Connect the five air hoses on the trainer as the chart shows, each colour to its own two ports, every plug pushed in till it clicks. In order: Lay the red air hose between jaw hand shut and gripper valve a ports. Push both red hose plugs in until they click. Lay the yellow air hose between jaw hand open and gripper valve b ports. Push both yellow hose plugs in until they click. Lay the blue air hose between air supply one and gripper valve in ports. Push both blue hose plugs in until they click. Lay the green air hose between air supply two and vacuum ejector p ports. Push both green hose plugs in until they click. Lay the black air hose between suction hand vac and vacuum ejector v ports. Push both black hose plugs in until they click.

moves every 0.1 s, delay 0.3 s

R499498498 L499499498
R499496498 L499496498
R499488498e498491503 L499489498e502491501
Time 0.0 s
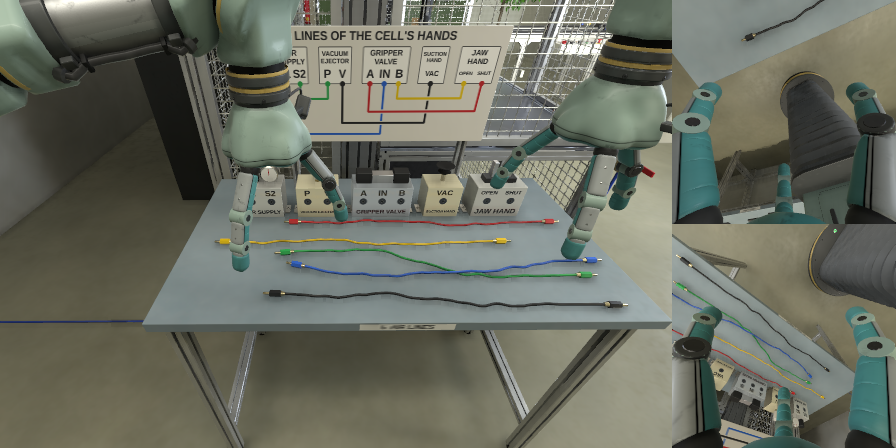C537 R568558336500600500401500485142t500418647i571541647m429541647e610496278 L480564336500600500599500516142t500582647i571459647m429459647e419517305 E491537

R499479499e498481503 L499479499e502482500
R499470499e498473503 L499471499e502474500
R499469498e498471503 L499469498e502472500
R499473498e499473503 L499473498e501475501
R499481499e500479505 L499481498e500481503
R499490499
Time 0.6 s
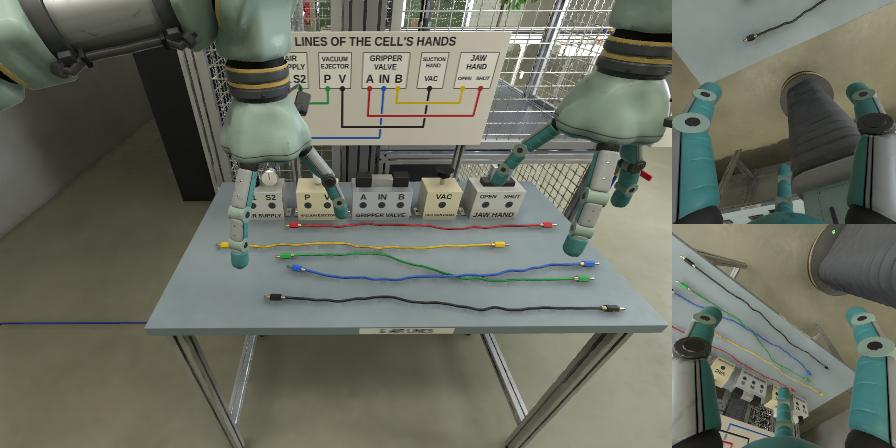C537 R568557336500600500401500485142t500418647i571541647m429541647e609494278 L480562336500600500599500516142t500582647i571459647m429459647e419515304 E491537

L499497499
hold
hold
hold
hold
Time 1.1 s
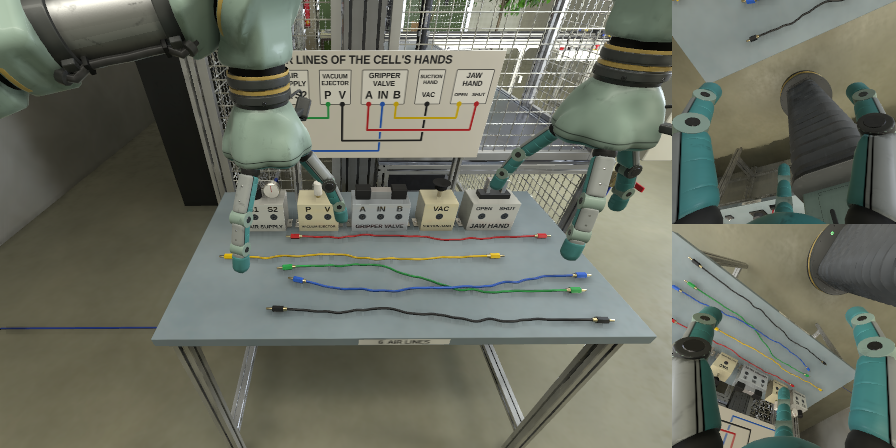C537 R568559336500600500401500485142t500418647i571541647m429541647e610496278 L480564336500600500599500516142t500582647i571459647m429459647e419518305 E491537

B502500499
B507498498
B515495495
B523492492
B532489489
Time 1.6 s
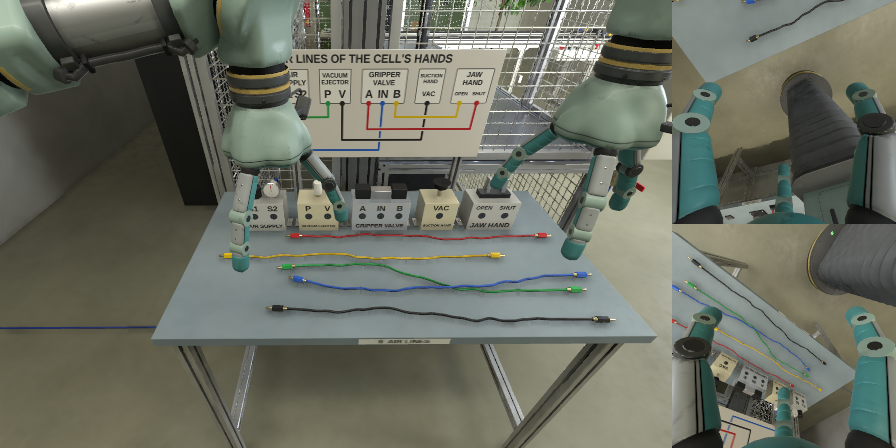C537 R568558336500600500401500485142t500418647i571541647m429541647e610496279 L480564336500600500599500516142t500582647i571459647m429459647e419517306 E491537

B539487486
B545485484
B549484483
B552482482
B553482481
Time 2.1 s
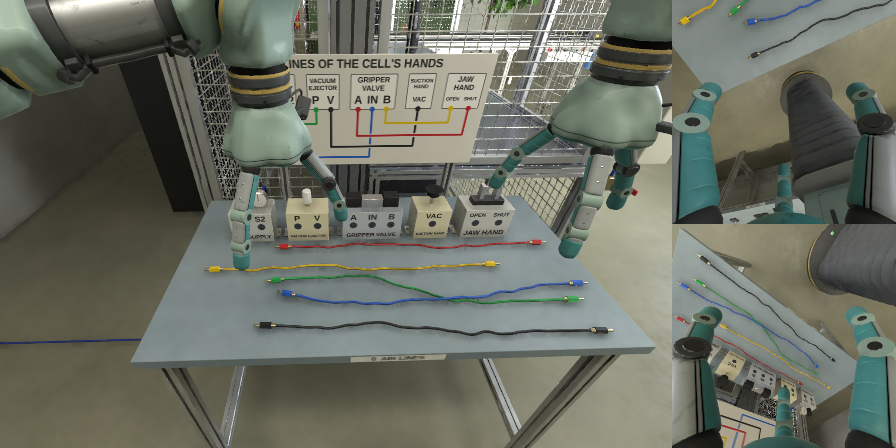C537 R568558337500600500401500485142t500418647i571541647m429541647e610496282 L480564337500600500599500516142t500582647i571459647m429459647e420518309 E491537

B553482481
B552483482
B549483483
B544485484
B538487486
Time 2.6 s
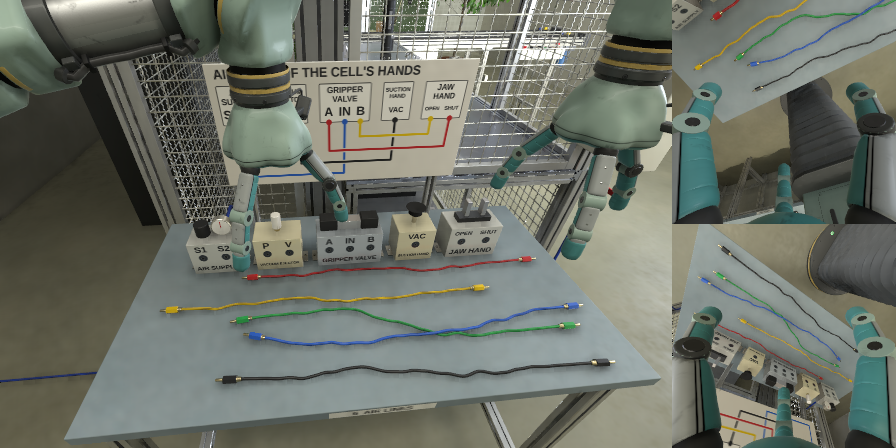C537 R569558336500600500401500485142t500418647i571541647m429541647e611496280 L480564336500600500599500516142t500582647i571459647m429459647e420517308 E491537

B532490489
B524492492
B515495495
B507498497
hold
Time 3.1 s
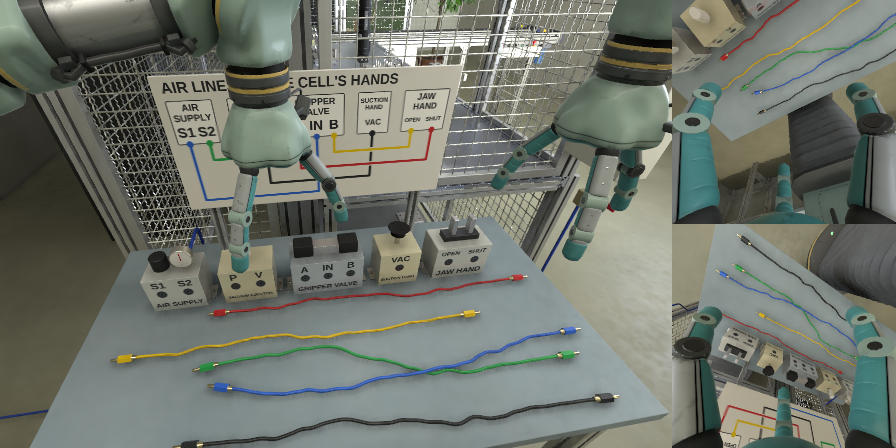C537 R568558335500600500401499485142t500418647i571541647m429541647e610496277 L480564335499600500599501516142t500582647i571459647m429459647e418517304 E491537

hold
hold
hold
hold
hold
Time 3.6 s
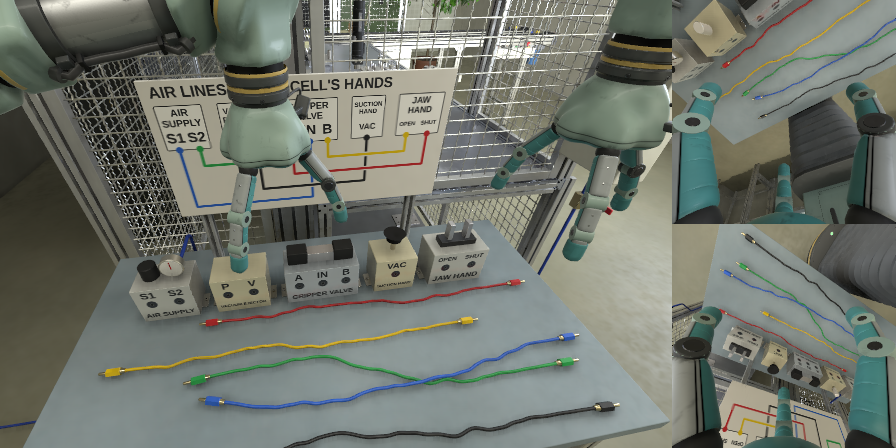C537 R568558335500600500401500485142t500418647i571541647m429541647e610496278 L480563336500600500599500516142t500582647i571459647m429459647e419517305 E491537

hold
hold
hold
E501507
R499499499 L499499499 E504525
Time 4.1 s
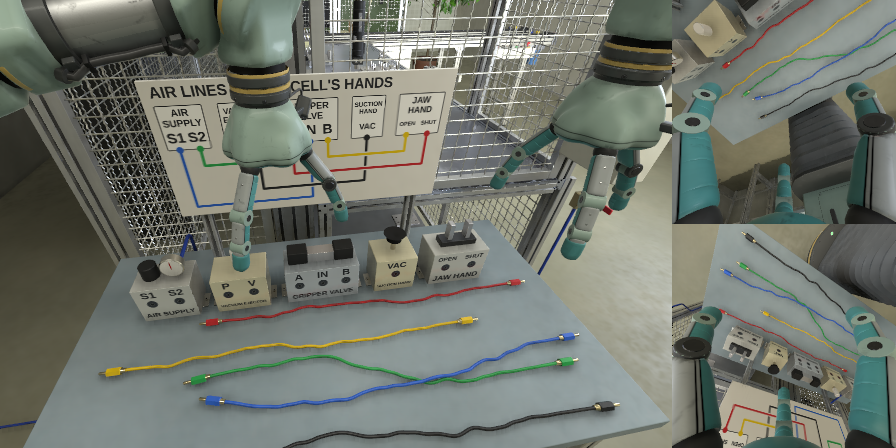C537 R568558336500600500401500485142t500418647i571541647m429541647e610496278 L480564336500600500599500516142t500582647i571459647m429459647e419517304 E491537

E507544
E508550
E506537
L499499498
hold
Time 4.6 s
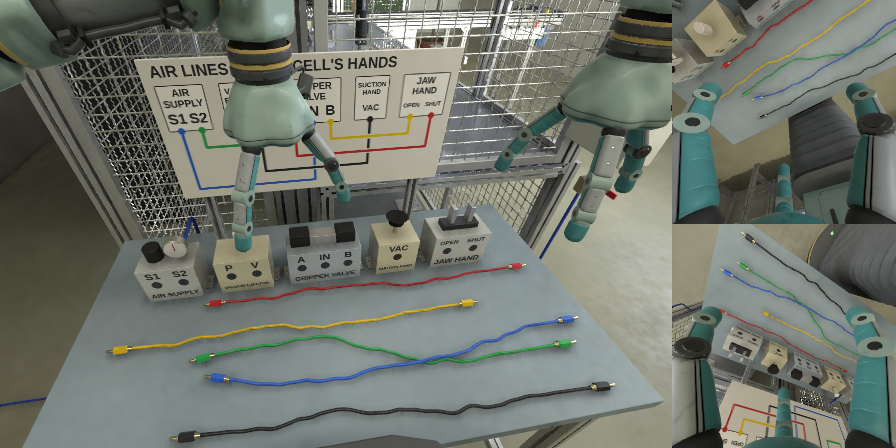C545 R571556335500600500401500487142t500418647i571541647m429541647e611494277 L483561338500600500599500514142t500582647i571459647m429459647e420515307 E492545

hold
hold
hold
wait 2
L499499498
L500500497500500499500
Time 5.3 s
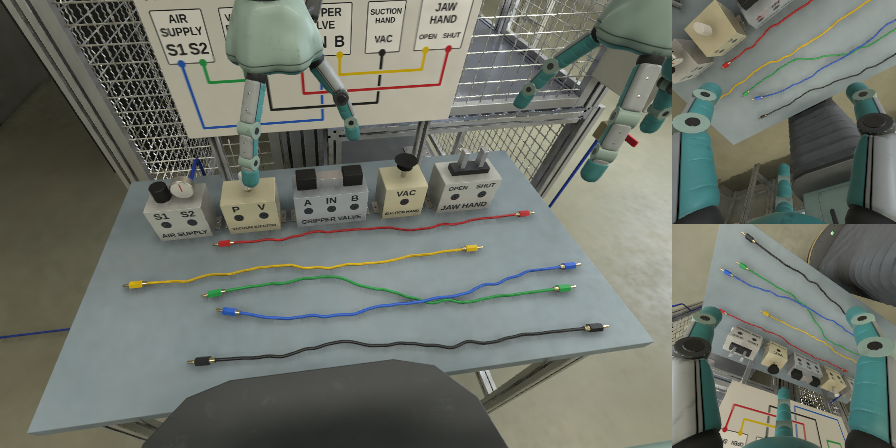C549 R572555335500600500401500488142t500418647i571541647m429541647e611492276 L484560339500600500599500512142t500582647i571459647m429459647e421514309 E493549

L502501497499500498500
L504502496498499496500e499503501
L506502495497499494500e498503501
L507503494497498493500e496503500
L509503493496498491500e495505501
L511504492495497490500e495506501
L513504491494496488500e494507502
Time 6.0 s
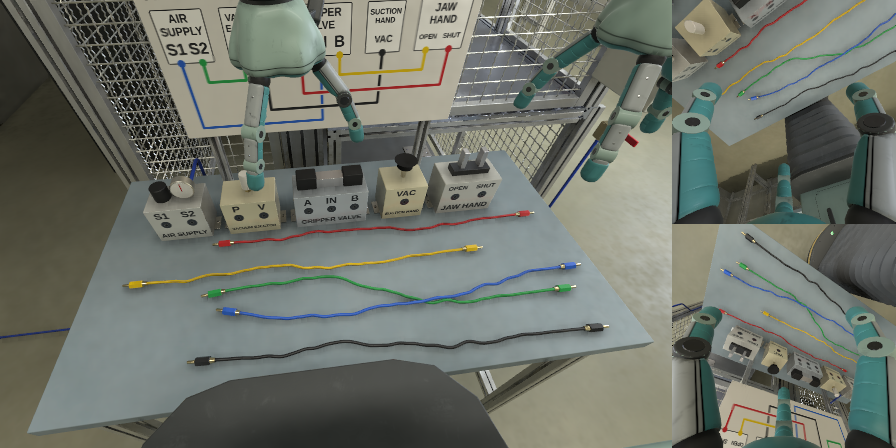C549 R572555335500600500401500488142t500418647i571541647m429541647e611492276 L486561338504600498599496513142t500582647i571459647m429459647e420515309 E493549

L516503489493495487500e493508502
L518502488492494485500e492509502
L520500487490492483500e492510502
L522498486488491482500e490512501
L524495486486489481500e490512501
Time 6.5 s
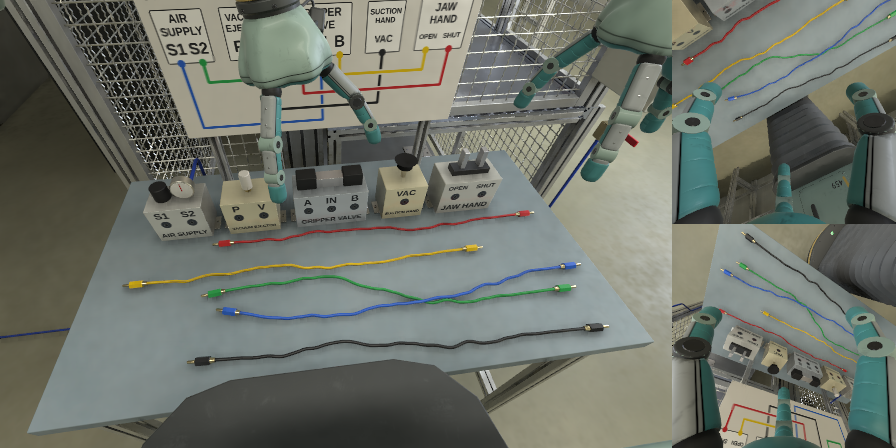C549 R572555335500600500401500488142t500418647i571541647m429541647e611492276 L492563334521597490596482520142t500582647i571459647m429459647e417517310 E493549

L525491486485487480500e489512501
L526487487483485478500e488513501
L526483489481483477500e487514501
L526479492478481477500e487515500
L524475496475479477500e487516500
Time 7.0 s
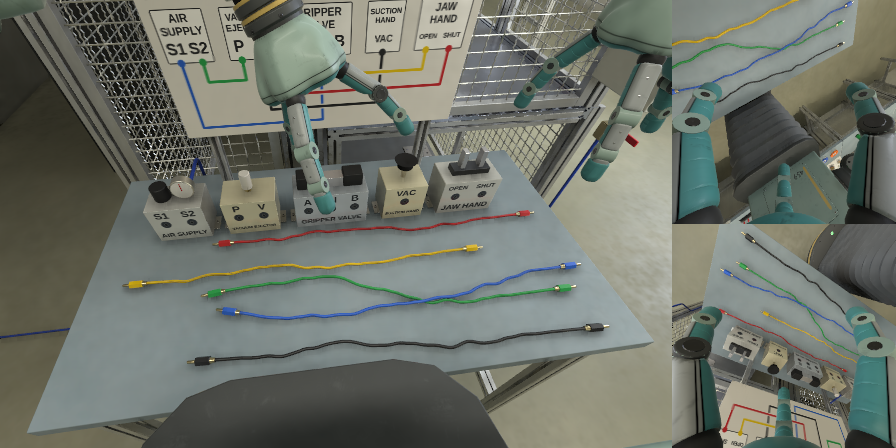C549 R572555335500600500401500488142t500418647i571541647m429541647e611492276 L504561329548585478584463539142t500582647i571459647m429459647e412521309 E493549

L522472501472477477500e487517500
L518469507469475477500e485517499
L514467513467474477500e484517498
L509467521464473477500e485518498
L504469529462471478500e485519498
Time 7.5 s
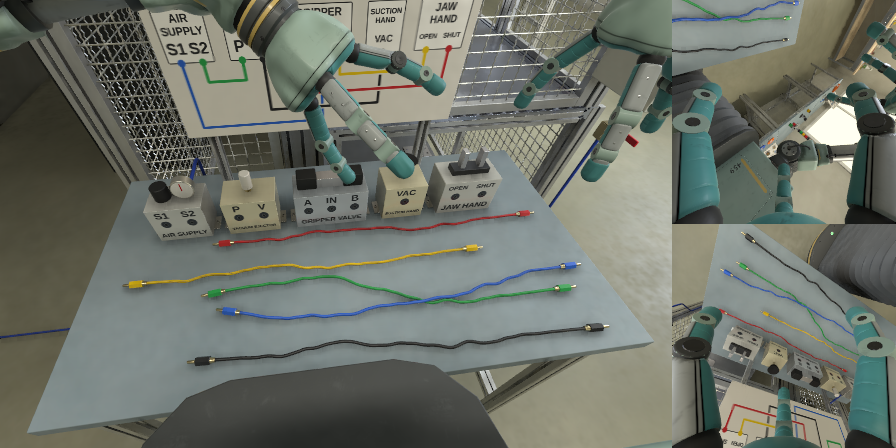C549 R572555335500600500401500488142t500418647i571541647m429541647e611492276 L516550327580554473552460575142t500582647i571459647m429459647e406527309 E493549

L498473536459470479500e485519497
L491479543457469480500e484519496
L484488548455469481500e483520495
L476498553453468482500e484520495
L470508554452468482500e485520495
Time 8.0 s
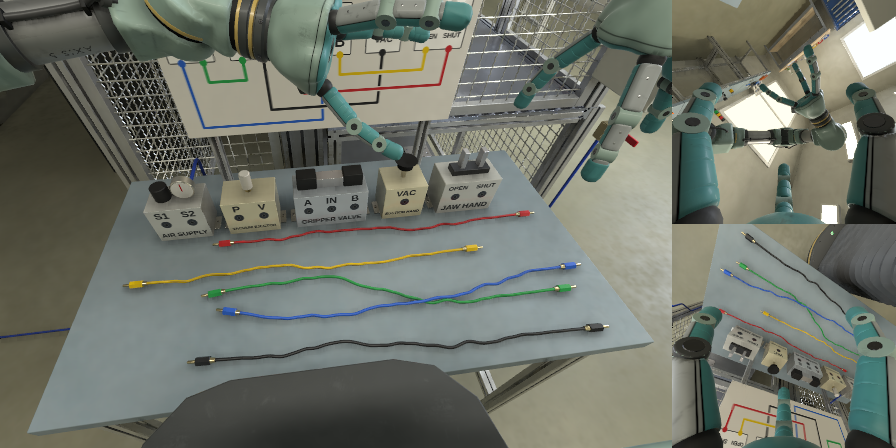C549 R572555335500600500401500488142t500418647i571541647m429541647e611493276 L520536340599514493507501600142t500582647i571459647m429459647e400534307 E493549

L464521554451467484500
L459533551451467485500
L455544545450468487500
L451555537450468488500
L449563528450468490500e487515492
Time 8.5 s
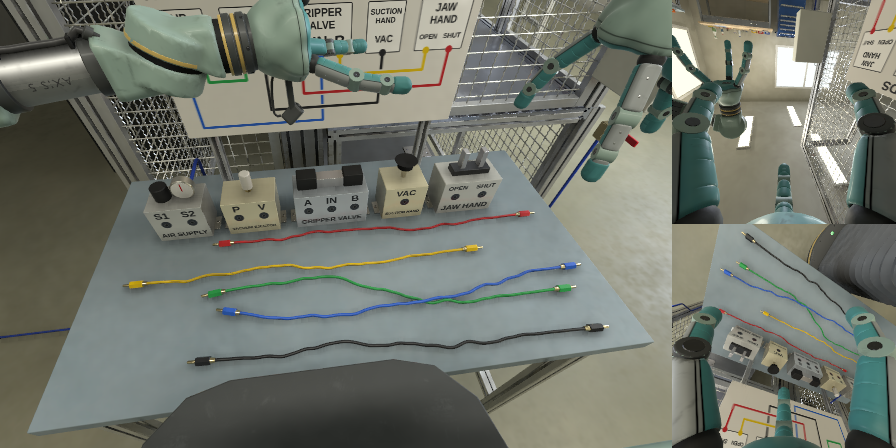C549 R572555335500600500401500488142t500418647i571541647m429541647e611493276 L508539365593500537473568568142t500582647i571459647m429459647e393541305 E493549

L447571517451468492500e487518492
L447575505452469494500e487515491
L447573495456470498500e488509491
L448566487460472502500e490505492
L449555482465474506500e492499493
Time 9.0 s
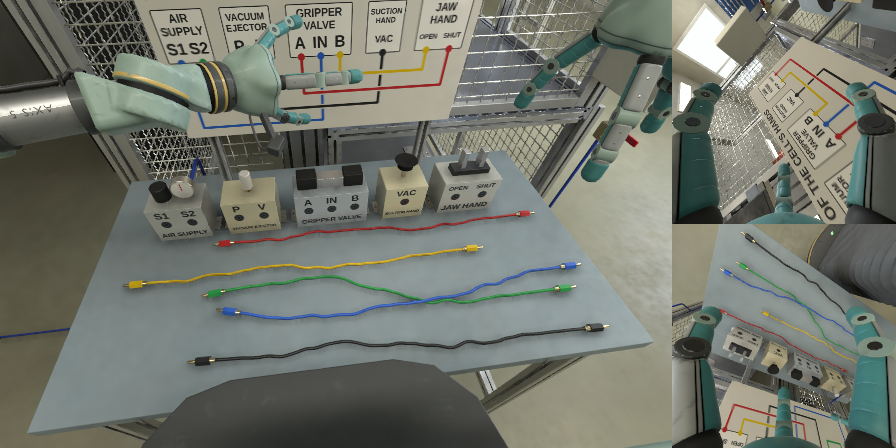C549 R572555335500600500401500488142t500418647i571541647m429541647e612492276 L486566380568527568473596489142t500582647i571459647m429459647e386548301 E493549

L450546477469477509500e495496495
L451541472471479511500e494494494
L453535468473481512500e495495495
L455530465474483512500e495496495
L458525463476485512500e495496495
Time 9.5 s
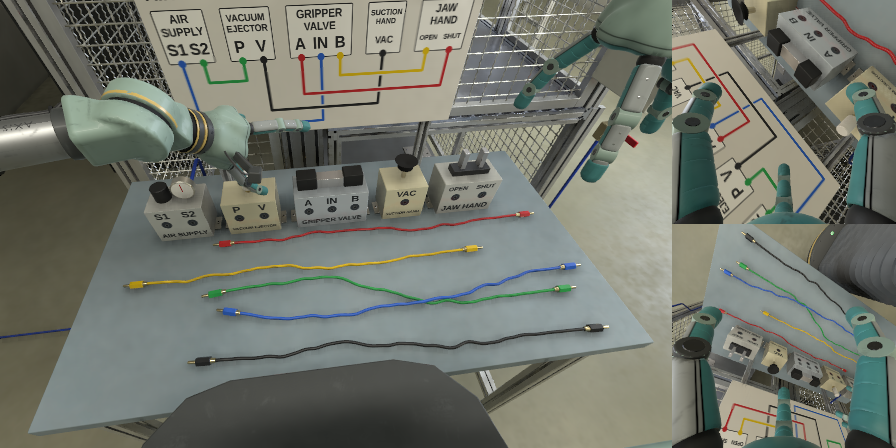C549 R572555335500600500401500488142t500418647i571541647m429541647e612492276 L463594374538567563486572432142t500582647i571459647m429459647e382549297 E493549

L461520462478487512500e495496495
L463517461479489512500e498496497
L466512462481491512500e498495497
L469509464482492511500e499497498
L473505467484494510500e497499497
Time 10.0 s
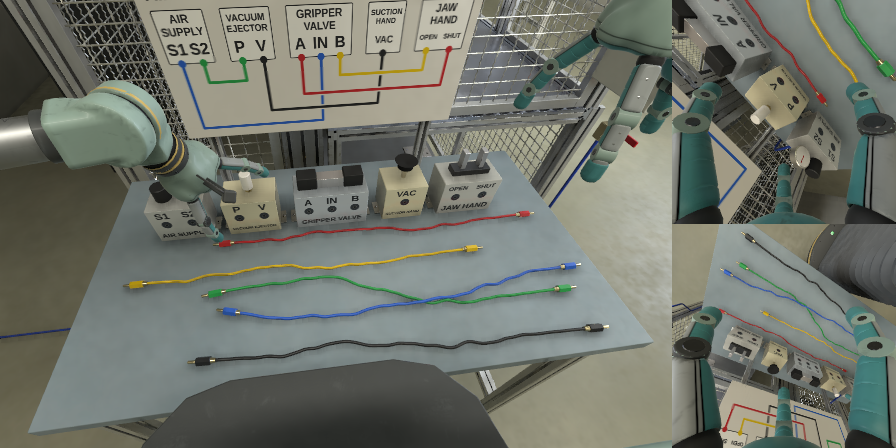C549 R572555335500600500401500488142t500418647i571541647m429541647e612493276 L442608356510592537496538408142t500582647i571459647m429459647e379547294 E493549

L475503469485495509500e497499497
L478501472487496508500e497498497
L480500475488497508500e498498498
L483499478490497507500e499500499
L486499481491498506500e499499499
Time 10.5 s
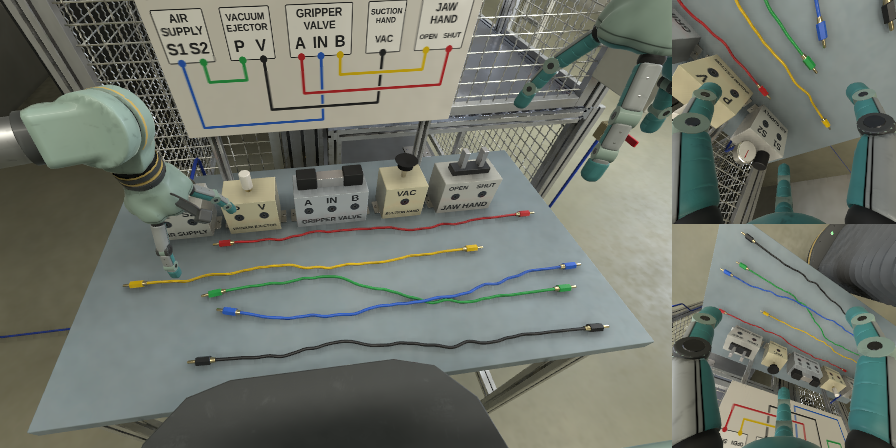C549 R572555335500600500401500488142t500418647i571541647m429541647e612493277 L429611341493599515502515401142t500582647i571459647m429459647e377546291 E493549

L488498484493498505500e499499499
L491498487495499504500e500500500
L493497490496499503500
L496498493
L497499496498500501500
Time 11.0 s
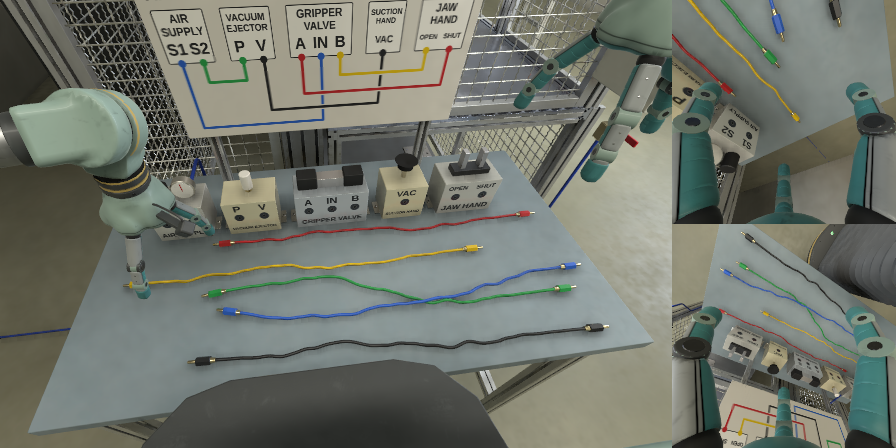C549 R572555335500600500401500488142t500418647i571541647m429541647e612492277 L423611333485599502504503400142t500582647i571459647m429459647e376545290 E493549

hold
hold
hold
hold
hold
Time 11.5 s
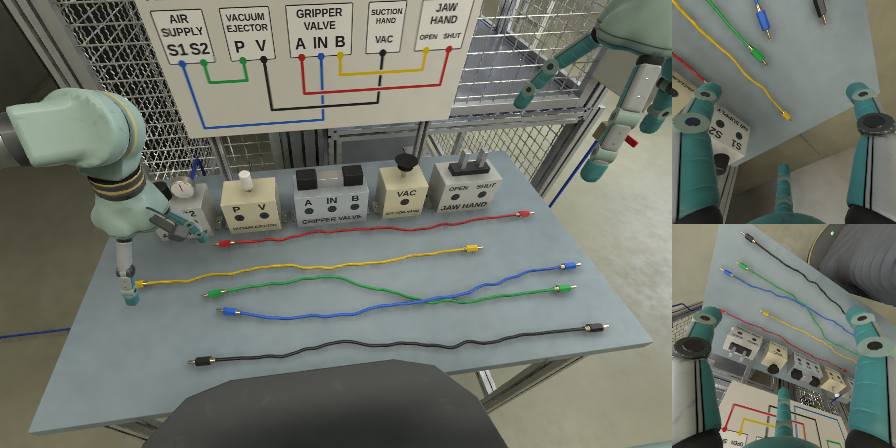C549 R572555335500600500401500488142t500418647i571541647m429541647e612493277 L422611331483599499504500400142t500582647i571459647m429459647e376545290 E493549

L500498498
L500497498
hold
L500498498
hold
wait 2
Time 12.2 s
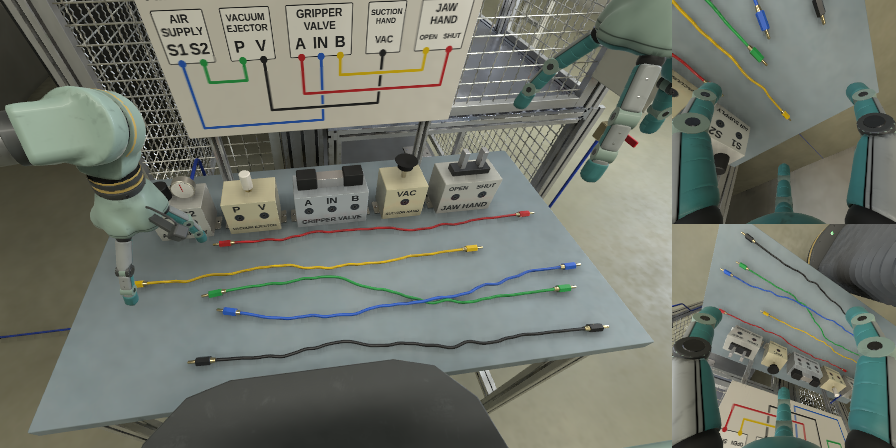C549 R572555335500600500401500488142t500418647i571541647m429541647e612493277 L422611331483599499504500400142t500582647i571459647m429459647e376545290 E493549

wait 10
R500499498500500501500
R500499498500500502500
R500499497501499504500e502501498
R500498496501499506500e504501494
R501498496501499509500e506502492
R500498495502499511500e508504490
R500497496503499513500e510505488
R499497496504499515500e511506486
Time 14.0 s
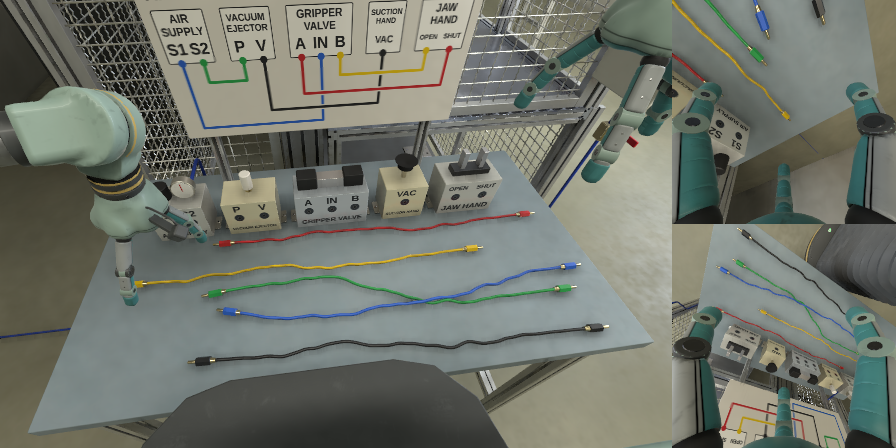C549 R572555335495600501401495487142t500418647i571541647m429541647e614493274 L422611331483599499504500400142t500582647i571459647m429459647e376545290 E493549

R498495496504499517500e513508485
R497494497505500519500e515510484
R497492499507500521500e516512482
R497490501509501523500e517514481
R497488503511502525500e518516480
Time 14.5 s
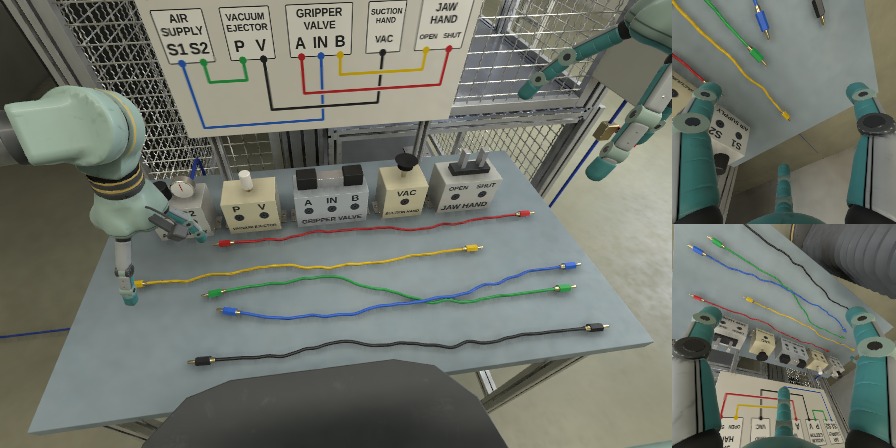C549 R571553334471595505405472485142t500418647i571541647m429541647e619496267 L422611331483599499504500400142t500582647i571459647m429459647e376545290 E493549

R498485505512503526500e519519480
R500483508513505527500e519521480
R502480511514506528500e520525481
R505478514515509529500e520528482
R509477517516511530500e520532483
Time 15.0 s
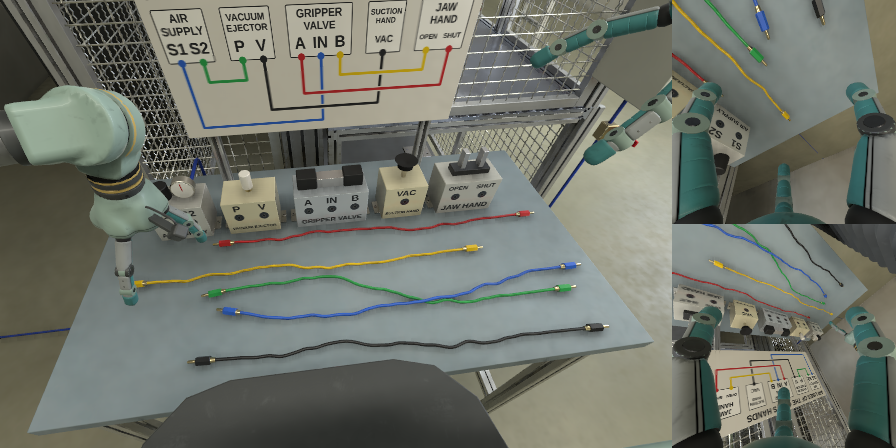C549 R569549336442579519419445481142t500418647i571541647m429541647e627504257 L422611331483599499504500400142t500582647i571459647m429459647e376545290 E493549

R514477520516513530500e519534485
R519479523515516530500e518537487
R524481526514518529500e516537491
R528487528511520528500e515540495
R532493530509522527500e514542498
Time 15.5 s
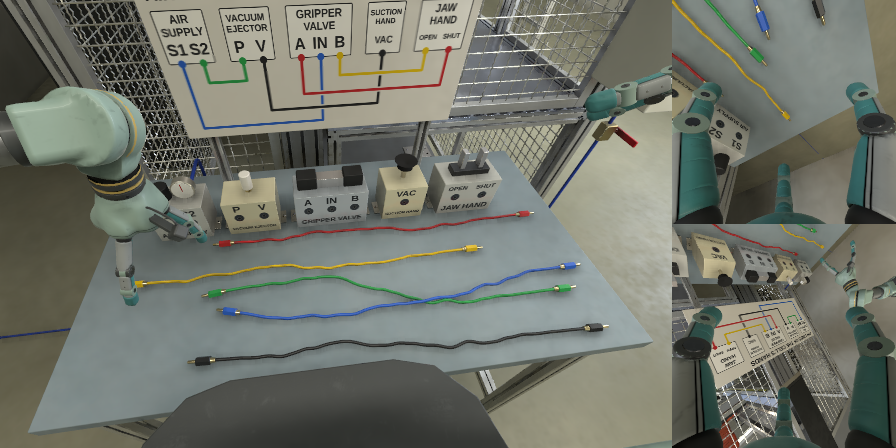C549 R572539344420541543446420475142t500418647i571541647m429541647e636517249 L422611331483599499504500400142t500582647i571459647m429459647e376545290 E493549

R533502532505523526500e512542504
R533512534501523524500e510541508
R530524534496522522500
R525535535491522519500
R519545535486521516500
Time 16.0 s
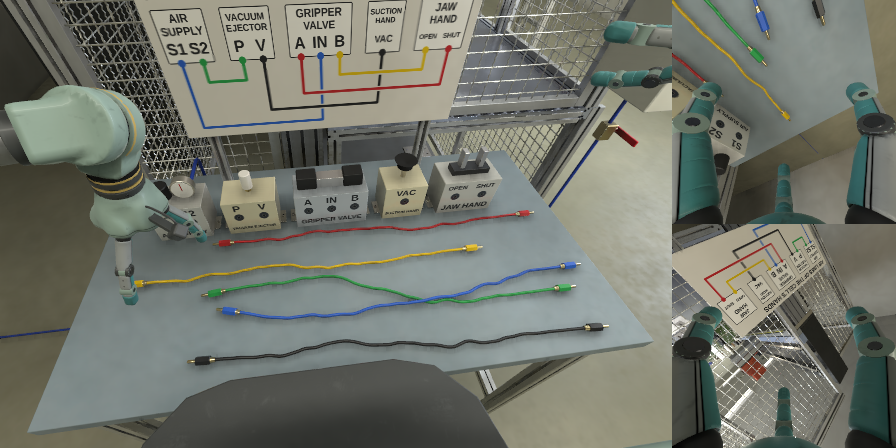C549 R585534358429501571474407475142t500418647i571541647m429541647e641534248 L422610331483599499504500400142t500582647i571459647m429459647e376545290 E493549

R513555534482519513500
R508563532477518509500
R505567528474516506500
R504567522471515502500
R505565515471513499500
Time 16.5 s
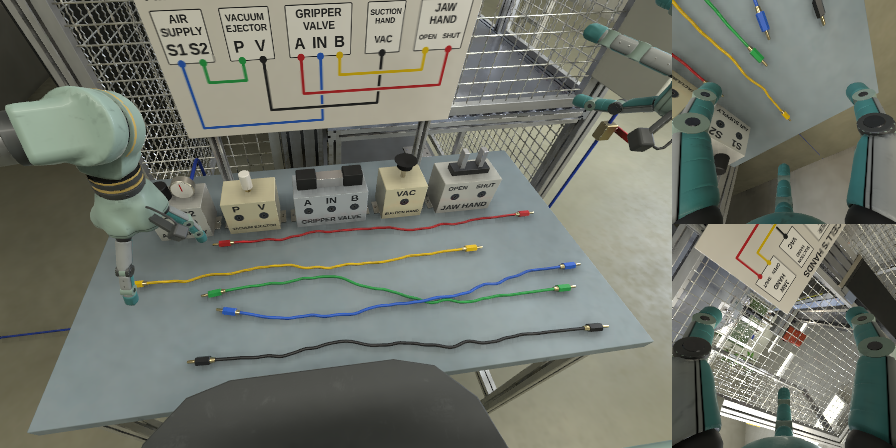C549 R596552375454500589495400497142t500418647i571541647m429541647e643549256 L422611331483599499504500400142t500582647i571459647m429459647e376545290 E493549

R505561507470511497500e494514526 Le501501500
R507556501471510496500e494510524 Le501501500
R509549497472509494500e495506524
R509545493472508493500e494506523
R510540489473507492500e493505524
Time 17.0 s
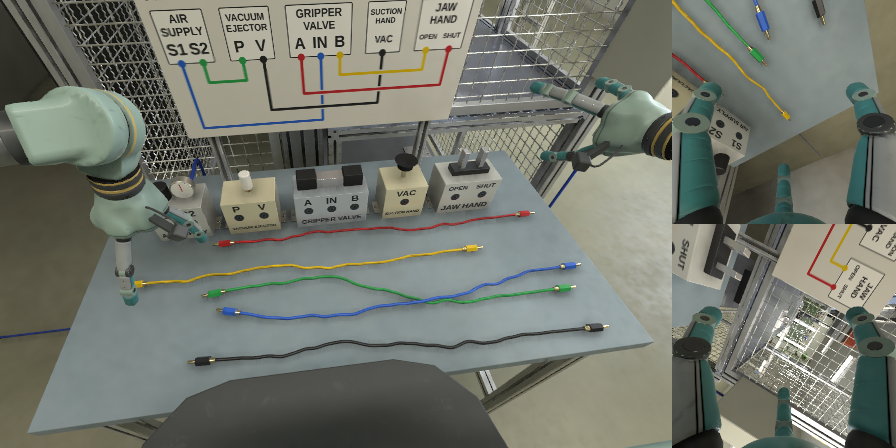C549 R599583383473538589500408539142t500418647i571541647m429541647e641557266 L422611331483599499504500400142t500582647i571459647m429459647e376545290 E493549

R509535485474506492500e493502522
R509530482475505492500e493501521
R508525480476504492500e493500520
R507520479477502491500e493500519
R506516478478501491500e492499521
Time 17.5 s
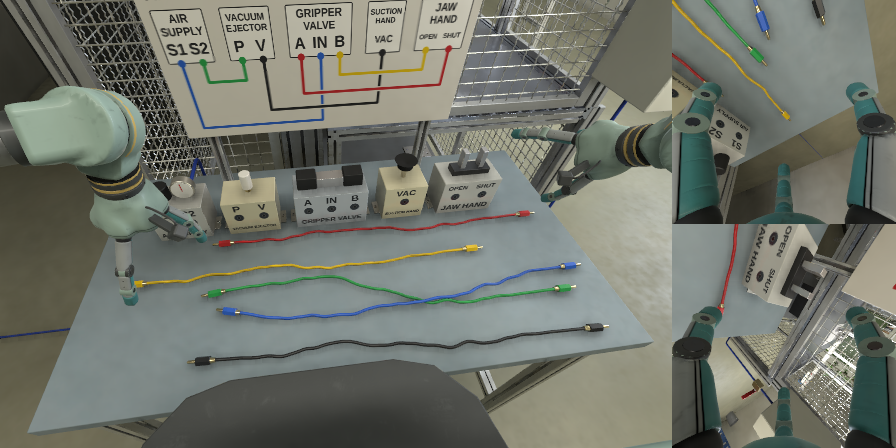C549 R604604379488574566497433574142t500418647i571541647m429541647e638558274 L422611331483599499504500400142t500582647i571459647m429459647e376545290 E493549

R505512478479500491500
R506508479480499492500
R506505479482498492500
R506502481483497492500
R505500482485497492500
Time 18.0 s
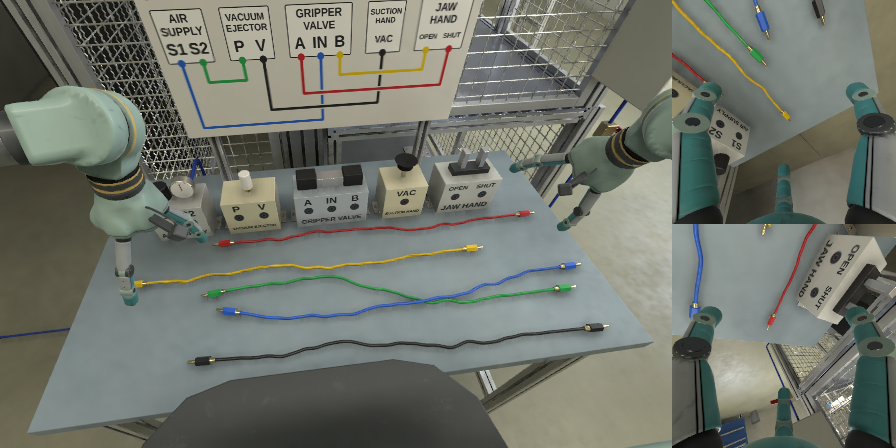C549 R608611370499591542492458591142t500418647i571541647m429541647e636557281 L422611331483599499504500400142t500582647i571459647m429459647e376545290 E493549

R505498484486497493500
R505496485488497493500
R504496487489497494500
R504495488491497494500
R504495490492498495500
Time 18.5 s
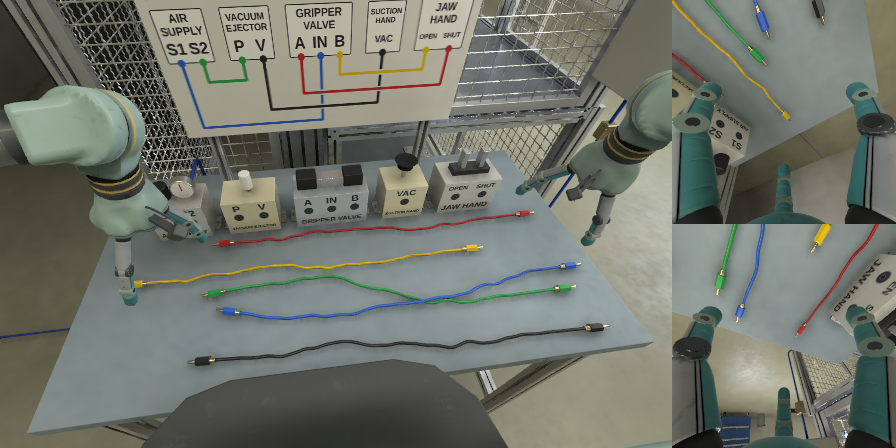C549 R611613362508598519485482597142t500418647i571541647m429541647e634556285 L422610331483599499504500400142t500582647i571459647m429459647e376545290 E493549

R503495492493498496500
R502495494494498497500
R502496495496498497500
R501496495497498498500
hold
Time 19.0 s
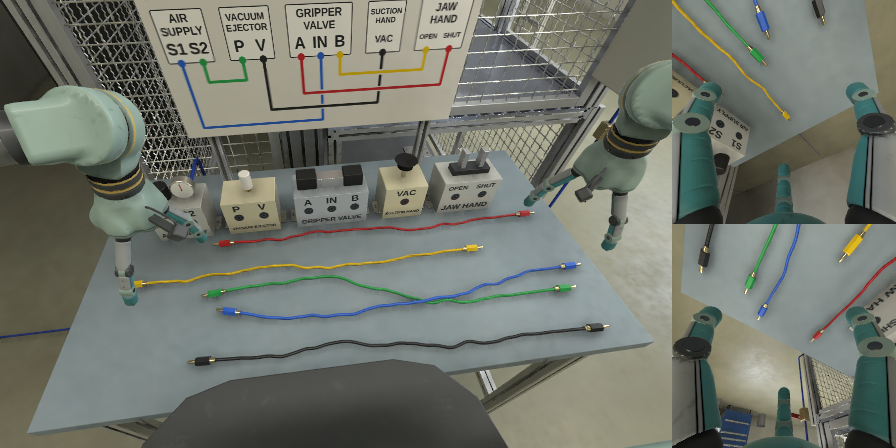C549 R613612358515599507480496598142t500418647i571541647m429541647e632555288 L422610331483599499504500400142t500582647i571459647m429459647e376545290 E493549

hold
hold
R500498499
hold
hold
hold
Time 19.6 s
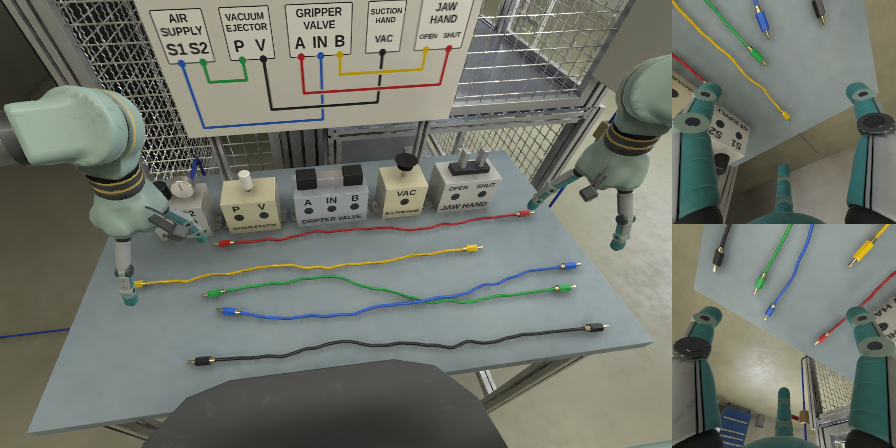C549 R614611356516599504478500598142t500418647i571541647m429541647e632554289 L422610331483599499504500400142t500582647i571459647m429459647e376545290 E493549

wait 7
R500503510500501499500t500505500i496498500m504498500 L506503511500499500500t500495500i496503500m505503500
R502508523500503499500t500512500i490494500m510494500 L512507524500498500500t500488500i490506500m511506500
R503514536500504499500t500511500i490494500m510494500 L520512538500496500500t500489500i490506500m510506500
R504516543500504500500t500509499i491495499m509495499e474506537 L524514546500496501500t500491500i490505500m509505500
R504517544500504500500t500506500i491495500m509495500e471505537 L526515547501496501500t500494500i490505500m510506500
R504516541501504499500t500505500i490494500m510494500e469507537 L525513544501496501500t500495500i490505500m510506500
R503513535t500506500i490494500m510494500 L521511538501497500500t500494500i491506500m509505500
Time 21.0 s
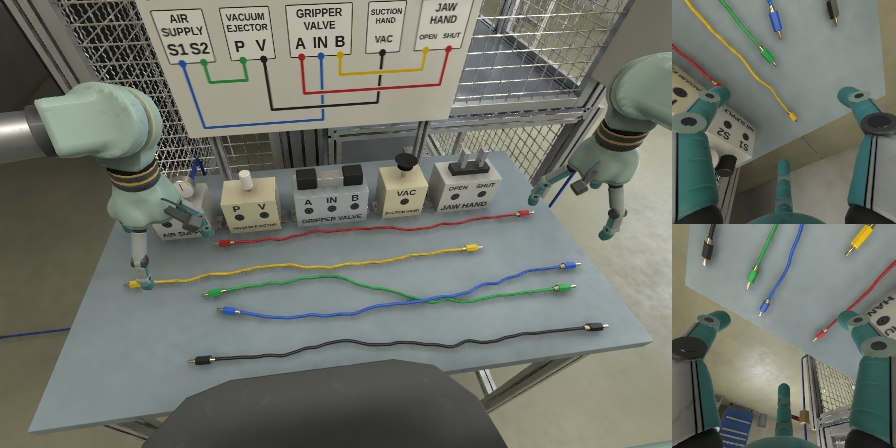C549 R615614365517598503482500598123t500430647i560535647m440535647e626556298 L426613340483599498507499400123t500570647i561465647m440465647e384547299 E493549

R502510529501503499500t500507500i490494500m510494500 L517508531501497500500t500493500i491506500m510506500
R501506518t500508500i490494500m510494500 L511505519t500492500i490506500m510506500
Rt500508500i490494498m510494498 Lt500492500i490506499m510506499
Rt500508500i490494494m510494494 Lt500492500i490506495m510506494
Rt500508500i490494490m510494490 Lt500492499i489506490m510506489
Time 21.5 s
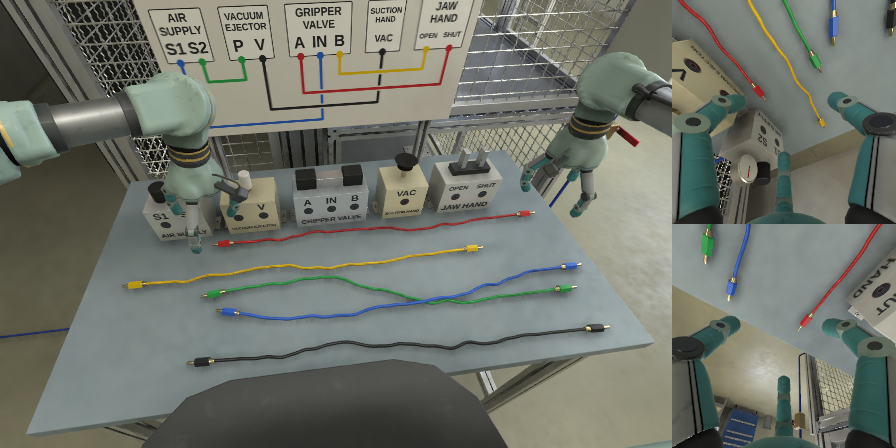C549 R616621381517598502487501599094t500440647i546526647m454526647e615559310 L436619357482598497513499401094t500560647i546474647m455474647e399551309 E493549

Rt500508500i489494488m511494488 Lt500492500i489506488m511506488
Rt500512494i490494492m510494492 Lt500488494i490505491m510505492
Rt500512491i491495496m509495496 Lt500488491i491505495m509505496
R498498499t500511489i498499499m502499499 L498499500t500489488i498501498m502501498
R498497498t500512491i497498499m503498499 Lt500488491i496502499m503502499
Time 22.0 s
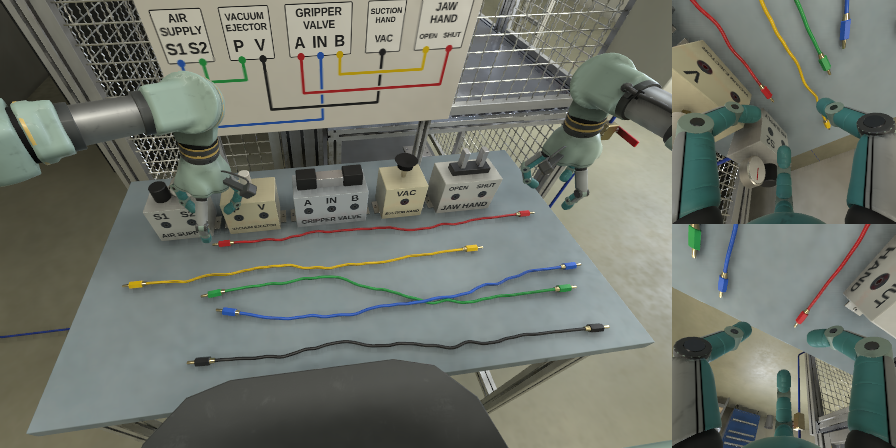C549 R617622383518598502487500599054t500456645i527515634m473515634e614559310 L437619359482598498513500401055t500544645i527484634m473484634e399551310 E493549

R498496497t500509495 Lt500491495
Rt500507498 Lt500493498
Rt500497503i497499499m503499499 Lt500503503i498502499m502502499
Rt500502500i488494494m511494494 Lt500498500i489507494m511507494
Rt500500499i500500501m500500501 L499499499t500500499i500500501m500500501
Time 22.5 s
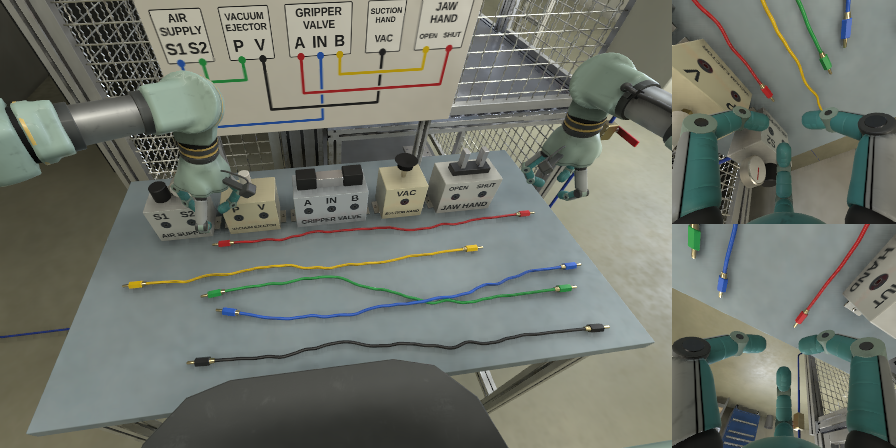C549 R616621382518598502487500599036t500473633i522512632m478512632e615559310 L437619359482598498513500401035t500527633i521487632m478487632e399551309 E493549

R498503501t500504498 L499504501502500499500t500496498i503498502
R498513504m495503503 L498513504507500499500m495497503
R497523508i502501501 L497523507512500498500
R497531512 L496530510516501498500
R496534514 L496534512518501498500
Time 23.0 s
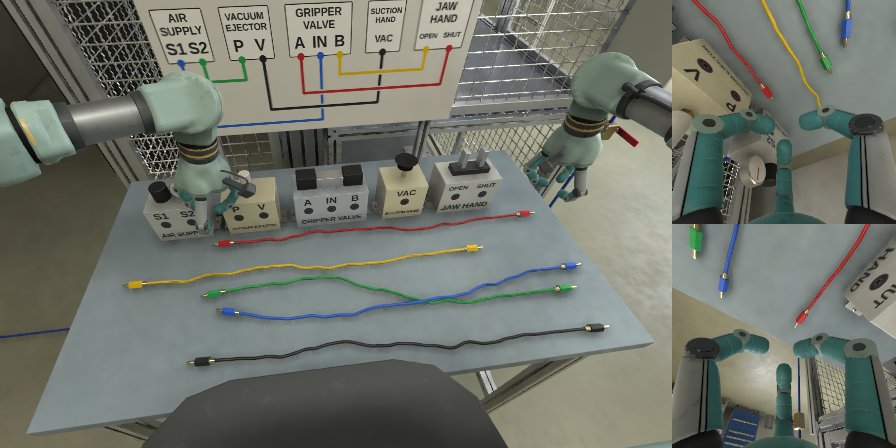C549 R616623383518598502487500599032t500475633i520512633m480512633e614559311 L436621360482598500513502401031t500525632i520488632m480489633e398553309 E493549

R496535513 L496535512519501498500
R497535511 L497536510517500498500
R497534509 L498535508513500498500
R498533506 L498534505509500499500
R498530503 L498530503
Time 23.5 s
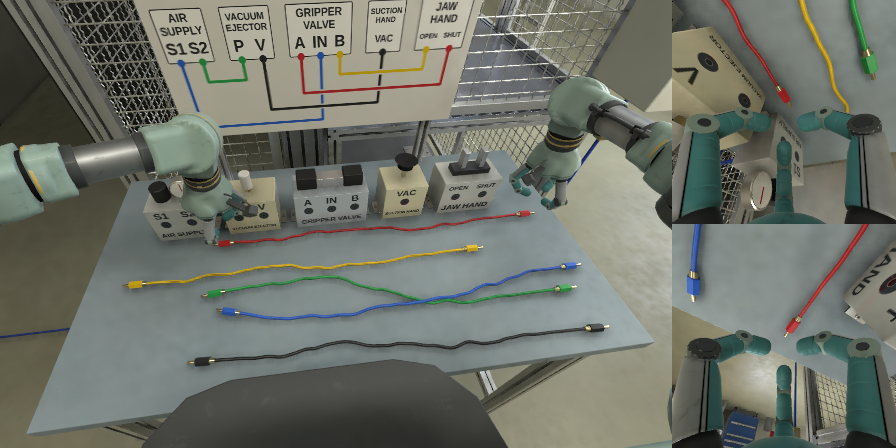C549 R615636388518598502487501599032t500476633i521512633m479512633e604568317 L435634365485596522512524404032t500524632i521488632m479488633e393566305 E493549

R499526500 L499526501503500500500
R499520498 L500520500
R499513497 L500515498499501500500
R499506497 L500509497494500499500
L500506495488500499500
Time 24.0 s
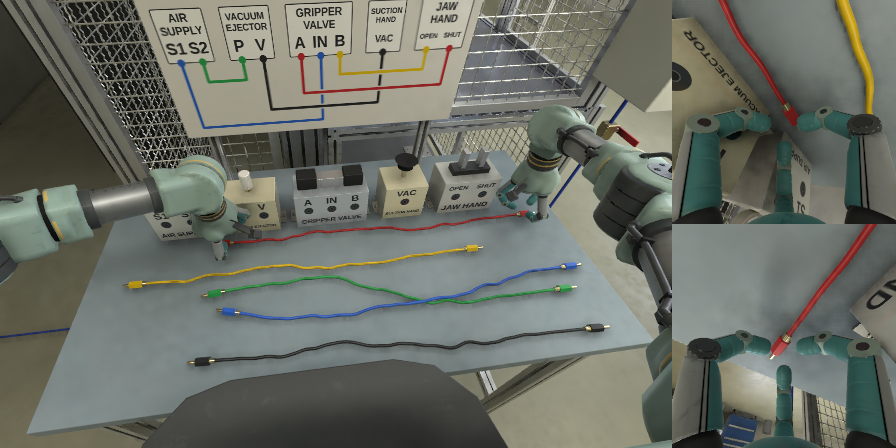C549 R615650391518598502487500599032t500476633i521512633m479512633e594576322 L435648368486594532513534407032t500524632i521488632m479488633e394576303 E493549

Ri502502502 L500504495484500498500
L501504495482500498500
L501503495481500499500
Ri503503503 L502503494483500501500t500501501
L502502492487500503500
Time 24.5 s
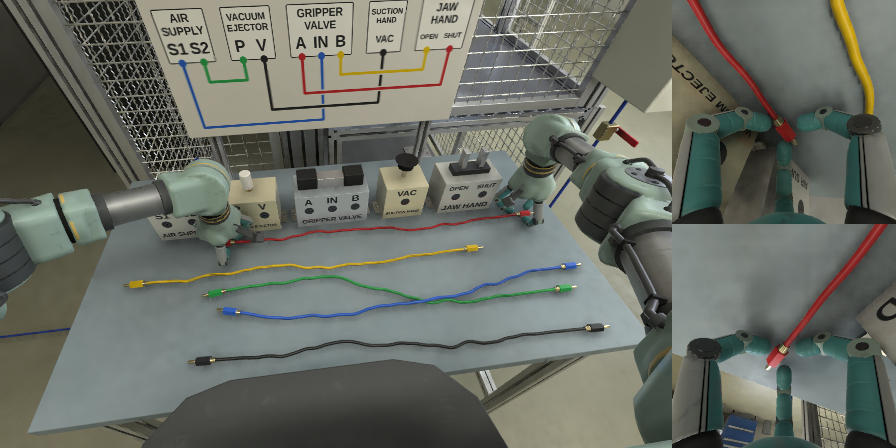C549 R615653392517598503487500599031t500476633i519511631m479512633e593577323 L435652367487597519513520403032t500524632i521488632m479488633e398576306 E493549

L501501490492500505500
Ri504503503 L501502491495500505500
L500502492
Ri504504504 Li502501502
Li503501503
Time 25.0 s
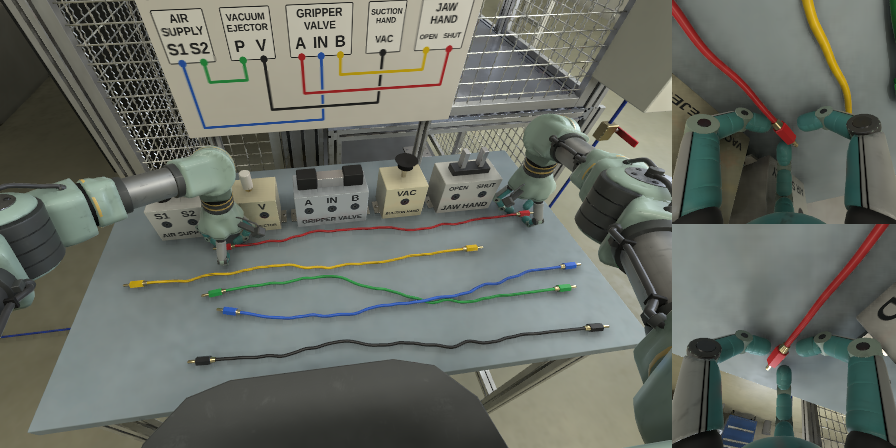C549 R615653392517598503487500599031t500476633i520511631m479512633e593577323 L436653363484599499513501401032t500525633i519487631m479488633e404575310 E493549

R499500496500500499500
R499501496i504505505 Li504502503
Li505502503
hold
R499501497500500499500t500505500i499501503m504498500 L500502498499499501500t500495500i500503503m504502500
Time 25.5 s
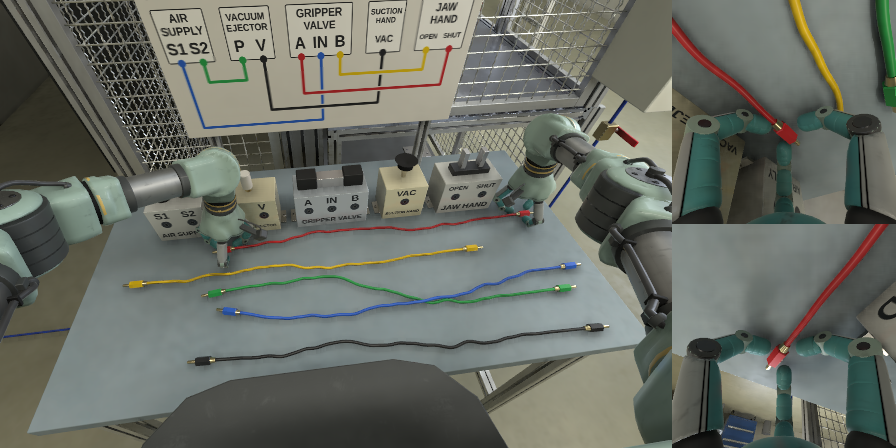C549 R615653392517598503487499599032t500476633i520511632m479512633e593576322 L436653362483599498513501401032t500525633i519487631m479488633e405575310 E493549

R500502497505501500500i497499501 L501502499499496501500i498503502
R501502496510502500500t500505500i496498501m504497500 L501503500499493501500t500495500i497502501m505502500
R503502494513502501500t500504500i496498501m504497500 L500503501500491501500t500496500i497502501m505503500
R502501494510501501500t500503500m504497500 L500503500t500497500i497502502m504503500
R500502496t500497501i497498501m500500499 Lt500501500m500501500
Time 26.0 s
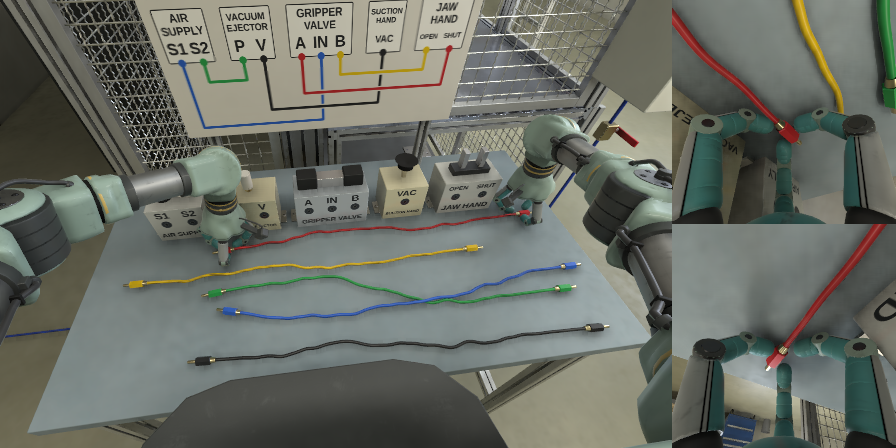C549 R615653392517598508488494599023t500481633i517509631m483510633e599576319 L437653362483599497517500401023t500520633i517491631m483490633e406574310 E493549

Rt500501499i494496496m507496495 L498503499t500496497i496502498m506504496
Rt500509494i485491488m517490487 Lt500488492i488507490m516509487
Rt500517489i478487479m524485478 Lt500481486i481511482m523513478
R499500498t500518489i479486480m521485479 Lt500480486i480512481m522515479
R499497498i482486482m516485483 L498497499i482513483m517515483
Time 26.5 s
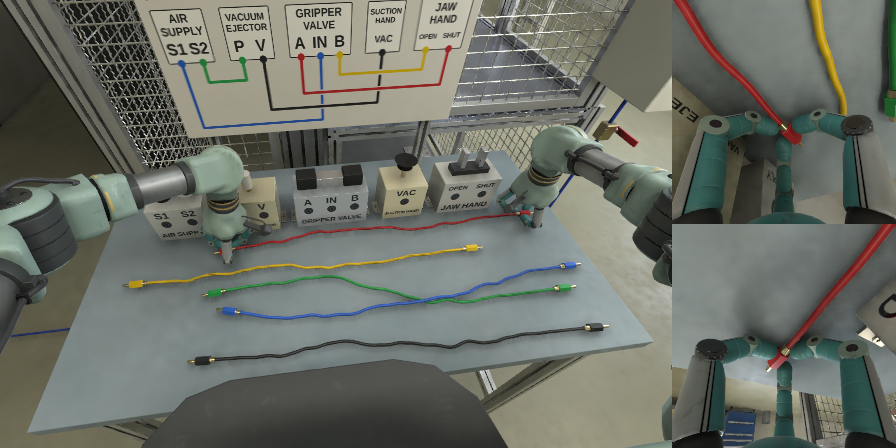C549 R615653392516597516489486598013t500483630i511508630m489509630e607576314 L437653363483598496522500402013t500517632i511493629m489492630e407575311 E493549

R499494498500500499500t500519489i482486482m516485483 L498494499i482513483
R498489497500501496500t500519488i481486481m516484482 L499489498499500504500t500480486i481513482m515516483
R498483495501501493500t500519488i482487483m515485484e504488500 L501484497499500507500t500482489i484511486m512514487
R497477493502502491500t500516491i485489487m511487488 L503479495498500510500t500484491i486510489m510513490
R497475492502502490500i485489487m511487488 L504477494498500510500i485511488m510513488
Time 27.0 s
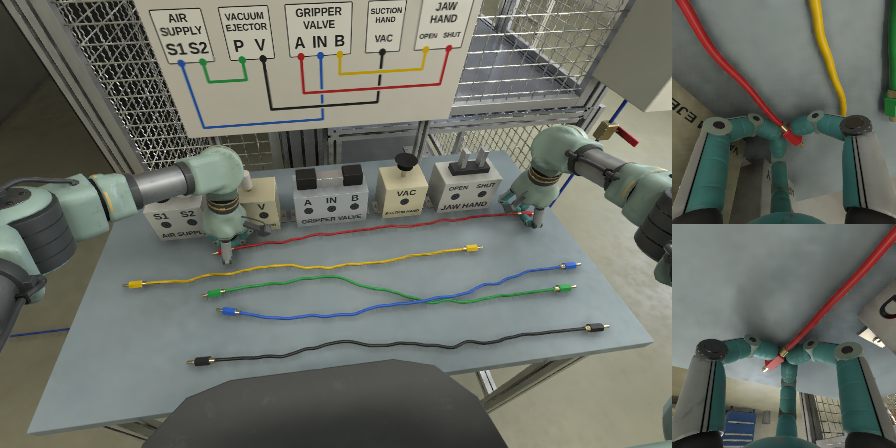C549 R615652391518597516489486598008t500484631i508507630m496509629e607575313 L436652362482598496522500403009t500516631i509493629m497491628e406574311 E493549

R496477492501502491500 L504477494498500509500t500484490m510514488
R495481493500501492500i485488486m512486487 L504481495498499507500
R496487495 L502487497498499505500
L500493498
R499496498
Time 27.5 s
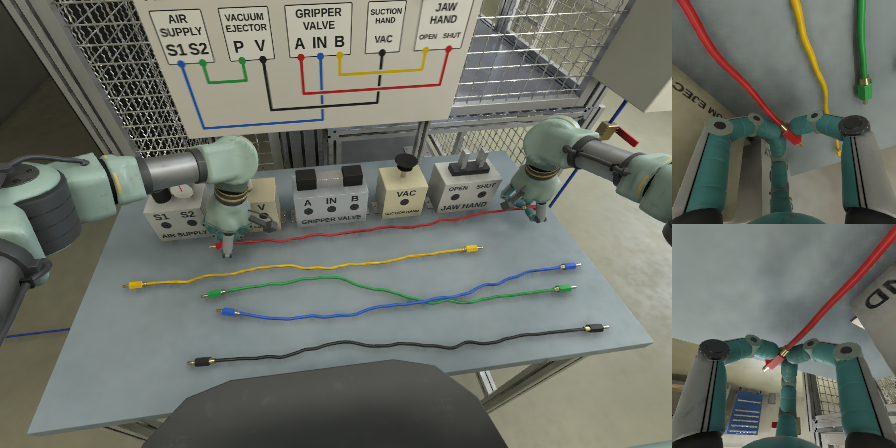C549 R614644389531594517489486598008t500485632i508507631m496509630e611569312 L438644361469595493522500402009t500516633i509493630m497491630e411567314 E493549

hold
hold
R499498499
hold
L500499498
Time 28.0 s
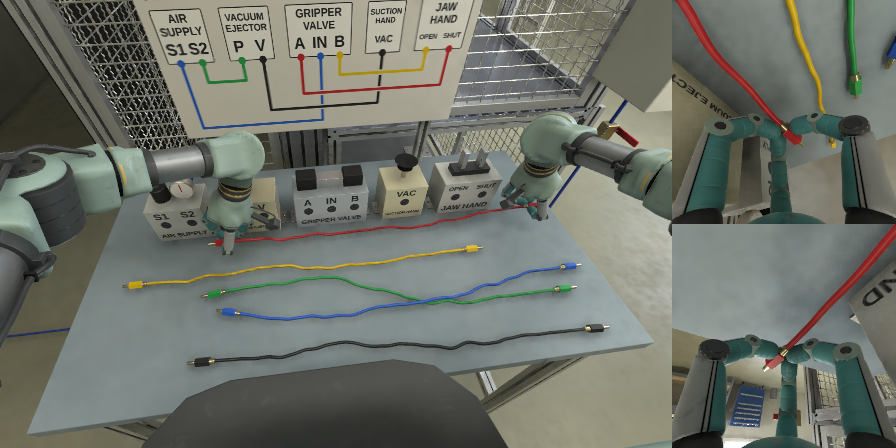C549 R614642389532593517489486598008t500484632i508507631m496509630e611569311 L438643360467594492523500403009t500516633i509493630m497491630e413566315 E493549

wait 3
R497492491498493499500 L505492495501507500500
R495486485495486498500 L511486493501514500500
R492482480494481497500 L517481492501520501500
R490483480493480497500 L520481493501522501500
R488487483494480497500 L522485495501522501500
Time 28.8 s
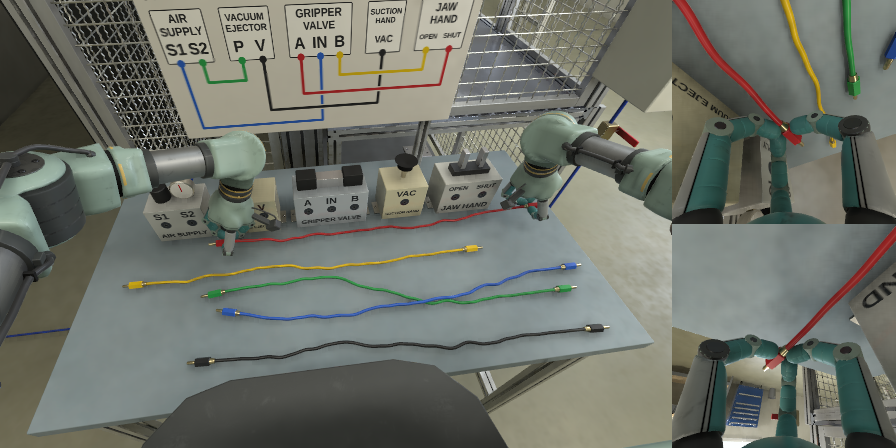C549 R614641387532593517482489598008t500484632i508507631m496509630e613568310 L440641359466594495516500401009t500516633i509493630m497491630e412565314 E493549

R487489487495481498500 L523488496501522500500
R488492490497480499500 L521492498501522500500
R489493492499479500500 L519494498501523499500e502507500
R489495493500478501500 L518496499501523499500e503512500
R489496493500478501500 L518497499501523499500
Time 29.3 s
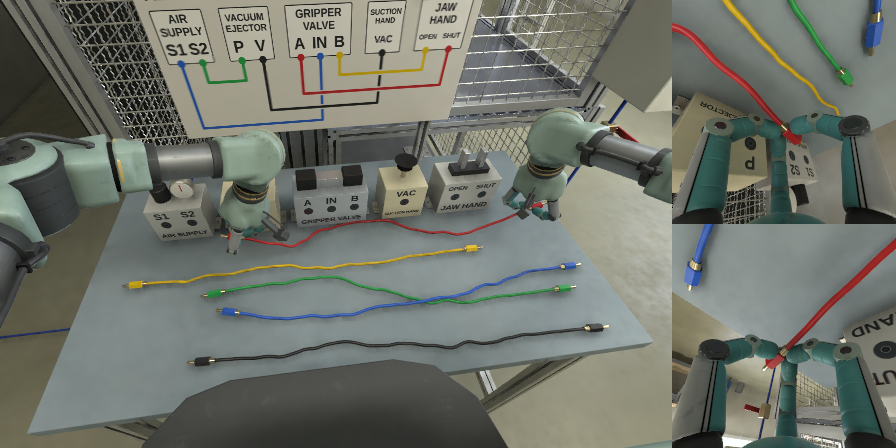C549 R609636380530593519454497589008t500484632i508507631m496509630e618565305 L449635359465594508484502401008t500516633i509493630m497491630e413562316 E493549

R489497494500478501500 L518497499501522499500
R489498495500478501500 L518498499500523499500
R489498497500478501500 L518498500500523499500
R490498497501478501500 L518499501501523499500
R489498497501479501500 L518499501501522498500
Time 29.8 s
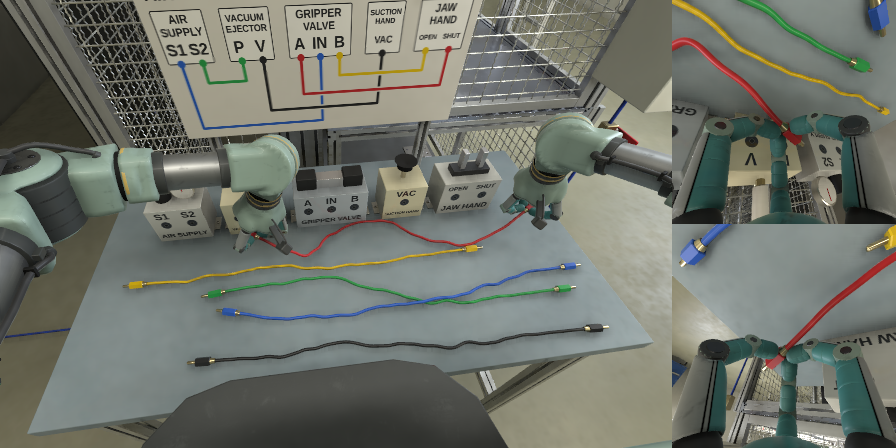C549 R604635378522594527428497569008t500484632i508507631m496509630e623565300 L457634359471594519451503413008t500516633i509493630m497491630e413565315 E493549

R489499497501479501500 L518499501501522498500
R488499497500479502500 L517499501501523499500
R489499498500478501500 L517500501501523499500
R489499497500478501500 L517500501501523499500
R489500498500478501500 L518500502501523499500
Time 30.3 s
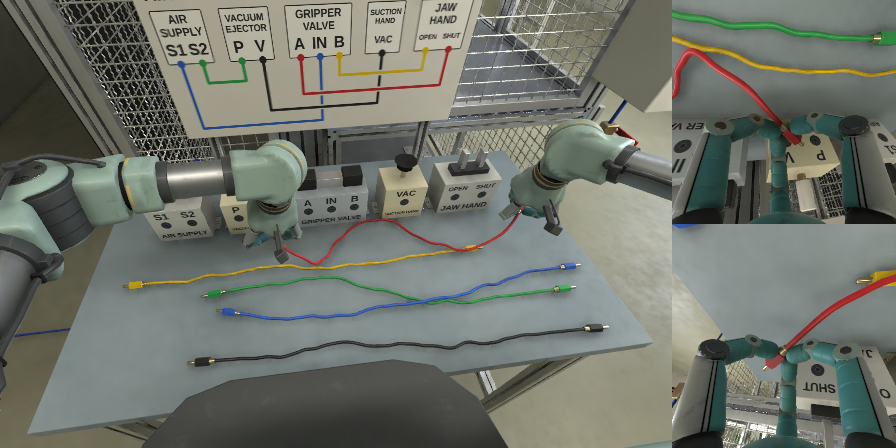C549 R600635378510594533410495542008t500484632i508507631m496509630e626566297 L466634361481594528425505434008t500516633i509493631m497491630e414569315 E493549

R489501498500479501500 L518502502500523499500
R488501498499479501500 L519502502499523499500
R488502498498479500500 L519504502498522499500
R488504499498479500500 L519506503498522499500
R488506500498478500500 L518508505498522499500
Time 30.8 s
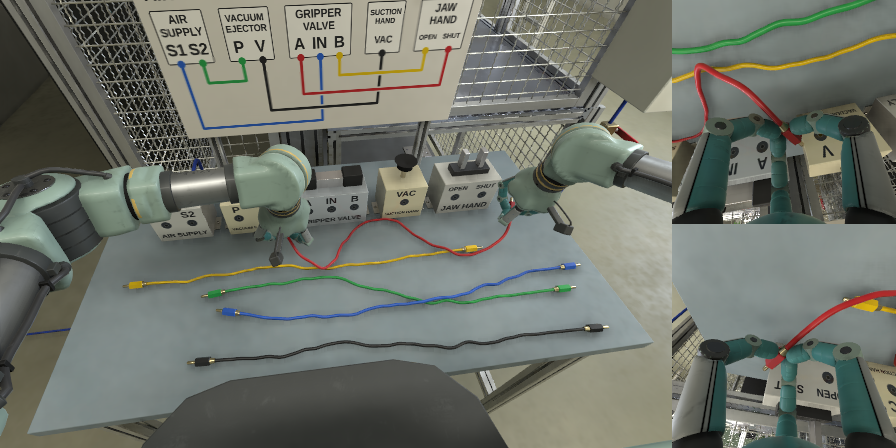C549 R595636377498594534401494511008t500484632i508507631m496509630e627566295 L474635362493594533407506463008t500516633i509493631m497491630e414574314 E493549

R489507502498478500500e491504512 L516510506498522499500
R490507505498480500500 L514510508498519499500
R490506509498484499500 L511510511499515499500
R492505511499490499500 L507508513499509500500
R493504512 L503505514
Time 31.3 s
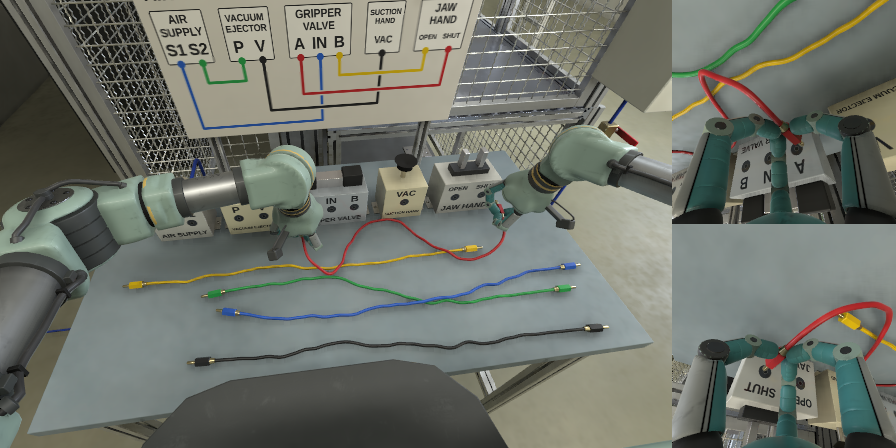C549 R590639378488595528402494480008t500484632i508507631m496509630e624568298 L483639365504595530400506495008t500516633i509493631m497491630e417579314 E493549

R496502509 L500502509
R497500504500500500500 L499500504
R499498500
hold
hold
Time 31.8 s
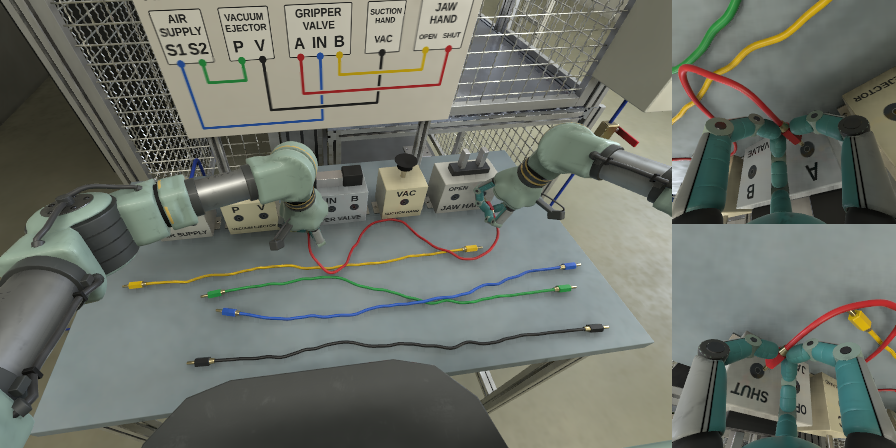C549 R588642382486596526404494471008t500484632i508507631m496509630e620570302 L485642370506596528400506503008t500516633i509493631m497491630e421581314 E493549

R501499502501498500500
R502501504501497500500 L499499499501501500500
R502501505501497500500 L499499502503501500500
R501500504 L498500504504502500500
R499498503 L498499505
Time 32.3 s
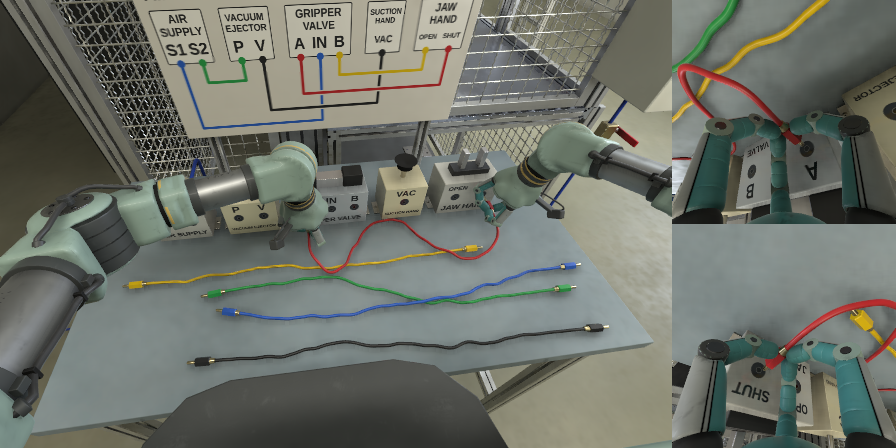C549 R588642383485595526405494470008t500484632i508507631m496509630e620570303 L485642370506596529400506503008t500516633i509493631m497491630e421581315 E493549

R499498502 L498499505502501500500
R499498502 L499498504
R499498503 L499498504
R498498503 L499498503
R498498503 L499498504
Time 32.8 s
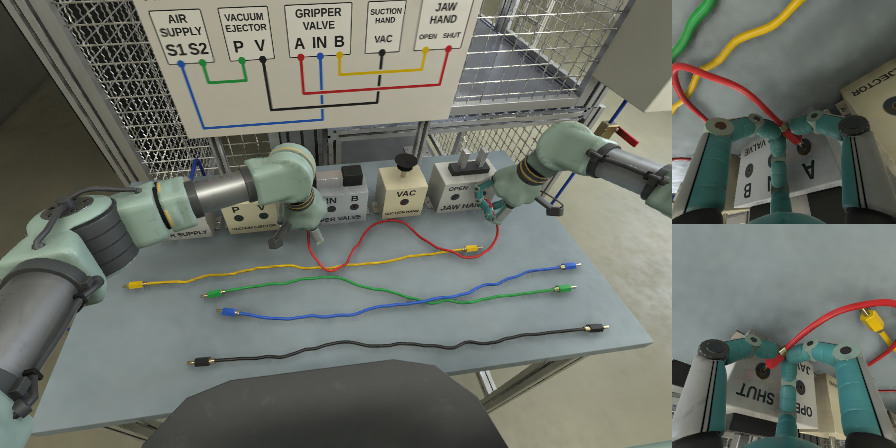C549 R589642385485595526405494468008t500484632i508507631m496509630e619570304 L484642373507594532400506505008t500516633i509493631m497491630e421581314 E493549

R498497503502500500500 L500497503503500500500
R497495503505500500500 L500496504505499500500
R497495504507501501500t500518488i483488484m513486485 L500495504508499500500t500481487i482512484m513515484
R496494505509501502500t500520486i481486481m515484482 L500495506509499500500t500479485i480514481m515516481
R496495505509501502500t500522484i479485478m517483479 L500495506509500500500t500477483i478515478m517517478
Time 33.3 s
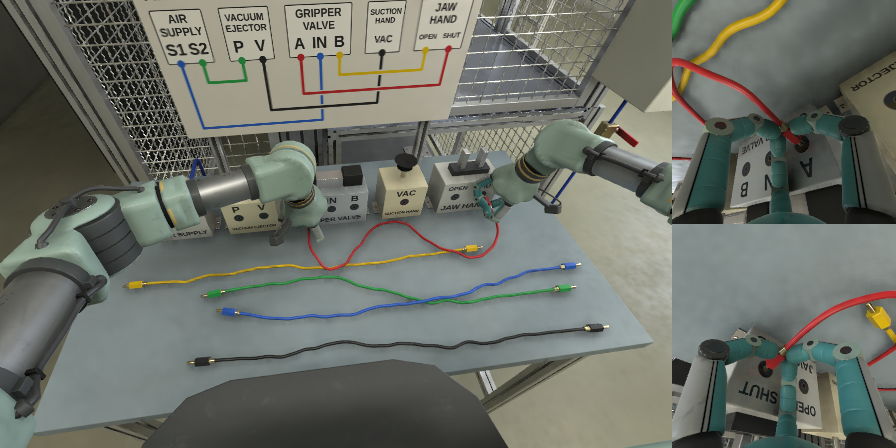C549 R588642387485595528405495468008t500484632i508507631m496509630e618571305 L485642374507594534400505505008t500516633i509493631m497491630e422582315 E493549

R496495506508500502500t500522483i478485477m518483478 L500495507508500500500
R496495506506500502500t500523482m518483477 L499496505m517518478
hold
R497495502 L499496503502500500500
R497495500 L499497501
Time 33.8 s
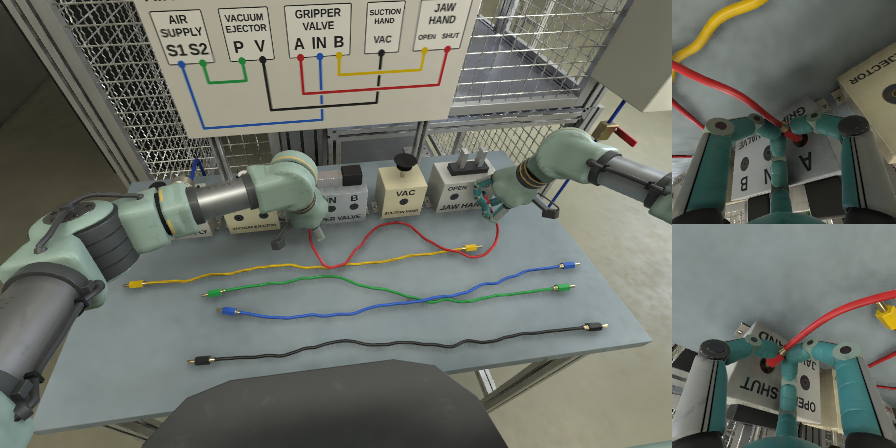C549 R588642389484591538405496469007t500484633i508507631m497509630e620572302 L485641376506590544400505504008t500516634i509493630m498491630e420583314 E493549

hold
Ri477484476m518482477
L499497501
hold
hold
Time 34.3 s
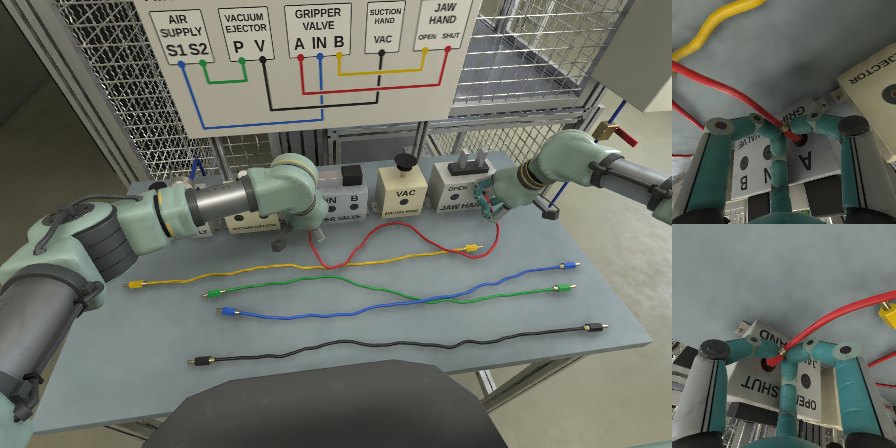C549 R588642388483591539405496469007t500484634i508507631m497509631e621572301 L485641376506589544400505504008t500516634i509493631m498491630e420583314 E493549

R497496501t500521484i479486479m517486480 Lt500479484i480513481m516514481
Rt500511492i491493490m506493491 Lt500489492i491507492m505507492
Rt500497498i506501499m491502499 Lt500502497i505499500m490498500
Rt500492500i512504501m485505501 Lt500507499i511496502m485494502
Ri513505503m483506503 L499497501t500507499i513495503m483494503
Rt500495500i511504503m486504504 Lt500505500i511496502m486496503
Rt500499499i503502501m488502503 Lt500501501i503498501m487498503
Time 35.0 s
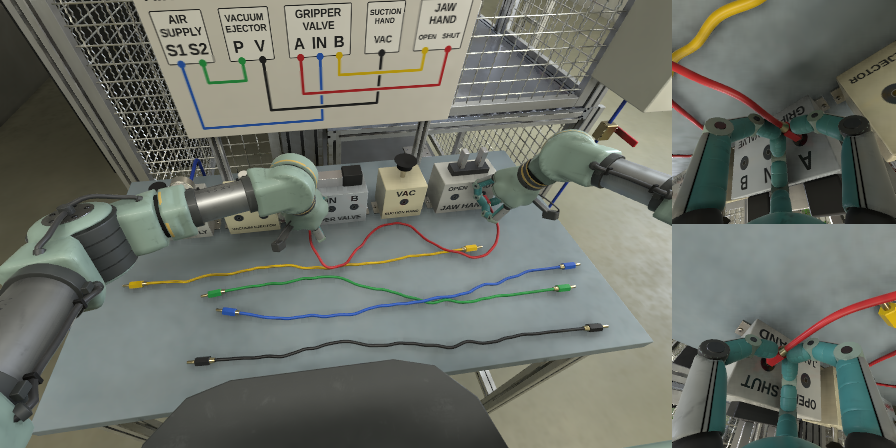C549 R587641389483590539405496469015t500481633i512508630m492510629e621572301 L485641376506589545400505504015t500519632i512491630m492489630e420583314 E493549

Rm490500502 Lm489500502
R498498501500503500500t500501500m491499502 L498499501500497500500t500499500i498501500m489501502
R498498498500506501500i499499500m491498502 L498499499499494499500
R499499496499509502500m491498502 L498499496499491498500m489502503
R500499495499511503500m491497502 L497500495498490497500m490503503
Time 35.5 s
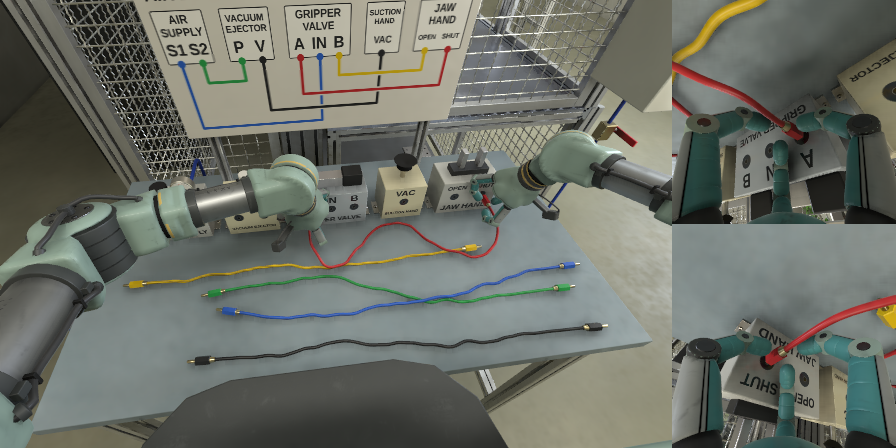C549 R588641388483590540405496468030t500477632i521512633m483514632e621572301 L485641376506589546400505505030t500523633i521488633m483486631e420584314 E493549

R501499494499512503500m492497502 L497500494498490497500m490504503
R502500493500512503500m493496502 L496501493498489497500m492504502
R502500494500510503500m495497501 L497500494499491498500m494504501
L497500496m496503501
Rm499498500 Lm498502500
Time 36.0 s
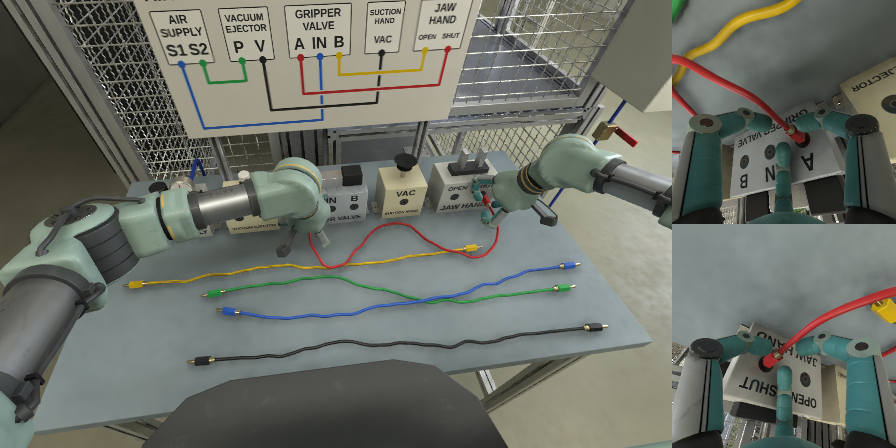C549 R588641386485590542402493480031t500477633i520511633m477512633e623572298 L485642373504589545400508494032t500523632i520489633m477487633e420584314 E493549

Rm500498500 Lm500502500
Rm501498500 Lm501502500
Rm502498499 Lm502502500
Rm503499499 Lm503502499
Rt500504500i495498500m503501499 Lt500496500i496502500m503499499
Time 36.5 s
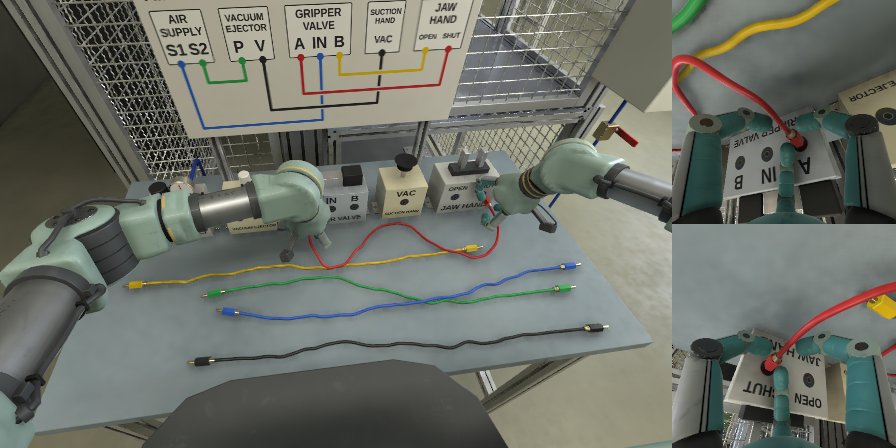C549 R588642385486589543401491486032t500477633i520511633m475510634e624571297 L485642372503589545401509488032t500523632i520489633m474490634e420584313 E493549

R502498498m503502499 L497500499m503498499
R503498498t500504500i495498500 L497500499t500496500i496502500
R503497498t500503500i495497500 L497499499t500497500i496503500
Rt500503500i496497500 Lt500497500i496503500
Rt500503500i495497500 L499499499t500497500i496503500
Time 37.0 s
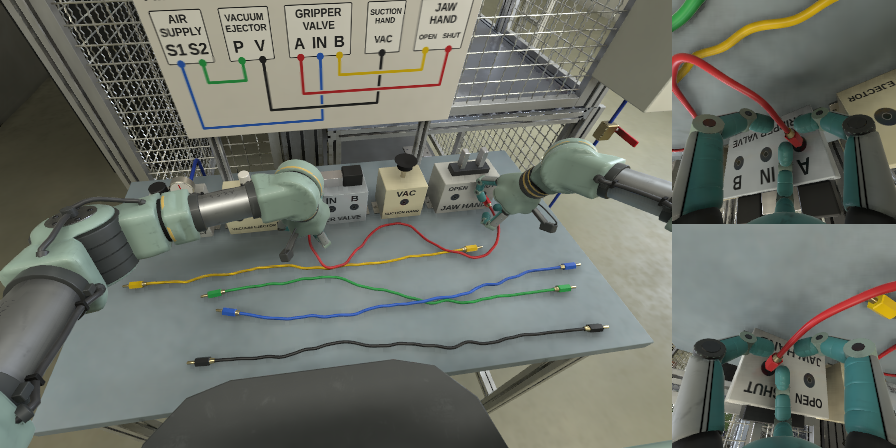C549 R589642385486589543401491487026t500481633i516510633m478512633e624571296 L484642372502590544401509488027t500519632i516490633m477488633e420584313 E493549

Rt500504500i495497500 Lt500497500i495502500
Rt500504500i495497500 L499499500t500497500i495502500
R499499500t500504500i494497499 Lt500496500i495503499
R498498501t500504500i494497499 L500497501t500496500i495503499
R496498502t500505499i498499498 L501496502t500501500i495503499
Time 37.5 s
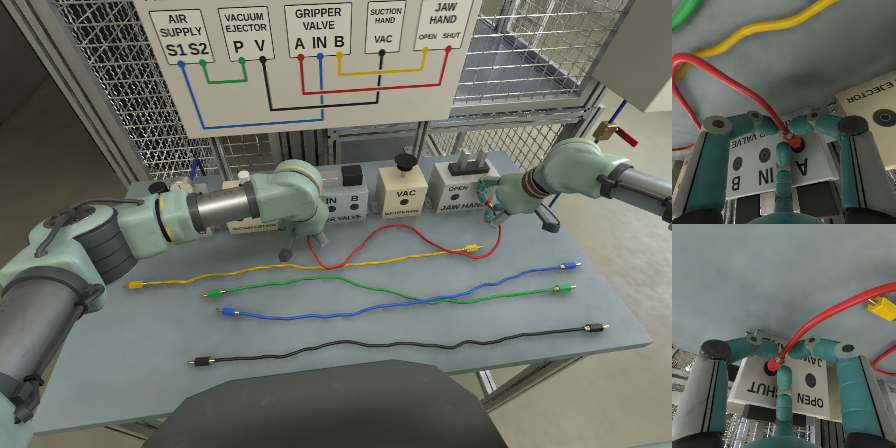C549 R589642385486589543401491487018t500486633i511506634m478513633e625571296 L484642372502590544401509488019t500515632i511493633m478487633e420584313 E493549

R496498504t500505499 L500496505t500500499i498502498m502502499
R495498507t500504497i492495494m505496497 L498498507t500491494i487508489m513508492
R495498510 L496499510t500483488i479512479m522513484
R494498514 L494499513t500480484i475514473m524515479
R494498517 L493499516t500481485m518515484
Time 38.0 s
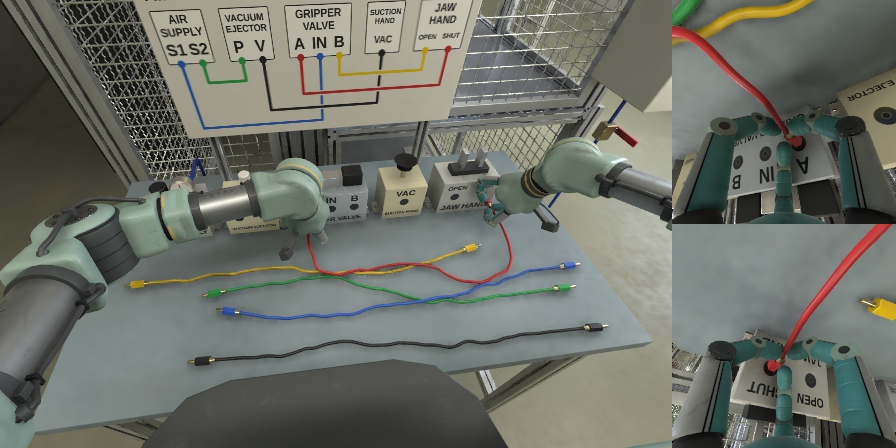C549 R589642386486589542401491487015t500490633i509507634m479514633e624572298 L484642373502590544401509488015t500514632i509495633m480488632e421584314 E493549

R494498519m503496499 L494499518500499500500t500481486i476514476m509511494
R494499517500501500500t500504498i491495495m501496499 L495498516t500483487i476516477m501501506
Lt500483488i476517477m499500507
R495500514t500506497i489494494m498496500 Lt500482487i475518476m500500505
Rt500507496i488494493m498496500 Lt500481486i474518475m500501502
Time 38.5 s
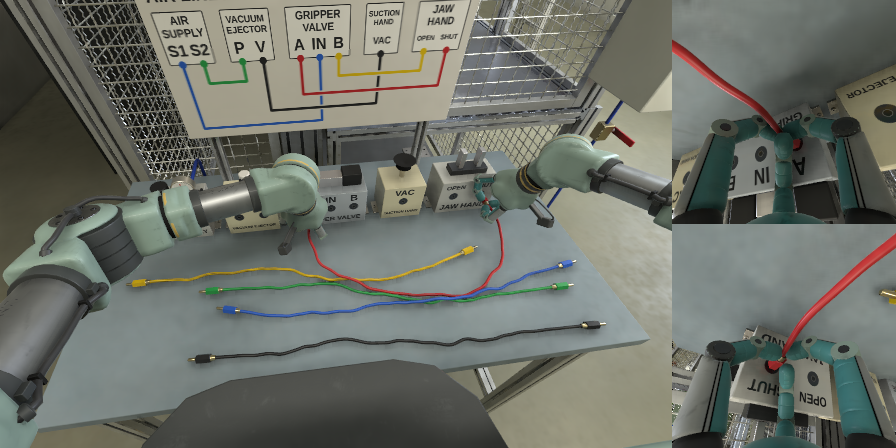C548 R588641390486589543401491486011t500489632i509505633m486513630e621573303 L483642378503590543401509488000t500508630i506494630m504502615e422585317 E493549

Ri487493492m498495500 Lt500481485i473519474m501501501
hold
R494502514t500509495i486493491m499495500 L496497517
R494502516t500509494i485492490m500494499 L496496518
R492503516 L497496519
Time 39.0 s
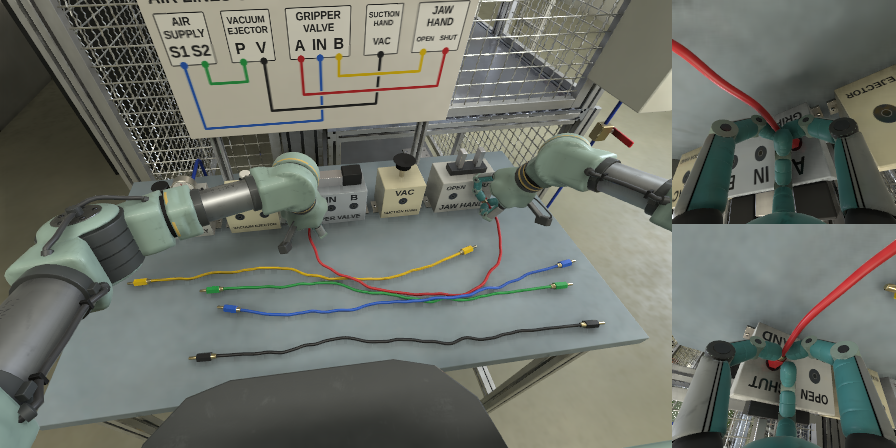C548 R588641391486589544401491487008t500489633i509505634m490512628e621573304 L483642378503590544401509488000t500507631i506493632m505501618e422585317 E493549

Rt500510494i484491489m500494499 Lt500480484i472520472m502502500
R494501516 L495496519
R496500516t500511493i483490487m500494499 L493496519
R495501515
R495501513t500512492i482490486m501494498 L494497517
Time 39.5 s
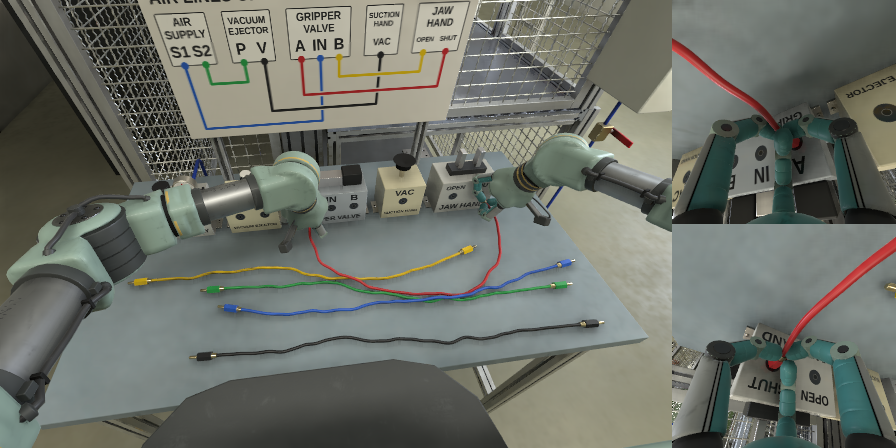C548 R588641392487589543401491487006t500489632i509505633m493510626e620573306 L484642379503590543401509488000t500507632i506493632m505502619e422584318 E493549

R497500506i481489486 L497498510
R499500500 L499500503
R499500499t500513491i480488484m500494499 L499500502t500479482i472520470m503503498
Rt500514491i479488483m501494499
Ri478487482m502496499
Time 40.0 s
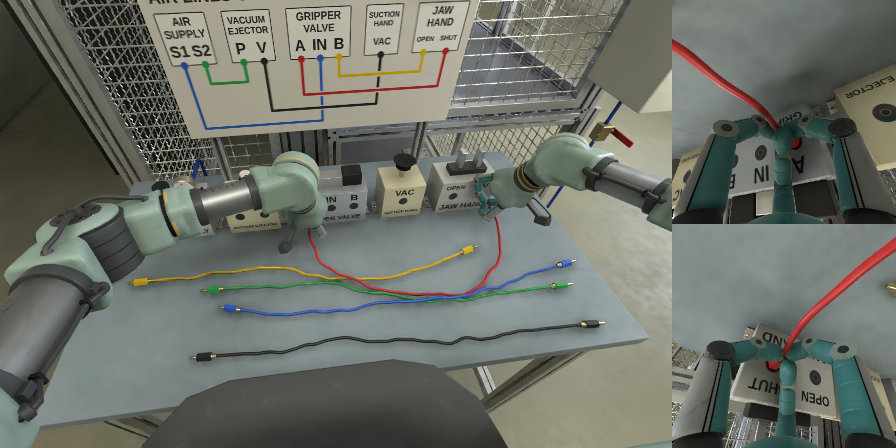C548 R588641390487589543401491488004t500490632i509505633m494508624e621573303 L483642377503590544401509488000t500506632i506493632m505502619e421584316 E493549

Rt500514490m503497499 L499498504
Rt500515489i477485480 Li472521471m501501500
Ri476485480m504496498 Lt500480483m500501501
R498499501t500513490i479486482m502497499 L500498504t500483486i474519475m498499503
R499499500t500502495i491493491m496501503 L500499503t500496494i489510489m488494509
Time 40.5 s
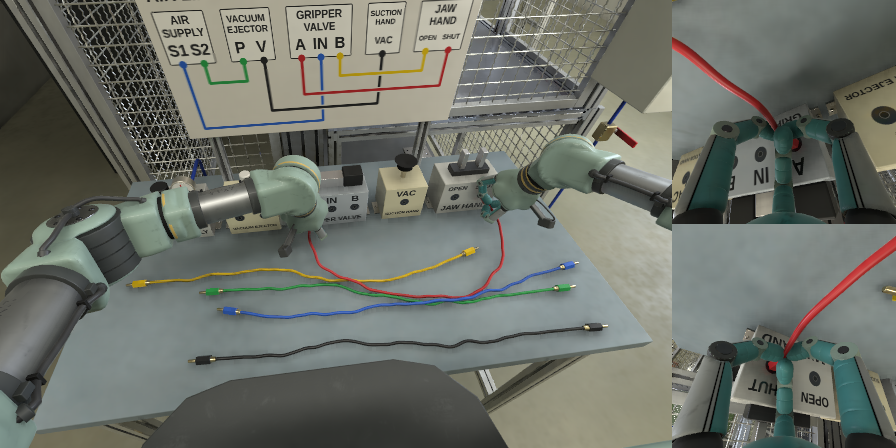C549 R589641388487589543401491488001t500491632i509506633m495504624e622572300 L484642375502590544401509487000t500505632i504492632m508504617e421584315 E493549

R499499499t500490501i505502498m488506507 L501499502t500512500i507499498m477488513
R499499497t500487500i511505499m486507508 L502499500t500517500i514495499m476487513
R499499495t500487501i512506500m485508509 L502498496t500516500i516495499m476487513
R498498492t500494500i511504500m483509510 L501498492t500508501i514498500m479488512
R497498493i508502500m483508509 L501499494t500502500i505500501m479488511
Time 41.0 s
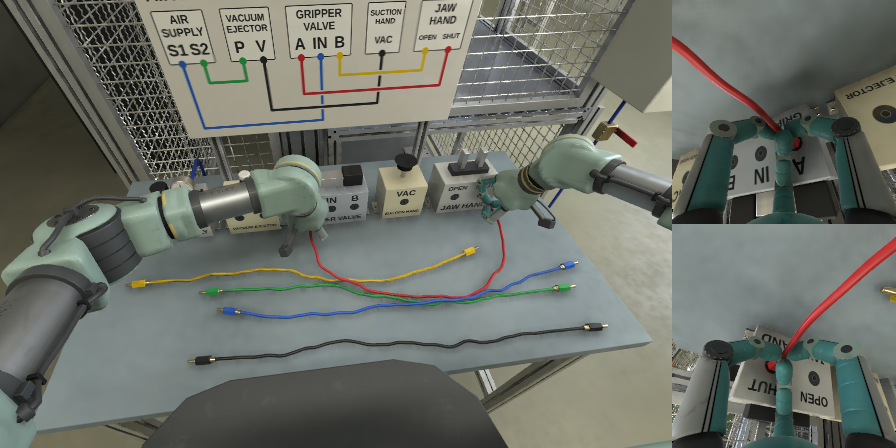C549 R589641387486589542401491488012t500483632i512509632m492506625e623572299 L484642375502590544401509487007t500515632i511490632m496497623e421584314 E493549

Ri503501500m486507507 Li500501501m480489510
Ri498499500 L500501499m485491507
Rm502499499 Lm497498502
Ri497499500m505497498 Li499500500m498500501
Rm506496497 Lm499501500
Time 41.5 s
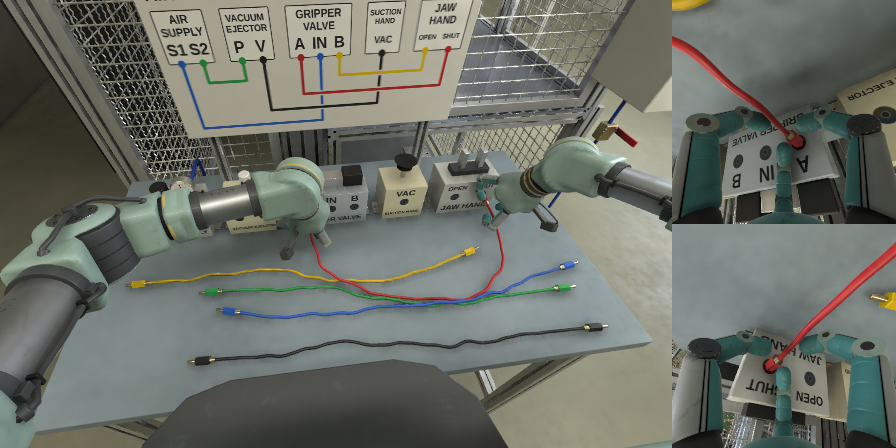C549 R589641385486589542401491488037t500477632i523513632m474515636e624572297 L485642372502590544401509487034t500523632i521489633m476485634e421584314 E493549

R499496498t500499500i500501500m503498498 L500496499t500501500i501499500
R499490494 L500488494m499501500
R500483490i501500500 L501479488499499500500m499502500
R501475484498504499500e507484495 L502470479497494500500m501502499
R501470479496507499500e507482495 L500466472494488499500m503501499
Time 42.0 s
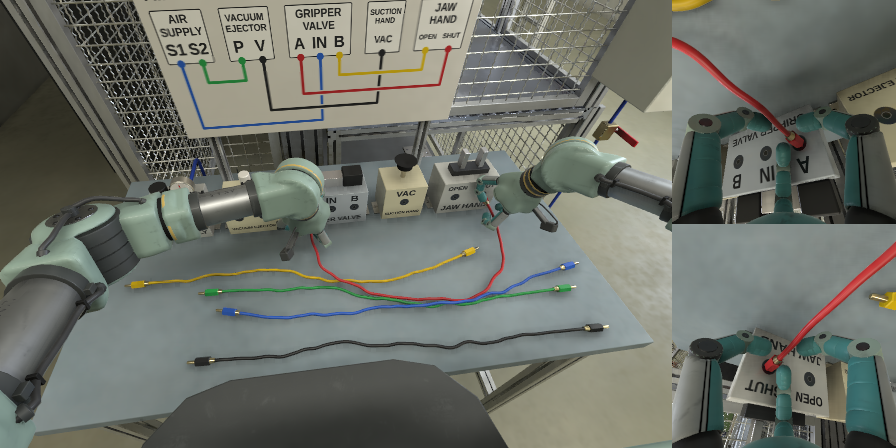C549 R589641384486590542401491487032t500476632i520512632m479512633e625571296 L485641372502590544401509487034t500524632i521488633m476486634e420584313 E493549

R499469473493512498500 L491468469492483499500m503501499
R496471472491514499500 L479473471491480499500
R493479476492516499500 L466482476492479499500m501500499
R491488483494517500500 L458490481494478499500
R490495488495518500500 L453497485496478498500
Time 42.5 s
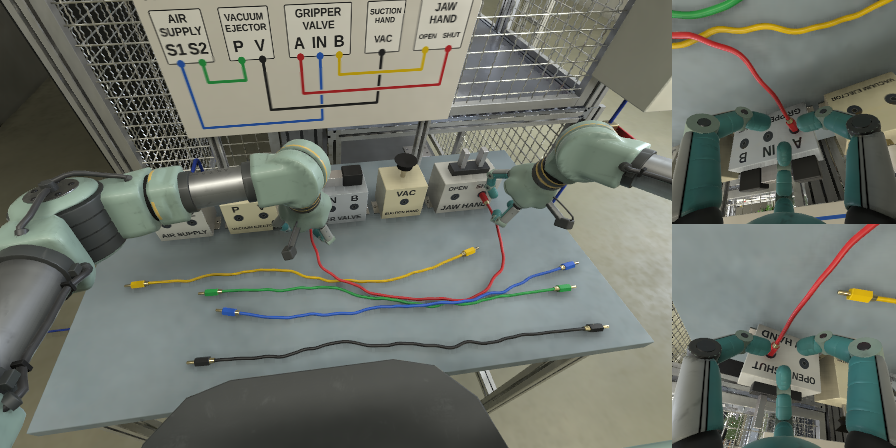C549 R589630376492592538400492500032t500476632i521512632m479512632e628564293 L482628362496593537405508470033t500524632i521488633m478488633e418573316 E493549

R491497491496518500500 L452500488497477498500e469495488
R492498491496518500500 L452501489497478498500
R492498492497518500500 L452501490497478498500
R491499492497519501500 L452501490497478498500
R491500493497519501500 L452501490497478498500
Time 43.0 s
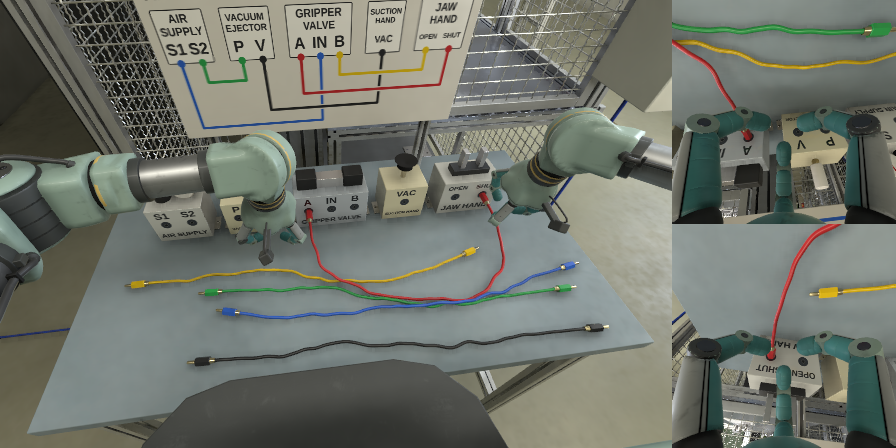C549 R586627370501595531404493526032t500476632i521512632m479512632e627562295 L463627355488595528420508440033t500524632i521488633m479488633e405567312 E493549

R491500493496519501500 L452501490496478499500
R491500493496518500500 L452501491497478499500
R491500494496518500500 L452501492497477499500
R491501494497518500500 L452501492497477498500
R491501494497518500500 L452501491497478498500e477500481
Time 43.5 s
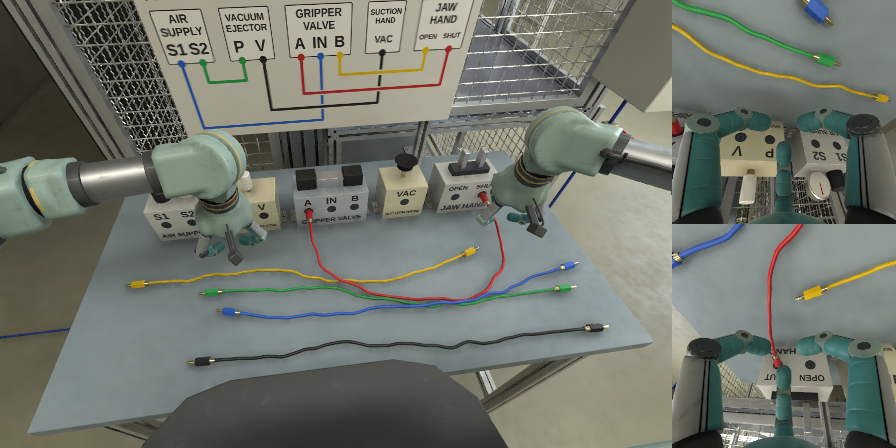C549 R583627367508596525415494552032t500476632i521512632m479512632e624561300 L443628351483597519444506417033t500524632i521488633m479488633e392564305 E493549

R491501494497518501500 L452501490497478498500
R492502494497518501500 L452501489497478498500
R492503494496518501500 L452502489497478498500
R492503494496518500500 L452504490497478498500
R491504494497518500500 L453507491497479499500
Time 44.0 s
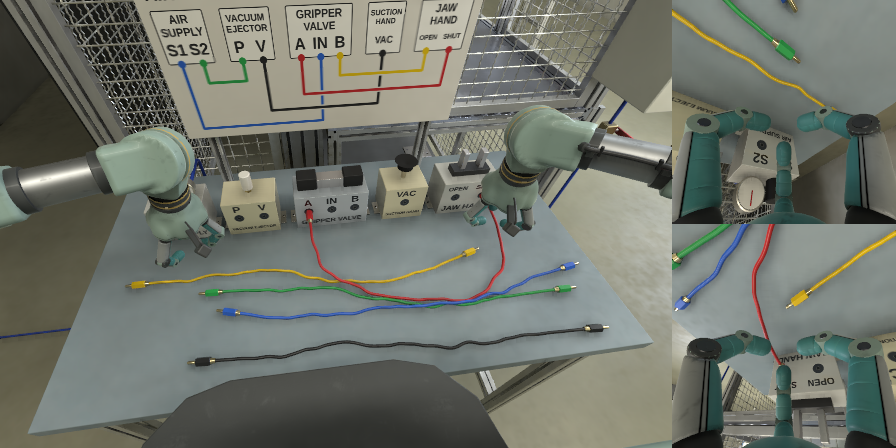C549 R580629365513598517432496573032t500476632i521512632m479512632e621561304 L422629347481598508475503403033t500524632i521488633m479488633e381563295 E493549

R489509493498517500500 L454511492498481499500
R486514492499515500500 L457515492499485500500
R486519492499513500500 L463518492500488500500
R488519494499510500500 L471517494500491500500
R492513497500506501500 L482512496500494500500
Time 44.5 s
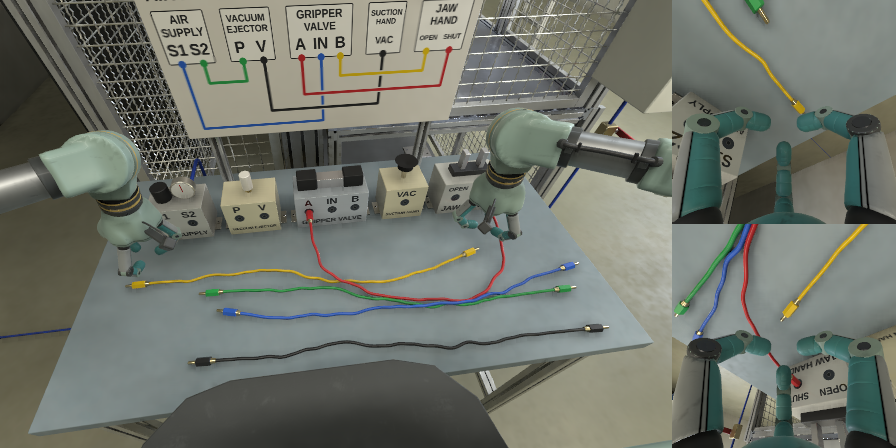C549 R576633363516598509453499588032t500476632i521512632m479512632e616561309 L402633343482598499505500400033t500524632i521488633m479488633e373563286 E493549

R497506498500503501500
hold
hold
L501498498
hold
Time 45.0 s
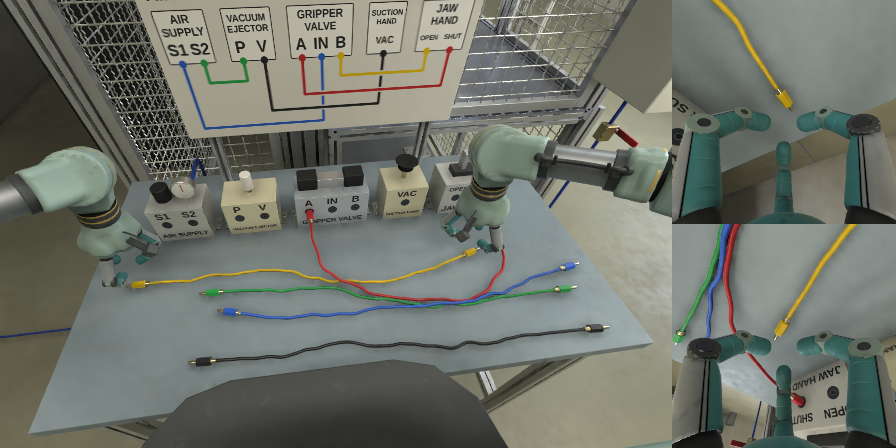C549 R573638361517598507462500593032t500476632i521512632m479512632e614563311 L395638342482598497513500401033t500524632i521488633m479488633e371566283 E493549

hold
hold
R502508499 L502508498
R503518499500499500500 L503517498500499500500
R503526499 L504526497500498500500
R503528499 L504527498
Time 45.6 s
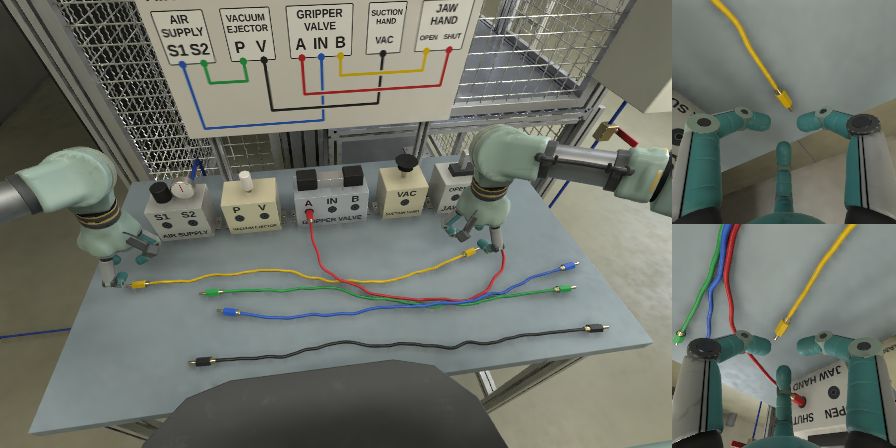C549 R573638361516598507462500593032t500476632i521512632m479512632e614563311 L395638341482598498513500401033t500524632i521488633m479488633e371566283 E493549

R501526499 L503526498
R501522499 L502522498
R500517499 L500518499
R500513499 L500513498
L500508499
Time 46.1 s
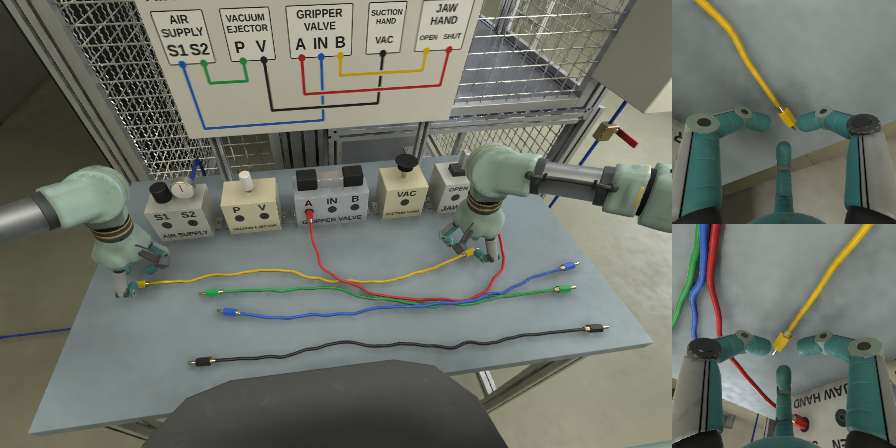C549 R574649361516598507461500592032t500476632i521512632m479512632e613570310 L396649341482598497515500401033t500524632i521488633m479488633e373572284 E493549

R500503499500499500500
Ri501501502
hold
R501501499500500499500 Li502499502
Li502499503
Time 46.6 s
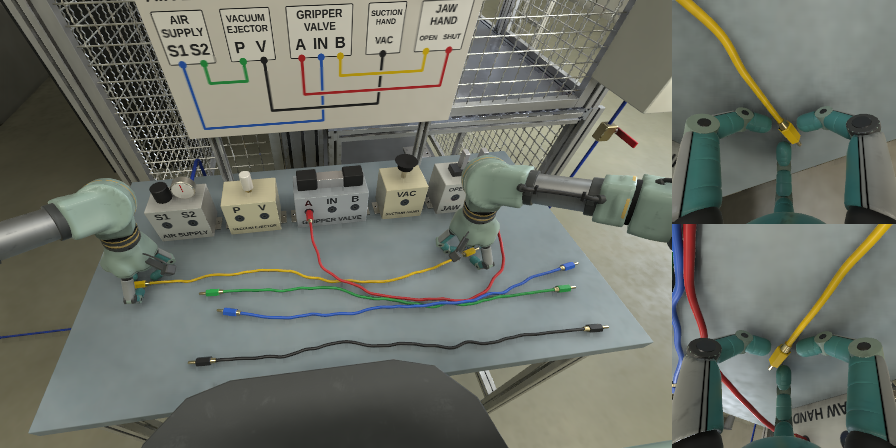C549 R573653362516598507461500592032t500476632i520512631m479512632e612572311 L396653341483598498515500401032t500524632i520488631m479488633e374574284 E493549

Ri502501503
Rt500504500i498499502m504498500 Lt500496500i499501503m503502500
R501501498500499499500t500505500i497499502 L498502497t500495500i498501502m504503500
R501502498i497499501m504498500 L498502497500501501500i497502501m504503500
R500502498t500504500i497498501m504498500 L498503497t500497500i497502501m504502500
R500502498t500503500i497498501m504498500 Lt500497500i497502501m504502500
Rt500499500m500500501 Lt500502500m500499500
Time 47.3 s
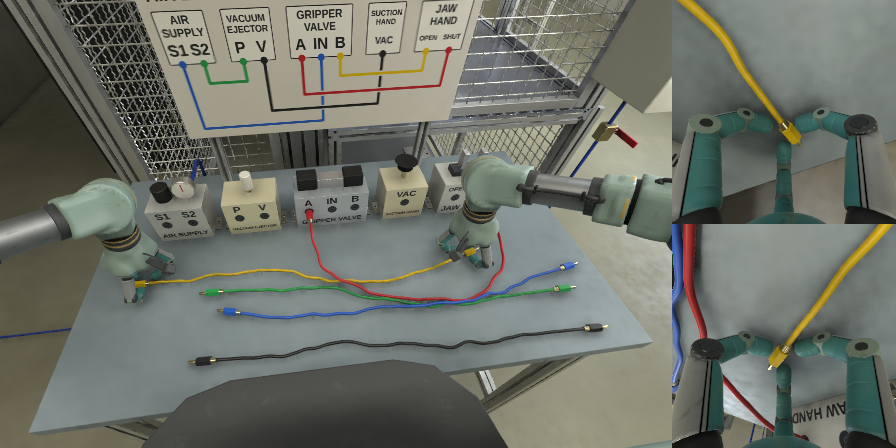C549 R573653362516598508460500592025t500480632i517510631m482510632e612572311 L396653342483599498515500401025t500520632i518490631m482490633e373574284 E493549

R501502498i498498502m499500500 L499502497i498501502m499500500
Rt500504498i497498499m505496497 Li498501502
R501501498t500513492i488493491m516490488 L499501497i498501502
R502498498t500519487i481489483m523487479 L499498498i498501502
R501494498t500520486i479487480m522486478 L499495498499500501500t500496499i498502499m505503497
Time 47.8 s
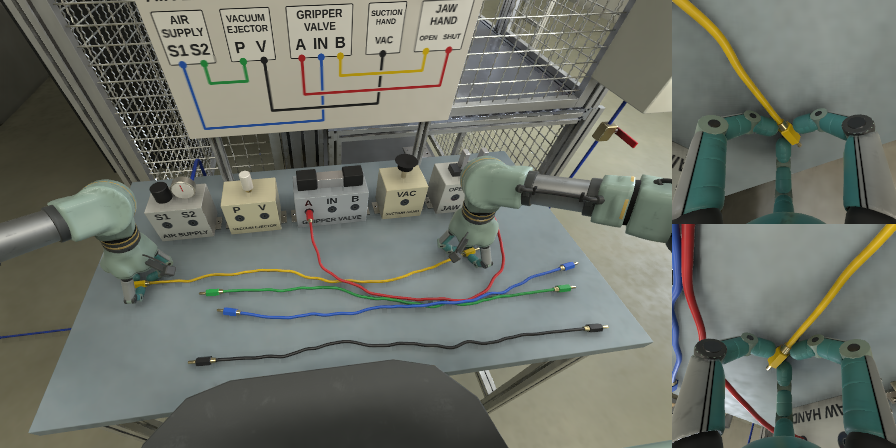C549 R573654362516598508460500592019t500480632i513508631m484509633e612572311 L396654341482598499514501401020t500520632i512493630m483490633e373575284 E493549

R499488498501500497500t500518488i484488485m515487485 L500490498499500503500t500488494i489507491m515509489
R497483498503499494500t500515492i488490490m510488491 L501484499499500506500t500482489i482511482m522513481
R496479498504499491500t500515491 L503479499499500509500t500486491i486509488m516510488
R496477497505500491500t500516490i487489489m510488490 L505477500499500511500t500486492m511510491
R496478497504500491500i486489488m511487489 L506478500498500510500t500486492i488510490
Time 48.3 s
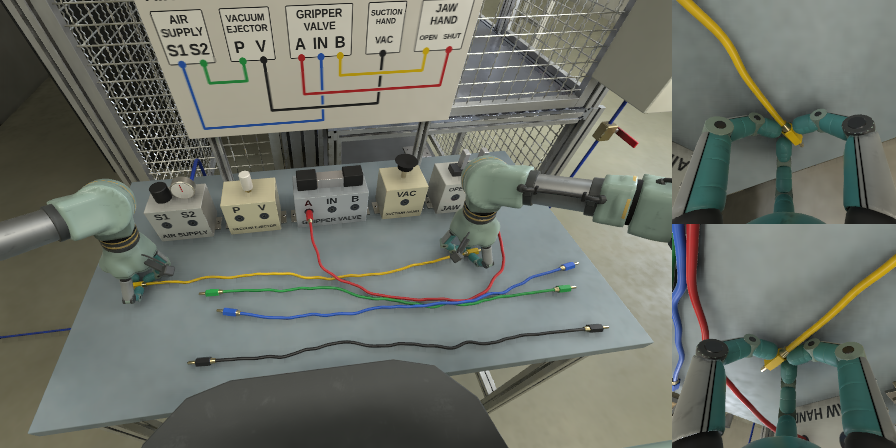C549 R573652361518598508460500592009t500484632i508508629m495509628e612570311 L396652341481598497514500401009t500518631i507494629m491493629e374573284 E493549

R497481497503500493500 L505481500498500508500t500485492i487510489m511510490
R498487498502500495500 L503486500499500505500t500485491i487511488m512511489
hold
Lt500484491i486512487
hold
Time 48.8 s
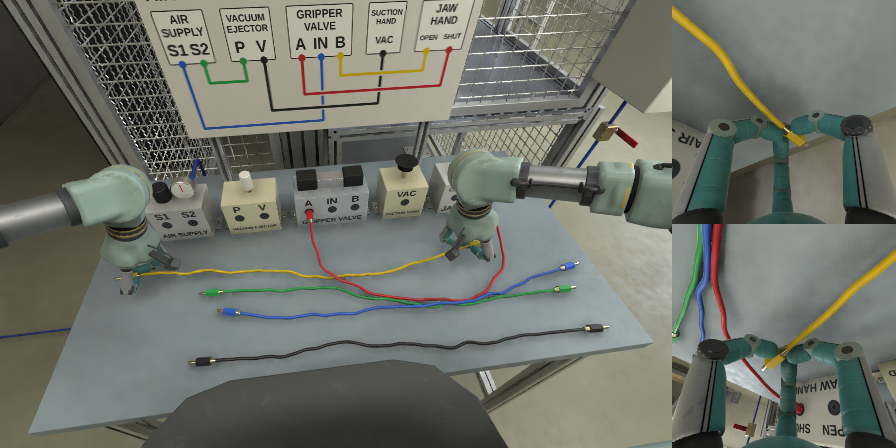C549 R572643361530594514459500591009t500484632i508507630m496509629e610566314 L397643341467594495514500401007t500516632i505493630m493492629e377568289 E493549

hold
Lt500484489m514512487
hold
L501499499
Lt500483489i485512485
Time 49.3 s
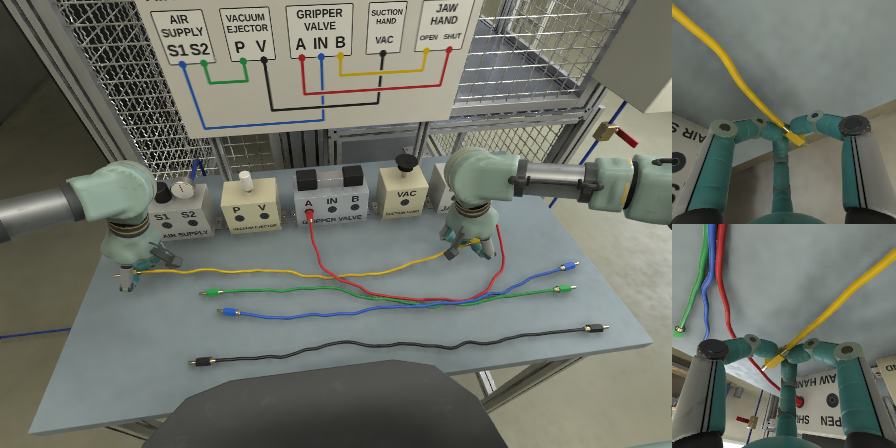C549 R572643361531594514459500591009t500484633i508507630m496509629e610566314 L397643341466594496514500401007t500516632i505493631m493492630e377567290 E493549

hold
hold
R500492506500494500500 L511490504500506501500
R499486513501488500500 L522481509501512501500
R499482518502484500500 L535475514501518501500
R500484517502483499500 L539477514501519501500
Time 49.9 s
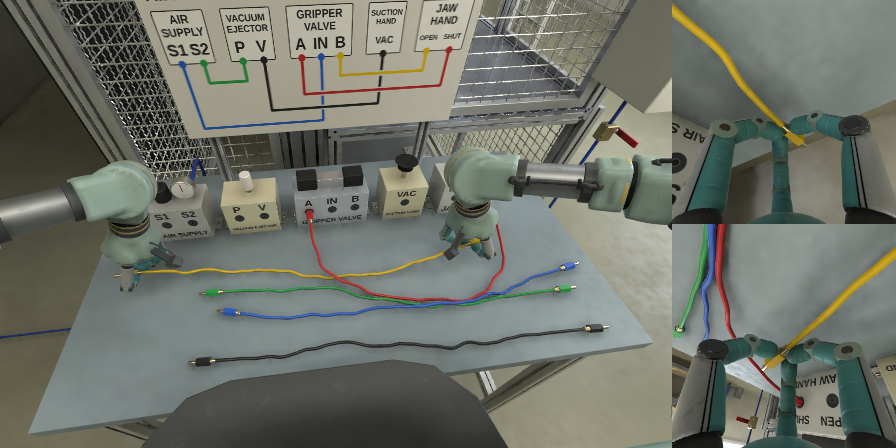C549 R572642361531594515458500591009t500484633i508507630m496509629e610566314 L398642341466594496513500401007t500516633i505493631m494491630e377567290 E493549

R501488513501481500500 L535483510501516501500
R501492508501479501500 L526489507501511501500
R501495504501478501500 L520494504500508500500
R501496502501477501500 L519495503500507500500
R501497502501477501500 L522495503500508499500
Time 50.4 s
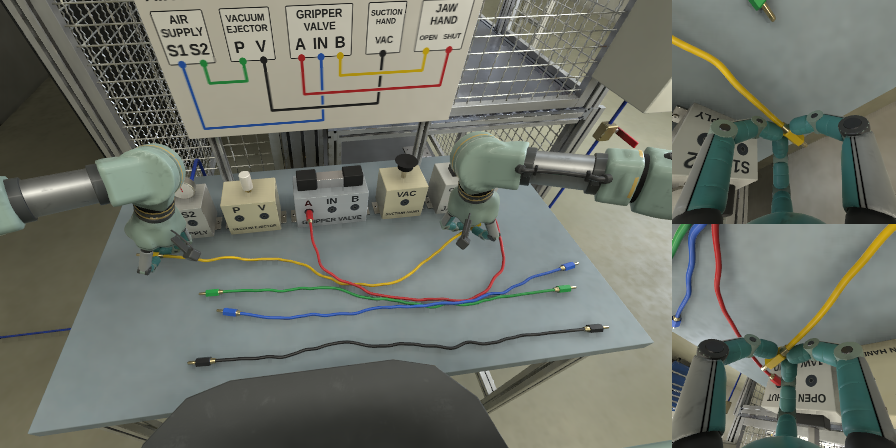C549 R572637368526594524436498577009t500484632i508507630m496509629e611564312 L412634347465593505489502401007t500516633i505493631m494491630e383564297 E493549

R501497503500477502500 L526495504501509499500
R501498503500480502500 L535496505501512499500e517507513
R501498502500484501500 L543497505501515499500
L553498506500519499500
R500498500501496500500 L559499508501521499500
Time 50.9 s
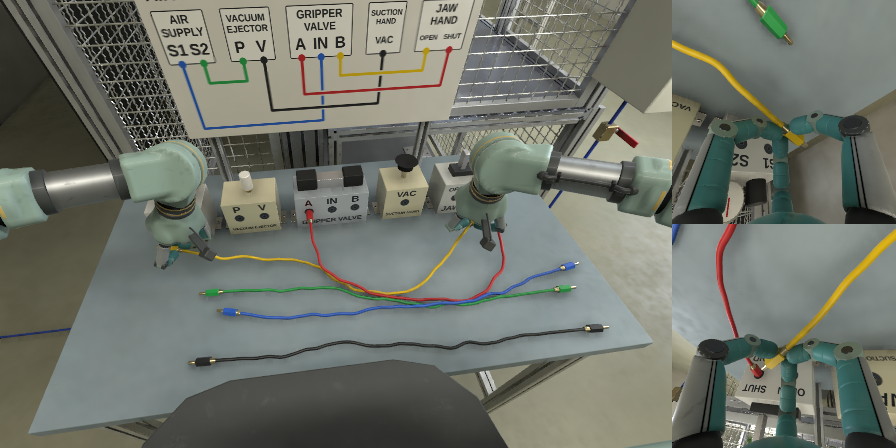C549 R572636370514594531414496551008t500484632i508507630m496509629e617566307 L422633350466594510476502403007t500516633i505493631m494491630e388563301 E493549

L563499509501522499500
L563500509501522499500
R500498498 L562499509501522499500
L562499509501522499500e541514516
L562498509501523498500
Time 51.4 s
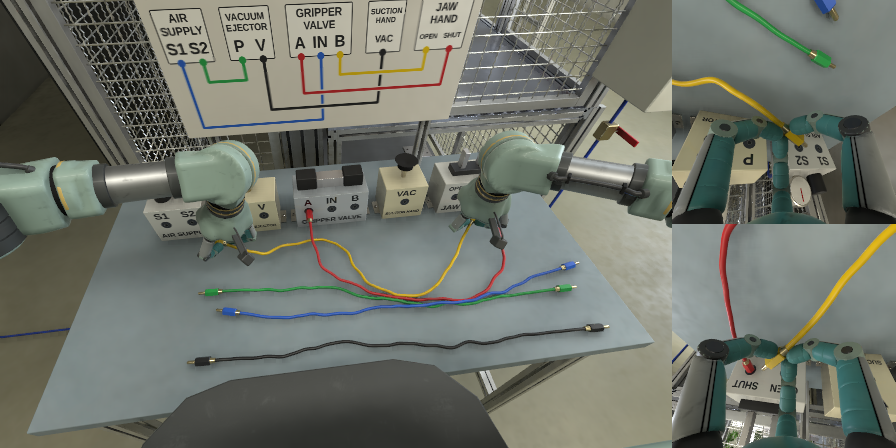C549 R572636371511594533410496544008t500484632i508507630m496509629e618566306 L448632354472594520448503415007t500516633i505493631m494491630e402566310 E493549

L561498508501523498500
R499499499500499500500 L560498508501522498500
R499499499500497500500 L559498507501521499500
R500499500500490501500 L552499507501518499500
R501499501500484501500 L544500506501516499500
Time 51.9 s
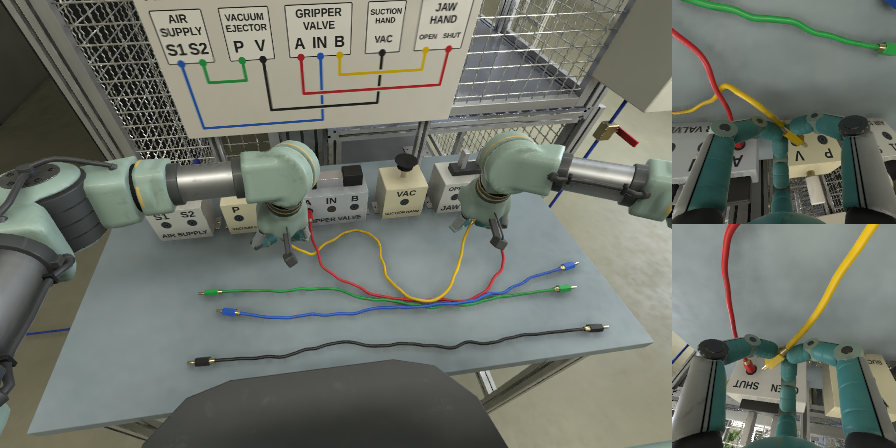C549 R572636370511594533410496544008t500484632i508507630m496509629e618566306 L475632359482594529423505437007t500516633i505493631m494491631e420571317 E493549

R502500502500479501500 L535500506501513499500
R501500503500478501500 L530501505501512499500
R500500504500479501500 L526502505500513499500
R500501504500480501500e502499498 L523504505499515499500
R500502504499482500500 L522504505498518500500
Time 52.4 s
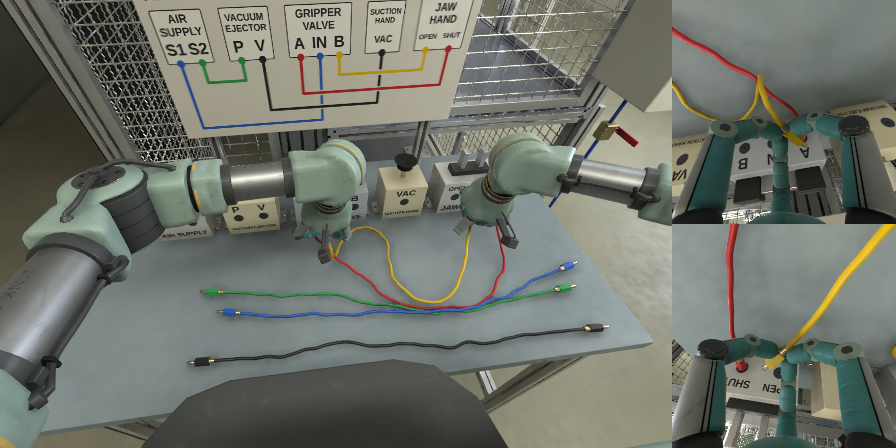C549 R572636371503594534403495522008t500484632i508507630m496509629e620567303 L494633362490594533410506456007t500515633i505493631m494491631e434574319 E493549

R500502504498483499500 L520505505497520500500
R500502505498482499500 L520507506497522500500
R500503505497480499500 L518509507497522500500m514513486
R500504506497479499500 L516509508497521500500t500482487i483514481m516514483
R500505507497478498500 L514509508497519500500t500480486i481515479m518515481
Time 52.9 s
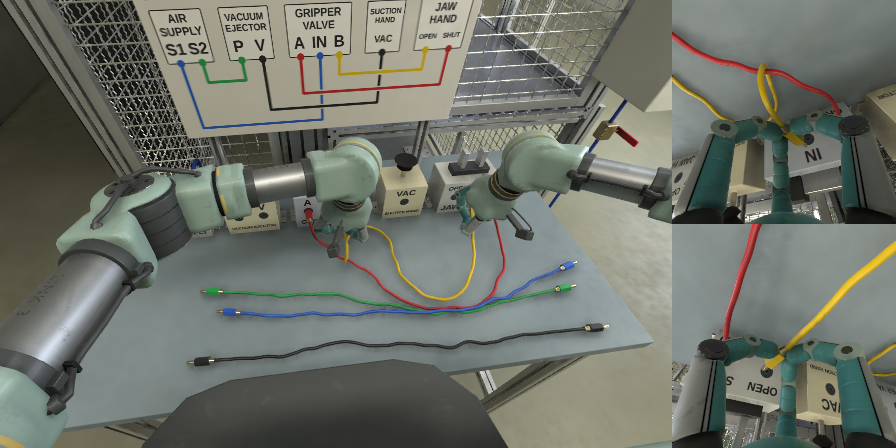C549 R572638374493595531400495495008t500484632i508507630m496509630e621566302 L504636365499595531402505481007t500515633i505493631m494491631e440577318 E493549

R499505509497481498500 L511509510498516500500t500478484i479516476m520517478
R498505511498484498500 L509509512499512500500
R497504513498490499500 L505508514i478516475m520517477
R497503513 L502505514t500479485i479516477m518516479
R497501510 L500502510t500482488i483514483m515514484
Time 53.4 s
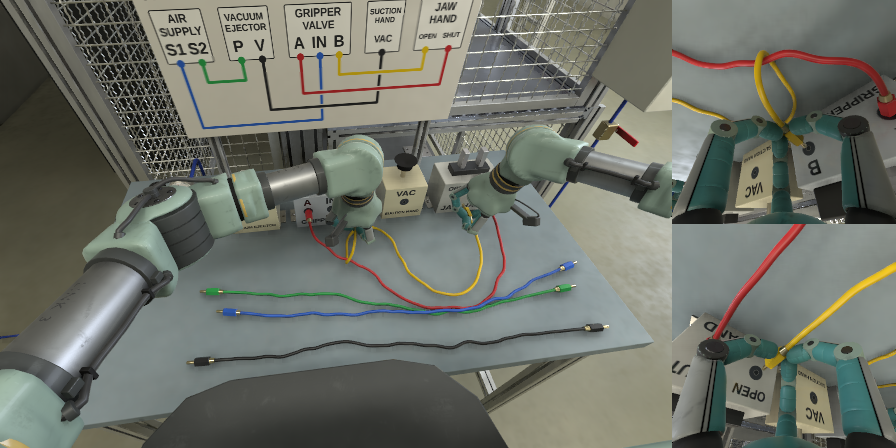C549 R573641377487596524406496466008t500484632i508507630m496509630e618568305 L511640370506596526400504508007t500515633i505493631m494491631e446581317 E493549

L499500504t500483489i484513484m514514486
R499498500 Lm514514485
hold
hold
hold
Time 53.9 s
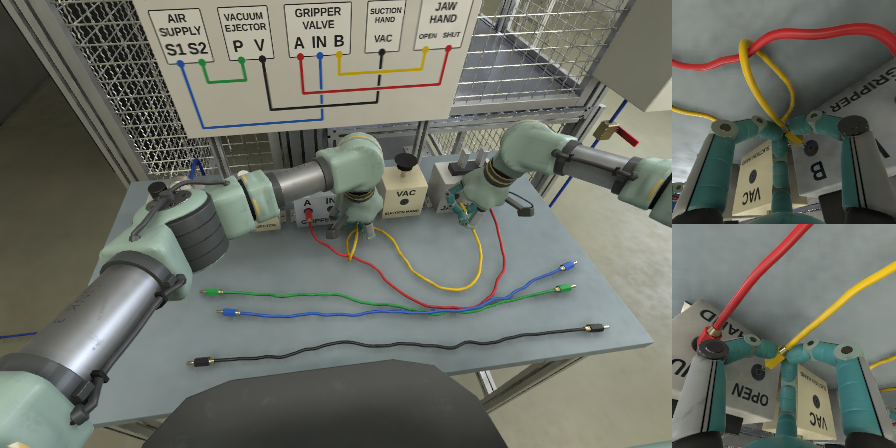C549 R572642381486597522408496462008t500484632i508507630m496509630e615569308 L512642374507596526401504510007t500515633i505493632m494491631e450582317 E493549

hold
L498498499
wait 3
R498499501501500500500 L499499500501497499500
R497499503 L499499501502493498500
R496499504501500501500 L499499502
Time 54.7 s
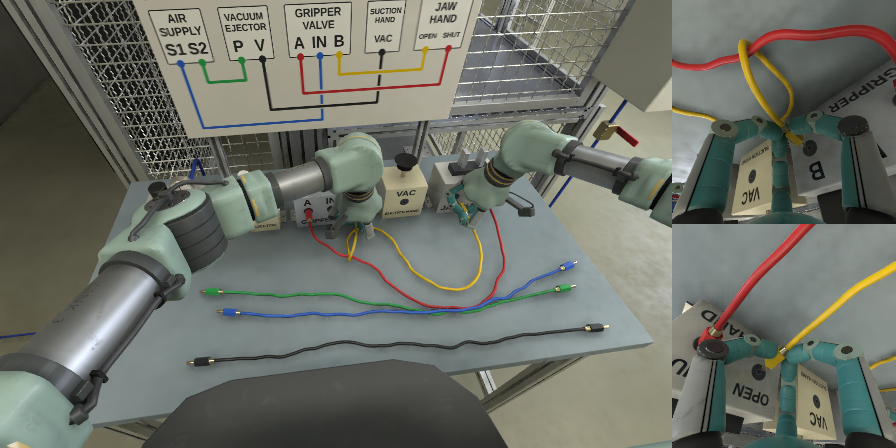C549 R572642381486596523408496462008t500484632i508507630m496509630e615569308 L512642374507596526401504510007t500515633i505493632m494491631e450582317 E493549

R497499504 L499499503502496498500
R498499503 L499498504501499499500
R498498503 L499498504
R498498503 L498498503
R498497503501500500500 L498498503501500500500
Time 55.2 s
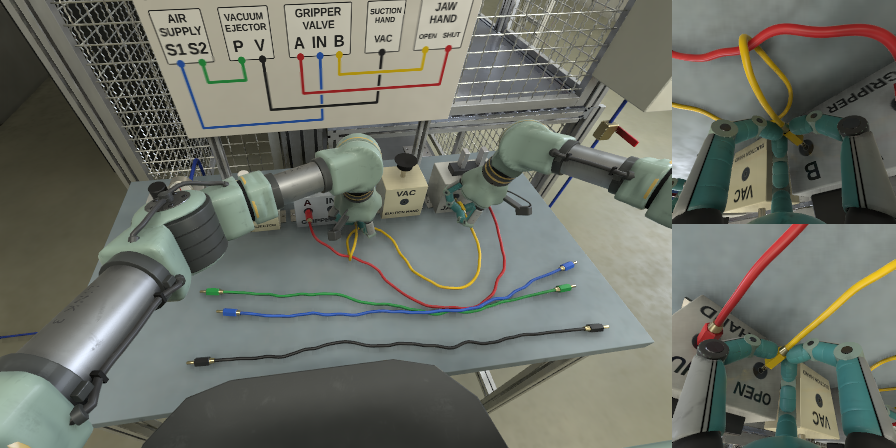C549 R571642383486596523408495462008t500484632i508507630m496509630e614570309 L512642375507596528400506504007t500515633i505493632m494491631e450582317 E493549

R498497503503500500500 L499497503502500500500
R497495503505501501500 L499496504504500500500
R496495503507501501500t500518488i484488485m512486486 L500496504506499500500t500481486i481515480m516515482
R496495505508501502500t500520487i482487483m515485484 L500495505507499500500t500479484i479516477m518516479
R496495505509501502500t500522484i480486480m517484480 L500496506507499500500t500477482i478517474m520517476
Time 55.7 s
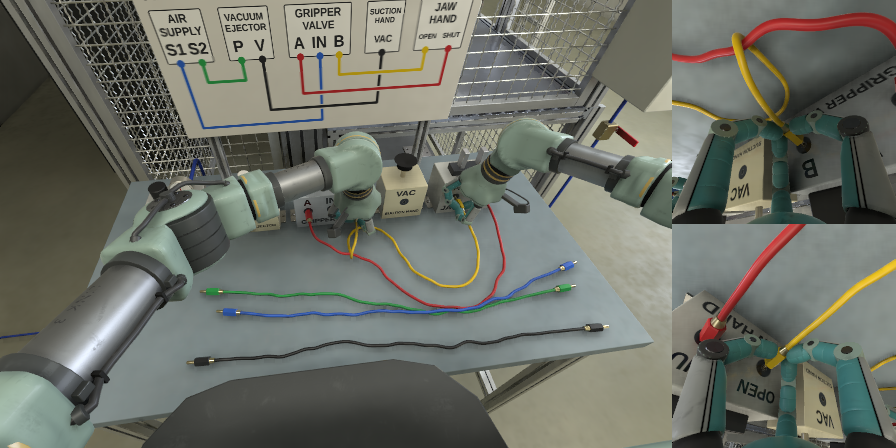C549 R571642385485596526408496462008t500484632i508507630m496509630e613570310 L512642377507595530400506504007t500515633i505493632m495491631e450582317 E493549

R496495506508500502500t500523483i479485478m518483478 L499496506506500500500
R496495505506500501500
Rt500524482
R497496502 L499496503
R497496500 L499497501
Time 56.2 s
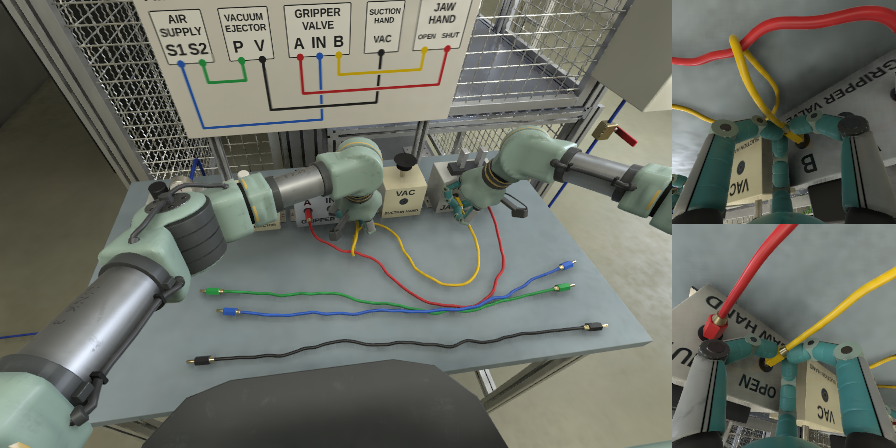C549 R570641387484592535407498463008t500484634i508507631m497509630e615571308 L512641379506593537400505503007t500516634i505493632m495492631e449583318 E493549

hold
hold
hold
hold
hold
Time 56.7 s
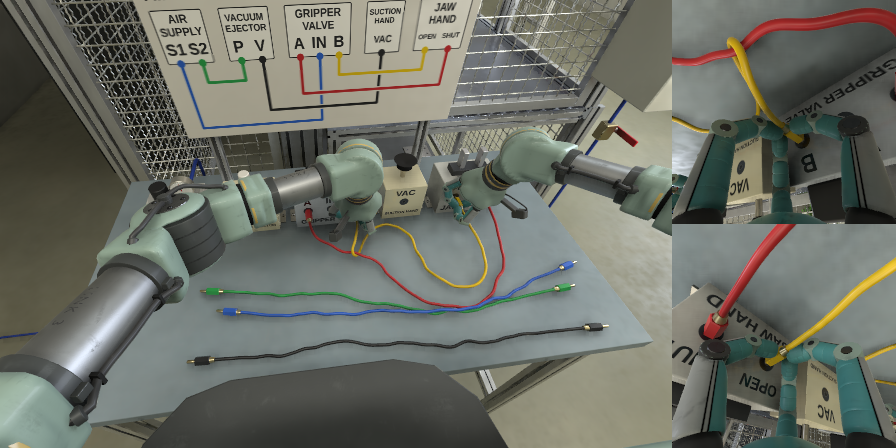C549 R571641386484592536407498463008t500484634i508508631m497509630e616571307 L512641379506592538400505503007t500516634i505493632m495492631e448583317 E493549

hold
hold
hold
hold
hold
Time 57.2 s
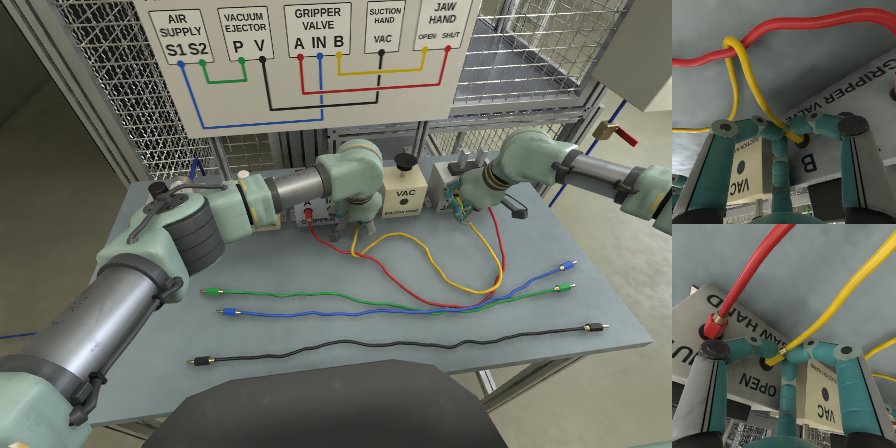C549 R570641386484592536407498463008t500484634i508508631m497509630e616571307 L512641378506592538400505504007t500516634i505493632m495492631e448583317 E493549

hold
hold
hold
hold
hold
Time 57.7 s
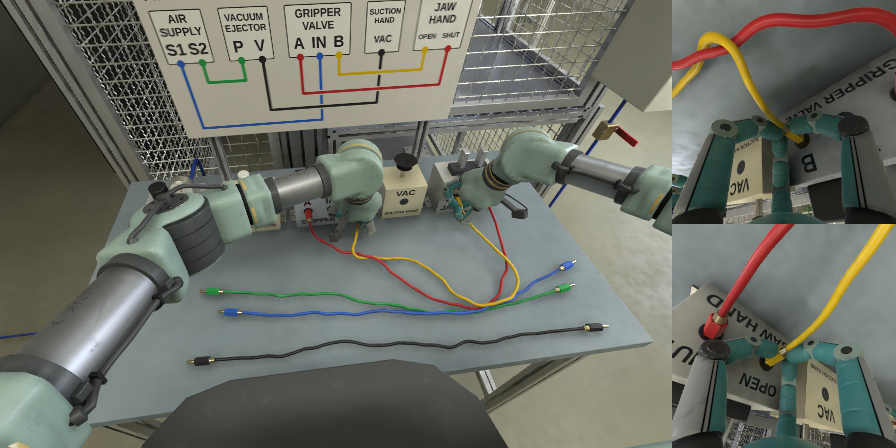C549 R570641386484592536407498463008t500484634i508508631m497509630e616571307 L512641378506592538400505504007t500516634i505493632m495492631e448583317 E493549

hold
Ri478485478m518483478 Li478516475m520516477
Rt500517487i485488485m512487485 Lt500483487i485512483m514512484
Rt500504495i499497496m497496496 Lt500496495i500503495m499503496
R497497501t500494499i510503501m486503501 Lt500506499i513496501m488496501
Rt500493500i513504502m483504503 L499497501t500507499i515495501m487495502
Rt500494500i514504504m484505504 Lt500507501i516495503m486496504
Ri507503502m486503503 Lt500504500i507497501m489498502
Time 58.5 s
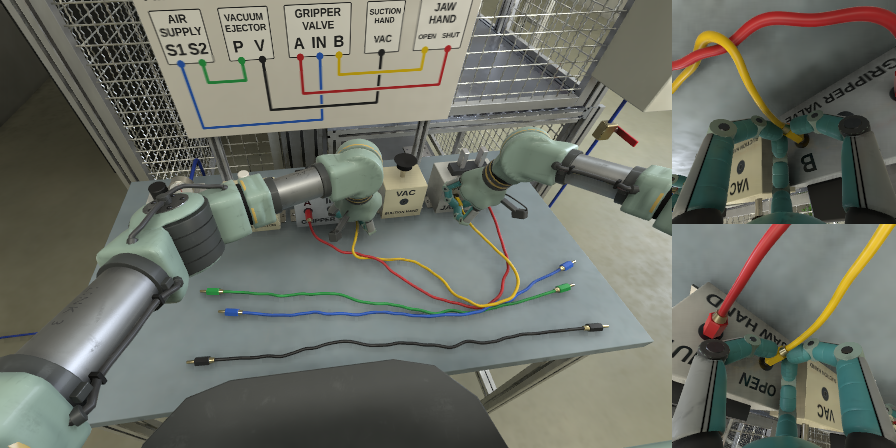C549 R570641386484592536407498463012t500482633i509508629m493509629e616571307 L512641379506592538400505504011t500518632i508493630m493491629e448583317 E493549

Rt500500499i501501500m488501502 Lt500501500i501499501m491499502
R499497501500502500500i499500500m489500502 L497498501500499500500t500499500m491500502
R500498500500506502500m489499503 L497499499501496500500m491501502
R500498497501510503500 L497500496502493499500m491502502
R501498496501514504500i499500500m490497503 L497500494503491498500
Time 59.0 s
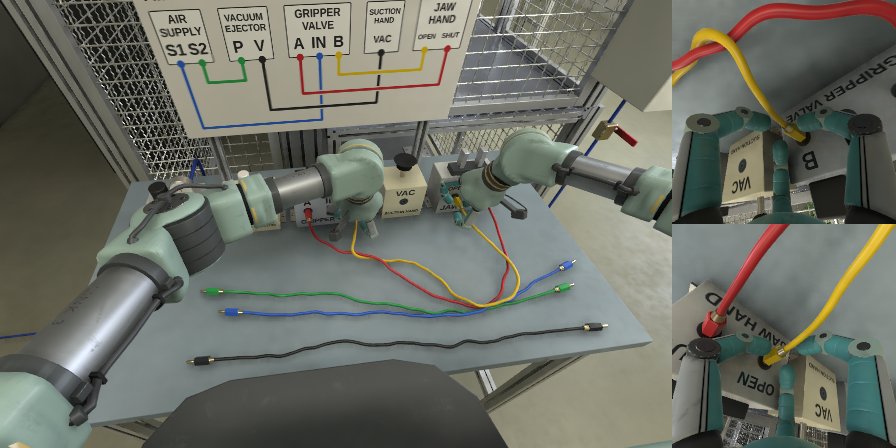C549 R570641386484591537407499462031t500477632i521512633m482515631e616571307 L512641379507592538400505504031t500524633i521488633m483485632e448583318 E493549

R502498495501515505500 L497500493503490498500m493504502
R503499494500516505500m492495501 L497501493503489497500m494506501
R503500494500515505500m493495501 L498501493503490498500
R502500496500511503500m494495501 L498501495502493498500m498503501
Rm496497501 L499500497501496499500m499502500
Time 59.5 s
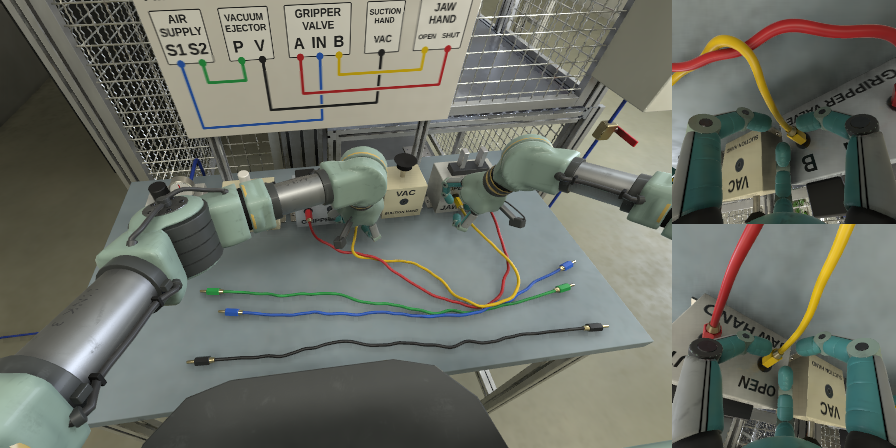C549 R571641384485590541403494478032t500477632i520512633m478514633e619572304 L512641377504590543400507494033t500523633i520488633m476488633e448584317 E493549

Rm498498501 L499499498m501502500
Lm502502499
Rm499498500 Lm503502499
Rm500498500 Lm504502499
Rm501499500 Lm505502498
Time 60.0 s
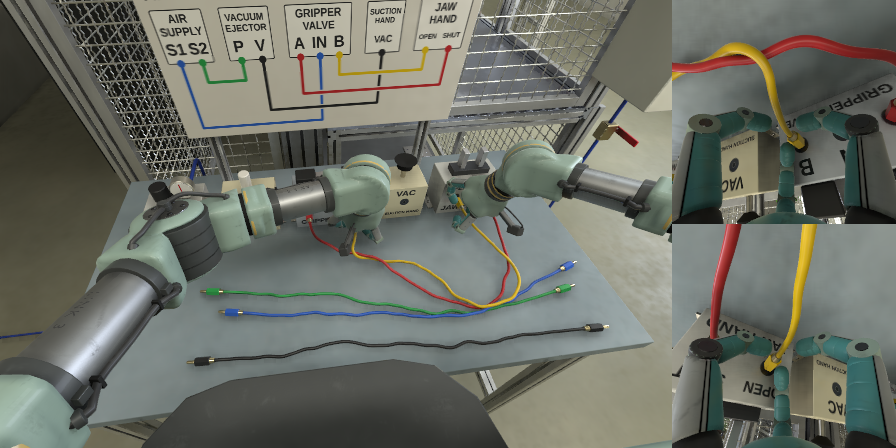C549 R571642383486589543401491487032t500477632i520512633m476510634e620572302 L512642375502590544401509487033t500523633i520488633m475490634e447585316 E493549

Rm502499499 Lm505501498
Lm504500498
Rm502499499 Lm503500499
Rm503499499 Lm502499499
Lm500499500
Ri499499500m502500499 Lt500499500i499501500m501500501
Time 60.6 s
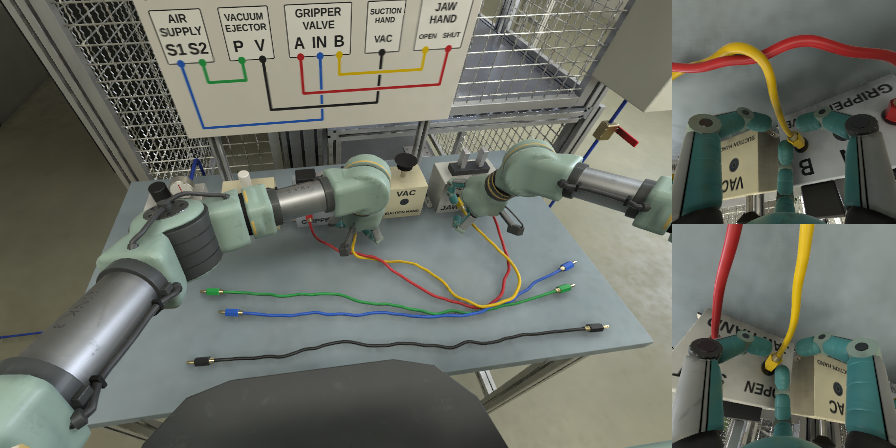C549 R571642383486589542401491487031t500477632i520512633m477511633e620572302 L512642375502590544401509487029t500523633i520488633m480490632e447585316 E493549

R501498498t500504500i496497500m501501500 L498497498t500495500i495503500m504502501
R503498497 L495495498
R504498497t500504500i496497500 L495494499t500495500i495503500m501500500
Rt500503500i496498500 L495495499t500496499i495503499m499500499
Rt500503500i495498500 Lt500496500i495503500
Rt500503500i495498500m500498499 Lt500496500i495503500
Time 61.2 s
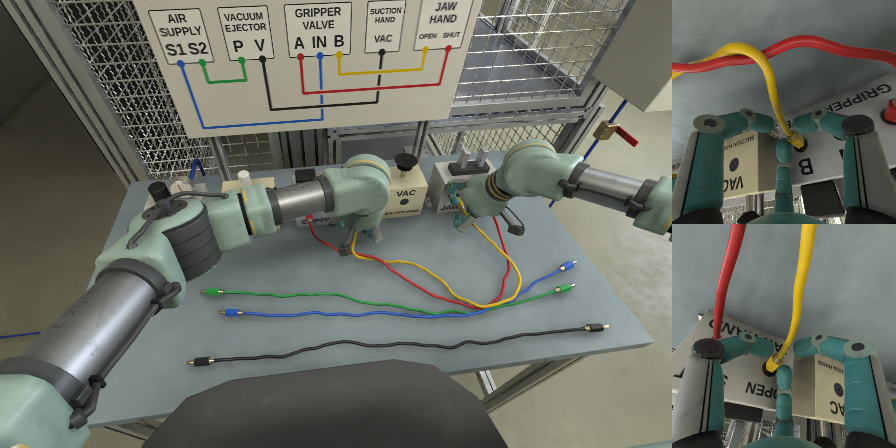C549 R572642383486590542401491487026t500481632i516509633m480513633e620571302 L511641375503590544401509487021t500519633i516491633m484489634e446585316 E493549

Rt500503500i496497500 Lt500496500i496503500
Rt500504500i496497500 Lt500496500i495503500
R498497500i496497500 L499499500t500496500i495503500
R496496501t500504500i495498499 L500500502t500495500i494503499
R495496503t500504500i495497499 L500500504t500499499i497501498m500503499
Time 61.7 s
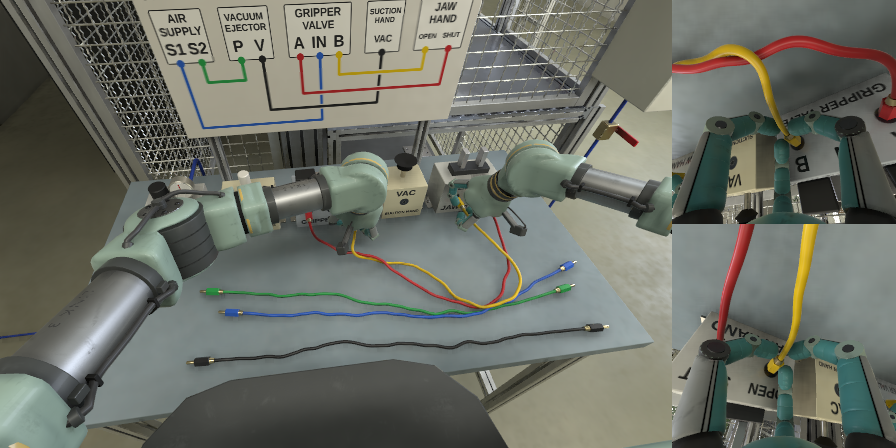C549 R572642382486590542401491487018t500485632i510506633m479514633e620571302 L510641375503590544401509487014t500513633i510494633m483487633e446584316 E493549

R495497505t500504500i497498499 L498500506t500491493i486508488m511510492
R495498508t500504497i493496494m506495496 L496499509t500483487i477513478m521515483
R495498512t500511491i483490484m517488488 L494499513t500479483i474516471m525517476
R495497515t500518486i475485474m524484480 L493499516t500481485i476515474m520517479
R495497517t500519486i475485473m522484480 L492498519t500482487i477514476m513515486
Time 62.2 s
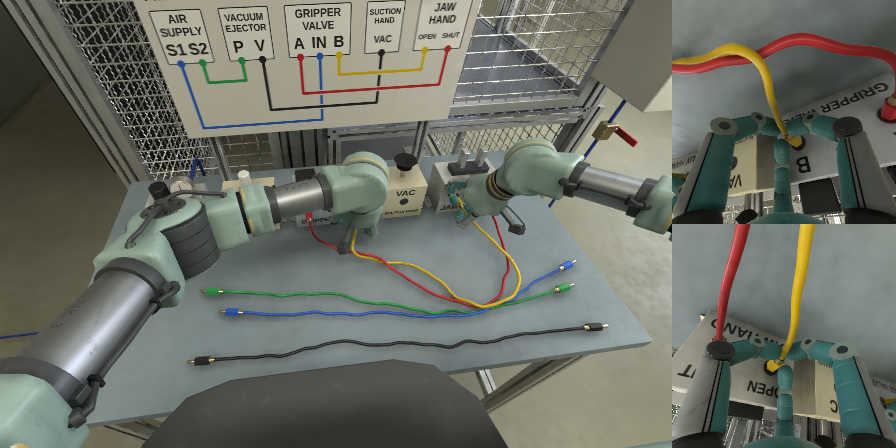C549 R572641384487590542401491487014t500489633i508505634m480514633e619572304 L511641377503590544401509487008t500510632i507495633m487488632e447585317 E493549

R495497517i475485474m515484484 L492498519
Rm508487491
L492497515
Rm508487491 Lm512515485
hold
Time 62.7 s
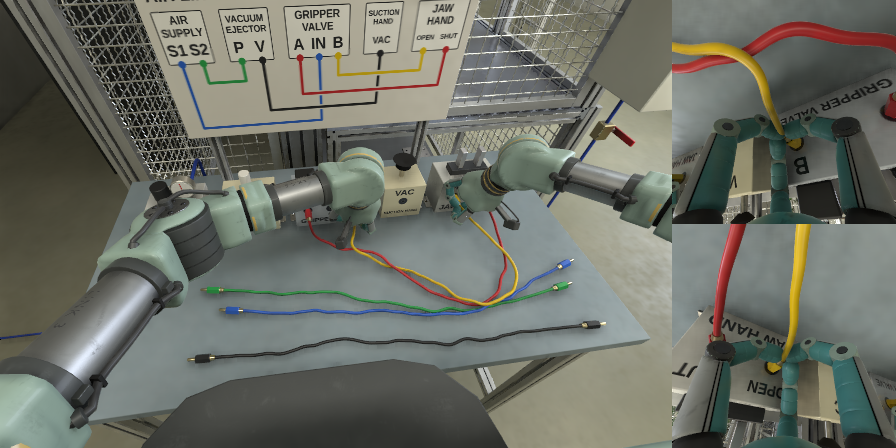C548 R571642389487590542401491488003t500490630i507505631m496510624e616573309 L510642381503590544401510488001t500509630i505496630m496490627e448585319 E493549

hold
R496496513 L491497516
R496495515 L489496517
R497495516 L488496518
R498496516 L487496518
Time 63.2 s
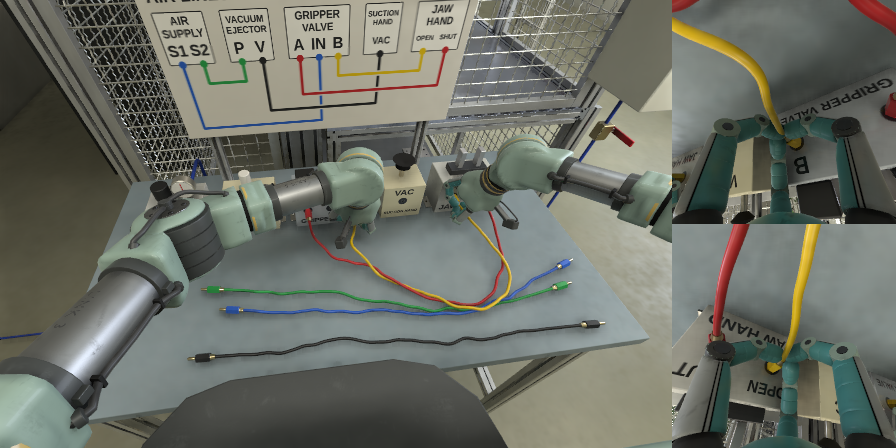C548 R571642389487590542401491488003t500490630i507505631m497510625e616573309 L510642381504590544401510488001t500509630i505496630m496490627e448585319 E493549

R496495516 L488496518
R494495515 L490495518m512515485
R493494515 L491495518t500482486
R494495515i474484474
R496496510 L493497513
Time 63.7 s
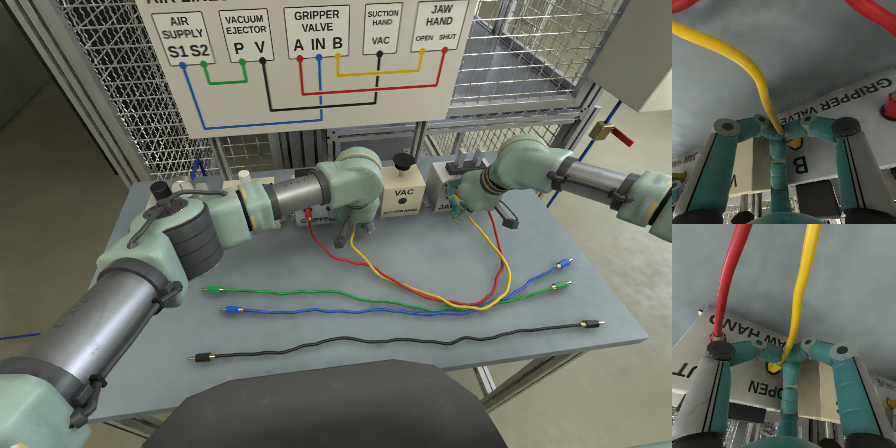C548 R571642389487590542401491487003t500491630i507505631m497511624e615573309 L510642381504590544401510488001t500508630i505496630m496490627e447585320 E493549

R499497502 L496498505
R499497499 L497499502
R499497499m509487490
Rm509487489 L497498503
hold
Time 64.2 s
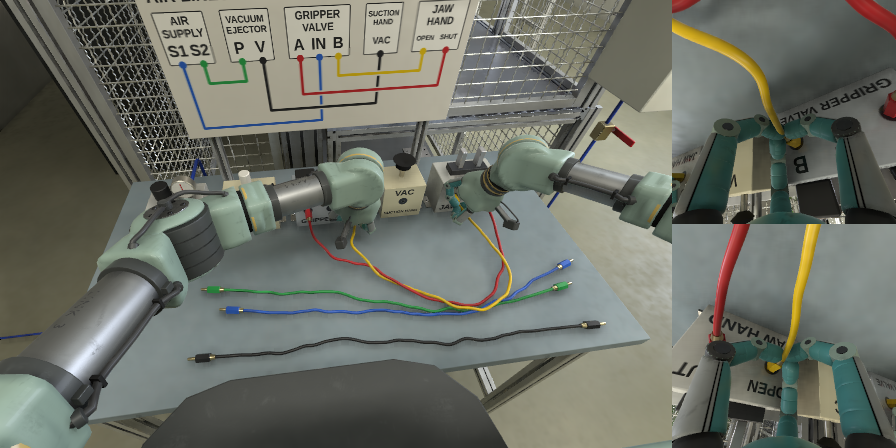C549 R571642387487590542401491488003t500491630i507505632m496510626e617573306 L510641379503590544401510487001t500508630i505496630m496490628e447585318 E493549

hold
Rt500519486i474484473m511489488 Lm514514484
R499497502t500515489i477486478m508490491 L497497502t500485489i480512480m511512487
R499497500t500504496i491494491m499495499 L498497501t500497496i494504493m501507496
R499497498t500490502i507503499m489501505 L499497499t500510502i510495501m490500503
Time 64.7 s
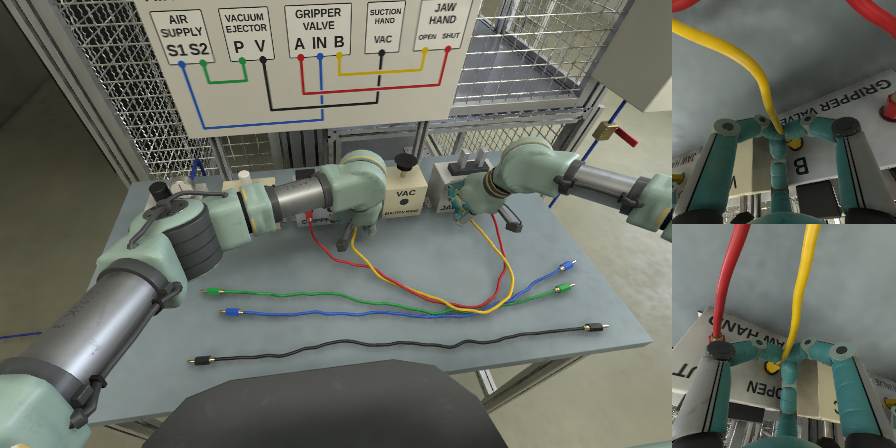C549 R571642385487590542401491488003t500491631i507505632m496510626e618572305 L510642378503590544401509487001t500508630i505496630m496490628e447585317 E493549

R499497496t500487503i512506501m485503507 L500497497t500514503i515492502m485497505
R499496494t500487502i514507501m485503507 L500497495t500515504i515492502m483496506
R500496492t500494500m488503505 L500497492t500507501m484498505
R499497493i503502500m491500502 L500497493t500501500i503499501m488499503
R499498495t500501500m494499501 Lm492501501
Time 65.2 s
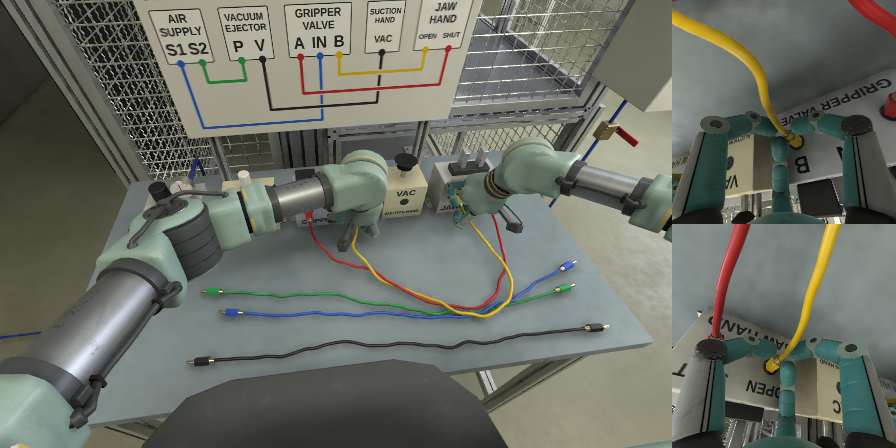C549 R571641384486590542401491487025t500478633i517510632m484513632e619572303 L511641377502590544401509487025t500522633i517489632m485488631e447585316 E493549

Rm500498500 Li499501500m496501501
Rm503499499
Rm504499499 Lm500501500
Rm504499499 Lm501501500
Rm503499499 Lm502501500
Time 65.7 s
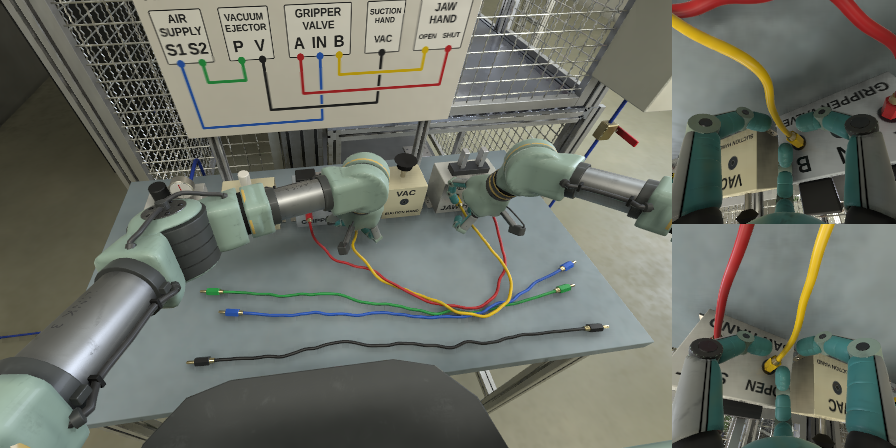C549 R571641382486590542401491487032t500477633i520512632m477512634e620572302 L511641376502590544401509487033t500523633i520488633m475488634e447585316 E493549

Lm503501500
Rm502499499
Lm503501499
R499498498m502498499 Lm503501499
Rm501498499 Lm503501499
Lm503501499
hold
R499494497t500498500i501500500m498501501 L499494496t500502500i501499500m501500499
R499487493 L500485491m500500499
R500478487499502500500 L501474483498497500500
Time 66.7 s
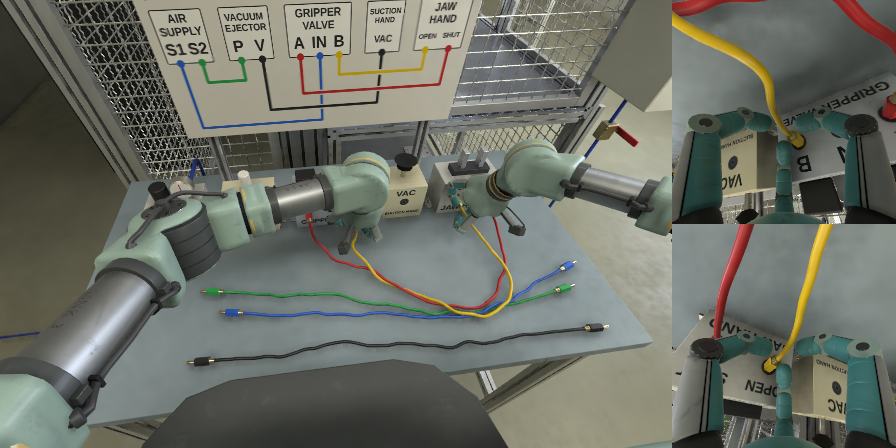C549 R571641382486590542401491487029t500478633i520512632m482511632e620572302 L511641376502590544401509487030t500523633i520488633m480488633e447585316 E493549

R501471481497505499500e507482496 L502466475495492500500m499500500
R506469475494509499500 L498466469493486500500
R513470469492512498500 L489470465491482499500
R519476469491515498500 L479479465492480499500
R523483474493517499500 L471487468493479499500
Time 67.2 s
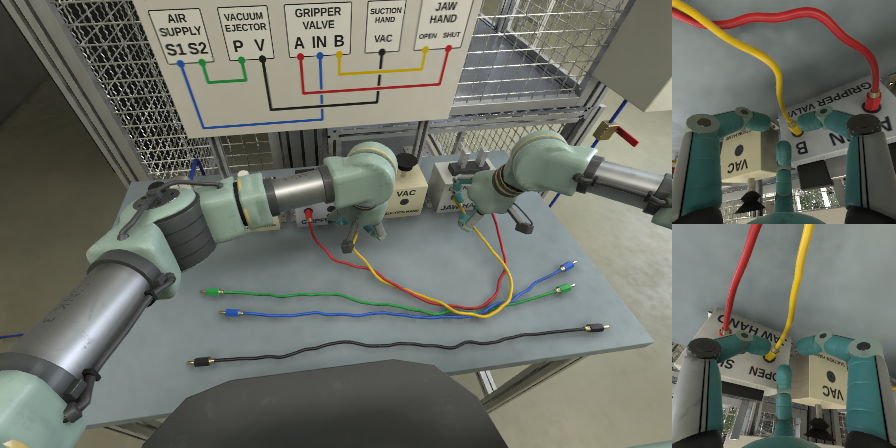C549 R572633377489591540401491492032t500476633i521512633m480512633e623566299 L512632368499591541403509479032t500525633i521488633m480488632e446579318 E493549

R523491480494518500500 L467493471495478499500
R524496483495519500500 L466497474496477498500
R525498485496519500500 L466500475496477498500
R526499486496519500500 L465501477496477498500
R526500486496519500500 L464501477496477499500
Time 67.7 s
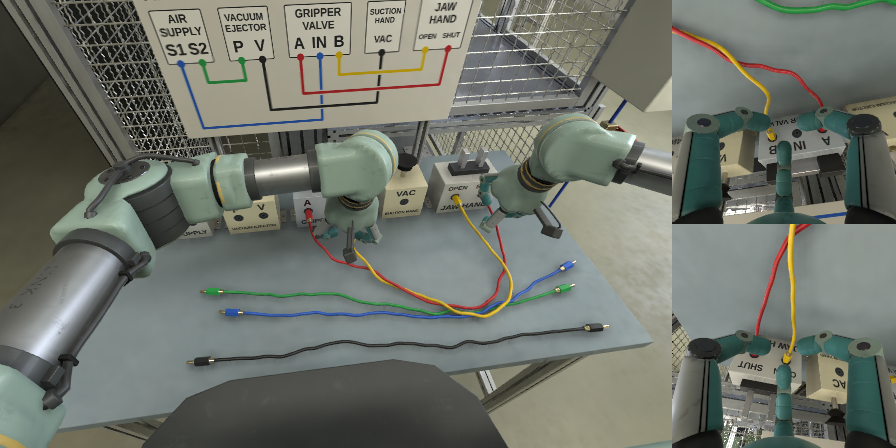C549 R583627366500595532402493521032t500476633i521512633m480512633e628561294 L499626354490595530416508447032t500525633i521488633m480488632e438571320 E493549

R526501487496519500500 L464501477496477499500
R526501487496519500500 L465501477496478498500e474493496
R526501487496519500500 L466502477496478498500
R526501487496519500500 L465502477496478498500
R525501487496519500500 L465502477496477498500
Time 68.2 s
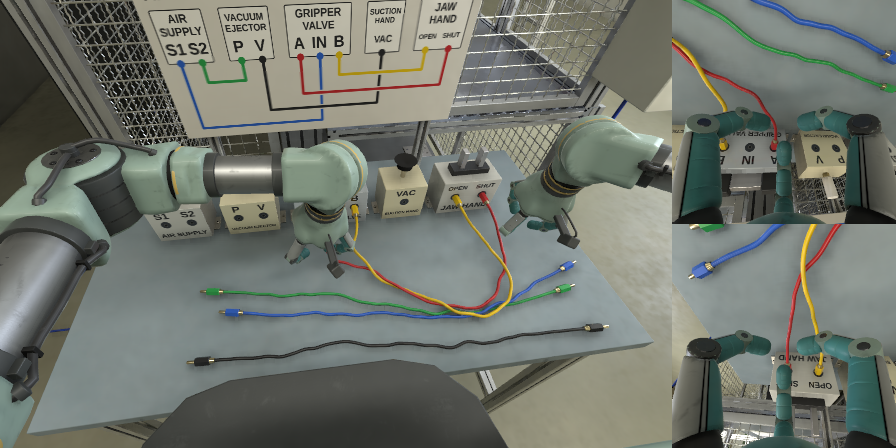C549 R594627361507596526411494545032t500476633i521512633m480512633e631560289 L485627345484596522436507423032t500525633i521488633m480488632e426565319 E493549

R526502488496520500500 L465501478496477498500
R526502488496520501500 L465502478496478499500
R527504488496519501500 L464503478496478499500
R527505489496519500500 L464505479497478499500e468500487
R529508490497516500500 L463509479497479498500e466506484
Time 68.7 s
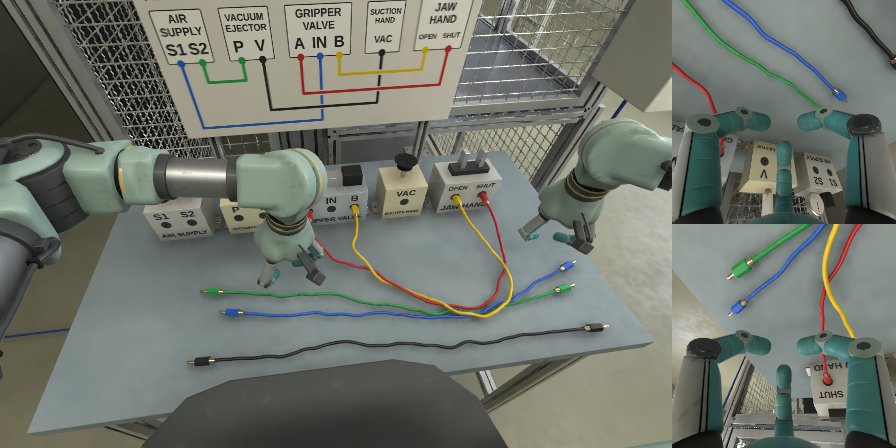C549 R606629356512598517428497569032t500476633i521512633m480512633e633559285 L470629335482598510465504406032t500525633i521488633m480488632e413561316 E493549

R530511491498513500500 L462513480498483499500e466512482
R529515493500510500500 L462517484499486499500e468513481
R526518496500508499500 L467519489499489500500
R518515498500506499500 L476516493500492500500
L487509497
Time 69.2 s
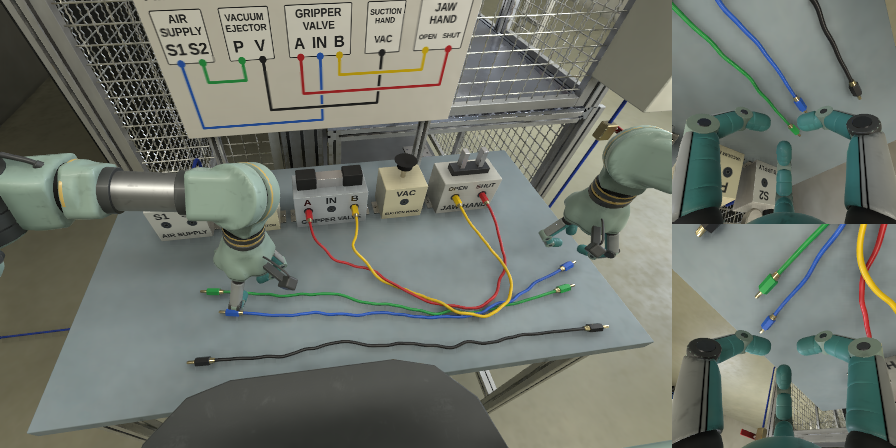C549 R619633352515598510446500584032t500476633i521512633m480512633e635559282 L455633327482598502493501400032t500525633i521488633m480488632e399563309 E493549

R503502500
R500499499501500500500
hold
L499499498
hold
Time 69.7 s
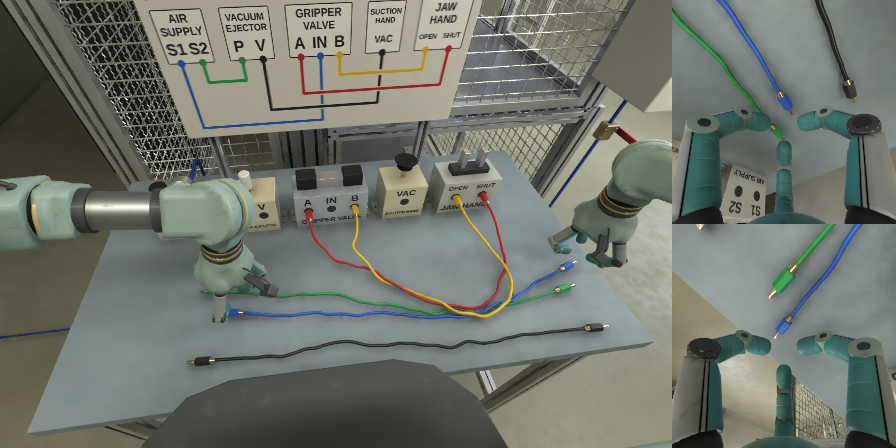C549 R624638352516598509450500587032t500476633i521512633m480512633e635561281 L449638326482598500500500400032t500525633i521488633m480488632e394566306 E493549

hold
R498507499500502500500 L499508499500502500500
R498517499500504500500 L498518498500503500500
R498525499500506500500 L498527498500504500500
R499527499500506500500 L498529498500503500500
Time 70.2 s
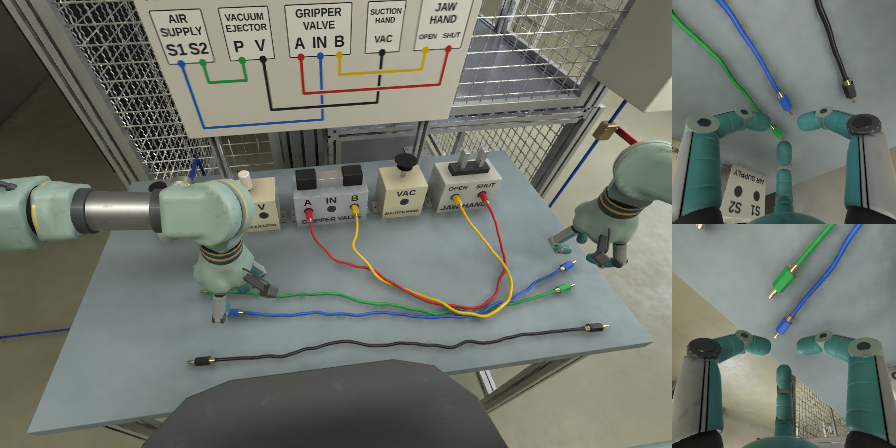C549 R624638352516598509451500587032t500476633i521512633m480512633e635561281 L449638326482598501500500400032t500525633i521488633m480488632e394566306 E493549

R499525498 L499526498
R499522498 L499522498
R499517498 L500518498
R499512498 L500513499
R499506499 L500508499e503512498
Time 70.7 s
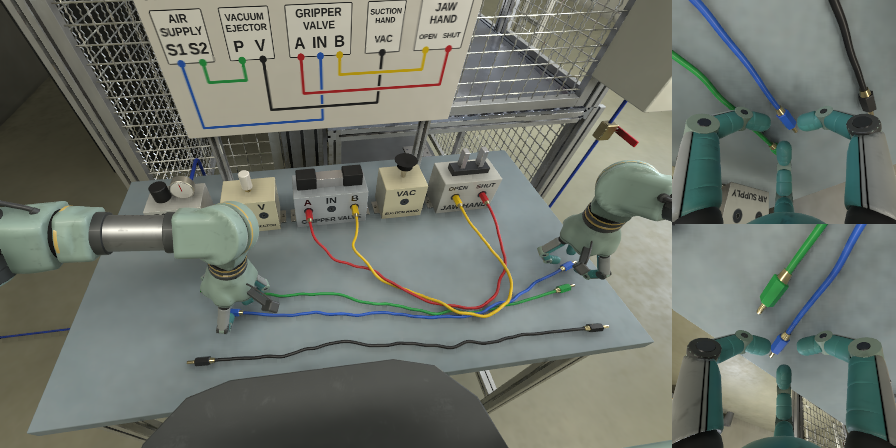C549 R623650352516598508457500590032t500476633i521512633m480512633e633565284 L448650325482598501496500400032t500525633i521488633m480488632e395575304 E493549

R499502499 Lm499499500
L498502499500501500500
Ri501501502
hold
Rt500505500i498500502m504498500 Lt500495499i499501502m503502500
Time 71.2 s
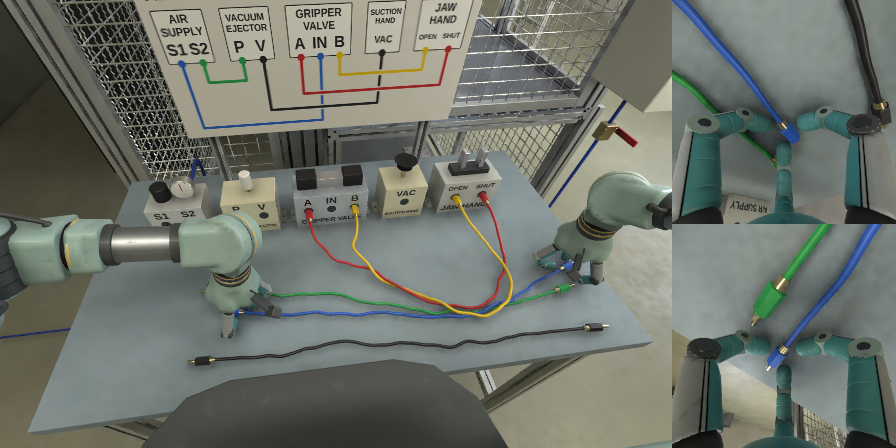C549 R623653352516598508457499590031t500476633i520511631m480512633e633566286 L449653326482598501495501400032t500525633i520488631m479488632e395579304 E493549

R501501499i497499502 L499502498t500494500i498501502m504502500
R502501498500501499500t500505500m505497500 Lt500495500i498501502m504502500
R502502498t500504500i497499502m505497500 L499502498499501501500t500497500i498501502m504502500
R502502498t500501500i497499502m505497500 L498502498t500497500i498502502m504502500
Rt500498500i497498502m505497500 Lt500497500i498502502m501501500
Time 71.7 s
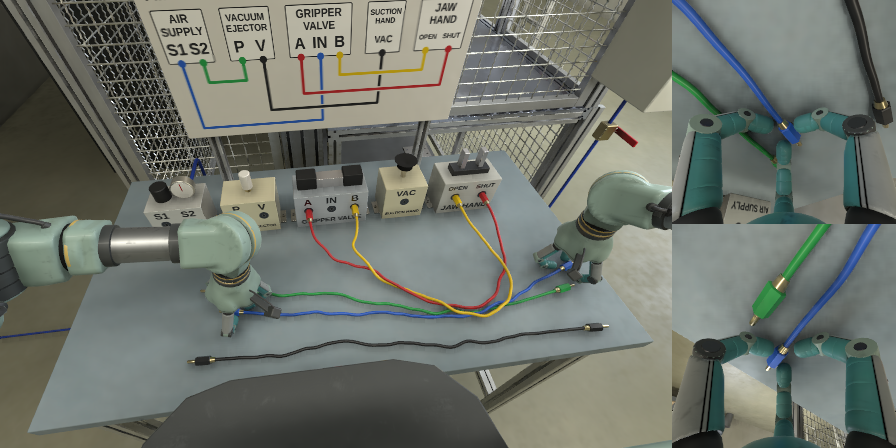C549 R623653352516598508457499590022t500481633i516509631m484510633e633566285 L449653326483598502495501400023t500519633i517490631m483490632e395579303 E493549

Ri497498501m505496499 L498502498500500500500t500502500i498502502m499500500
Ri497498501m500499499 Lt500500499i502499501m501501499
Rt500505498i498499499m504497496 Lt500492495i493505496m511507493
R501498497 L498499498t500484490i484509488m520512484
R500495497t500505498i499498499m504497497 L499495498500500501500t500481486i479513481m523515478
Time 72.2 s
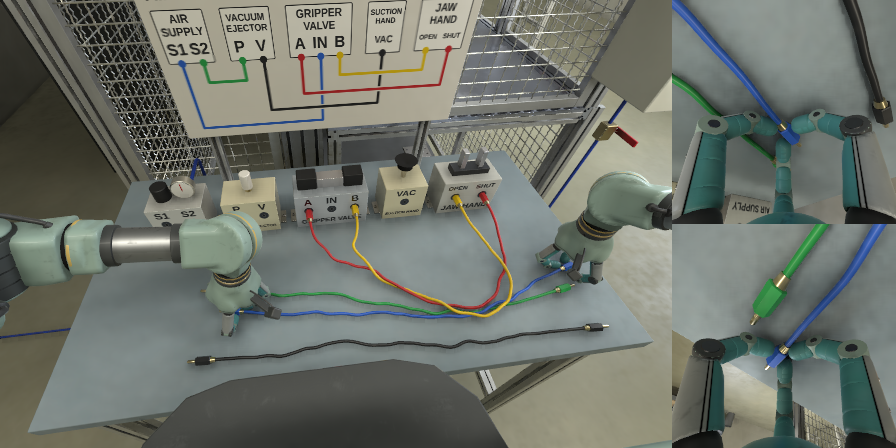C549 R624653353516598508457499590016t500479633i512507631m488508633e633566285 L449653326483598502494501400019t500519632i513492631m484490632e395579303 E493549

R499489497501500497500 L500489499500500504500t500481486i480513482m519515481
R497484498503500494500t500505498i498497498m502496499 L501484499500500507500t500483489i485511487m512513488
R496479498504500491500i497496498m503496499 L502479499501500509500t500485491i488510490m509512491
R496476497505500491500 L503477499501500510500t500484491i487510490
R496476497504500491500t500506497 L504478499501500509500t500484490i487510489m510512490
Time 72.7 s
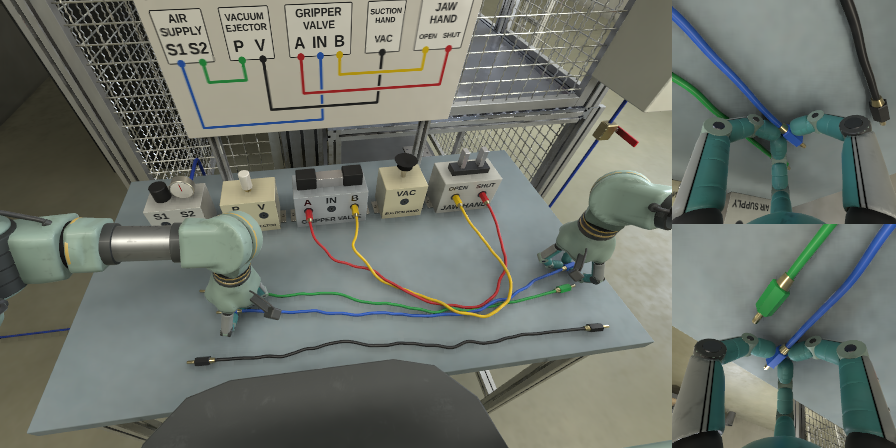C549 R624650351520597510457500590013t500482632i511507631m490508632e633565284 L449650325477597501494500400009t500516632i509492629m496491628e396576305 E493549

R496479497504500493500m502496498 L504481499500500508500
R496486498502500495500 L503487498500500505500t500483489i486511488m511513489
hold
hold
hold
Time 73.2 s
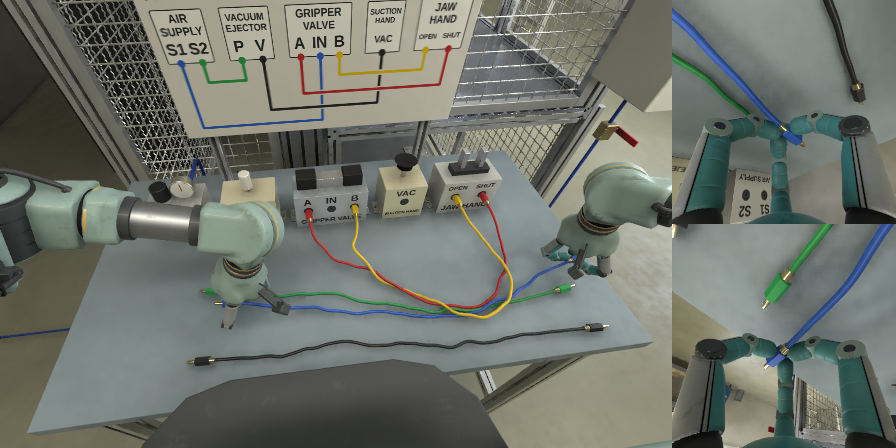C549 R623643351530594515457499590013t500482633i511507631m490507632e634563282 L450643325467594502493500400009t500516633i509492630m496490629e404566312 E493549

hold
hold
R492494509501495500500e495497511 L494494512500505500500
R485489521501490500500i497495497e492498516 L488489526501511501500
R475482534502485500500e487499525 L482484541502517501500
R470479540501482500500e484499529 L478483546502521501500
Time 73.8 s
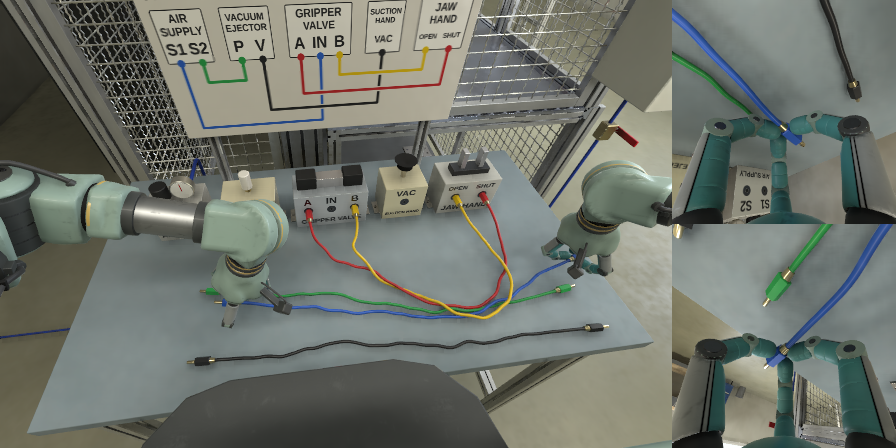C549 R622642351531594515456500590013t500482633i511507631m490507632e634563283 L450642326466594503492500400009t500516633i509492630m496490629e404566312 E493549

R462480539502481500500t500505498i497498499m503496497 L473484546502522500500
R459482534502481500500 L470486541502522500500
R461486524502485500500 L471489530502522500500t500482487i484512485m512514486e476513483
R466490515501489500500 L474492519501523500500t500483489i485512487m511514488
R470493507501492500500 L477495510501524499500
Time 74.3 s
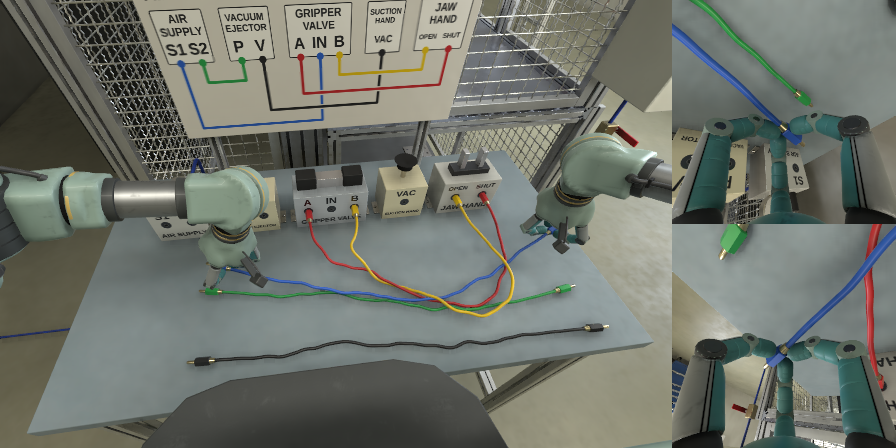C549 R609635367525594524435498576012t500482633i511507631m491507632e628562293 L441636345468594514464502407009t500516633i509492630m496490629e397566307 E493549

R469495503500493500500 L477496507501524499500
R467496500500493501500 L477497504501523499500
R463497498500492501500 L478497502501520499500t500482488i485512486m512514487
R454498495500490501500 L485498500501513499500
R445499493500488501500
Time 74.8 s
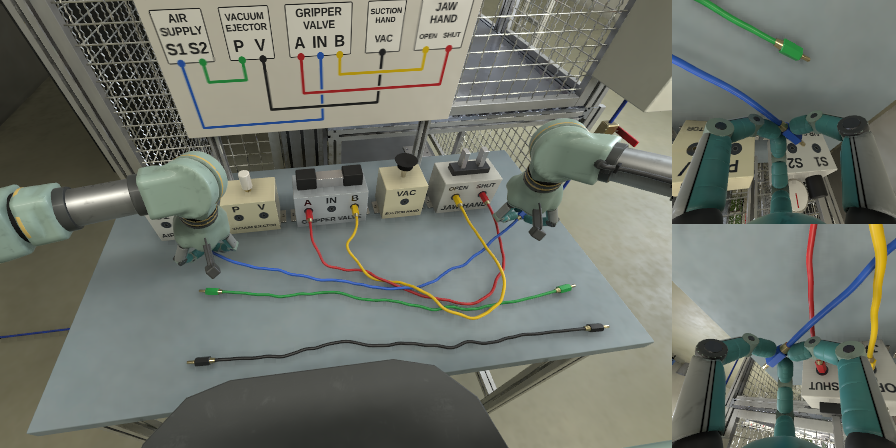C549 R595632372522593528425497566012t500482633i510507632m491507632e624562300 L431634352476594525435503424009t500515633i508492631m496491630e386571299 E493549

R438499492500486501500 L498499499
R436499493500486501500 L499499499500501500500
R435499493500486501500t500505497i497497497m504495497
R435499493500486501500
R435498492500485501500t500506496i496497497m505494496
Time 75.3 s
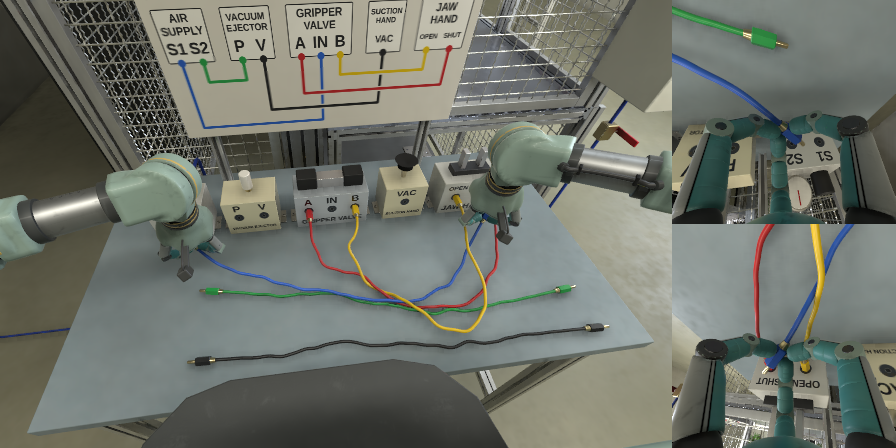C549 R572632370515594532415496552011t500482633i509507631m491508632e617563307 L428634352480594528426504432009t500515633i508492631m496490630e382573295 E493549

R436498492500485501500t500507496m506494495
R436498492500486501500i495496496m507493494e462501527
R436498492500486501500t500508495
R440498493500487501500i494495495m506492493 L497498499500503500500
R446498493500488501500t500509494i494495495m506492493 L493499499500507500500
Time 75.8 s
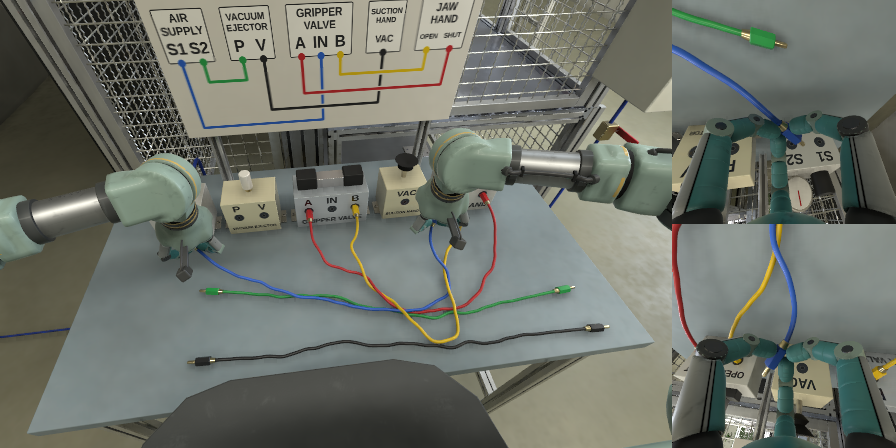C549 R545632367507594534406495532010t500482633i509506631m492508632e604565318 L428634352480594528426504433009t500515633i508492631m496490630e383573295 E493549

R456499495500490501500t500510494i493495495m507491492 L486499498500513499500
R462499495500491501500m508491492 L481500498501519499500
R467500497500493501500t500511493i493494494m508490491 L477500498501522499500
R468501497500493501500i492493494m509490490 L476501499501523499500
R470503499500490501500i492493493m509489489 L476502500500523499500
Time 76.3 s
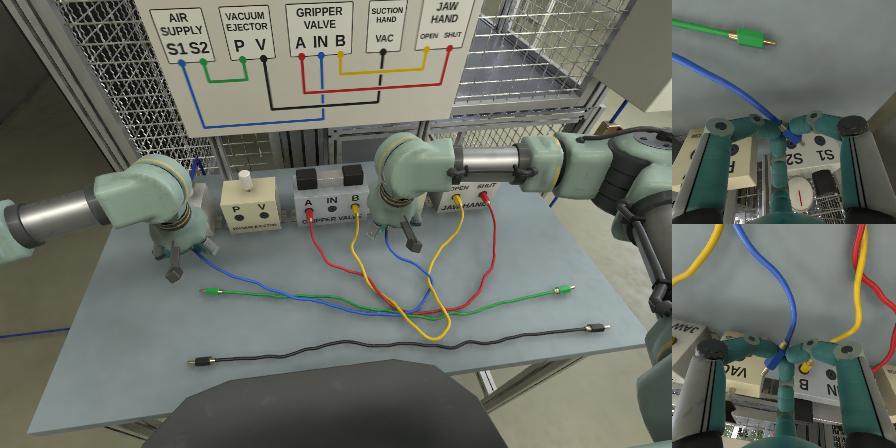C549 R522632365500594534401495516009t500483633i508507630m493508632e589565326 L424634352484594530418505443009t500515633i508492631m496490630e379574290 E493549

R472504499500486500500t500512492i491493493m510489489 L477504501499524499500
R474506501500483500500t500513492i491492492m511488488 L479505502498524500500
R475507501500481500500t500513491i490492491m511488487 L480506503498524500500
R477510503500481500500 L482507504497523500500
R478511505501481500500t500514490i489491491m512487486 L483509506498523500500
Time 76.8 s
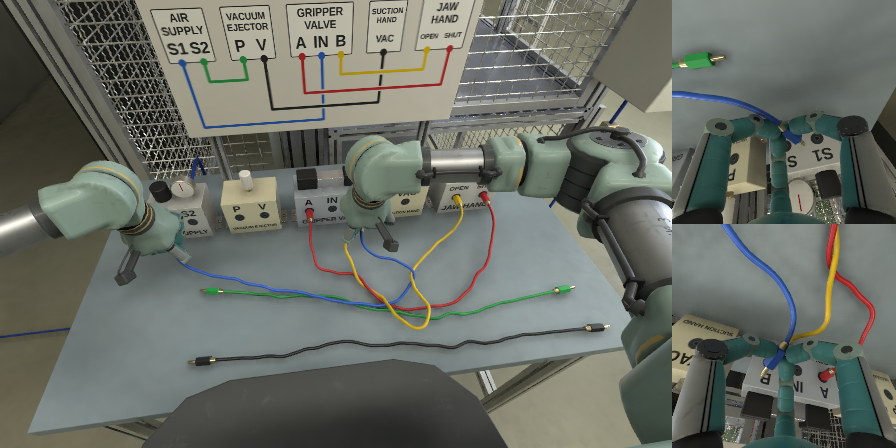C549 R509634365494594534400494499009t500483633i508507630m493507632e581568330 L415636353497594533404506474008t500515633i508492631m496490630e371575279 E493549

R480513508500483500500 L485509509498520501500t500482488i484513485
R483513512500486500500t500515489i488490490m513486484 L487510512499517501500t500481487i483513484m513515485
R487510514 L491508514
R493506515t500516488i488490489m514485483 L494505515500505500500m514515484
R497502510 L498502510t500479485i481515480m516517481
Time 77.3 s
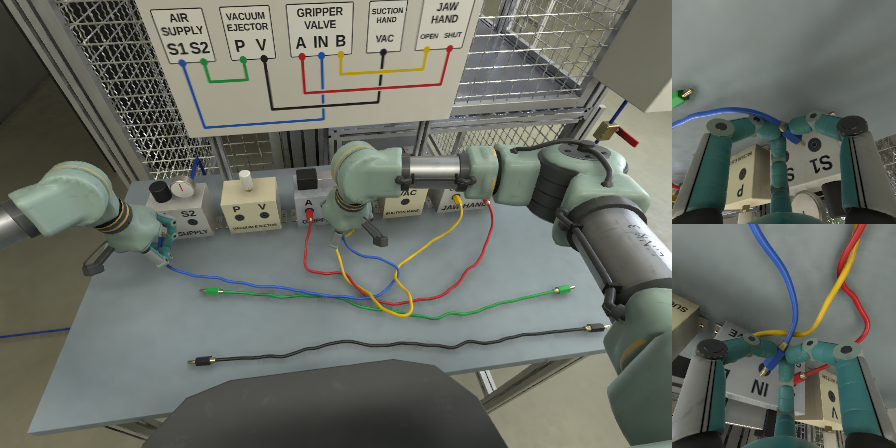C549 R499640368486594530404495472009t500483633i508506630m493507632e575573330 L408640356506595529400505505008t500515633i508492632m496490631e370577277 E493549

R500500505t500517488i487489489m515485482 Lt500478483i479516477m518518478
Rt500518487i486489488m515484481 Lt500477482i478517476m519518477
R501499499501500500500t500516489i489491491m513485484
Rt500516488
hold
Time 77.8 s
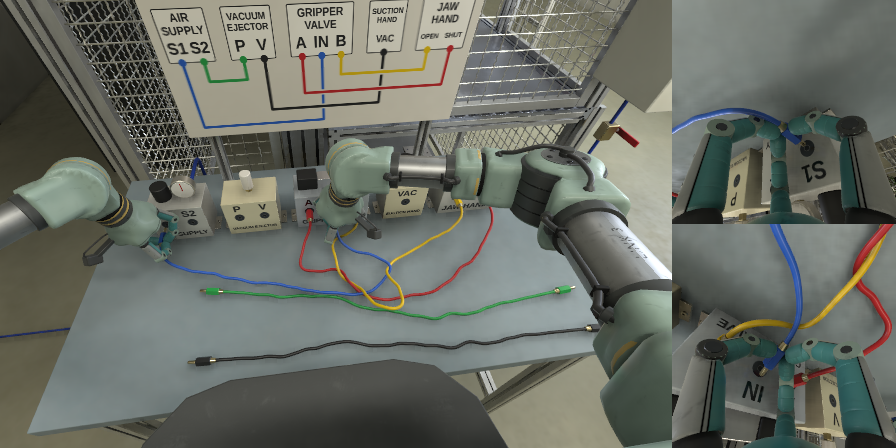C549 R497642372485594530405495470008t500482633i508506629m494507632e572575330 L406642360508595529401505509008t500514633i508491632m496490631e372578279 E493549

Rm512485483
hold
R501499500 L502498499
R502499500
L502498500
Ri490491492m512484483
hold
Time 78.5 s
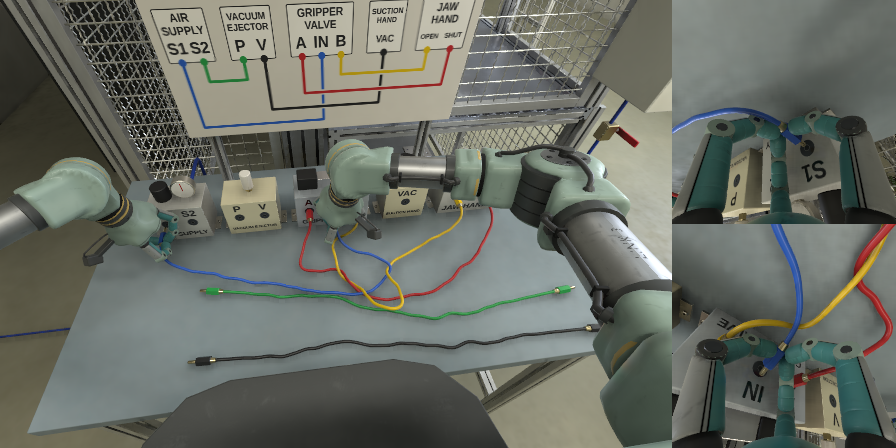C549 R497642372485594530405495469008t500482633i508506629m494507632e572575331 L407642360508595529401505509008t500514633i508491632m496490631e372578279 E493549

L501498499
hold
Rt500517487i490491493 L501498499499501501500
L500498501499502501500
L500498502499502501500
R501499499 L499498503
L500498503
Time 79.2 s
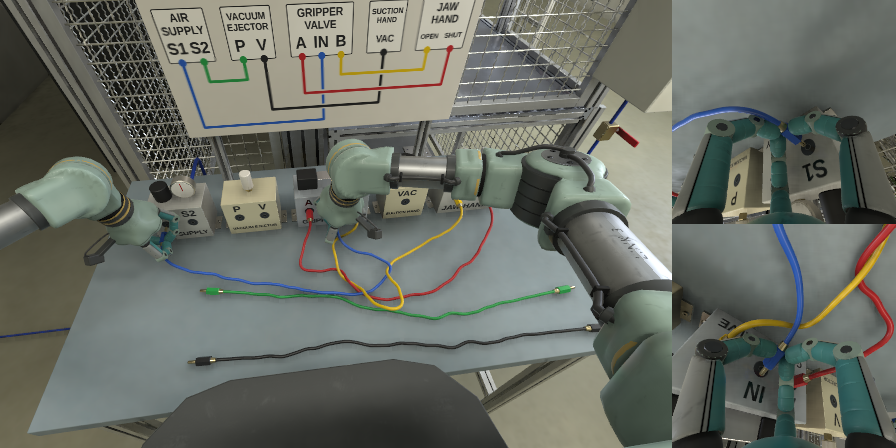C549 R498642372485594531405495469008t500482633i508506629m494507632e572575331 L407642361507596528401505509008t500514633i508491632m496490631e372578280 E493549

L500498504
L500498504
Rt500518486i491491494m511483482 L500498504
L500498503
L501497503502500501500
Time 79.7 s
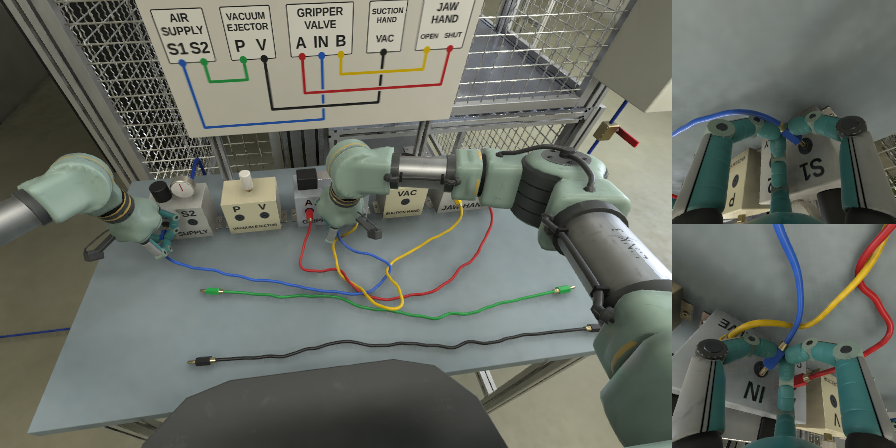C549 R498642372485594531405495469008t500482633i508506630m494507632e572575330 L406642362507596528401504511008t500514633i508491632m496490631e373578281 E493549

L501496504505500501500
L501495505507500501500
L501494506507500500500
Ri492492495 L501494507507500500500
L501494507506500500500
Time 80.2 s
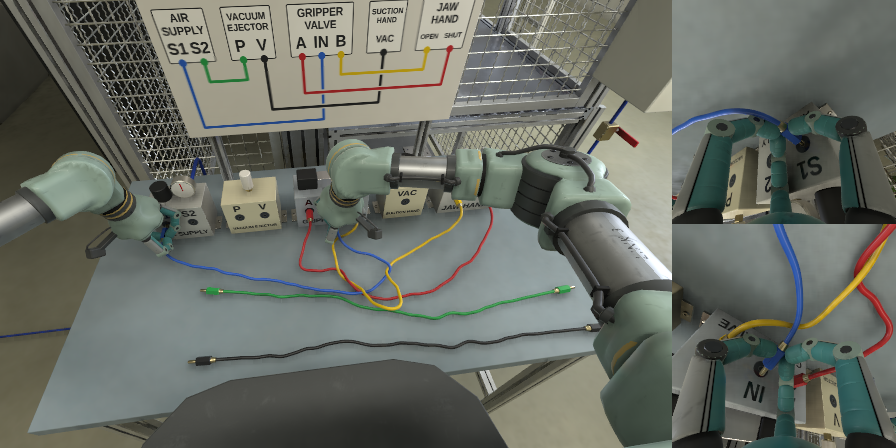C549 R498642372485594531405495469008t500482633i508506630m494507632e572575331 L406642364506595530401503511008t500514633i508491632m496490631e373578281 E493549

L501494507i477517475m519519476
L501494506
L501494504
L501494503
hold
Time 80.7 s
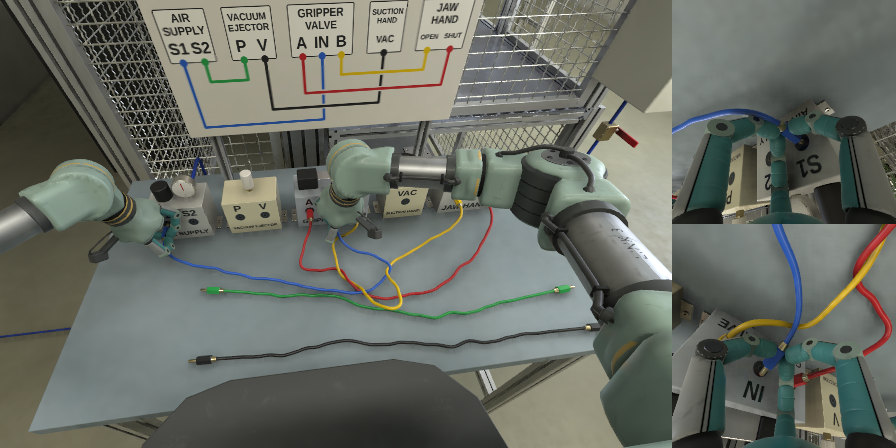C549 R498641373485594531405495469008t500482633i508506630m494507632e572575331 L406642365506593536401503510008t500514634i508491632m497490631e372579280 E493549

Rt500519485i493492496m511482482
hold
hold
L501494505503500501500
L501494507505500501500t500476481m519519475
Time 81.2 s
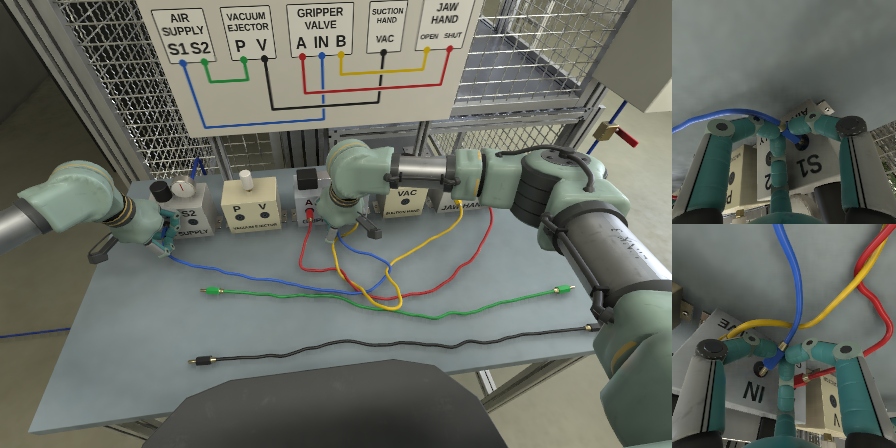C549 R498642373485594531405495469008t500483633i508506630m494507632e572575331 L406642365506593536401503510008t500514634i508491632m497490632e372579279 E493549

L501494509508500501500
L500494510509500501500
L500493510
Rt500519484i494492497 L500493510505501501500
L501493508
L501493506
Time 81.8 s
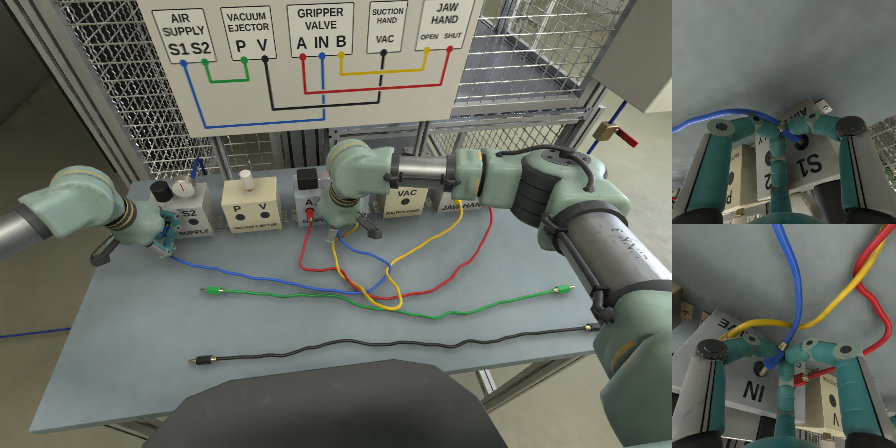C549 R498641373485594531405495469008t500483633i508506630m494507632e572575332 L406642366505590543400501510008t500514634i508491632m497490632e371581278 E493549

Rt500518485m510481481
hold
hold
Lm519518475
Rt500519484i494493498 Lt500483486i483513483m513514483
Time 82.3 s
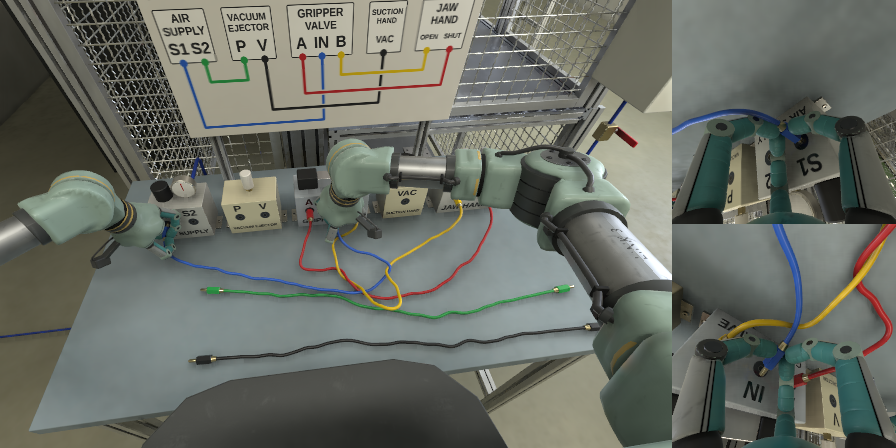C549 R498642373485594531405495469008t500482633i508506630m494507632e572575331 L406642365505590543401500510009t500514634i508491632m497490632e371581277 E493549

L501493507t500497496i498505495m498505495
Lt500508500i509498500m486498501
Lt500510500i511497501m483497502
L500495504501500500500t500509500i510498501m483497502
Rt500518486i495491496m510481482 Lt500503499i509499501m485497503
Lm485498503
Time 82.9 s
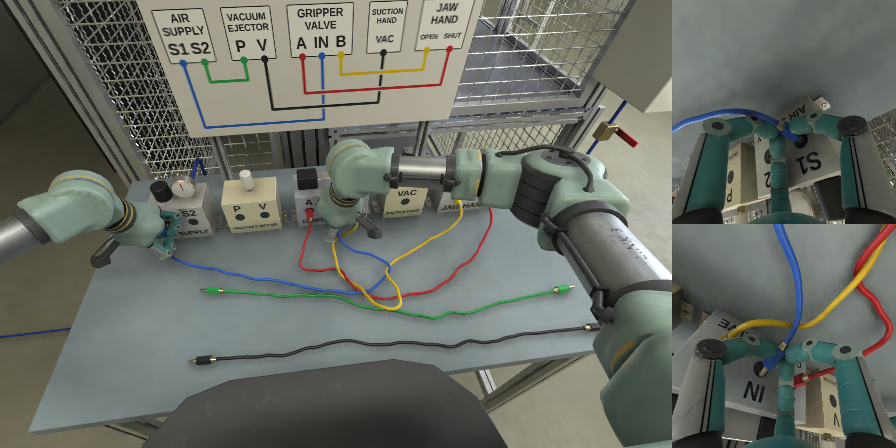C549 R498642373485594531405495469008t500483633i507506631m494507632e572575331 L406641366505589544401500511017t500518633i514489632m492489630e371581277 E493549

L501497502t500498499i507501501m485499503
L501497500499494498500i506502502m485500504
L502498496498490496500m485501504
L501499494498487495500m485501503
L501499492498486495500i498501500m486503503
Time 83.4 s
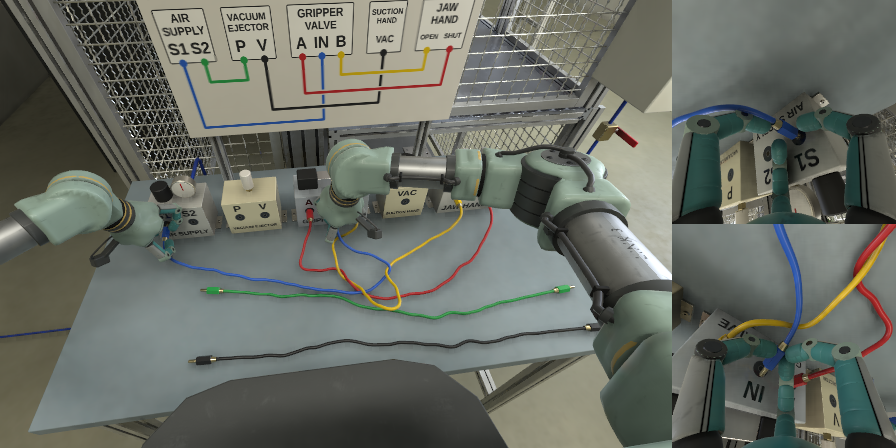C549 R498642373485594531405495469008t500483633i507506631m494507632e572575331 L406641366505589546401500512029t500523633i520487632m485486630e370581276 E493549

L500499491498485495500i496500499m487504502
L500499491499486495500i495500499m489506502
L500499494499490496500m492505502
L500499497499494498500m496504502
Lm498504501
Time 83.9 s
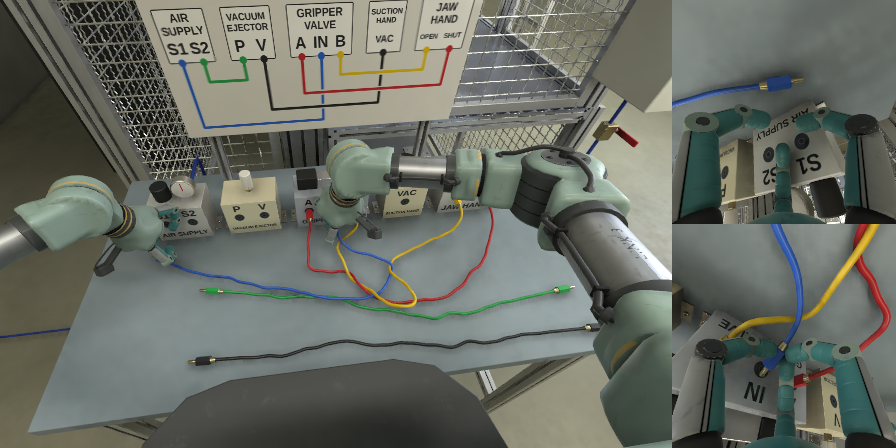C549 R497642372485594531405495469008t500483633i507506631m494507632e572575331 L406642362503589545400507494034t500523632i522489633m475487633e369581274 E493549

Rt500518485i495490495m509481483 Lm500504500
Lm502501500
L501498499500498500500t500502500i501499500m502499499
L501499496498492500500m502498499
L501500493496485500500m503498499
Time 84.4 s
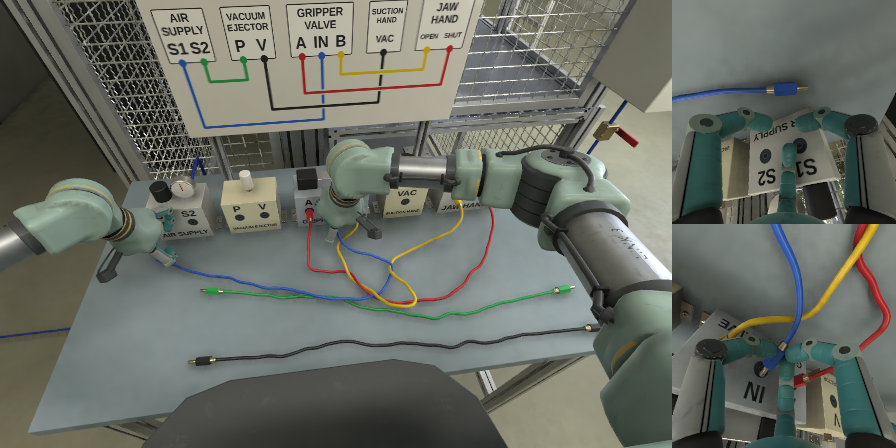C549 R498642372485594531405495469008t500482633i507506631m494507632e572575331 L406642361502590544401509487033t500522632i520489633m473492634e369581274 E493549

L501501491494480500500m504497499
L501502491493478500500
L501502491493477500500
L500502492493477500500
L500502493494477500500m501500500
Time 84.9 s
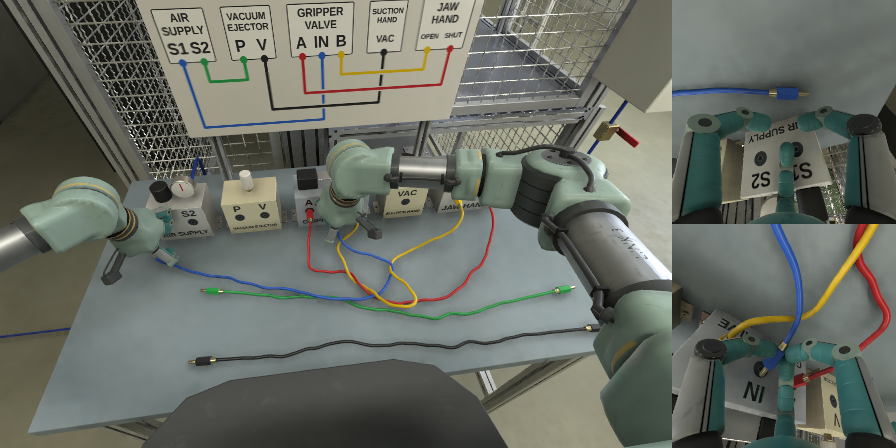C549 R498642372485594531405495469008t500482633i507506631m494507632e572575331 L406642359495592540405508470033t500524632i521488633m477489633e371581276 E493549

L499504493494478499500
L500504496494478498500
L500504497494477497500
L501505500495477497500
L500505501495477497500
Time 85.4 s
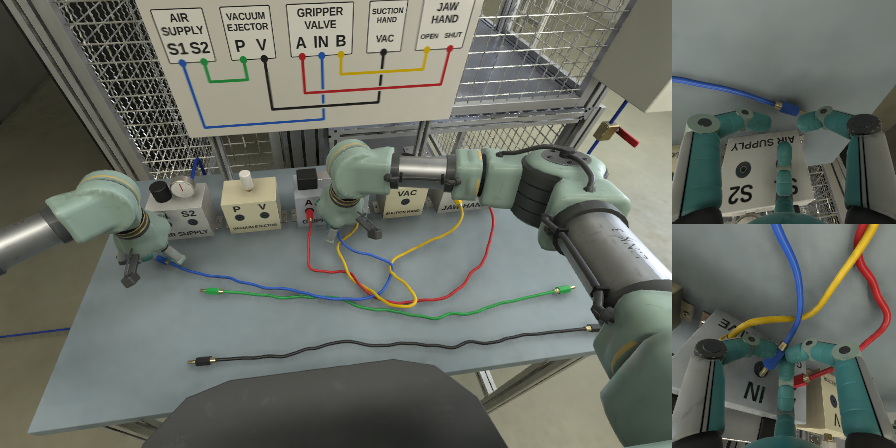C549 R498642372485594531405495469008t500482633i507506631m494507632e572575330 L405645356485595527421505439032t500524632i521488633m479488633e374580282 E493549

L500504502495478497500
Ri495489494m509482484 L500504503495478497500
L501507503496480497500
L501510503497484497500
L500513502498490498500
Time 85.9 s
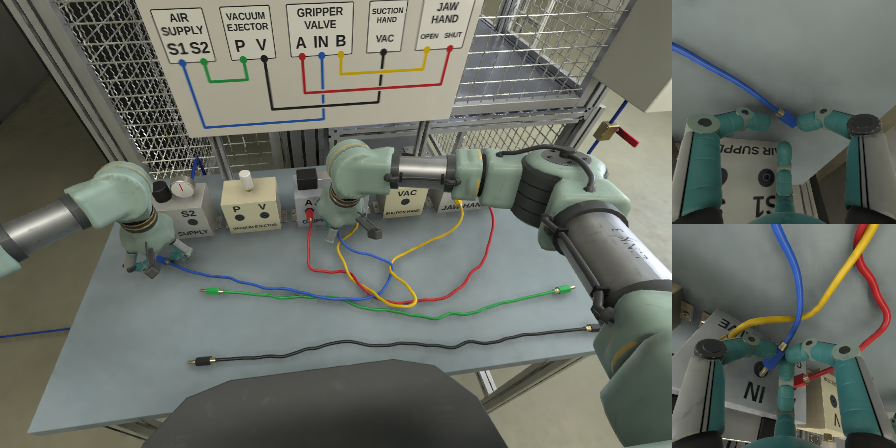C549 R498642372485594531405495469008t500482633i507506631m494507632e572575330 L404647355482597514446502416032t500524632i521488633m479488633e379580288 E493549

L500514502m500499500
L500510501
L500505501
Li501499501m499498500
Lm499497500
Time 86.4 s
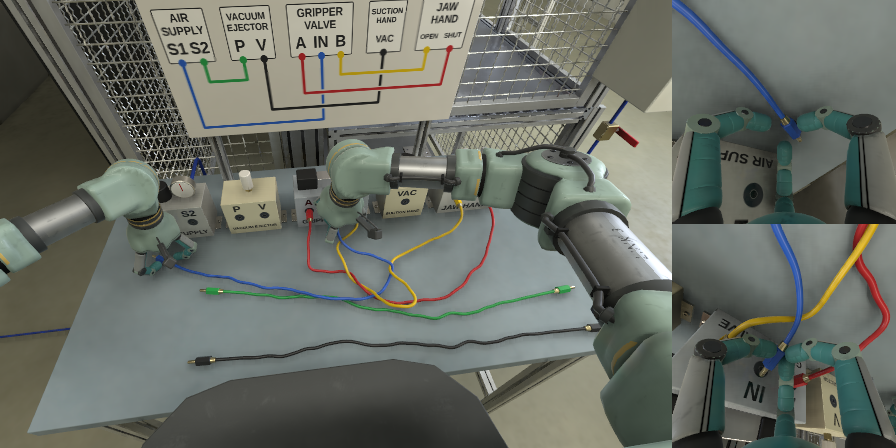C549 R498642372485594531405495469008t500482633i507506631m494507632e572575331 L404653357484598507463500407031t500524632i520488632m479489632e382583291 E493549

Li502499502
Lt500496500i498501502m504500500
L498502499t500495501m504501501
L497502498499502501500t500495500i497501501m504501500
L497502497t500496500i497501502m504502500
L497502497t500501500m504502500
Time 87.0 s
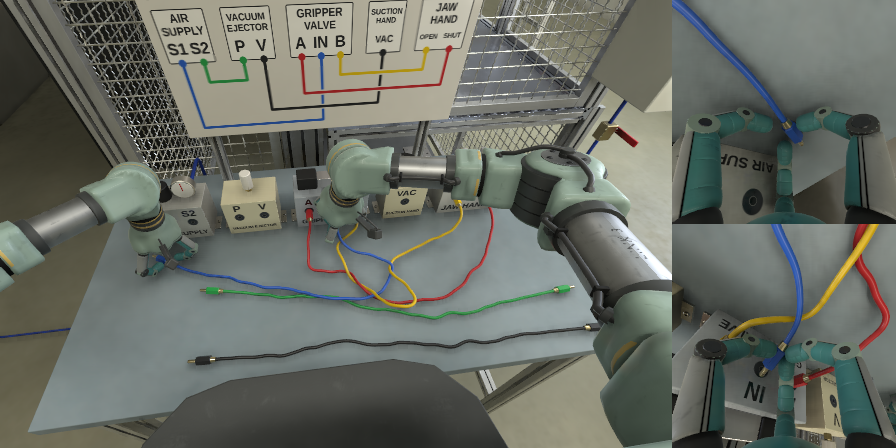C549 R497642373485594531405495469008t500482633i507506631m494507632e572575331 L404653357484598508463501407026t500521633i518490631m482490632e382583291 E493549

Li498501502m504503500
Li498502502m500501500
Rt500518486i495488493m508482485 Li498502502
Lt500499499i501500501m501501499
L499499498t500491495i493505495m512507492
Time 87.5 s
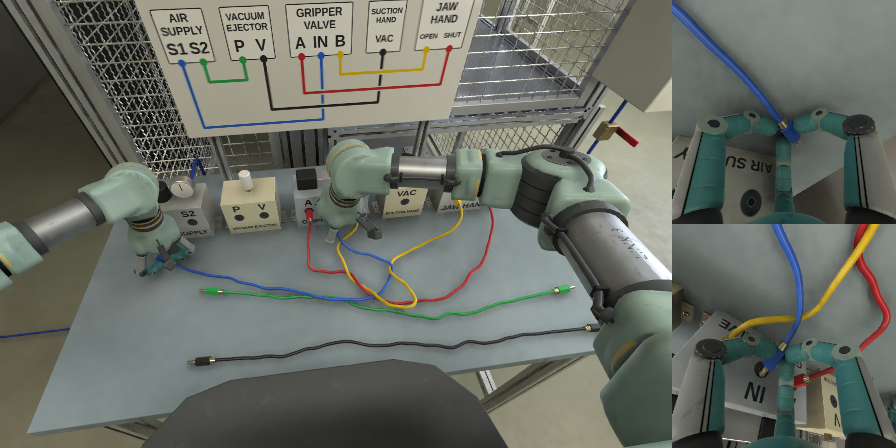C549 R497642372485594531405495469008t500482633i507506631m494507632e572575331 L403653357484598507462501408019t500521633i513492631m486492633e382583290 E493549

L500496498500501501500t500483490i484510486m521512483
L501490497501501503500t500480486i479513479m523514478
L503484496503501506500t500484489i485512485m513512487
L504479494504500509500t500487492i488510489m506511493
L505477493504500510500i488511489
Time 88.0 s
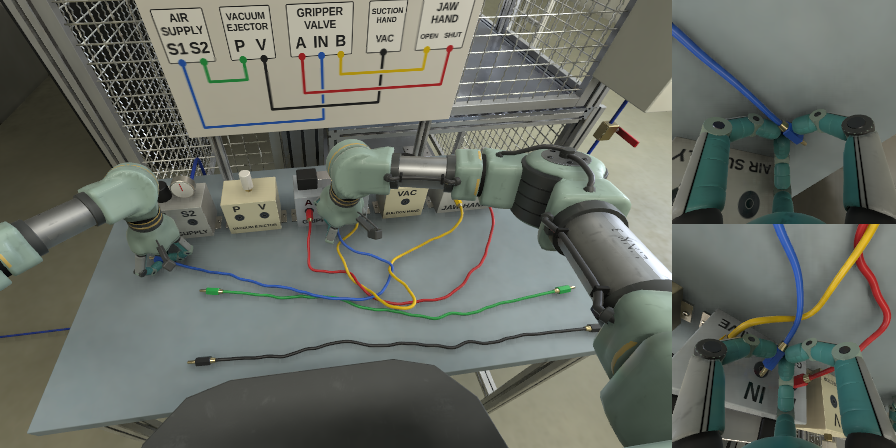C549 R498642372485594530405495469008t500482633i507506631m494507632e572575330 L404652356482598508461500408009t500518631i509493629m496492628e382582290 E493549

L506478492504500509500
L505480493503500507500
L504487494t500486491i489511488m506512492
L502492497501500502500
L501497498500500501500t500484491i486510488m512512488
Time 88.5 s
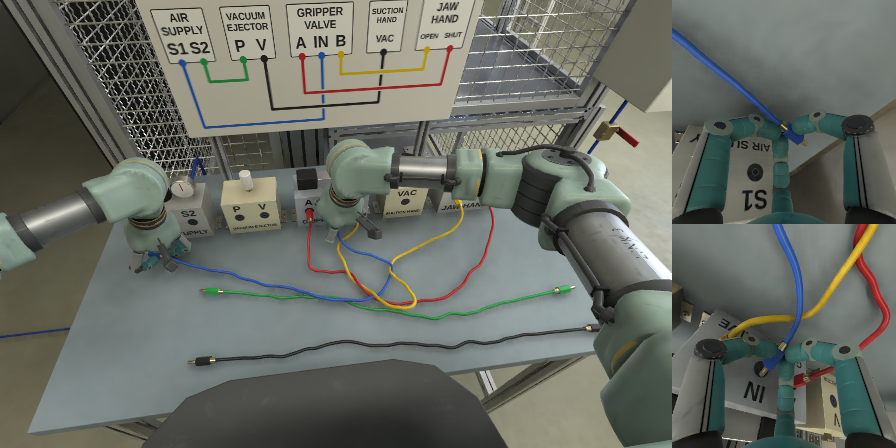C549 R498642372485594531405495469008t500482633i507506631m494507632e572575330 L405643354470594513461501408009t500518632i508493630m495493629e380578290 E493549

hold
hold
Lt500484490i485511487m513512487
hold
R500496493499498500500t500518487i494487492m507483486 L500499499
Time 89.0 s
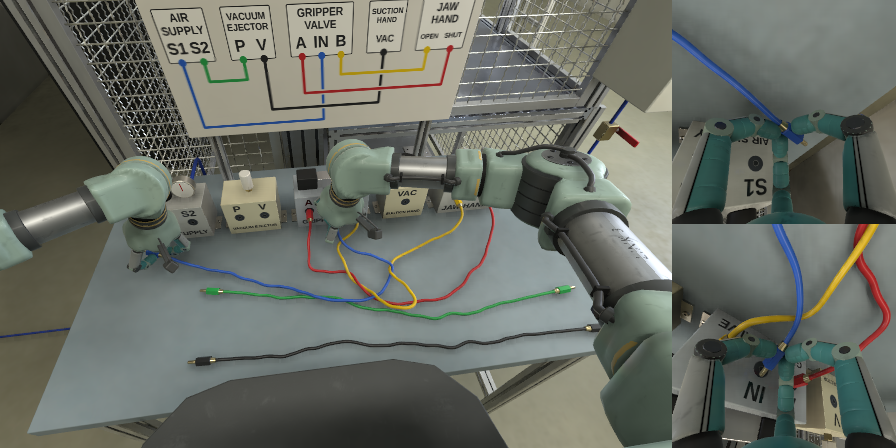C549 R498642372485594530405495469008t500482633i507506631m494507632e572575330 L405642353469594514461500408009t500517632i508492630m495492630e380577290 E493549

R499491483496494498500 L497499498
R494488473494489497500 L494499497500500499500
R487487467493484496500t500519486i493487491m509482485 L491498496
R479491468495481496500t500521484i490486489m511481482 L490498495
R472496474497479496500t500522482i488484486m513480479 L489499495500499499500
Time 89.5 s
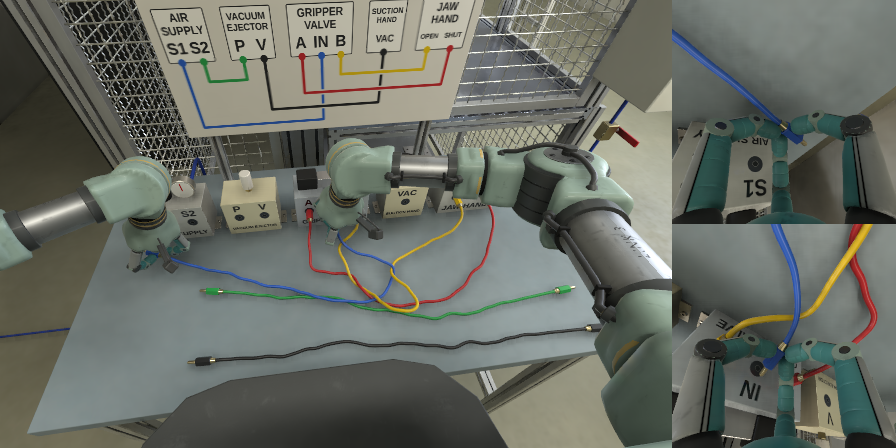C549 R497640368485595526407496464008t500482633i507506631m494507632e572573331 L404643353469594513461500408009t500517632i509492631m496492630e380577290 E493549

R468500481499478497500i487484484m514480477 L490499495
R466503485499477498500m514480478 L491500496
R466505487500477498500 L491499496499500499500
R466506488500477498500 L492499496
R467509487500478498500 L493498496
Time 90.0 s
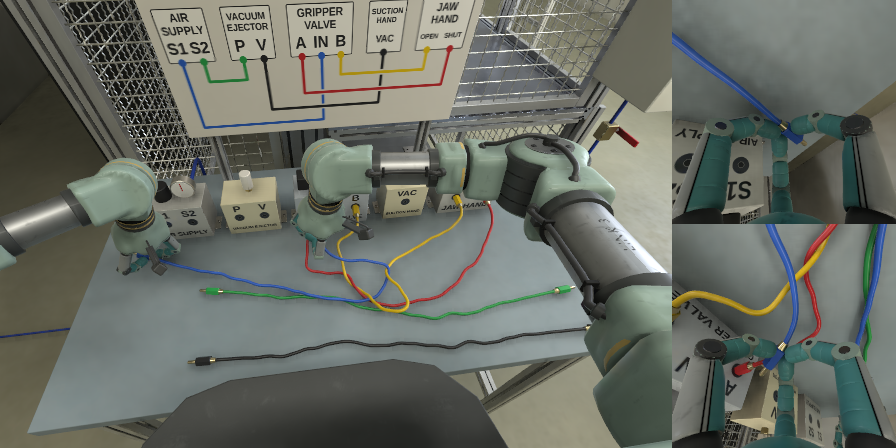C549 R486639357484597517422498437008t500482633i507506631m494506632e563572333 L400643351470595513462501408009t500517632i509492631m496492630e377577287 E493549

R469515486499481498500 L494499496
R474521486499486499500 L494499497
R480525489499490499500 L495499497
R488525492 L496498498
R494522495500497499500 L497498498500500499500
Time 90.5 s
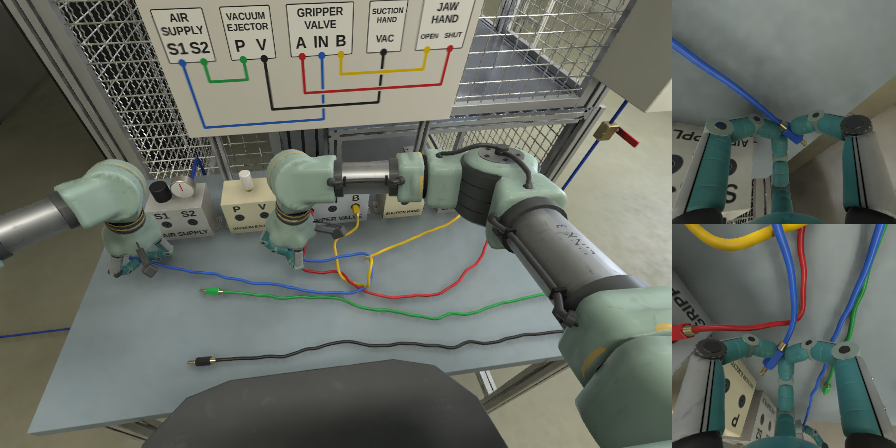C549 R472644352483598511445500417008t500482633i508506631m494506632e550577332 L396643350471595512461500408009t500517632i509492631m496492630e375577285 E493549

R498515496 L498498498
R500507498i487484485m513480478
hold
hold
L500499500
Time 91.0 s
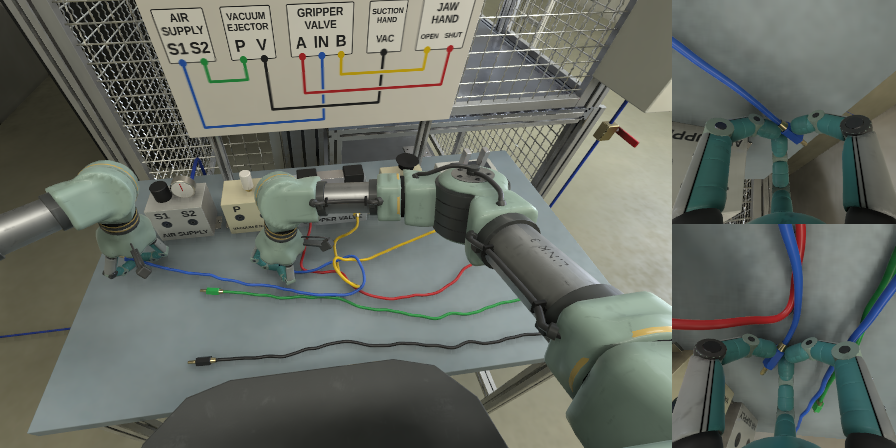C549 R468652350484598510449500414008t500482633i508505631m494506631e546582330 L395643350472595512461500408009t500517632i509492631m496492630e374576283 E493549

hold
R501503498
Ri487485486
Rm512479478
hold
R501503498499500500500t500518488i489491491m512485484
R500503498t500506496i496496497m504494495
Rt500499500i501500500m499500500
Rt500497500i502501500m498501500
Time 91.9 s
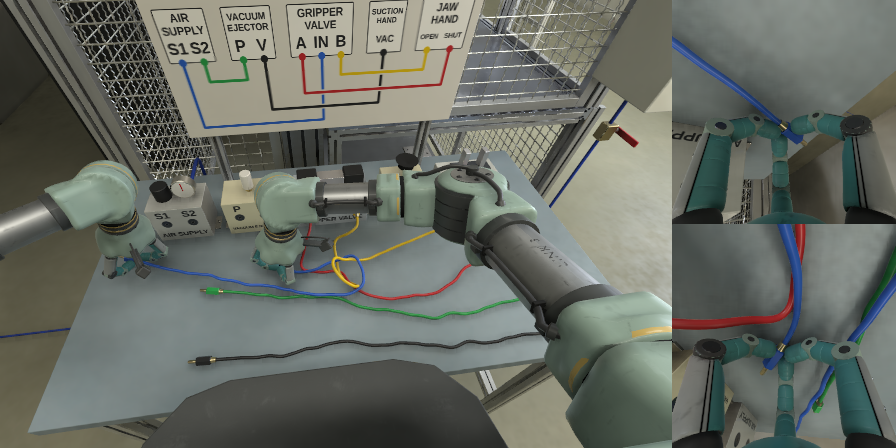C549 R468652350484598510449500414008t500482632i508505631m494506631e545582331 L394643350472595512461500408009t500517632i509492631m496492630e374577284 E493549

Rt500496501i503502500m496501500
Rt500496501i504502500m495502500
R502500499t500492501i511506501m485506501
Rt500492500m483506501
Ri509505502
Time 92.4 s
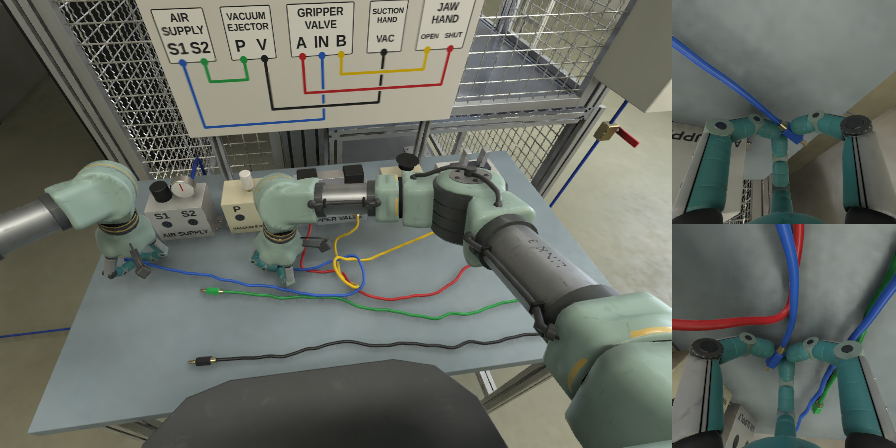C549 R468653350484598509450500414014t500478632i510507631m493508631e545583330 L395643350472595512461500408009t500517632i509492631m496492630e374576283 E493549

Rt500495501m496501501
Rt500500501i504502503m501499501
R500500499t500502500
R498500500t500503500m502499500
hold
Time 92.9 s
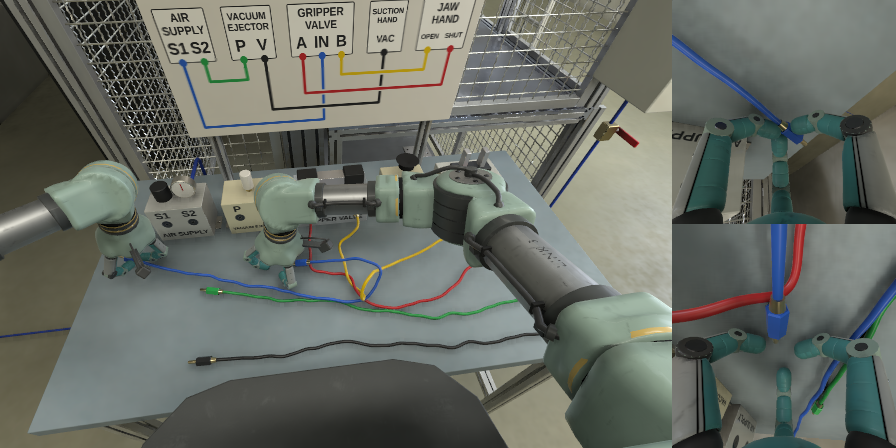C549 R468653350484598509449500414037t500469633i518511630m477513632e545583330 L395643350472595512461500408009t500517632i509492631m496492630e374576283 E493549

R499500500t500505500
Rt500507497i494497498m508495496
Rt500512494i487493493m515491490
Rt500500501i502502503m499501501
R501497499i507505504m493504504
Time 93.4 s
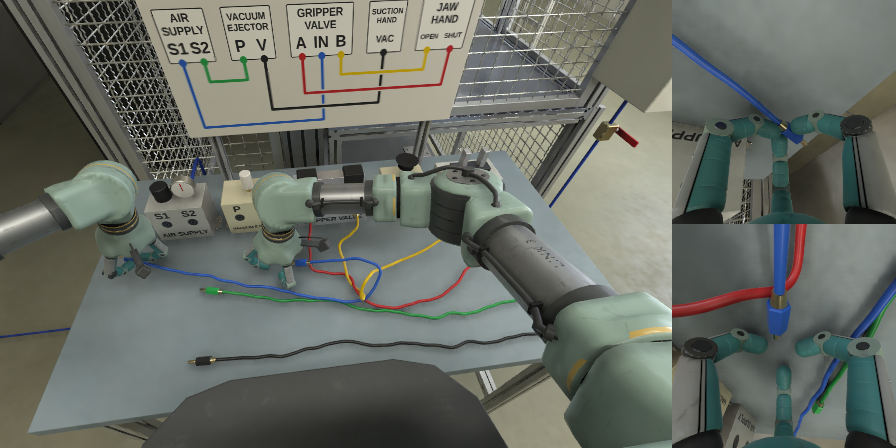C549 R467653350484598509449500414032t500474633i520510631m479512633e544583330 L394643350472595512461500408009t500517632i509492631m496492630e374577284 E493549

R504488499499495498500
R507480499498489495500i507504504
R511474500497483493500i504502502
R514475500497481492500i501500500
R517482500497481491500
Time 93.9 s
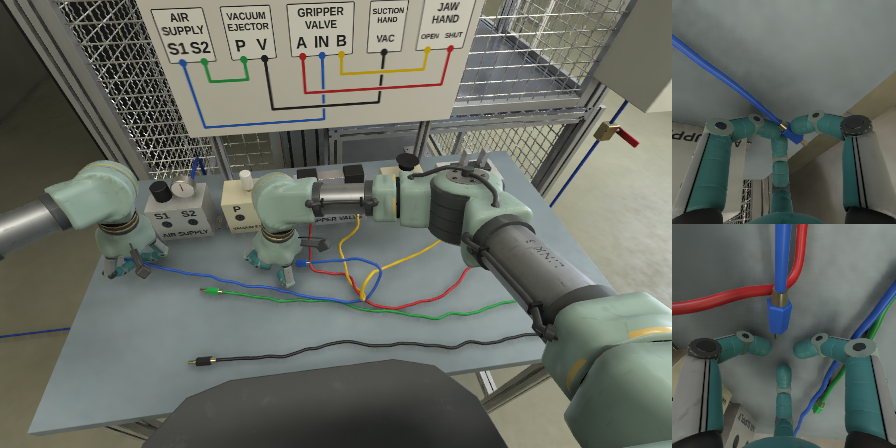C549 R468652350485599508452500412030t500476633i520512632m480511632e544581331 L395643350472595512461500408009t500517632i509492631m496492630e374576283 E493549

R520489500497482490500
R521496499497482489500
R521500498498482489500
R519506497499486492500
R517511497499491495500
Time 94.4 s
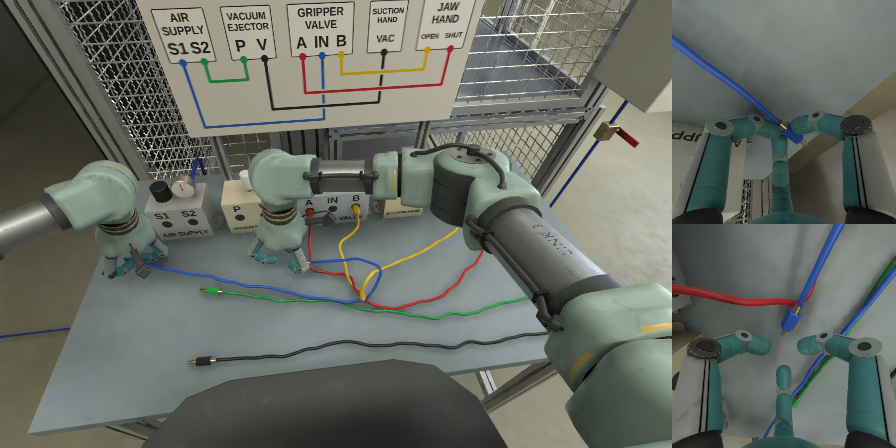C549 R474644350497600501477500403033t500476633i522512633m479512633e544574332 L395643350472595512461500408009t500517632i509492631m496492630e374576283 E493549

R513514498499496497500
R509513498
R505509498
hold
R502500499
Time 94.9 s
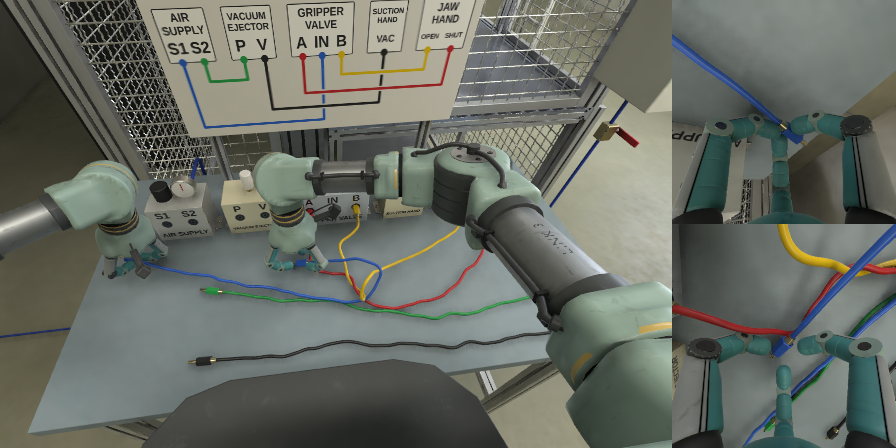C549 R482648350507600499493499400033t500476633i522512633m479512633e544576332 L395643350472595512461500408009t500517632i509492631m496492630e374576283 E493549

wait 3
Rt500500499
hold
hold
R502498500500502501500t500505500i496498500m504498500
R503498500500503501500
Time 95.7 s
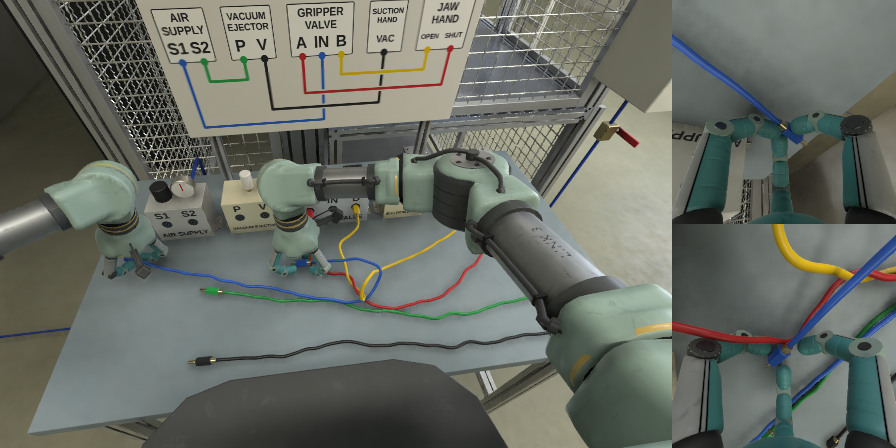C549 R482650349507600499493499400032t500476632i521512633m479512633e545577332 L395643350472595512461500408009t500517632i509492631m496492630e374576283 E493549

R503498500500503500500i496498500m504498500
Rt500503500i496497500m504498500
R502499499t500503500i496497500m504498500
Rt500503500i496497500m504497500
Rt500504500i495498500m504497500
Rt500499500i499500500m505497500
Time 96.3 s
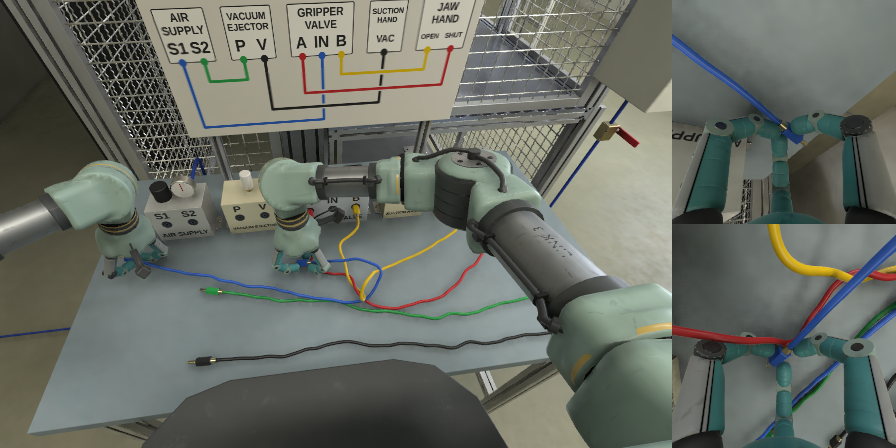C549 R483650350507600499491499400020t500481632i516509633m485509633e545577332 L395643350472595512461500408009t500517632i509492631m496492630e374576283 E493549

R501496499i501500499m505497499
R501492499501501502500t500505497i494496496m506497496
R501487499501502506500t500513493i485491489m513492488
R502484499502505512500t500512493i486492490m511492489
R502481499502508516500t500512493i488492491m510491491
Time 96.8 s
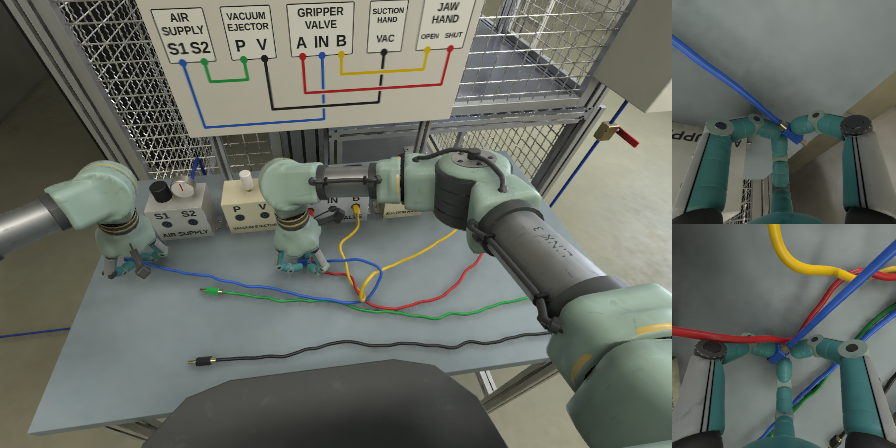C549 R483649350507600499490499400015t500481633i513508632m490507633e545576332 L395643350472595512461500408009t500517632i509492631m496492630e374576283 E493549

R502480499503511516500i489492491
R501484499502509512500t500513492i488491491m509491492
Rt500514492i487491490m510490491
Rt500514491i487490489m510490490
Rt500515490i486490488m511489489
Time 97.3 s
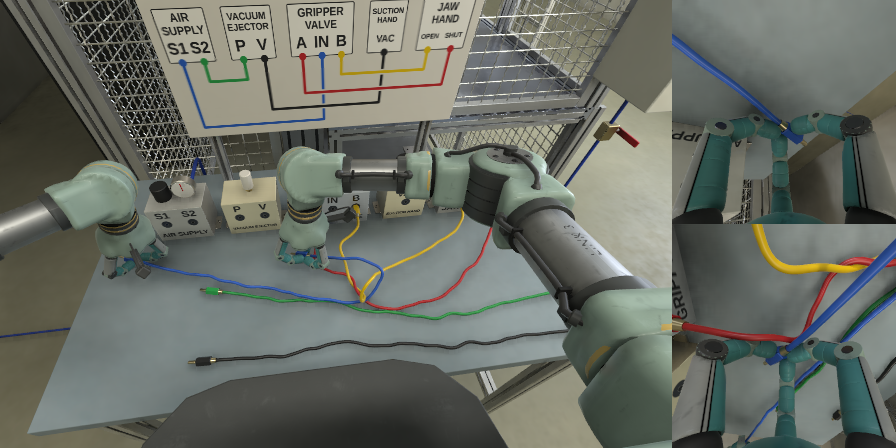C549 R482642350488599502480500402009t500483633i508507631m495508630e557576332 L395643350472595512461500408009t500517632i509492631m496492630e374576283 E493549

hold
Rt500516490i485489487m512488488
Rt500517489i484489486m512488487
R502499499
Rt500518488i483488484m514487485
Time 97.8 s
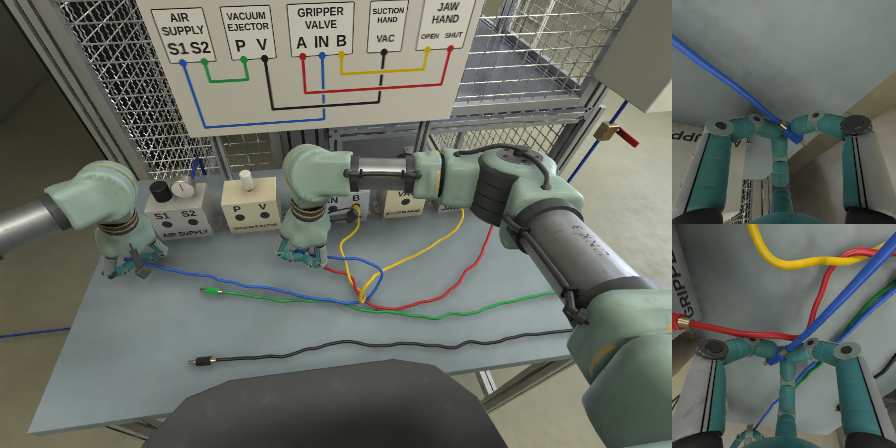C549 R482642350486599503478499402008t500483633i508507631m496508630e558576332 L395643350472595512461500408009t500517632i509492631m496492630e374577283 E493549

hold
R502499498t500519487i482487483m515486484
hold
Rt500519486i481486481m516485482
hold
Rt500520485i479486480m516485481
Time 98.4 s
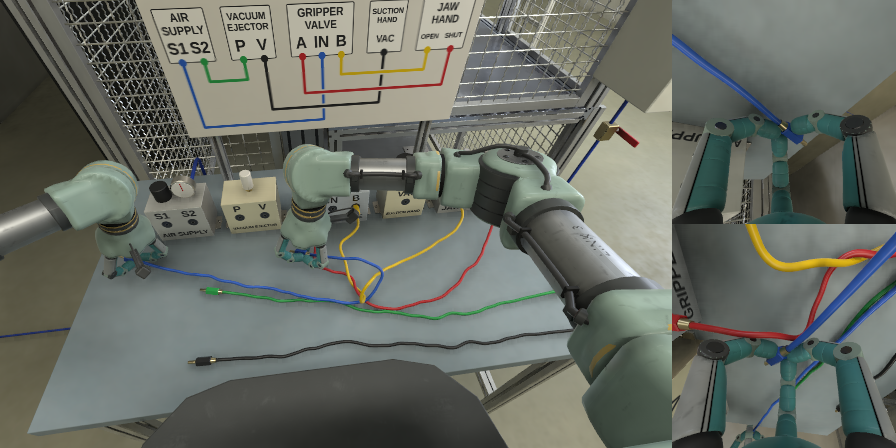C549 R482642350486599503478499402008t500484633i508507631m496508630e559576332 L395643350472595512461500408009t500517632i509492631m496492630e374576283 E493549

R502498500501502500500t500521485i479485479m517484480 L502498499500501500500
R505498501501507502500 L504497499501508500500
R508497503502513503500t500522484i478485478m518484479 L507497499501515500500
R510496504502518505500t500522483i477484476m519483477 L509496499502521500500
R510495504502519505500 L509496500502522500500
R511496504502519505500 L509496500502523500500
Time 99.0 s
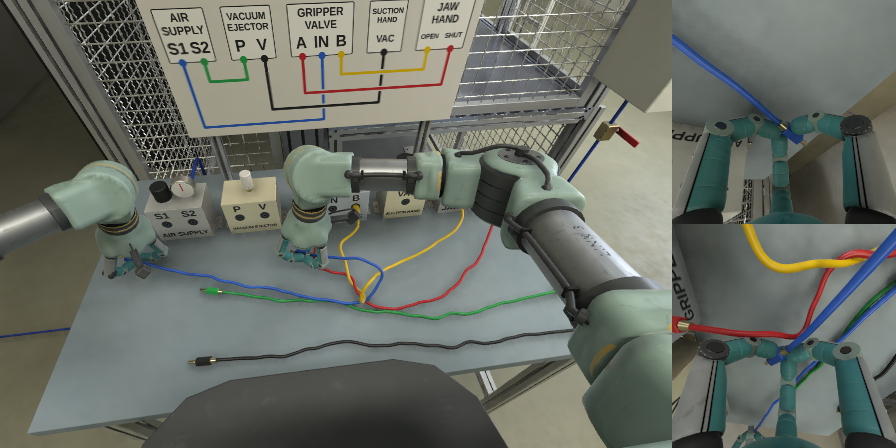C549 R483642350486599504474500403008t500484633i508507631m496508631e561576332 L395643350473595514457501410009t500517632i509492631m496492630e374577282 E493549

R510496504502519505500 L509496501502523500500
R510497505502519505500 L509496501502523500500
R509497505502519505500 L509496501502522500500t500484490i484512486m513513486
R510497505502519505500 L509496501502522500500
R510496505502519505500 L509496501502522500500
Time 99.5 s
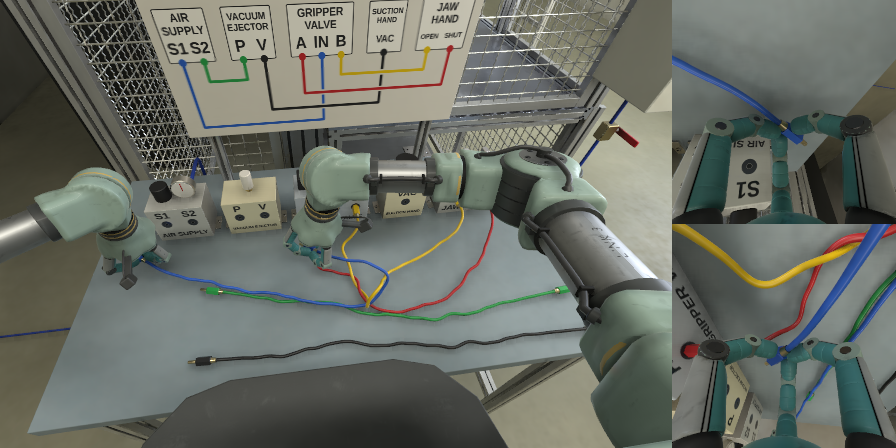C549 R487641353481597512448500414008t500484633i508507631m496508631e567576331 L399642351479595524430503429009t500517632i508492631m496492630e371578278 E493549

R511496505502519505500 L508496501500523499500
R510497505502519505500 L507497501498523499500
R509497505502519505500 L507496502496522499500
R510498506503519504500 L506497503496522499500
R513497509505518504500 L507496503496522499500
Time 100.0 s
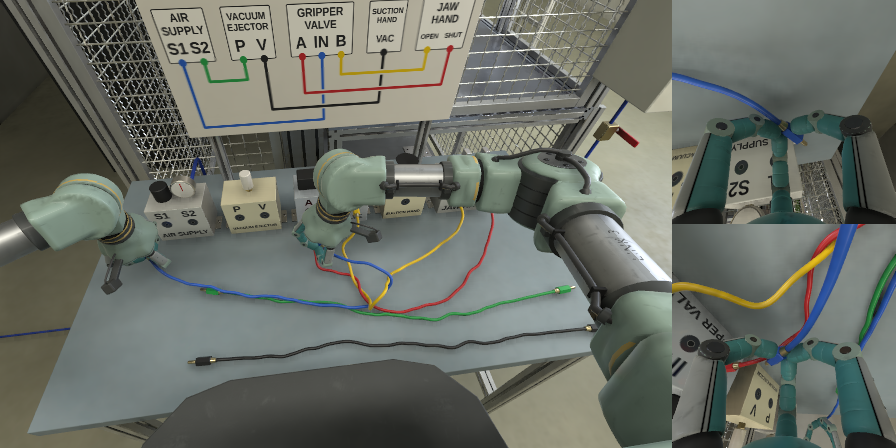C549 R491640356478595520426498432008t500484633i508507631m496508631e573576330 L403641352489594531410504456008t500517632i508492631m496492631e369578275 E493549

R515498512506518503500 L506497503496523499500
R515500517508518503500 L506497504496523499500
R513502519508517502500 L505498505497522499500
R509503521507514501500 L505498508497520500500
R505503521504509501500 L504499510497516500500
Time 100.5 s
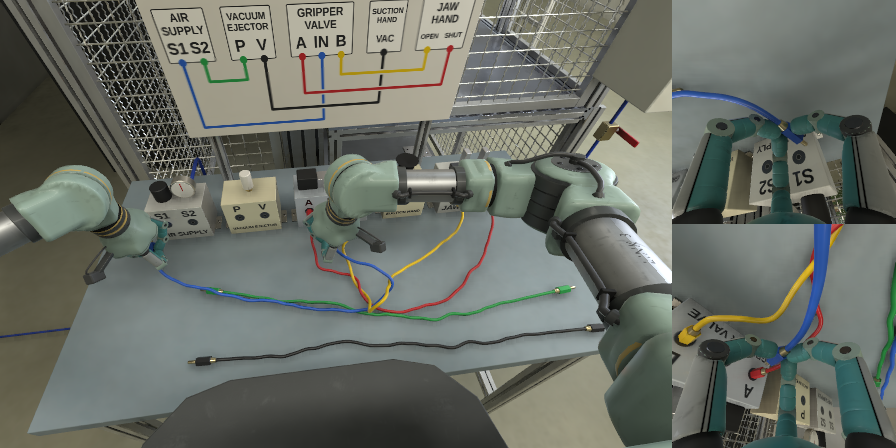C549 R495639360480593532411496455008t500484633i508507631m496508631e576577329 L405641354501596527401504488008t500517632i508492631m496492631e370577276 E493549

R502502519502505501500 L502500513498510500500
R501502515 L501501514499505500500
R501500509
L501499504
hold
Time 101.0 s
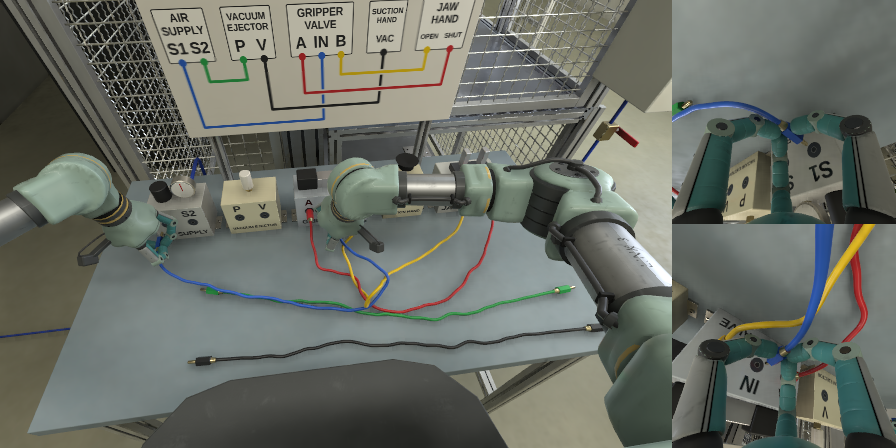C549 R498641370484590541405497470008t500484633i508507631m496508631e575579329 L407641358507597522401505512008t500517632i508492631m496492631e373578281 E493549

L500498499t500482489i483513484m515514484
Lt500481487i481514481m517515481
Lt500479485i479515478m519517478
Lt500478484i478516476m520517476
R500499499
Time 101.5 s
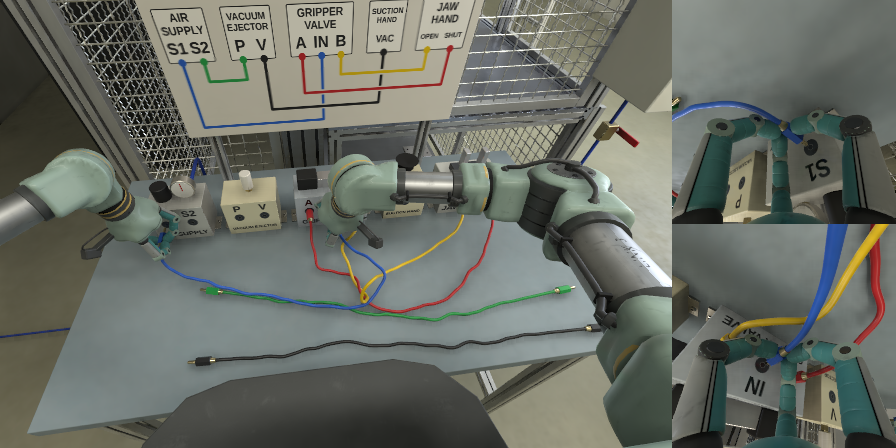C549 R498641371484590542405497470007t500484633i508507631m497508631e575579329 L407641360507597522401505513008t500516633i508492632m496492631e374578282 E493549

hold
hold
R500499499
hold
hold
hold
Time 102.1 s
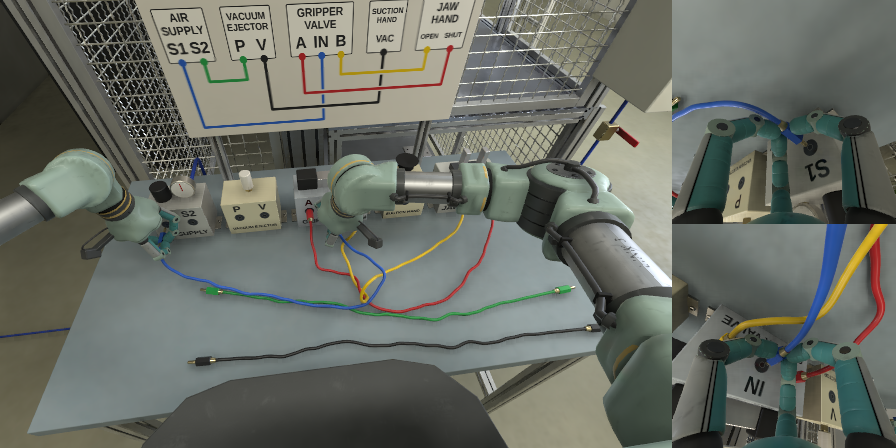C549 R498641371484590542405497470007t500484633i508507631m497508631e575579329 L407641360507597522401505513008t500516633i508492632m496491631e374578282 E493549

hold
hold
hold
hold
R501498499
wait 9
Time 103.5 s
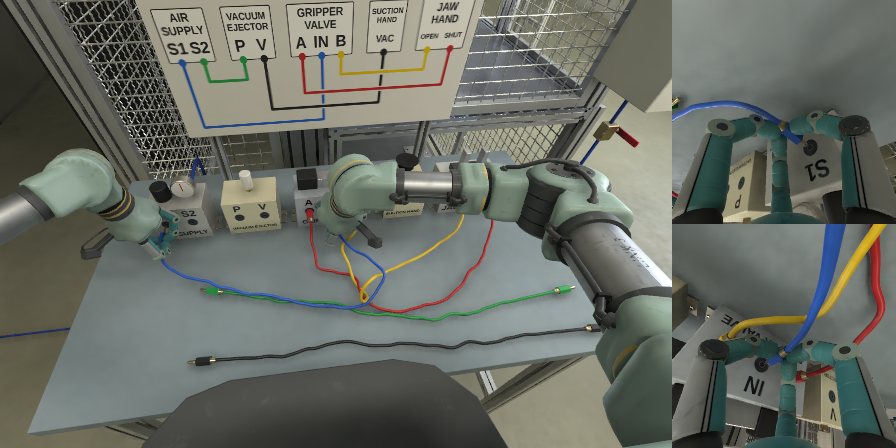C549 R498641372484590542405497470007t500484633i508507631m497508631e575579329 L407641360507597522401505513008t500516633i508492632m496491631e374578282 E493549

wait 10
R501500501504502501500 L501499501500501500500
R501501503508503503500 L500499504499502500500
R501502503508503503500 L500499505
R501501504 L500499505t500482487i481514480m516516480
R501499504 L501499504t500484489i484513484m514514484
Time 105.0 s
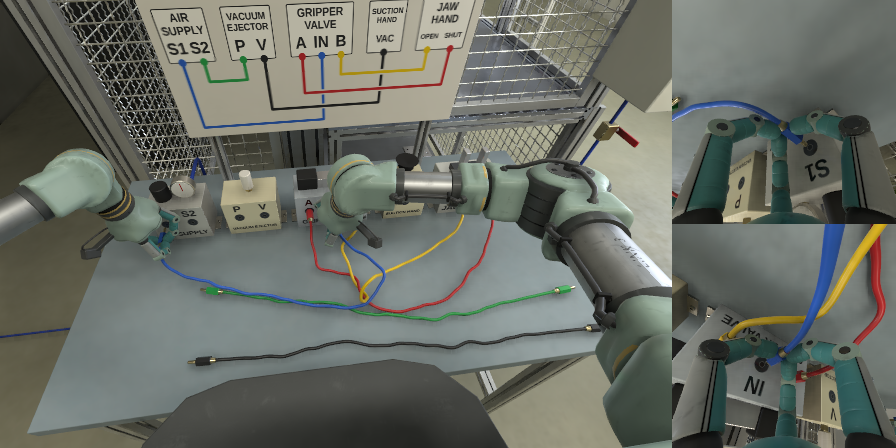C549 R498641372484589544404497471007t500484633i508507631m497508631e575580328 L407642360507597522401505513008t500516633i508492632m496491631e374578282 E493549

R500498505500501500500 L501498504t500482487i482514481m516516481
R500498504 L500498504t500480485i480515478m518517478
R500498504 L499498504t500479484i478516475m520518475
R500498503501500500500 L500497503502500501500
R499497503503500501500 L501496504504500501500m519518475
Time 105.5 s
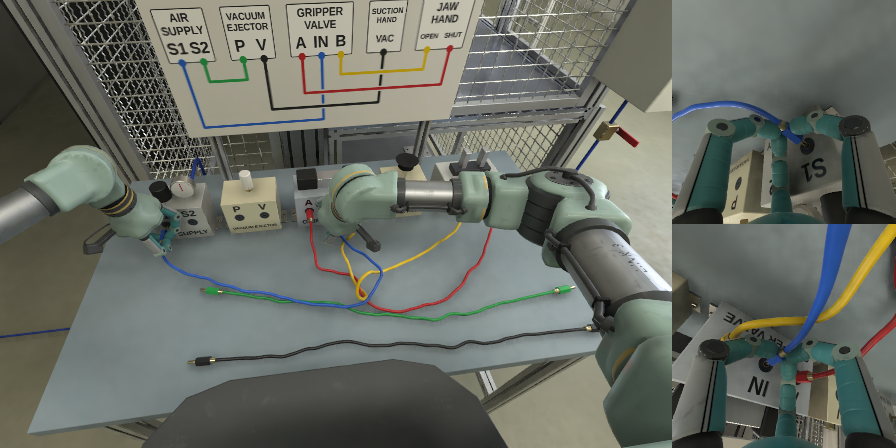C549 R497642374483586549404497473007t500484633i507507631m497508631e575582328 L407642363508598521401505514008t500516633i508492632m496491631e375579284 E493549

R498497504504500501500 L501495505506499500500
R498496504505500501500 L502494506506499500500
R498496505504500501500 L501494507507499500500t500477483m520518475
R499496506504500501500 L501495508506499500500
Rt500523482
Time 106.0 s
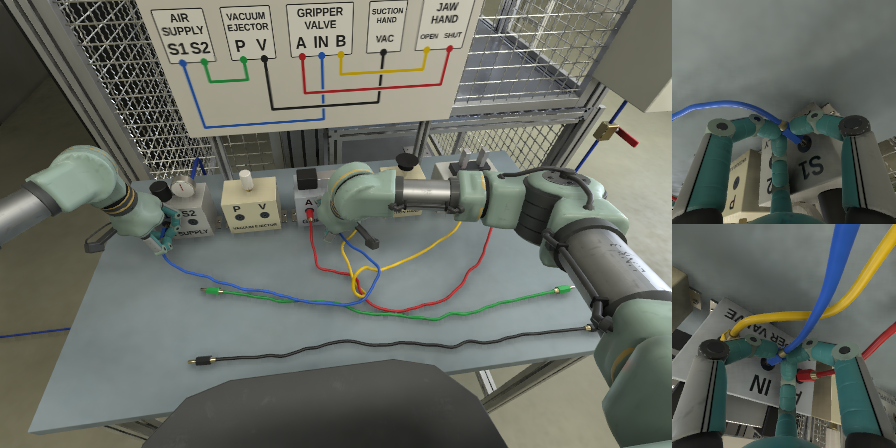C549 R497642376483584551404497473007t500484633i508507631m497508631e575582328 L406642364507597525401504515008t500516633i508492632m496491631e375579284 E493549

L501495506503500500500
R499497501 L501495504i476517475
R499497500 L502495502
R499497499
hold
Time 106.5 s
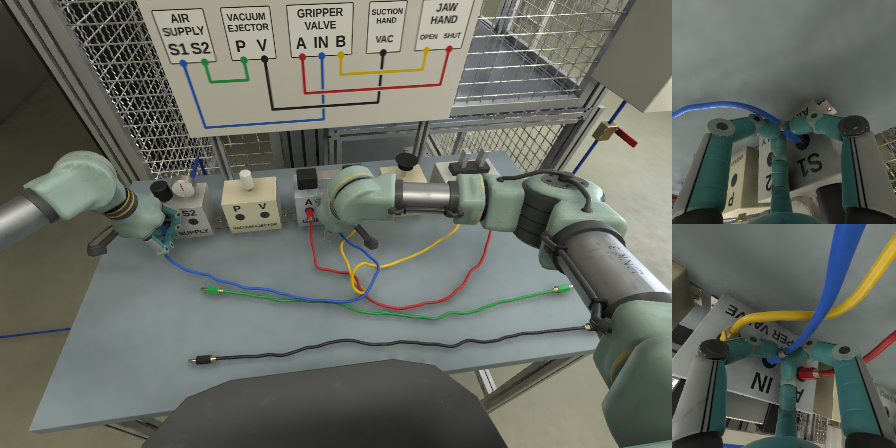C549 R497641378483583554404497473007t500484634i507507631m497508631e575583329 L406642366507595530401502514008t500516633i508492632m497491632e374580283 E493549

hold
L502494504503500500500
L501494506505500500500
L501495508507500501500
L501495509509500501500
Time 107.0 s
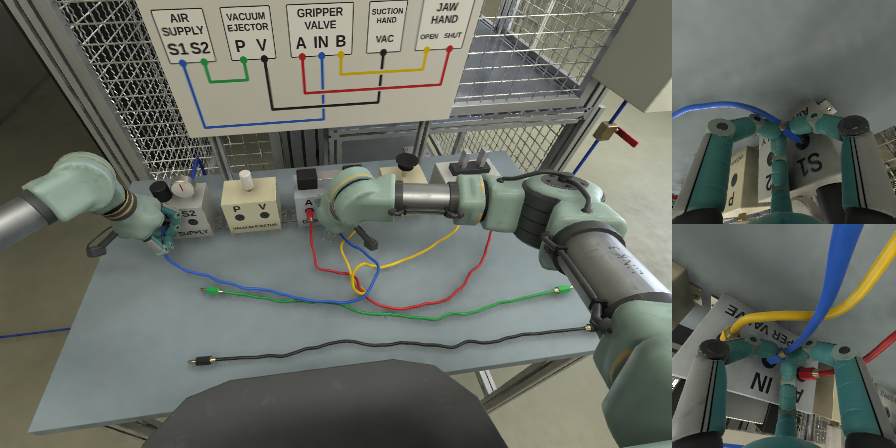C549 R497641377483582554404497474007t500484634i507506631m496508631e575583328 L406642365507595530401502514008t500516634i508492632m497491632e374580282 E493549

L501494509
hold
L501494507
L501494506
hold
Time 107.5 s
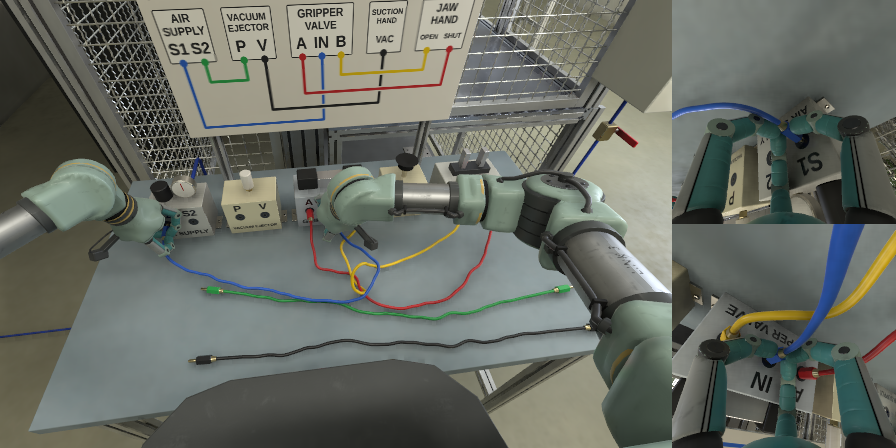C549 R497641378483582554404497473007t500484634i507506631m496508631e575583329 L406642366506593537401501513008t500516634i509492632m497491632e373582280 E493549

R500497500501500500500
hold
hold
hold
Rt500521484i480486479m518486480 Lt500479484i478516478m518515478
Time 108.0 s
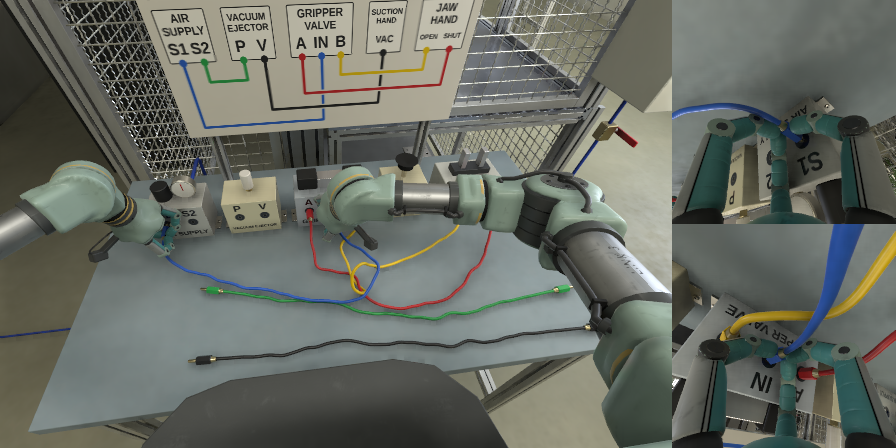C549 R497641377483582554404497474007t500484634i507506631m496508631e575583328 L406642365506593537401501513008t500516634i508492632m497491632e373581280 E493549

Rt500511492i491493491m506493491 Lt500489492i490509490m507508490
Rt500498499i507502500m491502500 Lt500502499i505500499m491498499
Rt500493501i513505502m485505502 Lt500507501i511497501m485495501
Rt500493500i514505502 Lt500508500i512497501m483495502
Rt500494499m490502502 Lt500506499i510498501m482495503
Ri503501500 Lt500502499i508499501m482497503
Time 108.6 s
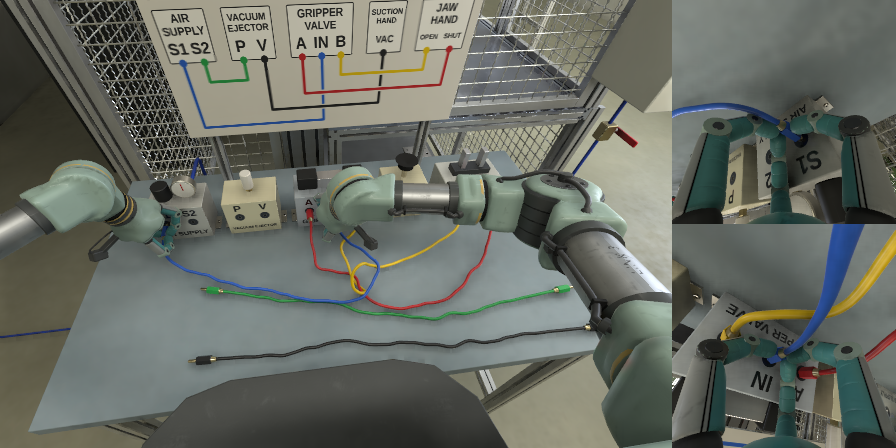C549 R497641377483582555404497474016t500481634i512508631m490510631e575583328 L406641366506592538401500514015t500518633i513490632m495489629e373581280 E493549

Rm494500501 Lt500499499m482499503
Ri499500500 Lm483500504
Rt500499500m494500502 Lm483501504
R502500500498502501500m494500502 L502497503499495499500m483502504
R503500498495504501500m493500502 L502498500500490497500i503501501m483502504
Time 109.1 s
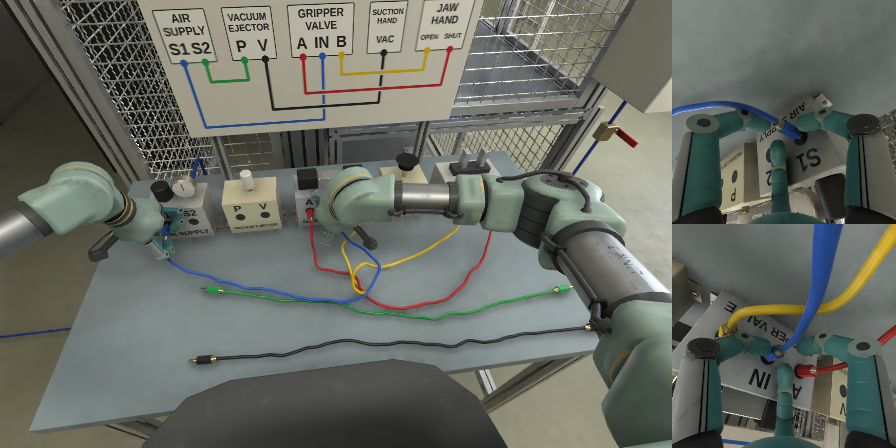C549 R496641377483582555404498473029t500476632i521512632m483511631e575583329 L407641366506591540401500516030t500523632i521487632m485484630e372582279 E493549

R504500496493506502500m493500502 L502498497500486496500m482503503
R504501495491507502500t500501500 L501499495501483495500i502501501m483504503
R504501494490508502500m495499502 L500499493501483494500m485506502
R504501493490508501500t500501501 L500499492502482494500i501501501m486508502
R503500494492507501500t500501501m498499501 L499500493501485495500i500501501m488508502
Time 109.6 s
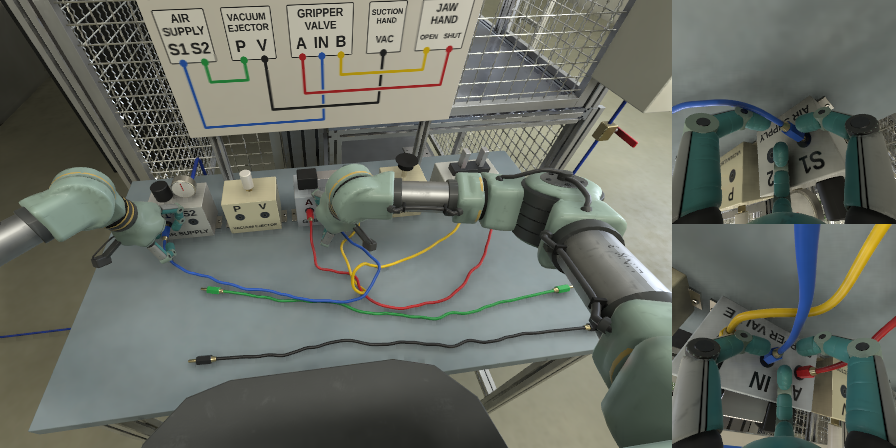C549 R497641376484585550403494478032t500476632i520512632m479512633e574583329 L407642364505591542400503505033t500523632i522488633m479484633e371582277 E493549

Li499501500m491506501
Rm501499500 Li499500500m493505501
Li499500500m495505501
Rm503500499 L499498500m497504501
Rm503500499 Lm499504500
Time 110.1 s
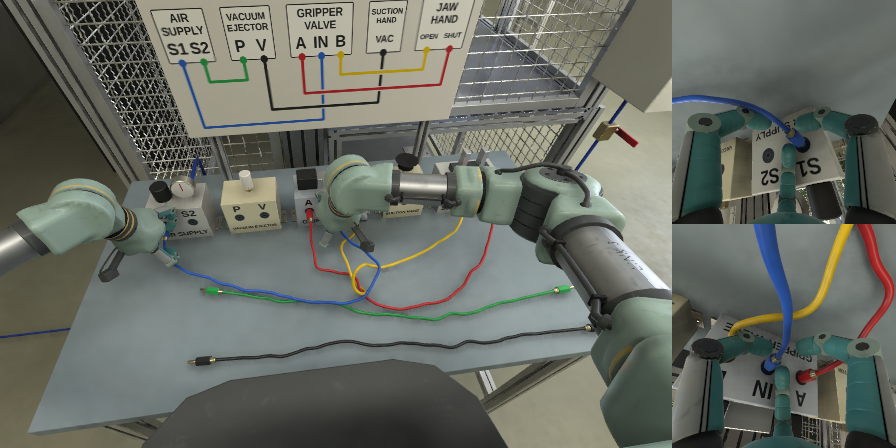C549 R497642373486589543401491487031t500478633i520512632m476511634e573581329 L407642361503589545401509488034t500523632i521489633m472491634e370583274 E493549

Rt500502500i497498500m505499499 Lt500498500i496502499m501498499
R503498498t500504500i496498500m506498499 L498499500t500496500i495502499m504496499
R505496498t500504500i496498500 L497500499i495502500m504496499
R506496498t500504500i496498500m505498500 Lt500497500i495503499
Rt500503500i496497500m499500500 L499499499t500497500i495503499
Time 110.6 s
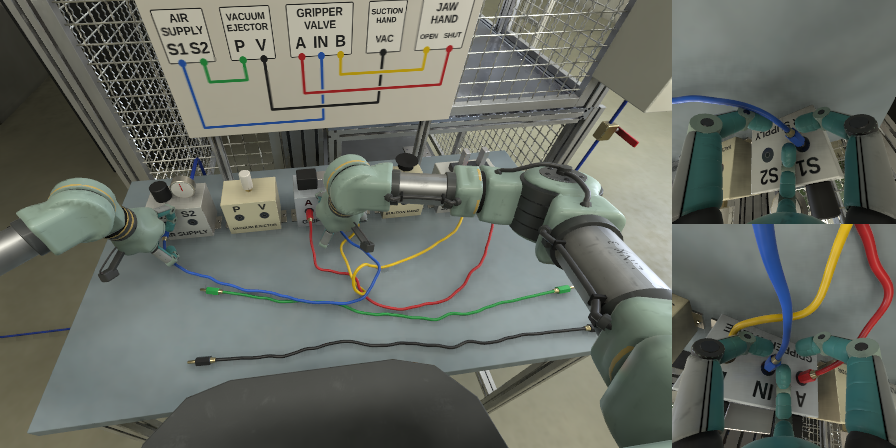C549 R498642373487589543401491487025t500480633i518510632m482510633e573581329 L407642361502590544401509488030t500521632i518490633m474490633e370583274 E493549

Rt500504500i496497500 Li495503499
Rt500504500i496497500 Lt500497500
R501499500t500504500i496498500 Lt500497500i495503499
Rt500504500i496498500 Lt500497500i495503499
R499499501t500505500i496498500 L500497501t500497500i495504499
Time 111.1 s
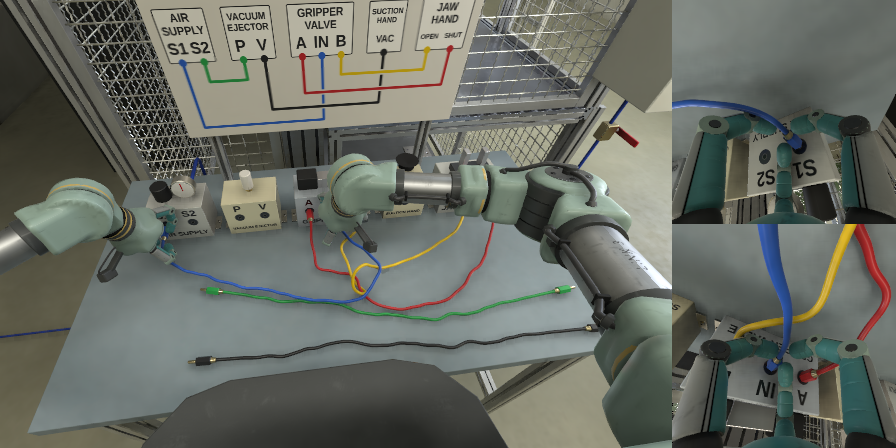C549 R499641372486589543401491487016t500486633i512507633m483512633e575581329 L406642361502590544401509487023t500516632i514491633m476487633e370583274 E493549

R497500502t500505500i495497500 L499495502t500497500i499501499
R497500504t500500499 L499495505t500497500
R499500507t500508494i490494492m509492494 L499496507t500498498i494504496m505503497
R501499511t500516488i480489481m519487485 L500497511t500491493i483511487m516509490
R501499514t500522483i475486472m525483476 L500498514t500485487i475515477m523514482
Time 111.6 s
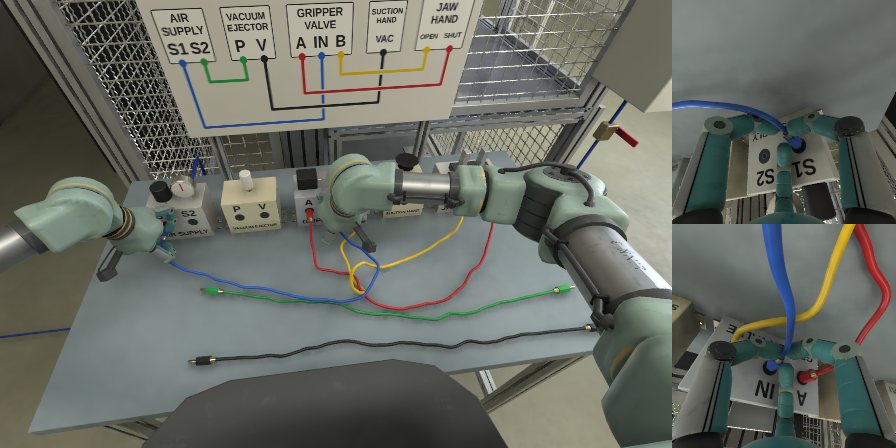C549 R498641373486589543401491487013t500489634i509505634m483512633e574581329 L406641362502590544401509487020t500512633i513492634m477487633e370583274 E493549

R501498517t500520484m520483479 L500499517t500482486i475515475m522515482
R500498519i476485475m511486488 L500498519i477514477m516515487
R500498517t500519486m511487489 L500498517t500483487i476515477m506507499
Lt500482487m500501506
Li475517477m499500506
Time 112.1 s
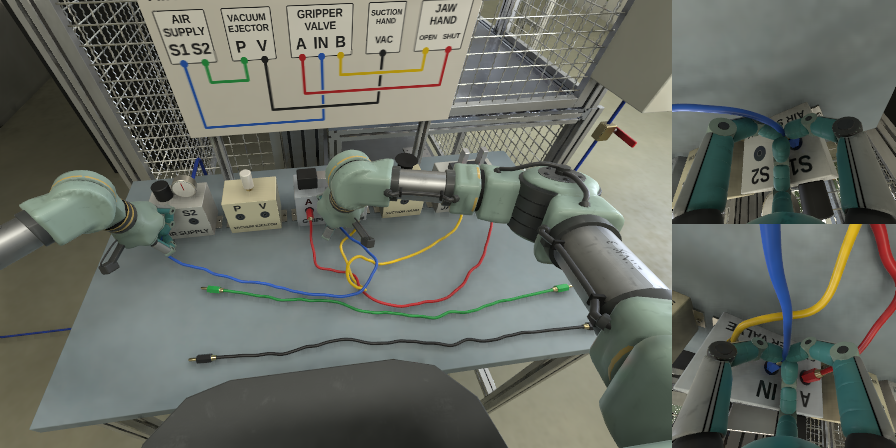C549 R498642377486590542401491487002t500491630i508505631m497509624e572581331 L405642367502590544401509487000t500508630i507493630m502500615e372583279 E493549

Lt500482487m500501504
Lt500482486i474519476m500501503
Lt500481486m500501502
R502497517 L503496517i473519475m500501502
R502496518 L504495519i473519474
R503496519 L505495519t500481485m500502502
R504497519 L506496519
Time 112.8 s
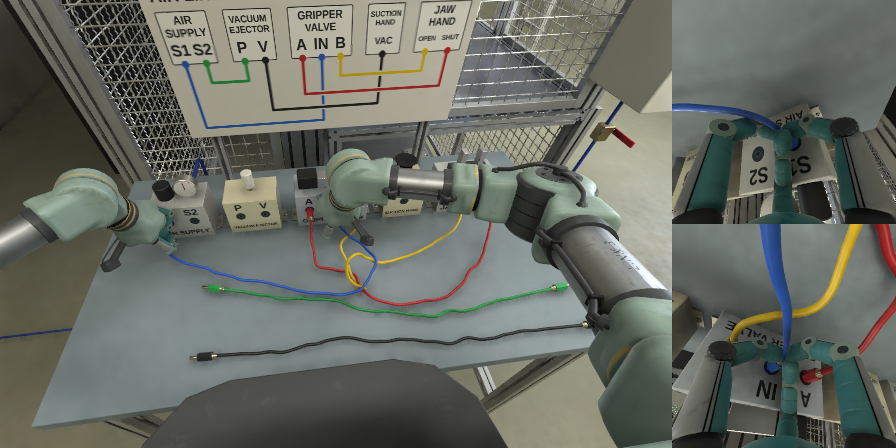C548 R498642379486590542401491487002t500491631i508505632m497510625e572582332 L405642368502590544401508487000t500507631i507492631m505501617e372583281 E493549

R502496518 L504495519
R500496518 L502494519i472520473m500501501
hold
R501496517 L502495518
R501497510 L502497511t500480484
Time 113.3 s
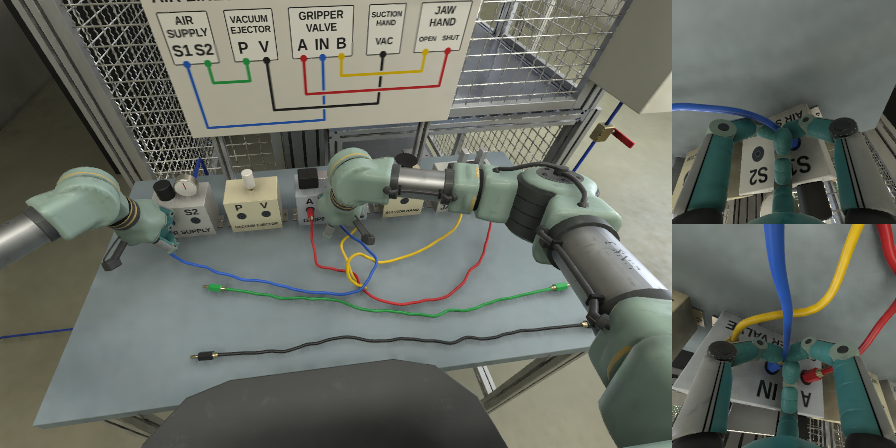C548 R498642379486590542401491486003t500491631i508505632m498510624e572582333 L405641368502590543401508487000t500507631i507492631m506502618e373583282 E493549

R501498503 L502498504
R501499501 L502499502m500501501
Rt500519485i475485474 Lt500480483
Li471521471m500502500
Rm511486489 L503498504t500480483
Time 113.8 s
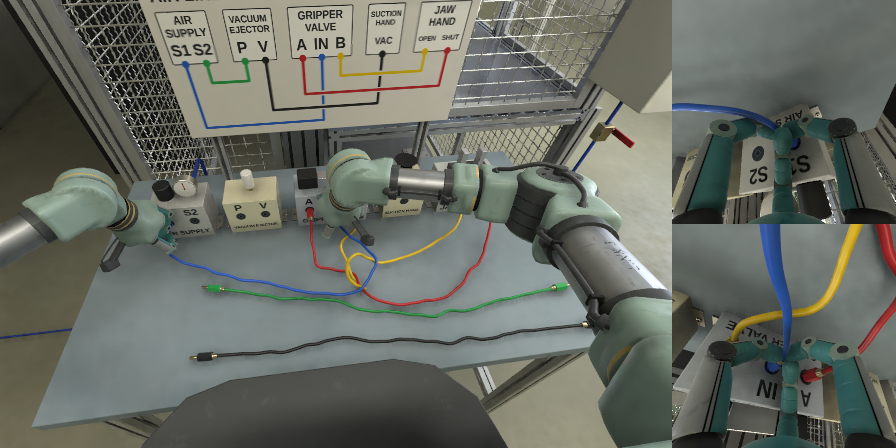C548 R498642377486589543401491487002t500491631i508505632m497509625e573581331 L405641366502590544401508487000t500506632i507491632m506502618e371583279 E493549

hold
Lt500480483i471522471m500501501
Rt500517487i477486477m510488490 Lt500482484i474519475m499500502
R502498502t500506494i488493488m502493497 L503499503t500495493i485512487m490495508
R501498501t500492500i504502498m490500505 L503499501t500511500i504501497m478489513
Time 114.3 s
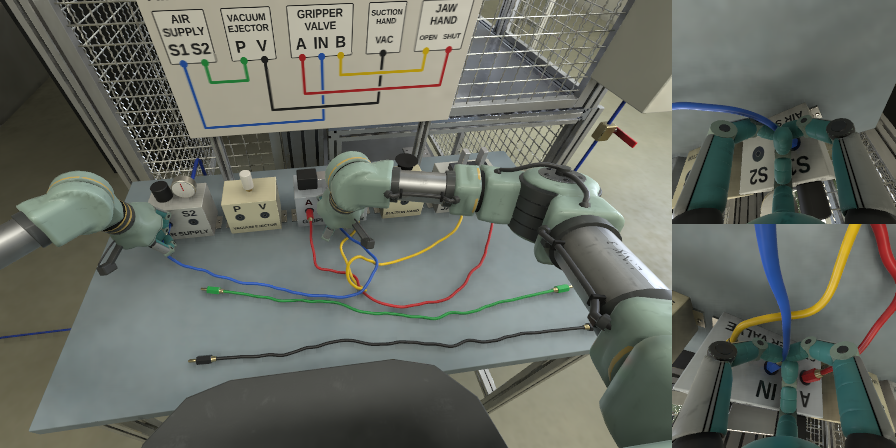C549 R498642376486589543401491487002t500492631i508505632m497509625e573581330 L405641365502590544401509487000t500505632i506491633m507503618e371583277 E493549

R501498499t500486502i511507501m484504507 L503499499t500517500i512496499m476487513
R501498497t500486502i513508501m484504507 L503498497t500517500i514496499m478488512
R501497493t500492502m486504506 L503499493t500509500i513498499m480490510
R501498492i504502500m490501503 L504499493t500502500i510500500m481491510
Ri500500501m493500502 L503500494i507501500m483492509
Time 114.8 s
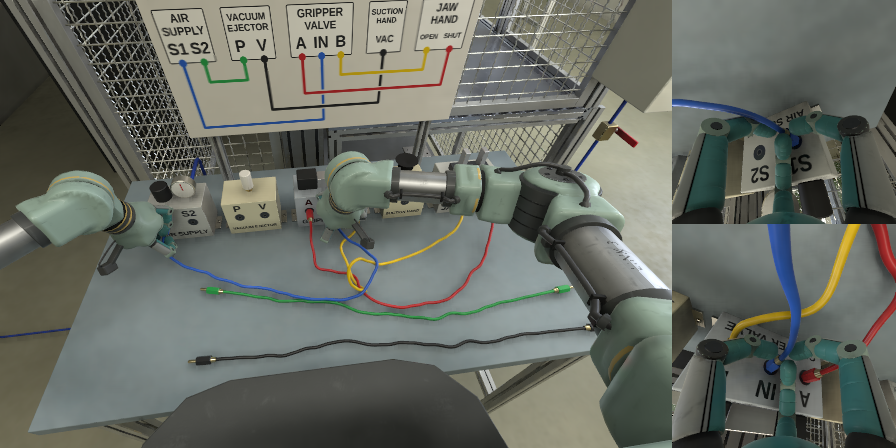C549 R498641375486589543401491487023t500479632i517510632m486512631e573581329 L405641364502590544401509487018t500521632i515487632m492494625e371583275 E493549

Ri499499500m500498500 Lm487493507
Rm503499499 Li502502500m491496504
Li502502501m494497503
Li501502501m495498502
R502495496t500499500i501501500m500500499 L502495498t500501500i502501501
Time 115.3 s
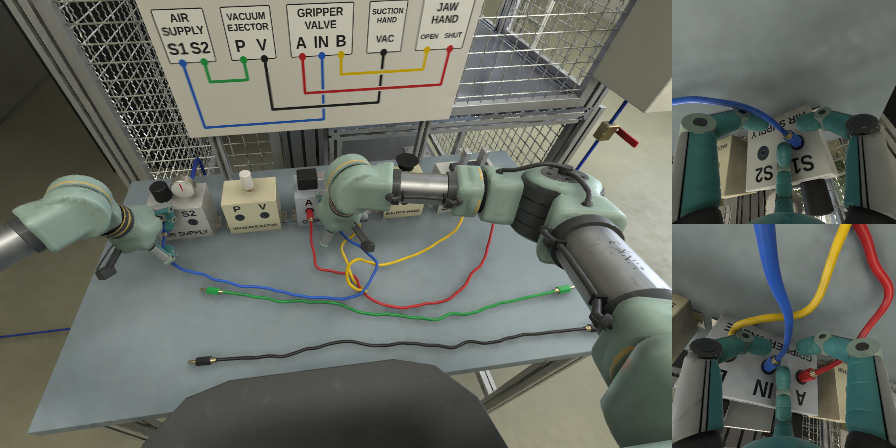C549 R498641373487589543401491487031t500476633i520512633m478512633e574581329 L406641362502589545401509487035t500523632i523487632m476486634e370582274 E493549

R503486492t500498499m499500500 L502488494i502501501m496499500
R504476485498503500500 L503480489499498500500i502501501m497499500
R504467477495508499500 L504473482497495500500m499500500
R510465472493514499500t500501500 L507470476494491500500i501501500m504502498
R522468470492517499500 L511469471492488499500i498500500m505502498
R537476473492519499500 L515475472492485499500i498499500m505502498
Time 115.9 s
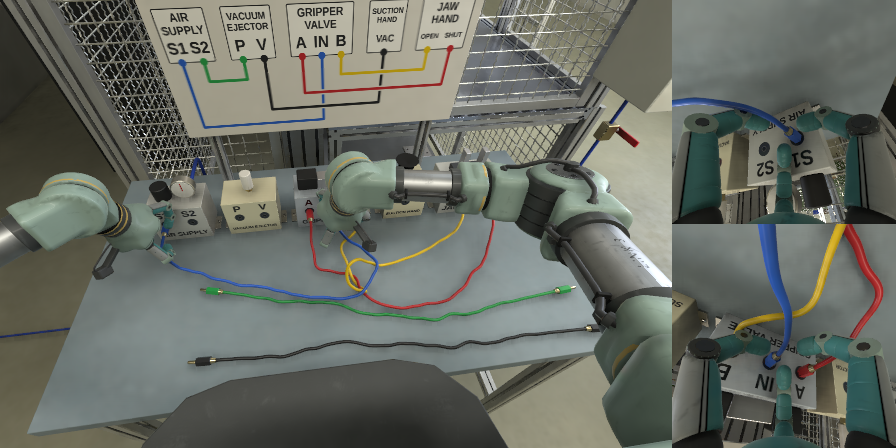C549 R499637370487590542401491489033t500475632i521512633m479512633e575576329 L406637359502590544401509486037t500524632i523488633m473485635e368580272 E493549

R551486477493520500500 L517483477493483499500
R559494480494521500500 L518490484494482499500
R563498483495521501500 L517495489495482499500i499500500
R564499484496520500500 L515497492496482499500
R564500485496520500500 L514498492497481499500
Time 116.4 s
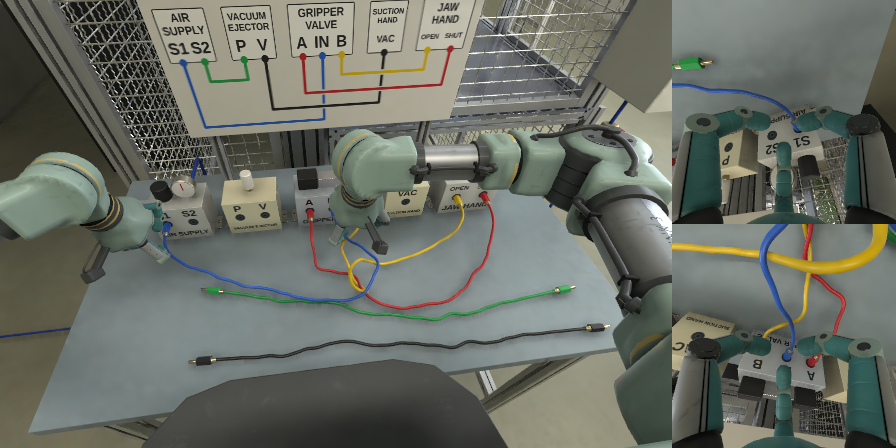C549 R512626359498594534401492515032t500476632i521512633m479512633e585565329 L411627349495594535406508466033t500524632i522488633m479488633e368573276 E493549

R563501485497520500500 L514499492497481498500
R563501485496520501500 L513499492497481498500
R563501485496520501500 L513500492496482498500
R563500486496520501500 L513500493496482499500
R563500486497520500500 L514500493497481499500
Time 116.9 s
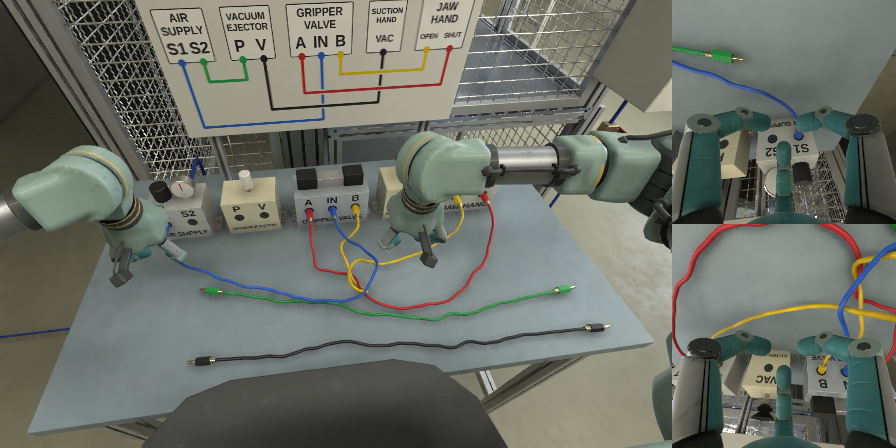C549 R539627352506596528411493544032t500476632i521512633m479512633e605562318 L416627345489596527420507441032t500524632i521488633m479488633e372571282 E493549

R563501486497520500500 L514501493497481499500
R564501486497520500500 L514502493497481499500
R563501485496521500500 L513502494497481499500
R563501485496521501500 L513502494497481498500
R562501485497520501500 L513502494497481498500
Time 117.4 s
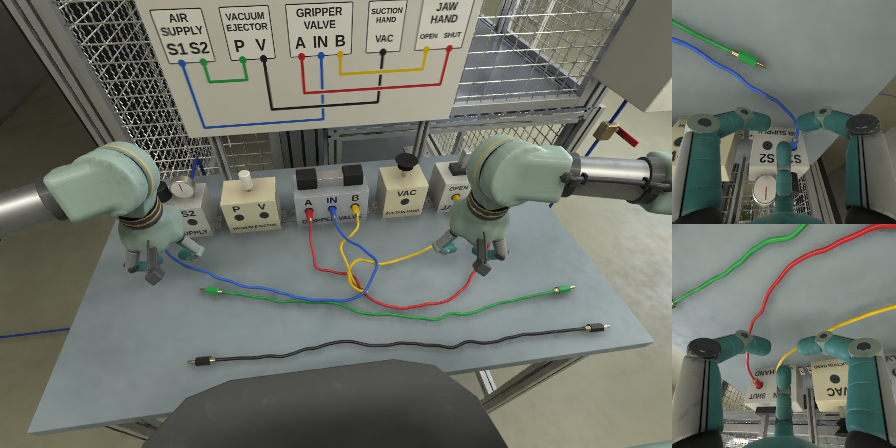C549 R566627346512597521428495569032t500476632i521512633m479512633e623560301 L422628342484597519439505421032t500524632i521488633m479488633e376568289 E493549

R561503486497520501500 L512503494497482498500
R560505487497519500500 L512503494497482499500
R557508489497518500500 L514506494497483499500
R552512492498516500500 L518510493498484499500
R544516495499513500500 L520516493499487499500
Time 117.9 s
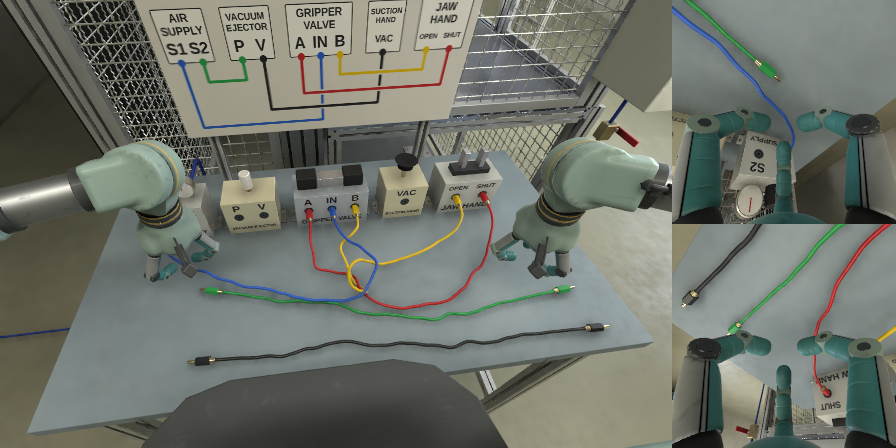C549 R593629341516598511452498588032t500476632i521512633m479512633e634558284 L427629340482598509464502407032t500524632i521488633m479488633e381566295 E493549

R535519499500510499500 L519520495499489499500
R525516500500507499500 L514518497500492499500
R513510501 L507511499
R505503500501502500500
L500500499500500500500
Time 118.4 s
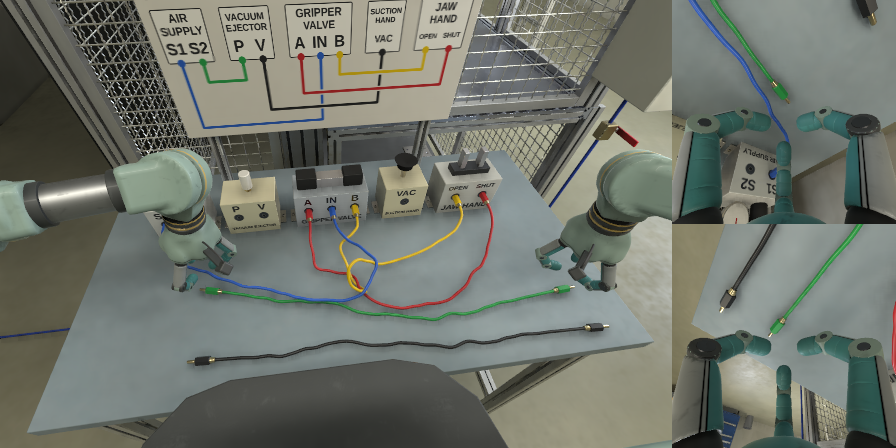C549 R613636338517598505472500596032t500476632i521512633m479512633e637559276 L435635337482598503484500401032t500524632i521488633m479488633e386568300 E493549

hold
hold
hold
R499498499 L499499499
R497498499 L498499499
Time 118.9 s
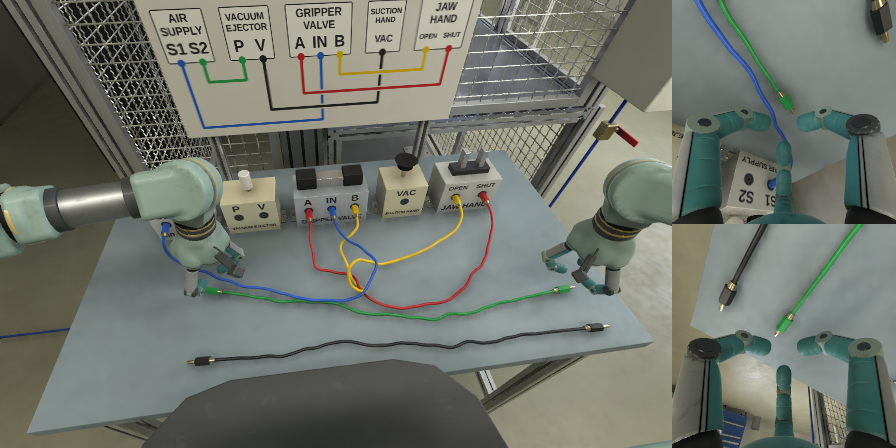C549 R616638339517598505474499597032t500476632i521512633m479512633e638559275 L436637337482598502487500401032t500524632i521488633m479488633e387569300 E493549

hold
hold
hold
R499498499
hold
R499499499 L499500498
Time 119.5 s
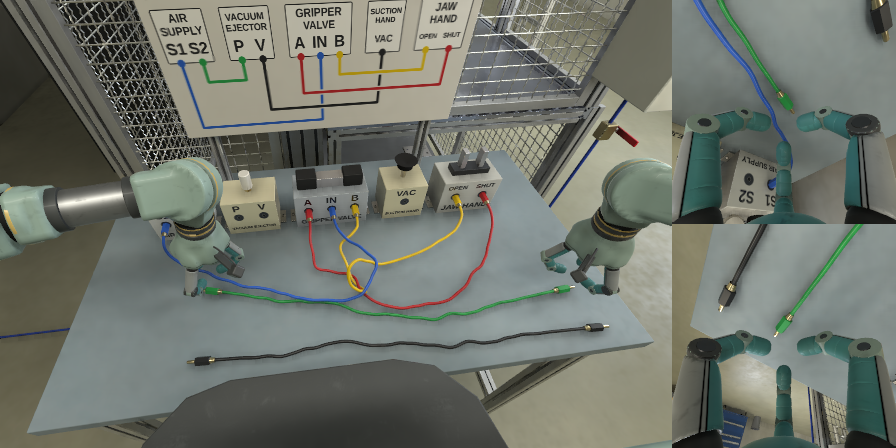C549 R615638339517598505474499597032t500476632i521512633m479512633e638559276 L436637337482598502487500401032t500524632i521488633m479488633e387569300 E493549

R498506498500502500500 L499507498502500496500
R498516497500504500500 L499517497503500491500
R497524496500505500500 L498525496504499489500
R497527497500505500500 L498528497504499489500
R498525498 L498526497
R499522499 L500522499502500496500
R500518499 L500517499
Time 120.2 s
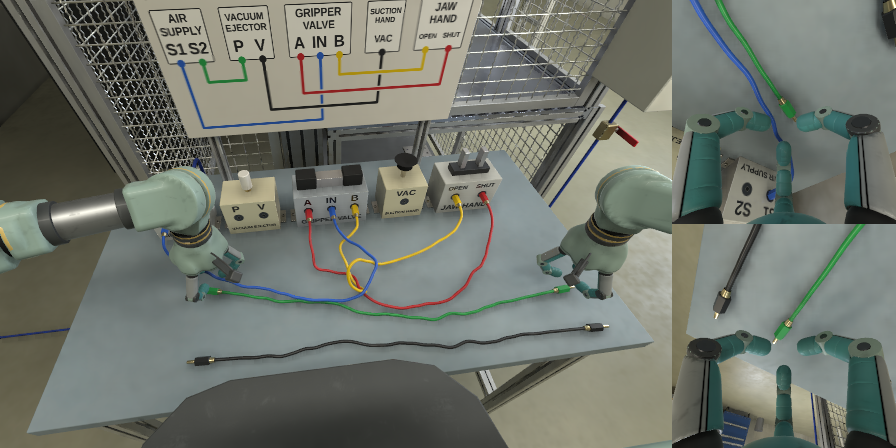C549 R615644338517598504478500598032t500476632i521512633m479512633e637561277 L436644337491599505488504401032t500524632i521488633m479488633e383576294 E493549

R500513499 L500514499
R500507499 L499509499
R499502499
Li501500501
hold
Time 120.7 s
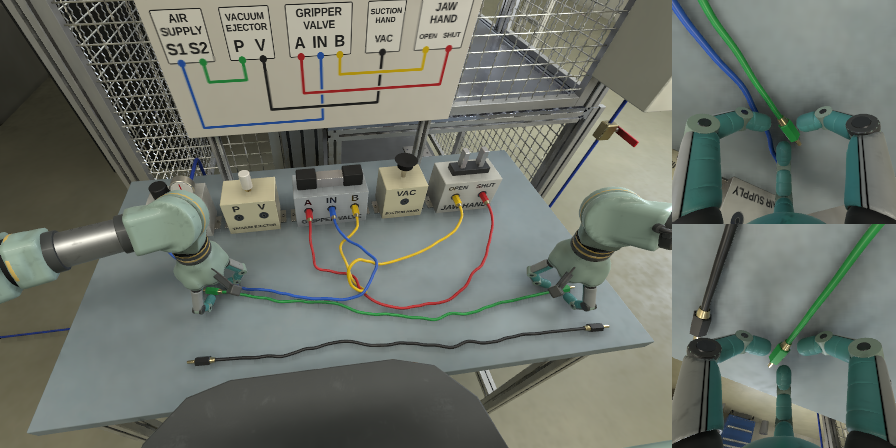C549 R615652338517598504480500598032t500476632i520512632m479512633e636564280 L436652337496600508488507401032t500524632i520488632m479488633e383582292 E493549

Ri502500502
Lt500497500i499501501m503502500
Lt500495500i497502501m504503500
Ri502501503 L499502498499500502500m504503500
L498502498498500505500t500496500i497502501m504502500
Ri503501503 L498503498497500509500t500498499i497502499m505502497
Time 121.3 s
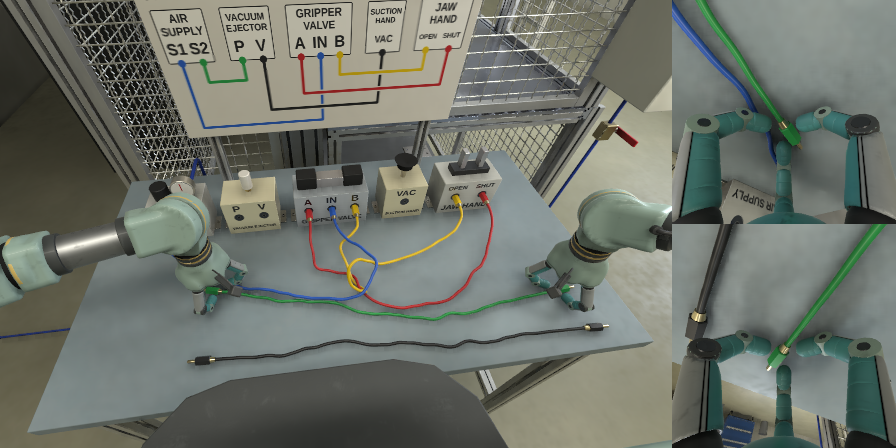C549 R615653339517598504480499598031t500476632i520512631m479512633e636564280 L437653337497600508488508401028t500521632i520488631m481489633e383582292 E493549

Ri503501503 L498503498496500512500t500491494i487509492m515508489
L498503498495499512500t500492495i489507494m512507492
R500501498i504501503 L498502499496499509500t500495497i494504498m507505496
Ri504502504 Lt500494497i496504499m505506497
Lt500492496i495504499m505507496
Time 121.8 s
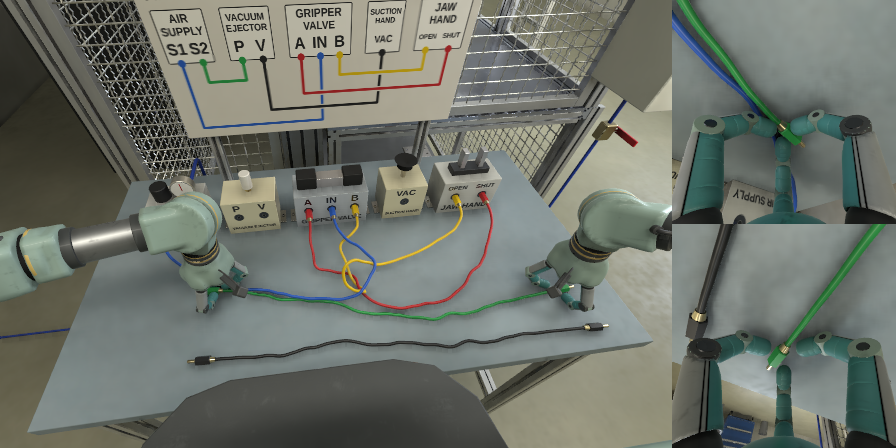C549 R615653339517598504480499598031t500476632i520511632m479512633e636564280 L436653337486599505487503401013t500517631i511492627m491491629e387581297 E493549

Lt500491496i494505498m506507495
Lm506508495
Lt500493497i497504500m503506498
Rt500505500i498498502m505498500 Lt500490495i494505497m505508495
R501502498i497498501 Lt500487493i491507495m508509492
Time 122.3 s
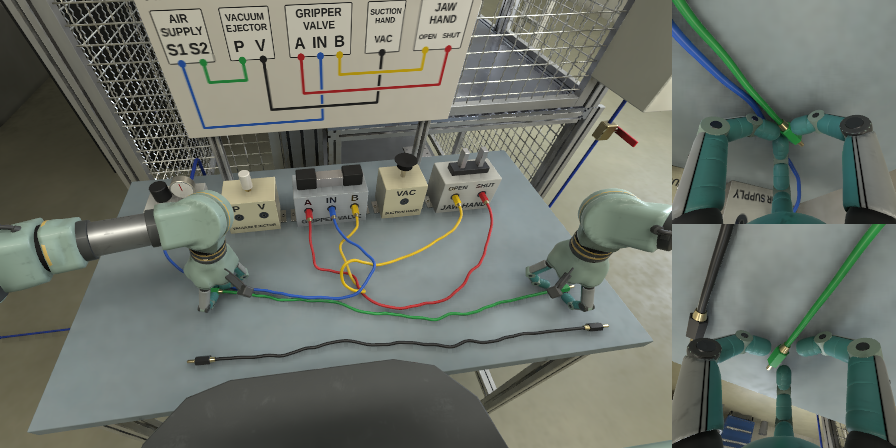C549 R615652339517598504480499598032t500476632i520512632m479512633e636564280 L436653337482598503488501401011t500517632i510492628m493491629e389580299 E493549

R501502498499501498500i496498501m505497500 Li490508494m509510491
R502502498t500503501i496498501m504497500 L497503499t500486492i490508493m510511490
R501502498t500503500i497498501m504497500 Li489509492
Rt500498500i497498501m500500499 Lt500485491i488509492m510511490
Ri497498501m499500500
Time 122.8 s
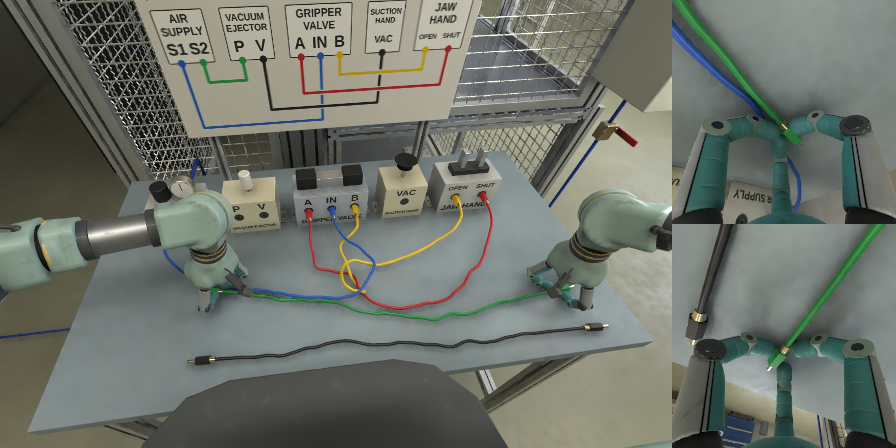C549 R615653339517598504481500598020t500481633i515509631m484509633e635564280 L436653337482598503488501401009t500516632i509492628m495491629e389580299 E493549

R500502498500500500500t500504498i497498499m505496497 Lt500484490i487510490m511512488
R500500498i499499499m506496497
R500497498t500506498i500499499 L497500499t500483489i486511489m512513487
R499493498500500499500i499498499 L497496499500500502500
R497488498500500496500m503496498 L498491499500500505500t500482488i484511488m512514486
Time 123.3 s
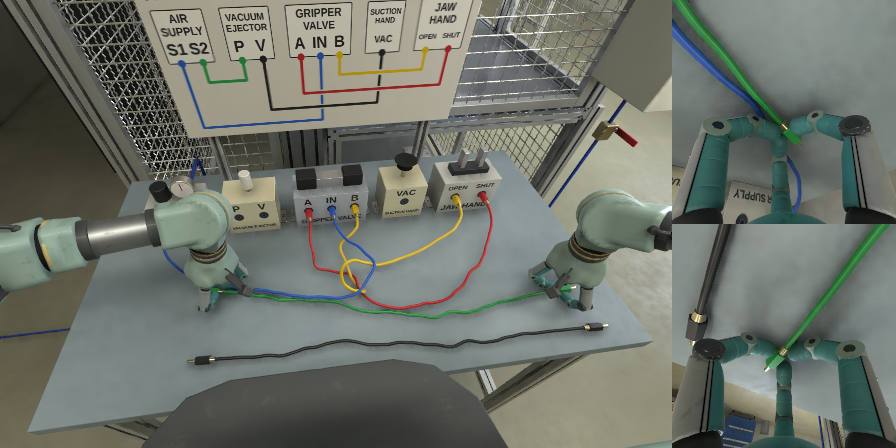C549 R615653339518598504481499598015t500482632i511507630m487508632e635564280 L436653337482598503488501401009t500516632i509492628m496491630e389580299 E493549

R496483499501500493500t500505498i497496499m503495498 L500485499501500507500t500481487i483512486m513514484
R496479498502500490500t500506497i497496498m504494497 L502480498501500509500i483513485m514515483
R496477498503500490500t500507496i496495497 L504477498501500510500t500482488i485512487m512514485
R495478497502500491500t500506497i497497498m505496497 L504477498501500509500t500483489i485511488m512514486e515483515
R495481498501500492500t500505498i498498499m503497498 L504481498501500507500
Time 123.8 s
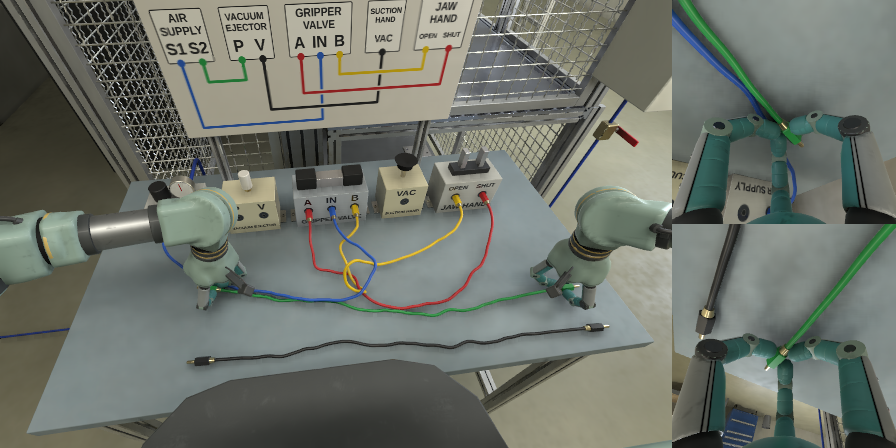C549 R615649338524597505481500598013t500482633i510507631m489508632e636563280 L436649337476597503488500401009t500515633i509492630m496491630e391576301 E493549

R496487499 L502488498
hold
hold
hold
L497507490500497498500
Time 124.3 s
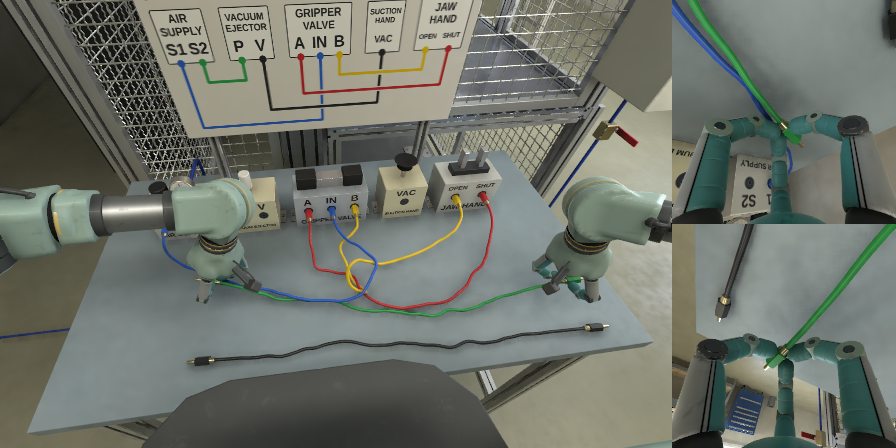C549 R613642337534594506481500598012t500483633i510507631m490508631e635562281 L437642337467594504488500401008t500515633i509492631m496491631e395570306 E493549

L495515483500494495500
L493523478499493492500
L494523481499494490500
L496521487499497490500
L498517493500499491500
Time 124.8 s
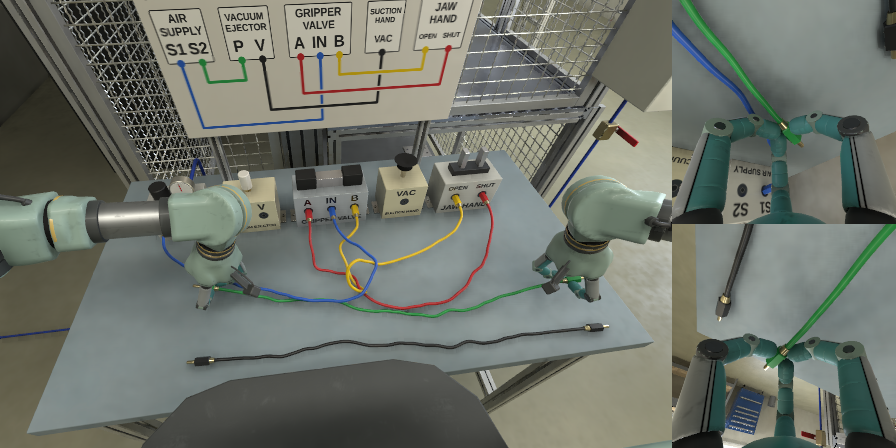C549 R613642337534594506481500598012t500483633i510507631m490508631e635562281 L436647332471596502493500400008t500515633i509492631m496491631e392573303 E493549

L499510497500500493500
hold
Lt500481487i483513484m515516482
L500503499500500500500t500479485i481514481m517517479
Lt500477483i479515478m518518476
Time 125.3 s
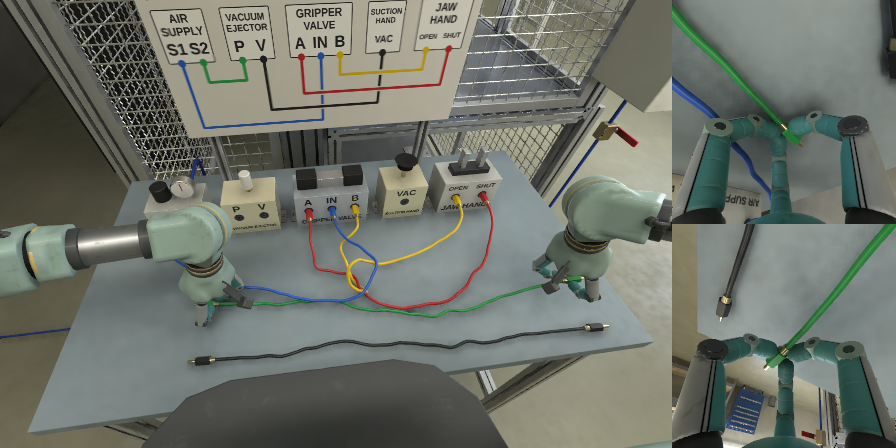C549 R614642338534594506481500598012t500483633i510507631m490508631e635562282 L436653330482598501496500400008t500515633i509492630m496491631e387579297 E493549

Lt500482488i483512484m516513483
Lt500494496i494505495m506505495
Lt500501500i501500500m499500500
Lt500503500i502499500m498499500
Lt500504501i503499500m497499500
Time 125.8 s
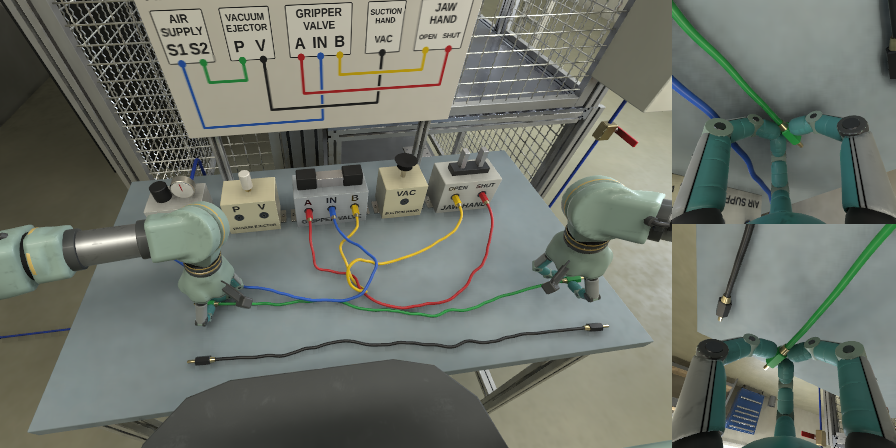C549 R614642338534594506481500598012t500483633i510507631m490508631e635562282 L436653330482598501496500400009t500515632i509491631m497490631e386579297 E493549

Lt500505501i504498500m496498500
Lt500510501i510496501m485495501
L499500498t500510501i512496502m484497501
Lt500509501i513496503m489499501
Lt500506501i511497504m496501501
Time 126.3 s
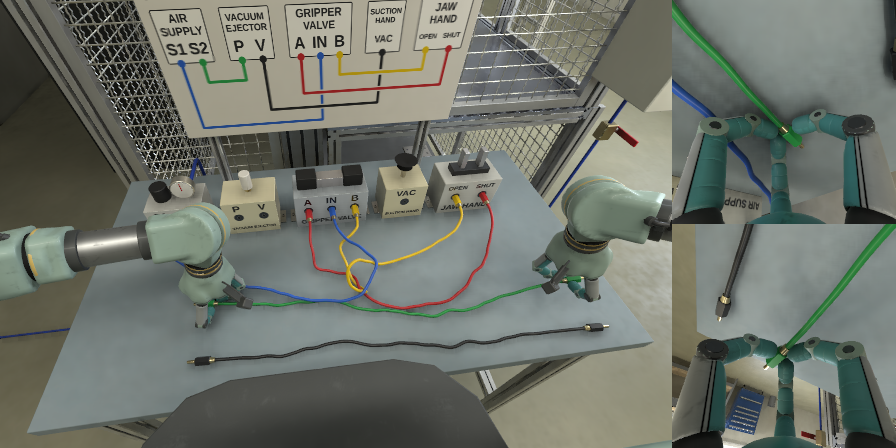C549 R613642338534594506481500598012t500483633i510507631m490508631e635562281 L436653330482598501496500400019t500521632i513490630m490488631e387580297 E493549

Lt500503501i505499504
L497501499t500500501i502500503
L496501500t500498500
hold
Lt500496499i501499502
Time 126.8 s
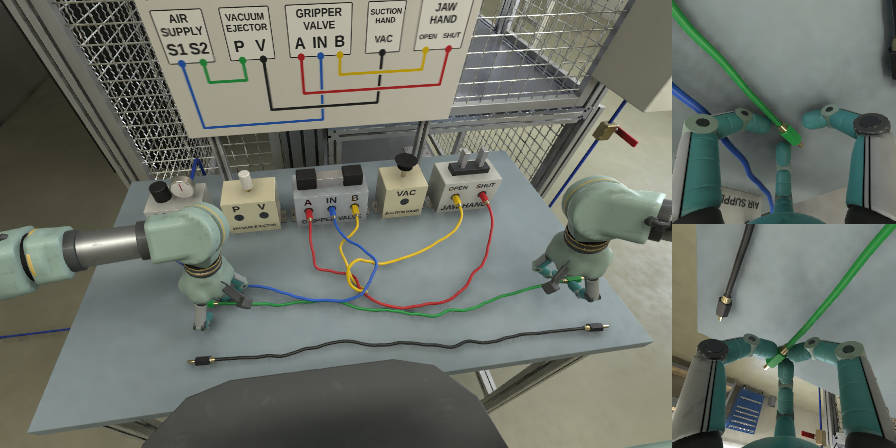C549 R614642338534594506481500598012t500483633i510507631m490508631e635562282 L436653330483598501496501400035t500530633i520488630m479487632e386580297 E493549

Lt500492497i493503498m508506496
Lt500486493i485508492m516510489
Lt500486493i484509490m518511487
L499499499t500505503i507496504m492495504
Lt500507505i513493508m485494508
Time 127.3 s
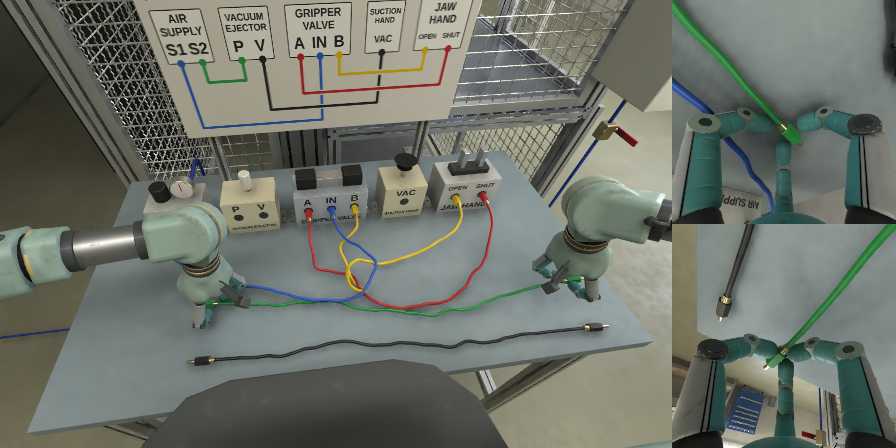C549 R613642338534594506481500598012t500483633i510507631m490508631e635562282 L435654330482598501496500400014t500519629i511493627m489493627e386580296 E493549

Lt500507504i515492508m482493508
Lt500498502i505498506m499500503
L499501499500496500500t500492500i500501503m505502500
L498502499500491500500i498502502m506503499
L496503498500488501500t500494499i497502501m506503499
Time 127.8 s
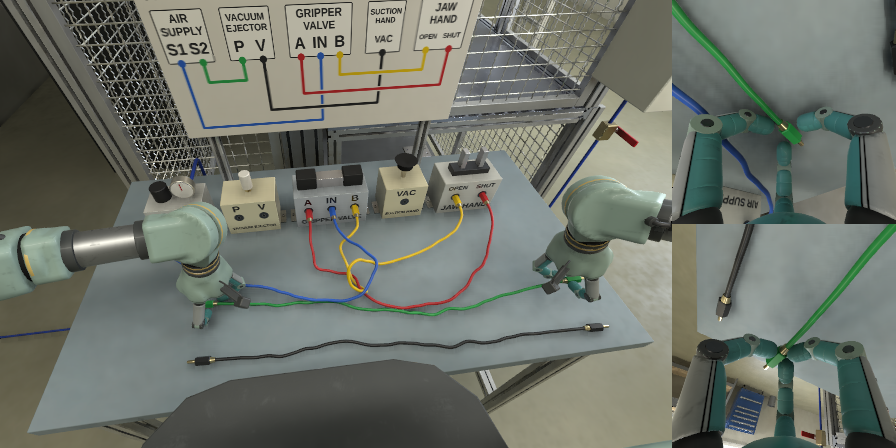C549 R614642338534594506481500598012t500483633i510507631m490508631e635562282 L435653330482598501496501400029t500523633i518489631m479488634e386579296 E493549

L495503497500487501500t500499499i497501501m505503499
L496503497499490501500i499500500m503503498
L497503497499493500500t500491494i489506493m513509490
L498503498t500483488i481511485m521514481
L498502498500499500500t500480486i479513481m523515478
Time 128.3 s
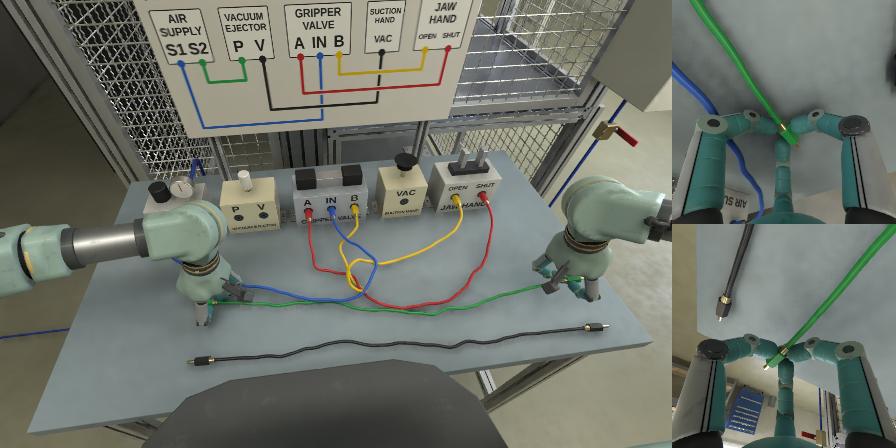C549 R613642338534594506481500598012t500483633i510507631m490508631e635562282 L434653330482598499510501401019t500518633i514492631m485489633e386579297 E493549

Lt500480486i481513482m518515482
Li482513483m514515485
L498499499t500480486
L498496499t500479486i481514482m514516484
L499491499500500503500
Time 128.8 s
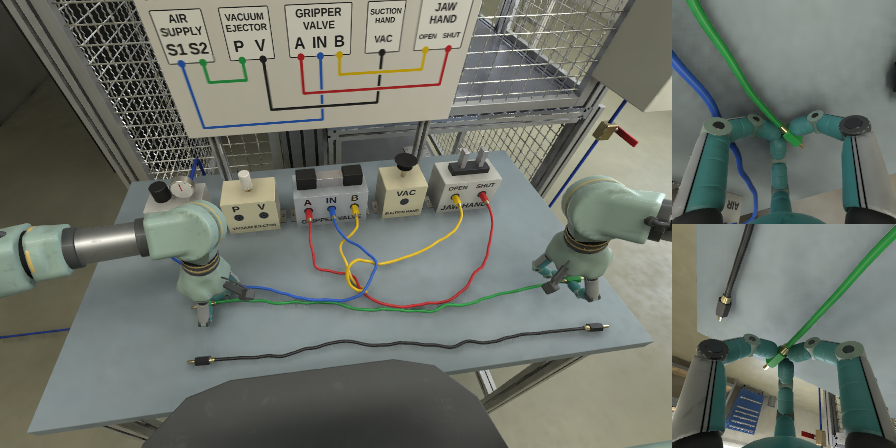C549 R613642338534594506481500598012t500483633i510507631m490508631e635562282 L434654330482598498513500401009t500516631i509492629m496490627e386579297 E493549

L501486499499500506500
L503480499499500509500t500482489i484512486m511514488
L503477499499500510500t500483490i485511488m510513489e518482519
L504477499499500510500
L504480499499500508500t500483488i485512486m510514488
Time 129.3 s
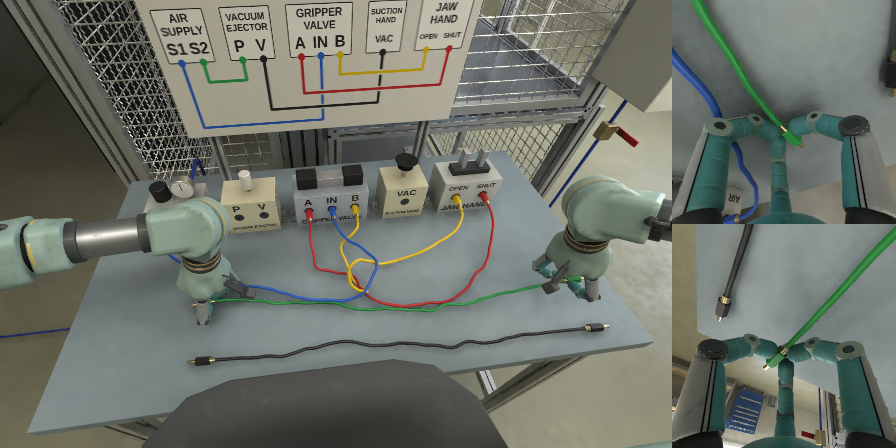C549 R614642338534594506481500598012t500483633i510507631m490508631e635562281 L435650329477597497513500401009t500515632i509492630m496490629e389575300 E493549

L502486499499500506500
hold
L499497499
hold
hold
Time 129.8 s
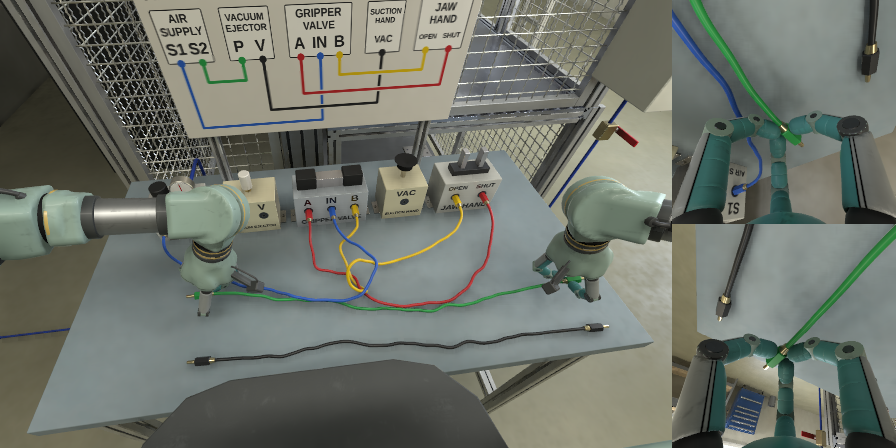C549 R613642337534594506481500598012t500483633i510507631m490508631e635562281 L436643329466594496512500401009t500515633i508492631m496490630e394568305 E493549

R491487503502494501500 L498496508501505500500
R481475508504487501500 L496492517501511500500
R470466512506481502500 L494489524502515500500
R462465512506479502500 L492489525502517500500
R454468510505480502500 L491489525502517500500
R448472508504483501500 L491490526502517501500
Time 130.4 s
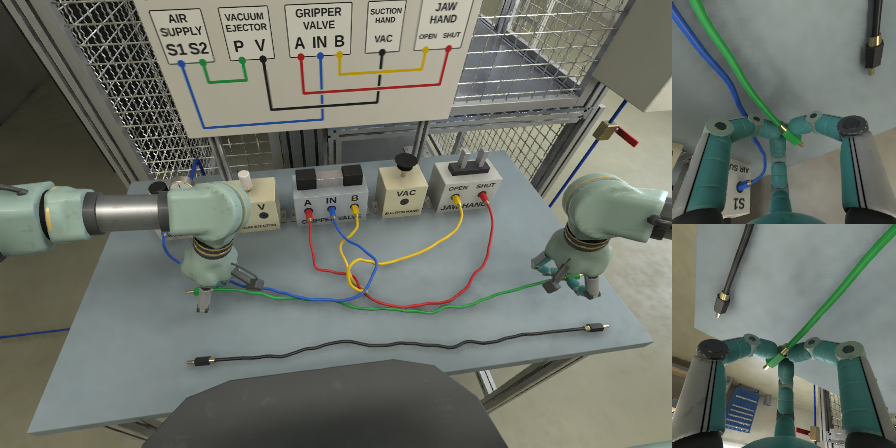C549 R610638339532594512473498596012t500483633i510507631m490508631e635561281 L435641333466594499505501400009t500515633i508492631m496490630e394568305 E493549

R442479504502485501500e482496534 L491490524502517501500e497508496
R438485501501487500500 L492492521502517500500
R435489498500488500500 L493493514502516500500
R434492496500488500500m502495498 L494495508502516499500
R435492495500488500500 L496496504502517499500
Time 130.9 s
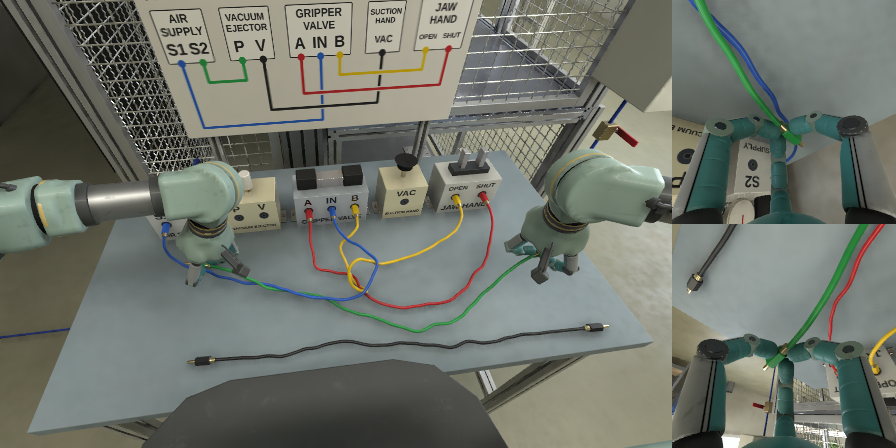C549 R589626344525594525448491585012t500483633i510507631m490508631e630559291 L432637345466594510480503402009t500515633i508492631m496490630e392570304 E493549

R436492495500488500500 L496497503502517498500
R435491495500488500500 L496497503502517498500
R435492495500488501500 L495497503501517499500
R436493495499488501500 L495497504501517499500
R436493496499488501500 L495498503501517499500
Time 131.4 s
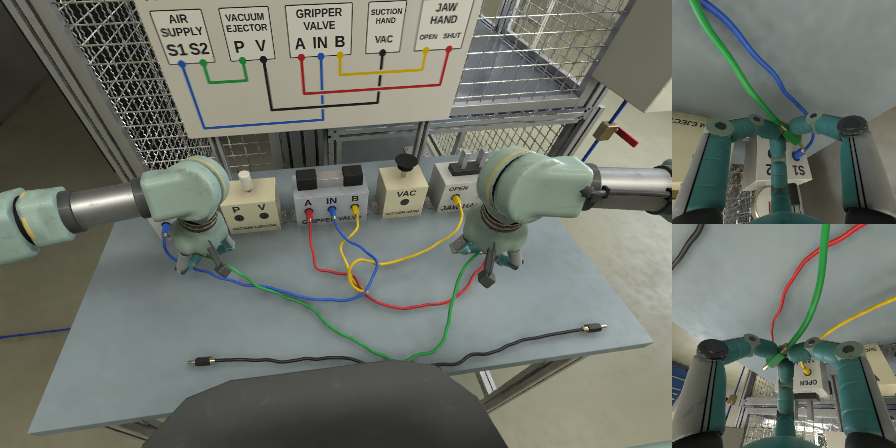C549 R561623343520593529434491574012t500483633i510507631m490508632e615558310 L430636349471594520456506410009t500515633i508492631m496490630e388573299 E493549

R436492496500488500500 L495497503501516498500
R436492495500488500500 L495498502501516498500
R436493496500488500500 L494498502501516499500
R436495497500488501500e441501523 L494499501502517499500
R437498499500488501500e443507518 L493499500501517499500e492506490
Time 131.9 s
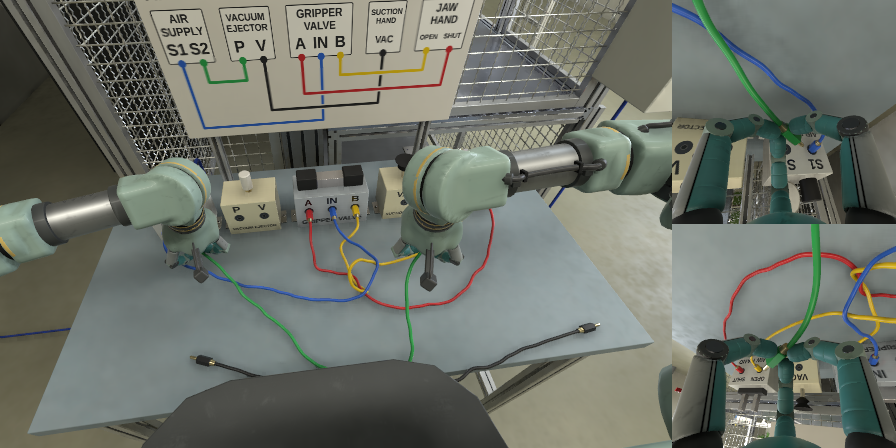C549 R533620341514594532421491561012t500483633i510507631m490508632e592555326 L429635351479594528435508424009t500515633i508492631m496490630e383575294 E493549

R437500502500487501500e445512514 L494500501501517499500e489509485
R438503506500485500500e448517510 L494499501501517499500e490506486
R438506509501483501500e449522506 L494500501502517498500
R440510511501482501500e454527503 L494500501501517498500
R440512512501482501500i498498499e456531500 L494501501501517498500
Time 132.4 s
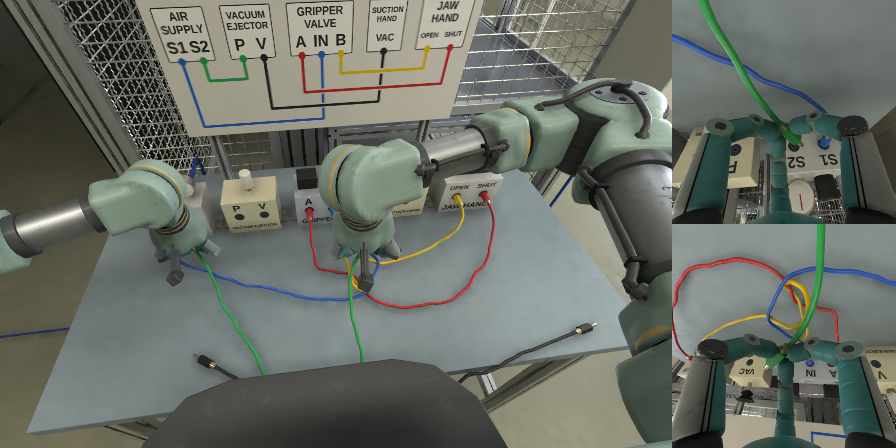C549 R506619341508594534411491546012t500483633i510507631m490508632e568555334 L427635353488594533419510443009t500515633i508492631m496490630e378577288 E493549

R441513514500482501500e456533497 L494502502500516499500
R442515514500482501500i498498498m503495497e456534494 L494503503500516499500
R443516516500482501500e456533491 L495503504499517499500
R444518516501482501500 L496504504499517499500
R450518516501480502500t500505497i497498498 L496504504499517499500
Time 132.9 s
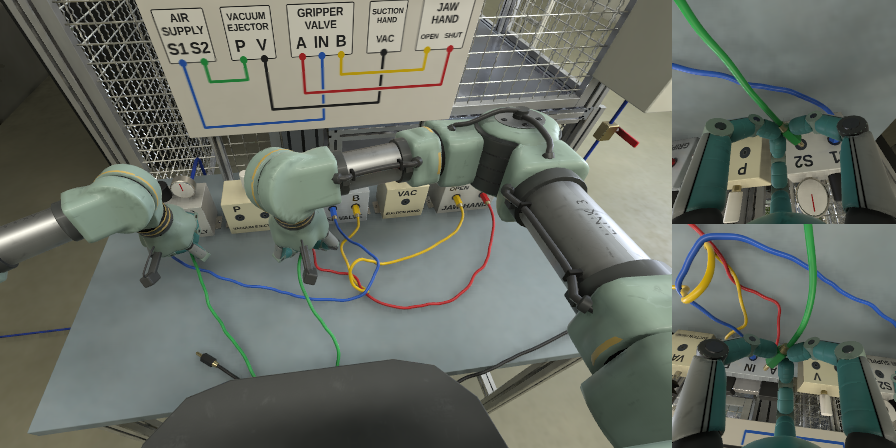C549 R479624347499594535403491521011t500483633i509507631m490508632e548567334 L424636354499594535407513465009t500515633i508492631m496490630e374579282 E493549

R456519516500479503500t500506497i496497498m504494496 L496505504499516499500
R463520517499478504500 L497505505499517499500
R468522518499478504500t500507497i495496497m505493495 L498504506499516499500
R474521520500482504500t500507496i495496496m506493494 L498504509499512499500
R480518520500486504500 L497504511499507499500
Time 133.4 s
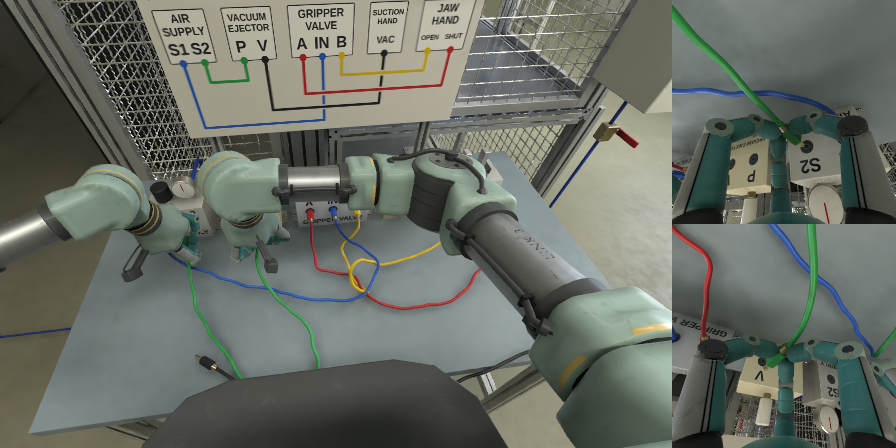C549 R456633354488594532401490493011t500483633i509507631m491508632e533580329 L422639356510594533402514489009t500515633i508492631m496490630e374580280 E493549

R487513520t500508495i494495495m507492493 L498503512
R493508518 L499502511500501500500
R498503512t500509495i493494494
Rt500511494i492493493m509492493
R502498501i491492492m509491492 L500498500
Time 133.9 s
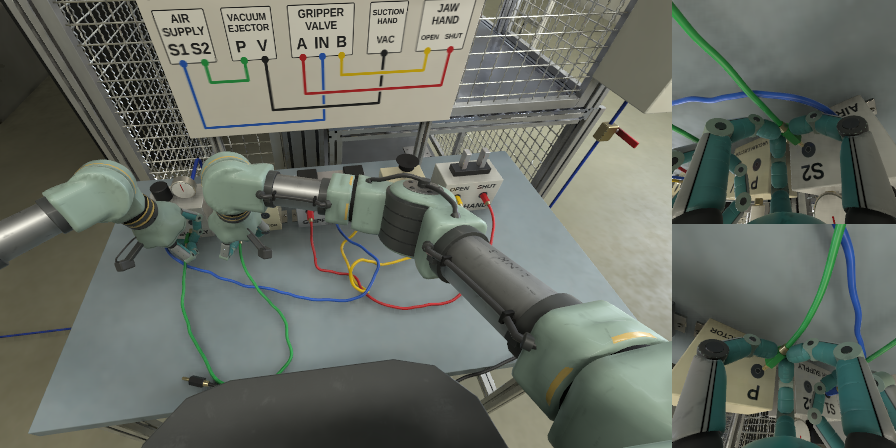C549 R445641362478594527405486471010t500483633i508507631m492508631e526585325 L421642360516594529401516502008t500515633i508492631m496490630e376581282 E493549

Rt500512493m510491491
Rt500513493i490491491m509490491
Rt500513492i489491490m510489490
hold
R502498499t500514491i488490489m511489489 L502498499
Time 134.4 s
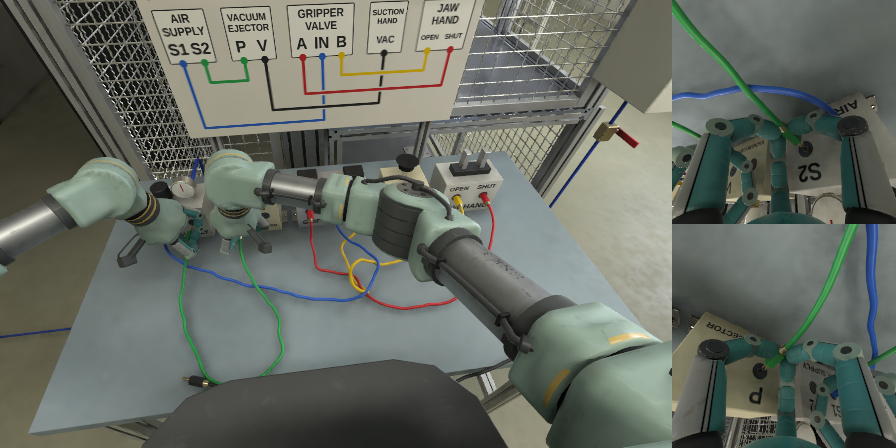C549 R445642365477594527405485471009t500484633i508507631m494509631e525585325 L421642362515594530401515502008t500515633i508492631m496490630e376581283 E493549

R503498499i487490488m512488488
hold
Rt500515490i486489487m513487487
R502498498
Rt500516489i485489485m514487485
hold
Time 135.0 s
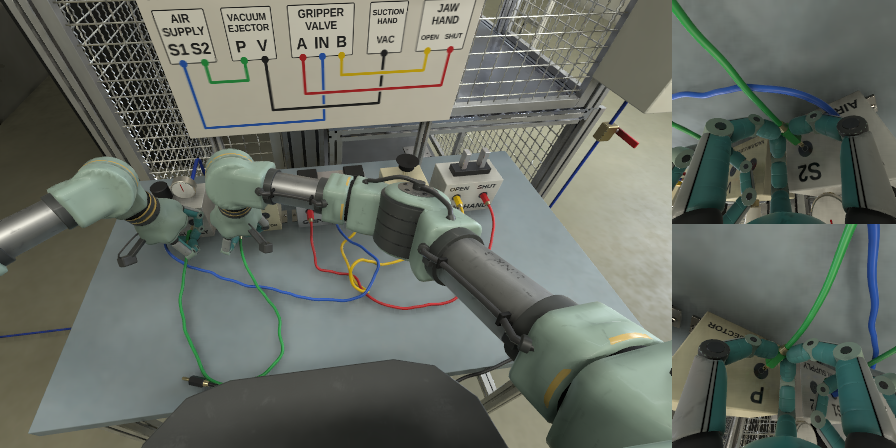C549 R445642365477593527405485471008t500484633i508507631m494509631e526585325 L421642362515594530401515502008t500515633i508492631m496490630e376581283 E493549

R501498499500500499500 L502499500
R501498501498500499500 L502499502502500500500
R501498502 L502499503503500500500
R501498503 L501498504
R500498503 L501498504
R500498503 L501498504
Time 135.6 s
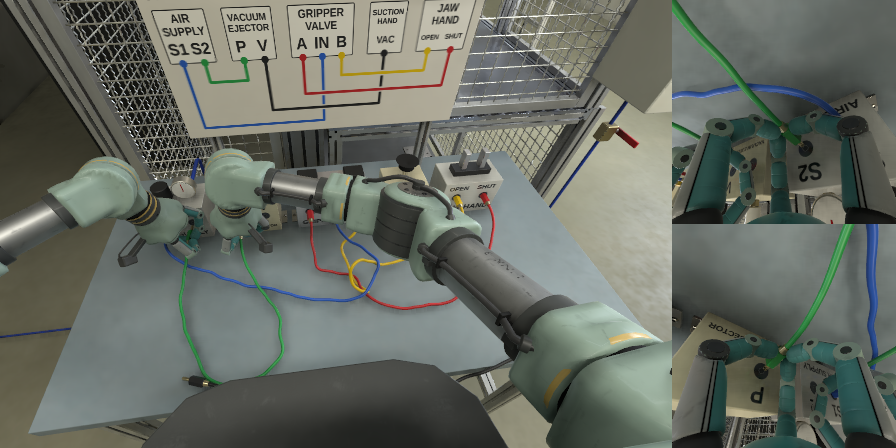C549 R445642365478594526405486471008t500484633i508507631m494509631e525584325 L421642363515594530401515502008t500515633i508492631m496490630e376582283 E493549

R501498504 L501498504
R501498503 L500499504
R500497503 L500498504501499501500
R500496503502500501500t500517488i483488483m514486483 L501497503503499501500
R499496504504501501500t500519487i481487481m516485481 L501496505505499501500t500481487i483513484m513515485
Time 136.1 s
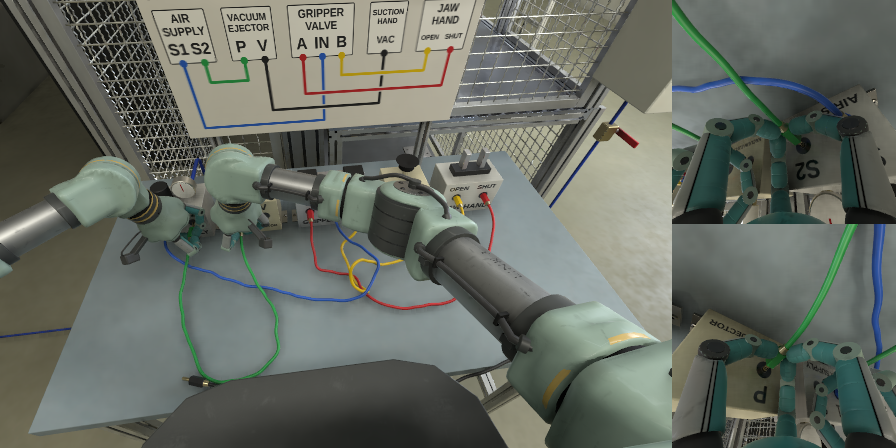C549 R445642367478594525405486471008t500484633i508507631m494509631e524584325 L421642365515594532401515503008t500515633i508492631m496490630e377582284 E493549

R499496505506501501500t500522484i479485478m519483478 L502495506506499500500t500479485i481514481m515516482
R499495505506501501500t500523483i478485476m520483476 L502495506507499500500t500477483i479515478m517518479
R500495506506501501500t500523482 L501495507507499500500t500477482
R500496505505501501500m519483477 L501496507i478516477
hold
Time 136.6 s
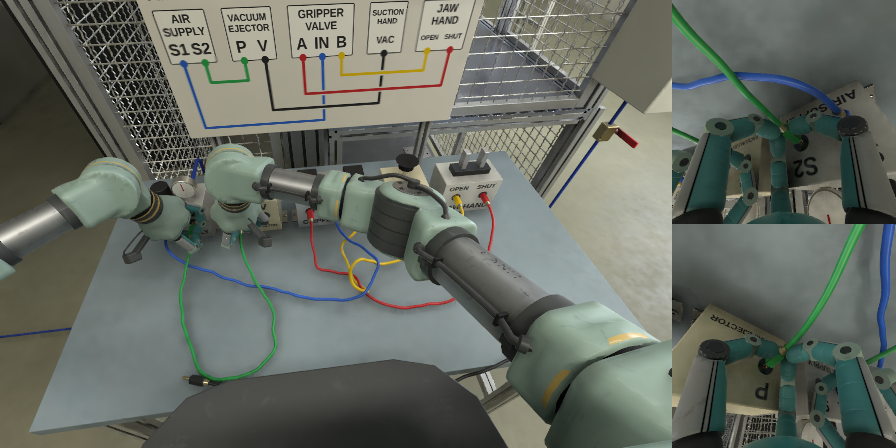C549 R444641369477593530405486471008t500484634i507507631m496509631e524584325 L421642367514592537401514502008t500515633i509492631m497490630e377583284 E493549

R501496503 L501496504502500500500
R501496501 L502496502
R501496500 L502496501
hold
hold
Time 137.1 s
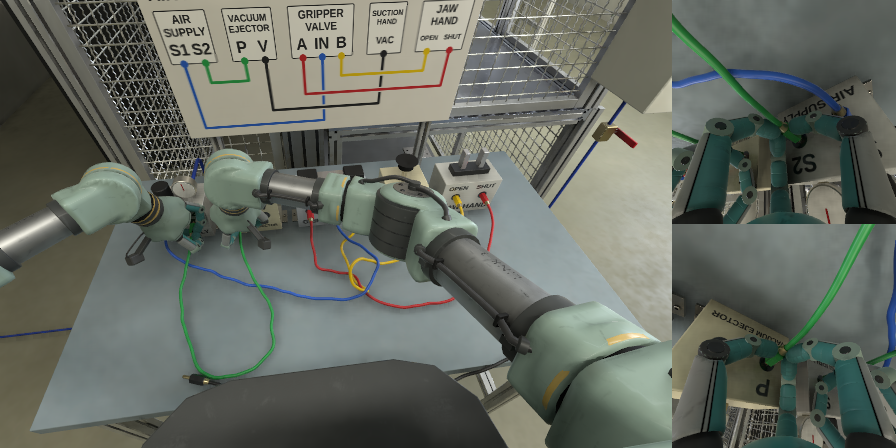C549 R444641370477591534405486472007t500484634i508507631m497508631e524585326 L421642368514590541401514502008t500515633i509492631m497490630e376584283 E493549

hold
Rt500522483i479486479m517484479 Lt500478483i480515480m516515480
Rt500513490i490492489m507490489 Lt500488491i490509490m506510490
Rt500500497i505500499m491499499 Lt500502498i504500499m492501499
Rt500494499i512505502m484503502 Lt500508500i511497502m484497502
R501497501t500493499i514505503m482504503 Lt500508500i513496503m482496503
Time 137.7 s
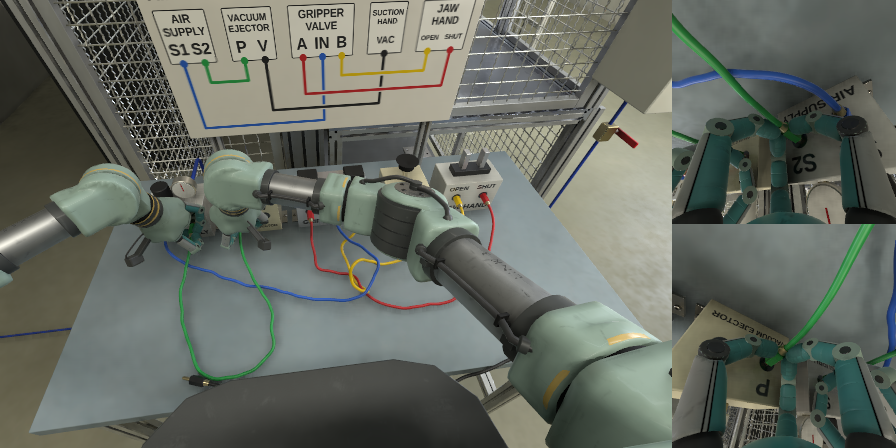C549 R444641369477591534405487472007t500484634i508507631m497508631e525585325 L421642367514590541401514502008t500515634i509492631m497490630e376584282 E493549

Rt500494500i512505503m483505504 Lt500507500i512496503m481497505
Rt500498500i504502501m485504503 Li504498501m484497504
Rm486502503 Lt500503500i500499500m485498504
R502500503500502501500t500501500i498499500m486501503 L499499504500497500500i498500500m485499503
R502500501500505501500t500501500m486501503 L499499501500495499500m485499504
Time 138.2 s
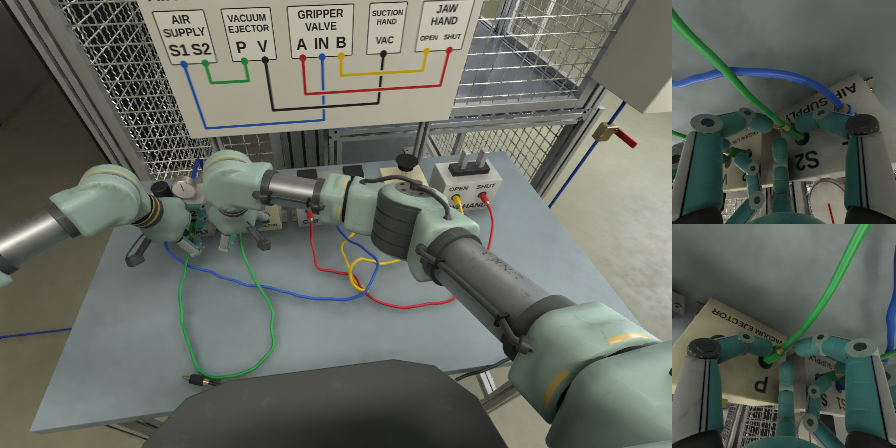C549 R444641369476591535405487471029t500476633i521512633m486512631e524585326 L421641367514589542401514503028t500523632i521488633m486488631e376584283 E493549

R503500498501508502500m486500503 L499500498500492498500m485500504
R504500497501510502500m487500503 L499499497499491498500m486501503
R505500496501511503500m489499503 L498499495499490498500t500501501
R505501495500511503500m491498502 L498499494500490498500m489504502
R504501495500510502500m493497502 L498500494500491498500t500499501
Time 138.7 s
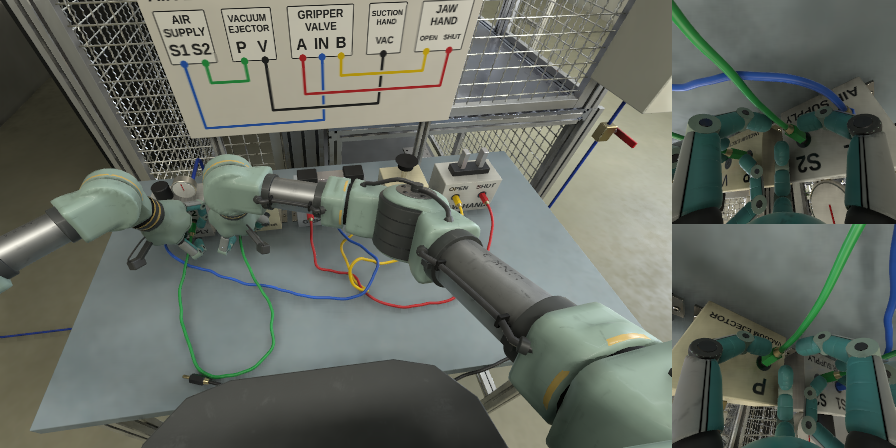C549 R444641368476590538404485475031t500477633i520511633m479514632e525586326 L422642366513589544401515499032t500524632i520488633m480486633e375585281 E493549

R503500497500507501500m496496501 Lt500499500m493504501
Rm499497501 L499500498499496499500m495503501
Rm501497500 Lm498503501
Rm502498500 Lm499503500
R502499499m502498499 Lm500503500
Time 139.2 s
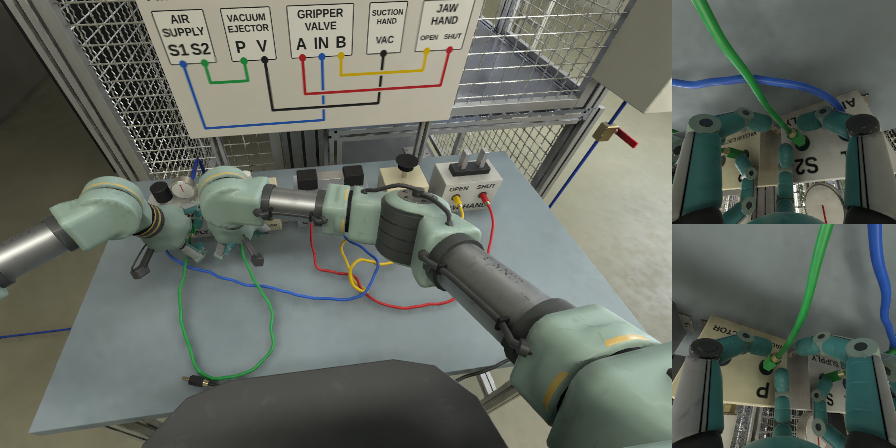C549 R444642365479588541402483487034t500477633i520511633m473512634e526588325 L421642364510588546402517489034t500523633i520488633m474488634e374585279 E493549

R502499499t500504500i495497500m503502499 L499499499t500496500i496503500m506501499
R504499500m504502499 L497499499m507500499
R504499500t500504500i495497500m504502499 L497499499t500496500i495503500m503498499
Rt500503500i495497499 Lt500497500i495503500
Rt500503500i495497499 Lt500497500i495503500
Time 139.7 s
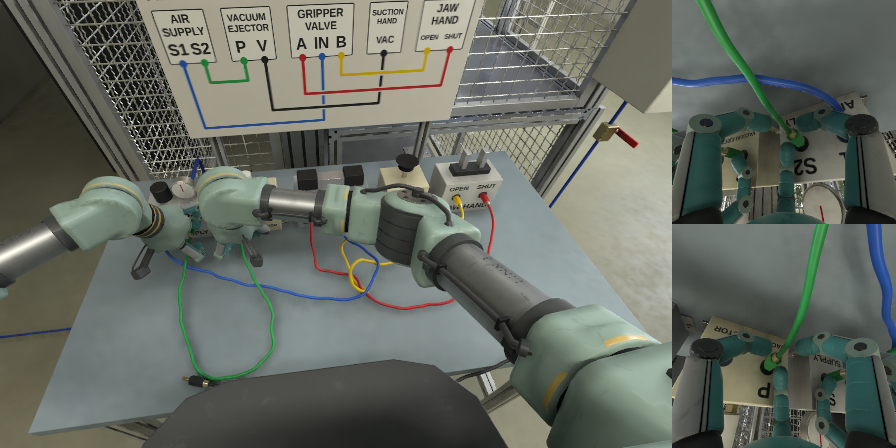C549 R445642365479589541402483488029t500479633i517510633m476511634e526588325 L421642363510589545402517488029t500521633i518490633m477490634e374585279 E493549

R502498499t500503500i495497500m501499499 Lt500497500i495503499
Rt500504500i495498500 L500499500t500497500i495503500
Rt500504500i495497500 Lt500496500i495503500
R502498500t500504500i495497500 Lt500496500i495503500
R501498501t500504500i495497499 L501498501t500496500i494503499
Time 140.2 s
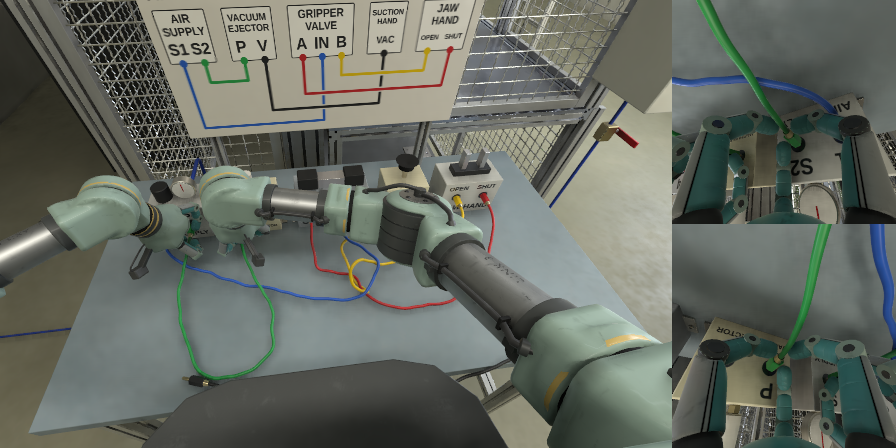C549 R446642366479589541402483488019t500484633i511506633m478513633e527588325 L420642363510589545402517487020t500516633i512494633m479487633e374585279 E493549

R501498503t500505500i498499499 L500497503t500498498i495503496m504503498
R501498505t500505499 L500497505t500497497i493504494m506504497
R502499508t500505496i492495494m506496497 L500497508
R502499512t500505496i490493493m507495497 L500498512i494504496
R503499516t500505496i490493493m507494496 L499499515
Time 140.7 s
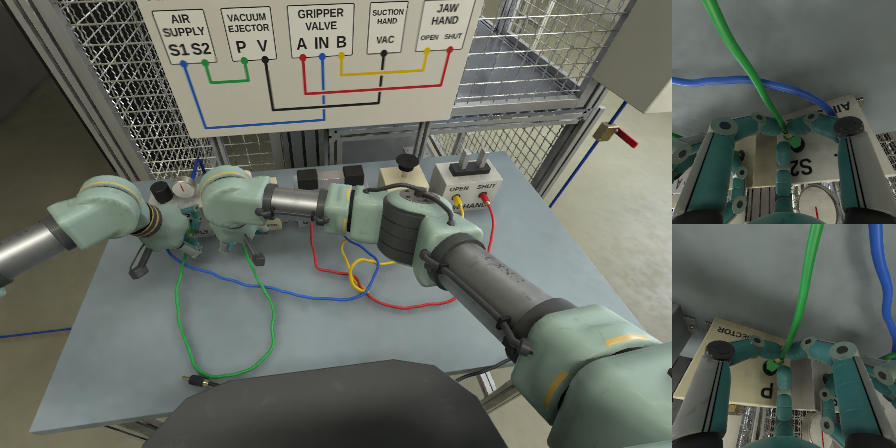C549 R446642366479589541402483488015t500489634i509506635m478513633e527587325 L420642364510589545402518487015t500513633i509495634m480487632e374585280 E493549

R504499519i490493493m506494496 L498499518
R504499520t500506496i489493492m505494496 L498498520t500496499i493503496
Rt500507496 L498498520i492504495m502504499
Ri488492491m501495499
Rt500508495i487492491m502495499 Lt500495499i491505495m503506499
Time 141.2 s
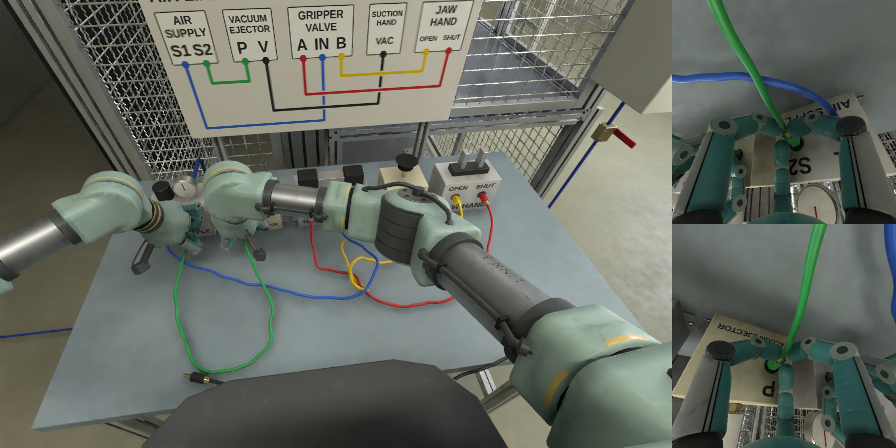C548 R445641372478588541402482487009t500489632i508505633m487512629e525587328 L420642368510589545402518487012t500513631i509496633m484487630e376585285 E493549

Ri486492490m502494499
Rt500509494i486491489m502494498 Lt500494498i490505494m503506498
R505503516t500510493i485491488 L499498520i489506493m504507497
R505504518t500511493i484490488m503493497 L500497522
R504505518 L501496523t500493497i488507492m505508497
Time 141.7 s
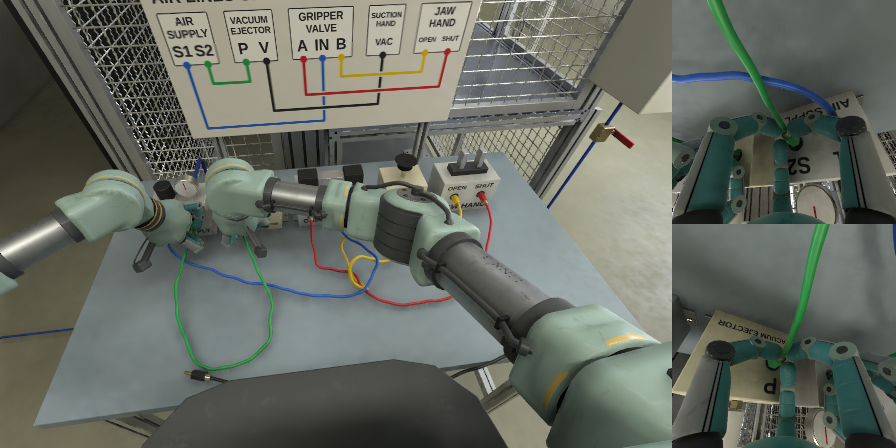C548 R445641373478588542403482486008t500489633i508505633m489512628e525587329 L420642369510589545402518487011t500512631i509496632m486487630e376586286 E493549

R503504518t500511493i483490487m502493498 L502496523
Rt500512492i482489486 Lt500491496i487507490m502507497
R506502518i482489485m502493499 L498498518i486508490m499505500
R507502518 L497497518
R506502518t500513491i481488484m503493498 L498497517t500490495i485509488m500506499
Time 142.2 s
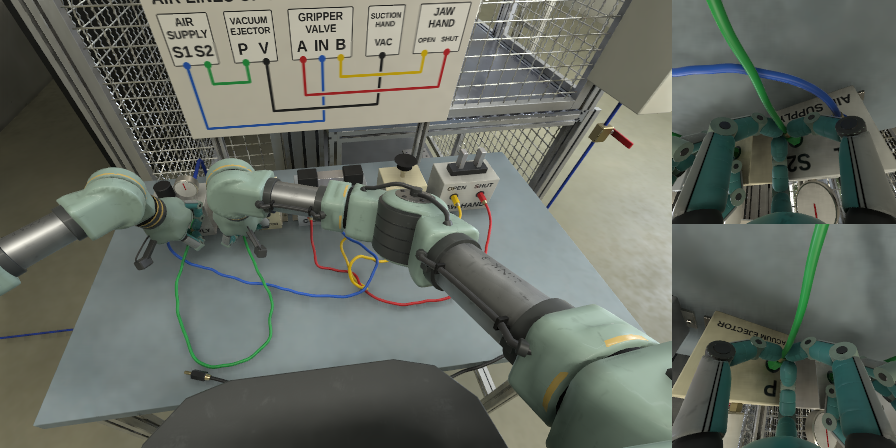C548 R445642373478588541403482487005t500490632i507505633m493510625e525587329 L420641371510588546402518487006t500512631i508495632m494490626e377586287 E493549

R505502514t500514491i480488483m504492497 L498498514
R504501506 L499500506t500489494i483510487m501507498
R503500501t500514490i479487482m504492497 L499501501
R503500501t500515489i478486480m505491496 Lt500488493i482511485m503508497
Rt500515489 L500500501
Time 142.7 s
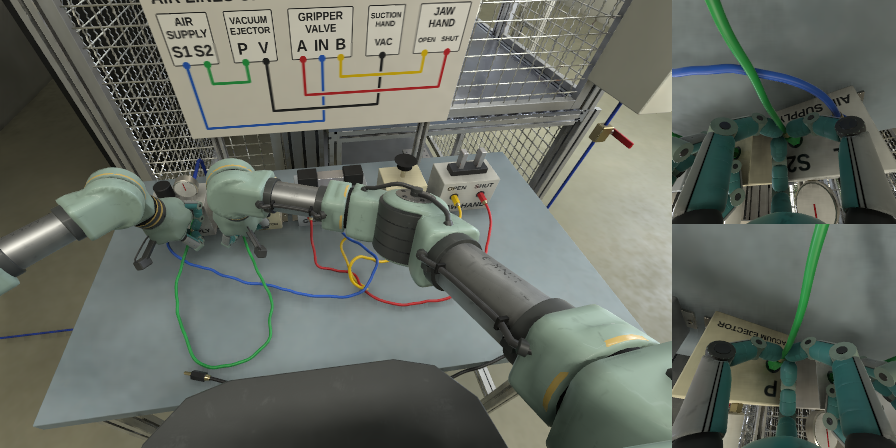C548 R445641372478588541403482487004t500490632i507505633m493510625e525587328 L420641370510588546402518487005t500512631i508495632m494490626e376585285 E493549

R502499503t500515489i477484479m504497499 Lt500487492i481511484m504509496
Rt500516488i476484478m503497500 Li480512483m504509496
Ri475483477 Lt500486491i480512482m505509495
Rt500515488i477484479 Lt500488491i482511483m505508496
R501499502t500504494i489491489m495502505 L500500501t500496496i492505492m498505501
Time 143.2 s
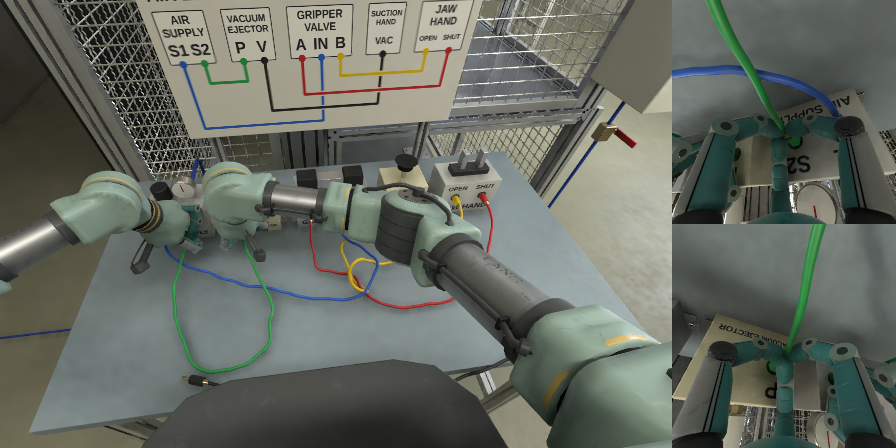C549 R445642369479589541402482488000t500492632i507507633m498503622e526587326 L420642367510589545402518487004t500511631i507495633m494490626e375585281 E493549

R501499500t500492499i505501497m486507509 L500500499t500508501i507497498m490500505
R500499498t500486502i512505500m483509511 L500499498t500512502i513493500m486497507
R501498496t500486503i514506500m483509511 L501499495t500513503i513493501m485497508
R501498493t500492501i512504500m483509510 L502498493t500507501i511495501m486496507
R500498494t500498499i505502500m483509510 L502498493t500504500i504499500m487498506
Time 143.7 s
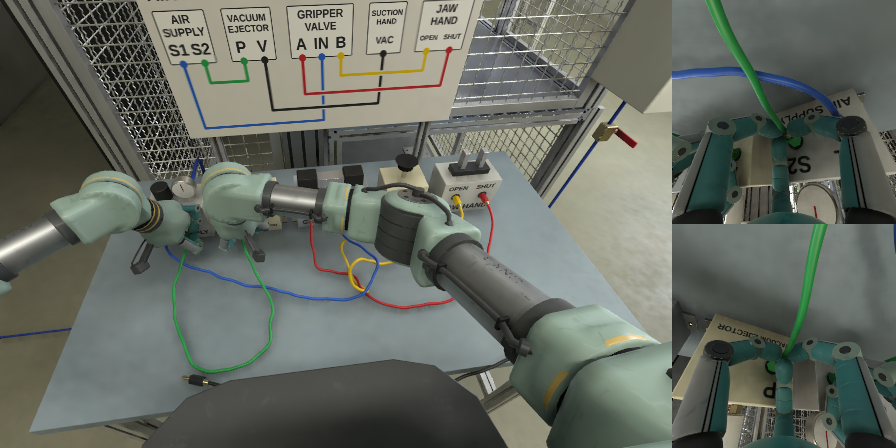C549 R445642368479589541402482488010t500484632i512509632m492505625e526587325 L420642366510589545402518487014t500517632i512492631m491489627e375585281 E493549

Ri500500501m485508508 Lt500503500i500501500m490500503
Ri498499500m488507506
R501500498t500501500m497502502
Rm501499500 Li499500500m497502500
Rm502498499 Lm498502500
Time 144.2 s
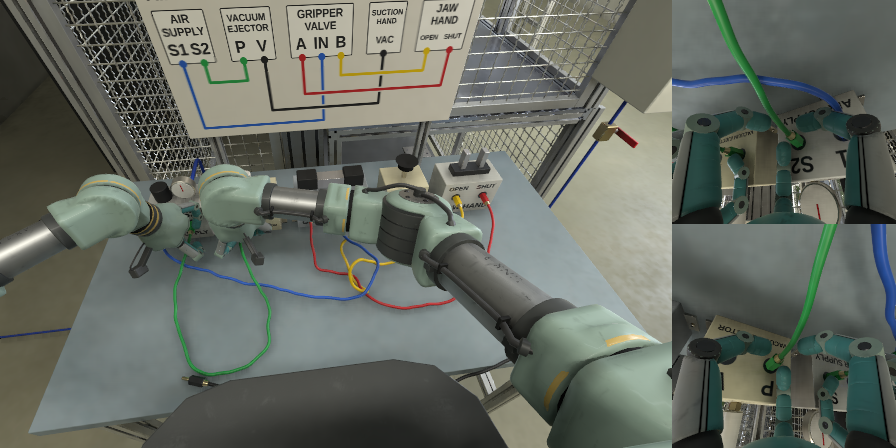C549 R445641366479589541402483488034t500477633i521512633m475514635e526588325 L421641364510589545402517488033t500523632i521489633m477487634e374585279 E493549

R501498500m503498499 L500498500m499502500
R500498502m504498498 L499499502t500501501m500501500 B497500500
R499498505 L499499506 B493500500
R499498508m503498498 L499498509m500501499 B490500500
R500498511 L499498511m501502499 B488500500
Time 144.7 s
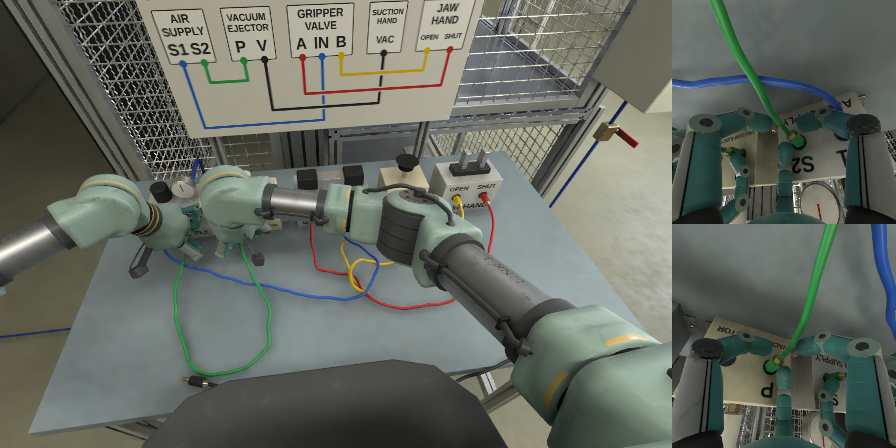C549 R445642366479589541402483488032t500477633i520511633m478513634e526588324 L421641364510589545402517488032t500524632i520489632m477488634e374585279 E493549

R500498514 L499499513t500501501 B486500500
R500498515 L498499514m502501499 B486500500
R500498513 L498499514m503501499 B487500500
R499499511m500499500 L499499512 B489500500
R500499509 L499499510m503501499 B492500500
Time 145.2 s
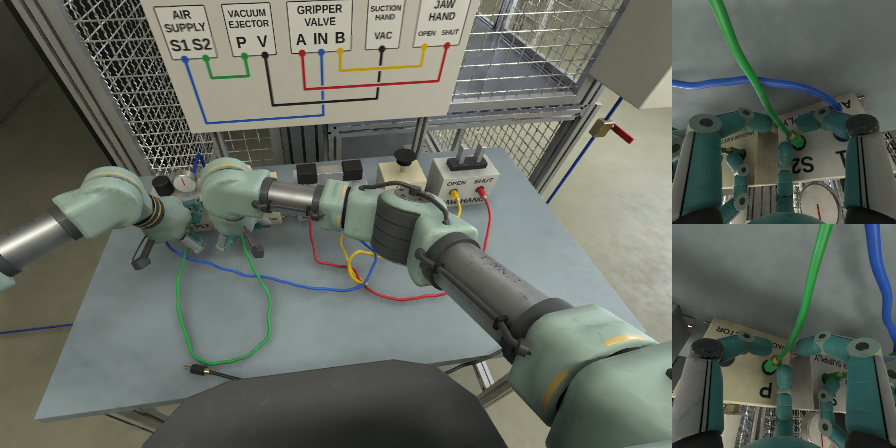C549 R444641372479589541402483488030t500478633i520511633m480512632e524586324 L420641369510589545402517488031t500523633i520489632m478489633e377585282 E493549

B496500500
R501499503
hold
R501499500m499500501 Lt500501500
hold
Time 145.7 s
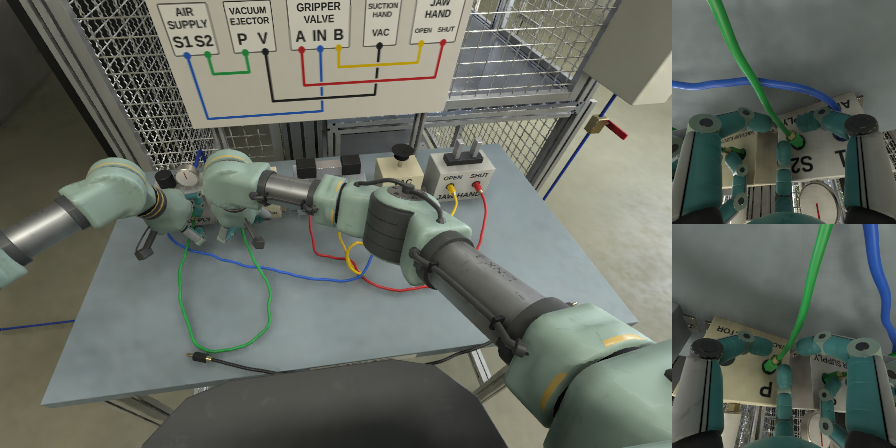C549 R444641376479589541402483488029t500478633i520511633m481512632e522585324 L419641374510589545402518487029t500523633i520489632m480488632e379585285 E493549

hold
R502488493t500498500i501501500m498500500 L501493496t500503500i501499500m499501500
R502478488500501500500 L502488493500500500500t500504500
R503468481497506497500 L502482490
R505465476494512494500 L503479487499498501500m499499500
R513467474492517492500 L504476484497496502500t500500501
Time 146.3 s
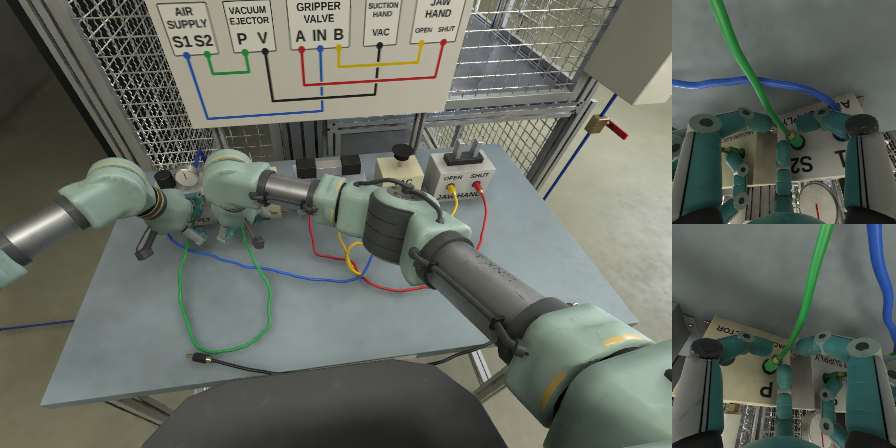C549 R444640375479589541402483488031t500477633i521512633m480512633e523584324 L419641373510589545402518487030t500523632i520488633m480489632e378584284 E493549

R523472474492519492500 L505476482495493503500t500499500
R541481477493518494500 L506477479493491504500t500498500
R555488480495516497500 L507479476492490505500
R566495484496515499500 L509483474493489505500
R569498486497515500500 L510487473494489504500
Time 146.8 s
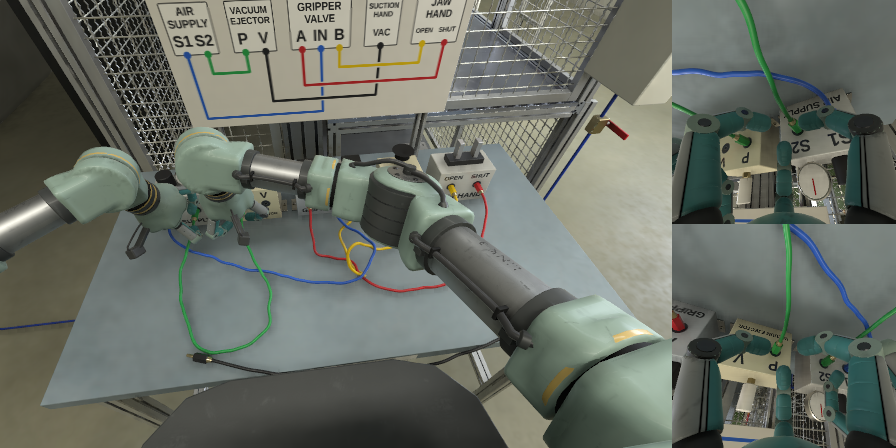C549 R451627364496593536401491511033t500476633i521512633m479512633e523577327 L420631366504591541403514479032t500525633i521488633m479488632e376578285 E493549

R568500487497515500500 L509492473495488502500
R567501486497515500500 L508495475496487500500
R566501486497515500500 L507497476496487499500
R567501486497515500500 L508498477497487499500
R568501487497515501500 L509498478497487499500
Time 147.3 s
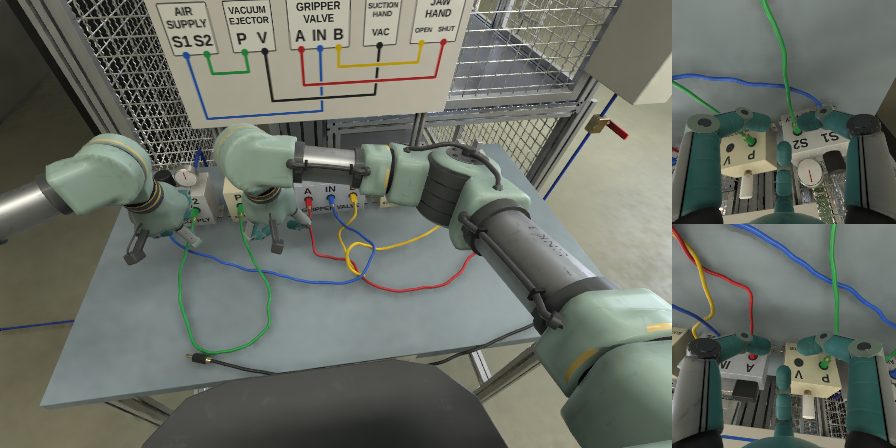C549 R476626359502595532405492530033t500476633i521512633m479512633e547574332 L422627356494594534407507464032t500524633i521488633m479488632e375572286 E493549

R569501488497515501500 L510499477497486499500
R568500489497515501500e559498489 L510500477497486499500
R568500489497515500500 L509500477497487499500
R567501488497514500500 L509500478497487499500
R567501488498514500500 L508500478497487499500
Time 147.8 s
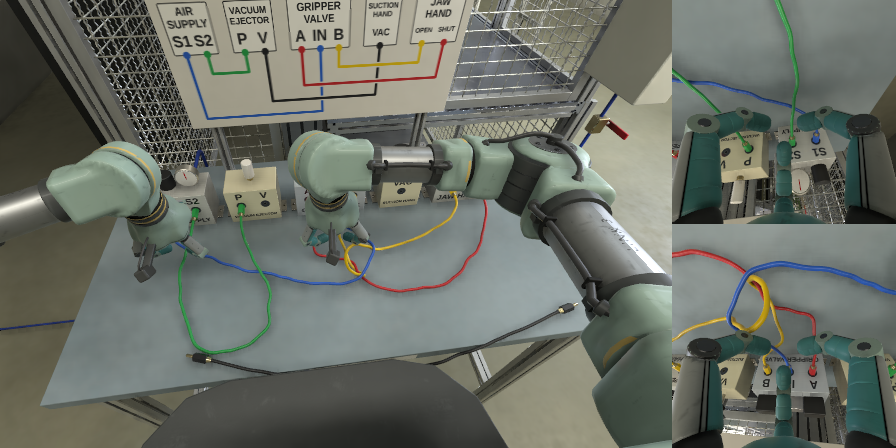C549 R505627354508596528414492550033t500476633i521512633m479512633e573571331 L425627346490596528416507445032t500524633i521488633m479488632e376570287 E493549

R566501487498514500500 L509500477497486499500
R566501487498515500500 L509501477497487499500
R566501488497515500500e553500468 L509501477497487499500
R566500489497515501500e552499464 L508501477497487499500
R566500489497514501500e549500461 L508501477497486499500
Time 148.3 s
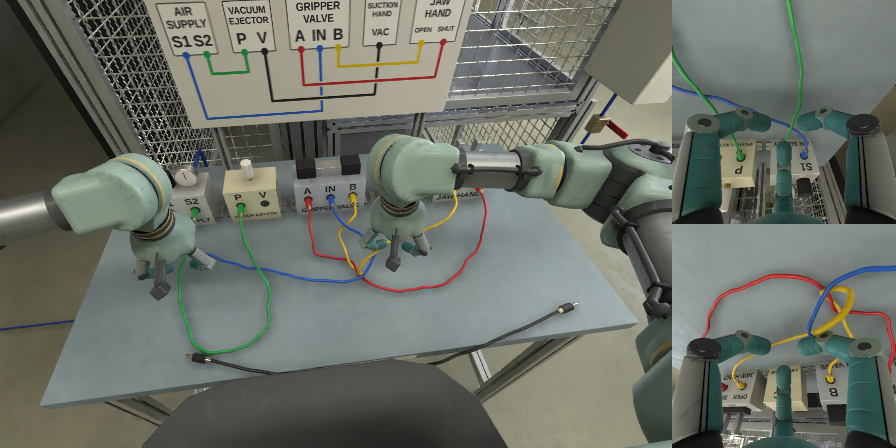C549 R533627349512597523427494568033t500476633i521513633m479512633e598568322 L429627336486597521429506430032t500524633i521488633m479488632e376567289 E493549

R566500488498514500500e546494460 L508501477497486499500
R565500487498514500500e543493458 L507501477497487499500
R565500487498515500500e539493457 L507502477497487499500
R565500488498515500500 L507502478497487499500
R566500488498515500500 L507503478497487499500
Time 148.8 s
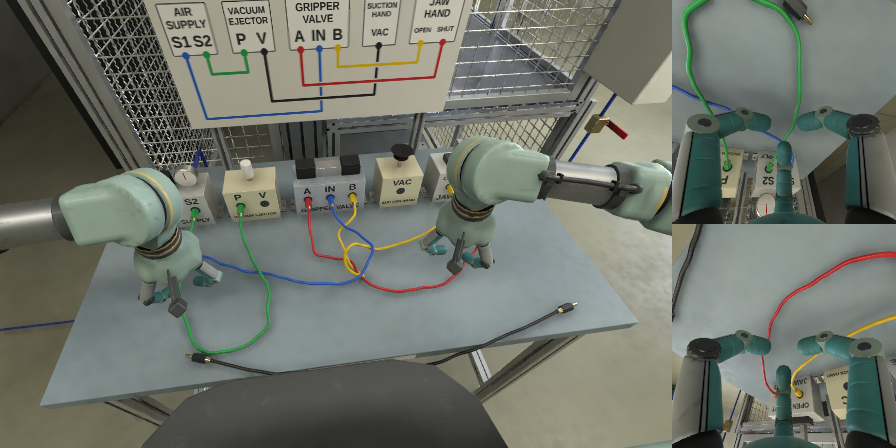C549 R562628344515598516443496582033t500476633i521513633m479512633e619567305 L432628327484598515445504417032t500524633i521488633m479488632e377564291 E493549

R566501488498514500500 L507504477498487499500
R565501488498514501500 L507506476498488499500
R563504485498514501500 L508508475499490500500
R560507483498514500500 L508510475499493500500
R553511479499513500500 L507511476499495500500
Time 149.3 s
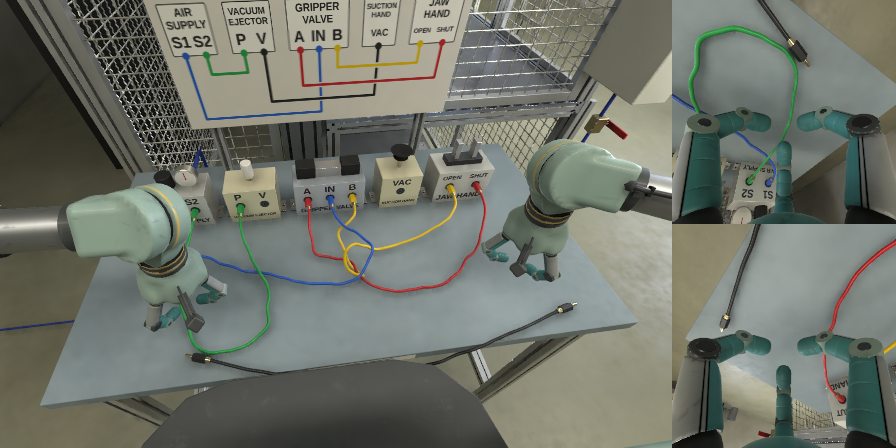C549 R590629340517598509463498593033t500476633i521513633m479512633e633563285 L435630317483598508462501407032t500524633i521488633m479488632e378563293 E493549

R545514478499512500500 L506512478500495500500
R536516477500510500500 L505512481500496500500e502514501
R527515479500508499500 L504511483500496500500
R516510485 L502507489
hold
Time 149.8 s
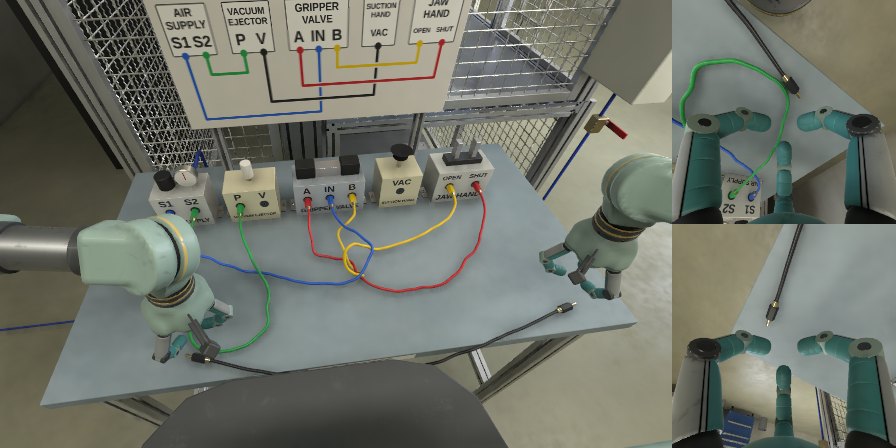C549 R614634332517598503482500598033t500476633i521513633m479512633e640559270 L438635307482598505472500404032t500524633i521488633m479488632e380566295 E493549

R501500498500501500500
hold
R499498499
hold
L500499499
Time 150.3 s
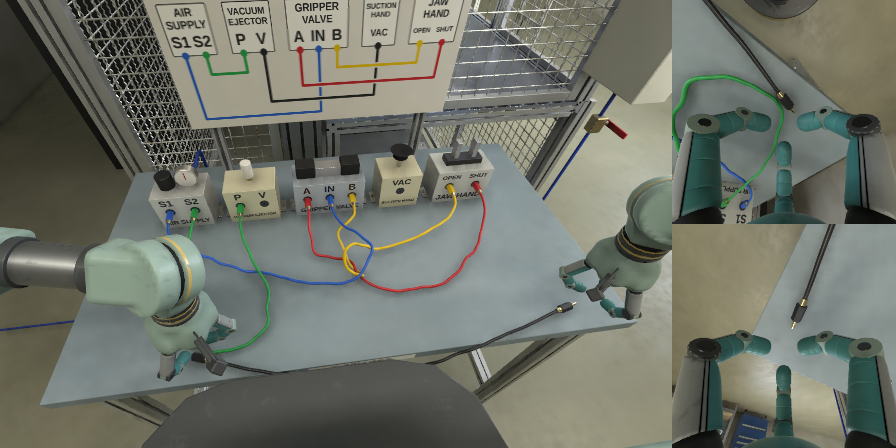C549 R620638328518598502487500599033t500476633i521513633m479512633e641559266 L439638304482598504475500403032t500524633i521488633m479488632e381568295 E493549

R498498498
R497498498
hold
hold
hold
R490505499500493500500 L498508498499498495500
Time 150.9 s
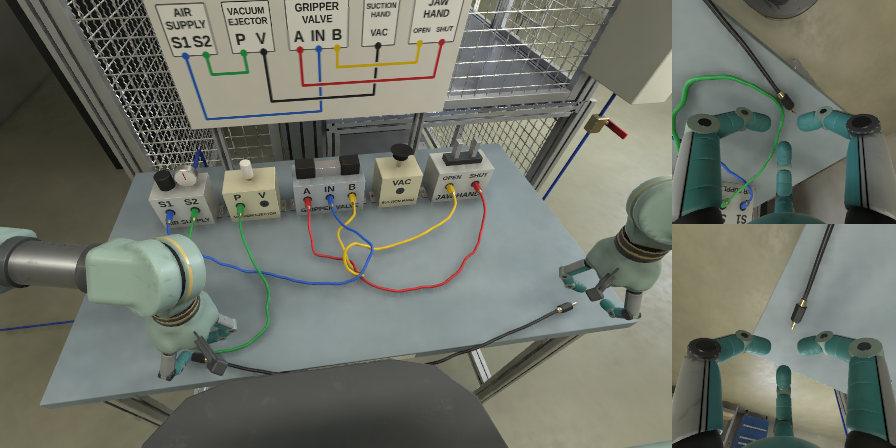C549 R619637327518598502488500599033t500476633i521513633m479512633e641559266 L439638304482598504475500403032t500524633i521488633m479488632e381568295 E493549

R482513500500487500500 L497516497498495491500
R477521500500483500500 L496523497498494489500
R479525500501486500500 L496524497498495490500
R487527499501491500500 L497523498499497494500
R494528498 L499521498
R499523499 L500517499
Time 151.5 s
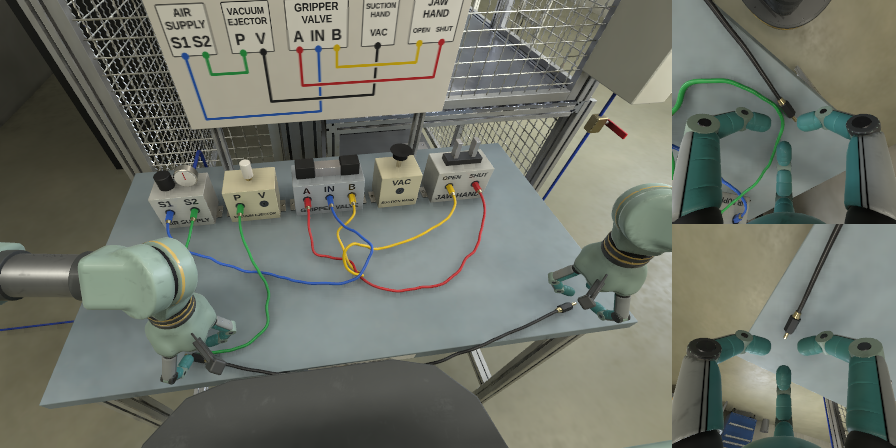C549 R614642328518598504474500597033t500476633i521513633m479512633e640561269 L439643304491600501480500402032t500524633i521488633m479488632e376575287 E493549

R500518499 L500513499
R500510499
R499504499500500500500 L499503499
hold
R501501498i502501503
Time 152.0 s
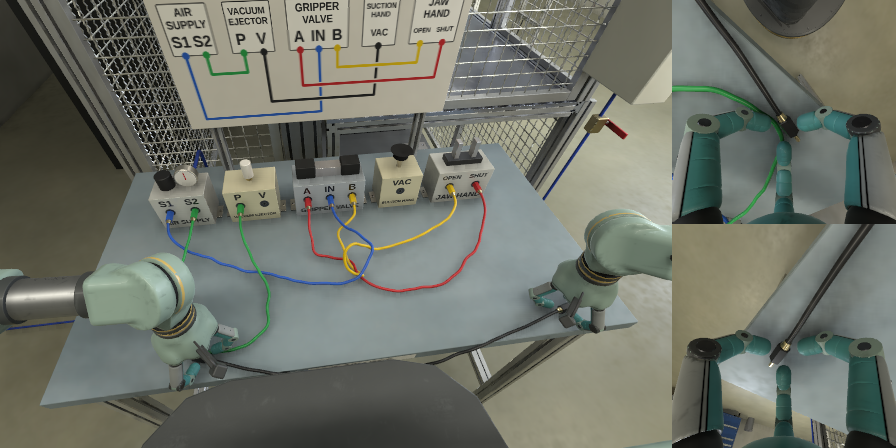C549 R612653328517598506468500595032t500476633i521512631m479512633e639565272 L438652303495600500481499402032t500524633i521488633m479488632e375581284 E493549

hold
Rt500505500i499499503m504498500 Lt500496500i497502500m503502500
R503501498500499499500i498498502m505498500 L501499499500499500500t500495500i496502500m504502500
R504502498t500505500i498498502m505498500 Li496502500m504502500
Rt500504500i497498502m505497500 L501499497t500496500i496502500m504502500
R503502498m504497500 L500499495t500497498i494504497m506503497
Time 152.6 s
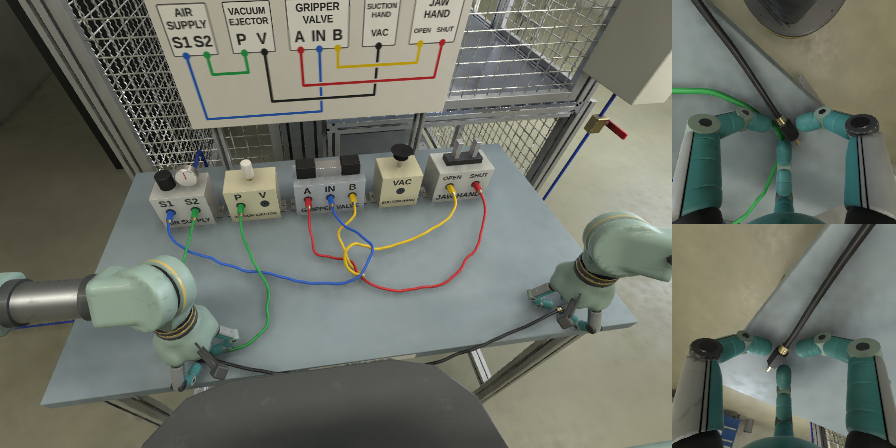C549 R612653328517598506468499595026t500479633i518511631m481511633e639565272 L439652304495600501482500402027t500521633i519489632m481489632e376581285 E493549

Rt500498500i498499502m500499500 L499499493500500501500t500499500i499501500m502501500
R502502498i497498502 L499500493501500502500t500497498i495503497m505503497
Rt500504498i498499499m505496497 L499501494501500504500t500498499i498501499m503502499
Ri499499499 L500503496501500506500t500497499i497502499m503503499
Rt500506498i499499499m506497497 L500504497501500508500t500497499
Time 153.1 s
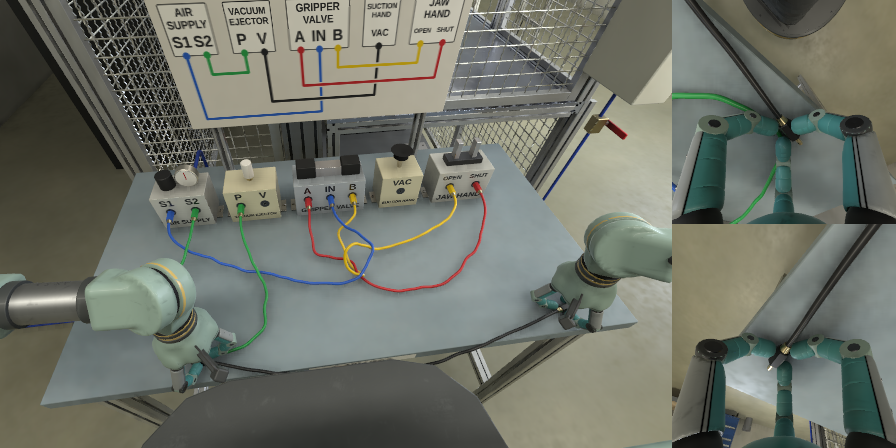C549 R613653328517598507467499595019t500480633i513508631m484509633e639565272 L438652302494600501482500402016t500517632i513492631m487491631e376581285 E493549

Ri498498499 L500504498501500508500t500497499i497503499m503503499
Rm503496498 L500504498501500506500
Lm503504498
Ri498497499 Lt500498500i499503499m501504499
Li500502500m500503500
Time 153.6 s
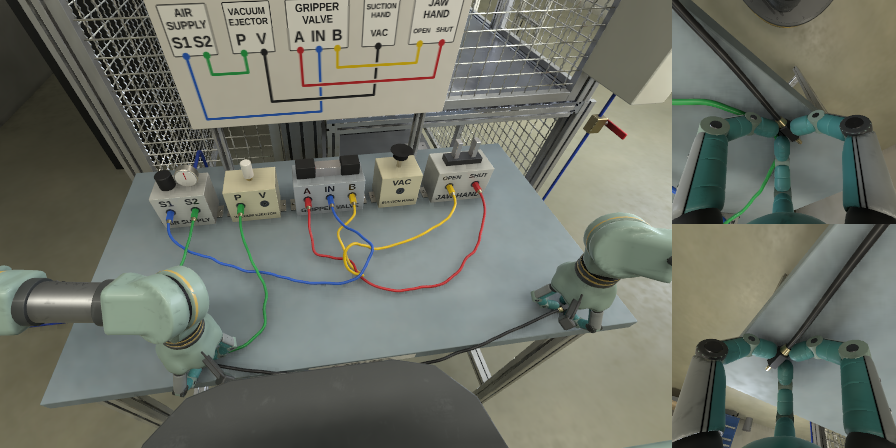C549 R613654328517598507467499595015t500483632i512508630m488509631e639565272 L438653302485599503482500402014t500516631i512491631m489490631e380581290 E493549

Lt500499501m499503500
L499503499500499500500i501501500
L499500499500497497500t500500501i502501501m498502501
Rt500504498i499497499m501495498 L499497498499495495500t500501500i504500501m496500501
L499496496499495494500t500502500i505498502m495499502
L499497495t500502500i505498501m495499501
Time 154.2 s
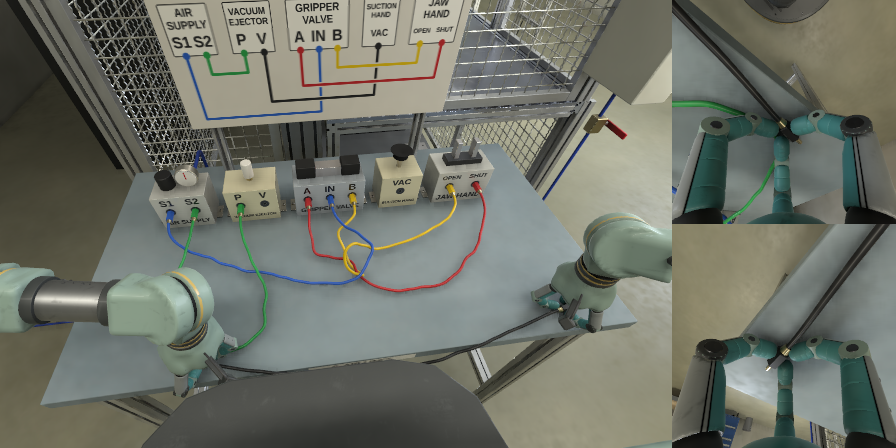C549 R613654328517598506467500595015t500483632i512508630m488509631e639565272 L438653302484599503482500402015t500517632i511492631m488491630e380581290 E493549

L499500496m497499501
L500502496500500501500
L500504497500500504500
L500504498501500506500
L500502499501500505500
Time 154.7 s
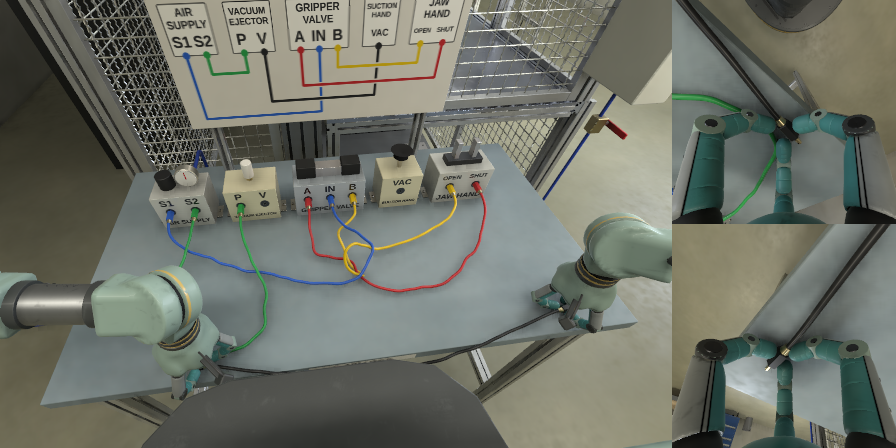C549 R613654328517598506467500595015t500482632i512508630m487508631e639565272 L438652300489599501487500401023t500519632i517490632m483490632e378581287 E493549

Li500500501
Ri497498499m504496497
hold
Rt500505498i496497499m506495497 Li501500502
Rt500506497i496496498m506495496 L499501499500499501500t500496500i498501501m503502500
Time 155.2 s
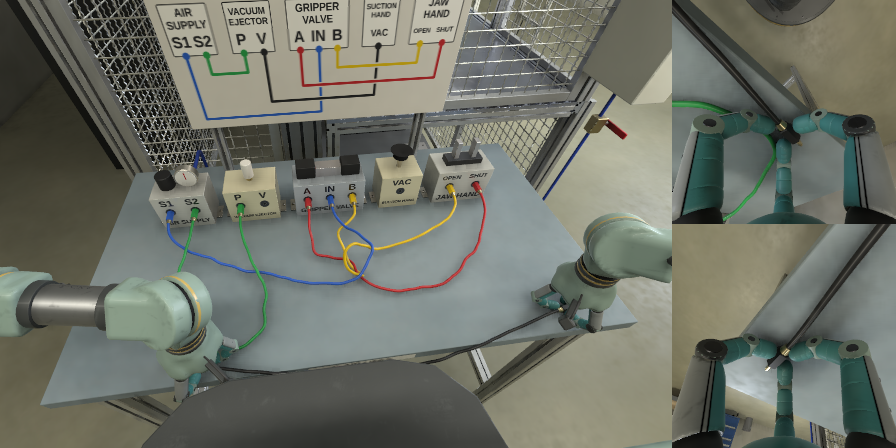C549 R613654328517598506467500595015t500483632i512508630m488509631e639565272 L438653300484599502487500401023t500520632i517490632m483490632e380581290 E493549

R500500499i495496497m506495496 L498502500500495501500t500495500i497502501m504502500
R499500500t500507497i494496497m506494496 L498503500500491502500i497502501m504502500
Rt500508496i493495496m506494495 Lt500497498i497502498m504503497
R499501500m507493495 Lt500489493i486508491m514509489
Rt500509495i493494495m507493494 L498503500499498501500t500482487i478512481m522514479
Lt500482487m521515480
Rt500510495i492494494m508492494 Lt500481487i482512484m516514484
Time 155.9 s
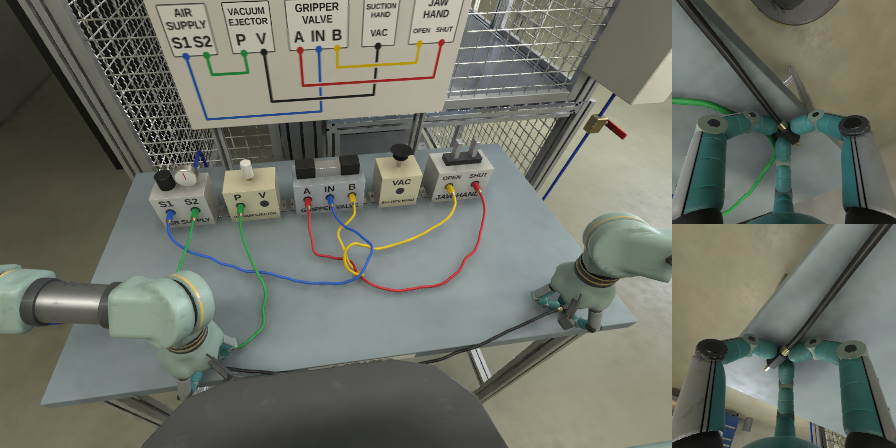C549 R612654328517598506467500595012t500483632i510507630m491508630e638565273 L438654300483598501495501400015t500516632i512492630m488491631e381581291 E493549

Rt500511494i491493493m508492493 L498501499i482513484m514515485
R500498500 L498499499t500480486i482513483m515515484
R499494500t500512493i490492492m508491492 L498496499t500479485i481514481m516516482
R498489499501500497500 L499491499500500503500i480514480
R497483498502500494500t500513492i489491491m509490491 L501485499500500507500
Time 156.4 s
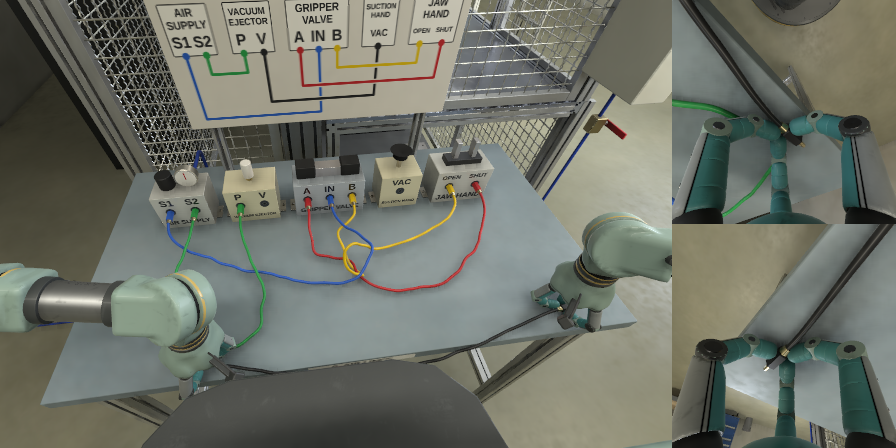C549 R612654329517598506467500594011t500483632i510507630m493508630e638565273 L438654300483598501496500400009t500516632i509492629m496490628e381581291 E493549

R497479497503500491500t500514492 L503480499501500510500t500481487i482513484m513515485e520484526
R497477497504500490500i488491491m510490491 L504477499501500511500t500484489i485511487m510514488e525478530
R496478497503500491500t500515491i488490490m510489490 L504478499501500509500e525478526
R495480498503500492500t500516491i487490489m510488490 L503481499500500508500t500483489i485512486e523478523
R496486499t500516490i486489488m511488489 L502487499e514485514
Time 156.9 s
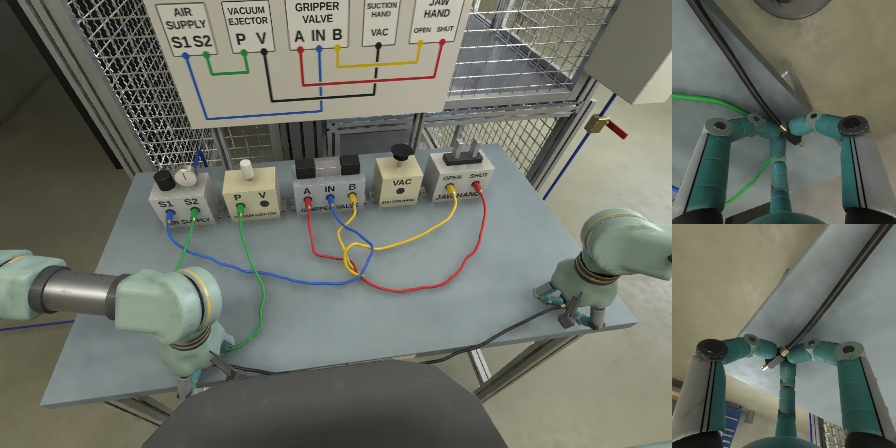C549 R612649328524597508467500594009t500483632i509508630m495509629e639564272 L438649300475597501496500400009t500515632i509492631m497490630e387575298 E493549

Rt500517489i485489487m512487487 Le506494506
hold
hold
hold
hold
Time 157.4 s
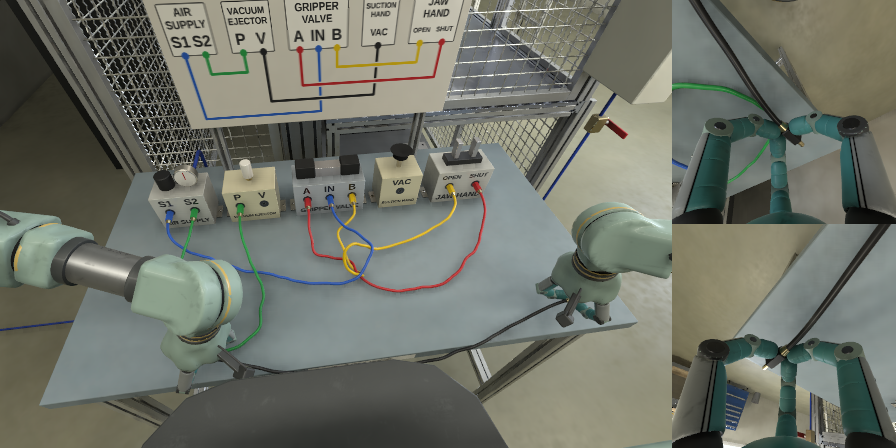C549 R611643328532594512467500594009t500484633i508508631m496509630e638564273 L439642300467594501496500400009t500515633i509492631m497490630e392569304 E493549

hold
L499500498
R500499499 L498500498
hold
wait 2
R498485502501498500500 L498485502502501500500
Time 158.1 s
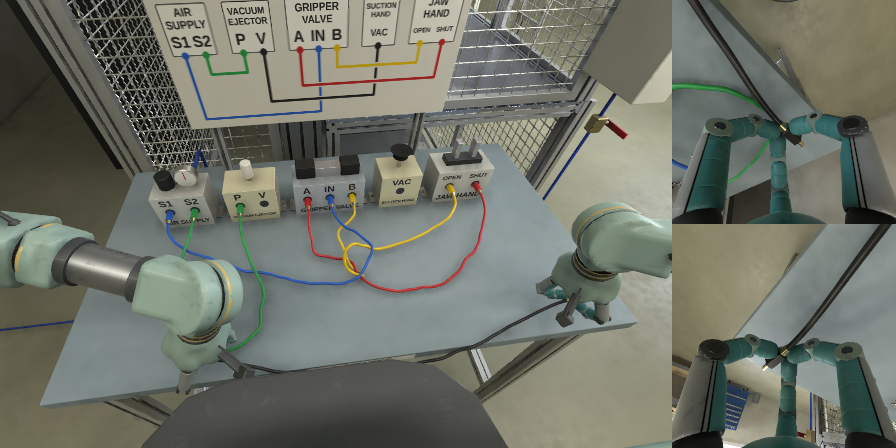C549 R611643328532594511467500594009t500484633i508508630m496509630e638564273 L439643299467594501496500400009t500515633i509492631m497490630e392570304 E493549

R497470507502497501500 L498470507503503500500
R495457516503494501500 L497457517504505500500
R493456525503492501500 L497457528503508500500e493466499
R488468538502489501500 L496468542502510500500e493481496
R482482548501487500500 L496482552501513500500e493498495
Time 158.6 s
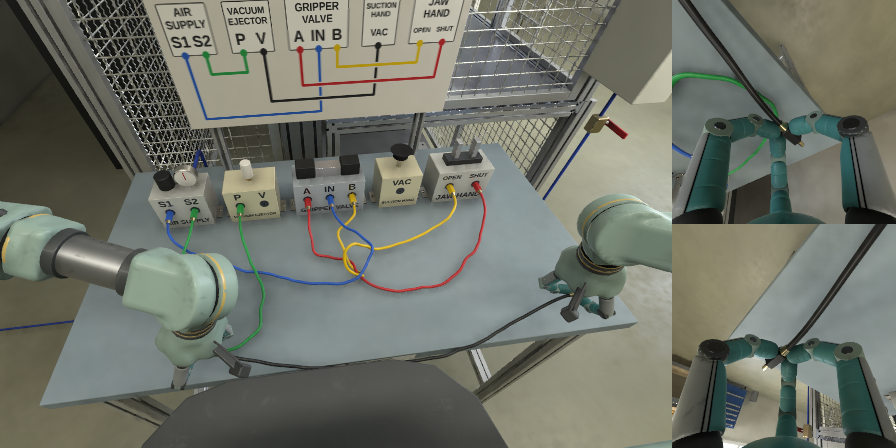C549 R610635330531594514464498593009t500484633i508508630m496509630e639562272 L438635302467594505493502400009t500515633i509492631m497490630e391562304 E493549

R475496551501484500500 L498495556500515500500e496512497
R469501548501481500500e480512540 L501500555500518500500t500482488i483512485m512515486
R464502542501479500500e479510538 L504503550501520500500t500480486i481514482m514516483
R461502537500478500500 L506503545501522500500t500478484i479515479m516517480
R458502533501478500500 L508504542501523500500t500478483i478516477m517518478
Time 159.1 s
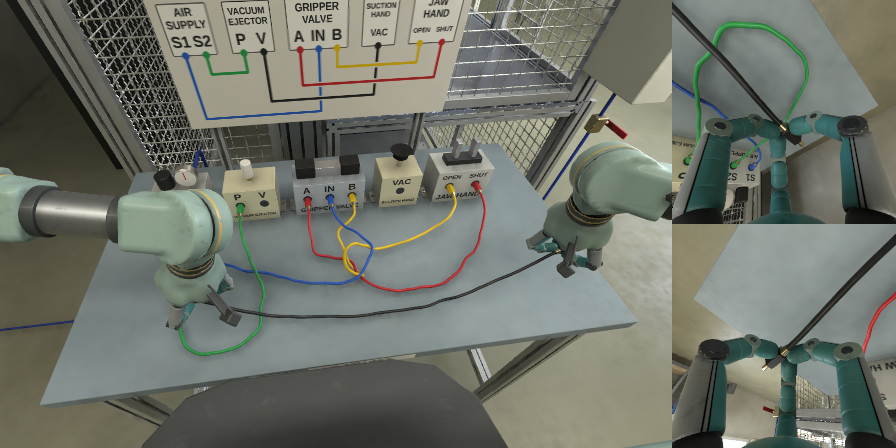C549 R603628349526594522446496584009t500484633i508508631m496509630e634564284 L438627324469594512474503404009t500515633i509492631m497490630e389560303 E493549

R457503530501477500500 L510505541501523500500
R457504527501477500500 L511505538501523500500t500478483
R458505525500477500500 L511505535501523500500
R458505522500478500500 L511505531501524500500
R458505520501478500500 L511505528501524499500
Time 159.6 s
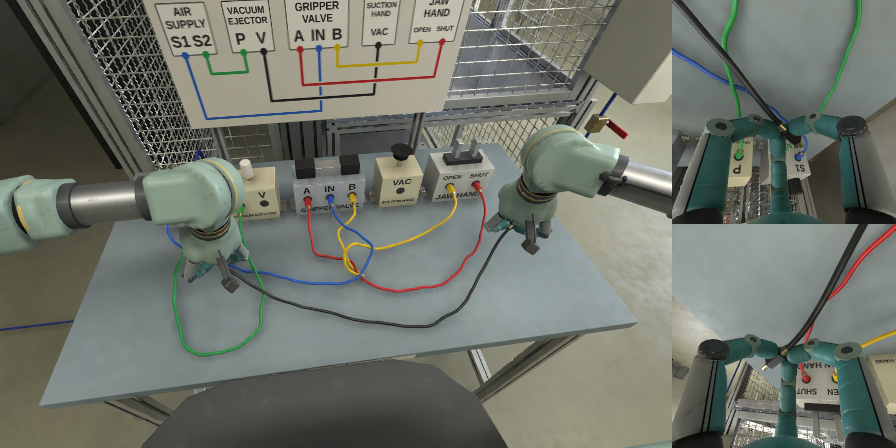C549 R585630364518594529421496561009t500484633i508508631m496509630e625568297 L442630343474594522444504417008t500514633i508492631m497490630e393569304 E493549

R458506518501478500500 L511506526501524499500
R459506516501477500500 L512506525501523499500e511524499
R461507515500477500500 L512507525500523500500t500479485i480515480m516517481
R464507513499477500500 L512508523500523500500t500482488i484513484m512515485
R468507511499478500500 L511508520500523500500t500483489i484512485m512515486
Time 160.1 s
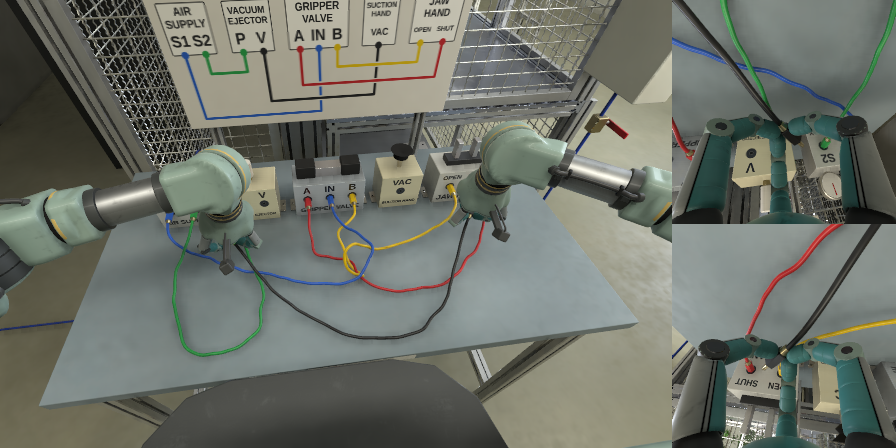C549 R567633374507594534405496532008t500484633i508508630m496509630e616573307 L448633357484594529419504442008t500514633i508492631m497490630e396578304 E493549

R471506509498478500500 L510507517500523499500t500482487i483513483m513516484
R473505507498478500500 L509507514499523499500t500483488i484513485m512515486
R472506506498477500500 L510507513499523499500
R473506506498477500500 L510508512498523499500
R474507507498478500500 L510508513498523499500
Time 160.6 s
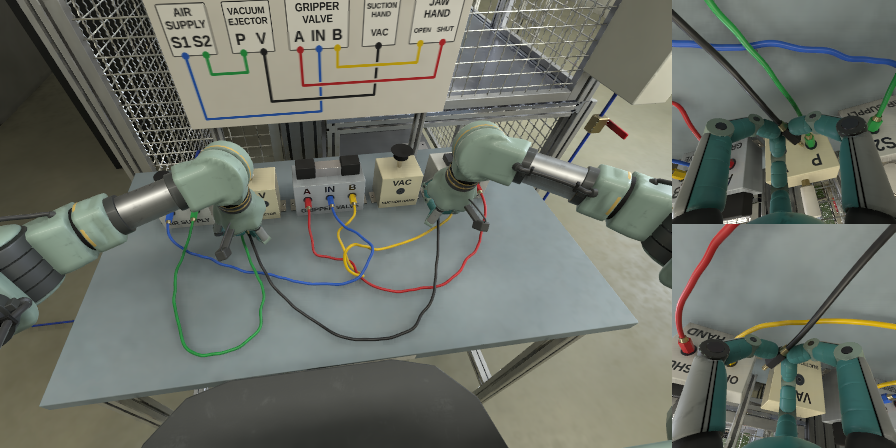C549 R553637379496595532400496499008t500484633i508508630m496509630e608577312 L453637366495595532404504472008t500514633i508492632m497490631e400585304 E493549

R475507510498482500500 L509508515499520499500
R477507512499487500500 L508507517499516499500
R483506514500493500500 L505506517
R489504513 L501504516500504500500
R495502509 L500502510
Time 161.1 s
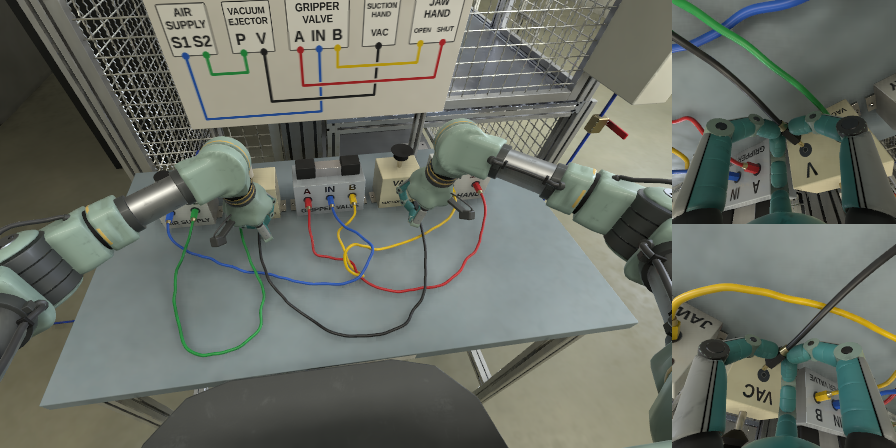C549 R542641383487596526405496470008t500484633i508508630m496509630e599580317 L458641373506595529400505503008t500514633i508492632m497490631e404588305 E493549

hold
hold
hold
R500498498
hold
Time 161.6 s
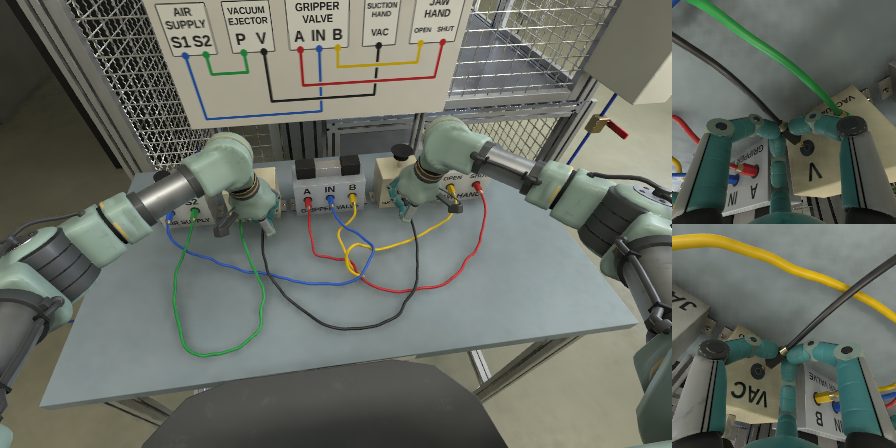C549 R539642386487596526406496467008t500484633i508508630m496509630e595581319 L458642377507596529400505507008t500514633i508492632m497490631e408588306 E493549

R500498500500499500500 L499499500
R501498502500498500500 L498499501500498499500
R501498504 L498499503
R500498504 L498498503500498499500
R499498504 L499498504
R499498504 L499498504
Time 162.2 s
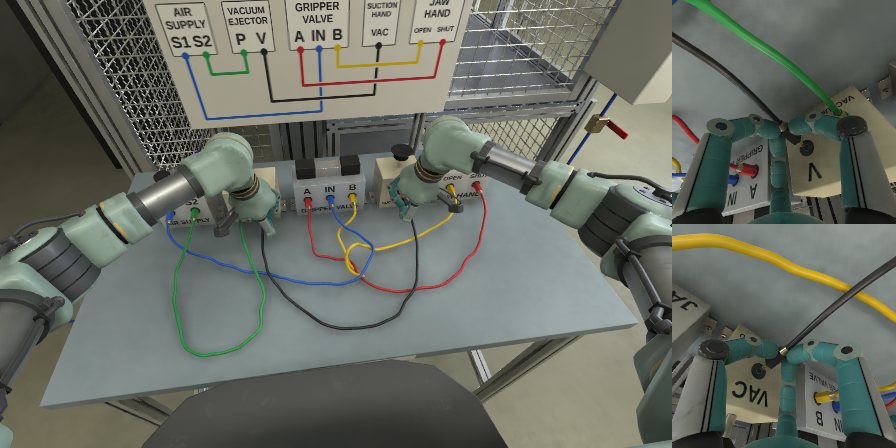C549 R540642387486596526406496466008t500484633i508508630m496509630e595581319 L458643378507596529400506505008t500514633i508492632m497490631e408588306 E493549

R499498504 L499498504
R499498503 L499498503
R499497503501500500500 L499497503501500500500
R498496503503500500500 L500496503503500500500t500481487i483513483m513516484
R497496504505500501500 L500496505506499500500t500480485i480514480m515517481
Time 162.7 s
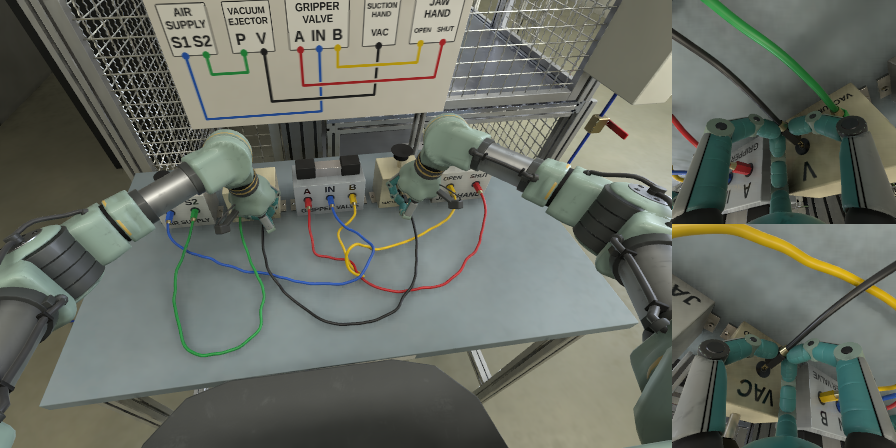C549 R540642389486596526406496465008t500484633i508508630m496509630e593581320 L458642380507596529400506504008t500514633i508492632m497490631e409588307 E493549

R497495504506500501500t500518488i484488485m513486485 L500495506508499500500t500478483i478515477m517518478
R498495504507500501500t500520486i482486482m515485482 L500495506509499501500t500477482i477516476m518518477
R498495505507501501500t500522484i480485480m517483480 L500494507509499500500
R498497504t500523482i479485478m518483478 L500494507507499500500i477516475
R498497504
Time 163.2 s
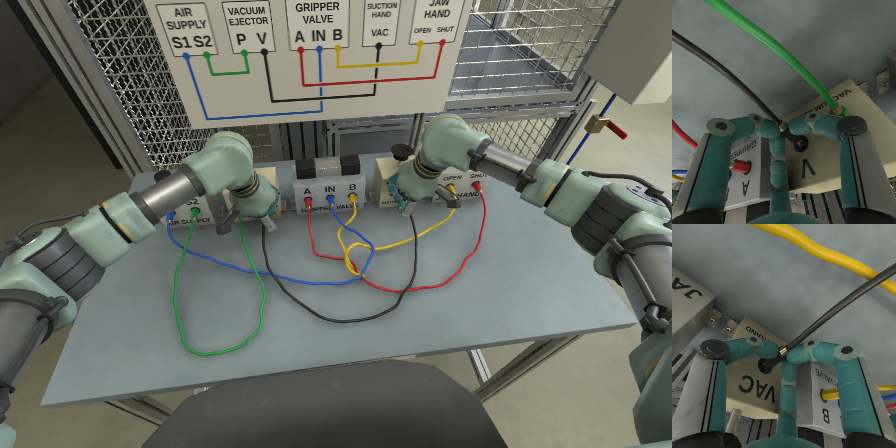C549 R539641392485594531406497465008t500484633i508508630m496509630e594582320 L458642382507593536400505504008t500514633i509492632m498490631e408590307 E493549

R499497503502500501500 L500495505503500500500
R499496501 L500495503
R500496499 L500495501
hold
hold
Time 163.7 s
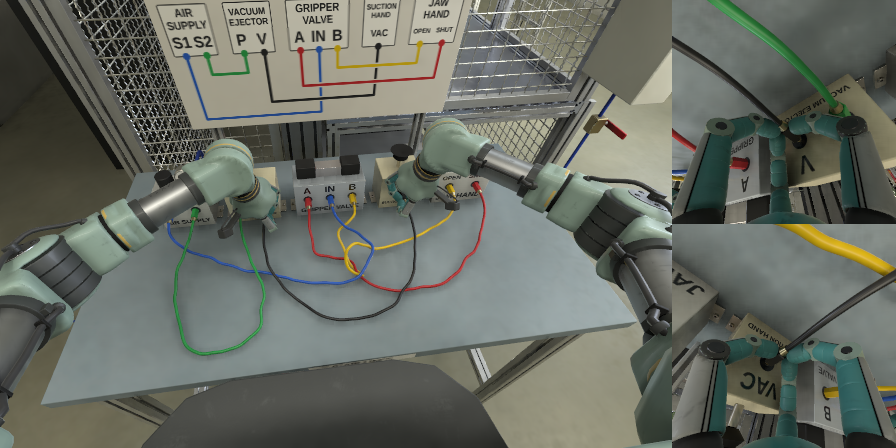C549 R539642393485592535406498466008t500484634i508508631m497509630e595583320 L458642383506591541400505503008t500515634i509492632m498490631e407591306 E493549

hold
R499497500t500521483i480486480m517486480 Lt500478483i479515478m516514479
Rt500511491i491492491m506493491 L500495502t500489491i490508489m505507490
R499497501t500498498i506500500m491502500 Lt500503498i505500498m490498499
Rt500493500i512504502m485505502 Lt500508500i511496501m485494502
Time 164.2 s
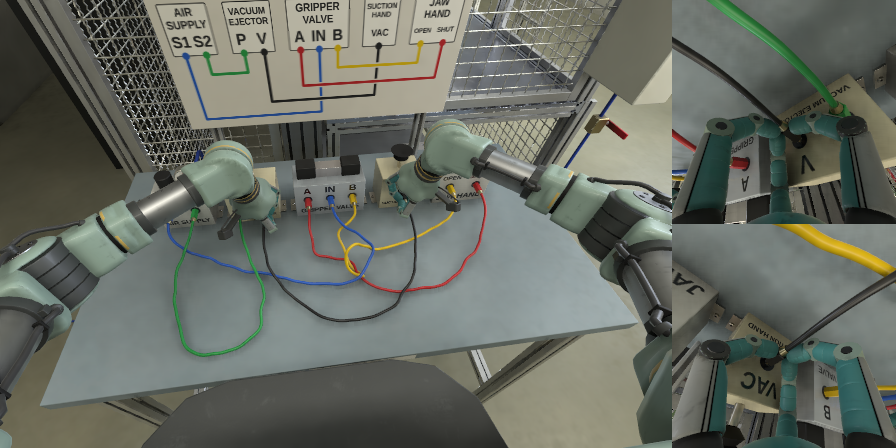C549 R539642391485592535406497466008t500484634i508508631m497509630e596583319 L458642382506591541400505504008t500515634i509492632m498490631e407591305 E493549

Rt500492500i513504503m484505503 Lt500508500i512496502m483494503
Rt500494500i512504503m484505504 Lt500506500i510496503m484496504
R499498501t500499499i505502501m485502503 Lt500502499i503499501m487499502
Ri500501500m486501503 Lt500499499m488501502
R498498501500503500500t500501500i498499500m487499503 L497499501500497500500m488502503
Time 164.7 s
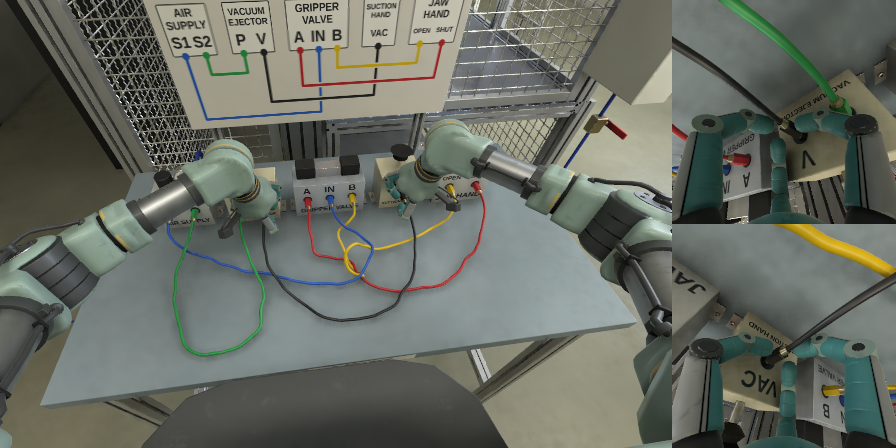C549 R539641392484592536406498465028t500476633i520511633m487514631e596583319 L458641382506591542400505504029t500523633i520488632m486484631e406591305 E493549

R499499499500507502500m488498502 L497500498500494499500i499500500m488503503
R499500496501511503500m488497502 L497500496501491498500m488504503
R501500495501513504500m488497502 L497501494501490498500m489505503
R502500494501514504500m490495502 L497501493501489498500m490507502
R503501493501514504500 L496501493501489498500m492508502
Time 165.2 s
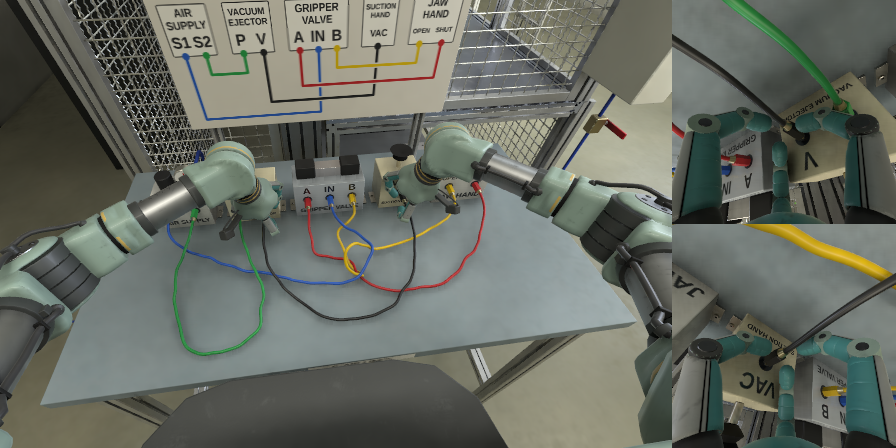C549 R538642391484591538405496470031t500477633i520511633m480515632e597584318 L459642381506590543400506501032t500523632i520488633m480484632e406591305 E493549

R502501494501512504500m493495502 L497501494500490498500m494507501
Rm496497501 Lm496505501
R501499498500504501500m498497501 Lm498505500
R501499499m500497500 Lm499505500
Rm501497500 Lm500505499
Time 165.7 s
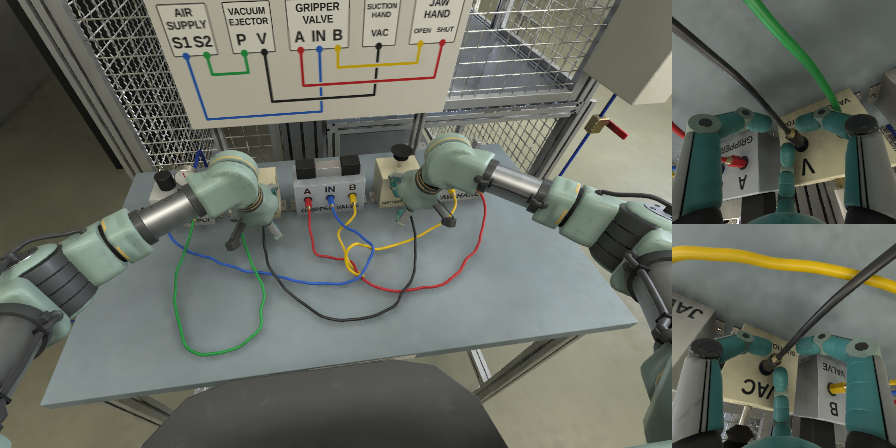C549 R539642388486589543401491486034t500477633i520511633m473510634e600586315 L459642378502590544401509488033t500523632i520488633m474490634e406593304 E493549

Rm502497499 Lm503502499
R502499500t500504500i495497500m503502499 L496500499t500496500i496503500m504497499
R504498501m504503498 L494500499
R504498501t500504500i495497500 L493500499i496503500m503497499
Rt500503500i495497500 Lt500497500i496502500
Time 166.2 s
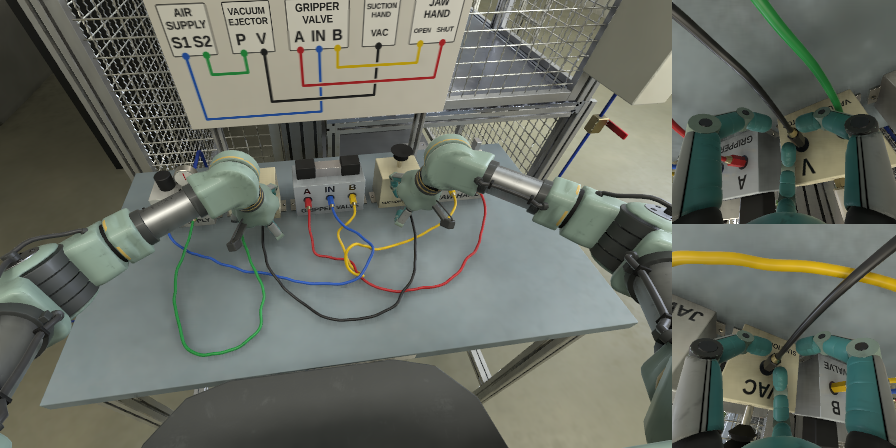C549 R539642388486589543401491487032t500478633i519511633m474510634e600586315 L459642378502590544401508487031t500522632i519489633m475490634e406593304 E493549

Rt500503500i495497500 Li496502500
Rt500503500i495497500 Lt500497500i495502500
Rt500503500i494497499 Lt500497500i495503500
Rt500504500i494497499 Lt500497500i495503499
R500499500t500504500i494497499 L499499500t500497500i495503499
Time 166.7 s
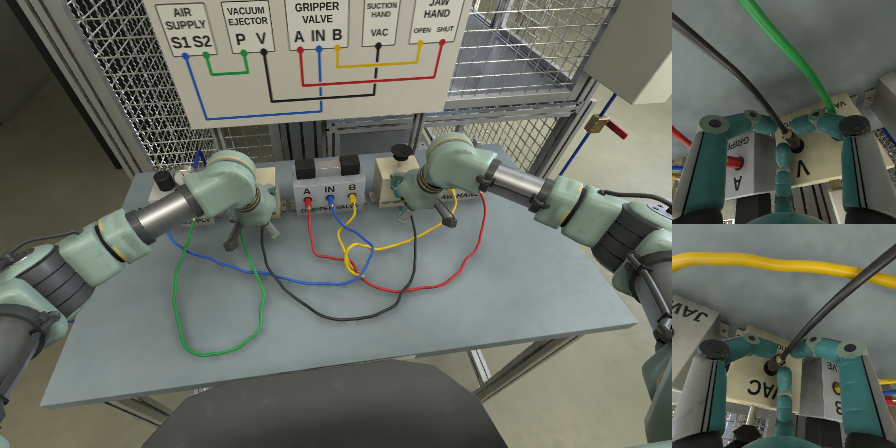C549 R540642389486589543401491487022t500484633i512507634m477514633e600585315 L457642378502590544401509487023t500516632i513492633m477485633e405593303 E493549

R499498501t500504500i494497499 L500497501t500497500i495503499
R499498503t500504500i498499499 L500497503t500497500i495503499
R498498505t500505500 L500497505t500496500i499501499
R498499508t500503497i492495494m505496497 L499497509t500500499i498501498m501502499
R497499511t500503496m506496497 L497497512t500497497i493504495m505504497
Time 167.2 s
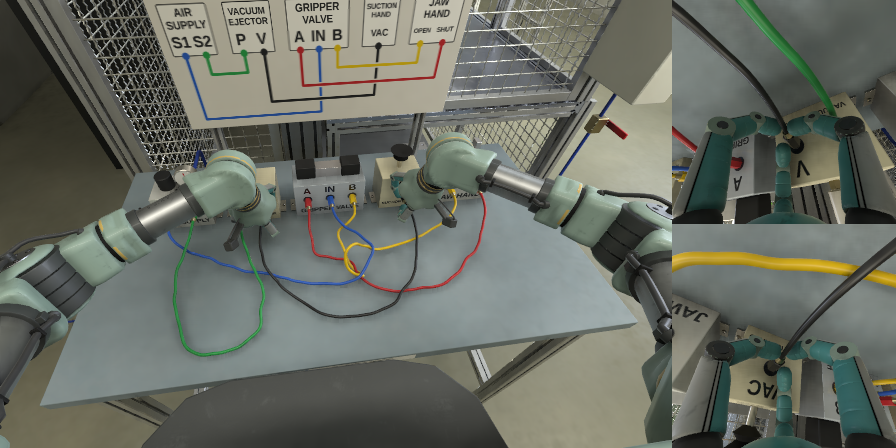C549 R540642389487589543401491487016t500488633i509506635m477514633e600585316 L457642379502590544401508487017t500513633i510495634m477486633e405593304 E493549

R497499514t500504496i490493493m506495497 L496498515m505504497
R497499518i490494494 L495499518t500496498i492505495
R497499519t500506497i489494493m503495498 L495499520t500497499i493504496
Ri489493493m503495498 L495499519500499500500m500503500
hold
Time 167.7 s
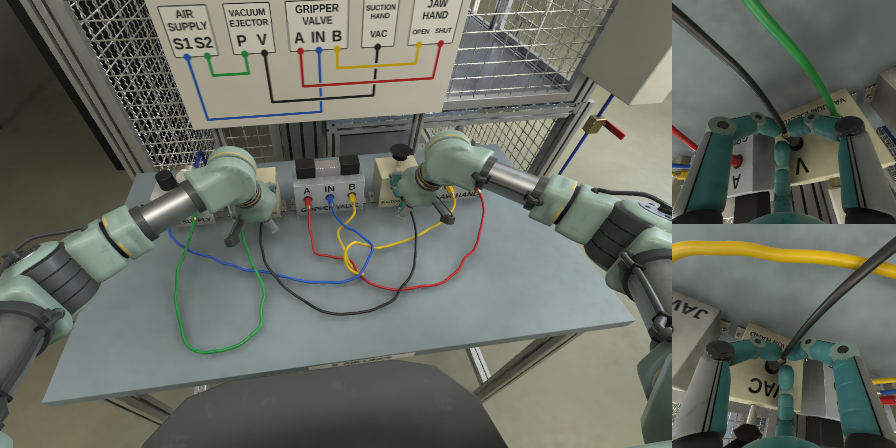C548 R539642394486589543401491487012t500489632i508505633m484513630e597586320 L457642383502590544401509487013t500512631i509495633m484487630e407593308 E493549

Rt500507496i488493491m503494498
Rt500508496i487492491 Lt500496499i492505495m499503500
Ri486492491m503493498
Rt500509495i486491490m502493498 Lt500495498i490505494m499504500
R498501516i485491489m502493498 L495502516t500494497i489506493
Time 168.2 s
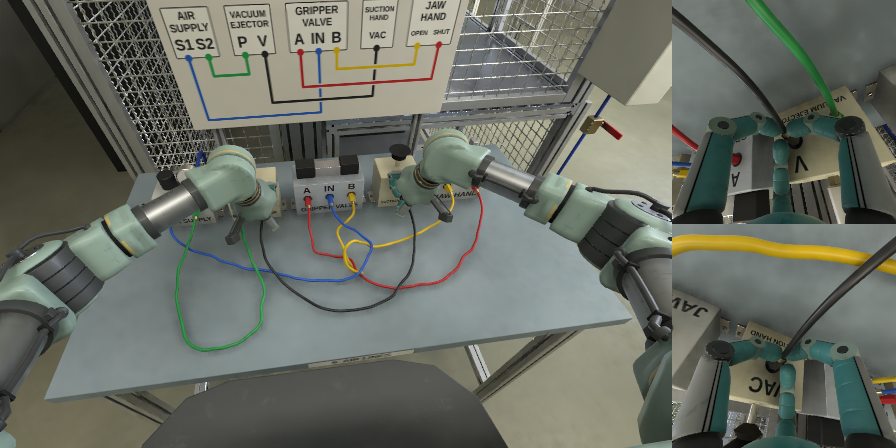C548 R539642395486589544401491487009t500489632i508505633m487513628e596586322 L457642385503589545401510487010t500512631i509495633m487488629e407593309 E493549

R497501517 L494502517m498505500
R496502517t500510494i484490487m501493498 L493503518t500493497i488507492m499505500
R495503517t500511493i483490486m502492497 L492504517t500492496i487507491m499506499
hold
R497501517t500511493i482489485m502493498 L495503517t500491495i486508490m500507499
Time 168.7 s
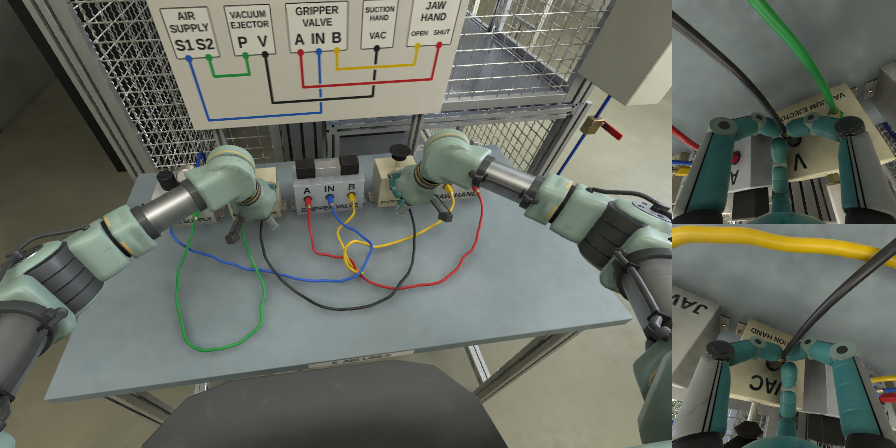C548 R539641396486588544401491486008t500489632i508505633m490513627e596586322 L457641386503589546401510488008t500512631i509495633m491488628e407593309 E493549

R499499516 L497501517
Rt500512492i481488484m501493498 L496501517t500491495i485509489m499506500
R499500513 L496502514t500490495i484510488
R500500506t500513492i480487483m502492498 L497501506t500490494i484510487m500506499
R501500500t500514491i479487482m503492497 L499501501
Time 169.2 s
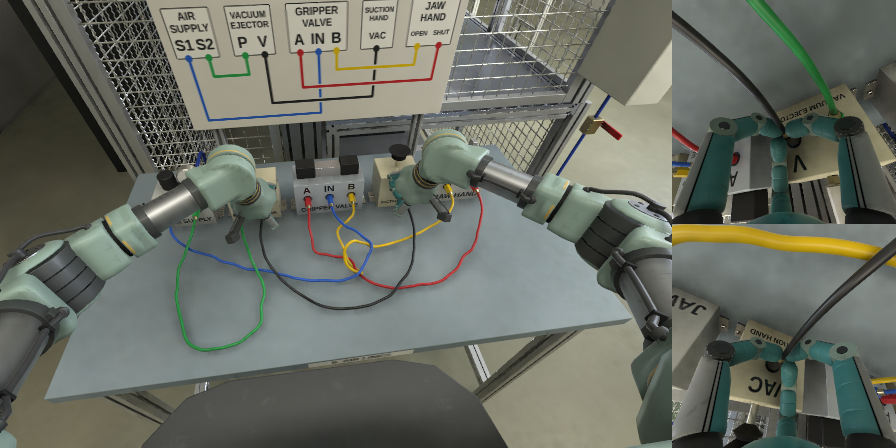C548 R539642396486589544401491487005t500490631i507505633m493511625e595586322 L457642386503589545401510487006t500511631i508495632m493490626e407593309 E493549

R501500499 L499501500t500488493i482511486m501507498
Rt500515490i478486480m504491496
Lt500487492i481511484m502508498
Rt500516489i477485479m505490496 Lt500487491i480512483m502507499
Ri476485478m505490495
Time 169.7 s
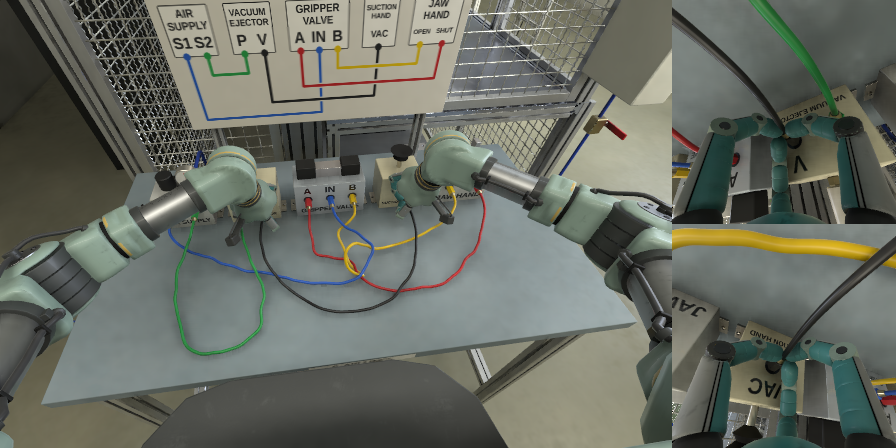C549 R540642391486589543401491487005t500490631i507505633m494511625e598586317 L457642381502589545401509487004t500510631i508495633m494491624e406593305 E493549

Rt500515489i478486479m506493495 Li481512484m502504500
R501499500t500506494i488492488m500497500 L499499501t500496496i491507491m497501504
R501499499t500493499i504501497m492502505 L500499499t500508500i505499498m489497508
R500499497t500487501i512506499m486506509 L500499497t500514502i512494499m485494509
R500498495t500486502i513506500m485506510 L500499495t500514503i513494500m484493510
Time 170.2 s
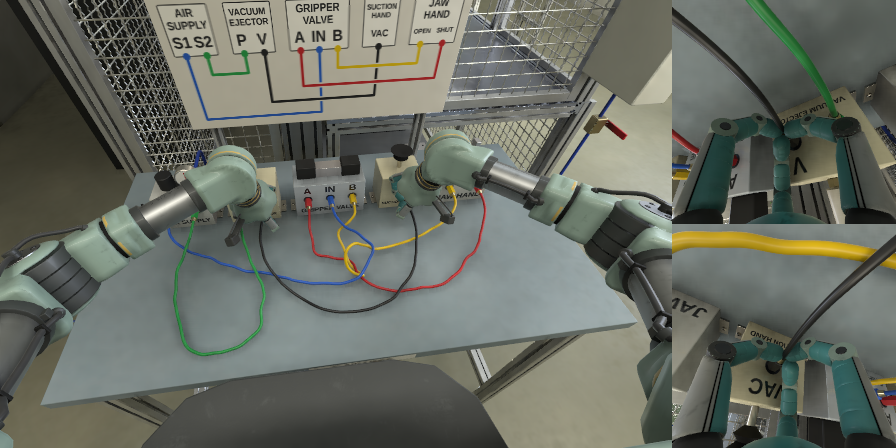C549 R540642391487589543401491487003t500491632i507506633m496509623e598585317 L457642381502590544401509486001t500509631i508494633m495494623e407592305 E493549

R500497492t500492501i513505500m486503507 L501498493t500508501i512496501m482492511
R499497492t500498500i505502500m488501505 L501498494t500502500i508498501m481492511
Ri500500501m494496501 L501498496i501500500m481492510
R499499497m501496499 L501500498i498501500m485493508
Li497501500m487494507
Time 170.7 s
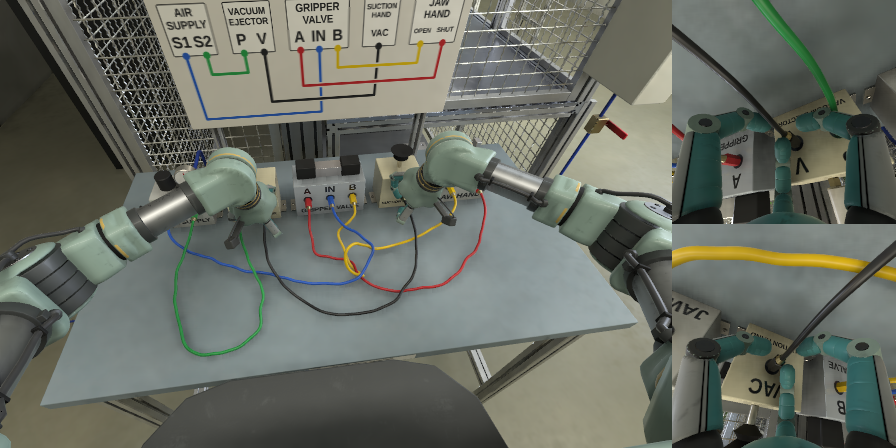C549 R540642389487589543401491487034t500476632i522512632m479515634e599585316 L458641379502590544401509487029t500523633i522488633m484491630e405592304 E493549

Ri499500500m504499499 Lm496497503
Lm500499500
Rm503498498 Lm501500499
Lm502501499
Lm503502499
R500498498t500497500i503501500m499499499 L500498499t500503499i503498500m500500498
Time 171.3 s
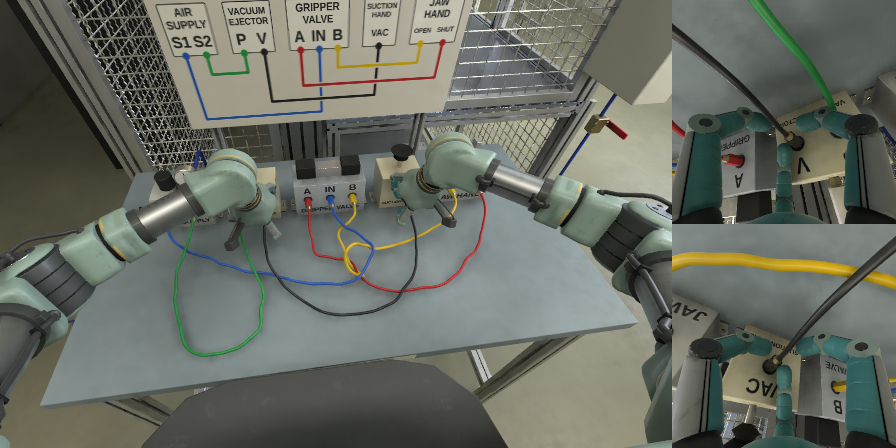C549 R540642388487589543401491487031t500477632i520512633m480513633e600585315 L458642378502590544401509486034t500523633i520489633m474485636e405593303 E493549

R501491495t500490501i510506502m490504502 L500491494t500512501i510494503m492496501
R501482490t500487506i512507506m485507507 L501482489t500518506i512493506m490494505
R502472483498502500500t500490506m487507507 L501471481498499500500t500517505
R503466476495503499500m495503504 L501464474495496500500t500509503m497498503
R513464471492505498500 L492463466492494500500t500498501
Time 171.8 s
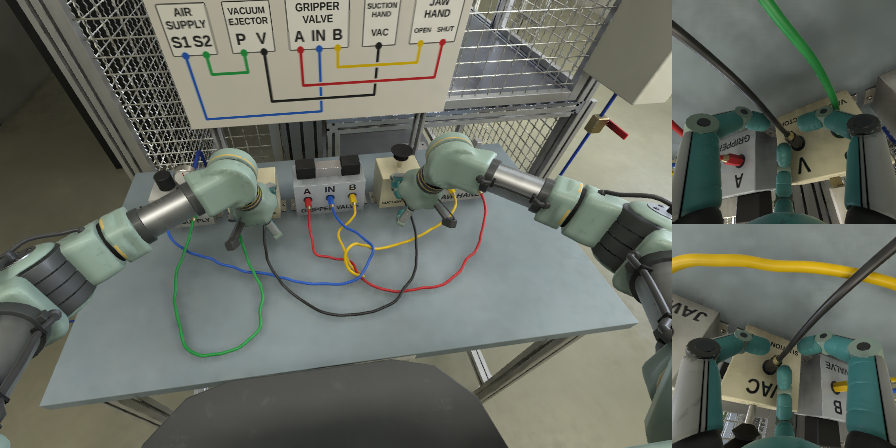C549 R540641387487589543401491487042t500470633i525515634m475514634e601584315 L458641377502590544401509486045t500529633i526485635m472484635e404592303 E493549

R525466468491507497500 L479466461491493500500t500495501
R539472470492508497500 L463473460492492500500
R548478473494509498500 L453480461493491500500t500498500
R555484477495509498500t500499500 L446487463495491501500t500500501
R558488479496509499500 L444489465496491501500
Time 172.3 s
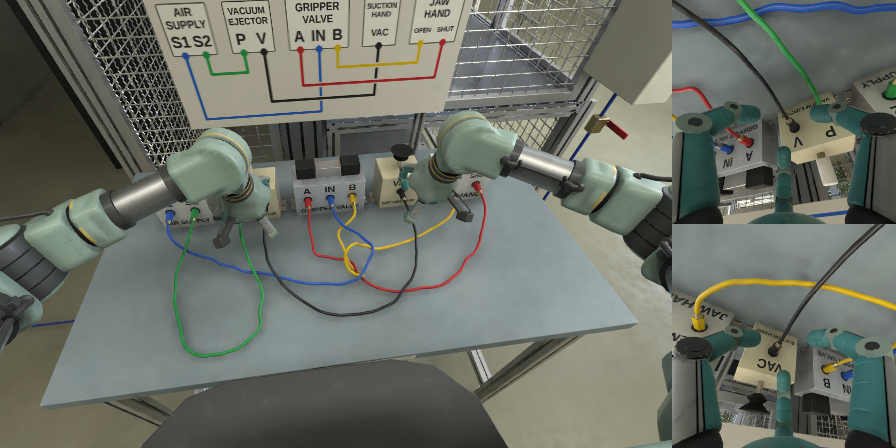C549 R546627377491593536400493494058t500463639i532519639m467519639e609574312 L454627365499593537402507479059t500538639i532481639m467481639e396581302 E493549

R559490481496509499500 L443491465496491501500
R560492481497509499500 L443490465496491500500e462490462
R560492480497509498500 L443490466496491500500
R560491480497510498500 L443491466496491501500
R558490480497509498500 L444491467497491501500
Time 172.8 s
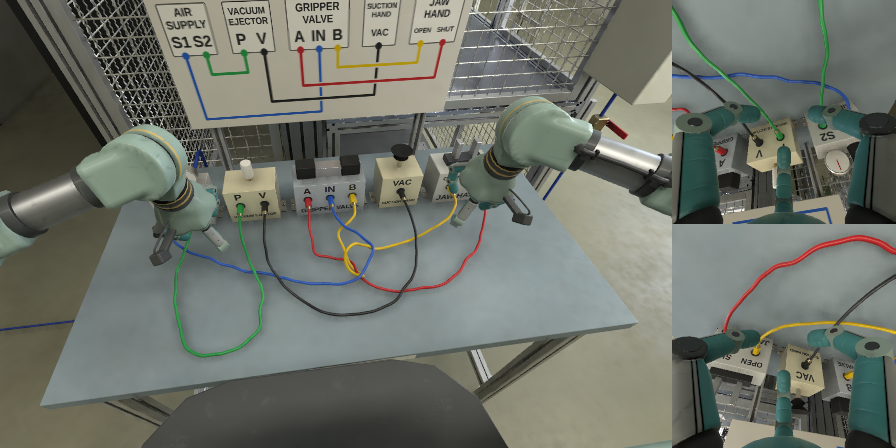C549 R570622368497595531400495508059t500462639i532519639m467519639e624567299 L431622350494595530406505466059t500537640i532481639m467481639e377574288 E493549

R556490481497509498500 L445491468497491501500
R553490483497508498500 L449491470497491501500
R548491484497508499500 L454492472497492501500
R542492486498507499500 L461493476497494500500
R535494488498506499500 L467494479498495500500
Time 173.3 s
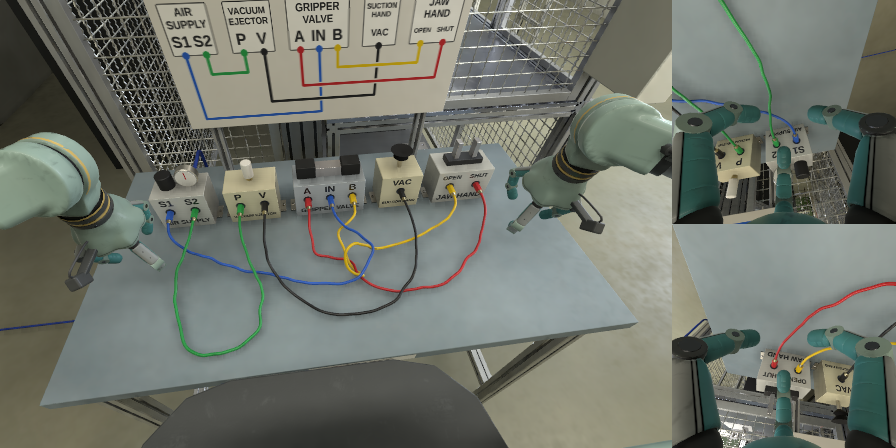C549 R598618359504596526403498523059t500462639i532519639m467519639e634562285 L405618335489596524412502452059t500537640i532481639m467481639e363568269 E493549

R523496491 L477496486498496500500
R512497495
L496499497
L499499499
hold
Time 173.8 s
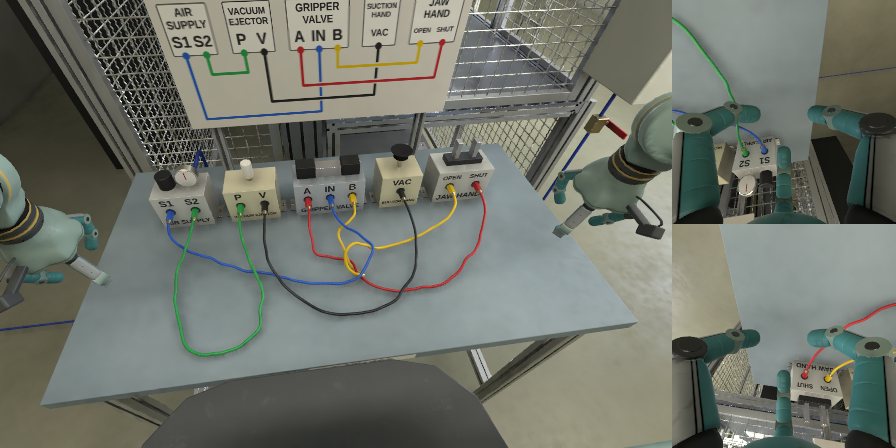C549 R611616355507597523405500530059t500462639i532519639m467519639e637559277 L392616327488597520416501446059t500537640i532481639m467481639e358564258 E493549

hold
hold
hold
hold
hold
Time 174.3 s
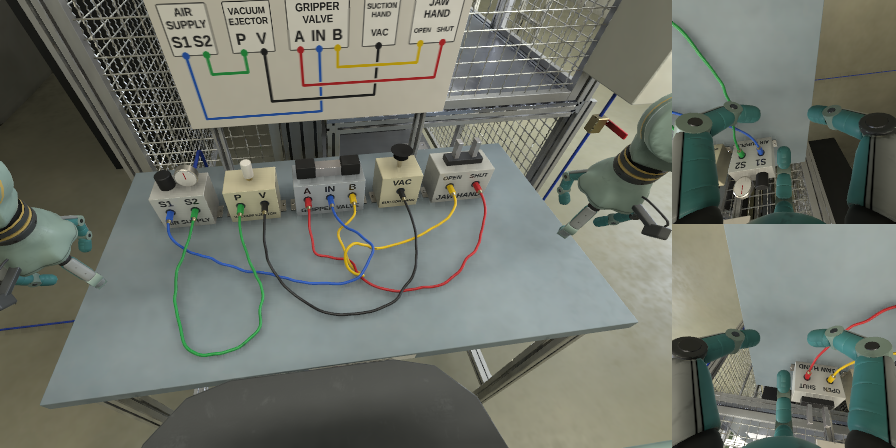C549 R612616355507597523405500530059t500462639i532519639m467519639e637559277 L392616327487597520416500446059t500537640i532481639m467481639e358564258 E493549

hold
hold
hold
hold
hold
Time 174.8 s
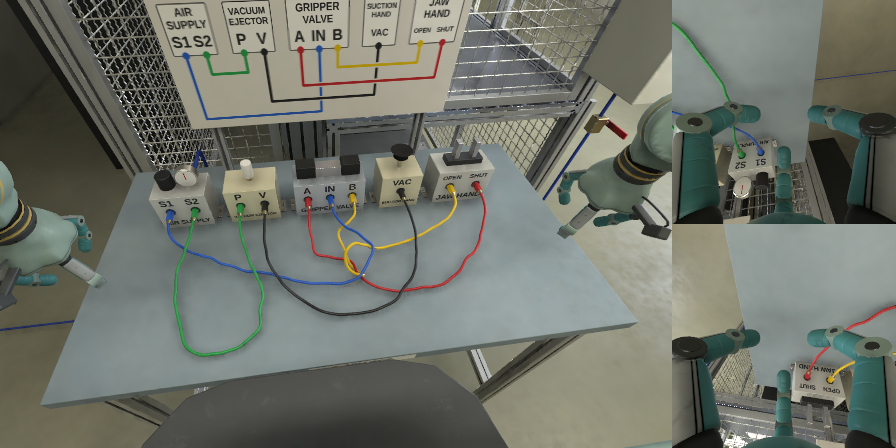C549 R612616355507597523405500530059t500462639i532519639m467519639e637559277 L392616327487597520416500446059t500537640i532481639m467481639e358564258 E493549

done
